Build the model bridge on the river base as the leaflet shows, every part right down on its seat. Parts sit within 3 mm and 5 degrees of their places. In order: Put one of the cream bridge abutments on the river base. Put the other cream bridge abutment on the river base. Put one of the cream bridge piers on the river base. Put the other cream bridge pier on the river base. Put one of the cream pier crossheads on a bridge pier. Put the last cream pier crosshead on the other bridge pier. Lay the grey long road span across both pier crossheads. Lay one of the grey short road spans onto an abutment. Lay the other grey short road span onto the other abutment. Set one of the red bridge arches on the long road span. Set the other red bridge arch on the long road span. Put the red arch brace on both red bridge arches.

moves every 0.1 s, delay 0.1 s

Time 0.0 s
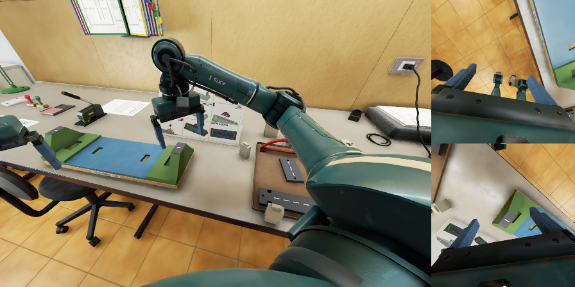C538 R477570345500600500418500443110e545547346 L396570308500600500582500557110e382535237 E465538

hold
E510503
E535509
E567516
E592522
E599524
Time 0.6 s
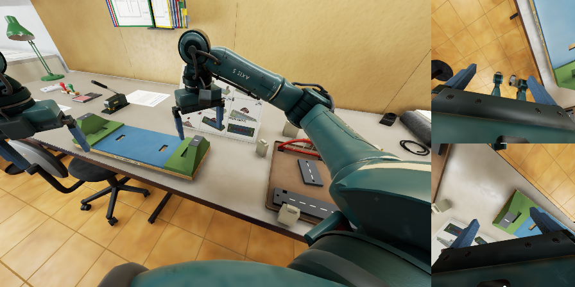C541 R503569348500600500407500462110e569546334 L415569329500600500592500538110e386534263 E478541

E584520
E554513
hold
hold
hold
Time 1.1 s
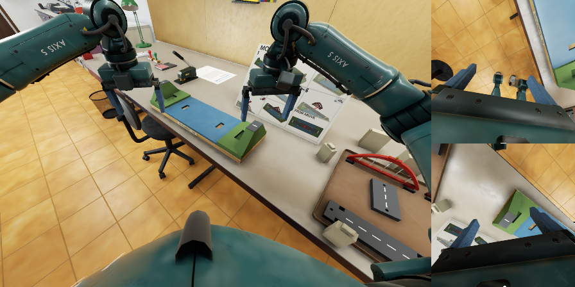C545 R537568343500600500400500491110e596545310 L447567351500600500600500509110e401533296 E495545

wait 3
B500500499
B500500491
B500500478
B500500463
B500500450
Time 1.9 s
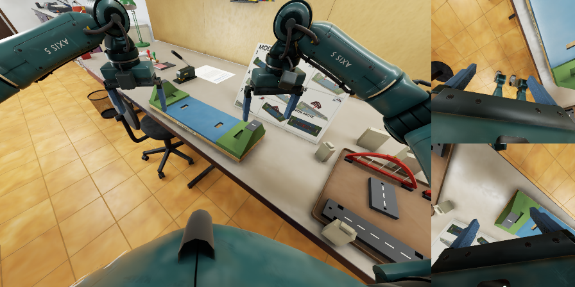C545 R537568343500600500400500491110e596545310 L448567351500600500600500509110e401533296 E495545

B500500440
B500500432
B500500428
B500500427
B500500429
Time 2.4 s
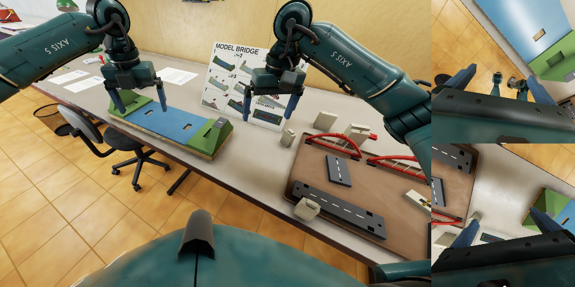C545 R537568343500600500400500492110e599545307 L448567351500600500600500509110e403533299 E495545

B500500434
B500500442
B500500453
B500500467
B500500481
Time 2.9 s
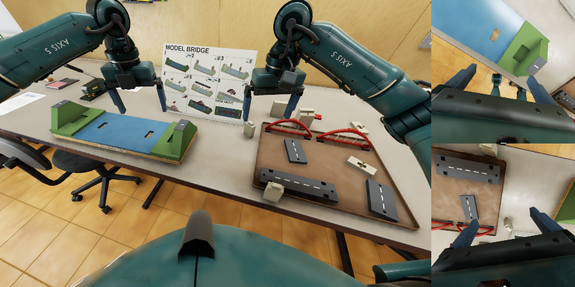C545 R537568343500600500400500491110e596545310 L448567351500600500600500509110e401533296 E495545

hold
hold
hold
hold
hold
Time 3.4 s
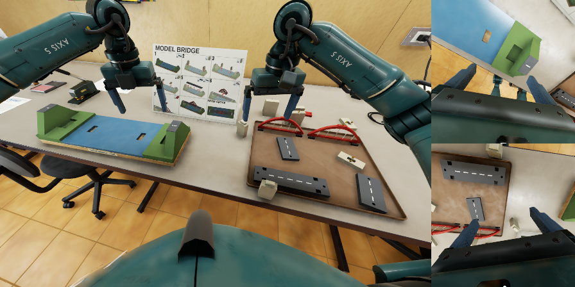C545 R537568343500600500400500491110e596545310 L448567351500600500600500509110e401533296 E495545

B502501501
B510506506
B522514514
B534522522
B543529527
B548532530
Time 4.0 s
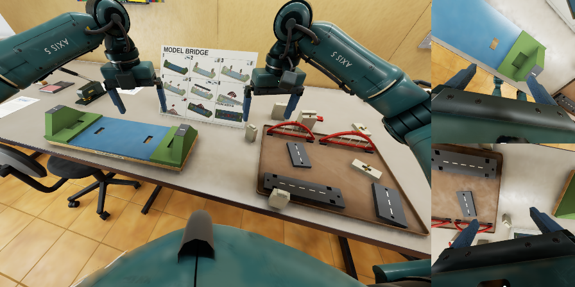C545 R537568343500600500400500491110e596545310 L448567351500600500600500509110e401533297 E495545

B551534532
B550533532
B545530529
B538525524
B528518518
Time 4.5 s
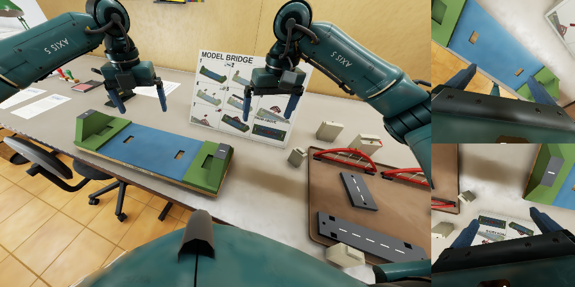C545 R537568343500600500400500491110e597545309 L448568351500600500600500509110e401533296 E495545

B516511511
hold
hold
hold
hold
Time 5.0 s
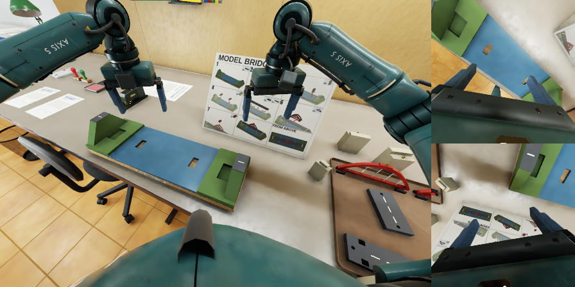C545 R537568343500600500400500491110e596545310 L448567351500600500600500509110e401533297 E495545

hold
hold
R502500500500503500500 L499500500
R505500499500506500500e507494496 L498501499e498495498
R511500497500511500500e513490493 L498500497500499500500
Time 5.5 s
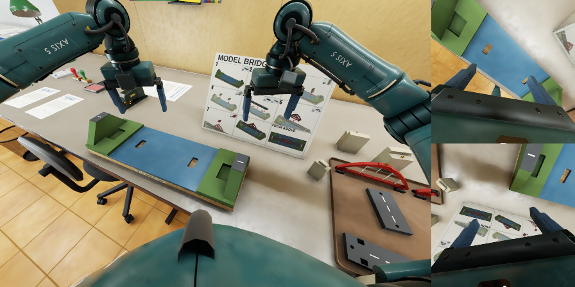C545 R538568343500600500400500494110e598544309 L448567351500600500600500509110e400532296 E495545

R515499496500515500496e517488489 L498499496500498500500e495494496
R517499496500518500500e519485487 L496499495500498500500
R518499496500519500500e520482485 L495500494500498500500
R519501495500519500500e519483484 L494502491500497500500e492503494
R519501495500519500497e518485483 L493501490500496500500
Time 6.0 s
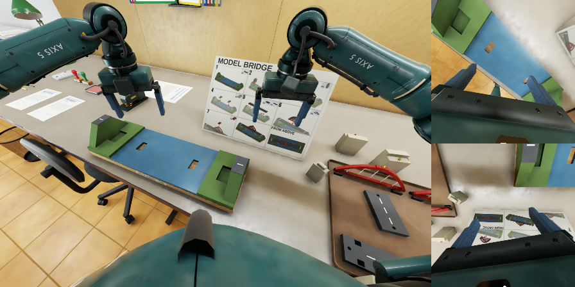C545 R547571341500600500404500528106e607539302 L445571348500600500599500513110e397533294 E495545

R520500494500520500500 L491499488500496500500
R520498494500520500500 L490498487500496500500
R520500494500519500500 L489500486500496500500
R519502495500519500497 L488502485499495500500
R519501495499520500500 L488502484499494500500
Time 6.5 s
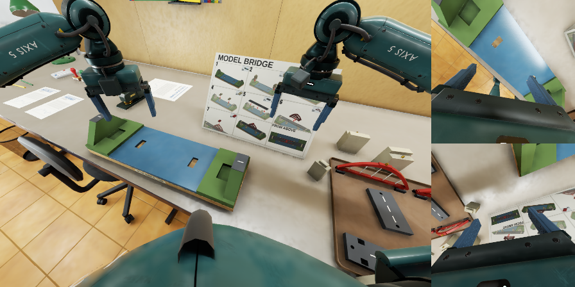C545 R558568338500600501420500560100e615534294 L440568341500600500598500521110e390532288 E495545

R519501495499520500500 L487502483500494500500e485499484
R520501495500519500500e512499485 L486501483500495500500
R520500495500519500497 L486500483500495500500
R520499496500519500507 L487500483500494500500
R520501497500520500500 L487501483499494500500
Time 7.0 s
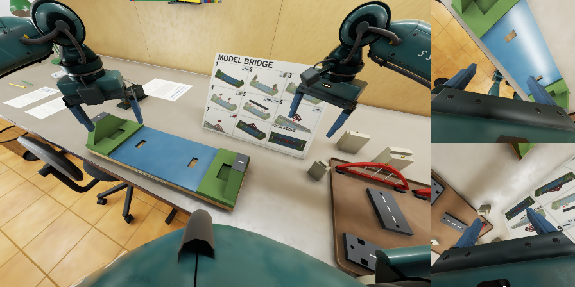C545 R568568335500600500447500585097e621535286 L433568332500600501595500531110e383532279 E495545

R520500497500520500500 L487500483499494500500
R520500497500519500497 L487500483500494500500
R519501498500519499500 L487499483500494500500
R519502500500519499500 L487499483500494500500
R519502500500520500500 L487500483500494500500
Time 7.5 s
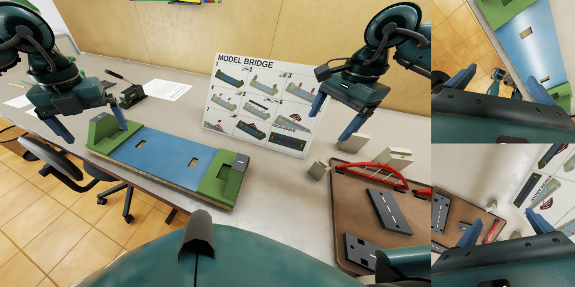C545 R578569334500600500477500597094e626536280 L426568323500600500591500541110e376534270 E495545

R519502500500520500497 L486500483500494500500
R519502502500519500507 L487500483499495500500
R519502504500519500500 L488501483499495500500
R519502505500520500500 L488501483500494500500
R520501504500520500496 L487501483500494500500
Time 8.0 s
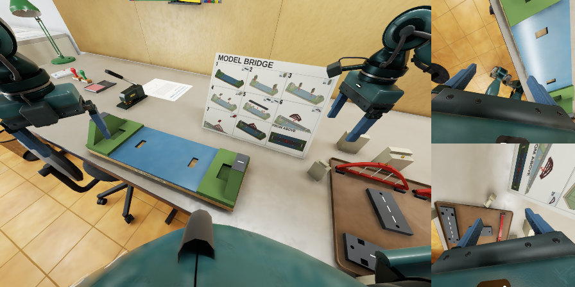C545 R589570335500600500518500598091e628537275 L419568313500600500586500551110e371535259 E495545

R520502504500519500500 L487501483500494500500
R520503505500519500500 L487501484500494500500
R520503505500519499500 L486501484500494500500
R519502505500519499500 L485500483499494500500
R518501505500520500500 L486500482499494500500
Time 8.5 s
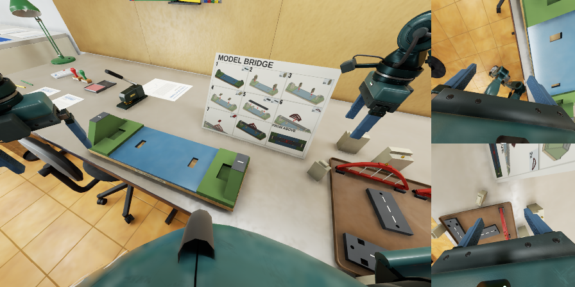C545 R599571338500600500548500588087e629538273 L412569305500600501580500560110e368537248 E495545

R518501507500520500503 L488500482500495500500
R518502508501519500500 L487500482500495500500
R517503509501519500500 L486500483500494500500
R518503510500520500495e499497502 L486500484500494500500
R517502511500520499500 L487501484500495500500
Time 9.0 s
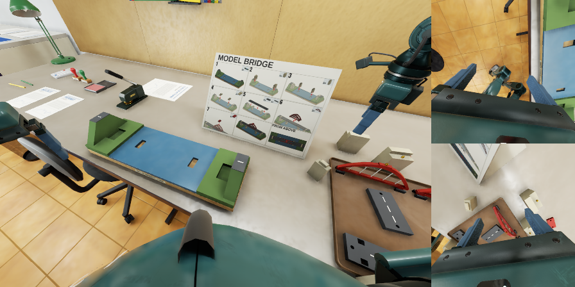C545 R608572342500600500577500564090e629538273 L405569296500600501573499568110e366538235 E495545

R516502511500519499500 L489501484499495500500
R516503511500519500500 L490500485499495500500
R516503512500519500500 L492500488500496500500
R515503513500519500500 L493501489500497500500
R515503513500520500500 L494502491500497500500
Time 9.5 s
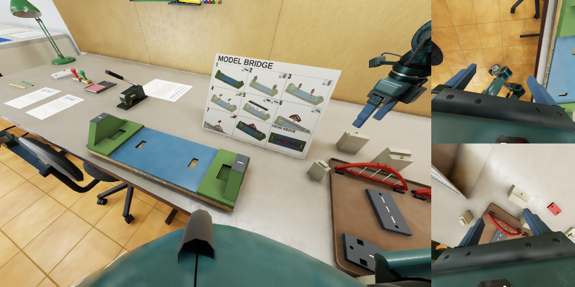C545 R618574349500600499596500529085e627538277 L399570288500600500567500574110e367540225 E495545

R516504512500520499500 L495501493500497500500e501505492
R515503511501518499500e496498507 L495500495
R514502510501516500500 L496500496500499500500
R511500507500512500500 L497500498
R507501504500508500500 L498500499500499501500
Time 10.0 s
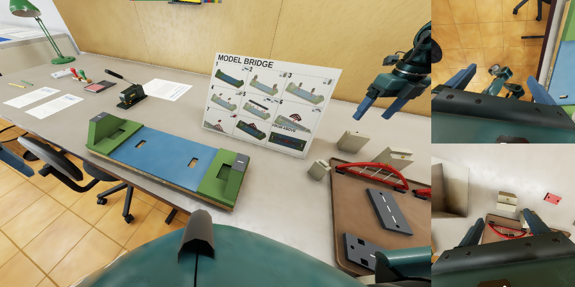C545 R625575354500600500600500498085e625537281 L397569285500600501565499576110e367541221 E495545

R503501502500504499500 L499500500
R501500501
R500500500500500500500
hold
R500501500
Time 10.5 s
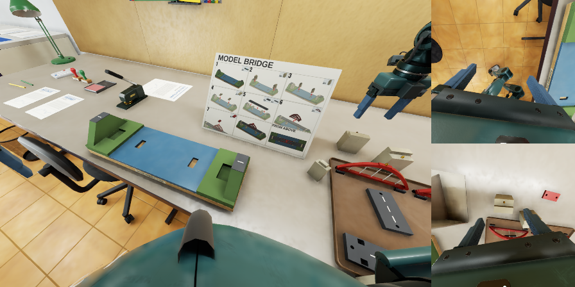C545 R626575354500600500600500494085e625537281 L397569285499600501564500577110e367541221 E495545

R500504500500502500500
R500508500500505500497
R501515500500510500507
R501522500500514500505
R502526499500516500500
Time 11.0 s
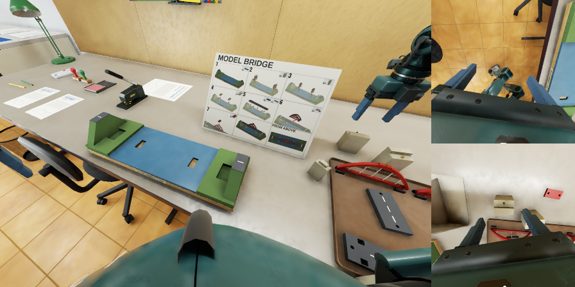C545 R626580355500600500599500484082e625539280 L397569285499600501564500577110e367541221 E495545

R502526499500516500500
R502526499500512500500
R500527499500506500500
R500527499
R500525500500501500503
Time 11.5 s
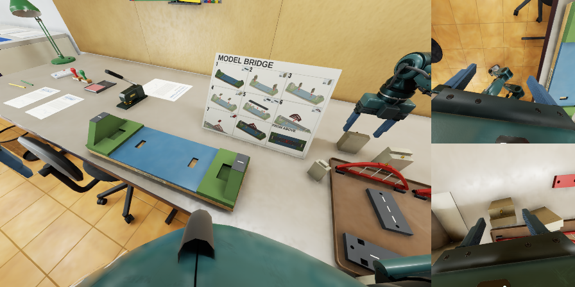C545 R627594354500600500593500464080e626543279 L397569285499600501564500577110e367541221 E495545

R500518500
R499511500501500500497
R500505499
R500502500
hold
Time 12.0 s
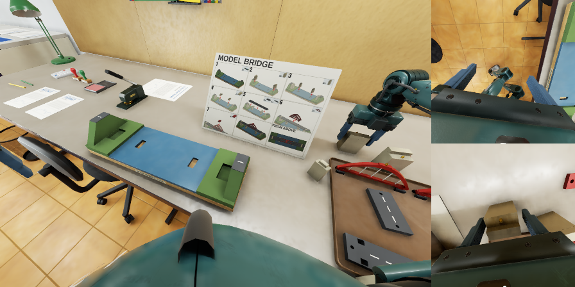C545 R627601354500600500593500463079e626544279 L397569285499600501564500577110e367541221 E495545

R500500500
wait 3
R500500500500500500493
hold
hold
R500500500500500500493
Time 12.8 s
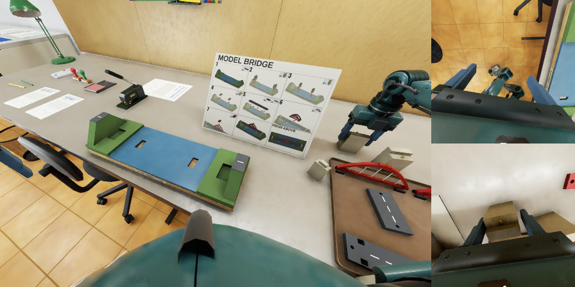C545 R627601354500600500593500463072e626544278 L397569285499600501564500577110e367541221 E495545

hold
R500500500500500500493
hold
R500500500500500500493
hold
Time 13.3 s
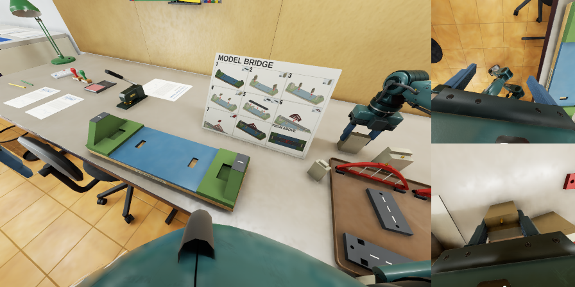C545 R627601354500600500593500463058e626544278 L397569285499600501564500577110e367541221 E495545

hold
R500500500500500500504
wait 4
R500497500
R499493500
R499486500
R499480501
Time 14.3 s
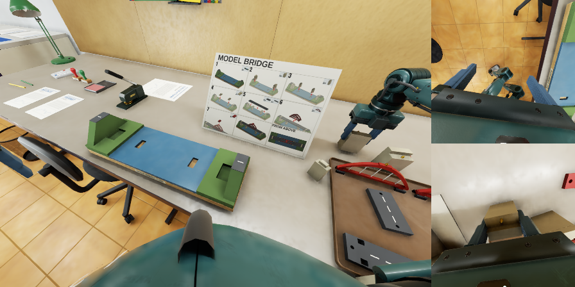C545 R627597354500600500593500463058e627544278 L397569285499600501564500577110e367541221 E495545

R499472501
R499466500
R500460499
R498457497499499500500
R488459490499493500500
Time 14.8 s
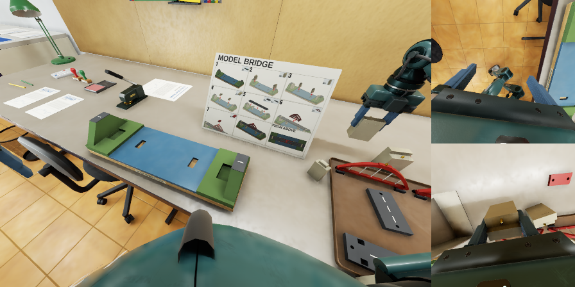C545 R626578353500600500594500465058e626539279 L397569285499600501564500577110e367541221 E495545

R477467481500487500500e505490488
R470480475500484500500 Le500501501
R465491472499482501500
R461496470499481501500
R459498469500481501500
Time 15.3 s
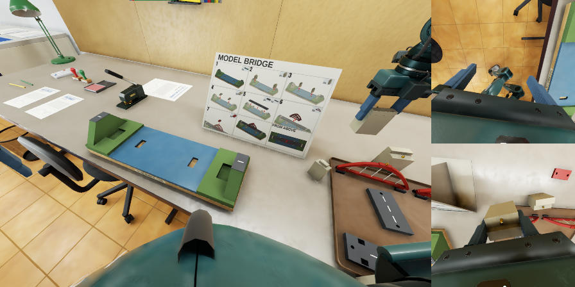C545 R610570341500600500600500492058e630536271 L397569285499600501564500577110e367541221 E495545

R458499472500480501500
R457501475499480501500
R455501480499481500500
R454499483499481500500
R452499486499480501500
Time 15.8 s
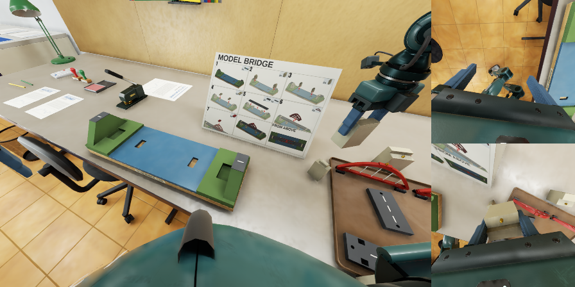C545 R587569328501600500596499528058e630536271 L397569285499600501564500577110e367541221 E495545

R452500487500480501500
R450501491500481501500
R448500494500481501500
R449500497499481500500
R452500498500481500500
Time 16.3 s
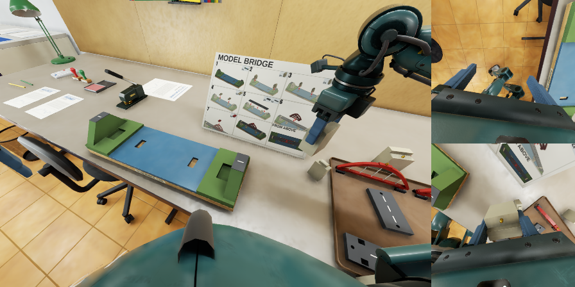C545 R561569324500600500580500560058e622534286 L397569285499600501564500577110e367541221 E495545

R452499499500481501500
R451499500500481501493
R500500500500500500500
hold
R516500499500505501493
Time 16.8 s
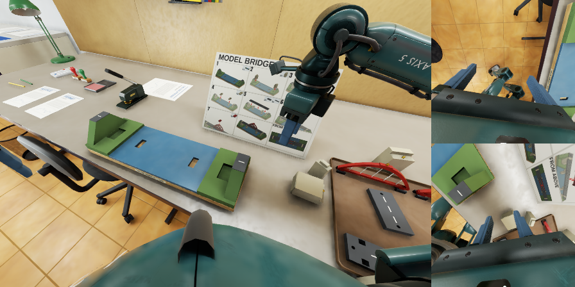C545 R550569324500600500570500571045e616534293 L397569285499600501564500577110e367541222 E495545

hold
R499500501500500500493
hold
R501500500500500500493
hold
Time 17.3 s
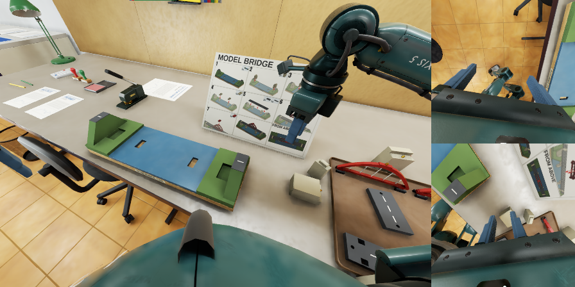C545 R550569324500600500570500571024e616534293 L397569285499600501564500577110e367541221 E495545

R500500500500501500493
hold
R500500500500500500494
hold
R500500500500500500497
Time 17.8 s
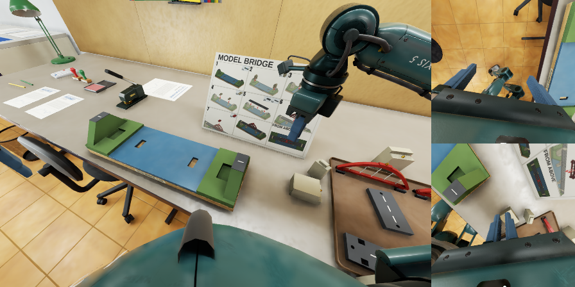C545 R550569324500600500571500571010e616534293 L397569285499600501564500577110e367541221 E495545

hold
R500500500500500500540
R501501499501499500540
R502503498502498502540
R504507496504497505540
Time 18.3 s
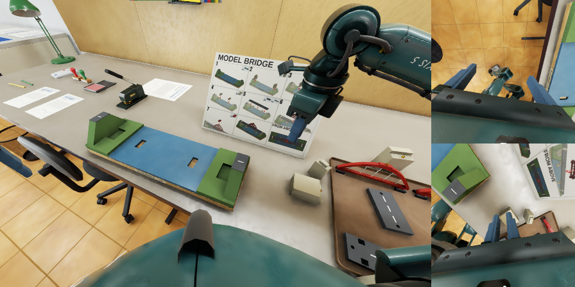C545 R551570323498600502569500572029e617534292 L397569285499600501564500577110e367541221 E495545

R507511493505495508540
R510514490507493511539
R512516488509492513500
R513517487510492514500
R513516487510491515500
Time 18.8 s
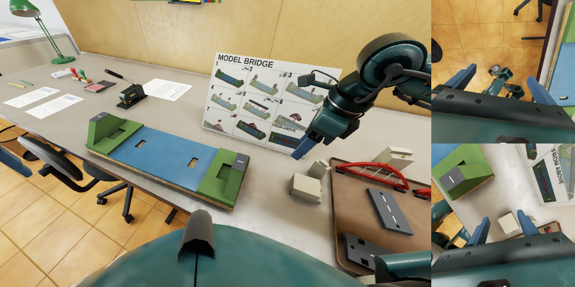C545 R557578318475596515559503581072e630540271 L397569285499600501564500577110e367541221 E495545

R513516489509491514500
R511517489509491514500
R510518489509491515500
R510519490510491515500
R509519492509493512500
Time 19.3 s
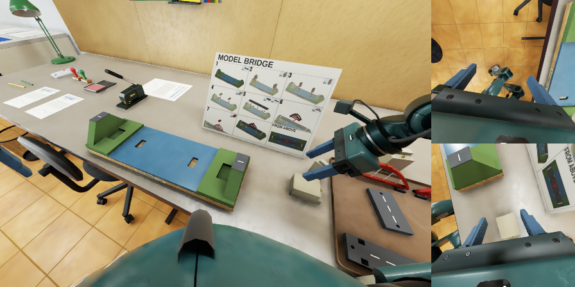C545 R562586312450583523545502589072e635539240 L397569285499600501564500577110e367541221 E495545

R506519494507495509500
R504517496504496506500e499502487
R503513498
R502507500
hold
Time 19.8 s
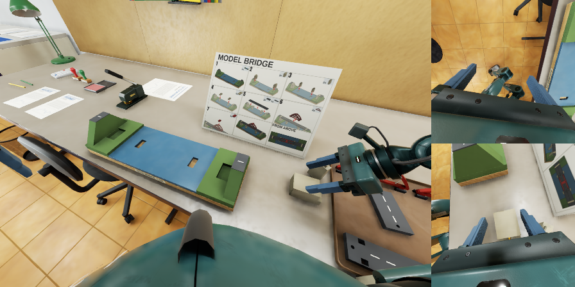C545 R564594310441577526540500592072e635539233 L397569285499600501564500577110e367541221 E495545

hold
R500500500
R500502500
R500505501
R500510501
R500515500
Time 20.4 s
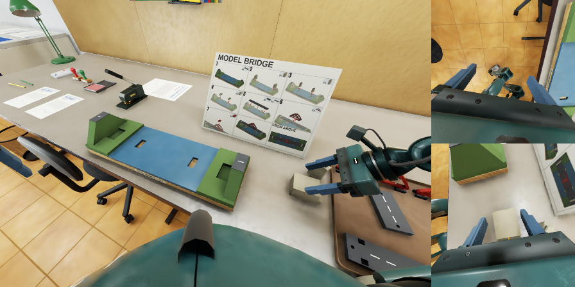C545 R564596311441577526540500592072e635539234 L397569285499600501564500577110e367541221 E495545

R500519500
R500520500
R501519500
R502516499
R501511499
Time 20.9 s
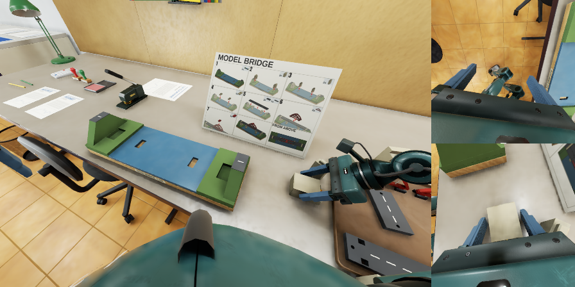C545 R565607310441577526540500592072e635539237 L397569285499600501564500577110e367541221 E495545

R500507499
hold
R500501500
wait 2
R500500500500500500460
R500500500500500500460
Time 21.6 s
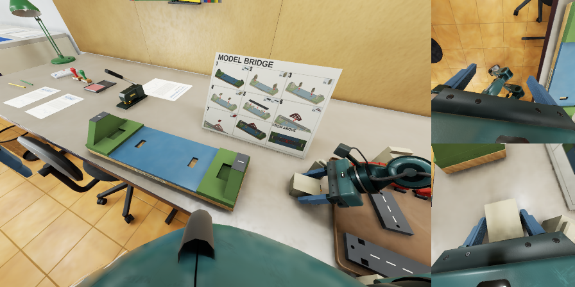C545 R565608310441577526540500592067e635539237 L397569285499600501564500577110e367541221 E495545

R500500500500500500460
R500500500500500500460
R500500500500500500490
R500500500500500500490
R500500500500500500490
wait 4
R500498500
R500495500
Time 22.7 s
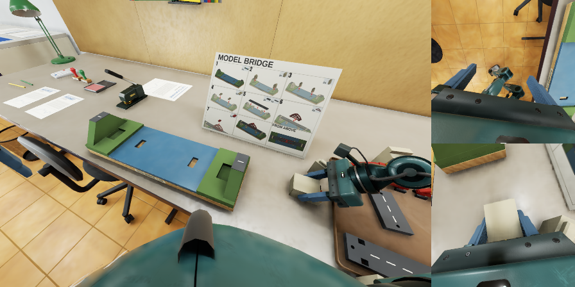C545 R565608310441577526540500592058e635539237 L397569285499600501564500577110e367541221 E495545

R499489501
R497484501
R495481500
R494479499
R494481499
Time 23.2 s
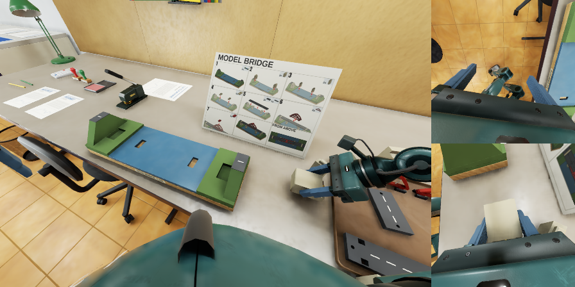C545 R563599310441577526540500592058e635539235 L397569285499600501564500577110e367541221 E495545

R494484500
R496489500
R498493499
hold
hold
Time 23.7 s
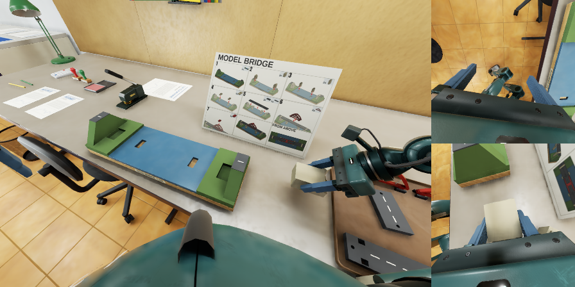C545 R561594310441577526540500592058e635538235 L397569285499600501564500577110e367541221 E495545

R500499500
hold
hold
R500500500
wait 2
R499498500
R497496501
R495493501499500499500
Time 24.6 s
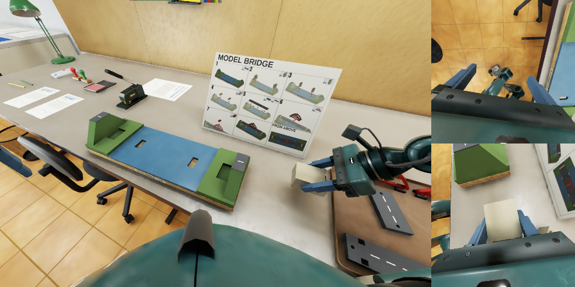C545 R560593310441577526540500592058e635538235 L397569285499600501564500577110e367541221 E495545

R494490501499500497500
R494489501498500494500
R494488501496500492500
R493486501495500489500
R491484501495500487500
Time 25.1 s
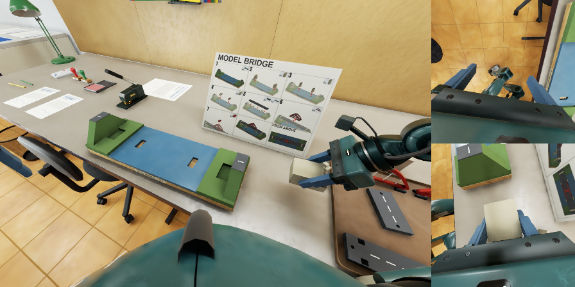C545 R557587311451585521540500592058e635540244 L397569285499600501564500577110e367541221 E495545

R490484501494500486500
R490484501493500485500
R489484501493500485500
R486484502494500485500e481494556
R484486503494500485500 Le500500500
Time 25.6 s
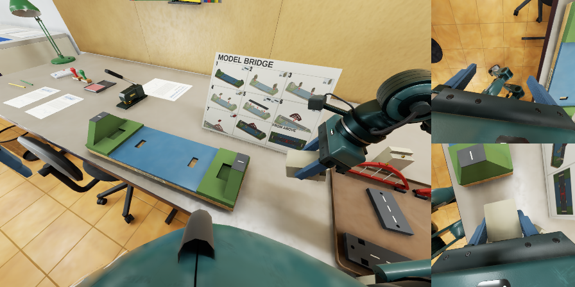C545 R551579311476597511540500592058e630541271 L397570285499600501564500577110e367541221 E495545

R483489504494499485500e471489555
R482491504493500485500 Le500503501
R481491504494500485500e463485546
R481495502494500485500 Le500504502
R481494502494500485500
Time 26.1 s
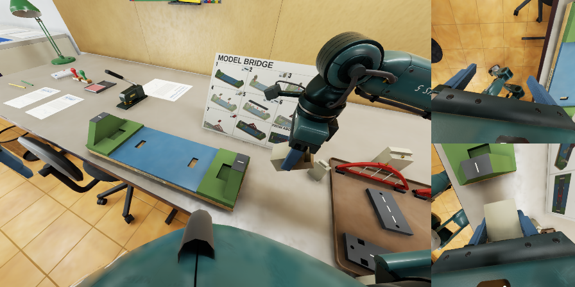C545 R543573313501600500540499592058e611533298 L397568285499600500564500577110e367540222 E495545

R481497502493500485500e458479531
R479499504493499485500e457477526
R479499505494500485500e455476521
R479499505494500486500e455478517
R479499505494500486500e453479514
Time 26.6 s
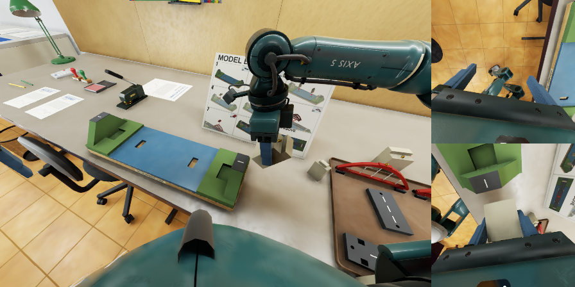C545 R532573315529595488540500592058e588522311 L397569285499600501564500577110e367541222 E495545

R479499505494500486500e451481511
R480498505494500485500e450484507
R480497504494499485500e450486504
R480497504494499485500e450489501
R480498504494500485500e448488497
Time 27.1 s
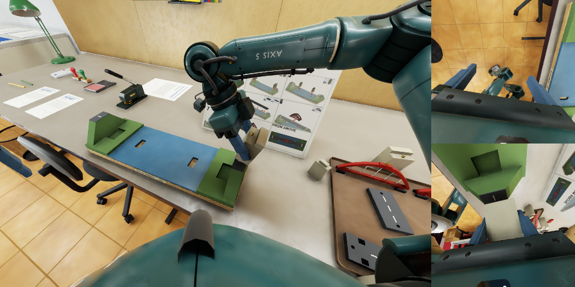C545 R520572318556579477539500592058e561514315 L397569285499600501564500577110e367541222 E495545

R480498504493500485500e443484490
R480499504494500486500e440483484
R481508505497500491500e453497489
R484519505499500496500
R493528503
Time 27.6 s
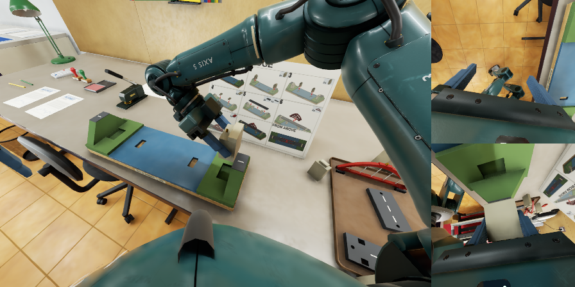C545 R510576320571564470539500592058e535512310 L397569285499600501564500577110e367541222 E495545

R500531500
R503528499
R502524500
R501520500
R501516500
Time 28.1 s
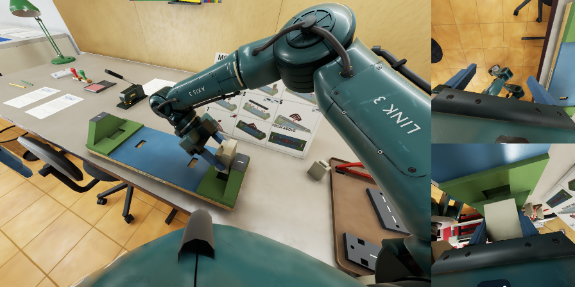C545 R510589320571564470539500592058e534520313 L397569285499600501564500577110e367541221 E495545

R501511500
R500506500
R500502500
hold
R500500499
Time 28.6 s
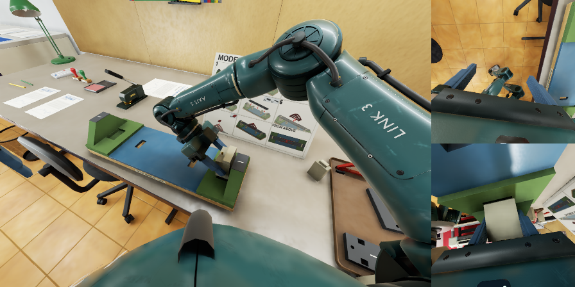C545 R510593320571564470539500592058e534522313 L397569285499600501564500577110e367541221 E495545

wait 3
R500500500
R501501499499500500500
R502501498
R501501497
R500501498e499497499
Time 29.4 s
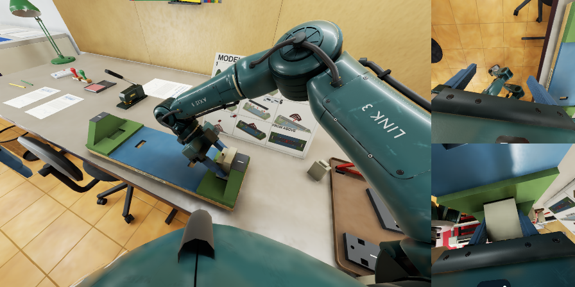C545 R511594319571564470539501592058e534522314 L397569285499600501564500577110e367541221 E495545

hold
R500501500500499501500
R500502499
R500502499500500500500
hold
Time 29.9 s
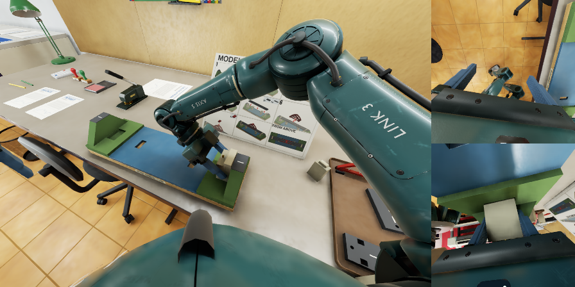C545 R511595319570564470539501592058e534522314 L397570285499600501564500577110e367541221 E495545

R500502500
R500502499
R500503499
R500500499
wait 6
R500499500
R500499500499501500500
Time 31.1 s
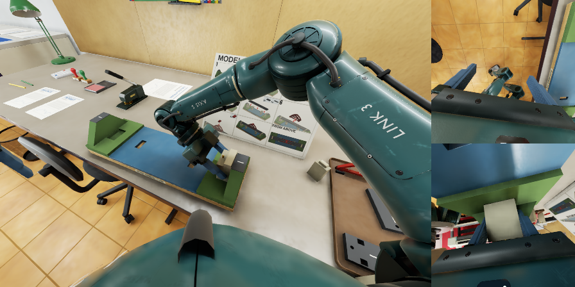C545 R511595319570564470539501592058e534522313 L397570285499600501564500577110e367541221 E495545

R499500501
hold
hold
R500501500
R499502500
R499502500
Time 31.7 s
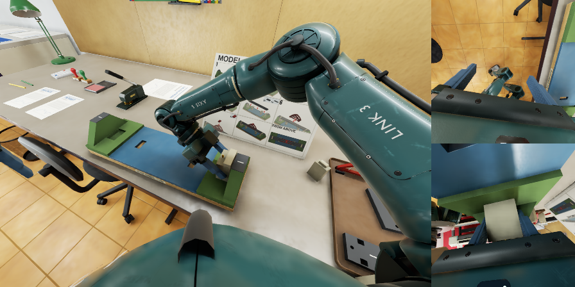C545 R511595319571564469539501592058e533523314 L397570285499600501564500577110e367541221 E495545

R499503500
hold
R499502500
hold
R499502499
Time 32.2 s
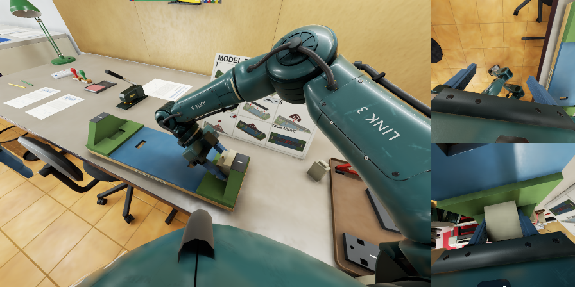C545 R511596319571564469539501592058e533524314 L397570285499600501564500577110e367541221 E495545

hold
R499502499
R499502499
R498502499
R498502499
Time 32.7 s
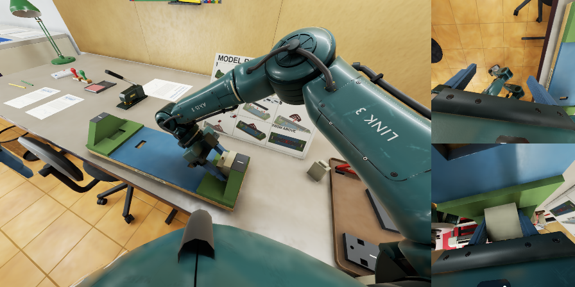C545 R511597319571564469539501592058e533524314 L397570285499600501564500577110e367541221 E495545

R500500500500500500500
R499499500
hold
hold
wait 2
R499499499500500501524
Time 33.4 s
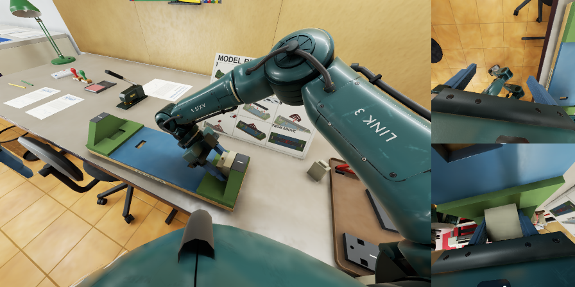C545 R511597319571564470539501592058e533525314 L397570285499600501564500577110e367541221 E495545

hold
hold
hold
hold
hold
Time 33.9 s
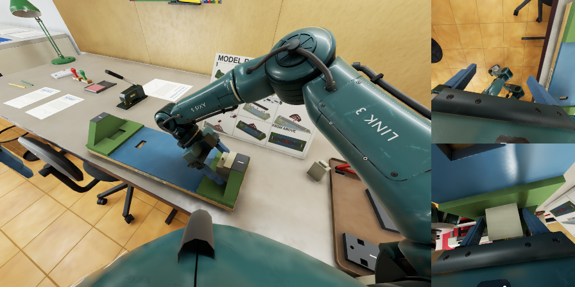C545 R510597319570564470539501592082e533524314 L397570285499600501564500577110e367541221 E495545

hold
R499496500
R497492501
R496484502
R495478502
R493474503501501504500
R492474504503501508500
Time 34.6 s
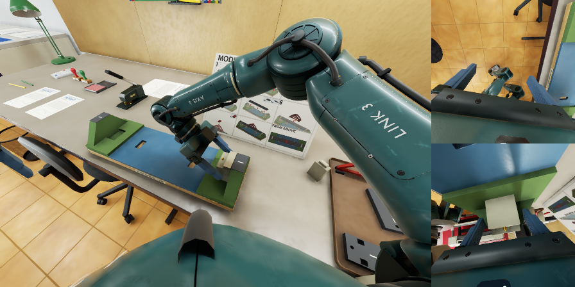C545 R508589320570565470539501592082e534519313 L397570285499600501564500577110e367541221 E495545

R493474504505500510500
R494475503505500511500
R496481503503500509500
R497487502502500506500
R498494501
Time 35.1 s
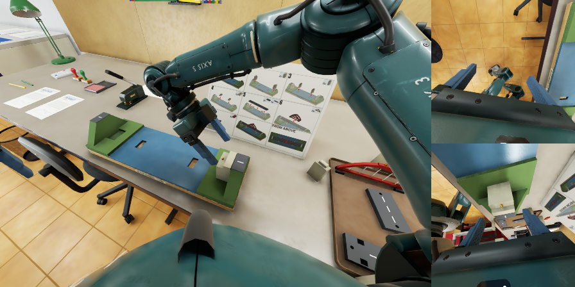C545 R505577322557578475539501592082e541510311 L397570285499600501564500577110e367541221 E495545

hold
hold
R503500500500501500500
R506499499500502501500
R511498499501504502500
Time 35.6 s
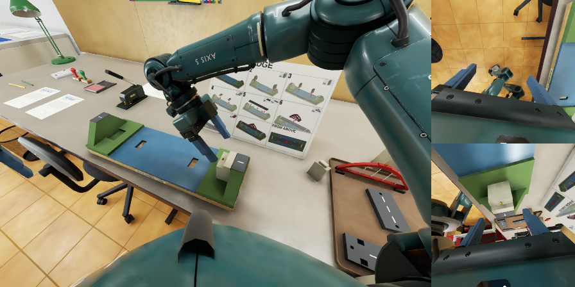C545 R506576322556579474540501592082e543509311 L397570285499600501564500577110e367541221 E495545

R516499499501506502500
R523499499502508503500e527490499
R528499498502509504500
R533497496503511505500
R537497495503512505500
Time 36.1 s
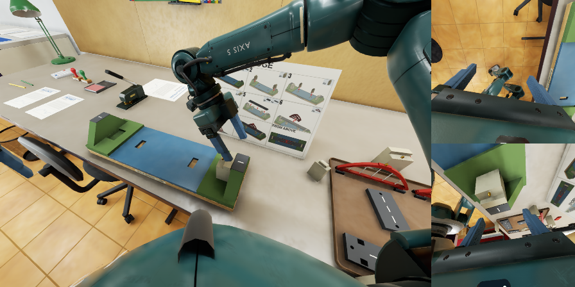C545 R519575320546584470554501584082e559504310 L397570285499600501564500577110e367541221 E495545

R539496495504513505500
R540495496504514505500
R541494497504514505500e550493481
R542494497504513504500
R541495498504513504500
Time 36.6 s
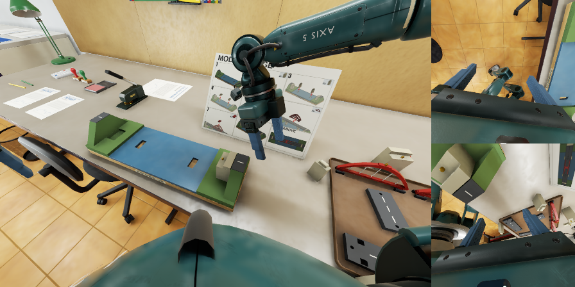C545 R541573318530590467573501569082e587500301 L397570285499600501564500577110e367541221 E495545

R540495499505513504500
R540497501505513503500
R540498502505513503500e543517475
R541499502505513503500
R542499502505513503500
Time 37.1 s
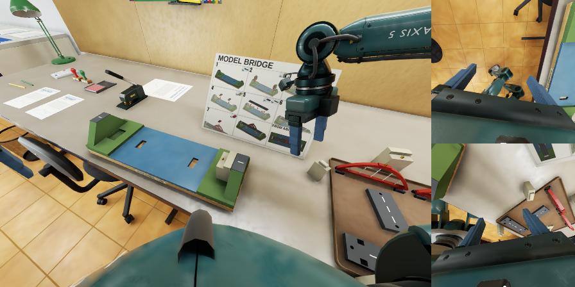C545 R562571319515594470587501549082e611507287 L397570285499600501564500577110e367541221 E495545

R541500503506513502500
R540501505506513501500e530527473
R542501505506513501500
R544501504506513501500
R544500505506513501500
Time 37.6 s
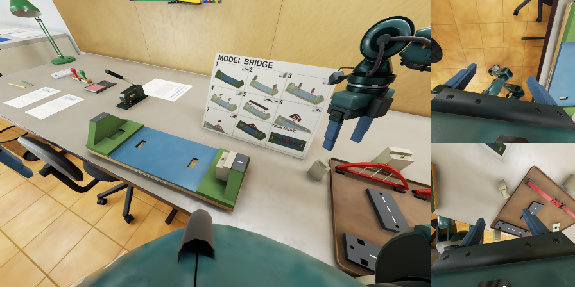C545 R585571321505598478597501526082e627520272 L397570285499600501564500577110e367541221 E495545

R544502507506513501500
R542501508506513501500
R541500508506513500500
R540500508506513499500
R540501508507513499500
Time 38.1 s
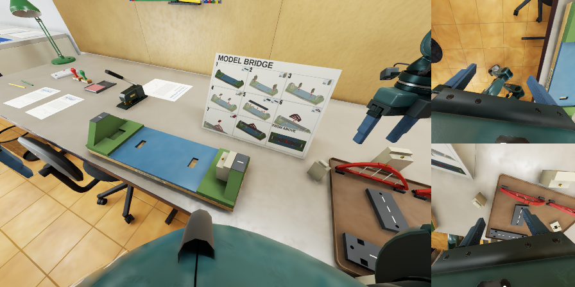C545 R608572325499599489600501502082e633532261 L397570285499600501564500577110e367541221 E495545

R540501508507513499500
R541501509506513499500
R543502509505511499500
R546505509504508499500
R547508508
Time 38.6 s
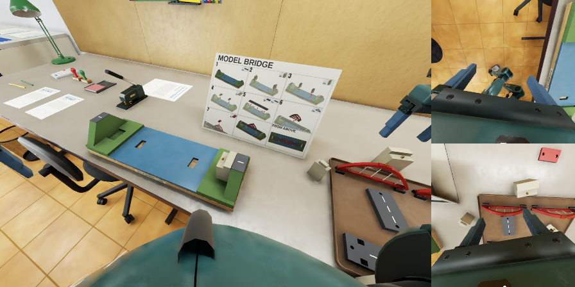C545 R633574329499600500598501480082e634537257 L397570285499600501564500577110e367541221 E495545

R545513506
R533527504
R518542502
R507546500
R501541500
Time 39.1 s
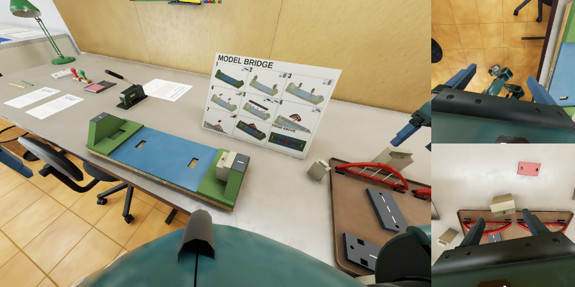C545 R645591331499600500598501480082e634539257 L397570285499600501564500577110e367541221 E495545

R499534500
R499526501
R499518501
R500510500
R500505500
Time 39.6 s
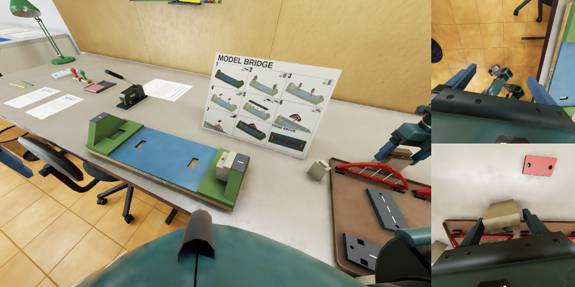C545 R645602331499600500598501480082e634540257 L397570285499600501564500577110e367541221 E495545

hold
hold
hold
R500499500500500500460
R500499500500500500460
R500500500500500500460
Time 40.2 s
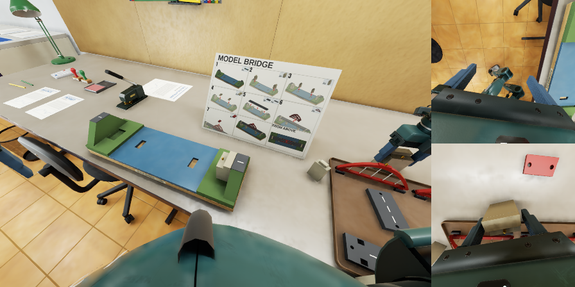C545 R645602331499600500598501480063e634540257 L397570285499600501564500577110e367541221 E495545

R500500500500500500460
R500500500500500500460
R500500500500500500490
R500500500500500500490
R500500500500500500490
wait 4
R500497499
R500493499
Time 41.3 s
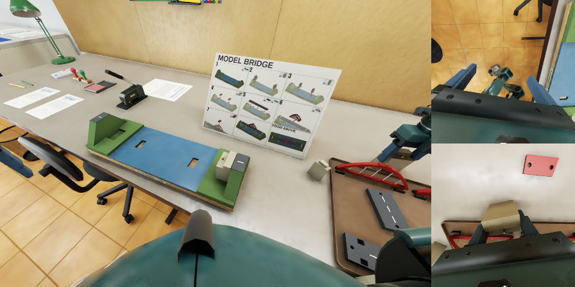C545 R645602331499600500598501480058e634540257 L397570285499600501564500577110e367541221 E495545

R500486500
R501479500
R501471500
R500466499
R499459501
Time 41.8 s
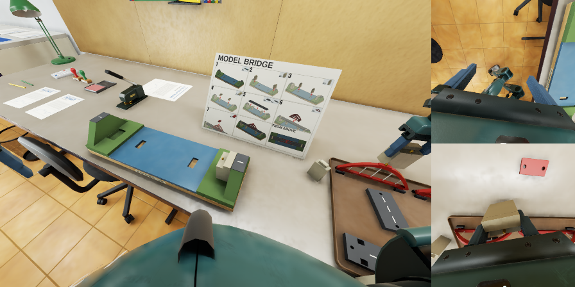C545 R645590330499600500598501480058e634539256 L397570285499600501564500577110e367541221 E495545

R498455501
R489456499500499500500
R477463496500496500500
R465477492500492500500
R458491489500488500500
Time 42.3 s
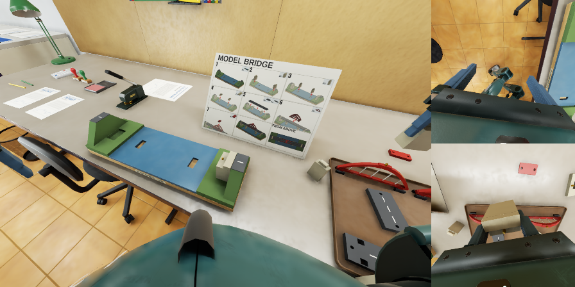C545 R636570329500600501599500486058e634537257 L397570285499600501564500577110e367541221 E495545

R455499488499486500500
R455501488499486501500
R455500489500486501500
R456500489500486501500
R456500489500486501500
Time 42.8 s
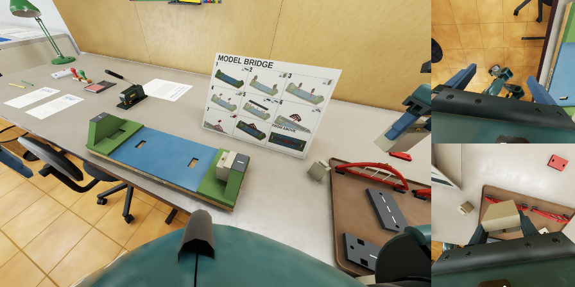C545 R615569323500600500600500509058e634539255 L397570285499600501564500577110e367541221 E495545

R455500489499486501500
R454501490499486500500
R454502492500486500500
R453501493500486501500
R452500493500486501500
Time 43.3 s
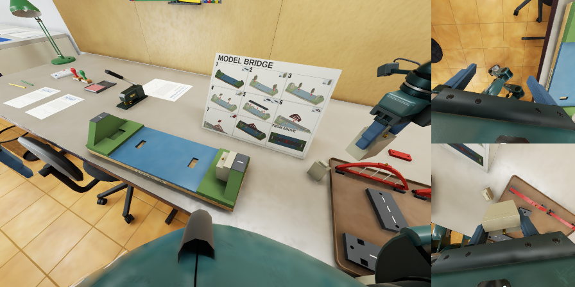C545 R589570318500600500593500537058e633534261 L397570285499600501564500577110e367541221 E495545

R451500494500486501500e491479522
R452501495500486501500
R453501497500486501500
R453501498499486501500
R452501500499486501500
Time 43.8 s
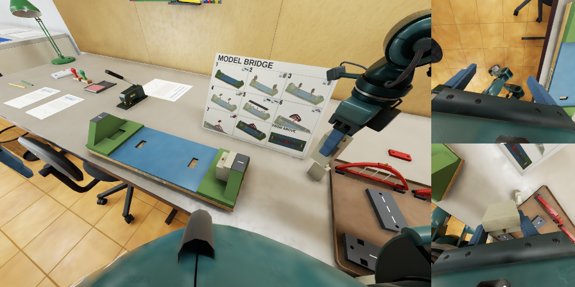C545 R566570315500600500582500557058e626523275 L397570285499600501564500577110e367541221 E495545

R452500502500486501500e473477534
R453500502500486501500
R453500503500486501500
R453501505500486501500
R453501506501486500500
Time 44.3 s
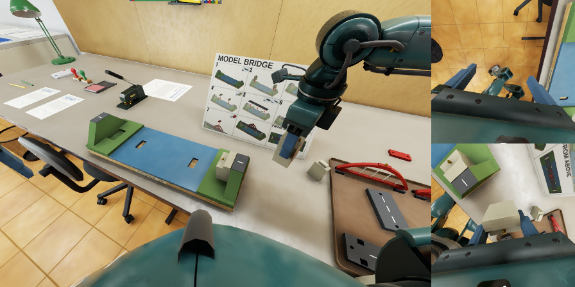C545 R541570316500600499564500577058e610514293 L397570285499600501564500577110e367541221 E495545

R454501506501487500500e461487527
R455501506500487501500
R453501507500486501500
R451502507500486501500
R451501507500486500500
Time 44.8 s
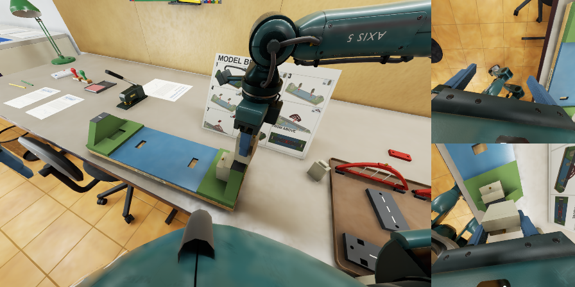C545 R513571320500600500540500591058e587510307 L397570285499600501564500577110e367541221 E495545

R452499507500486500500e454497515
R452498506501486501500
R452499506501487501500
R453499505500488501500
R454498504500490500500
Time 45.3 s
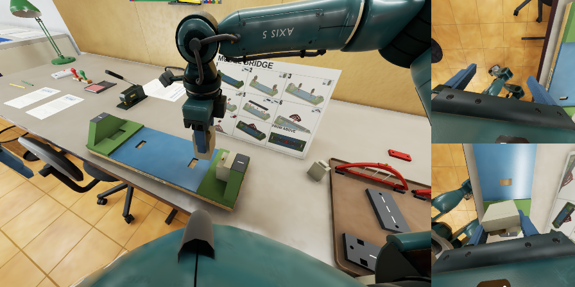C545 R490571323500600500519500598058e562510313 L397570285499600501564500577110e367541221 E495545

R457498504501494500500
R462500505
R470500504
R478499503
R486498501
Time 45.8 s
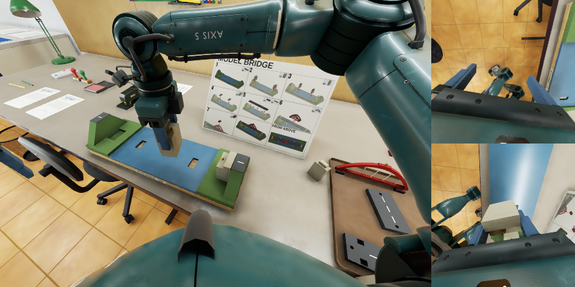C545 R469570325500600500511500599058e543512313 L397570285499600501564500577110e367541221 E495545

R493499500
R497500500
hold
hold
hold
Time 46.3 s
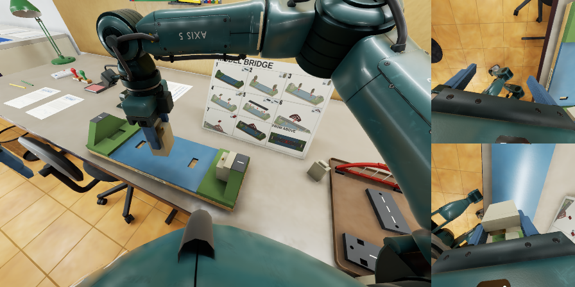C545 R467570325500600500511500599058e541513312 L397570285499600501564500577110e367541221 E495545

B500501499
B501504498
R500499500 B503508496
B505512494
B506516491
B507520489
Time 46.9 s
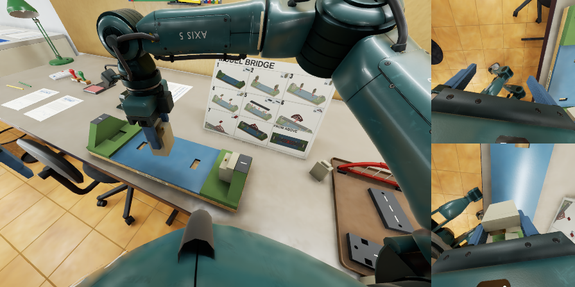C545 R467570325500600500511500599058e542513312 L397570285499600501564500577110e368541220 E495545

B508524487
B509527485
B510529483
B511532482
B512534481
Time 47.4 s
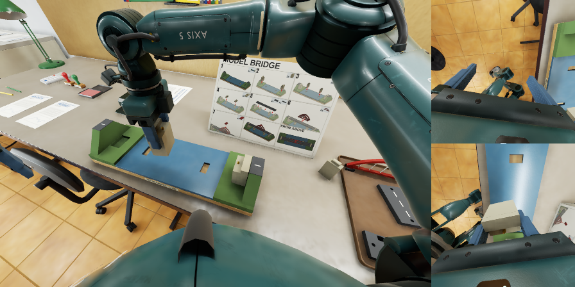C545 R467570325500600500511500599058e542513312 L397570285499600501564500577110e369541220 E495545

B513536480
B514537480
B514538479
B514539479
B513539479
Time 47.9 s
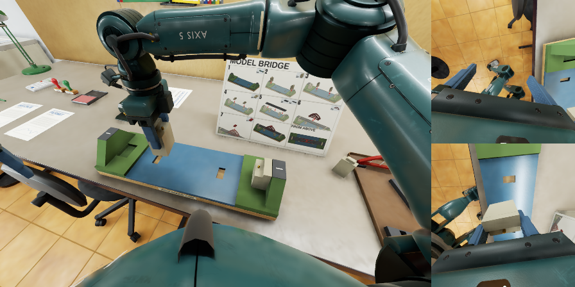C545 R467570325500600500511500599058e543513312 L397570285499600501564500577110e369541220 E495545

B513538479
B513536479
B513535480
B512533482
B511531483
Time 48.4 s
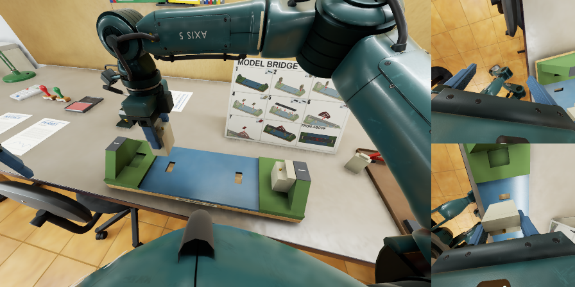C545 R467570325500600500511500599058e543513312 L397570285499600501564500577110e369541220 E495545

B510528485
B509525486
B507522488
B506518490
B505514492
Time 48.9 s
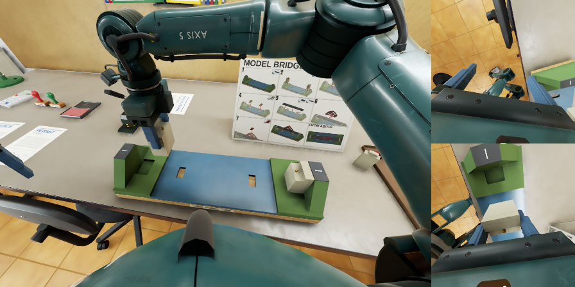C545 R467570325500600500511500599058e542513312 L397570285499600501564500577110e368541221 E495545

B504510494
B502506497
hold
hold
hold
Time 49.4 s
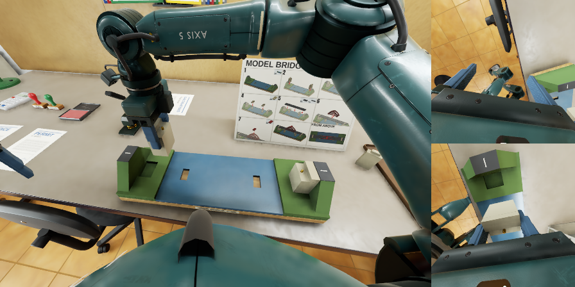C545 R467570325500600500511500599058e541513312 L397570285499600501564500577110e367541221 E495545

hold
R498500499
R495500499
R491501499
R488501499
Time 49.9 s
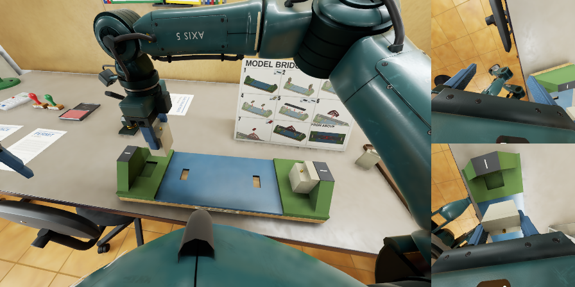C545 R464571324500600500511500599058e539513312 L397570285499600501564500577110e367541221 E495545

R483503497
R479505497
R478510497
R480515498500500501500
R485520499
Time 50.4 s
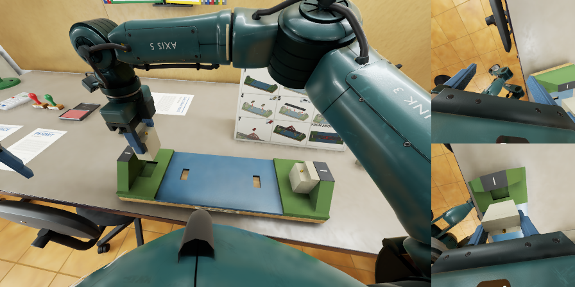C545 R454576323500600500511500599058e529517310 L397570285499600501564500577110e367541221 E495545

R489523500
R493524500
R496524500
R498520500
R499515501
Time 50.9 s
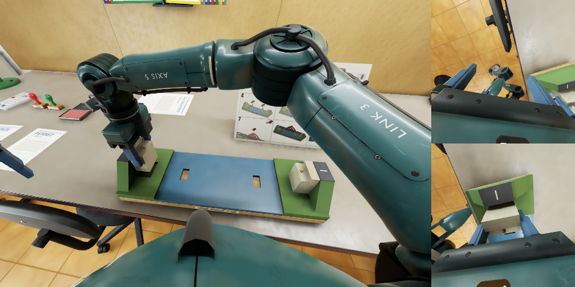C545 R451588323500600500511500599058e525524310 L397570285499600501564500577110e367541221 E495545

R500509500
R499506500
hold
hold
hold
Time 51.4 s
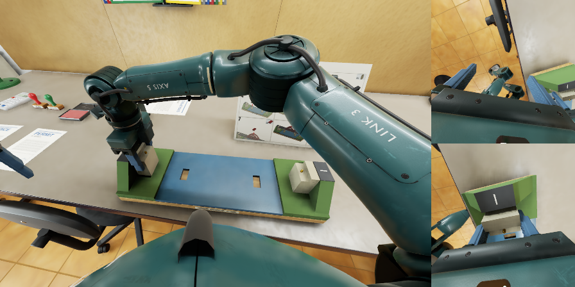C545 R451590323499600500511500599058e525525310 L397570285499600501564500577110e367541221 E495545

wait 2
R500500499
R498500499
R497501499
R496501499499500499500
R497501500
R498502500
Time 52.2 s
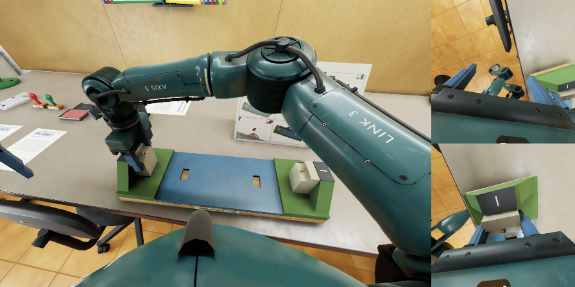C545 R450591323500600499511501599058e523526310 L397570285499600501564500577110e367541221 E495545

R499502500
R500502500
R500502500
hold
R500501500
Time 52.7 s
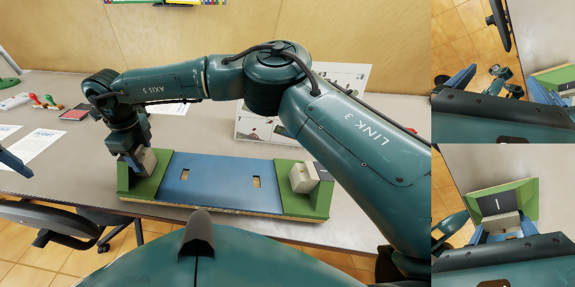C545 R449592323500600499511501599058e522527310 L397570285499600501564500577110e367541221 E495545

R499501500
R500502500
hold
R501502500
R500503499
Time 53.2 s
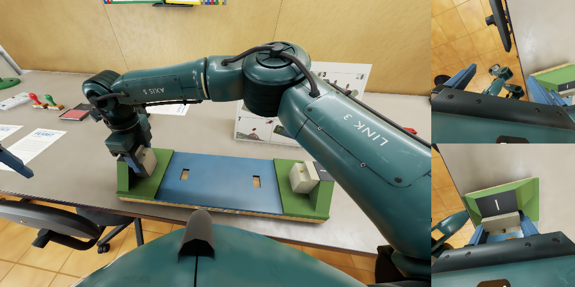C545 R449592323500600499511501599058e522527310 L397570285499600501564500577110e367541221 E495545

R500503499
R499502499
R499502499
R499502499
R499502499
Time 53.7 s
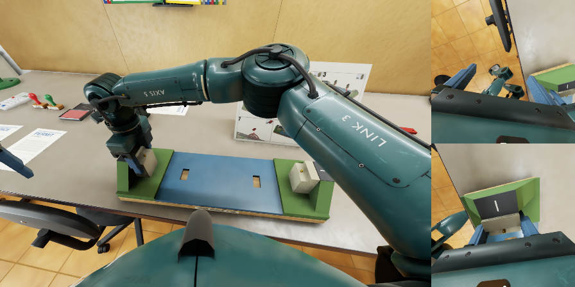C545 R449594323501600500511500599058e522528310 L397570285499600501564500577110e367541221 E495545

hold
R499502499
R499502500
R499503500
hold
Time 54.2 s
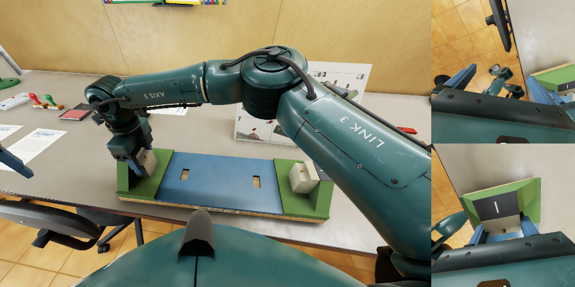C545 R449595323501600500511500599058e522528310 L397570285499600501564500577110e367541221 E495545

R500500500500500500500
hold
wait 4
R500500500500500500520
hold
hold
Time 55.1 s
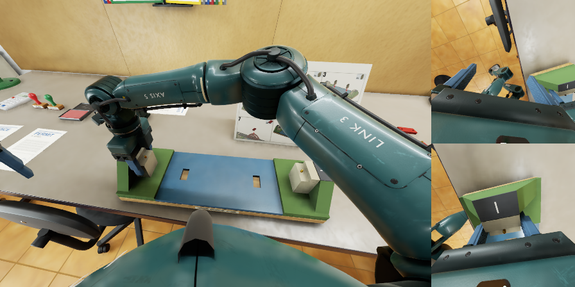C545 R449595323501600500511500599074e522528310 L397570285499600501564500577110e367541221 E495545

hold
R500499500
R499493500
R500486500
R503477499
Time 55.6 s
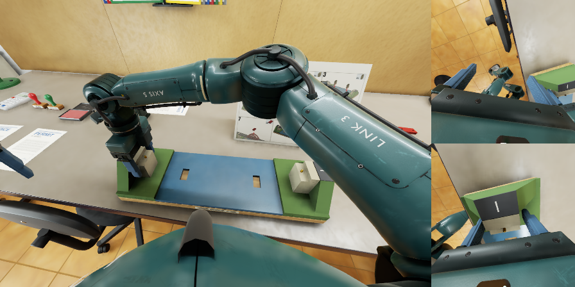C545 R449591323501600500511500599078e522527309 L397570285499600501564500577110e367541221 E495545

R507471498
R513470496
R519475495
R520482497
R517489499
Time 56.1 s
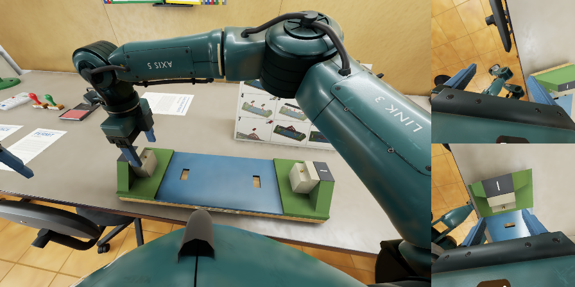C545 R457578321501600500511500599078e530518311 L397570285499600501564500577110e367541221 E495545

R510495499
hold
hold
hold
R503500500500500501486
R507499499
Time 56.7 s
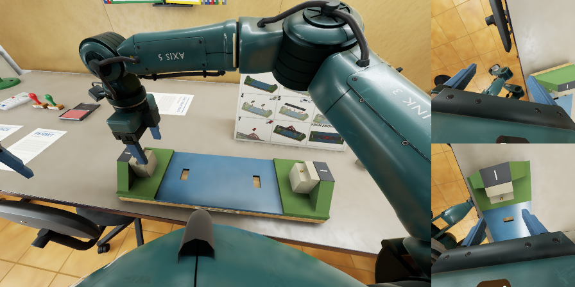C545 R459577321500600500511500599073e534517312 L397570285499600501564500577110e367541221 E495545

R515499499500500500500
R523500497
R533500497
R540500496
R547500495
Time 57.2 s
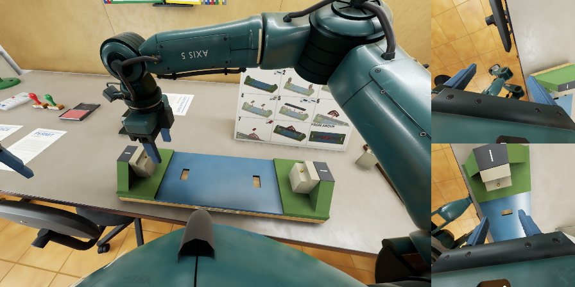C545 R473577320500600500511500599064e548515314 L397570285499600501564500577110e367541221 E495545

R553500494
R555500495e553495496
R555501495
R555500494
R556499493500501499500
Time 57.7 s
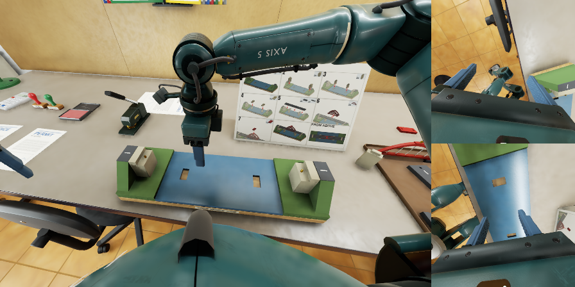C545 R502577317500600500511500599064e577513312 L397570285500600501564500577110e367541221 E495545

R556499495500507499500
R556499496499513499500e553502476
R554499496499517500500
R552498494499519500500
R552498493500519499500
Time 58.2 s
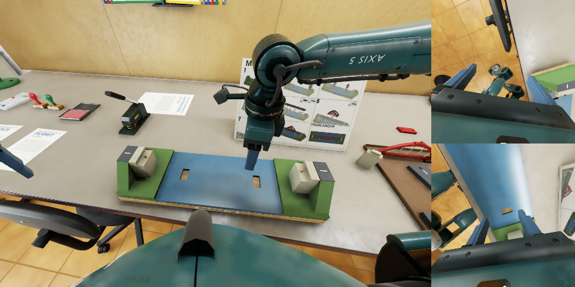C545 R528577314499600500530500595064e605516299 L397570285499600501564500577110e367541221 E495545

R553498493500519499500
R554499493500520499500
R555500493500520499500e538519454
R555501492499520499500
R554501491499520499500
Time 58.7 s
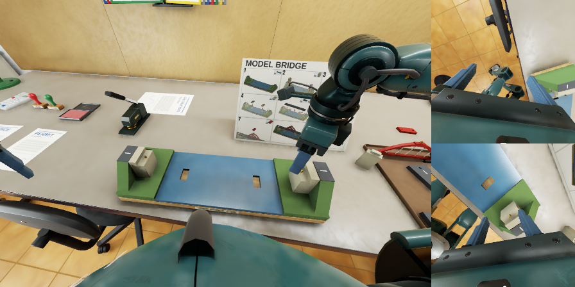C545 R557576310499600500562500578064e627526275 L397570285500600501564500577110e367541221 E495545

R553503489500520499500
R553503488500520499500
R553503488500520499500
R552503488500520499500
R551504485499519499500e502532457
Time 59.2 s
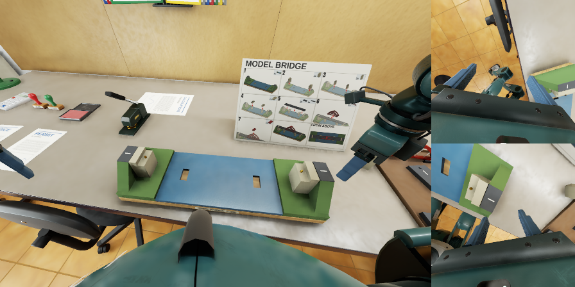C545 R587578303499600500588500547064e635543248 L397570285499600501564500577110e367541221 E495545

R551504483499519500500
R551503483500520500500e496520458
R553501481499520499500e495506458
R550502478499520499500e493498458
R547505475500520499500e491493457
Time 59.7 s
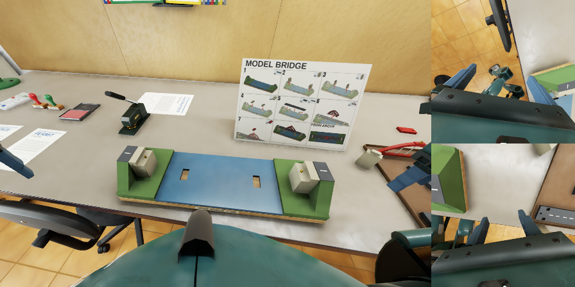C545 R612579294499600500599501517064e633552226 L397570285499600501564500577110e367541221 E495545

R545506471500520499500e488488455
R545504467499519499500e485483456
R544503465500518499500e483475458 Le500499499
R541507463500515499500e481472461
R535513466500509499500e482478469 Le500503502
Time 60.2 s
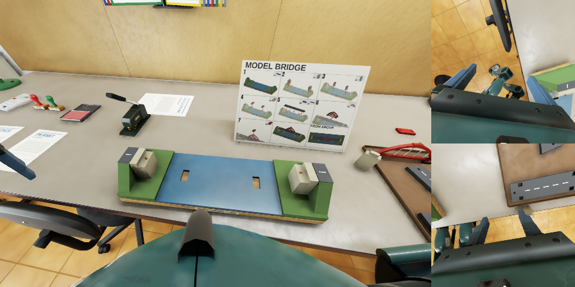C545 R635583277499600500598501482064e625542203 L397571285499600501564500577110e367541221 E495545

R529523471
R517534482
R505537494
R499533500e500507500
R499526502
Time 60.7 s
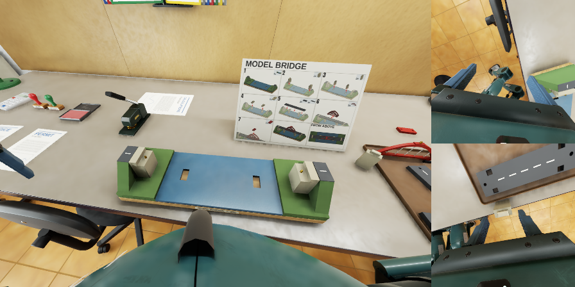C545 R645598267500600500597500477064e620541196 L397570285499600501564500577110e367541221 E495545

R499517501
R500510500
R500504500
hold
hold
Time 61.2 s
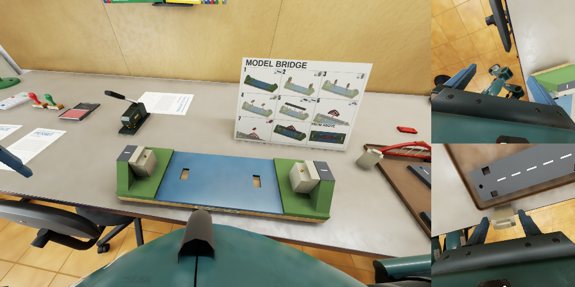C545 R645603268500600500597500477064e621541197 L397569285499600501564500577110e367541222 E495545

hold
R500500500500500500460
R500500500500500500460
R500500500500500500460
R500500500500500500460
R500500500500500500460
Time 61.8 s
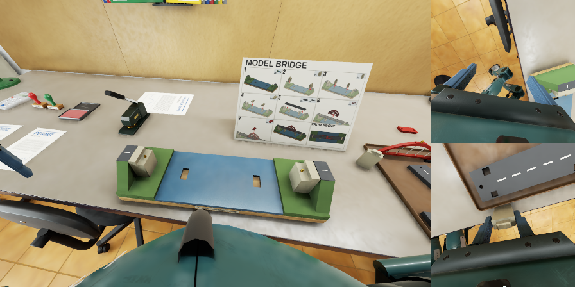C545 R645603268500600500597500477040e621541197 L397569285499600501564500577110e367541222 E495545

R500500500500500500490
R500500500500500500490
R500500500500500500490
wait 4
R500496500
R500491500
R500482501
R500474501e500498501
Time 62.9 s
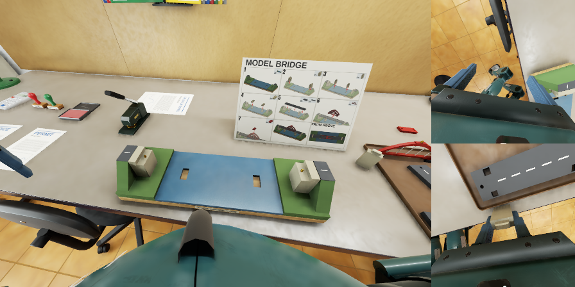C545 R645600268500600500597500477039e621540197 L397569285499600501564500577110e367541222 E495545

R499465501 Le500497499
R498458502e502495503
R492453507500497500500
R484455514500494500500e507484512
R472466525499489500500e509474518
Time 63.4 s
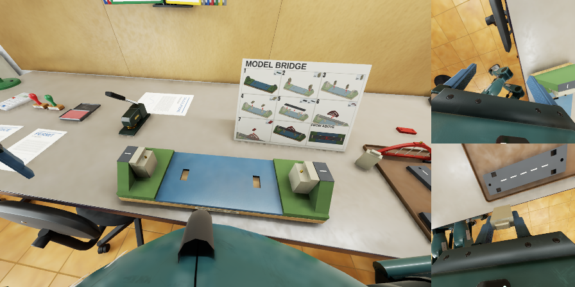C545 R641578271500600500598500481039e622536199 L397570285499600501564500577110e367541221 E495545

R463482535499484501500e513478526 Le500501500
R458492540500482501500
R458496540501482501500
R456499535500481500500
R454499531500481500500
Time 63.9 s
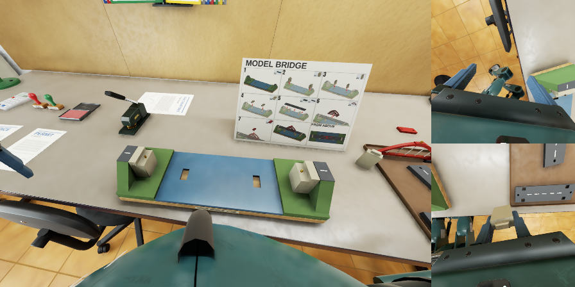C545 R622572289500600500600500509039e631531217 L397570285499600501564500577110e367541221 E495545

R452499526501482501500
R450498522500482501500
R449498520500481500500
R447498520500481500500
R446499517500482501500
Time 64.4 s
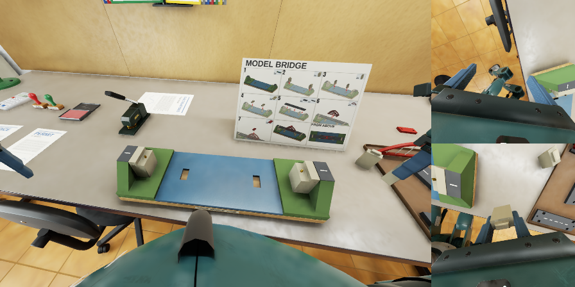C545 R596571301501600500590500543039e635537244 L397570285499600501564500577110e367541221 E495545

R444500513500482501500e492517564
R443501511500482500500e485514566
R442501511500481500500 Le500501500
R443501511500481501500e472506563
R445501511500482501500e470492554
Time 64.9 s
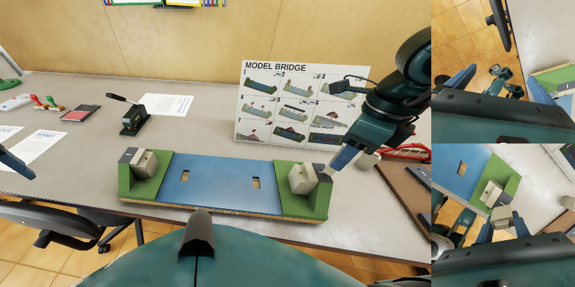C545 R565572308500600500570500571039e625545280 L397570285499600500564500577110e367541221 E495545

R446500510501482501500e468481547
R445502510500481501500e465479543 Le500501500
R445502510500481501500e462476539
R444503509500482501500 Le500503501
R443503508501482501500e452491535
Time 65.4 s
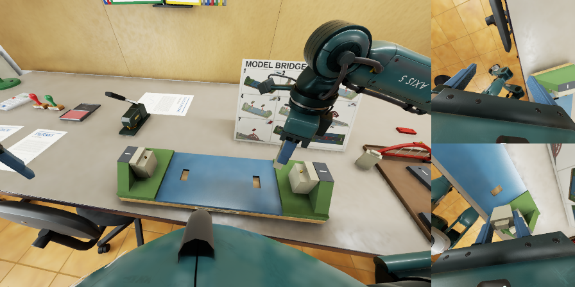C545 R536573313501600500542500591039e605536304 L397571285499600501564500577110e367542221 E495545

R443504507500482501500
R443503507500482501500
R444504507500484501500
R444503507501491501500
R444503507501497501500
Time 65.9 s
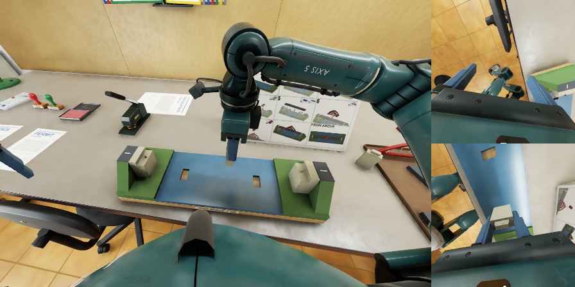C545 R503574317501600500512500599039e576533317 L397570285499600501564500577110e367541221 E495545

R444506506
R446512505500500501500
R457523504
R472533504
R487534504
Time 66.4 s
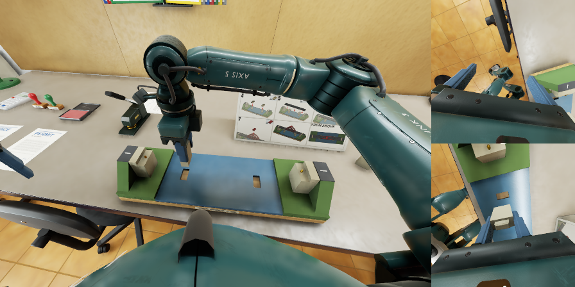C545 R479583319500600500511500599039e553537320 L397570285499600501564500577110e367541221 E495545

R497530503
R502521502
R502513501
R502506500
hold
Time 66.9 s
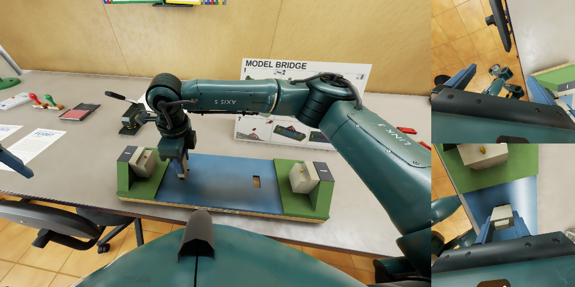C545 R478593320500600500511500599039e553542320 L397570285499600501564500577110e367541221 E495545

R500500501
hold
hold
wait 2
R500502500
R500504500
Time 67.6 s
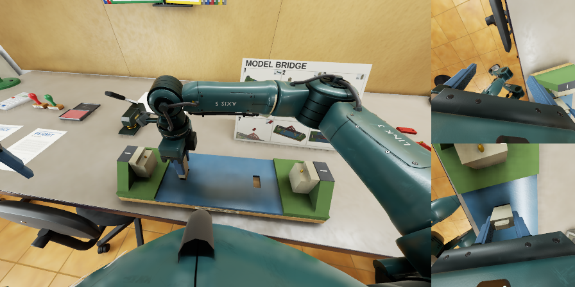C545 R478594320500600500512500599039e553542320 L397570285499600501564500577110e367541221 E495545

R501504500
R501503500
R500503500
R500503500
hold
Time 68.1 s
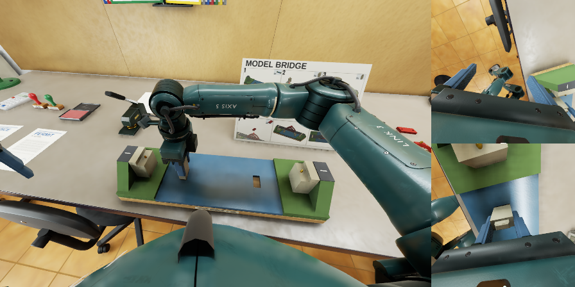C545 R478596320500600500512500599039e554543320 L397570285499600501564500577110e367541221 E495545

R501501500
hold
R500502500
R500502500
R500502500
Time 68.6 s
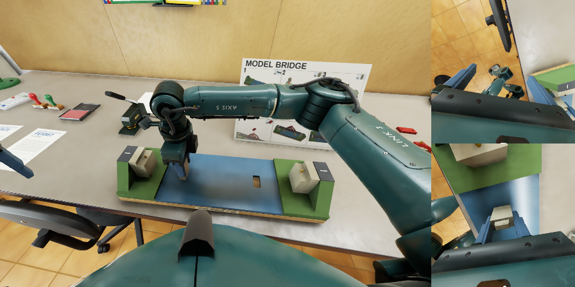C545 R478596320500600500512500599039e554544320 L397570285499600501564500577110e367541221 E495545

hold
R500502500
R500502500
R500502500
R500502500
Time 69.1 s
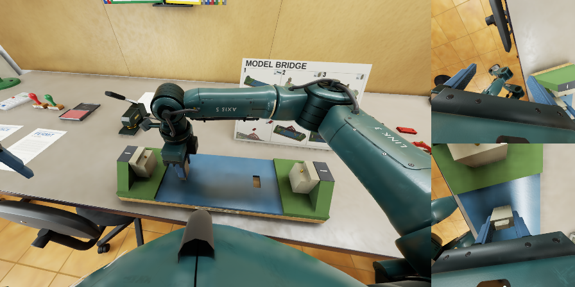C545 R478597320500600500512500599039e554544320 L397570285499600501564500577110e367541221 E495545

R501502500
R501502500
R501502500500500499500
R501502501
R501502501
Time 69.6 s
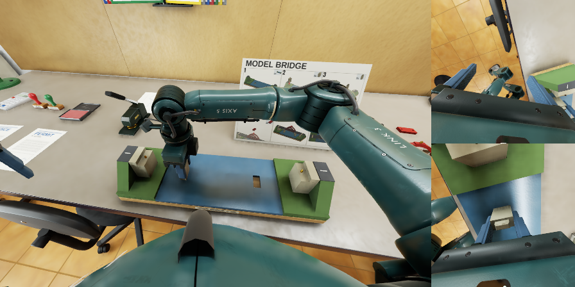C545 R478598320500600500511500599039e554545320 L397570285499600501564500577110e367541221 E495545

R501503500
R500500500500500500500
hold
hold
hold
hold
R501500500
R501500501500500500523
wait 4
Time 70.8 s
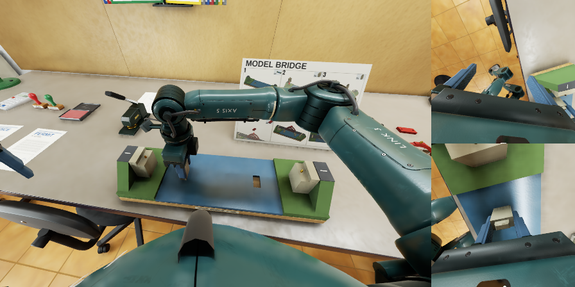C545 R479598320499600500511500599039e554545320 L397570285499600501564500577110e367541221 E495545

hold
hold
hold
hold
R500494500
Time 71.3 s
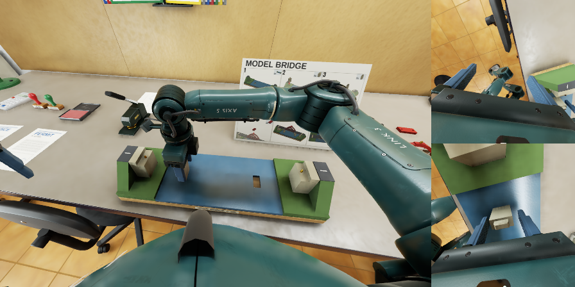C545 R479598320500600500511500599062e554545320 L397570285499600501564500577110e367541221 E495545

R500486500
R501475500
R504467499
R512465499
R520469499
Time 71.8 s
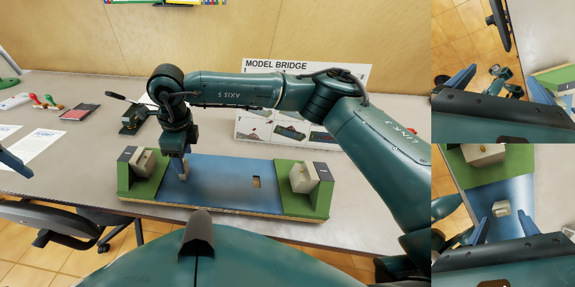C545 R482583320500600500511500599062e556538320 L397570285499600501564500577110e367541221 E495545

R521477499
R518485498
R511492498500500499500
hold
hold
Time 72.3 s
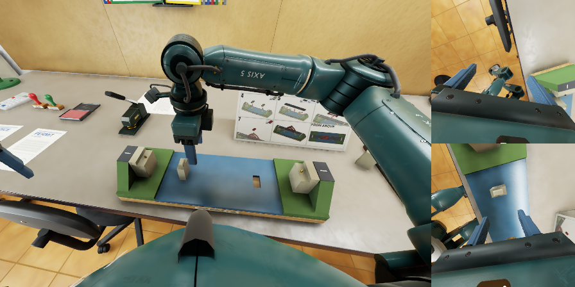C545 R489577319500600500511500599062e563534319 L397570285499600501564500577110e367541221 E495545

hold
R504500501
R508500501
R514500501
R520500501
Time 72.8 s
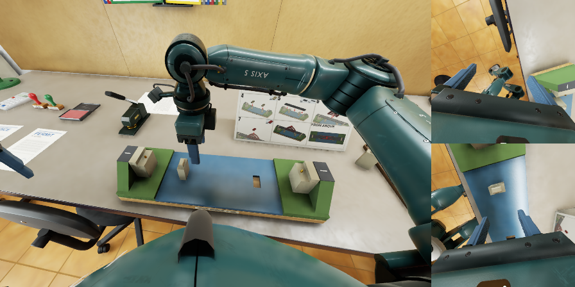C545 R492577320500600500511500599062e566534319 L397570285499600501564500577110e367541221 E495545

R530500500
R538499498
R546499498
R552500499
R557501501499497500500
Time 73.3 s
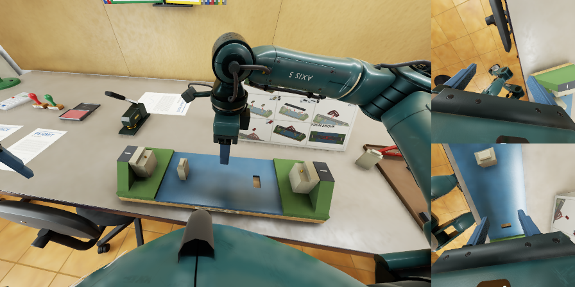C545 R513577319500600501511499599062e587536314 L397570285500600501564500577110e367541221 E495545

R558500503499493500500
R557498502500490499500
R556497500500487499500
R556498499500486500500
R556500500500486500500
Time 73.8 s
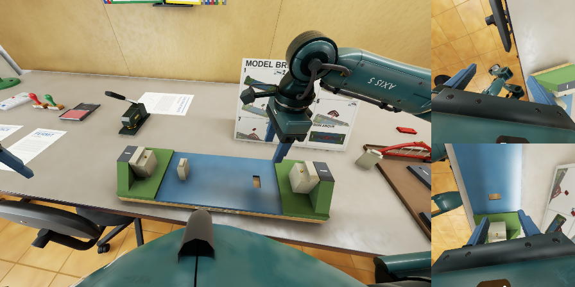C545 R547576320499600500490499599062e614539296 L397570285500600501564500577110e367541221 E495545

R556500502500486499500
R556501505500486499500
R556502506500486499500
R557503505500486499500
R557502505500485499500
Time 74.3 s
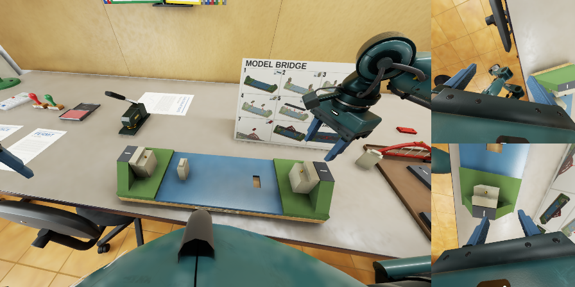C545 R574577322500600500467500594062e629541274 L397570285499600501564500577110e367541221 E495545

R556500505500485500500
R555500508499486500500
R554501511500486499500
R554503515500485499500
R554504518500486499500
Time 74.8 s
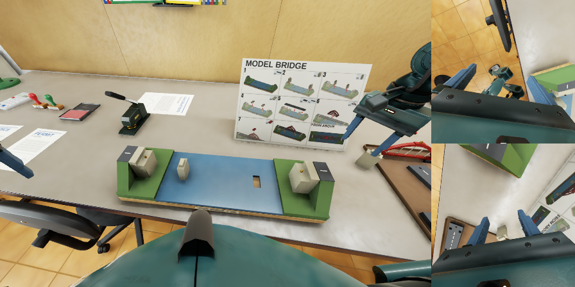C545 R607578328500600500441500581062e633541260 L397570285499600501564500577110e367541221 E495545

R553506518500487500500
R551509515501488500500
R544518511501493499500
R535528508
R519535505
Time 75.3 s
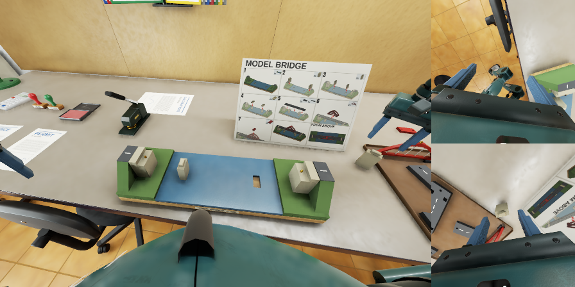C545 R628586334500600500431500572062e634542259 L397570285499600501564500577110e367541221 E495545

R506537503
R498533501
R497527501
R499519500
R500512500
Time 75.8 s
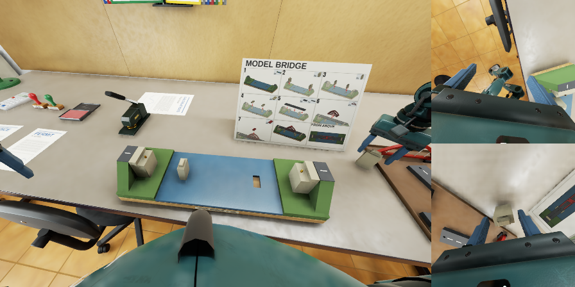C545 R630602334500600500431500572062e634543259 L397570285499600501564500577110e367541221 E495545

R500506500
R500502500
hold
hold
R500499500500499500460
R500499500500500500460
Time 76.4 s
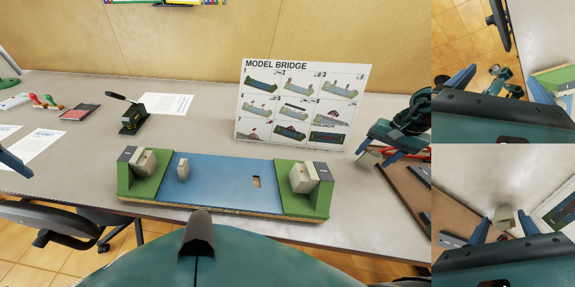C545 R630603334500600500431500572058e634543259 L397570285499600501564500577110e367541221 E495545

R500500500500500500460
R500500500500500500460
R500500500500500500460
hold
hold
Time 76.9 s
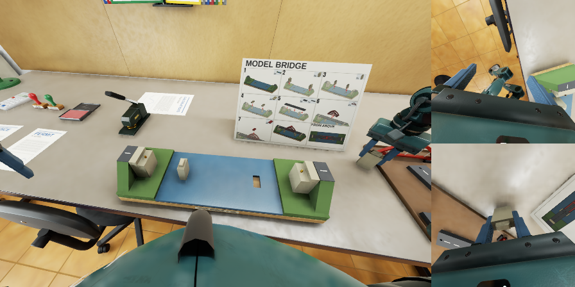C545 R630603334500600500431500572039e634543259 L397570285499600501564500577110e367541221 E495545

hold
R500497500
R500493501
R500486501
R500479501
R500471501
R499464500
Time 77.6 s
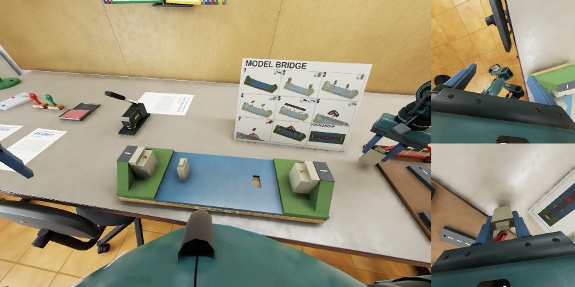C545 R630596334500600501431500572039e634543259 L397570285499600501564500577110e367541221 E495545

R495458498500505500500
R488454496499510500500
R475459495499513500500
R463470494500514500500
R454484491500514500500
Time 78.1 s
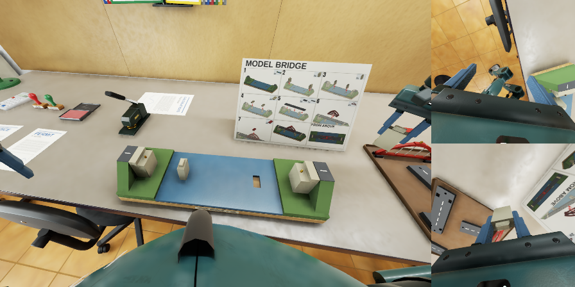C545 R620573332501600501444500583039e633541262 L397570285499600501564500577110e367541221 E495545

R449494489500515501500
R447499488500515501500
R447500487499515501500
R448501488499515501500
R448502490500515501500e493499519
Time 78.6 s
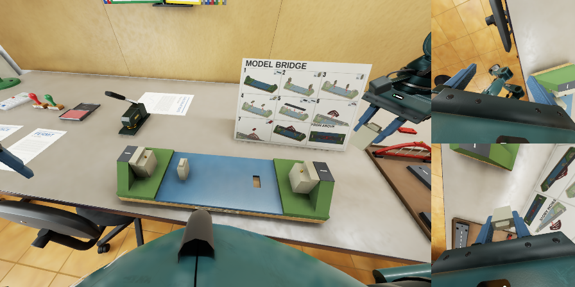C545 R595571327501600500467500594039e631542267 L397570285499600501564500577110e367541221 E495545

R447502492500515501500 Le500500500
R447502492500515500500e487500530
R446501491499515500500 Le500502501
R446498490500515501500e481496534
R446500489500515501500e479490533 Le500503501
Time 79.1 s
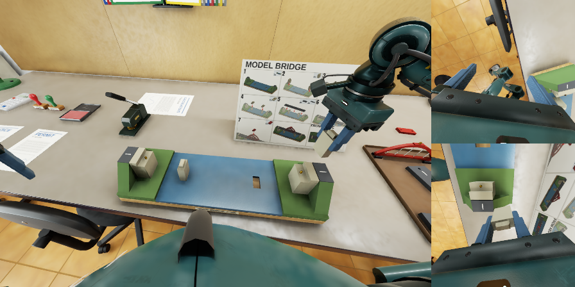C545 R564572321501600500496500600039e624543284 L397571285499600500564500577110e367541221 E495545

R447500489500515501500
R448501489500510500500e472485533
R450502489500505501500
R456514490
R465528493
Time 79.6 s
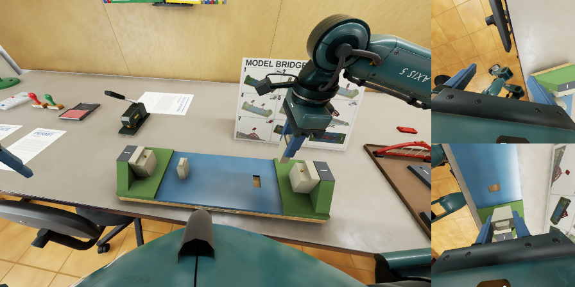C545 R537573316501600500512500599039e609536301 L397569285499600501564500577110e367542222 E495545

R480536496
R493536497e498513502
R499531497
R500524498500500500500
R500516499
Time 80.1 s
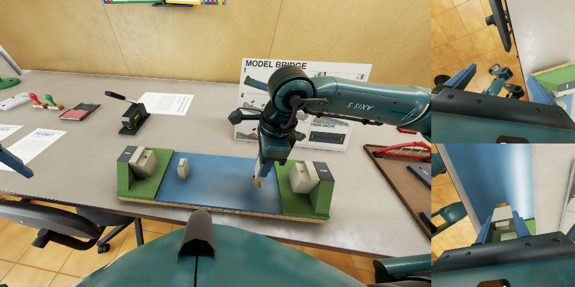C545 R532591314500600500512500599039e606543303 L397570285499600501564500577110e367542221 E495545

R500510500
hold
hold
hold
hold
hold
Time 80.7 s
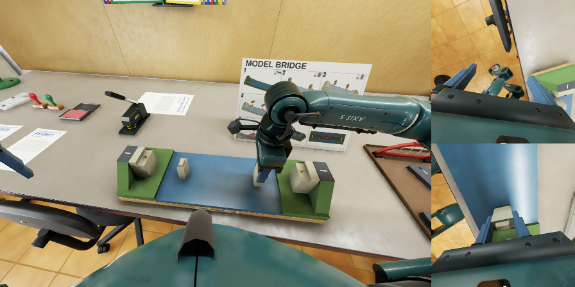C545 R532594314500600500512500599039e606545303 L397570285499600501564500577110e367542221 E495545

hold
R501501501
hold
R500502501
R500502501
R500502501
hold
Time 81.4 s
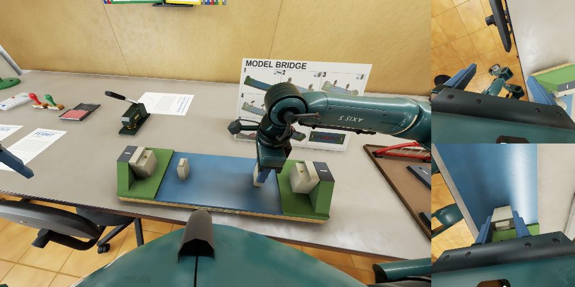C545 R532595314500600500512500599039e606545303 L397570285499600501564500577110e367542221 E495545

R501501500
R501502500
hold
R500502501
R500503501
R500500500
hold
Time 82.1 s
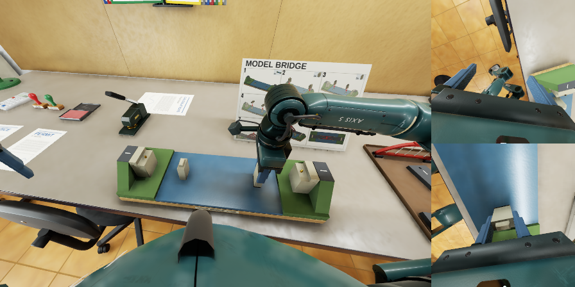C545 R532595314500600500512500599039e606545303 L397570285499600501564500577110e367542222 E495545

hold
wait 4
R500500501501500499500
R499500500
hold
R499500501
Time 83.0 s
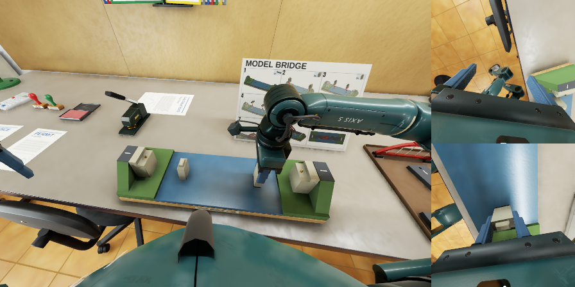C545 R532595314501600501512499599039e606545303 L397570285499600501564500577110e367542221 E495545

hold
hold
R500501500
R500502500
hold
R500503500
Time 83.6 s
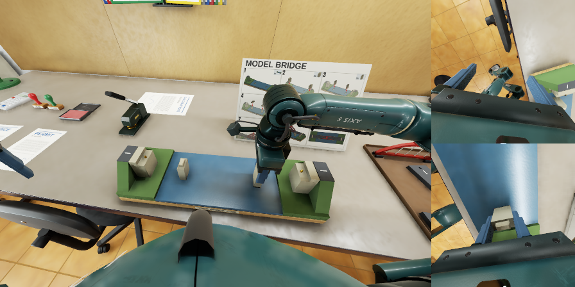C545 R532595314501600501512499599039e606545303 L397570285499600501564500577110e367542222 E495545

R500504500
R500500500
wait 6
R500501500
R500502500
R500503501
hold
R500502501
hold
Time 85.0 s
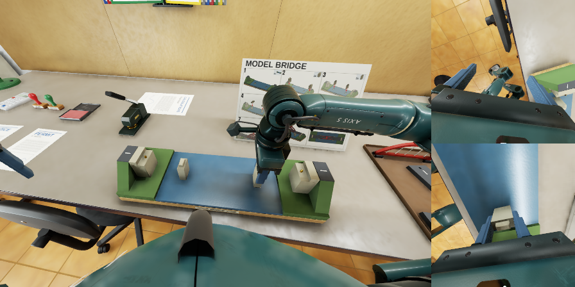C545 R532595314501600501511499599039e606545303 L397570285499600501564500577110e367542222 E495545

R500502500
hold
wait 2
R500501500
R500502500
R500503500
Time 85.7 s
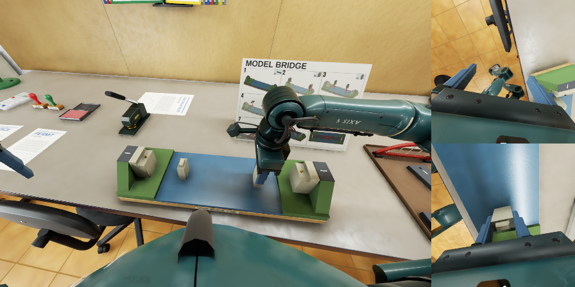C545 R532596314501600501512499599039e606546303 L397570285499600501564500577110e367542221 E495545

R500503500
hold
R500502500
R500503500
R500503500
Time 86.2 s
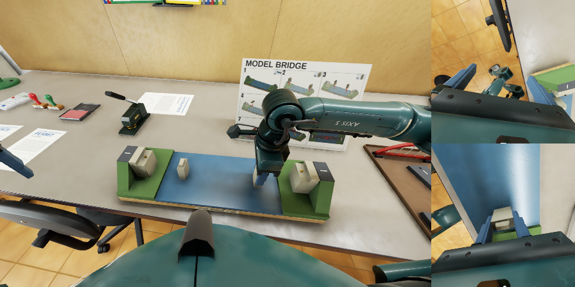C545 R532597314501600501512499599039e606546303 L397570285499600501564500577110e367542222 E495545

R500503500
R500504500
hold
R501503500499500500500
R501502500
R500502500499499499500
R500500500500500500500
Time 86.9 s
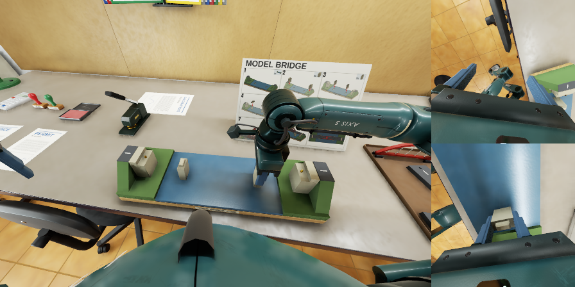C545 R532597314501600500511500599039e606547303 L397570285499600501564500577110e367542222 E495545

hold
hold
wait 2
R500500500500500500521
hold
hold
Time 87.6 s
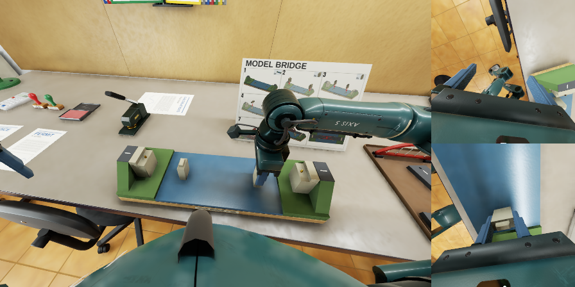C545 R532597314501600500512500599046e606547303 L397570285499600501564500577110e367542221 E495545

hold
hold
R500497500
R500492500
R500483500
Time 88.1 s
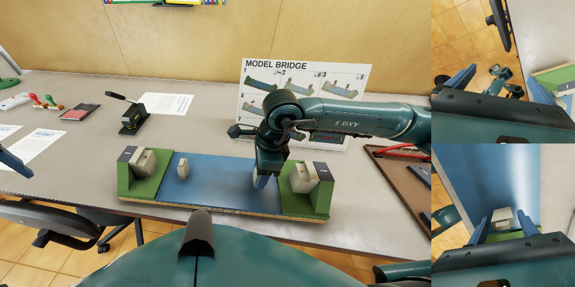C545 R532596314501600500512500599060e606546303 L397570285499600501564500577110e367542221 E495545

R499473501
R500467502
R500466501
R500472500
R500481500
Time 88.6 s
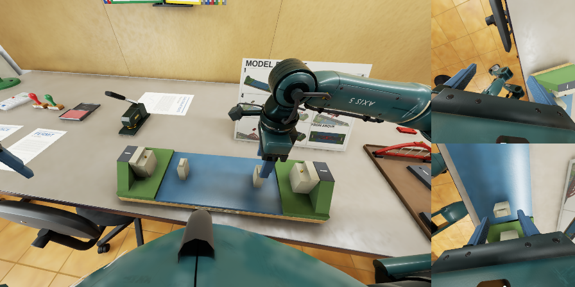C545 R532581314500600500512500599060e605539304 L397570285499600501564500577110e367542221 E495545

R500490500
hold
hold
hold
B500499501
B499497502
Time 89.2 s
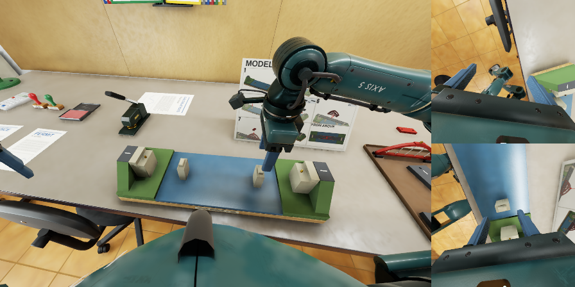C545 R532578314501600500512500599060e605538304 L397570285499600501564500577110e367542222 E495545

B497494504
B495490506
B494487508
B492484510
B491481513
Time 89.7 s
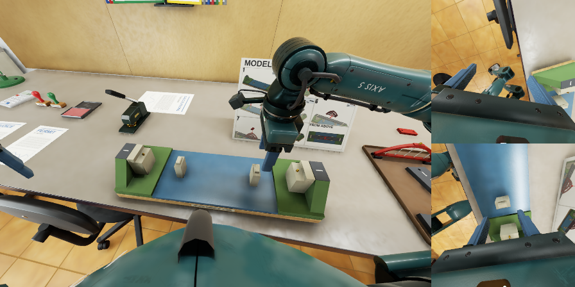C545 R532578314501600500512500599060e605538304 L397570285499600501564500577110e367542221 E495545

B490478515
B489475516
B488472517
B487470519
B486468520
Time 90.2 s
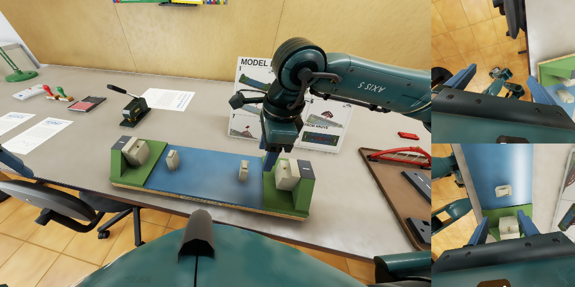C545 R532578314501600500512500599060e604538304 L397570285499600501564500577110e367542221 E495545

B485467521
B484465523
B483463524
B483462525
B483461525
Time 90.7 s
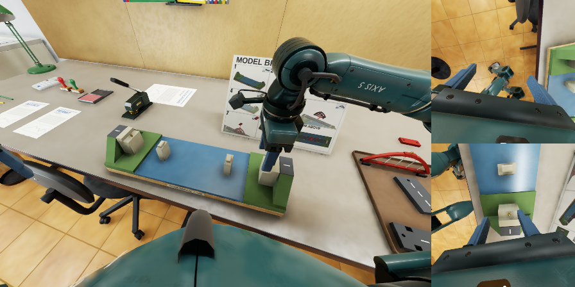C545 R532578314501600500512500599060e604538304 L397570285499600501564500577110e367542221 E495545

B482460525
B482459525
B482460526
B482460526
B482460526
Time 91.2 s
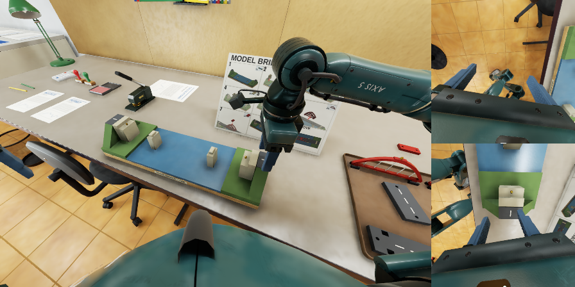C545 R532578314501600500512500599060e603538304 L397570285499600501564500577110e365542224 E495545

B483460525
B484462525
B484463524
B484465523
B484466521
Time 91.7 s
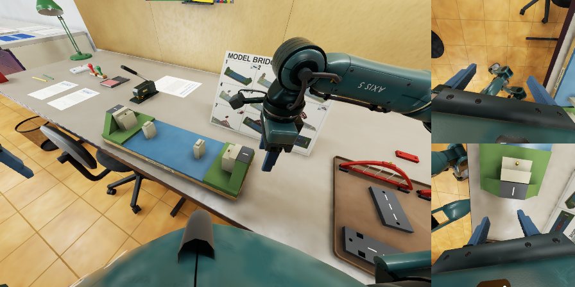C545 R532578314501600500512500599060e604538304 L397570285499600501564500577110e367542221 E495545

B485468520
B487470519
B488472518
B489475516
B490478515
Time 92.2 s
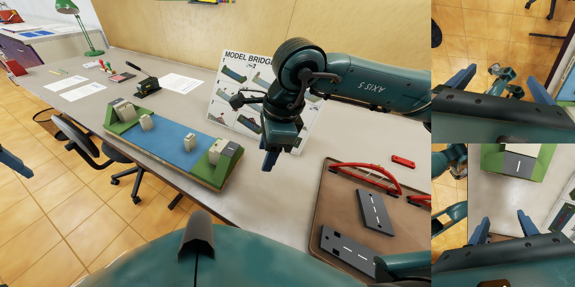C545 R532578314501600500512500599060e604538304 L397570285499600501564500577110e366542223 E495545

B491481513
B492484511
B494487508
B495489506
B497493504
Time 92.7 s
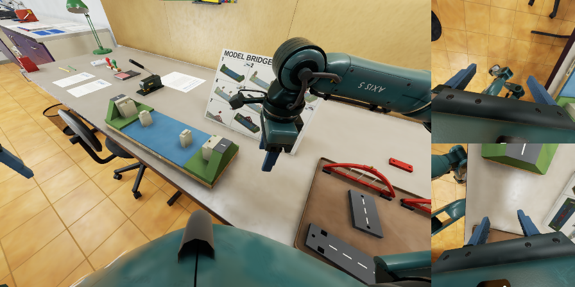C545 R532578314501600500512500599060e605538304 L397570285499600501564500577110e367542221 E495545

B498496503
hold
hold
hold
R503500500500501500500
R506500499500503500500
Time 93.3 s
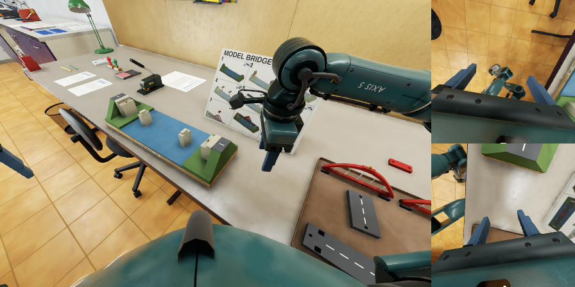C545 R532578314501600500512500599060e605538304 L397570285499600501564500577110e367542221 E495545

R512499497500505500500
R519499496500507500500
R527500495500510500500
R533500494500512500500
R539499493500515500500
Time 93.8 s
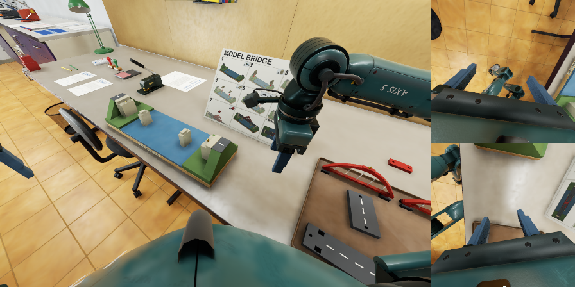C545 R542577312500600500525500597060e615538295 L397570285499600501564500577110e367542221 E495545

R544498492500517500500
R547497493500519500500
R549498493499519499500
R550500494499519499500
R552502494500519500500
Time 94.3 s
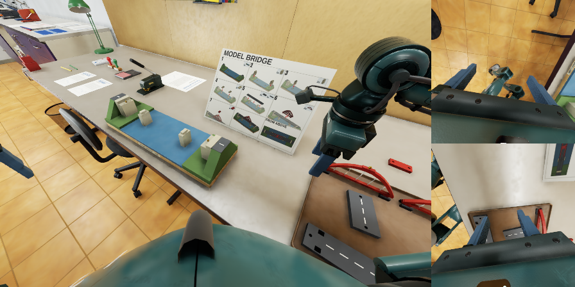C545 R569577308500600500558500582060e631540270 L397570285500600501564500577110e367542221 E495545

R553502493500520500500
R552500491500520499500
R551499492500519499500
R552500493500519500500
R552500495500520500500e500503464
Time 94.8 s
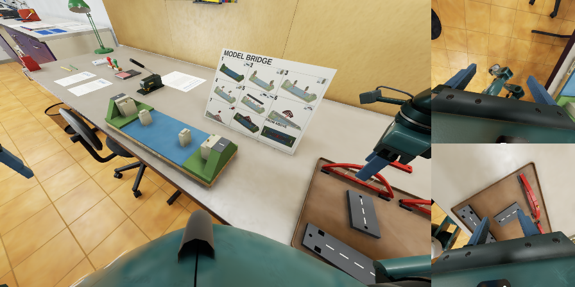C545 R597577304500600500583500555060e636540242 L397570285499600501564500577110e367542221 E495545

R550500496500520499500 Le500500500
R550501496500519499500e498502477
R551502496500519499500 Le500497499
R551503497500520500500e498503486
R551502497500520500500 Le500498499
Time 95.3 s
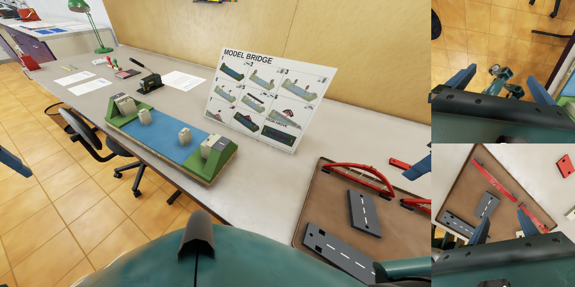C545 R622577302500600500597500526060e635539230 L397569285499600501564500577110e367542222 E495545

R550504497500519499500e499502494
R550505497500519499500
R550506498500519499500
R552505498500520499500
R551506498500520499500
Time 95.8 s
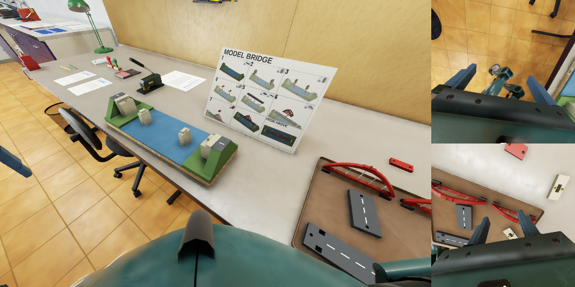C545 R652579300499600499599500485060e634539229 L397569285499600501564500577110e367541222 E495545

R551507498500519499500
R550507500500518499500
R550507500501517499500
R548510500501510499500
R544514500500503499500
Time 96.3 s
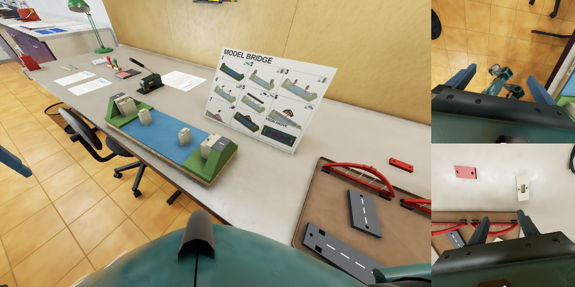C545 R676583299499600500590501457060e635538239 L397569285499600501564500577110e367541222 E495545

R532522499
R520528499
R510528499
R504524501
R501516501
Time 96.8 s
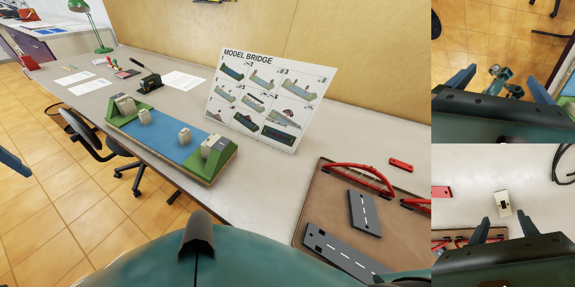C545 R689596298500600500590500456060e635540246 L397569285499600501564500577110e367541222 E495545

R500510502
hold
hold
hold
hold
hold
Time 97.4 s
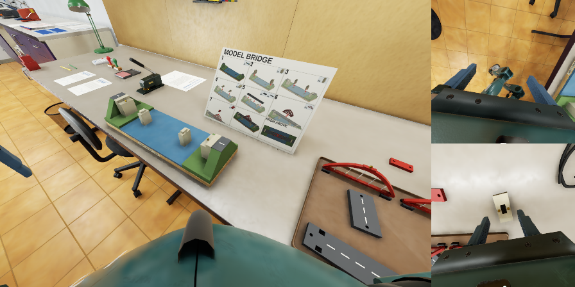C545 R689599299500600500590500457060e635540246 L397569285499600501564500577110e367541222 E495545

R501502500
R502504501
R502508502
R502512502
R502515501
R501516501500499500500
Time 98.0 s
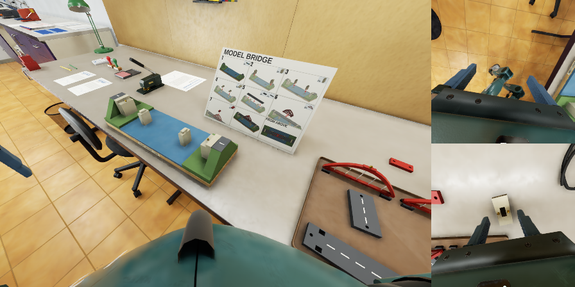C545 R690604300500600500590500457060e635541248 L397569285499600501564500577110e367541222 E495545

R501515500
R501513500
R500510500
R500506500
hold
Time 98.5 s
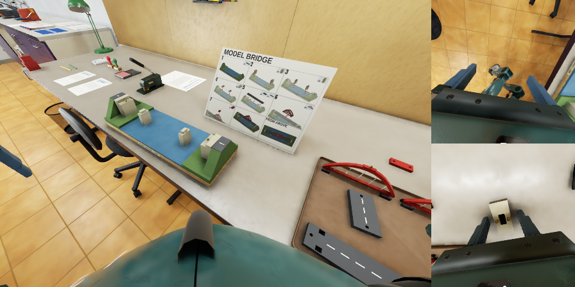C545 R690610300500600500590500457060e635542250 L397569285499600501564500577110e367541222 E495545

R500501500
hold
hold
R500500500500500500460
R500499500500500500460
R500499500500500500460
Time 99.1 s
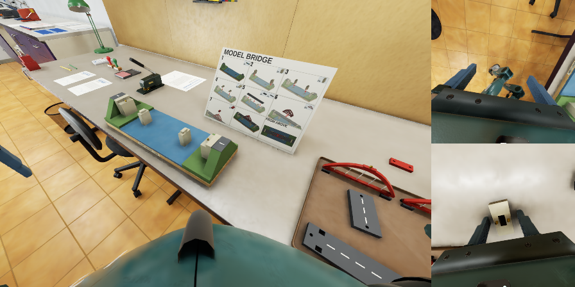C545 R690610300500600500590500457050e635542250 L397569285499600501564500577110e367541222 E495545

R500500500500500500460
R500500500500500500460
hold
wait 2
R500497500
R500493500
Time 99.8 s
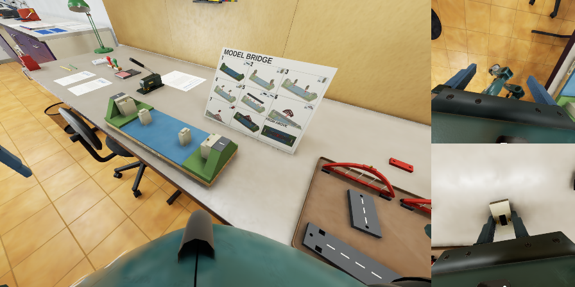C545 R690610300500600500590500457035e635542250 L397569285499600501564500577110e367541222 E495545

R500486499
R500478499
R499470499
R498463499
R496456498
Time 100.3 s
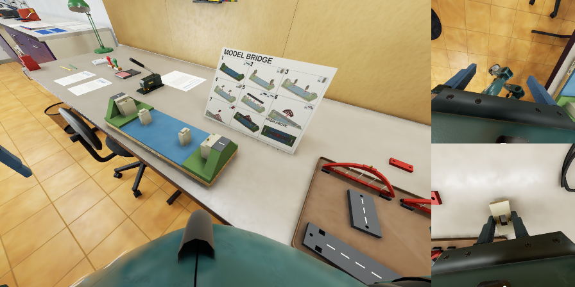C545 R690599299500600500590500457035e635540247 L397569285499600501564500577110e367541222 E495545

R490452498
R476455498
R462462498500501500500e500498475
R452477501 Le500500500
R447491505500502501500e498499477
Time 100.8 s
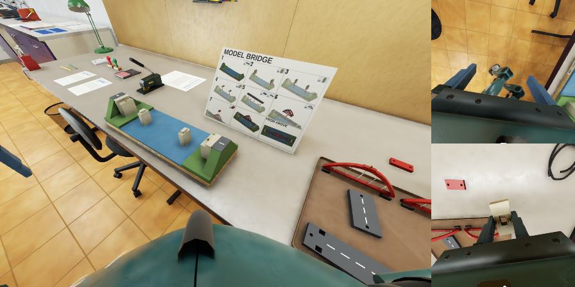C545 R675575299502600500590499457035e635537237 L397568285499600501564500577110e367541222 E495545

R444498505 Le500497499
R443498503499501502500e498503484
R441498502500501502500
R440500502500502501500
R440500503
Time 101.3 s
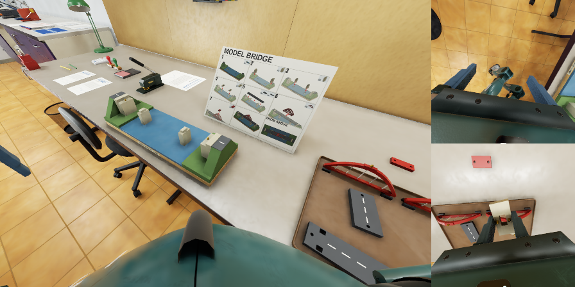C545 R648573300501600500589499454035e634536228 L397568285499600501564500577110e367541222 E495545

R440501503499501501500e501502503
R440501504499501502500
R440501504500502502500
R441500505
R442499508499501501500
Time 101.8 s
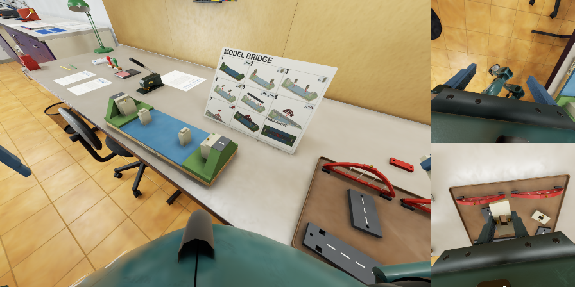C545 R614573302501600500587500451035e635537232 L397569285499600501564500577110e367541222 E495545

R443500510499501501500
R442501511500502501500
R443501512500502501500
R443501512
R444500513500501501500e488503558
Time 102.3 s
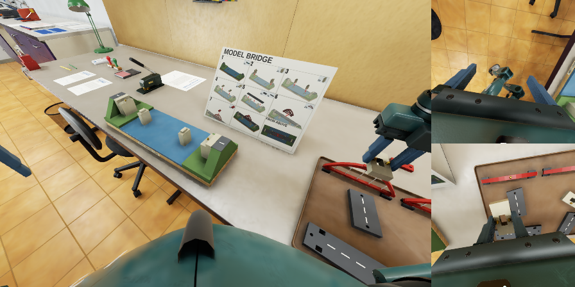C545 R584573308500600500586499449035e634540257 L397568285499600501564500577110e367541222 E495545

R445499515 Le500499499
R446500518500502501500e477500559
R448501520 Le500503501
R449500520500502500500e468496552
R449501519e466490546 Le500504501
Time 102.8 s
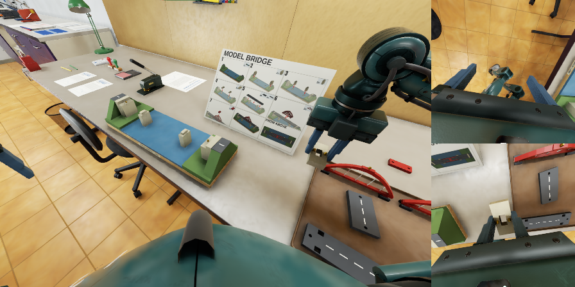C545 R556575318500600499585499447035e621543288 L397570285499600500564500577110e367541221 E495545

R448500520501501501500e464485541
R448502520e461486537 Le500505502
R449499522500502501500
R451499523
R450499524
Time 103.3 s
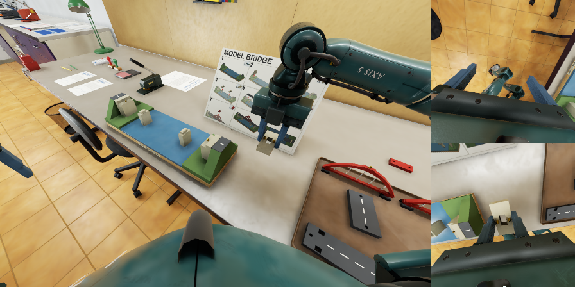C545 R528574329500600499583499444035e598535308 L397569285499600501564500577110e367542222 E495545

R449499523501500500500e451492523
R448499524 Le500500500
R448499525
R449500526
R450502526
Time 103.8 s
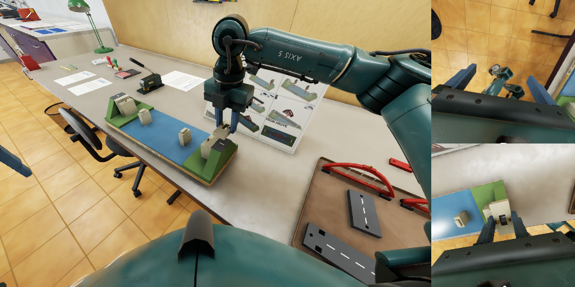C545 R503573340501600499583499444035e570532318 L397569285499600501564500577110e367542222 E495545

R450501526
R452502524
R459507521
R468513518
R480518513
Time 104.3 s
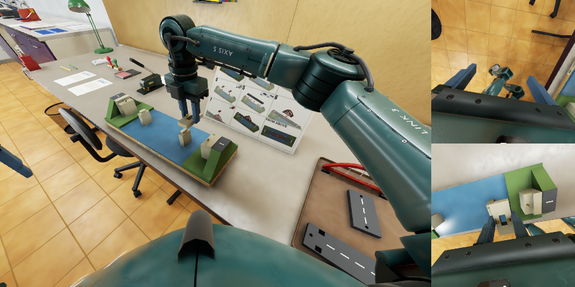C545 R477576353501600499583499444035e542532318 L397569285499600501564500577110e367542222 E495545

R490519507
R497513503
hold
hold
hold
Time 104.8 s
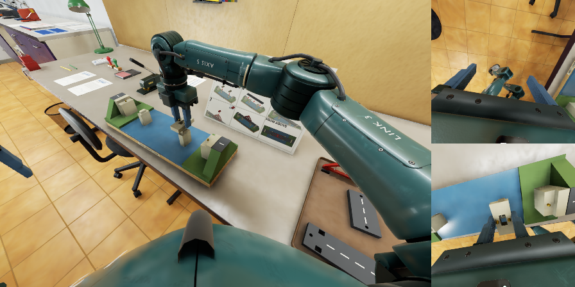C545 R474582354500600500583500444035e539534317 L397569285499600501564500577110e367542222 E495545

R500501501
R500502501
R500504500
R500505500
R501505501
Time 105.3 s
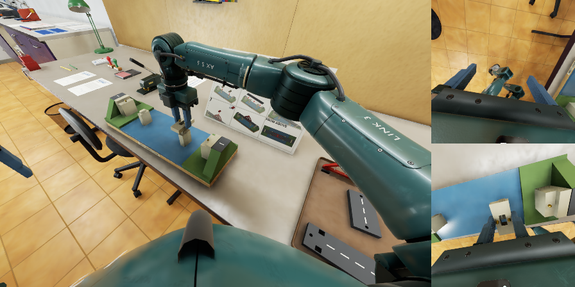C545 R474583355500600500583500444035e539535317 L397569285499600501564500577110e367542222 E495545

R501505501
R500504500
hold
R500501500
hold
hold
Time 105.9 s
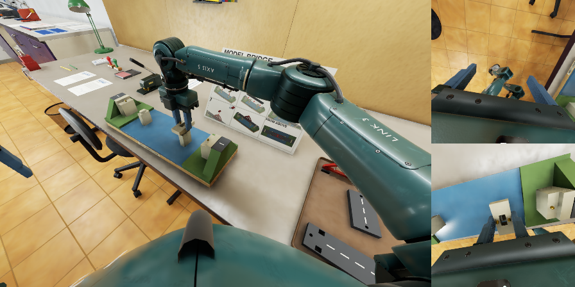C545 R475585355500600500583500444035e539536317 L397569285499600501564500577110e367542222 E495545

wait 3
R499501499
R499502499
R499503499
R500502500
R500502500
R500502500
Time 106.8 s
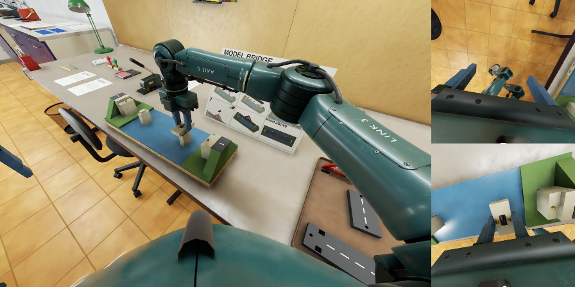C545 R474586355500600500583500444035e539537317 L397569285499600501564500577110e367542222 E495545

R500502500
R500502500
hold
R500501500
R500502500
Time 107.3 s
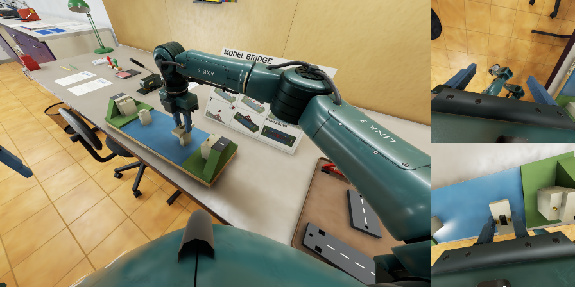C545 R474587355500600500583500444035e539537317 L397569285499600501564500577110e367542222 E495545

hold
R501502500
hold
R500502500
R500502500
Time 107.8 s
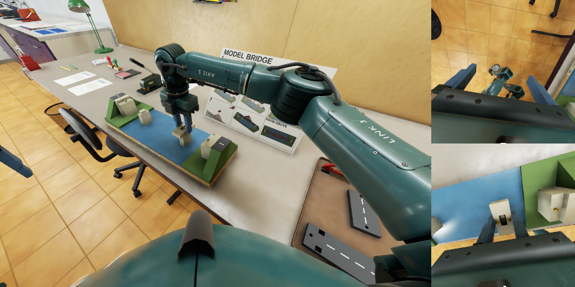C545 R474588355500600500583500444035e540538318 L397569285499600501564500577110e367542222 E495545

R500502500
R500502500
hold
R500502499
R500502499
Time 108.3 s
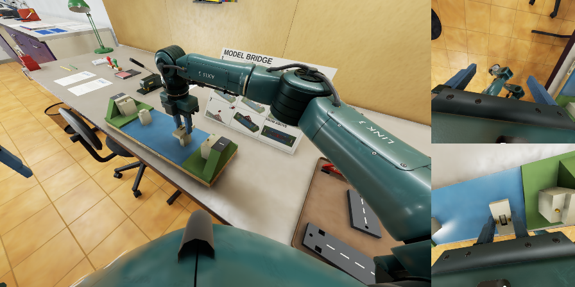C545 R474589355500600500583500444035e540538318 L397569285499600501564500577110e367542222 E495545

R500502500
R500503500
hold
hold
R500500500
hold
hold
hold
R500500500500500500525
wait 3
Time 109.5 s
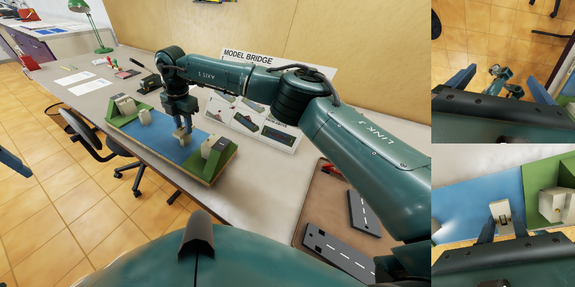C545 R474589354500600500583500444035e540538318 L397569285499600501564500577110e367542222 E495545

hold
hold
hold
hold
R500498500
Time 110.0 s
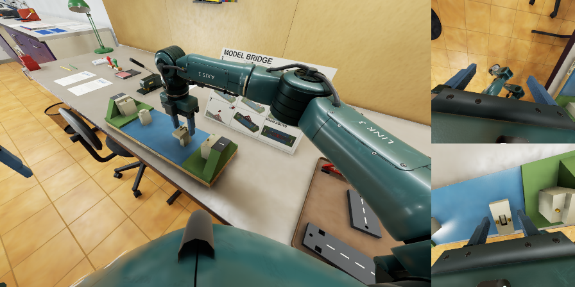C545 R474589354500600500583500444060e540538318 L397569285499600501564500577110e367542222 E495545

R500492500
R503484499
R510476497
R515475495
R516481493
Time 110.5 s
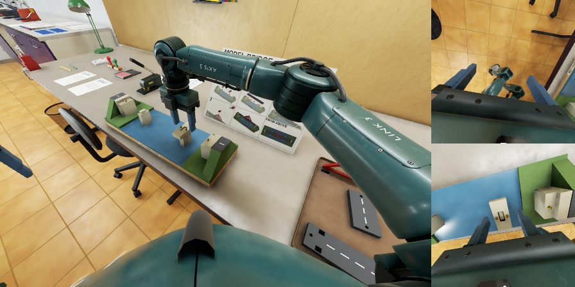C545 R478580353500600500583500444060e544534318 L397569285499600501564500577110e367542222 E495545

R512489493
R507495496
hold
hold
R504500498
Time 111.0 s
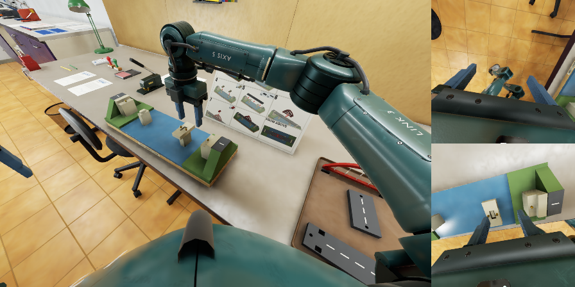C545 R481577351500600500583500444060e548532319 L397569285499600501564500577110e367542222 E495545

R509500496
R518501493
R526501489
R536500484
R544500481500499500500
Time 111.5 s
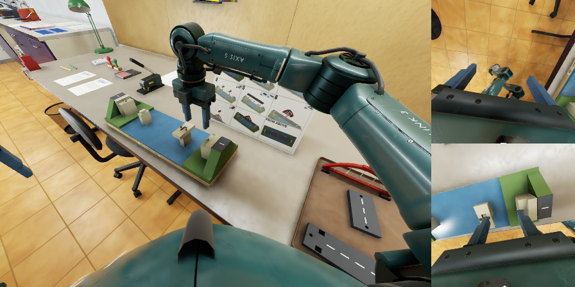C545 R493577346500600500583500444060e562533319 L397569285499600501564500577110e367542222 E495545

R549500479500495500500
R551499477499492500500
R551499477499490500500
R551500477499490499500
R552499477499490499500
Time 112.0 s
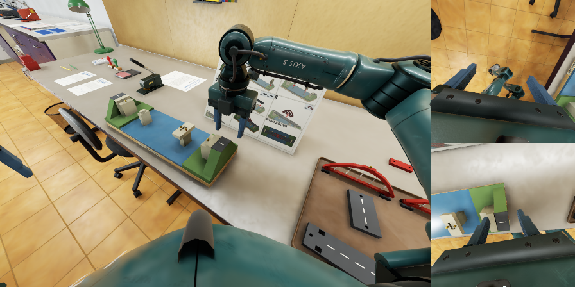C545 R517577336499600500589501455060e590535312 L397569285500600501564500577110e367542222 E495545

R553498478499489500500
R553499479499489500500
R552499479500490499500
R552499477500490499500
R552499474499489500500
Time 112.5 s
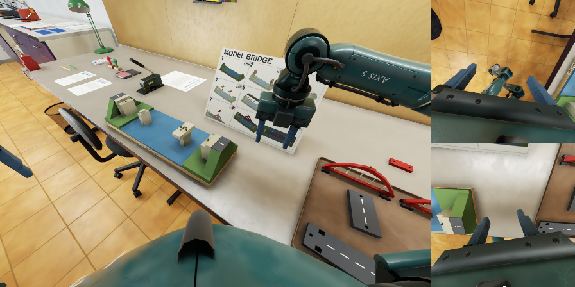C545 R547576323500600501597500474060e615537294 L397569285500600501564500577110e367542222 E495545

R552499473499489500500
R551500474500490499500
R551501475500490499500
R551502475499490500500
R550503473499490500500
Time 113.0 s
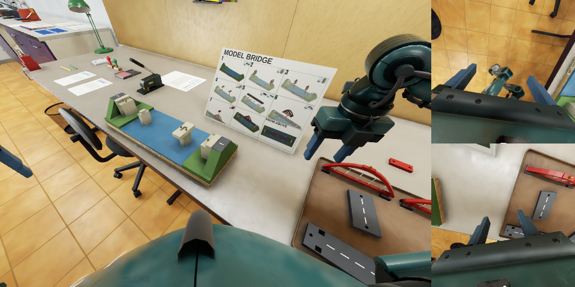C545 R575577309499600500600501493060e632540264 L397569285500600501564500577110e367542222 E495545

R549502471500490499500
R547501470500490499500
R545501469499489500500e499506438
R545504468499489500500 Le500500500
R546506468500490500500
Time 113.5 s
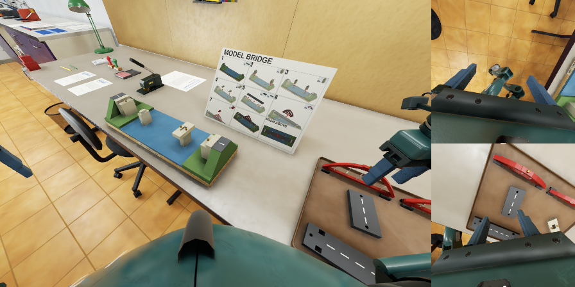C545 R600577292499600500599501512060e634540228 L397568285500600500564500577110e367542222 E495545

R547506468500490499500e483493440
R547505468500490499500e480492447
R546504468500490499500 Le500501500
R545504467500490500500e479500462
R543505466499492500500
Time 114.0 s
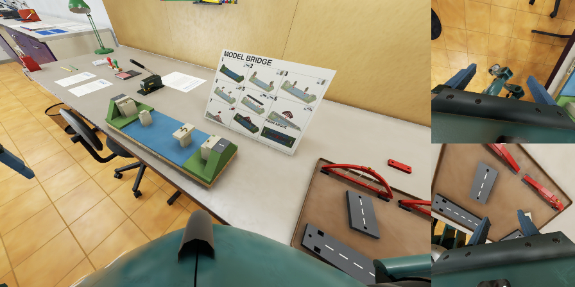C545 R624581275499600500596501530060e624540201 L397570285499600500564500577110e367542222 E495545

R541506467
R535519473500499499500e485506480
R528532479
R517536488
R507532495e497507497
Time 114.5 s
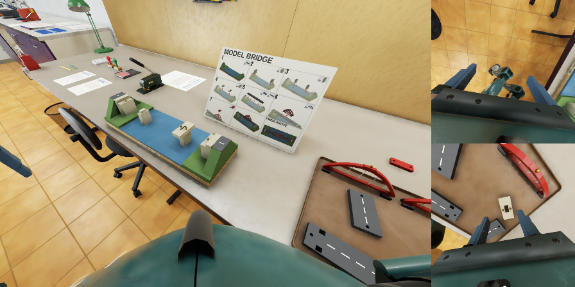C545 R641590262500600500594500533060e617540191 L397568285499600501564500577110e367542222 E495545

R501522499 Le500497499
R500512500e499504499
R500505500
hold
hold
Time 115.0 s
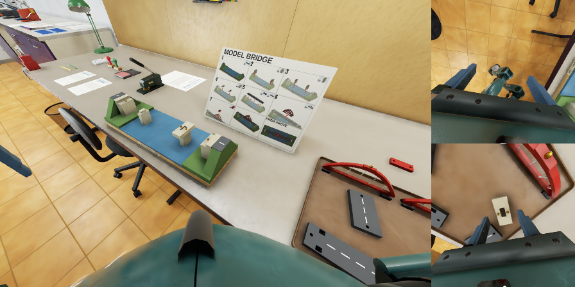C545 R641598262500600500594500533060e616542191 L397569285499600501564500577110e367541222 E495545

hold
hold
R500502499
R501504499
R501508499
R501511499500499500500
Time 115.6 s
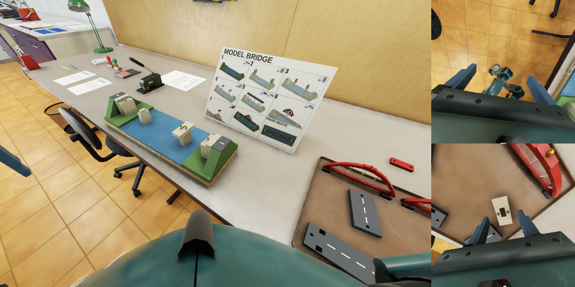C545 R642600261500600500594500533060e616542191 L397568285499600501564500577110e367541222 E495545

R501514499
R501515499
R500514499
R500512500e500506500
R500509500 Le500498499
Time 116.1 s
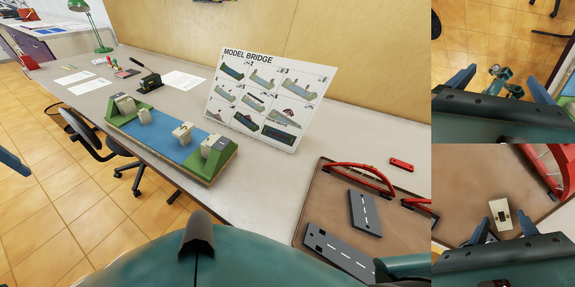C545 R642607261500600500594500534060e616543191 L397568285499600501564500577110e367541222 E495545

R500505501
R499502500
hold
hold
R500500500
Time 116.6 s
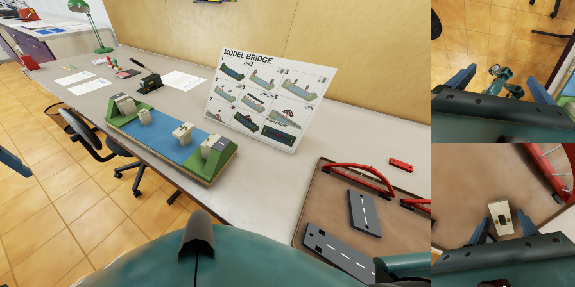C545 R642609261500600500594500534060e616544191 L397569285499600501564500577110e367541222 E495545

R500500500500500500460
R500500500500500500460
R500500500500500500460
R500500500500500500460
R500500500500500500463
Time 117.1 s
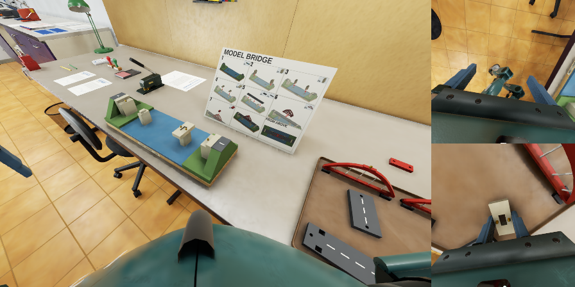C545 R642609261500600500594500534035e616544191 L397569285499600501564500577110e367541222 E495545

hold
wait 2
R500497500e499503499
R500493499
R499486500
R499480500
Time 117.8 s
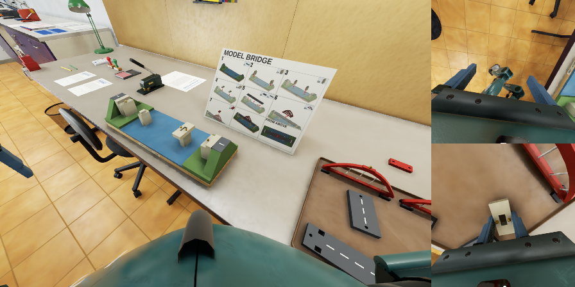C545 R641606261500600500594500534035e616545191 L397570285499600501564500577110e367541222 E495545

R499472499e499495498
R498465499
R495457500
R491453503e502491503
R480459512500502500500 Le500497499
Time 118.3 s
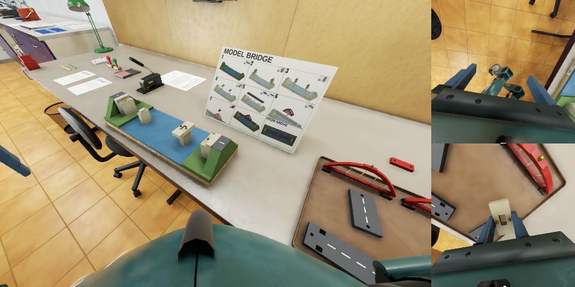C545 R639585261500600500594500534035e616539190 L397568285499600501564500577110e367541222 E495545

R469468521500504500500e512494514
R461481527500506501500
R457492529500507501500
R453496529500507500500e517484527
R451497529500507500500 Le500503501
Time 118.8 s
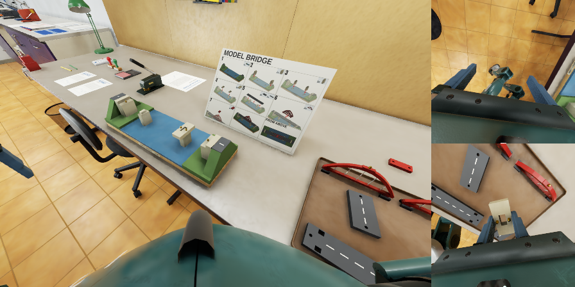C545 R616578276501600500597499522035e623536201 L397570285499600501564500577110e367542221 E495545

R451498530500507501500e520490541
R453499531500507501500
R453498531500507501500
R454498530501507501500
R452498527501507501500
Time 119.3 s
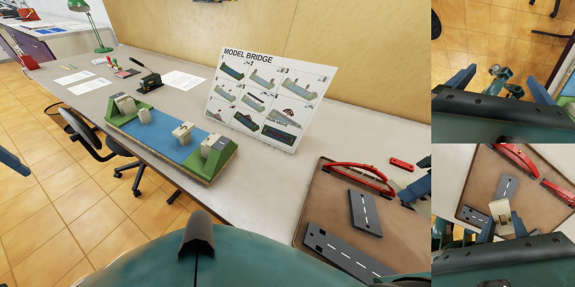C545 R591575292500600500600500510035e634533229 L397568285499600501564500577110e367541222 E495545

R451498525500507500500
R450499523500507500500e497519580
R449499523500507501500e487516578
R449499521500507501500e478513574 Le500500500
R450500521500508500500
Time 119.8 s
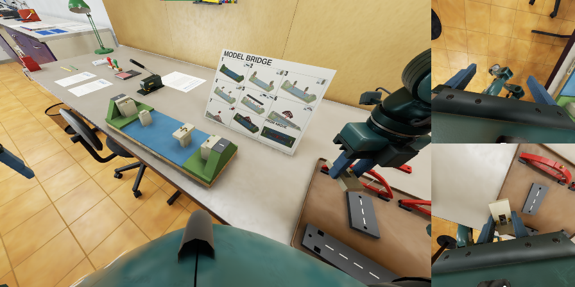C545 R564576304500600499600500497035e630544270 L397570285499600501564500577110e367542221 E495545

R450499520501507500500e467504563
R449499519501507501500e465491554 Le500499500
R448499518500507501500e463482547
R447499517500507500500e460478542 Le500497498
R447500515500507500500e457480537
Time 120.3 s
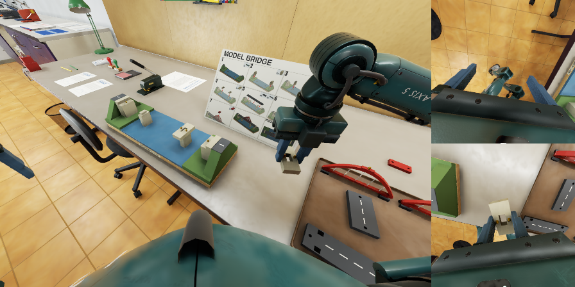C545 R539576313501600499599499485035e610539300 L397570285499600501564500577110e367542221 E495545

R447499513501507501500 Le500503501
R447498512501507501500
R447500512500507501500
R448503513500506501500
R450502513500504501500
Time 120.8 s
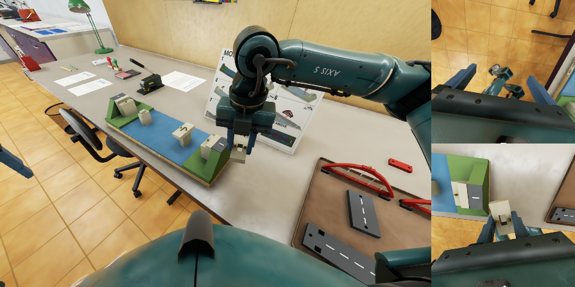C545 R508575320501600499596499472035e584533315 L397570285499600500564500577110e367542222 E495545

R456501511
R463501509
R471501506
R478501504
R485500503
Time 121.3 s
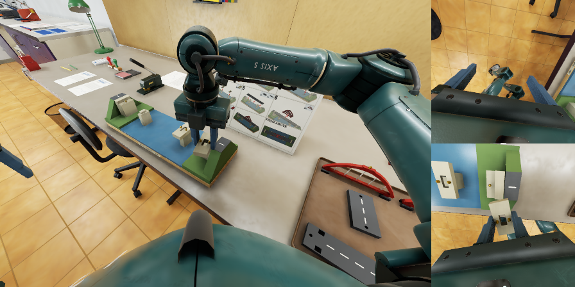C545 R492575324500600499596500471035e566532319 L397570285499600501564500577110e367542222 E495545

R491500502
hold
hold
hold
B501501500
B502504498
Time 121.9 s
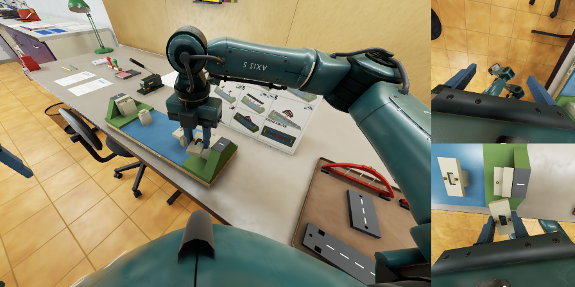C545 R490575324500600500596500471035e564532319 L397570285499600501564500577110e367542222 E495545

B505508496
B508512493
B510516491
B512520489
B515523488
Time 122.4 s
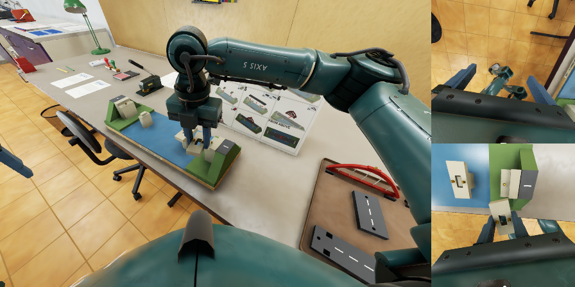C545 R490575324500600500596500471035e564532319 L397569285499600501564500577110e367542222 E495545

B517526486
B519529484
B520532482
B522534482
B523536481
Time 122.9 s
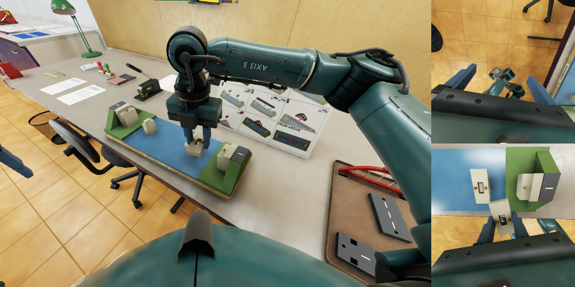C545 R490575324500600500596500471035e566532318 L397570285499600501564500577110e369542220 E495545

B524537480
B524538479
B525538479
B525538479
B524538480
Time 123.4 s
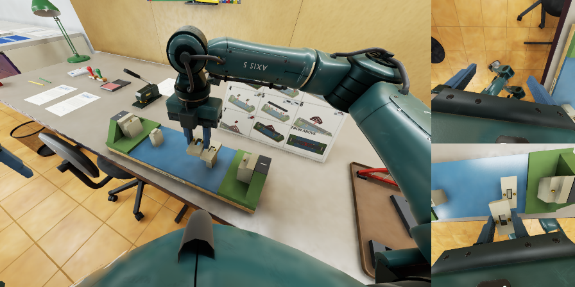C545 R490575324500600500596500471035e564532319 L397570285499600501564500577110e367542222 E495545

B523537480
B523535481
B522533482
B520531483
B518529484
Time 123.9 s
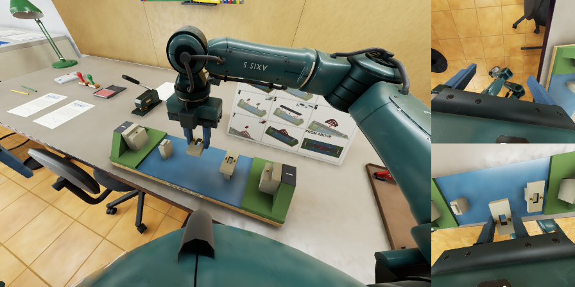C545 R490576324500600500596500471035e564532319 L397570285499600500564500577110e367542222 E495545

R500499500 B516526486
B514522488
B512518490
B510515492
B507511494
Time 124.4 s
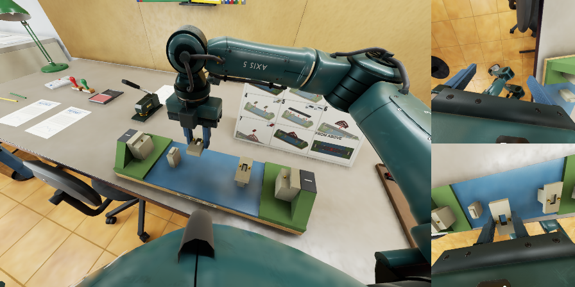C545 R490575324500600500596500471035e564532319 L397570285499600501564500577110e367542222 E495545

B504507496
hold
hold
hold
R498500501
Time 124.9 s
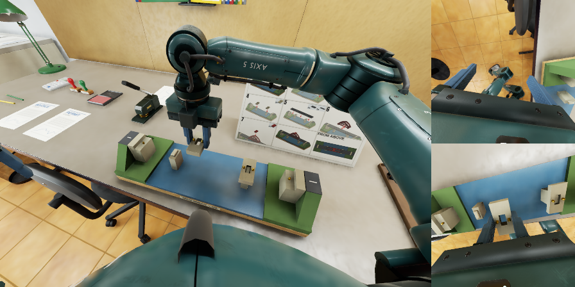C545 R490575324500600500596500471035e564532319 L397570285499600501564500577110e367542222 E495545

R495501502
R490502503
R485503503
R479503504
R476503504
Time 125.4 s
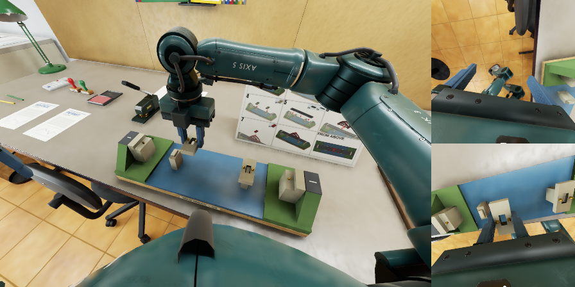C545 R482576326500600499596500471035e558532319 L397570285499600501564500577110e367542222 E495545

R475504505
R476506506
R478511505
R482514503
R489515502
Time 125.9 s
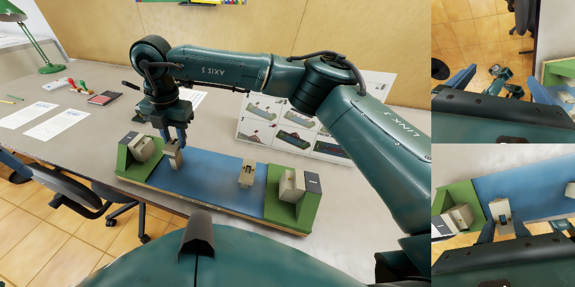C545 R471582328500600499596500471035e546534318 L397570285499600501564500577110e367542222 E495545

R495514502500501500500
R499510501
R500505500
hold
hold
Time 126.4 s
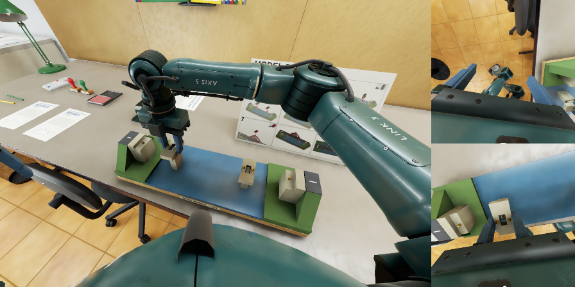C545 R470585329500600499596500470035e545536318 L397570285499600501564500577110e367542222 E495545

R500500500
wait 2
R500501500
R500502500
R500502501
R500502501
R500502500
R500502500
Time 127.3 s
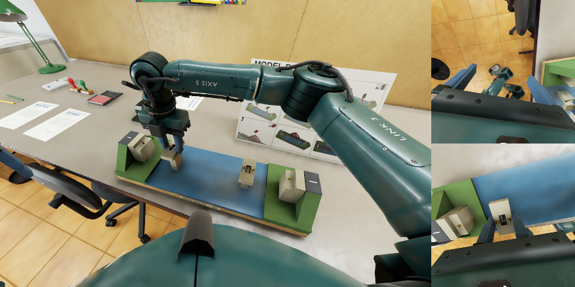C545 R470586329500600499596500471035e545537319 L397570285499600501564500577110e367542222 E495545

R501502500
R501503500
hold
R500501500
R500501500
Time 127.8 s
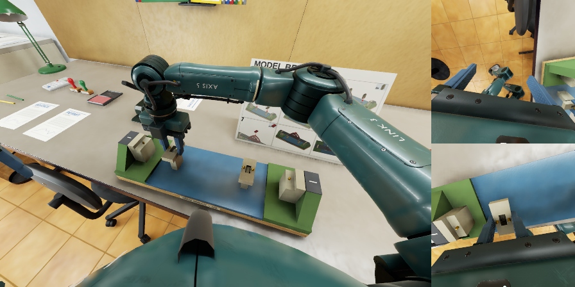C545 R471587329500600499596500470035e545537319 L397570285499600501564500577110e367542222 E495545

R500502500
R500502500
R500502500
R499502500
R499502500
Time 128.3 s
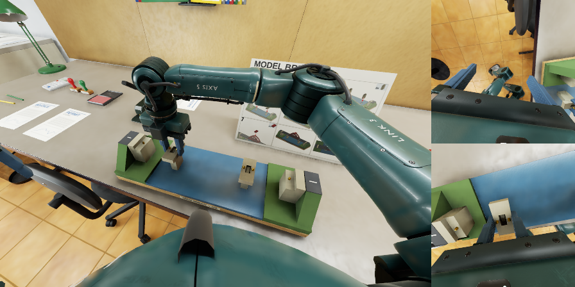C545 R471589329500600499596500470035e545538319 L397570285499600501564500577110e367542222 E495545

R499502500
R500502500
hold
R500501500
R500501500
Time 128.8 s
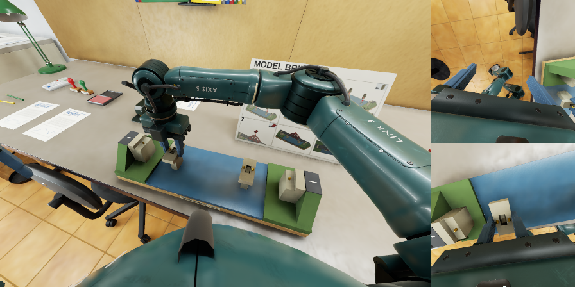C545 R470589329500600499596500471035e545538319 L397570285499600501564500577110e367542222 E495545

R500502500
R499502500
R499502500
hold
hold
R500500500
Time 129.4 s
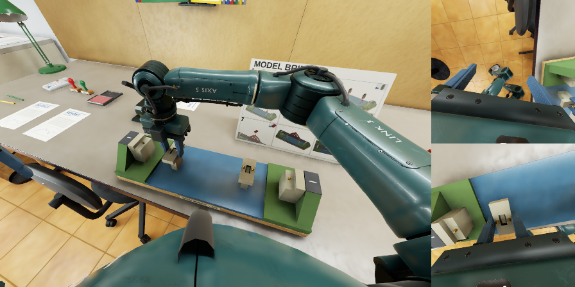C545 R470590329500600499596500471035e544538319 L397570285499600501564500577110e367542222 E495545

hold
hold
hold
R500500500500500500533
hold
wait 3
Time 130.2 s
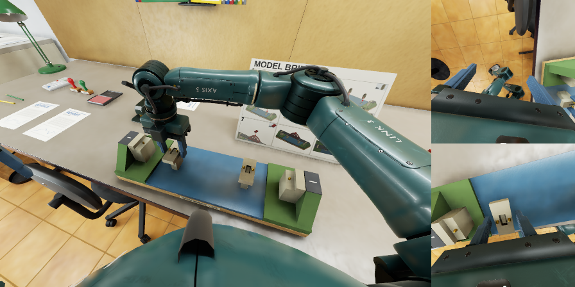C545 R470590329500600499596500470063e544538319 L397570285499600501564500577110e367542222 E495545

hold
R500498500
R500492501
R503483500
R510475498
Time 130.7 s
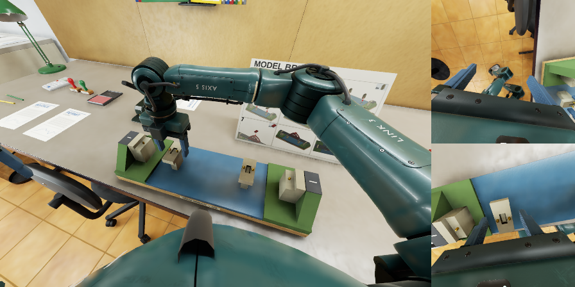C545 R471586329500600499596500471068e545537319 L397570285499600501564500577110e367542222 E495545

R516473497
R518480498
R515490499500500500500
R508497499
hold
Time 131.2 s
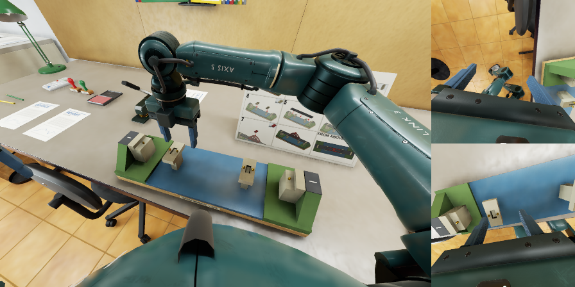C545 R478578328500600500596500471068e552532319 L397570285499600501564500577110e367542222 E495545

hold
R504500499
R511500498
R520501496
R528501494500499500500
R538500492500494500500
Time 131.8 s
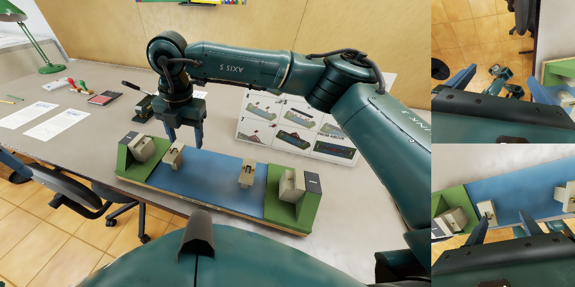C545 R484578327500600500596500471068e560533319 L397570285499600501564500577110e367542222 E495545

R546500490500489500500
R552500489500486500500
R555500488499485500500
R557499487499484499500
R558498487500484499500
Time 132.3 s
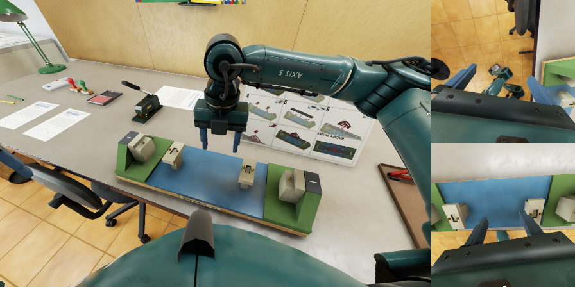C545 R510578321499600500600501492068e587535314 L397570285500600501564500577110e367542222 E495545

R557499488500484499500
R556500488499484500500
R556500487499484500500
R557499486500484499500
R557499486500484499500
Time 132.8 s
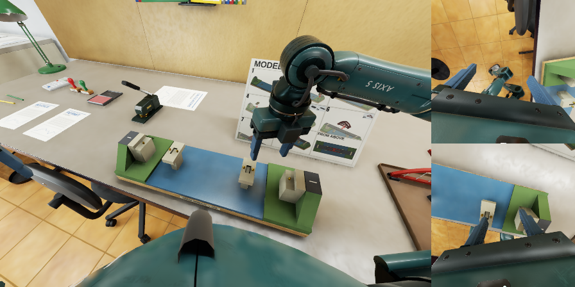C545 R541577314499600500598501521068e615538295 L397570285500600501564500577110e367542222 E495545

R556500486499484499500
R554502484499484500500
R552504481500485500500
R552503479500485499500
R553502478500484499500
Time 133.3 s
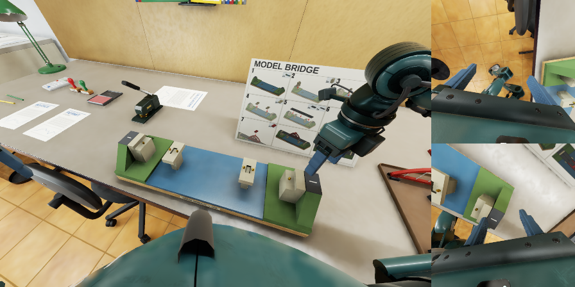C545 R572578304500600500586500551068e633540262 L397570285500600501564500577110e367542222 E495545

R552502477500484500500
R550503476500484500500e504501432
R548504474500484499500
R548505472500484499500
R548505472499484499500e487503442
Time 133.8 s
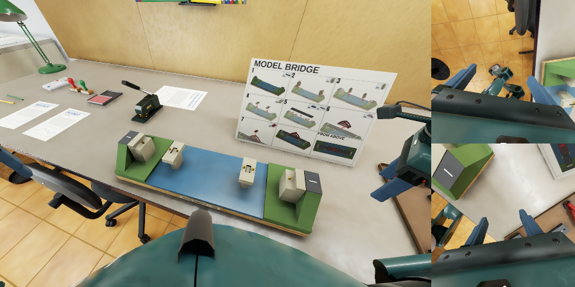C545 R597579292500600501570500572068e634540225 L397569285499600501564500577110e367542222 E495545

R549506472499484500500 Le500499499
R548505470500484500500
R548505468500484499500
R546506469500484499500e481505466
R544505471500485499500
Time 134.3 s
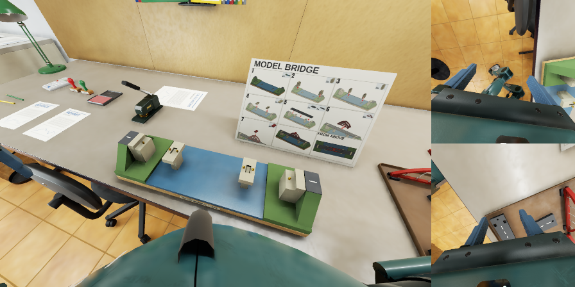C545 R625583275500600500544500590068e623540200 L397570285499600501564500577110e367542222 E495545

R544505470500489499500
R545507469499494500500e486504482
R540516473500497500500 Le500503502
R532526478e492508490
R520531486
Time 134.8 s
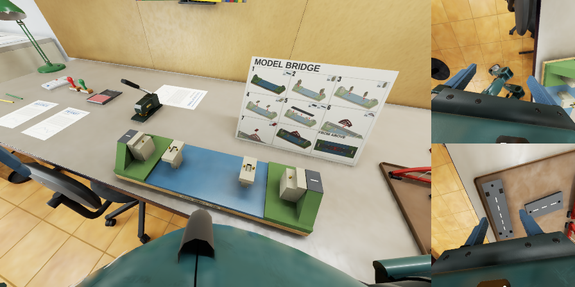C545 R646590260499600501533500594068e616541191 L397569285499600501564500577110e367542222 E495545

R510531493
R503522498
R501513500
R500505501
hold
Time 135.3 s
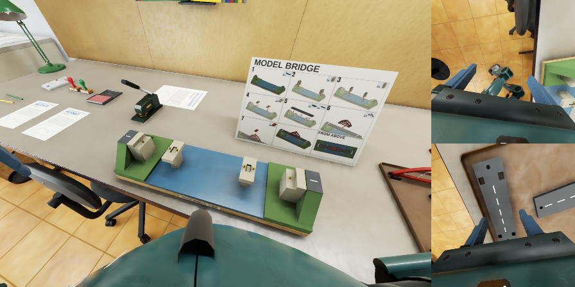C545 R649599258500600500533500594068e616542191 L397568285499600501564500577110e367542222 E495545

R500500500
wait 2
R500501500
R500502499
R500503498
R500504498
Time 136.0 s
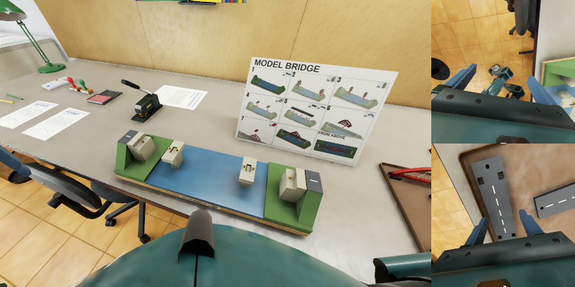C545 R649600258500600500533500594068e616543190 L397568285499600501564500577110e367542222 E495545

R500505498
R500505498
R499506499
R499506499
R500505499
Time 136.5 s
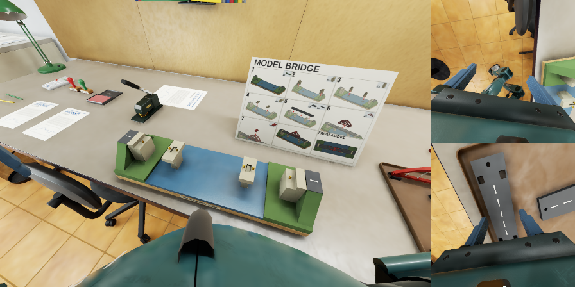C545 R649603257500600500533500594068e615543190 L397568285499600501564500577110e367542222 E495545

R500505499
R500506499
R499507500
R500506500
R500506500
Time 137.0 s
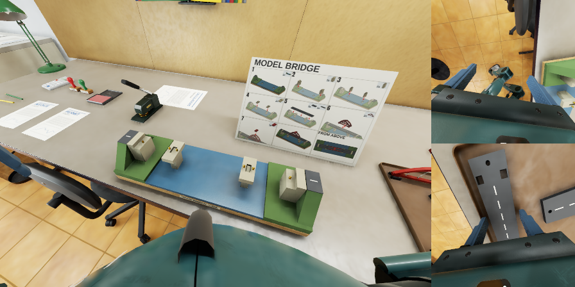C545 R649606257500600500533500594068e615543190 L397568285499600501564500577110e367542222 E495545

R500506500
R500506501
R500505501
R500504500
hold
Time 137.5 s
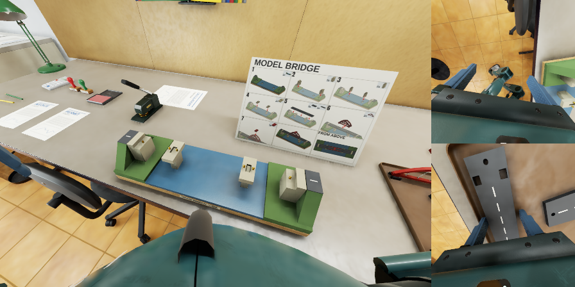C545 R649609257500600500533500594068e615544190 L397568285499600501564500577110e367542222 E495545

hold
hold
R500500500499500500460
R500500500499500500460e500503500
R500500500500500500460
hold
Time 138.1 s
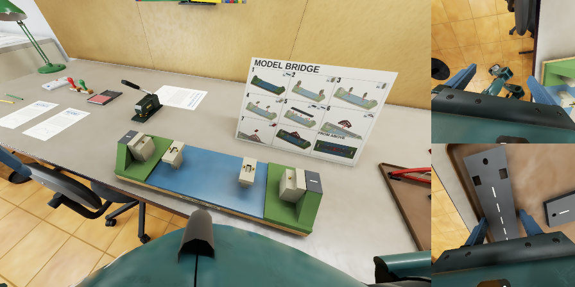C545 R649610257500600500533500594068e615545190 L397569285499600501564500577110e367542222 E495545

hold
R500500500500500500460
R500500500500500500490
R500500500500500500490
R500500500500500500490
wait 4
R500497499
R500492499
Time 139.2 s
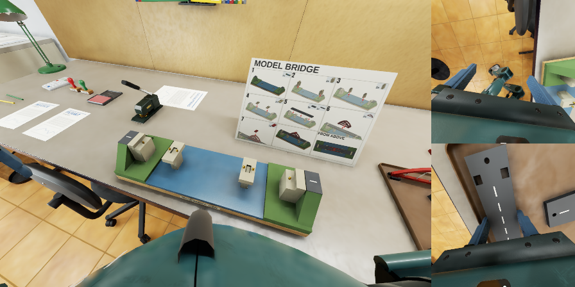C545 R649610257500600500533500594057e615545190 L397569285499600501564500577110e367542222 E495545

R500484500
R500477501
R500468501e500493499
R500460501
R495454505e502490503
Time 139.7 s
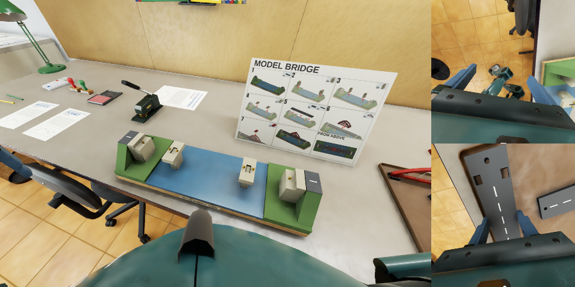C545 R649597257500600500533500594057e615541190 L397569285499600501564500577110e367542222 E495545

R488452511
R475459519
R463471525e510493513
R457486529
R456497531
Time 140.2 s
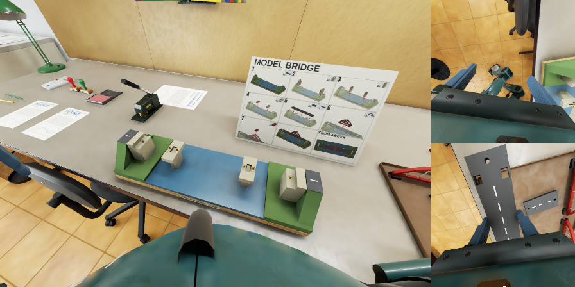C545 R636576266500600500533500594057e619535195 L397568285499600501564500577110e367541222 E495545

R456501531
R456500531e519500530
R455500533501499500500
R454501535
R453501532
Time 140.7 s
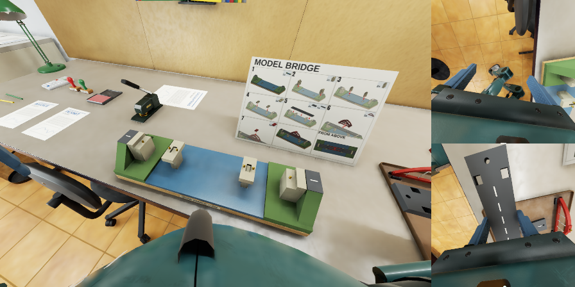C545 R613577283501600500533500594057e630535213 L397568285499600501564500577110e367542222 E495545

R453499529500499501500
R452499526
R451499525
R451500524
R451499524
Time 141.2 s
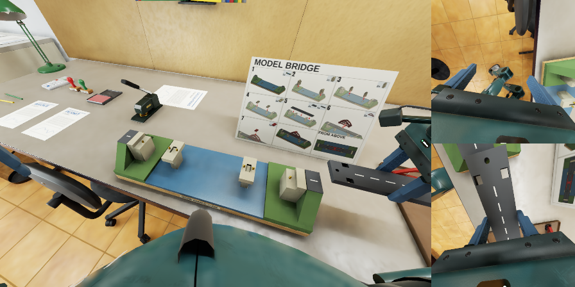C545 R587576297500600500532500595057e635538246 L397568285499600501564500577110e367541222 E495545

R449498522e487513574
R447498521500499500500
R448497520e473507568
R450497519 Le500503501
R451497516e468492551
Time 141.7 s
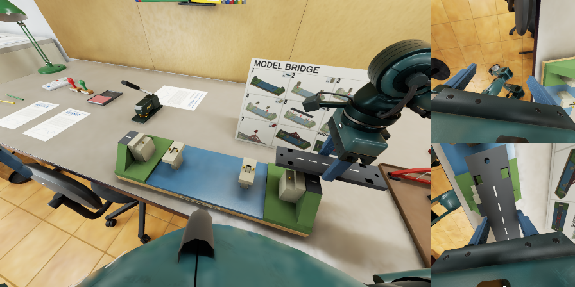C545 R557576310501600500531500595057e623545284 L397569285499600501564500577110e367542222 E495545

R450498512500499501500e467481543 Le500503502
R447497509
R445501508e457486539
R445501510e455482534
R447501512
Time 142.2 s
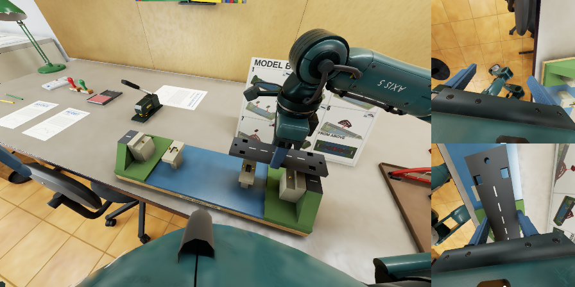C545 R532575315501600499530500595057e601535306 L397568285499600501564500577110e367542222 E495545

R448501511
R449501509
R453502507
R458505507
R469510506
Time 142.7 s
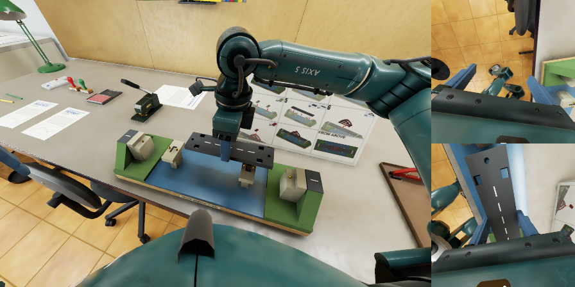C545 R505576320501600500530500595057e577534317 L397568285499600501564500577110e367542222 E495545

R480515504
R491514503
R496509502
R499504501
hold
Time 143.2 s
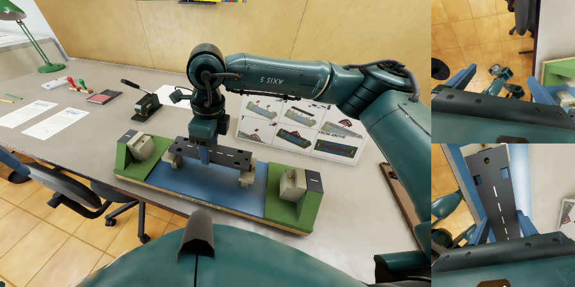C545 R497582321500600500530500595057e572536318 L397568285499600501564500577110e367542222 E495545

hold
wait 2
R500500499
R499501499
R498502499
R499501499500499500500
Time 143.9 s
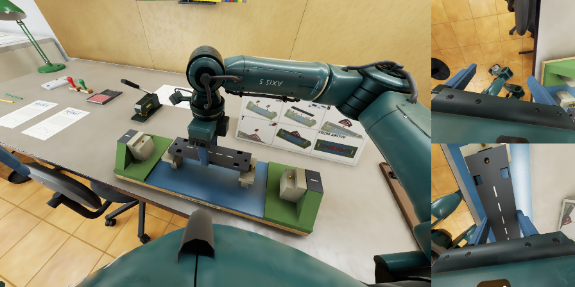C545 R497582321500600500530500595057e571537318 L397568285499600501564500577110e367542222 E495545

R499501500
hold
R499501500
R499501500
R500502500
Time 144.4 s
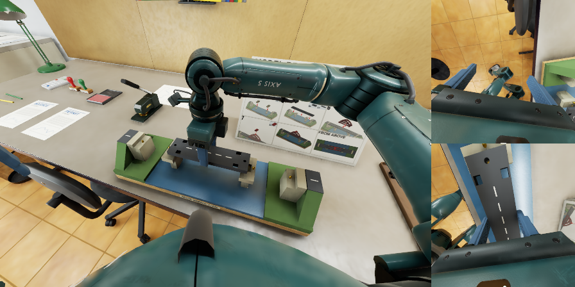C545 R496583321500600500529500596057e571537319 L397568285499600501564500577110e367542222 E495545

R500502500
hold
R500501501
R501502501
R501502500
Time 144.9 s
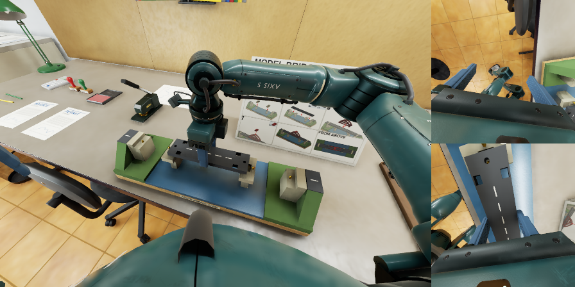C545 R497584321500600500529500596057e571537319 L397568285499600501564500577110e367542222 E495545

hold
R500501500
R500501500
R500501500
R500501499
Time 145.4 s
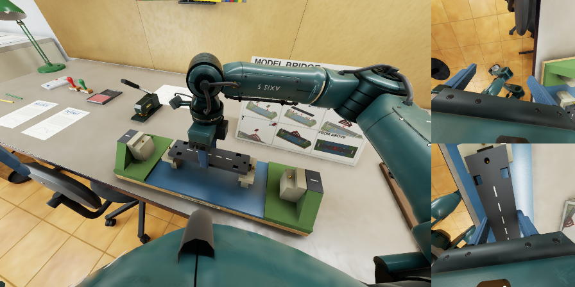C545 R497585321500600500529500596057e571538319 L397568285499600501564500577110e367542222 E495545

R499502499
R499502500
R499502500
R500502500
R500503500
R500504500
R500500500
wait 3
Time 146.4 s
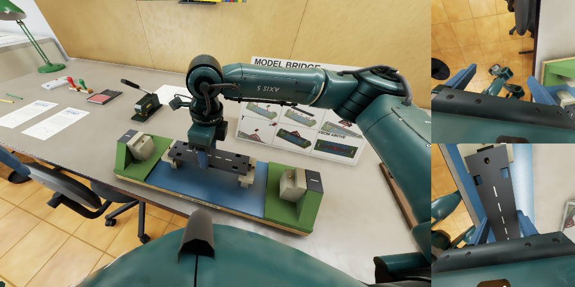C545 R496585321500600500529500596057e571538319 L397568285499600501564500577110e367542222 E495545

hold
hold
R500500500500500500523
hold
hold
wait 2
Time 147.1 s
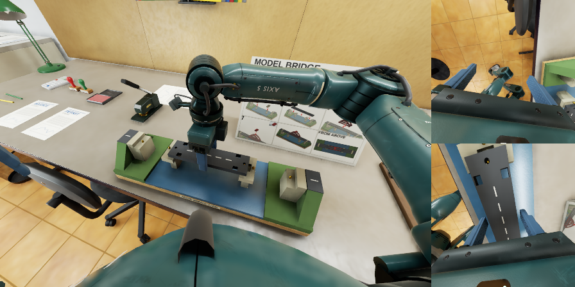C545 R496585321500600500529500596080e571538319 L397568285499600501564500577110e367542222 E495545

hold
R500498500
R500492500
R502485500
R509479500
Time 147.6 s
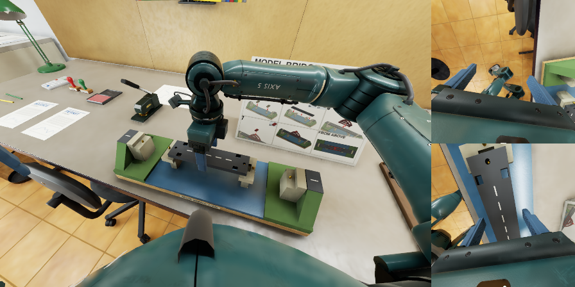C545 R497581321500600500529500596080e571536318 L397568285499600501564500577110e367542222 E495545

R516478499
R517484498
R514492498
R508497499
hold
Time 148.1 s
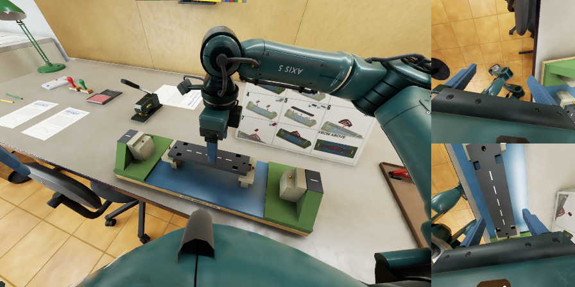C545 R504575320500600500529500596080e578533317 L397568285499600501564500577110e367542222 E495545

hold
R501501500
R505501499500501499500
R510500498500503500500
R519500498500506500500
R528500498500508500500
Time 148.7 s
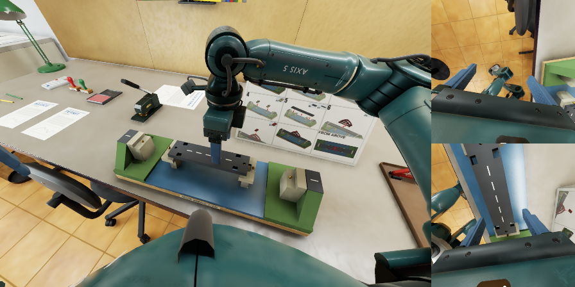C545 R507575320500600500532500595080e582534316 L397568285499600501564500577110e367542222 E495545

R538500495500511500500
R546499492500514500500
R552498491500515500500
R555498491500515499500
R557499491499516499500
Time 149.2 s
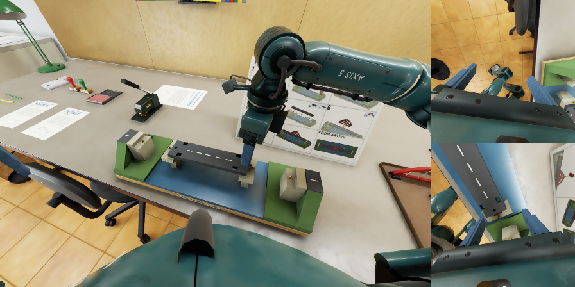C545 R533574316500600501556500583080e606535303 L397568285500600501564500577110e367542222 E495545

R559501492499516500500
R559502493500516500500
R558502492500516499500
R555502492500516499500
R553502491500516499500
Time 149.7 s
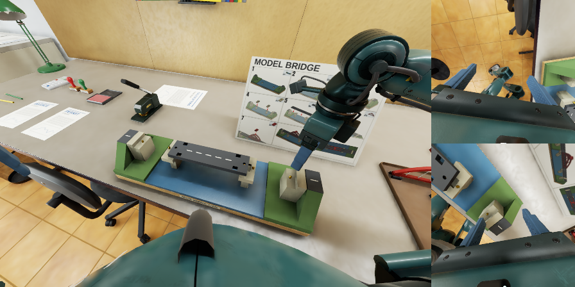C545 R564575311500600500578500563080e628539276 L397568285500600501564500577110e367542222 E495545

R554500491500516499500
R556499490499516500500
R556500490499516500500
R556502490500516499500
R555502489500516499500e503504454
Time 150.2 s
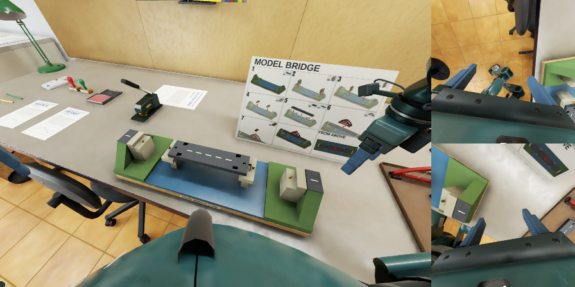C545 R593576306500600500593500537080e635540247 L397568285499600501564500577110e367542222 E495545

R555502488500516499500
R554502488500516500500
R554502488500515500500e497503469
R554504487500515499500 Le500497499
R553504486500516499500
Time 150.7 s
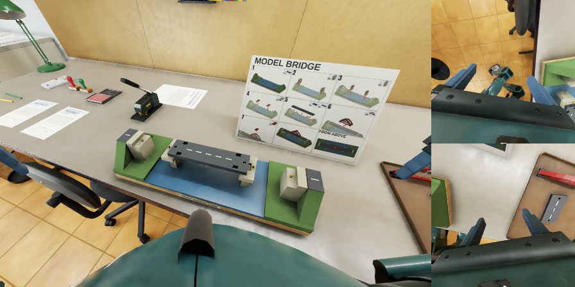C545 R623576300500600500600500509080e634540228 L397567285499600501564500577110e367542223 E495545

R554503485500516499500
R554502485500516499500
R554503487500513499500
R552507489500509499500
R544520491e500502498
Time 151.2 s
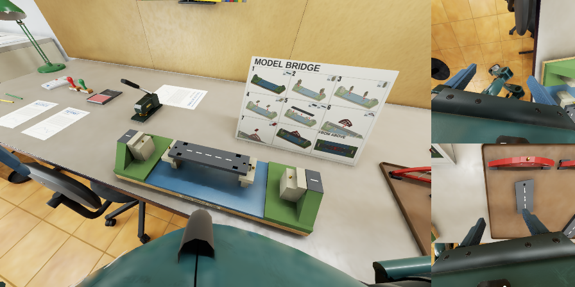C545 R651579292500600500599500483080e633538221 L397568285499600501564500577110e367542222 E495545

R533533492
R518536496500500500500
R506532498
R500523501
R500515501
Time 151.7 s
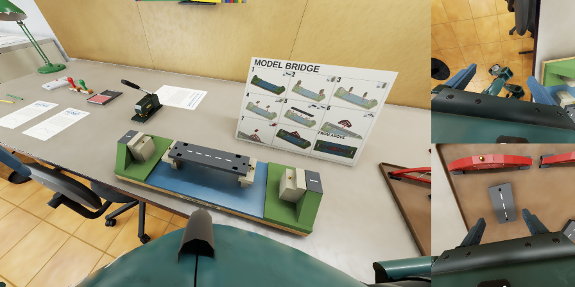C545 R661596290500600499598500482080e632540220 L397568285499600501564500577110e367542222 E495545

R500507501
hold
hold
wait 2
R500501500
R501504500
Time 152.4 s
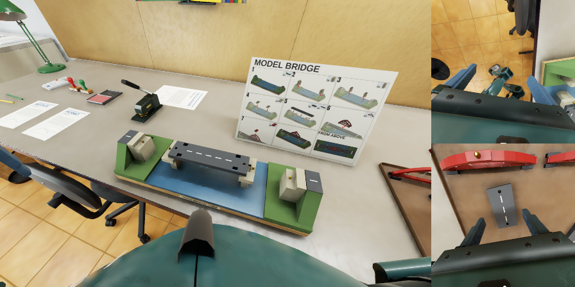C545 R661598290500600500598500482080e632540220 L397568285499600501564500577110e367542222 E495545

R501508500
R501512500e500504500
R502515500
R503517501
R502516501
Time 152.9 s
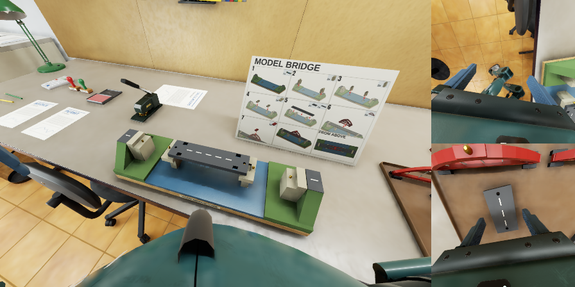C545 R662603290500600499598500482080e633540221 L397568285499600501564500577110e367542222 E495545

R501514500
R500509500
R500505500
R499503500
hold
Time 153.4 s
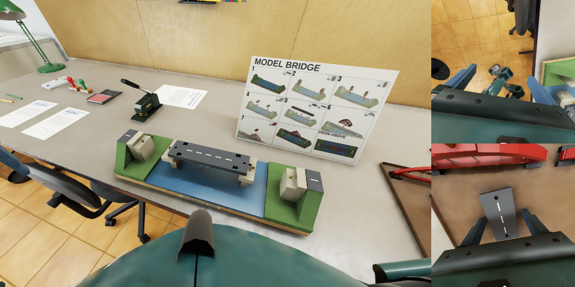C545 R662608290500600499598500482080e633540222 L397568285499600501564500577110e367542222 E495545

R500500500
hold
R500500500501500500460
R500500500500500500460
R500500500500500500460
R500500500500500500460
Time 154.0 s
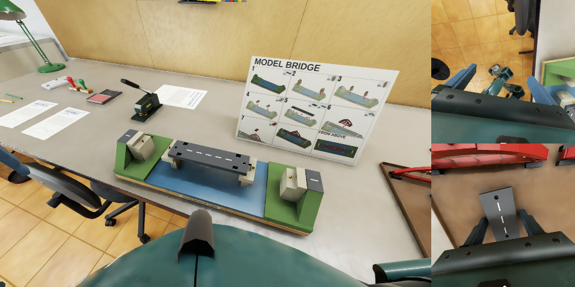C545 R662608290500600500598500482058e633540222 L397568285499600501564500577110e367542222 E495545

R500500500500500500460
R500500500500500500490
R500500500500500500490
R500500500500500500490
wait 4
R500495500e500493500 Le500494497
R501489500
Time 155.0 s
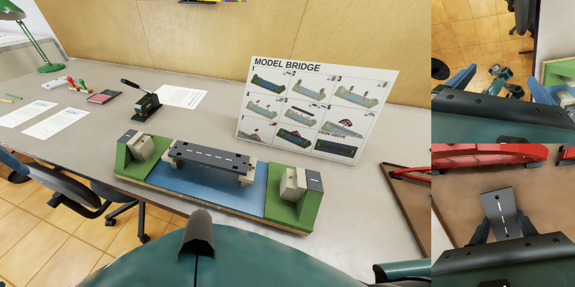C545 R662608290500600500598500482057e633541222 L397569285499600501564500577110e367542222 E495545

R501479500
R500470499
R497458498
R493451497e498499494
R483450501500498500500
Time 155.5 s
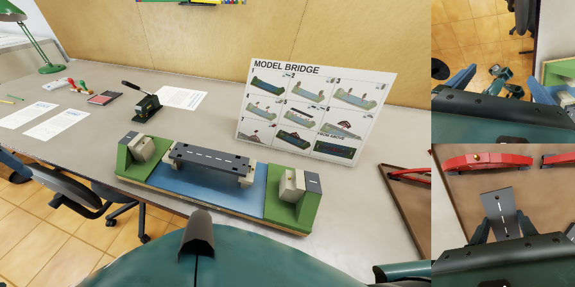C545 R660588289500600500598500483057e632538220 L397569285499600501564500577110e367542222 E495545

R471455505500495500500
R458468509499490500500
R449481512499487500500
R445492513500486501500
R444498513500485501500
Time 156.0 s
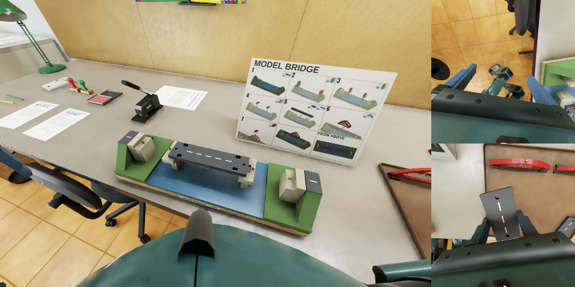C545 R638576294501600500600499500057e632537221 L397569285499600501564500577110e367542222 E495545

R444501515500485501500
R444501517500485501500
R445500516500485501500
R444500514500485501500
R443500512500486500500
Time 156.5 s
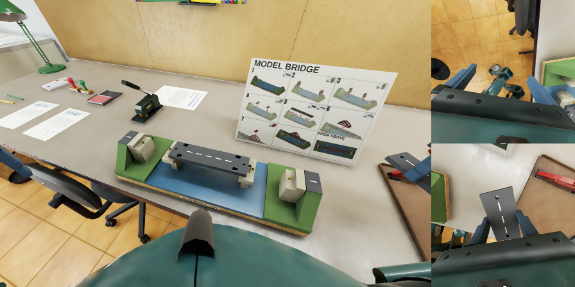C545 R606576302501600500595499530057e635537233 L397569285499600501564500577110e367542222 E495545

R443500511500486500500
R444500512500485501500
R445499512500485501500
R445499512499485501500e490505558
R444499512500485500500
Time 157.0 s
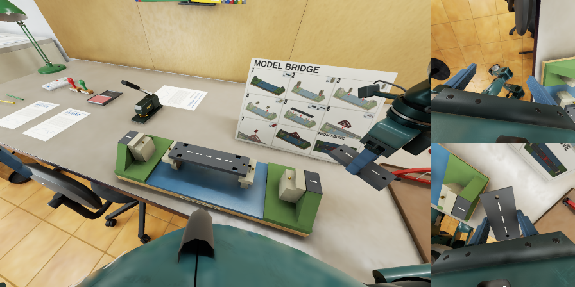C545 R579576308501600500585500553057e633541261 L397569285499600501564500577110e367542222 E495545

R443499513500486500500e478501562
R443499513500486500500 Le500503501
R444499514500485501500e466499557
R444499514500485501500e463492551 Le500505503
R444498513501486501500e460484545
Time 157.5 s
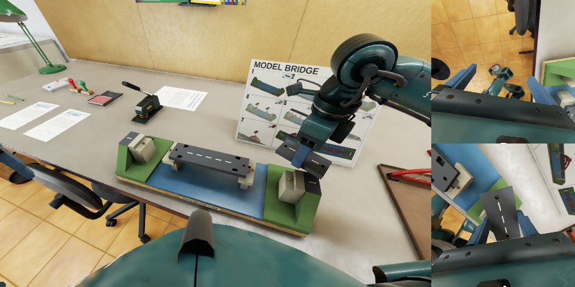C545 R549576315501600500568500574057e617542293 L397571285499600501564500577110e367542221 E495545

R444502511500486500500e457487541
R445500511500485501500
R446501512500485501500
R445499513500485501500
R443499513500486501500e448488523
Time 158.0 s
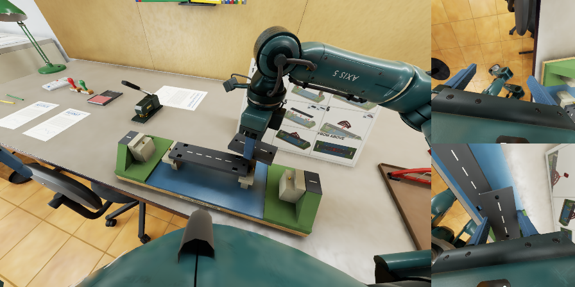C545 R516575322501600499543500590057e591536312 L397569285499600501564500577110e367542222 E495545

R441499512501486501500e447481518
R441499511501488501500
R442499511501493501500
R444500512
R444500513
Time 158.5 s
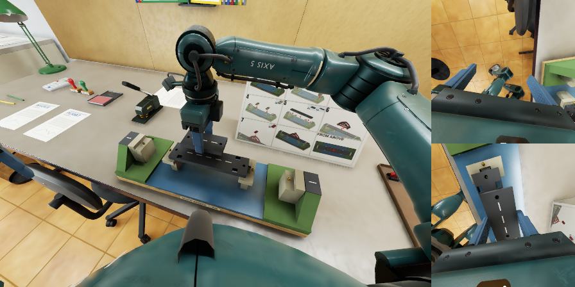C545 R488575327501600500530500595057e561531319 L397570285499600501564500577110e367542222 E495545

R445501512500500500500
R445500511
R446500511
R456506510
R468512508
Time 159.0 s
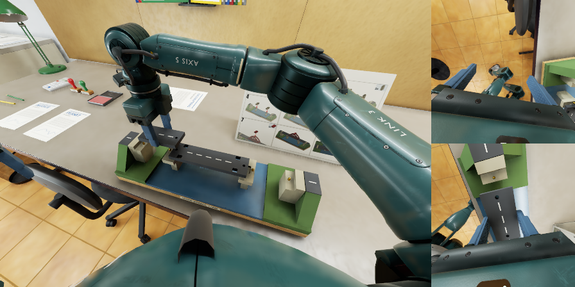C545 R458577333502600500530500596057e532531314 L397570285499600501564500577110e367542222 E495545

R484514505
R495512503
R500507502
hold
hold
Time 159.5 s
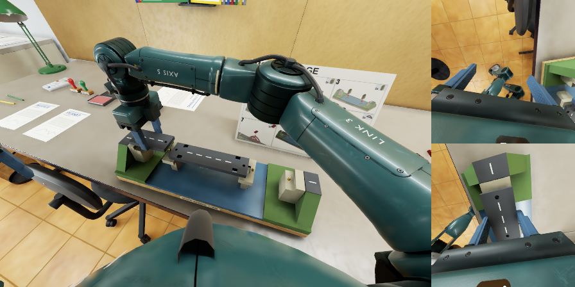C545 R455581334501600500530500595057e527533313 L397570285499600501564500577110e367542222 E495545

R501500500
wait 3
R501500500
R502502500
R503503499
R503503499
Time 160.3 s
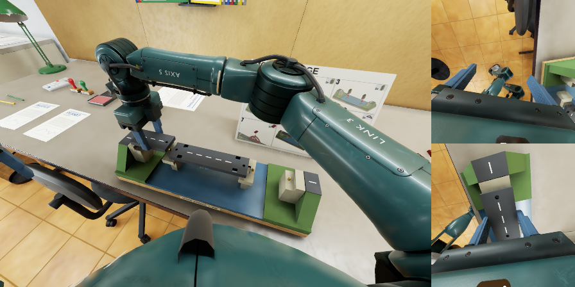C545 R456582334501600500530500595057e528534313 L397570285499600501564500577110e367542222 E495545

R503503499
R502503499
R502503500
R501502500
R500502501
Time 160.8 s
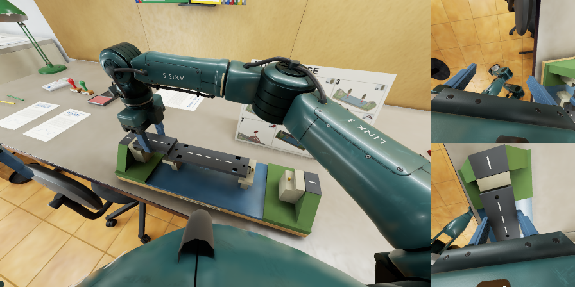C545 R457584333501600500530500595057e530534314 L397570285499600501564500577110e367542222 E495545

R500502501
R500502500
R500502500
R499503500
R499504500
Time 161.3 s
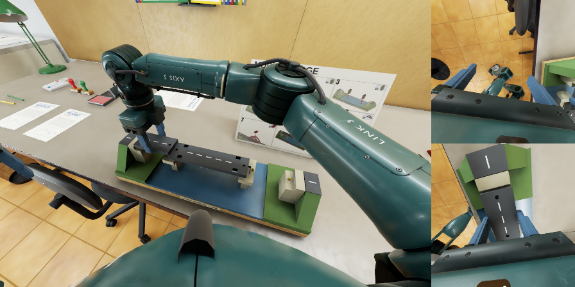C545 R457584333501600500530500595057e529535314 L397570285499600501564500577110e367542222 E495545

R500505500
hold
R500500500500500500500
hold
R500500500500500501500
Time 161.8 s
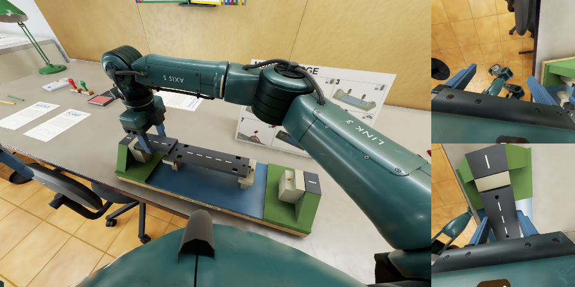C545 R457584333502600500530500595057e529535314 L397570285499600501564500577110e367542222 E495545

hold
hold
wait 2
R499500500501500502500
R499499500
R499500500501500502500
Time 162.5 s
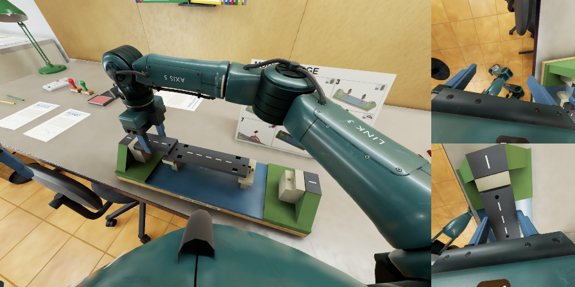C545 R457584333500600501530500595057e530535314 L397570285499600501564500577110e367542222 E495545

R498500500500500502500
hold
hold
R501501500
hold
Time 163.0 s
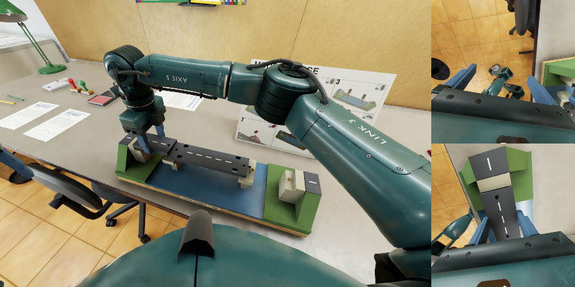C545 R457584333498600501530500595057e531535315 L397570285499600501564500577110e367542222 E495545

R500501500
hold
R499501500
hold
R499501500
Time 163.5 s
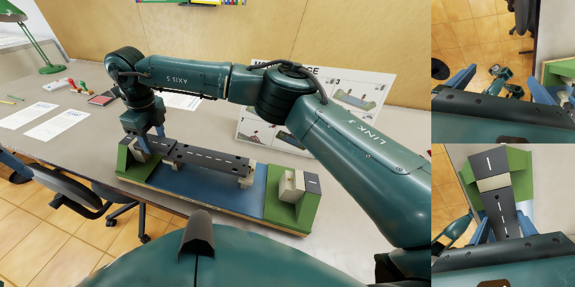C545 R457585333498600501530500595057e531535315 L397570285499600501564500577110e367542222 E495545

R500502500
R500502500
R500502500
hold
R500502500
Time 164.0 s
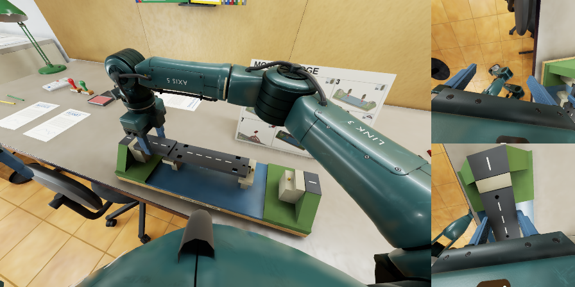C545 R457586333498600501530500595057e531536315 L397570285499600501564500577110e367542222 E495545

R500502500
R500502500
R500502500
hold
R500501500
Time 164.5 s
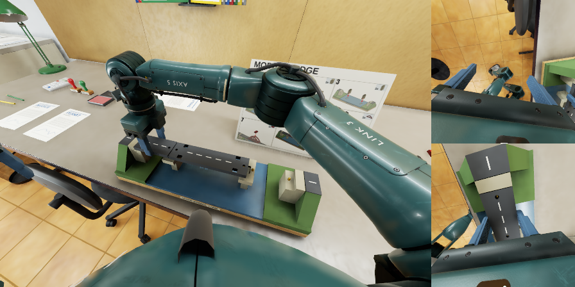C545 R457587333498600501530500595057e531536315 L397570285499600501564500577110e367542222 E495545

R500501500
R500502500
hold
R500503500
R501503500500500500500
R500500500
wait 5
R500500500500500500515
hold
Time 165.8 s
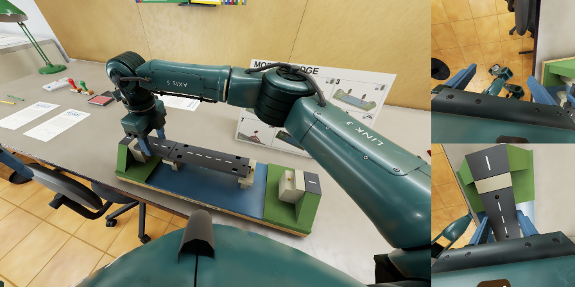C545 R457587333498600501530500595061e531536315 L397570285499600501564500577110e367542222 E495545

hold
hold
hold
R501496500
R501491499
R507483498
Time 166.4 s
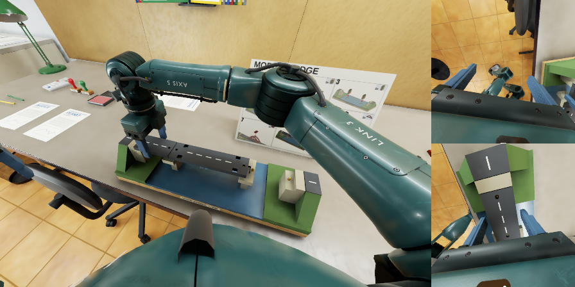C545 R457586333498600501530500595072e531535315 L397570285499600501564500577110e367542222 E495545

R515476497
R530478495500501500500
R544488491
R553497488500504500500
R555500485499507499500
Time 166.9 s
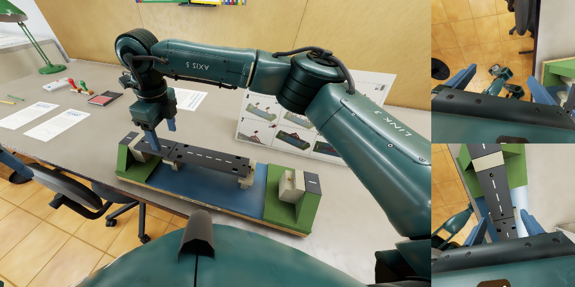C545 R475577329497600502532499595072e550531319 L397570285499600501564500577110e367542222 E495545

R554499485499509499500
R554498487499509499500
R555499487499509499500
R555501487499509499500
R553502488499510499500
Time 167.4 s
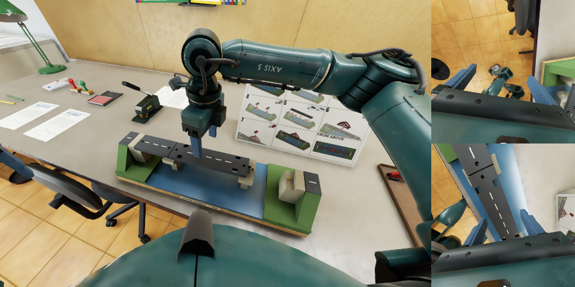C545 R504576322498600502547499588072e579532316 L397570285500600501564500577110e367542222 E495545

R552501489499510499500
R548499490499508499500
R542498490499507499500
R531499493499505499500
R521499498499503499500
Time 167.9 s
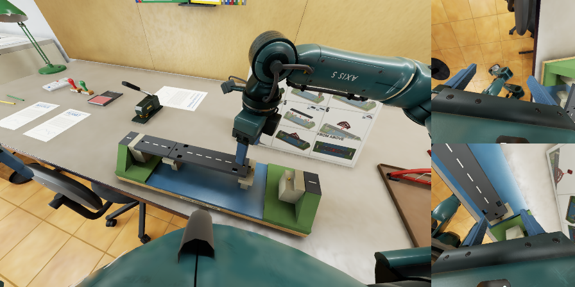C545 R525576317499600501559500581072e601534307 L397570285499600501564500577110e367542222 E495545

R511500500499502499500
hold
hold
R503500500
R507500500500501500500
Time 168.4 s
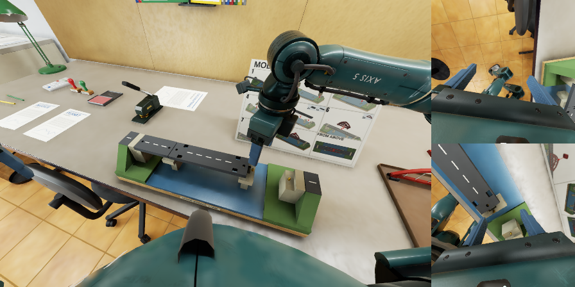C545 R530576317500600500561500579072e603534305 L397570285499600501564500577110e367542222 E495545

R512500498500503500500
R517500496500505500500
R523501495500507500500
R529501494500508500500
R535502492500509500500
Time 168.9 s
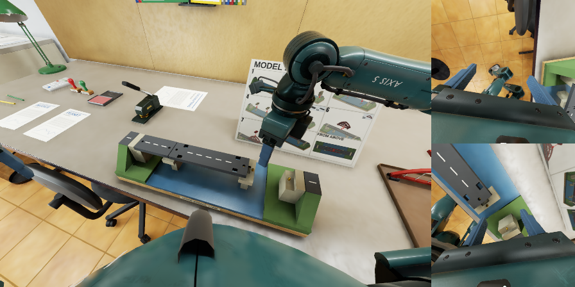C545 R540576315500600500568500573072e612535297 L397570285499600501564500577110e367542222 E495545

R540502490500510500500
R547502488500512500500
R552502488499514500500
R555502488499514499500
R555502488500514499500
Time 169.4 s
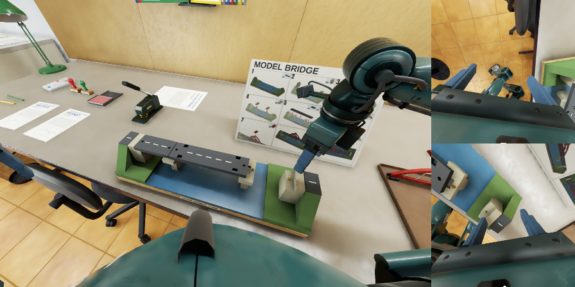C545 R566577309500600500583500555072e629539272 L397570285499600501564500577110e367542222 E495545

R554501486500514500500
R554501484500514500500
R553502483500514499500
R552504481500514499500e502507444
R553504479499514500500 Le500500500
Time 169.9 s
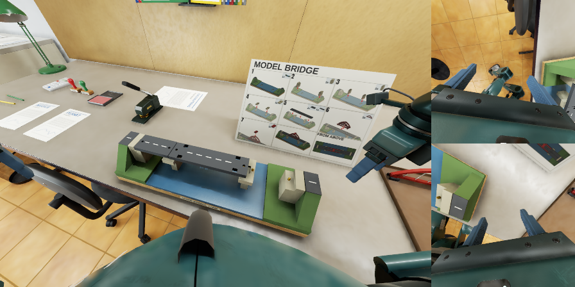C545 R592578301500600500594500535072e635541239 L397570285499600501564500577110e367543222 E495545

R553504477499515500500e494507449
R553504476500515499500 Le500497499
R553504476500514499500
R553504477500514499500e487486462
R552505477500514499500
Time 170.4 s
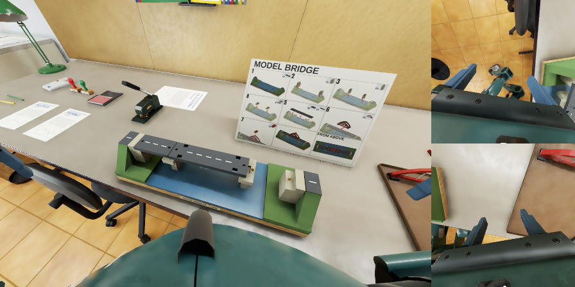C545 R620581289499600500600501508072e630540214 L397570285499600501564500577110e367542222 E495545

R549504476500514499500
R547504475500514500500
R547504473500514500500
R548503472500514500500e493501487
R548503472500514499500 Le500502501
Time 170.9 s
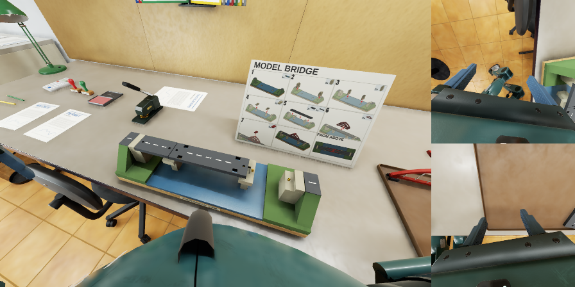C545 R647583275499600500598501482072e625539203 L397571285499600501564500577110e367542221 E495545

R548504472500514499500
R548505473499515499500
R549505473499515499500
R549507473500514500500
R549508472500513500500
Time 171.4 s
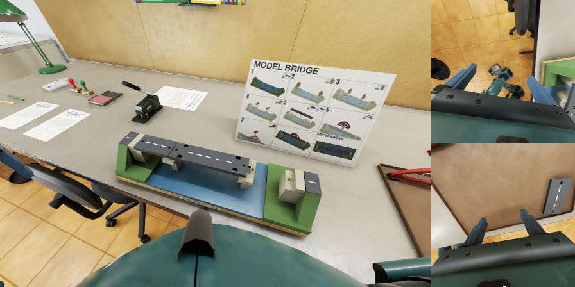C545 R673585260499600500590500456072e625538203 L397570285499600501564500577110e367542222 E495545

R548508472500510499500e508502514
R547508472500506499500
R543508475
R537510478
R526516484
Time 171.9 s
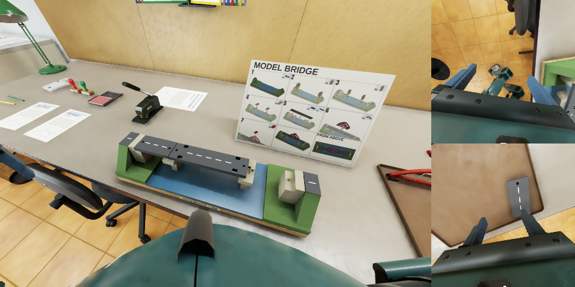C545 R697590245499600501584501445072e630539214 L397571285499600501564500577110e367542221 E495545

R517522490
R509523496
R505519499
R502513501
R501508501
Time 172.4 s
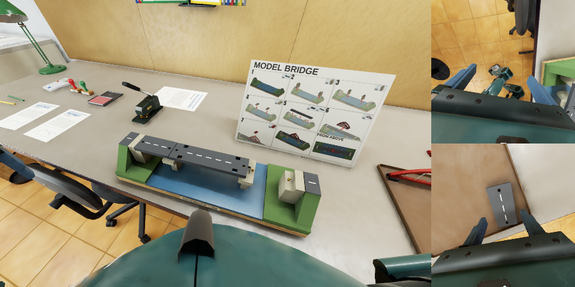C545 R704600241499600500584501445072e632542219 L397571285499600501564500577110e367542221 E495545

hold
hold
hold
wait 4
R500502500
R500505501
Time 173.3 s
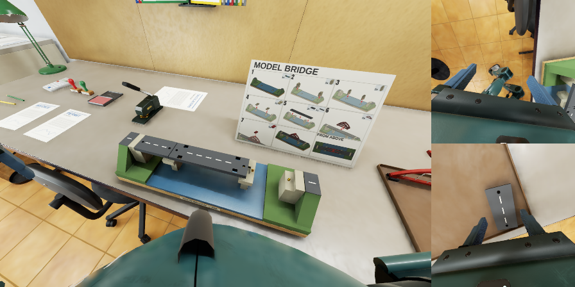C545 R704602241500600500584500445072e632543219 L397571285499600501564500577110e367542221 E495545

R500508501e500507500
R500510502 Le500502501
R500511502
R501513501500501500500
R501514500e500509502
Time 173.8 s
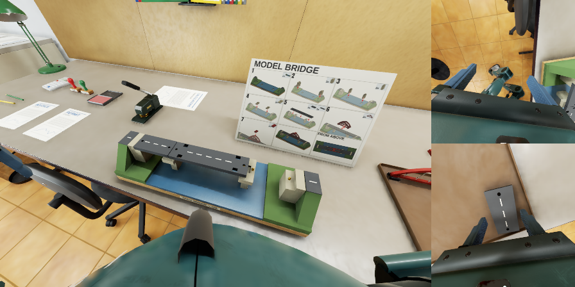C545 R704607242500600500583500445072e632544220 L397570285499600501564500577110e367542222 E495545

R501511501 Le500500500
R500508501
R500505500
hold
R500500500
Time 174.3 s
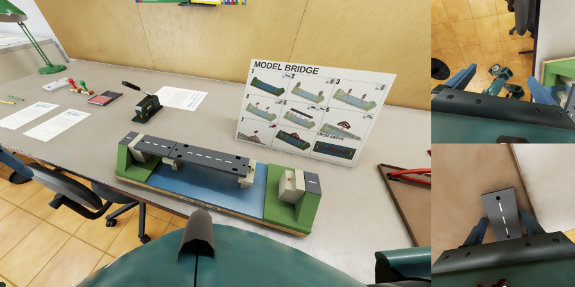C545 R704611242500600500583500445072e633546221 L397570285499600501564500577110e367542222 E495545

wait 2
R500500500500500500460
R500500500500500500460
R500500500500500500460
R500500500500500500460
R500500500500500500490
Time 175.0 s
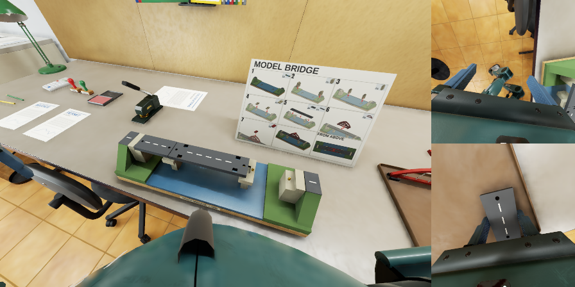C545 R704611242500600500583500445057e633546221 L397570285499600501564500577110e367542222 E495545

R500500500500500500490
R500500500500500500490
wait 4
R500497500
R500492500
R499484500
R498477502e499494495
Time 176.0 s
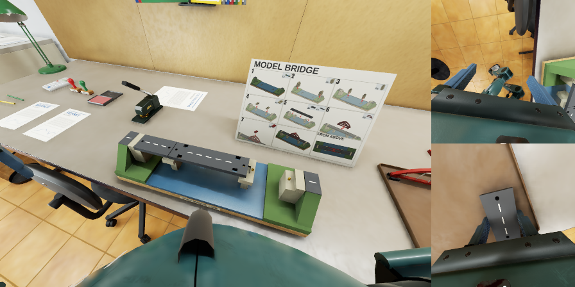C545 R704607242500600500583500444057e632544220 L397570285499600501564500577110e367542222 E495545

R495469505
R490464509500499500500
R482461513500494500500
R474463519500489500500
R466472523500485500500e492494480
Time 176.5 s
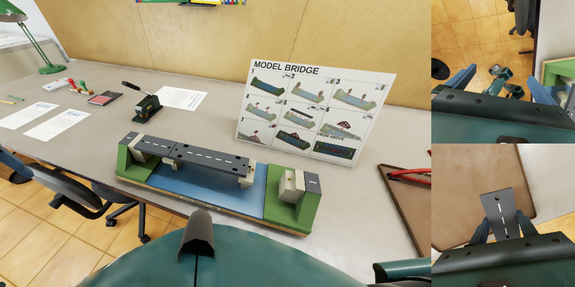C545 R696589248500600500588499452057e630538213 L397570285499600501564500577110e367542222 E495545

R460482527500482501500
R456491529500480501500
R454495529500480501500
R453495527501480501500e494502489
R453494525501480501500
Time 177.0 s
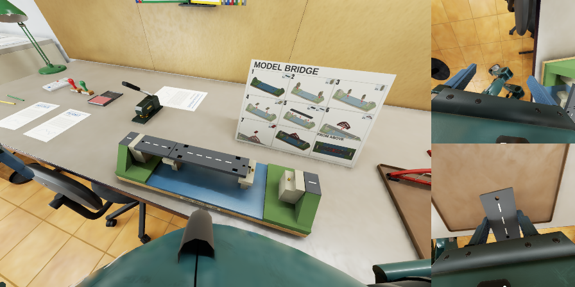C545 R671582264501600500599499488057e626536205 L397570285499600500564500577110e367542222 E495545

R455495524500480501500
R456496525500480501500e501502501
R455497526500480501500
R454496527500480501500
R452497527500480501500e505491510
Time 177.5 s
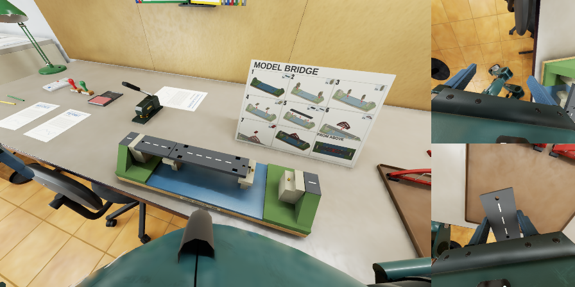C545 R647580277501600499597499525057e626537205 L397571285499600501564500577110e367542221 E495545

R452497526500481501500 Le500502501
R452497525500481501500e508497517
R452496525500480501500
R452495525500480501500
R453497523500480501500
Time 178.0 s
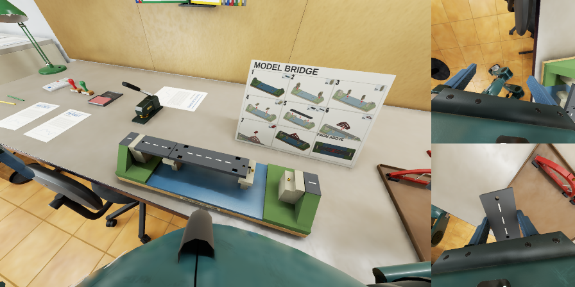C545 R624578289501600499583500555057e631535216 L397571285499600501564500577110e367542221 E495545

R453497521500481501500e510506533
R452498519501481500500 Le500502501
R450498517500480500500e508507540
R449498516500480501500 Le500498499
R449499514500481501500
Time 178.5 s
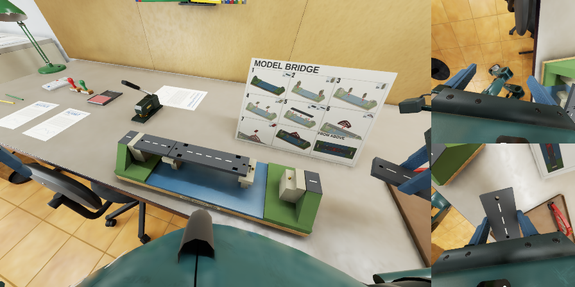C545 R595576300501600500555500583057e635537236 L397569285499600501564500577110e367543222 E495545

R450498514501481501500
R450501511500481501500
R449501509500482500500e491508558
R446502507500489500500e484503561 Le500500500
R442502506
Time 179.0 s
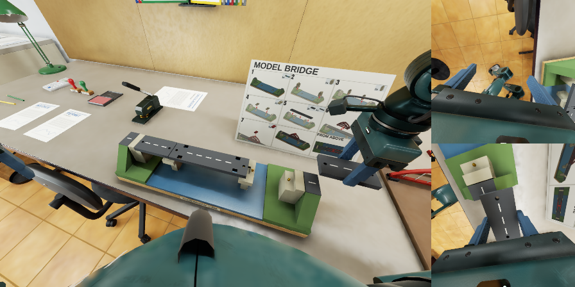C545 R567578305501600500530500595057e631542267 L397571285499600501564500577110e367543221 E495545

R442500507
R445498507e464500560
R451500507
R458503506
R469509504
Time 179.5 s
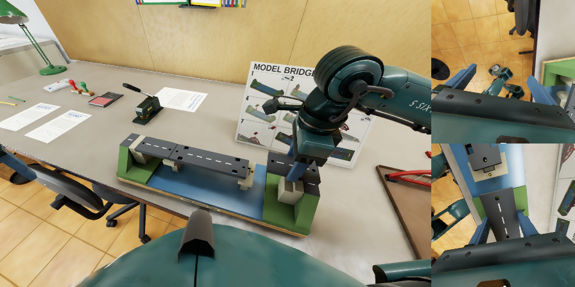C545 R542579308501600500531500595057e614544296 L397572285499600501564500577110e367543221 E495545

R480512502
R489512500
R496509499
R499505499500499500500
hold
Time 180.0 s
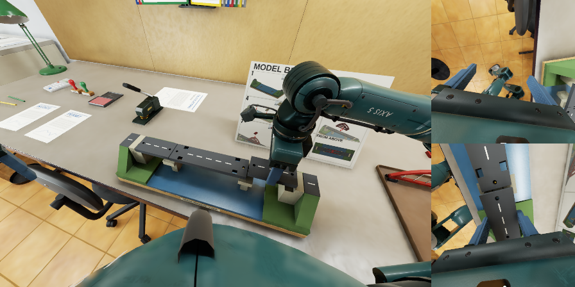C545 R536584308500600500530500595057e609547300 L397572285499600501564500577110e367543221 E495545

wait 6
R500501500
R500502499500501500500
R499502499
R499502500
hold
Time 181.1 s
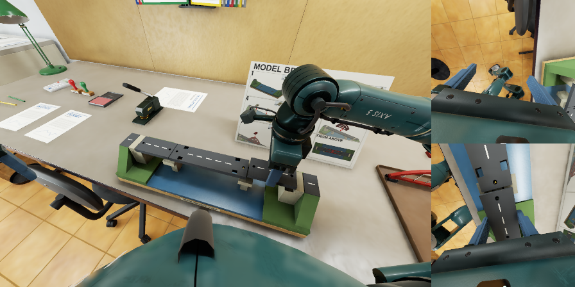C545 R536585308500600500531500595057e609547301 L397572285499600501564500577110e367543221 E495545

R500501500
R500502500
hold
R501502500
hold
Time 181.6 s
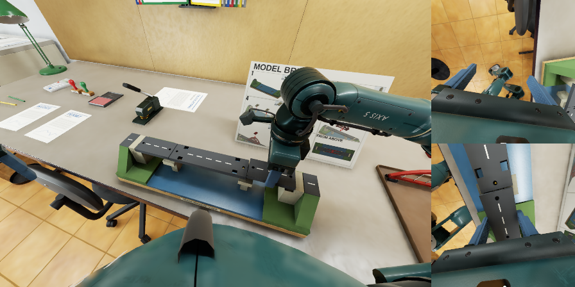C545 R536586308500600500531500595057e609547300 L397572285499600501564500577110e367543221 E495545

R500502500
R500502500
R500502500
R500502500
hold
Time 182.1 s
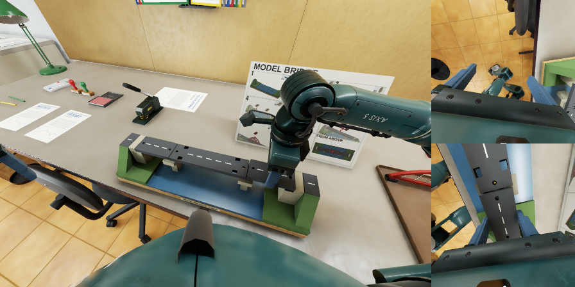C545 R536587308500600500531500595057e609548300 L397572285499600501564500577110e367543221 E495545

R499502499
R499502500
R500503500
R500500500
hold
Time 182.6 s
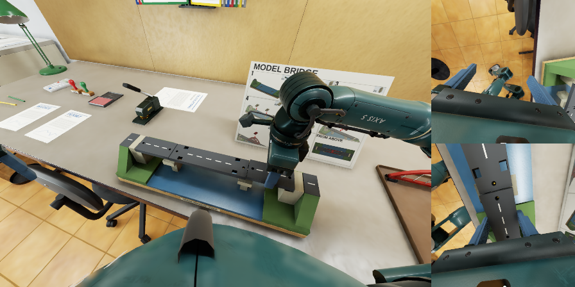C545 R536588308501600500530500595057e609548300 L397572285499600501564500577110e367543221 E495545

hold
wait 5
R501500500
hold
hold
R500501500
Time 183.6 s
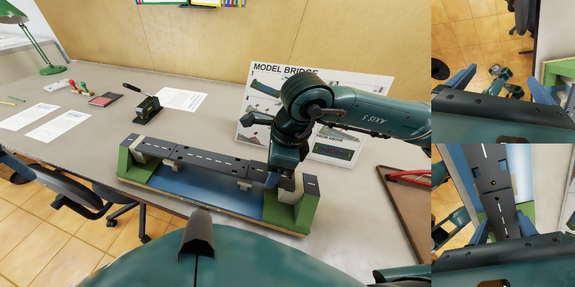C545 R536588308500600500531500595057e609548300 L397572285499600501564500577110e367543221 E495545

R500502500
hold
R500501500
R500501500
R500502499
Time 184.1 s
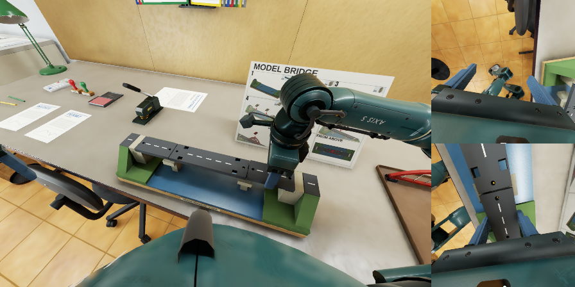C545 R536588308500600500531500595057e609549300 L397572285499600501564500577110e367543221 E495545

hold
R500501500
hold
hold
hold
R500501500500500500519
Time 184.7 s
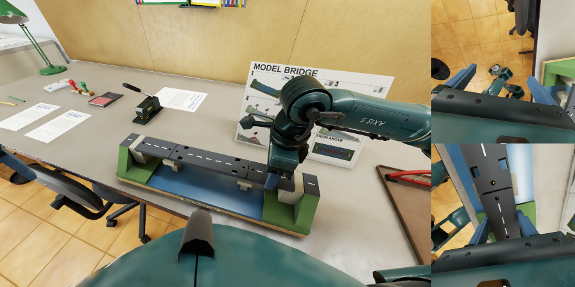C545 R536589308500600500530500595057e609549300 L397572285499600501564500577110e367543221 E495545

hold
hold
hold
hold
hold
R500496500e499503502 Le500507503
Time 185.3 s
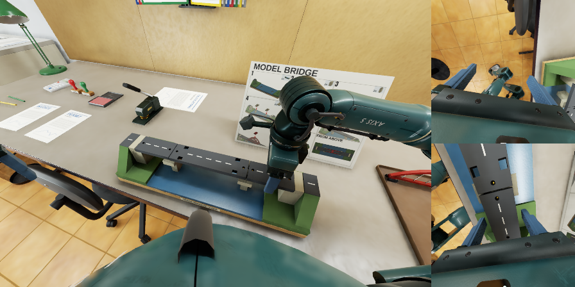C545 R536589308500600500531500595076e609549300 L397572285499600501564500577110e367543221 E495545

R500492500
R500486500e499489502
R502480501e502479499
R511477501 Le500499499
R521477501500500500464e517487484
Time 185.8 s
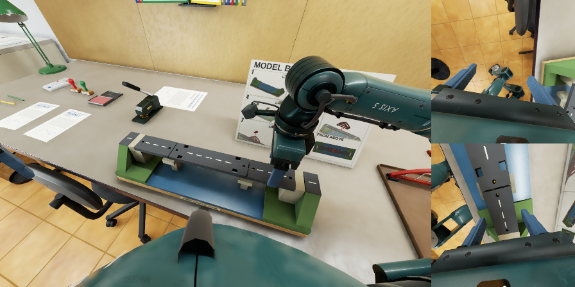C545 R538580309500600500531500595076e611543299 L397571285499600501564500577110e367543222 E495545

R534486501 Le500505502
R544494501e534497460
R551500501500501500500
R553499502
R553502501
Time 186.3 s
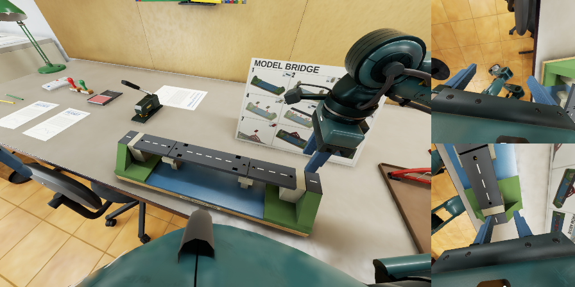C545 R564574309500600500531500595040e627540278 L397569285499600501564500577110e367543222 E495545

R551503501
R551503501
R552502500
R553502499
R552502500
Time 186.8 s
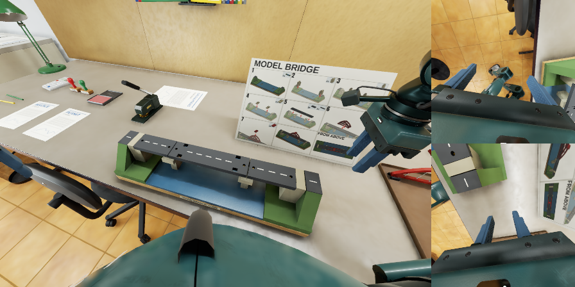C545 R592576309500600500531500595040e635540252 L397569285499600501564500577110e367543222 E495545

R551504500500501499500
R551505500
R552505502
R552505505500500500500
R552505507
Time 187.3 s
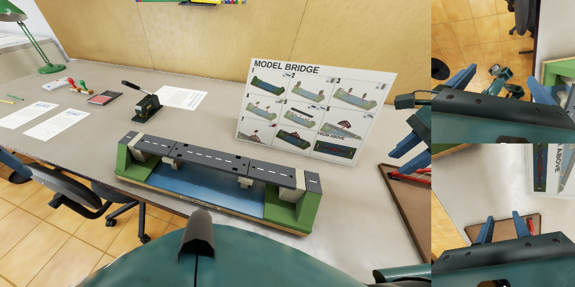C545 R617578310500600500532500595040e635538239 L397569285499600501564500577110e367543222 E495545

R551504507
R551504505
R551504505
R552504506500501499500
R551505507
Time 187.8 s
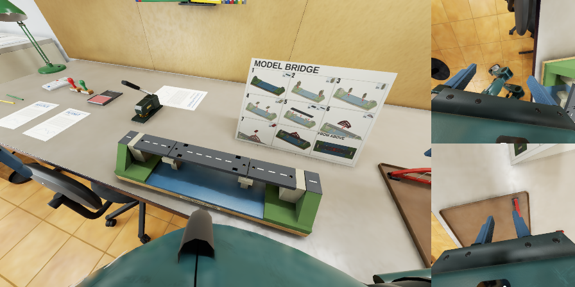C545 R648581313500600500533500594040e635537240 L397569285499600501564500577110e367543222 E495545

R544509506
R536513503
R525517501
R515518500
R507515500
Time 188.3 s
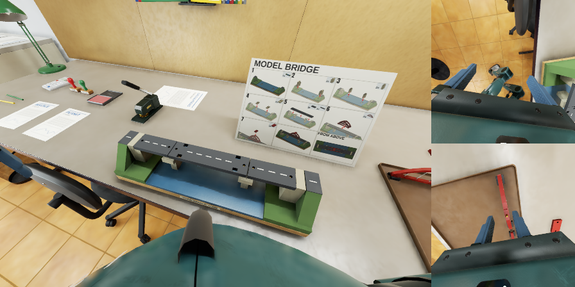C545 R662587314500600500533500594040e635538244 L397569285499600501564500577110e367543222 E495545

R503509501
R501504501
hold
hold
hold
hold
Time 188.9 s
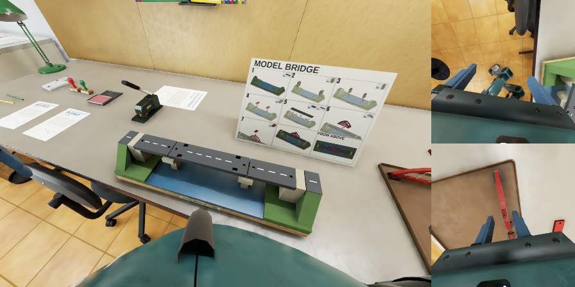C545 R663590314500600500533500594040e635538244 L397569285499600501564500577110e367543222 E495545

R500502501
R500504501
R500509501
R500513501
R500517501
R501520502
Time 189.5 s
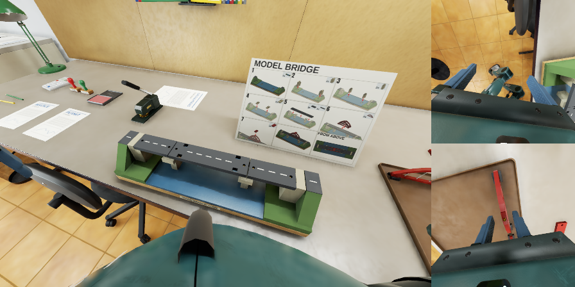C545 R663595315500600500533500594040e635538245 L397569285499600501564500577110e367543222 E495545

R501522502
R501522501
R501519501
R501515500500501500500
R500510500
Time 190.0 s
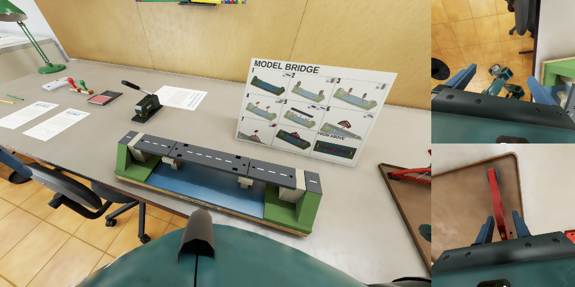C545 R664606315500600500533500594040e635539247 L397569285499600501564500577110e367543222 E495545

R499506500
hold
hold
hold
R500500500500500500460
hold
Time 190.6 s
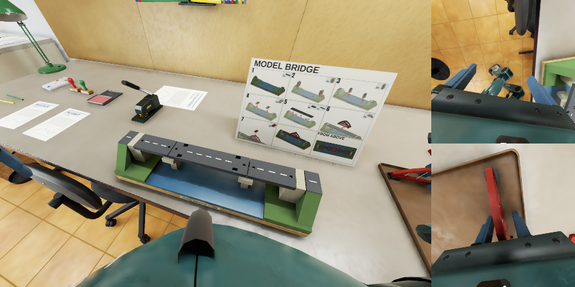C545 R663608315500600500534500594039e635539247 L397569285499600501564500577110e367543222 E495545

hold
hold
hold
hold
hold
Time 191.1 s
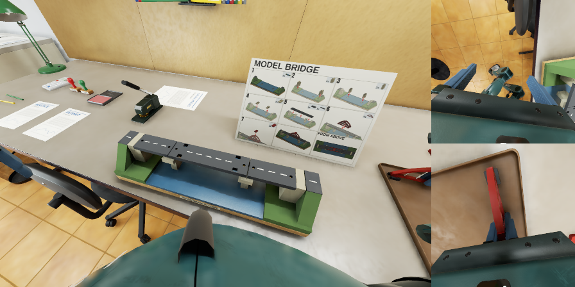C545 R663608315500600500534500594010e635539247 L397569285499600501564500577110e367543222 E495545

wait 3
R500498501
R500494501
R500489501
R500484500
R500479500
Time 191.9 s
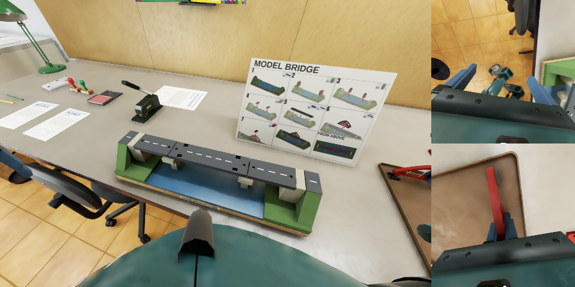C545 R663602316500600500534500594010e635539246 L397569285499600501564500577110e367543222 E495545

R499474499
R492469499500499500500
R483467499
R471472498
R461478496
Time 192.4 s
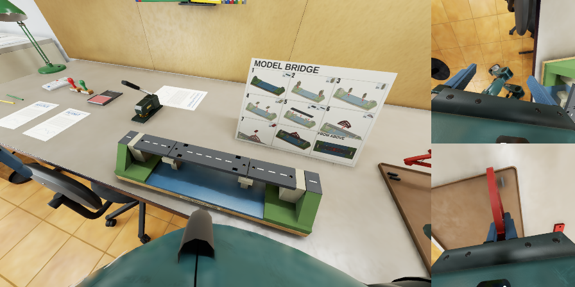C545 R656588315500600500533500594010e635537243 L397569285499600501564500577110e367543222 E495545

R455483494
R453486494e500500490
R452488495
R453488496
R453487495
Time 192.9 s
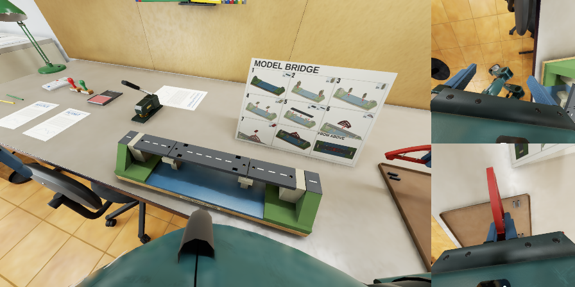C545 R632580312501600500533500594010e635536238 L397569285499600501564500577110e367543222 E495545

R452486496500499501500
R451486495
R451488493
R451491495
R452494498
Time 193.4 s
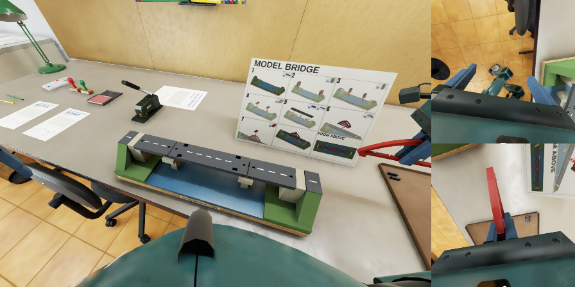C545 R606573309501600501532499595010e635537243 L397569285499600501564500577110e367543222 E495545

R451497500
R450499501
R450501502
R450502502
R450501501500499501500e487506546
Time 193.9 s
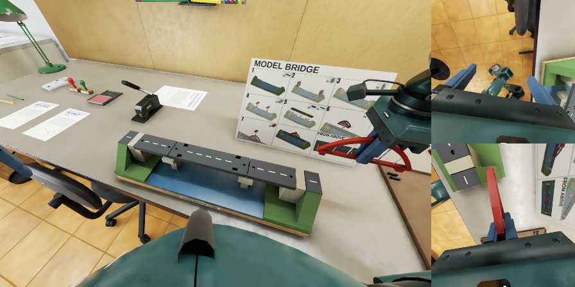C545 R580573310500600500532500595010e633542263 L397569285499600501564500577110e367543222 E495545

R450500500
R450500500e478503549
R450501501e475498548
R451500501e472492545
R451500501e469486541
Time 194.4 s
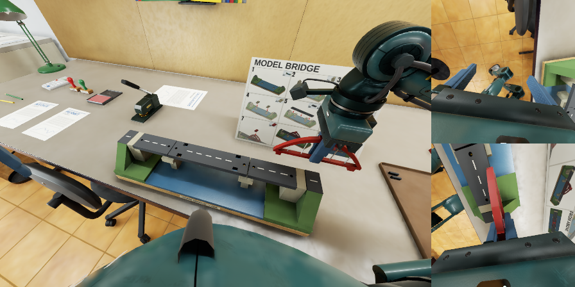C545 R553572310500600500531500595010e621541288 L397569285499600501564500577110e367543222 E495545

R451501500e466486539 Le500499499
R450502500e463483536
R449502501500499500500
R448500502e454489532
R449501503 Le500504501
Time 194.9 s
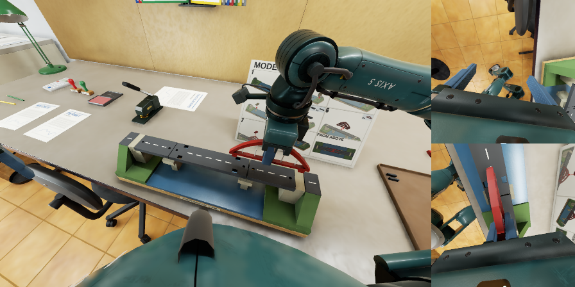C545 R523573311501600500531500595010e599533308 L397569285499600501564500577110e367542222 E495545

R451500505
R455502506
R459506506
R465505507
R471505507
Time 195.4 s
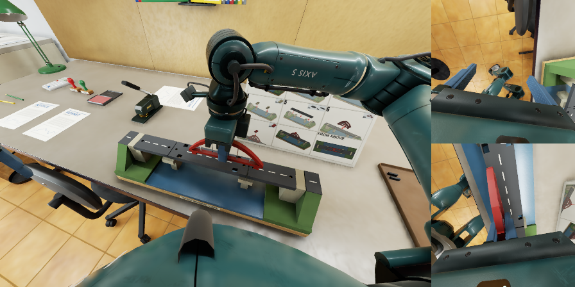C545 R501576314501600500531500595010e577533317 L397570285499600501564500577110e367543222 E495545

R478506507
R484506506
R490504504
R494502502
hold
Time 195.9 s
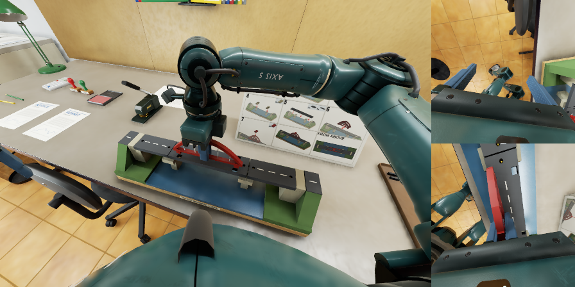C545 R495578316500600500531500595010e569533319 L397569285499600501564500577110e367543222 E495545

hold
R500500500
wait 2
R500501500
R500502500500499500500
R501503500
R501504500
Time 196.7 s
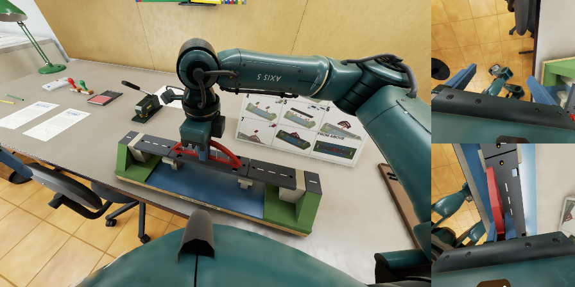C545 R495579316500600500530500596010e569534319 L397569285499600501564500577110e367543222 E495545

R500504500
R500503500
R500502500
R501502500
hold
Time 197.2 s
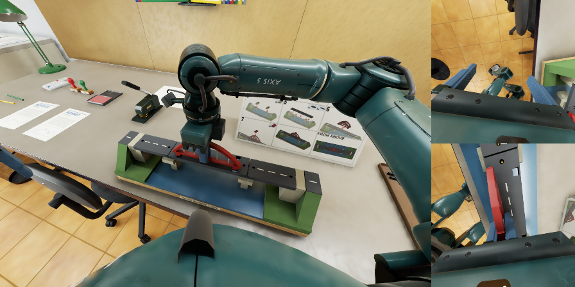C545 R495580316500600500530500596010e569535319 L397569285499600501564500577110e367543222 E495545

hold
R500500500
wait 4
R499500499
hold
hold
R500501500
R500502500
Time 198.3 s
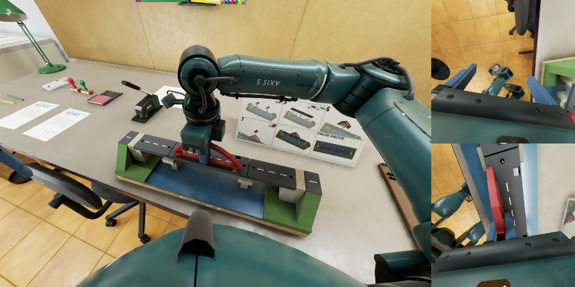C545 R495581316500600500530500595010e569535319 L397569285499600501564500577110e367543222 E495545

R500503500
hold
R500502500
R499502500
R500503500
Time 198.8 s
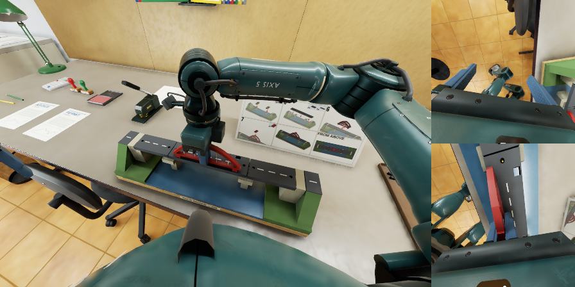C545 R494582316500600500530500595010e569536319 L397569285499600501564500577110e367543222 E495545

R500503500
R500503500
R499502500
R499502500
R500502500
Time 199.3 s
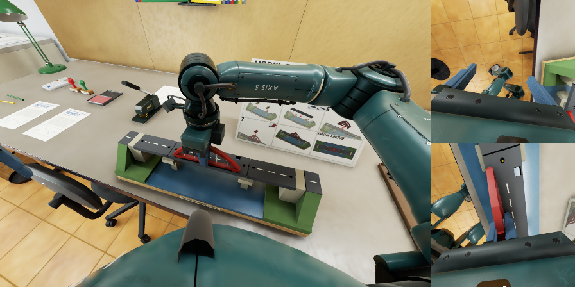C545 R494583316500600500530500595010e569536319 L397569285499600501564500577110e367543222 E495545

R500502500
R500502500
hold
hold
R500501500500500500531
hold
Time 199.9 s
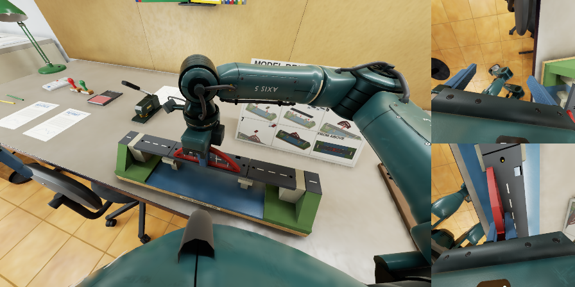C545 R494584316500600500530500595018e569537319 L397570285499600501564500577110e367543222 E495545

hold
hold
hold
hold
hold
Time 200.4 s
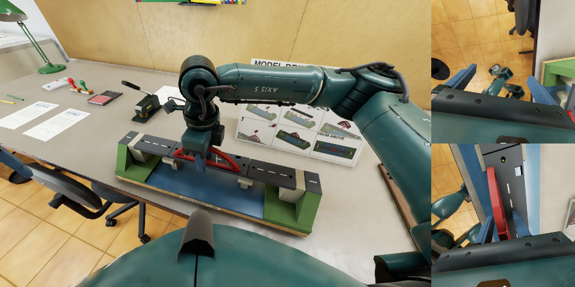C545 R494584316500600500530500595041e569537319 L397569285499600501564500577110e367543222 E495545

hold
R501497500
R501491500
R500480500
R499470501
R501459502e499472496
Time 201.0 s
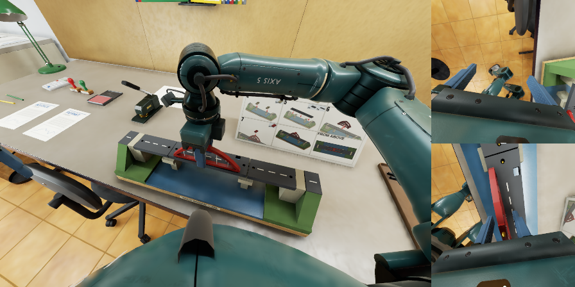C545 R494576316500600500530500595041e569533319 L397569285499600501564500577110e367543222 E495545

R505455502e504465493
R522466503
R540483505e539486488
R551499508500501500500e550492484
R553506509500502500500
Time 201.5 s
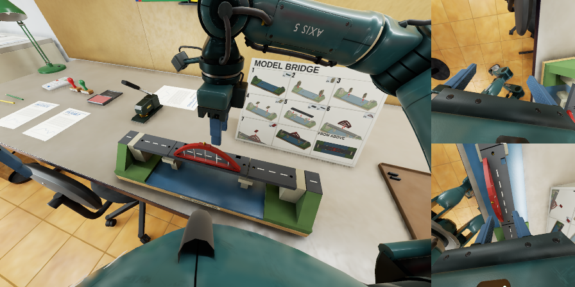C545 R509562318500600501530499595041e583521313 L397569285499600501564500577110e367543222 E495545

R554508507499503500500
R555508505499503500500
R554508504500503500500
R554508505500503499500
R555507505500503499500
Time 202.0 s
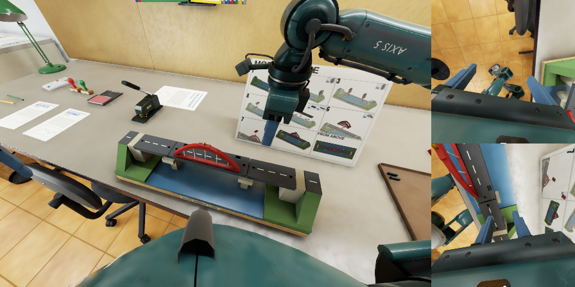C545 R541567322500600500536500593041e608528300 L397569285500600501564500577110e367543222 E495545

R556507504500503499500e537510463
R555508503500503499500
R553508502500503500500
R552508496500503500500
R552508490500503499500
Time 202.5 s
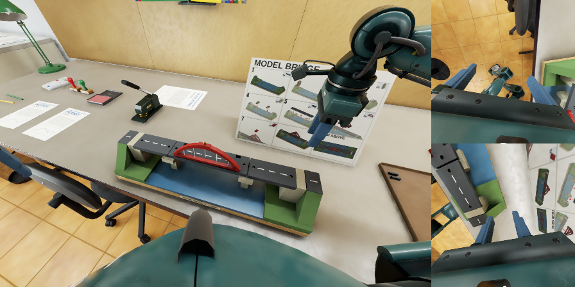C545 R570571321499600500541500591041e626534279 L397569285499600501564500577110e367543223 E495545

R551508485500503499500
R549509482500503500500
R550508482500503500500
R552506483500503499500
R551507482499503499500
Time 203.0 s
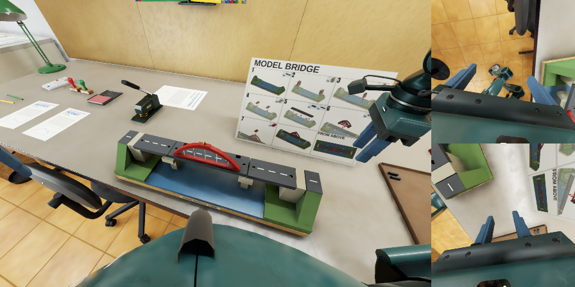C545 R595574313500600500545500589041e635540253 L397569285499600501564500577110e367543223 E495545

R550508482499503499500
R550507482500503500500
R551507482500504500500
R551508482
R550509481500503499500e496506471
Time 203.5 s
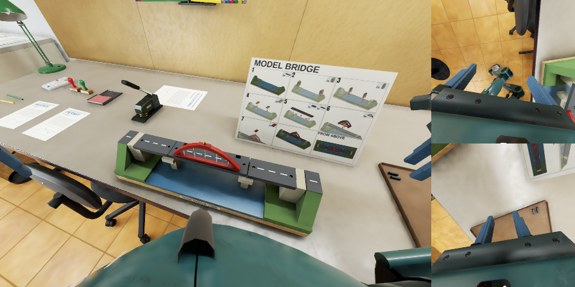C545 R625579303500600500550500586041e635542232 L397569285499600501564500577110e367543223 E495545

R548508475500503499500 Le500498499
R547507470500503499500
R545506467500503500500
R543505467500503500500e491495473
R542503467500503499500 Le500500500
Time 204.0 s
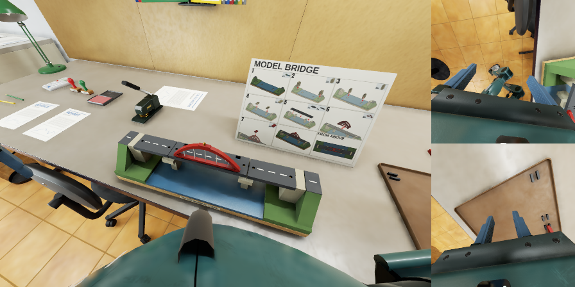C545 R647583288499600500555500584041e631543216 L397570285499600500564500577110e367543222 E495545

R542504466500503499500e492497481
R542504465499503500500 Le500503501
R540504466500503500500e495497488
R534505472500503499500
R527502479500502499500
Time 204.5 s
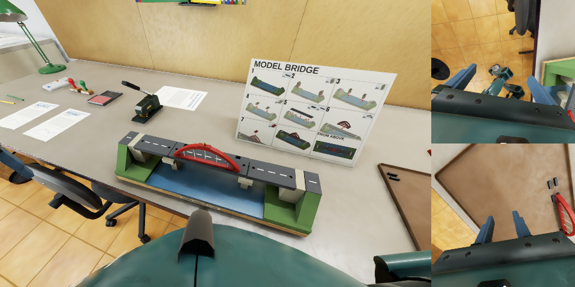C545 R668585270500600500559500580041e628542208 L397570285499600501564500577110e367543222 E495545

R519503487
R512502492
R505501497
hold
R500500500500501500500
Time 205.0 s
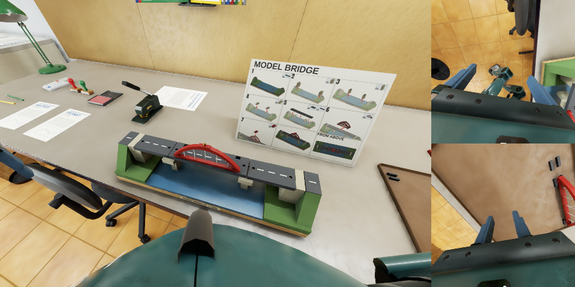C545 R674586266500600500560500580041e628541208 L397570285499600501564500577110e367543222 E495545

hold
hold
B498497502
B495492507
B492486512
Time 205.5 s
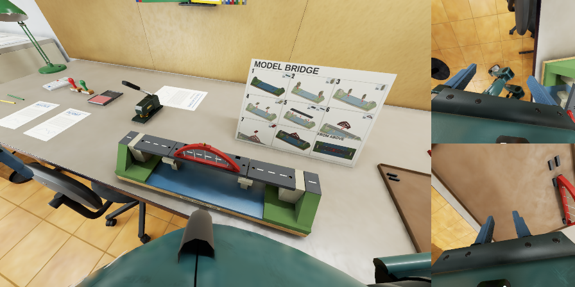C545 R674586266500600500561500580041e628541208 L397570285500600501564500577110e367543222 E495545

R501501500 B488481516
B485476520
B483472524
B481469527
B479466529
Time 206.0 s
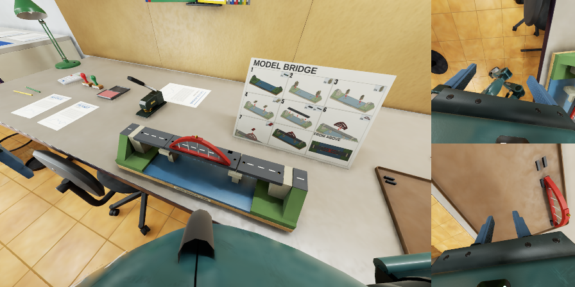C545 R674586266500600500561500580041e626541208 L397570285499600501564500577110e365543225 E495545

B478464530
B478463531
B478463532
B478463531
B479465530
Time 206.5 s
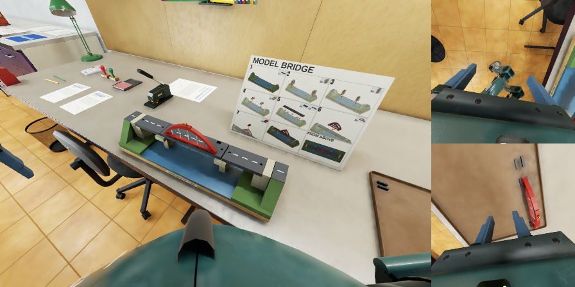C545 R674586266500600500561500580041e628541208 L397570285499600501564500577110e367543222 E495545

B480468527
B483472524
B485476521
B488480517
B491485513
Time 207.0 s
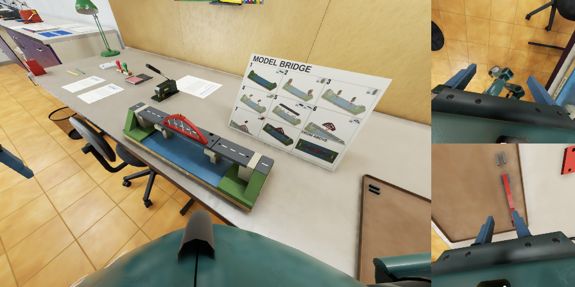C545 R674586266500600500561500580041e627541208 L397570285499600501564500577110e366543223 E495545

B494491508
hold
hold
hold
hold
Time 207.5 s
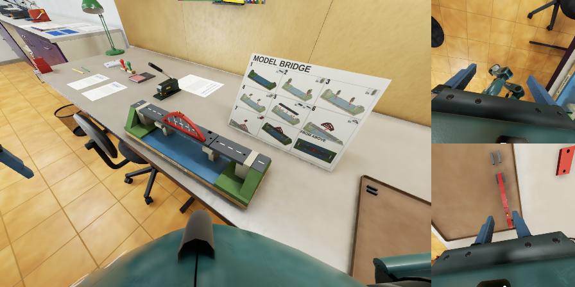C545 R674586266500600500561500580041e628541208 L397570285499600501564500577110e367543222 E495545

hold
R501502500
R501504501
R502508502
R502512502
R503516502
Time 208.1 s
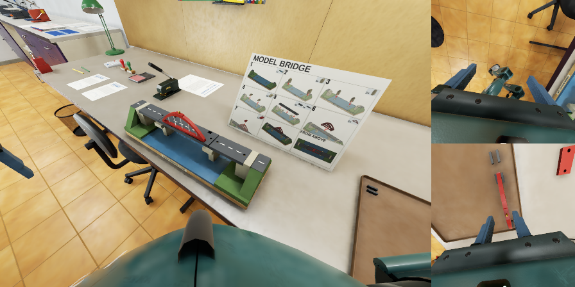C545 R675590267500600500561500579041e628542209 L397570285499600501564500577110e367543222 E495545

R503519503
R502521502500499500500
R501522500
R501522499e499507499
R501520499
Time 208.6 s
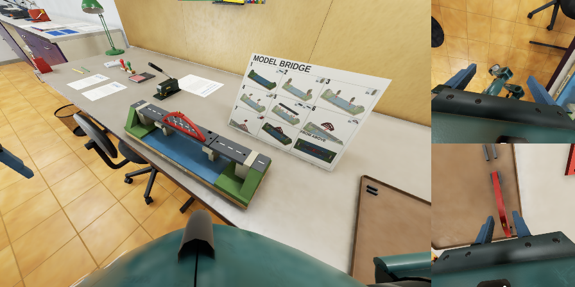C545 R675600268500600500560500580041e628544209 L397570285499600501564500577110e367544222 E495545

R501517500
R501513500
R501509500
R500506500
R500503500
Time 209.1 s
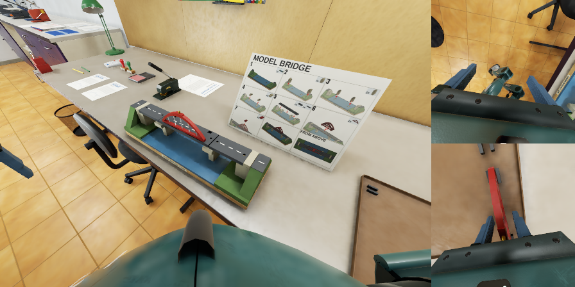C545 R676607267500600500560500580041e628545210 L397570285499600501564500577110e367543222 E495545

hold
hold
R500500500500500500460
hold
hold
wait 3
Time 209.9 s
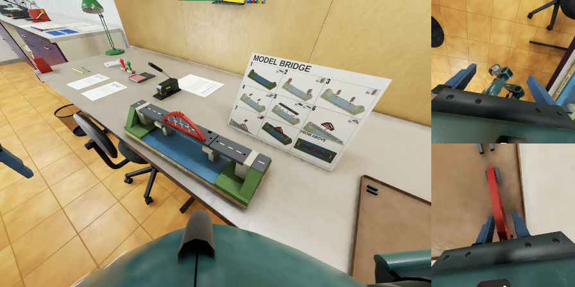C545 R676607268500600500560500580025e628545210 L397570285499600501564500577110e367543222 E495545

hold
hold
hold
hold
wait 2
R500496500
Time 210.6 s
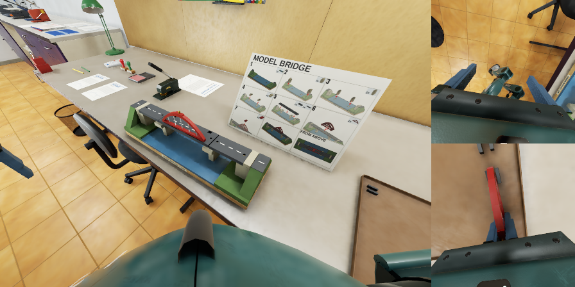C545 R676607268500600500560500580010e628545210 L397570285499600501564500577110e367543222 E495545

R500492500
R499484500
R497477500e499498497
R492470504 Le500499500
R485468510e500496499
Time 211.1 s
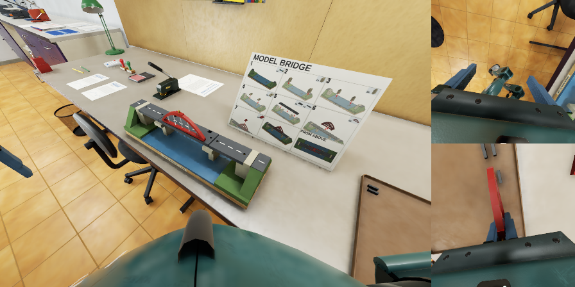C545 R674597268500600500560500580010e628542209 L397569285499600500564500577110e367543223 E495545

R470474517
R457483521
R451486524e500500500
R449488526 Le500497498
R450488527e505501510
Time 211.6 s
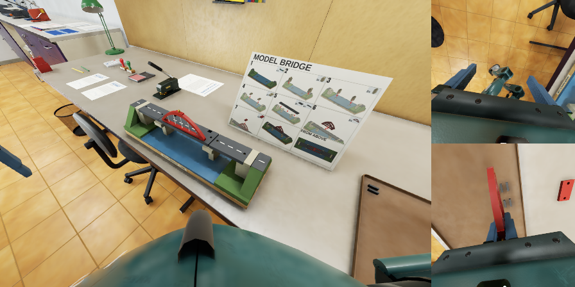C545 R653587279501600500560500580010e628541209 L397569285499600501564500577110e367543223 E495545

R450488526500499501500
R451488525
R451488526
R450489528e510501530
R449490529
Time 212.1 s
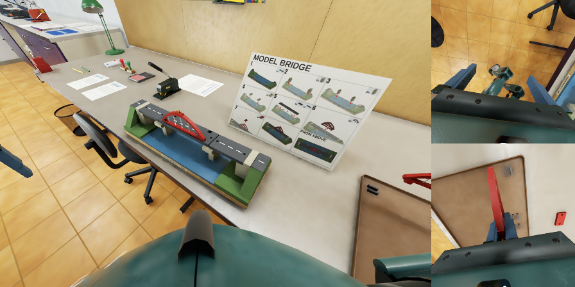C545 R627580293500600500559500581010e632541220 L397569285499600501564500577110e367543223 E495545

R449490529
R450491529
R452492530
R454493530
R453493528500499500500e497496554
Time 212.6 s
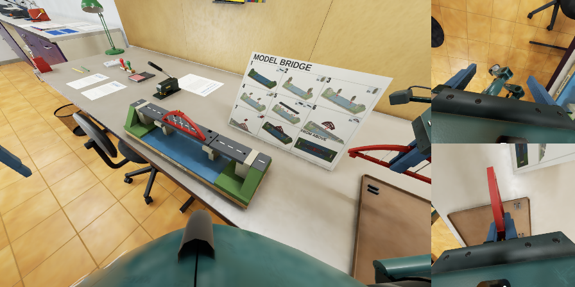C545 R600575309500600500559500581010e635540246 L397569285499600501564500577110e367543223 E495545

R450494527
R447497525e488495555
R446499523 Le500501500
R447498522e479496552
R447498521
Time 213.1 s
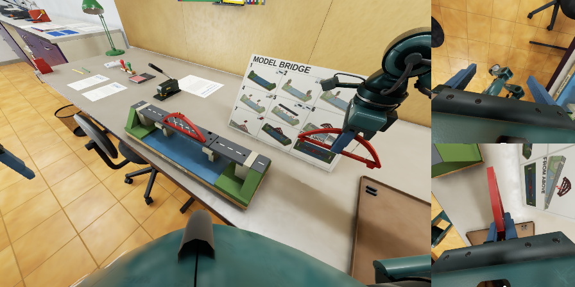C545 R570574323500600499559500581010e628540276 L397570285499600501564500577110e367544222 E495545

R446497522
R444499524
R444499524e460494545
R445499522 Le500501500
R447498522501499501500e457494535
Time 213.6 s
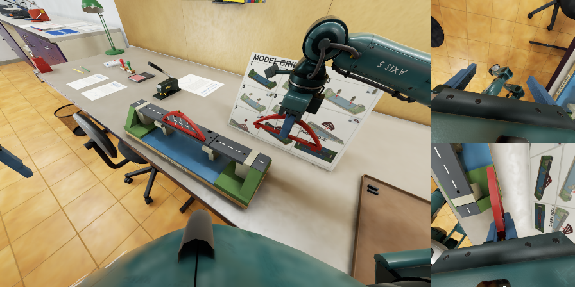C545 R540573335501600499559500581010e608535301 L397569285499600501564500577110e367544223 E495545

R447497522501499501500
R448499522
R448497523
R448498523
R448500523
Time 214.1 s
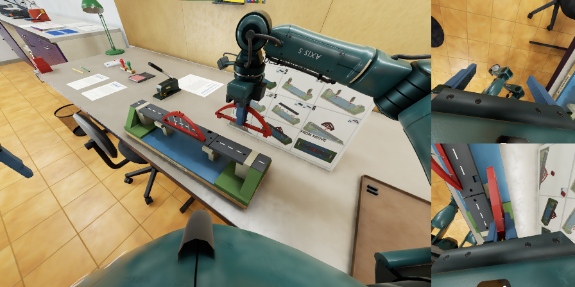C545 R514572346500600499558500581010e581533316 L397570285499600501564500577110e367543222 E495545

R448502522501499500500
R449503521
R455506519
R462508516
R470508513
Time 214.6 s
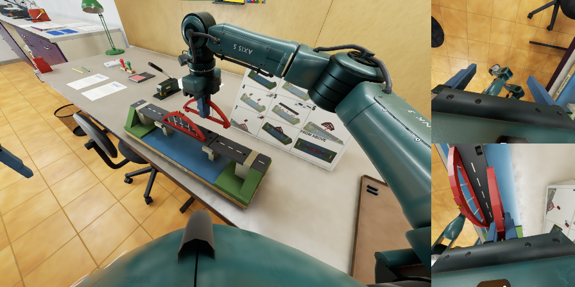C545 R487575357501600499557500582010e553532319 L397570285499600501564500577110e367543222 E495545

R477507511
R485506508
R491504504
R496502501
hold
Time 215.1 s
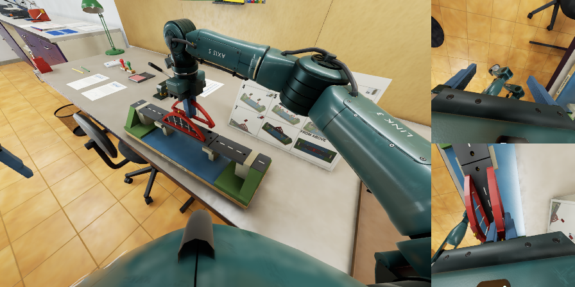C545 R481577359500600500557500582010e543533318 L397570285499600501564500577110e367543222 E495545

hold
R501500501
hold
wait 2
R500501499
R499503498
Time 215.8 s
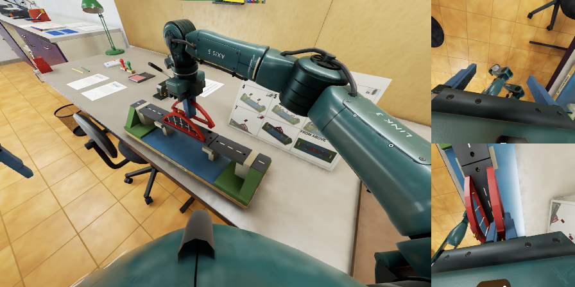C545 R481577359500600500557500582010e543533318 L397570285499600501564500577110e367543222 E495545

R498504498
R498505498
R498504498500499500500
R499503498
R499503499
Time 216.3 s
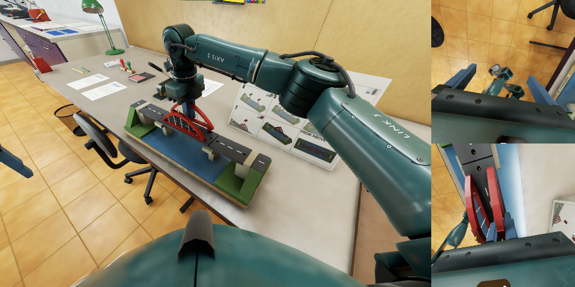C545 R480579358500600500557500582010e543534318 L397570285499600501564500577110e367543222 E495545

hold
R500501500
hold
hold
hold
hold
R500500500
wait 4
R500501500
hold
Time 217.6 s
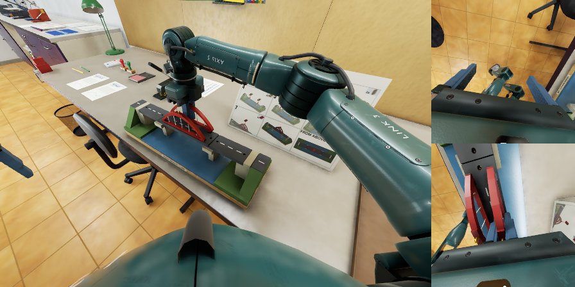C545 R480580358500600500557500582010e543535318 L397570285499600501564500577110e367543222 E495545

R500501499
R500501499
R500501500
R500501501
R499502501
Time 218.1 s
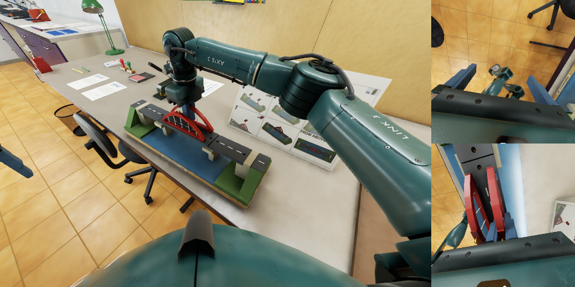C545 R480581358500600500557500582010e543535318 L397570285499600501564500577110e367543222 E495545

R499503500
R500504500
R500500500
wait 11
R501501500
R501502500
R501503500
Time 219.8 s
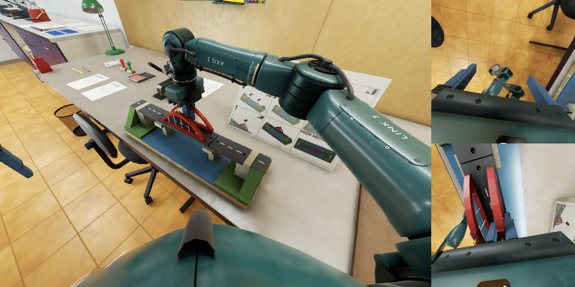C545 R480581358500600500557500582010e544535318 L397570285499600501564500577110e367543222 E495545

R500503500
R500503500
R500503500
R500503500
R500503500
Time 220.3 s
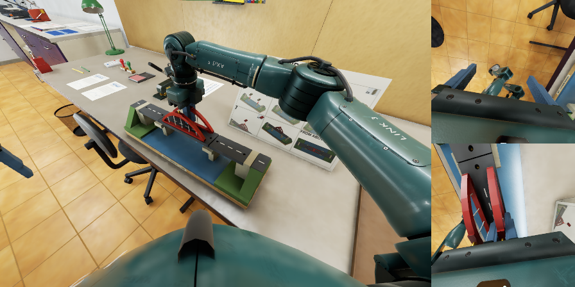C545 R480583358500600500557500582010e544536318 L397570285499600501564500577110e367543222 E495545

R500503499
hold
R500500500
hold
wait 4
R500500500500500500516
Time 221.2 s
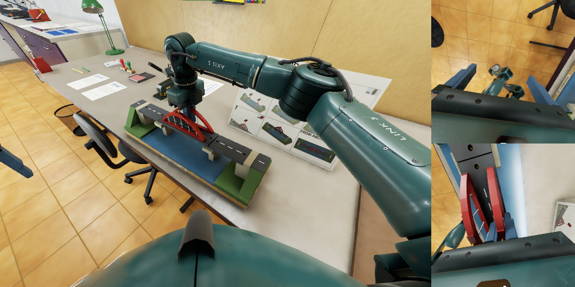C545 R480583358500600500557500582010e544536318 L397570285499600501564500577110e367543222 E495545

hold
hold
hold
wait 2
R500496499
R499492499
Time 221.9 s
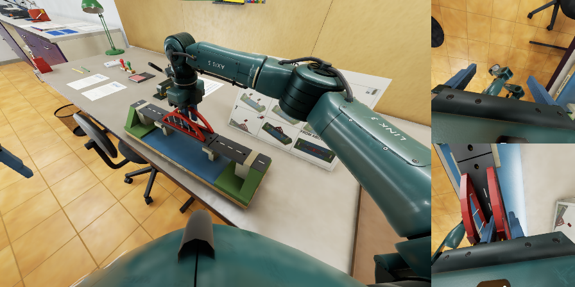C545 R480582358500600500557500582026e544536318 L397570285499600501564500577110e367543222 E495545

R499487500
R500482500
R500475500
R499470500
R500466500
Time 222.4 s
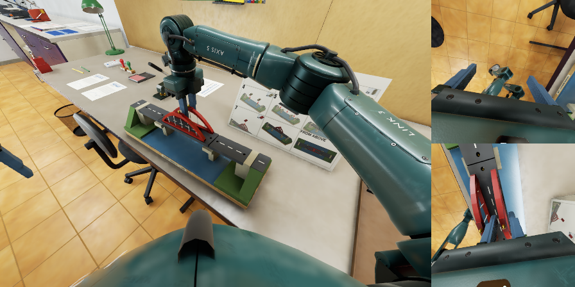C545 R480571358500600500557500582026e542530317 L397570285499600501564500577110e367543222 E495545

R506466498
R524477494
R543491490e552495505
R555501486e565497503
R557505483
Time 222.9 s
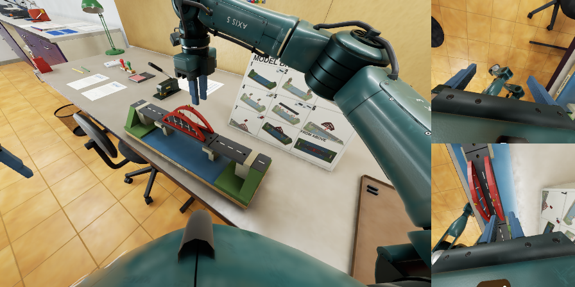C545 R498562353500600501557499582026e559525318 L397570285499600501564500577110e367543222 E495545

R557506483499501500500
R557507484499501500529
R557506484499501500500
R558507485
R558508485499501499500
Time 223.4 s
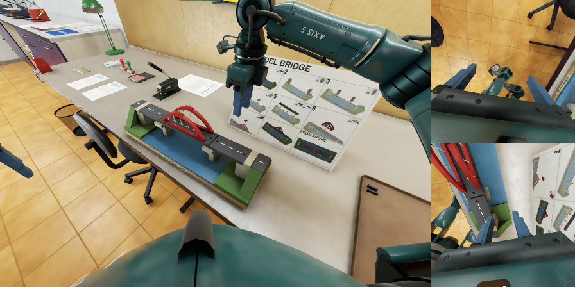C545 R529565345500600501558500582054e591529311 L397570285500600501564500577110e367543222 E495545

R557508485499501499500
R555508484499501500500
R554509483499502500500e543507466
R552510481
R551510478
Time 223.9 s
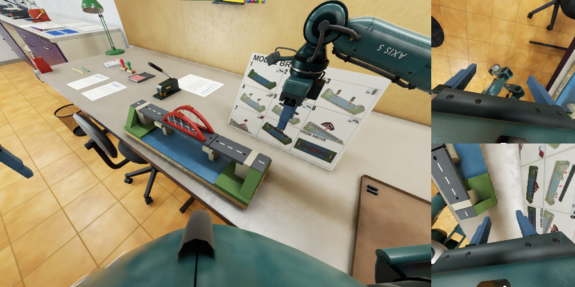C545 R558570335500600500560500580055e615533294 L397569285499600501564500577110e367543222 E495545

R552510478500501499500
R554509479
R554508479500501500500
R554509479499501500500
R554509480499502500500
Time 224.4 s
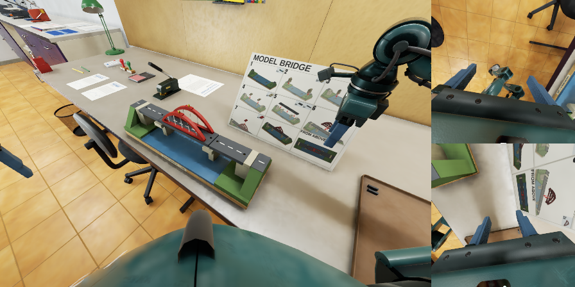C545 R584574325500600500561500579055e631538269 L397569285499600501564500577110e367543222 E495545

R554509481
R554509480500501499500
R554508480500501499500
R554508480
R555508483500501500500
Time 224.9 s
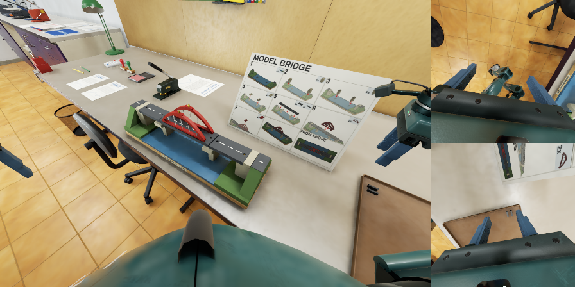C545 R616579313500600500563500578055e636541245 L397569285499600501564500577110e367543222 E495545

R554510490500502500500e500504477
R552513497
R553513502500501499500
R555512503500501499500
R557514503
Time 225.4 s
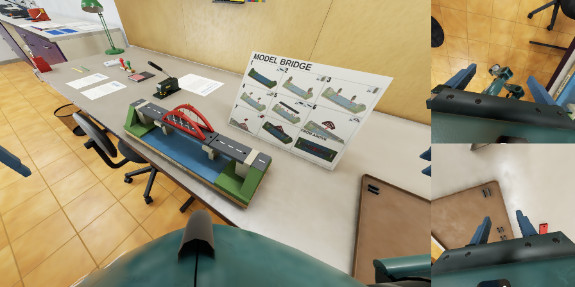C545 R645585312500600500565500576055e635540238 L397569285499600501564500577110e367543223 E495545

R557515503500501499500
R556515503500502499500
R554514503
R553514503
R551514503
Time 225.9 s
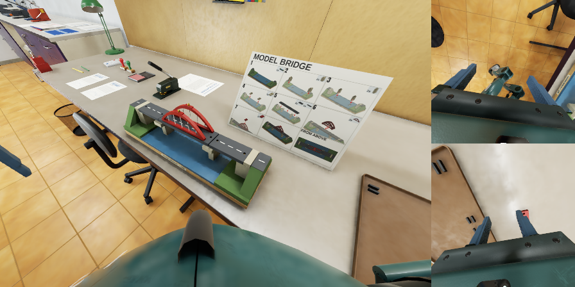C545 R672592313500600500566501575055e635540248 L397569285499600501564500577110e367543223 E495545

R542517502e496500531
R530519502
R519515501
R510510501
R504505502
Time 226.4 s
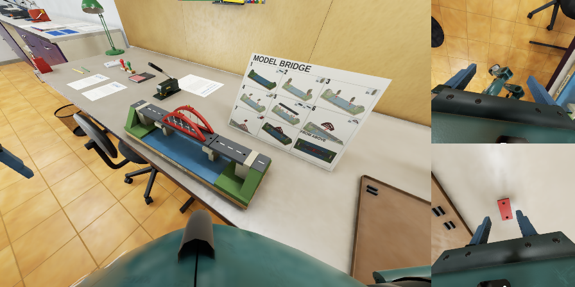C545 R686601313500600500566500575055e633543260 L397570285499600501564500577110e367543222 E495545

hold
hold
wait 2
R500501500
R500503501
R499507501
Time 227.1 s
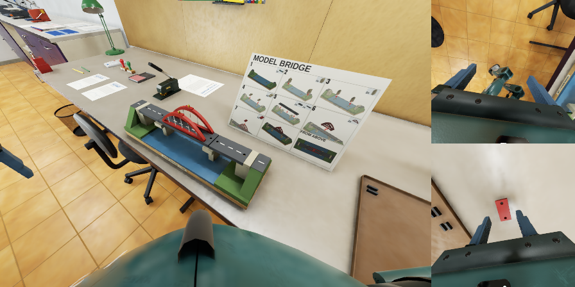C545 R687601313500600500566500575055e633543260 L397570285499600501564500577110e367543222 E495545

R499511501
R500514501
R501515501
R501514501
R500512500
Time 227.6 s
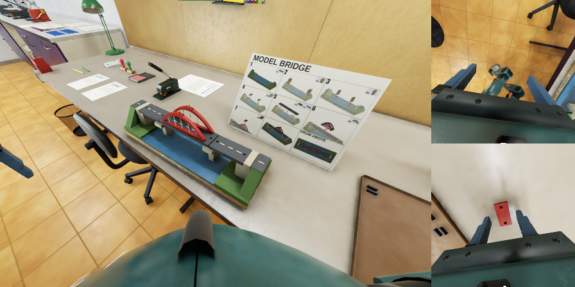C545 R687608314500600500566500575055e633545262 L397570285499600501564500577110e367543222 E495545

R500509500
R500506500
hold
hold
hold
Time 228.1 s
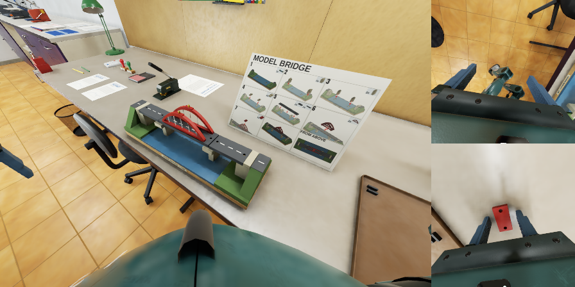C545 R687611314500600500566500575055e633545263 L397570285499600501564500577110e367543222 E495545

R499500500500500500460
R500500500500500500460
R500500500500500500460
R500500500500500500460
R500500500500500500465
hold
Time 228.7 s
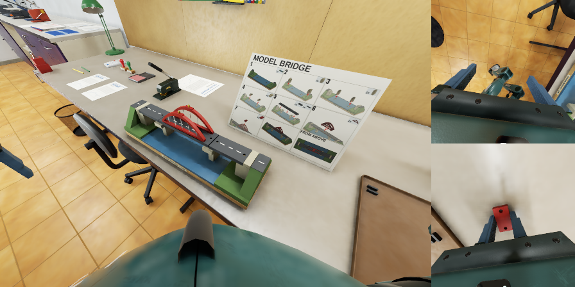C545 R687611314500600500566500575030e633545263 L397570285499600501564500577110e367543222 E495545

hold
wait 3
R500496500
R500492500
R498485500
R495479501
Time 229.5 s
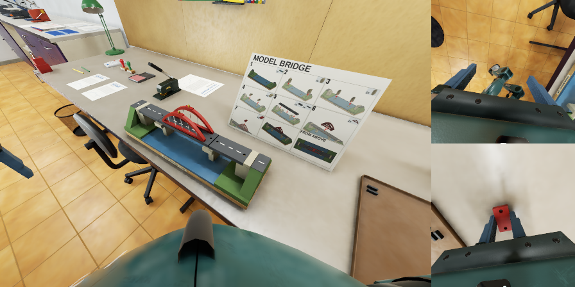C545 R686608314500600500566500575029e633544261 L397570285499600501564500577110e367543222 E495545

R486474499
R475473498500499500500
R462476497500495501500
R451481497500491501500
R446485497500488501500
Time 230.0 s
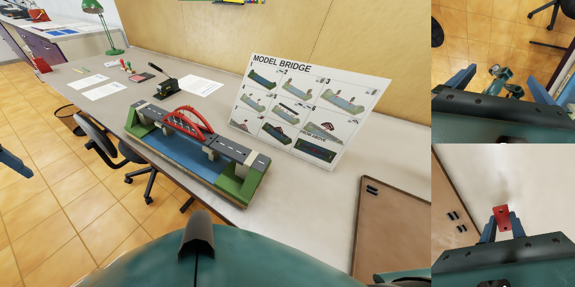C545 R668594313501600500559499581029e635540246 L397570285499600501564500577110e367543222 E495545

R445488497499486501500
R445488499499485501500e500500484
R445486500500485501500
R445485500500485501500
R444486500499485501500
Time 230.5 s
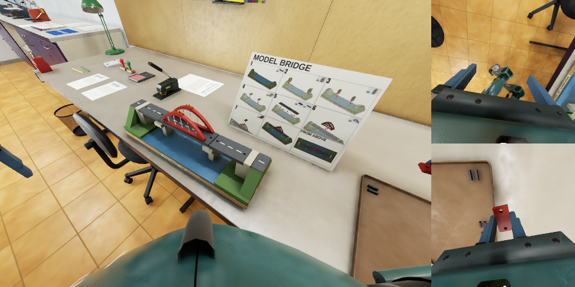C545 R639587312501600500535499594029e635538237 L397569285499600501564500577110e367543223 E495545

R443488501499484501500
R443489503500484501500
R444490507500485501500
R444491512499485501500
R445490516499485501500
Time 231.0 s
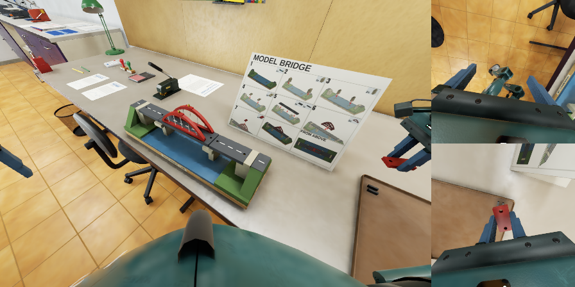C545 R609581316501600500508500600029e635539245 L397569285499600501564500577110e367543223 E495545

R446489518500485501500
R445489518500485501500e492502546
R443490519500485501500
R443491520500485501500e483499552
R445492519500485500500 Le500503501
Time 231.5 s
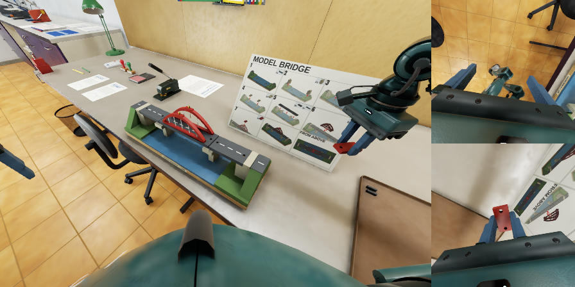C545 R579578326500600500480500598029e630543271 L397572285499600500564500577110e367544222 E495545

R446492518500485500500e475497550
R447491517500485500500 Le500505502
R446490517501485501500e469490543
R446494517500485501500e466485540 Le500505502
R445491517500485501500e463476536
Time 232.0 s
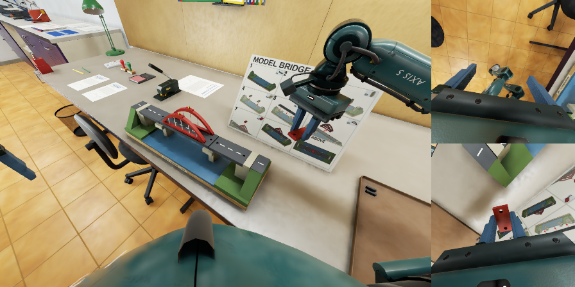C545 R550573335500600500453500589029e614539296 L397571285499600501564500577110e367544222 E495545

R445492515500485500500e460480533
R444489514501485500500
R444489512501485501500e455482527
R444490512500485501500e453480522
R445491512500485500500
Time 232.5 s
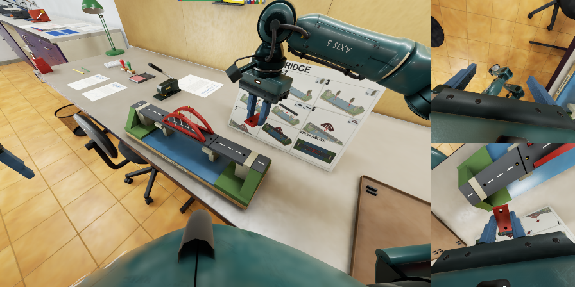C545 R523567342500600500433500574029e590528312 L397571285499600501564500577110e367544222 E495545

R446491511500485500500
R446490511501486501500
R446492512501489501500
R447495515501493501500
R453498516
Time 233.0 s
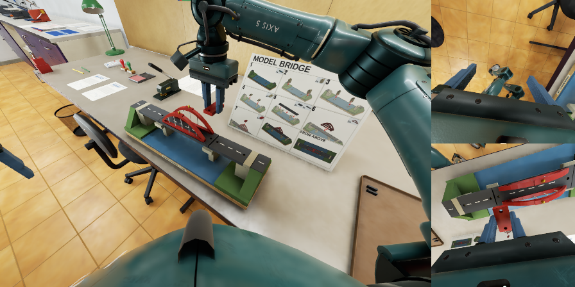C545 R494562348500600500418500557029e561524318 L397570285499600501564500577110e367544223 E495545

R460500516501499500500
R469501513
R477502510
R486502507
R491502503
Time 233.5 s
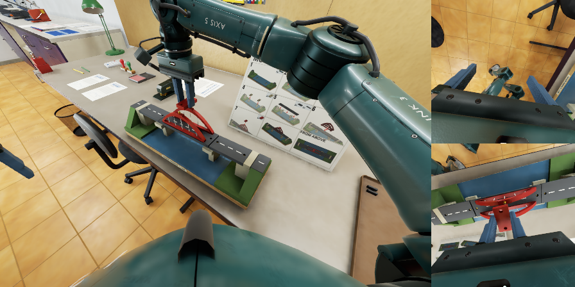C545 R478563354500600500418500557029e541523316 L397570285499600501564500577110e367544223 E495545

hold
hold
hold
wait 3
R499501500
R499503500
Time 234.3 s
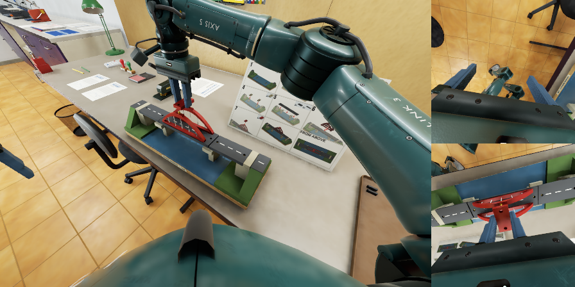C545 R477563354500600500418500557029e540524316 L397570285499600501564500577110e367544223 E495545

R499504499500501500500
R499504499
R499504499
hold
R500501499
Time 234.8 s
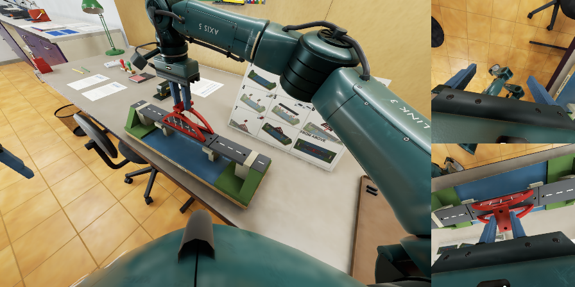C545 R477565353500600500418500557029e540525316 L397570285499600501564500577110e367544223 E495545

hold
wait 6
R500501499500501500500
hold
R500501499
hold
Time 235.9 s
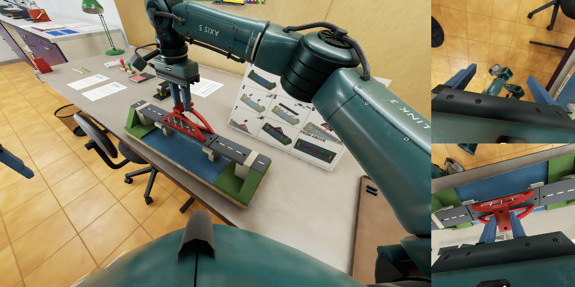C545 R477565353500600500419500558029e541525316 L397570285499600501564500577110e367544223 E495545

R499501499
R499502500
R500502500
R501502501
R501502501
R500502500
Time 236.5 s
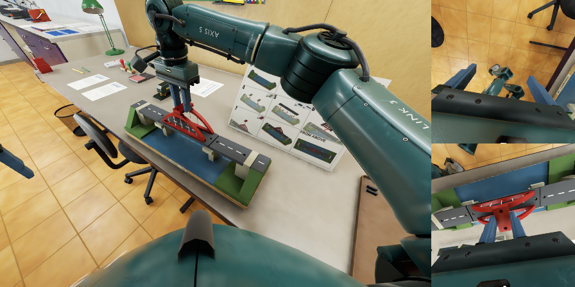C545 R477567353500600500419500558029e541525316 L397570285499600501564500577110e367544223 E495545

R500502500
R500502499
R500502499
R500502499
R500502500
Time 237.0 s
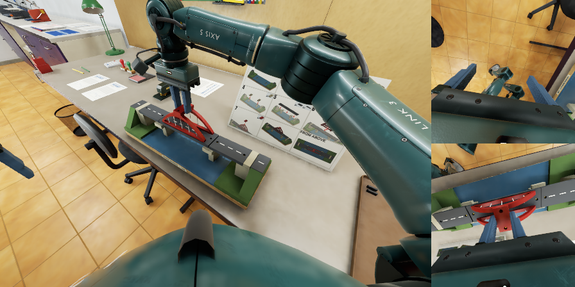C545 R477568353500600500419500558029e541526316 L397570285499600501564500577110e367544223 E495545

hold
R499502500
hold
R500500500
hold
hold
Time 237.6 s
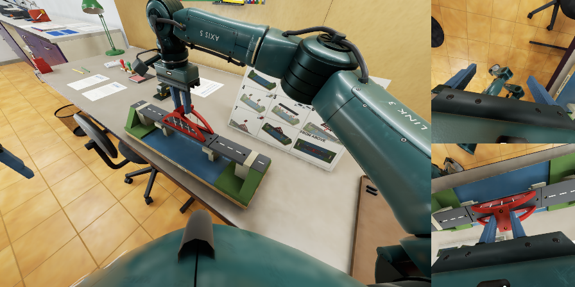C545 R477568353500600500419500558029e541526316 L397570285499600501564500577110e367544223 E495545

hold
hold
hold
R500500500500500500531
hold
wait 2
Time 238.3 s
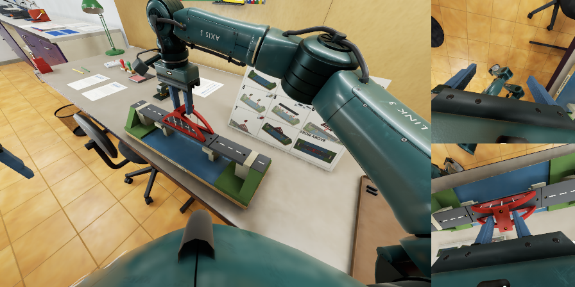C545 R477568353500600500419500558054e541526316 L397570285499600501564500577110e367544223 E495545

hold
hold
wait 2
R500498500
R500494500
R500488500
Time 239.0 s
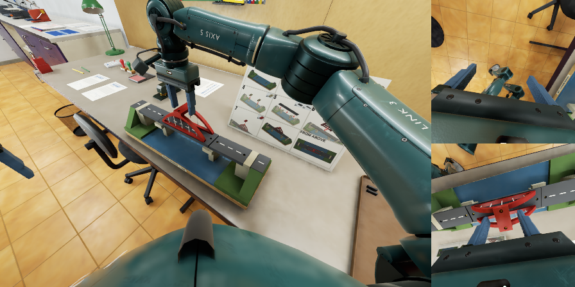C545 R477566353500600500419500558060e541525316 L397570285499600501564500577110e367544223 E495545

R501483499
R509481495
R519483491
R530489487500501500500
R537496483499503500540e547496503
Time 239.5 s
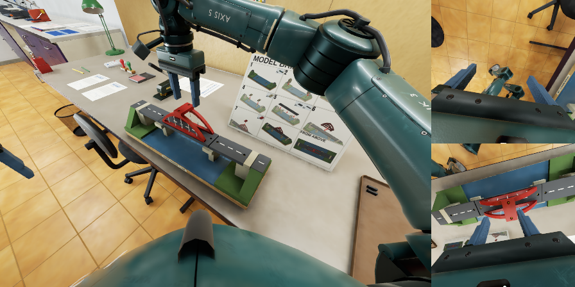C545 R484558349500600501419500559060e550521317 L397570285499600501564500577110e367544223 E495545

R541500481499505500540
R542502481499507500540
R542503481499508500535
R541504482499508500500
R541505483499508499500
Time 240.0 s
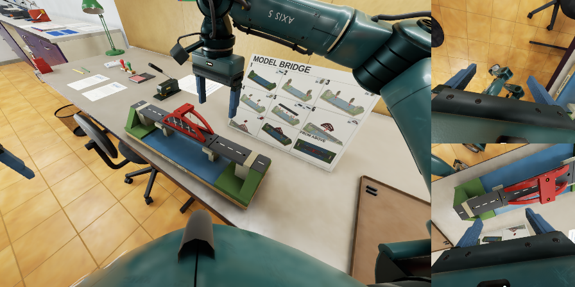C545 R506559339499600500427499568102e576522315 L397571285499600501564500577110e367544222 E495545

R540506483499508499500
R539506482499508500500
R538505482500508500500e539503483
R539504482500508500500
R540503482499508500500
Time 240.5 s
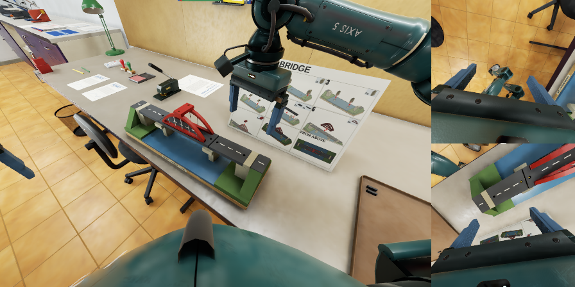C545 R527562330500600501437499578110e597525307 L397570285500600501564500577110e367544222 E495545

R540503482499508499500
R538503483499508499500
R535502485500507500500
R532502487500506500500
R526502490499505500500
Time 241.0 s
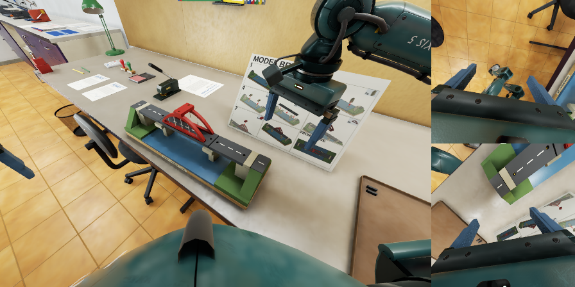C545 R547563321499600501449499586110e614529294 L397570285499600501564500577110e367544222 E495545

R520502492499504499500
R514502494500503499500
R509501496500502500500
R504500498
hold
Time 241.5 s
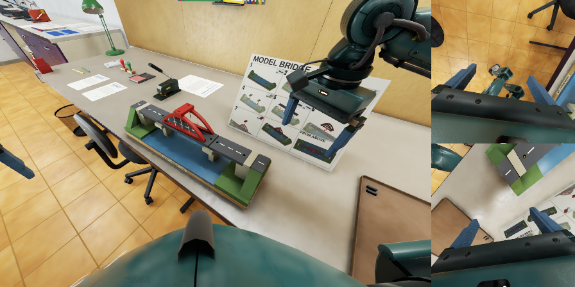C545 R554564318500600500453500588110e619530288 L397570285499600501564500577110e367544222 E495545

hold
hold
hold
hold
hold
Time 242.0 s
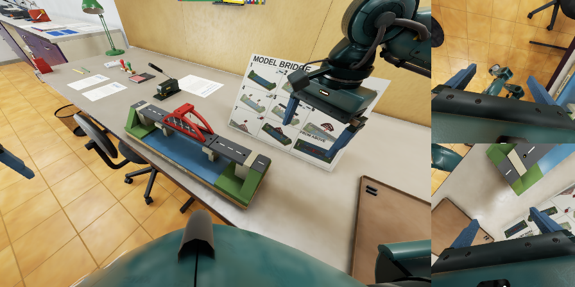C545 R554564318500600500453500588110e619530288 L397570285499600501564500577110e367544222 E495545

hold
hold
hold
hold
hold
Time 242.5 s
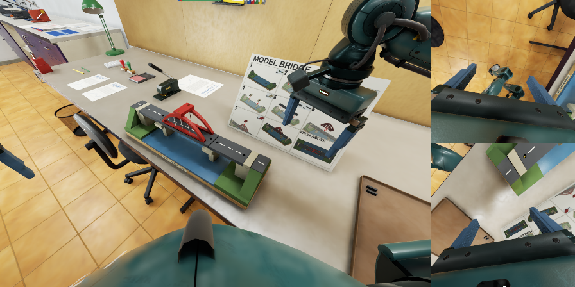C545 R554564319500600500453500588110e619530288 L397570285499600501564500577110e367544222 E495545

done
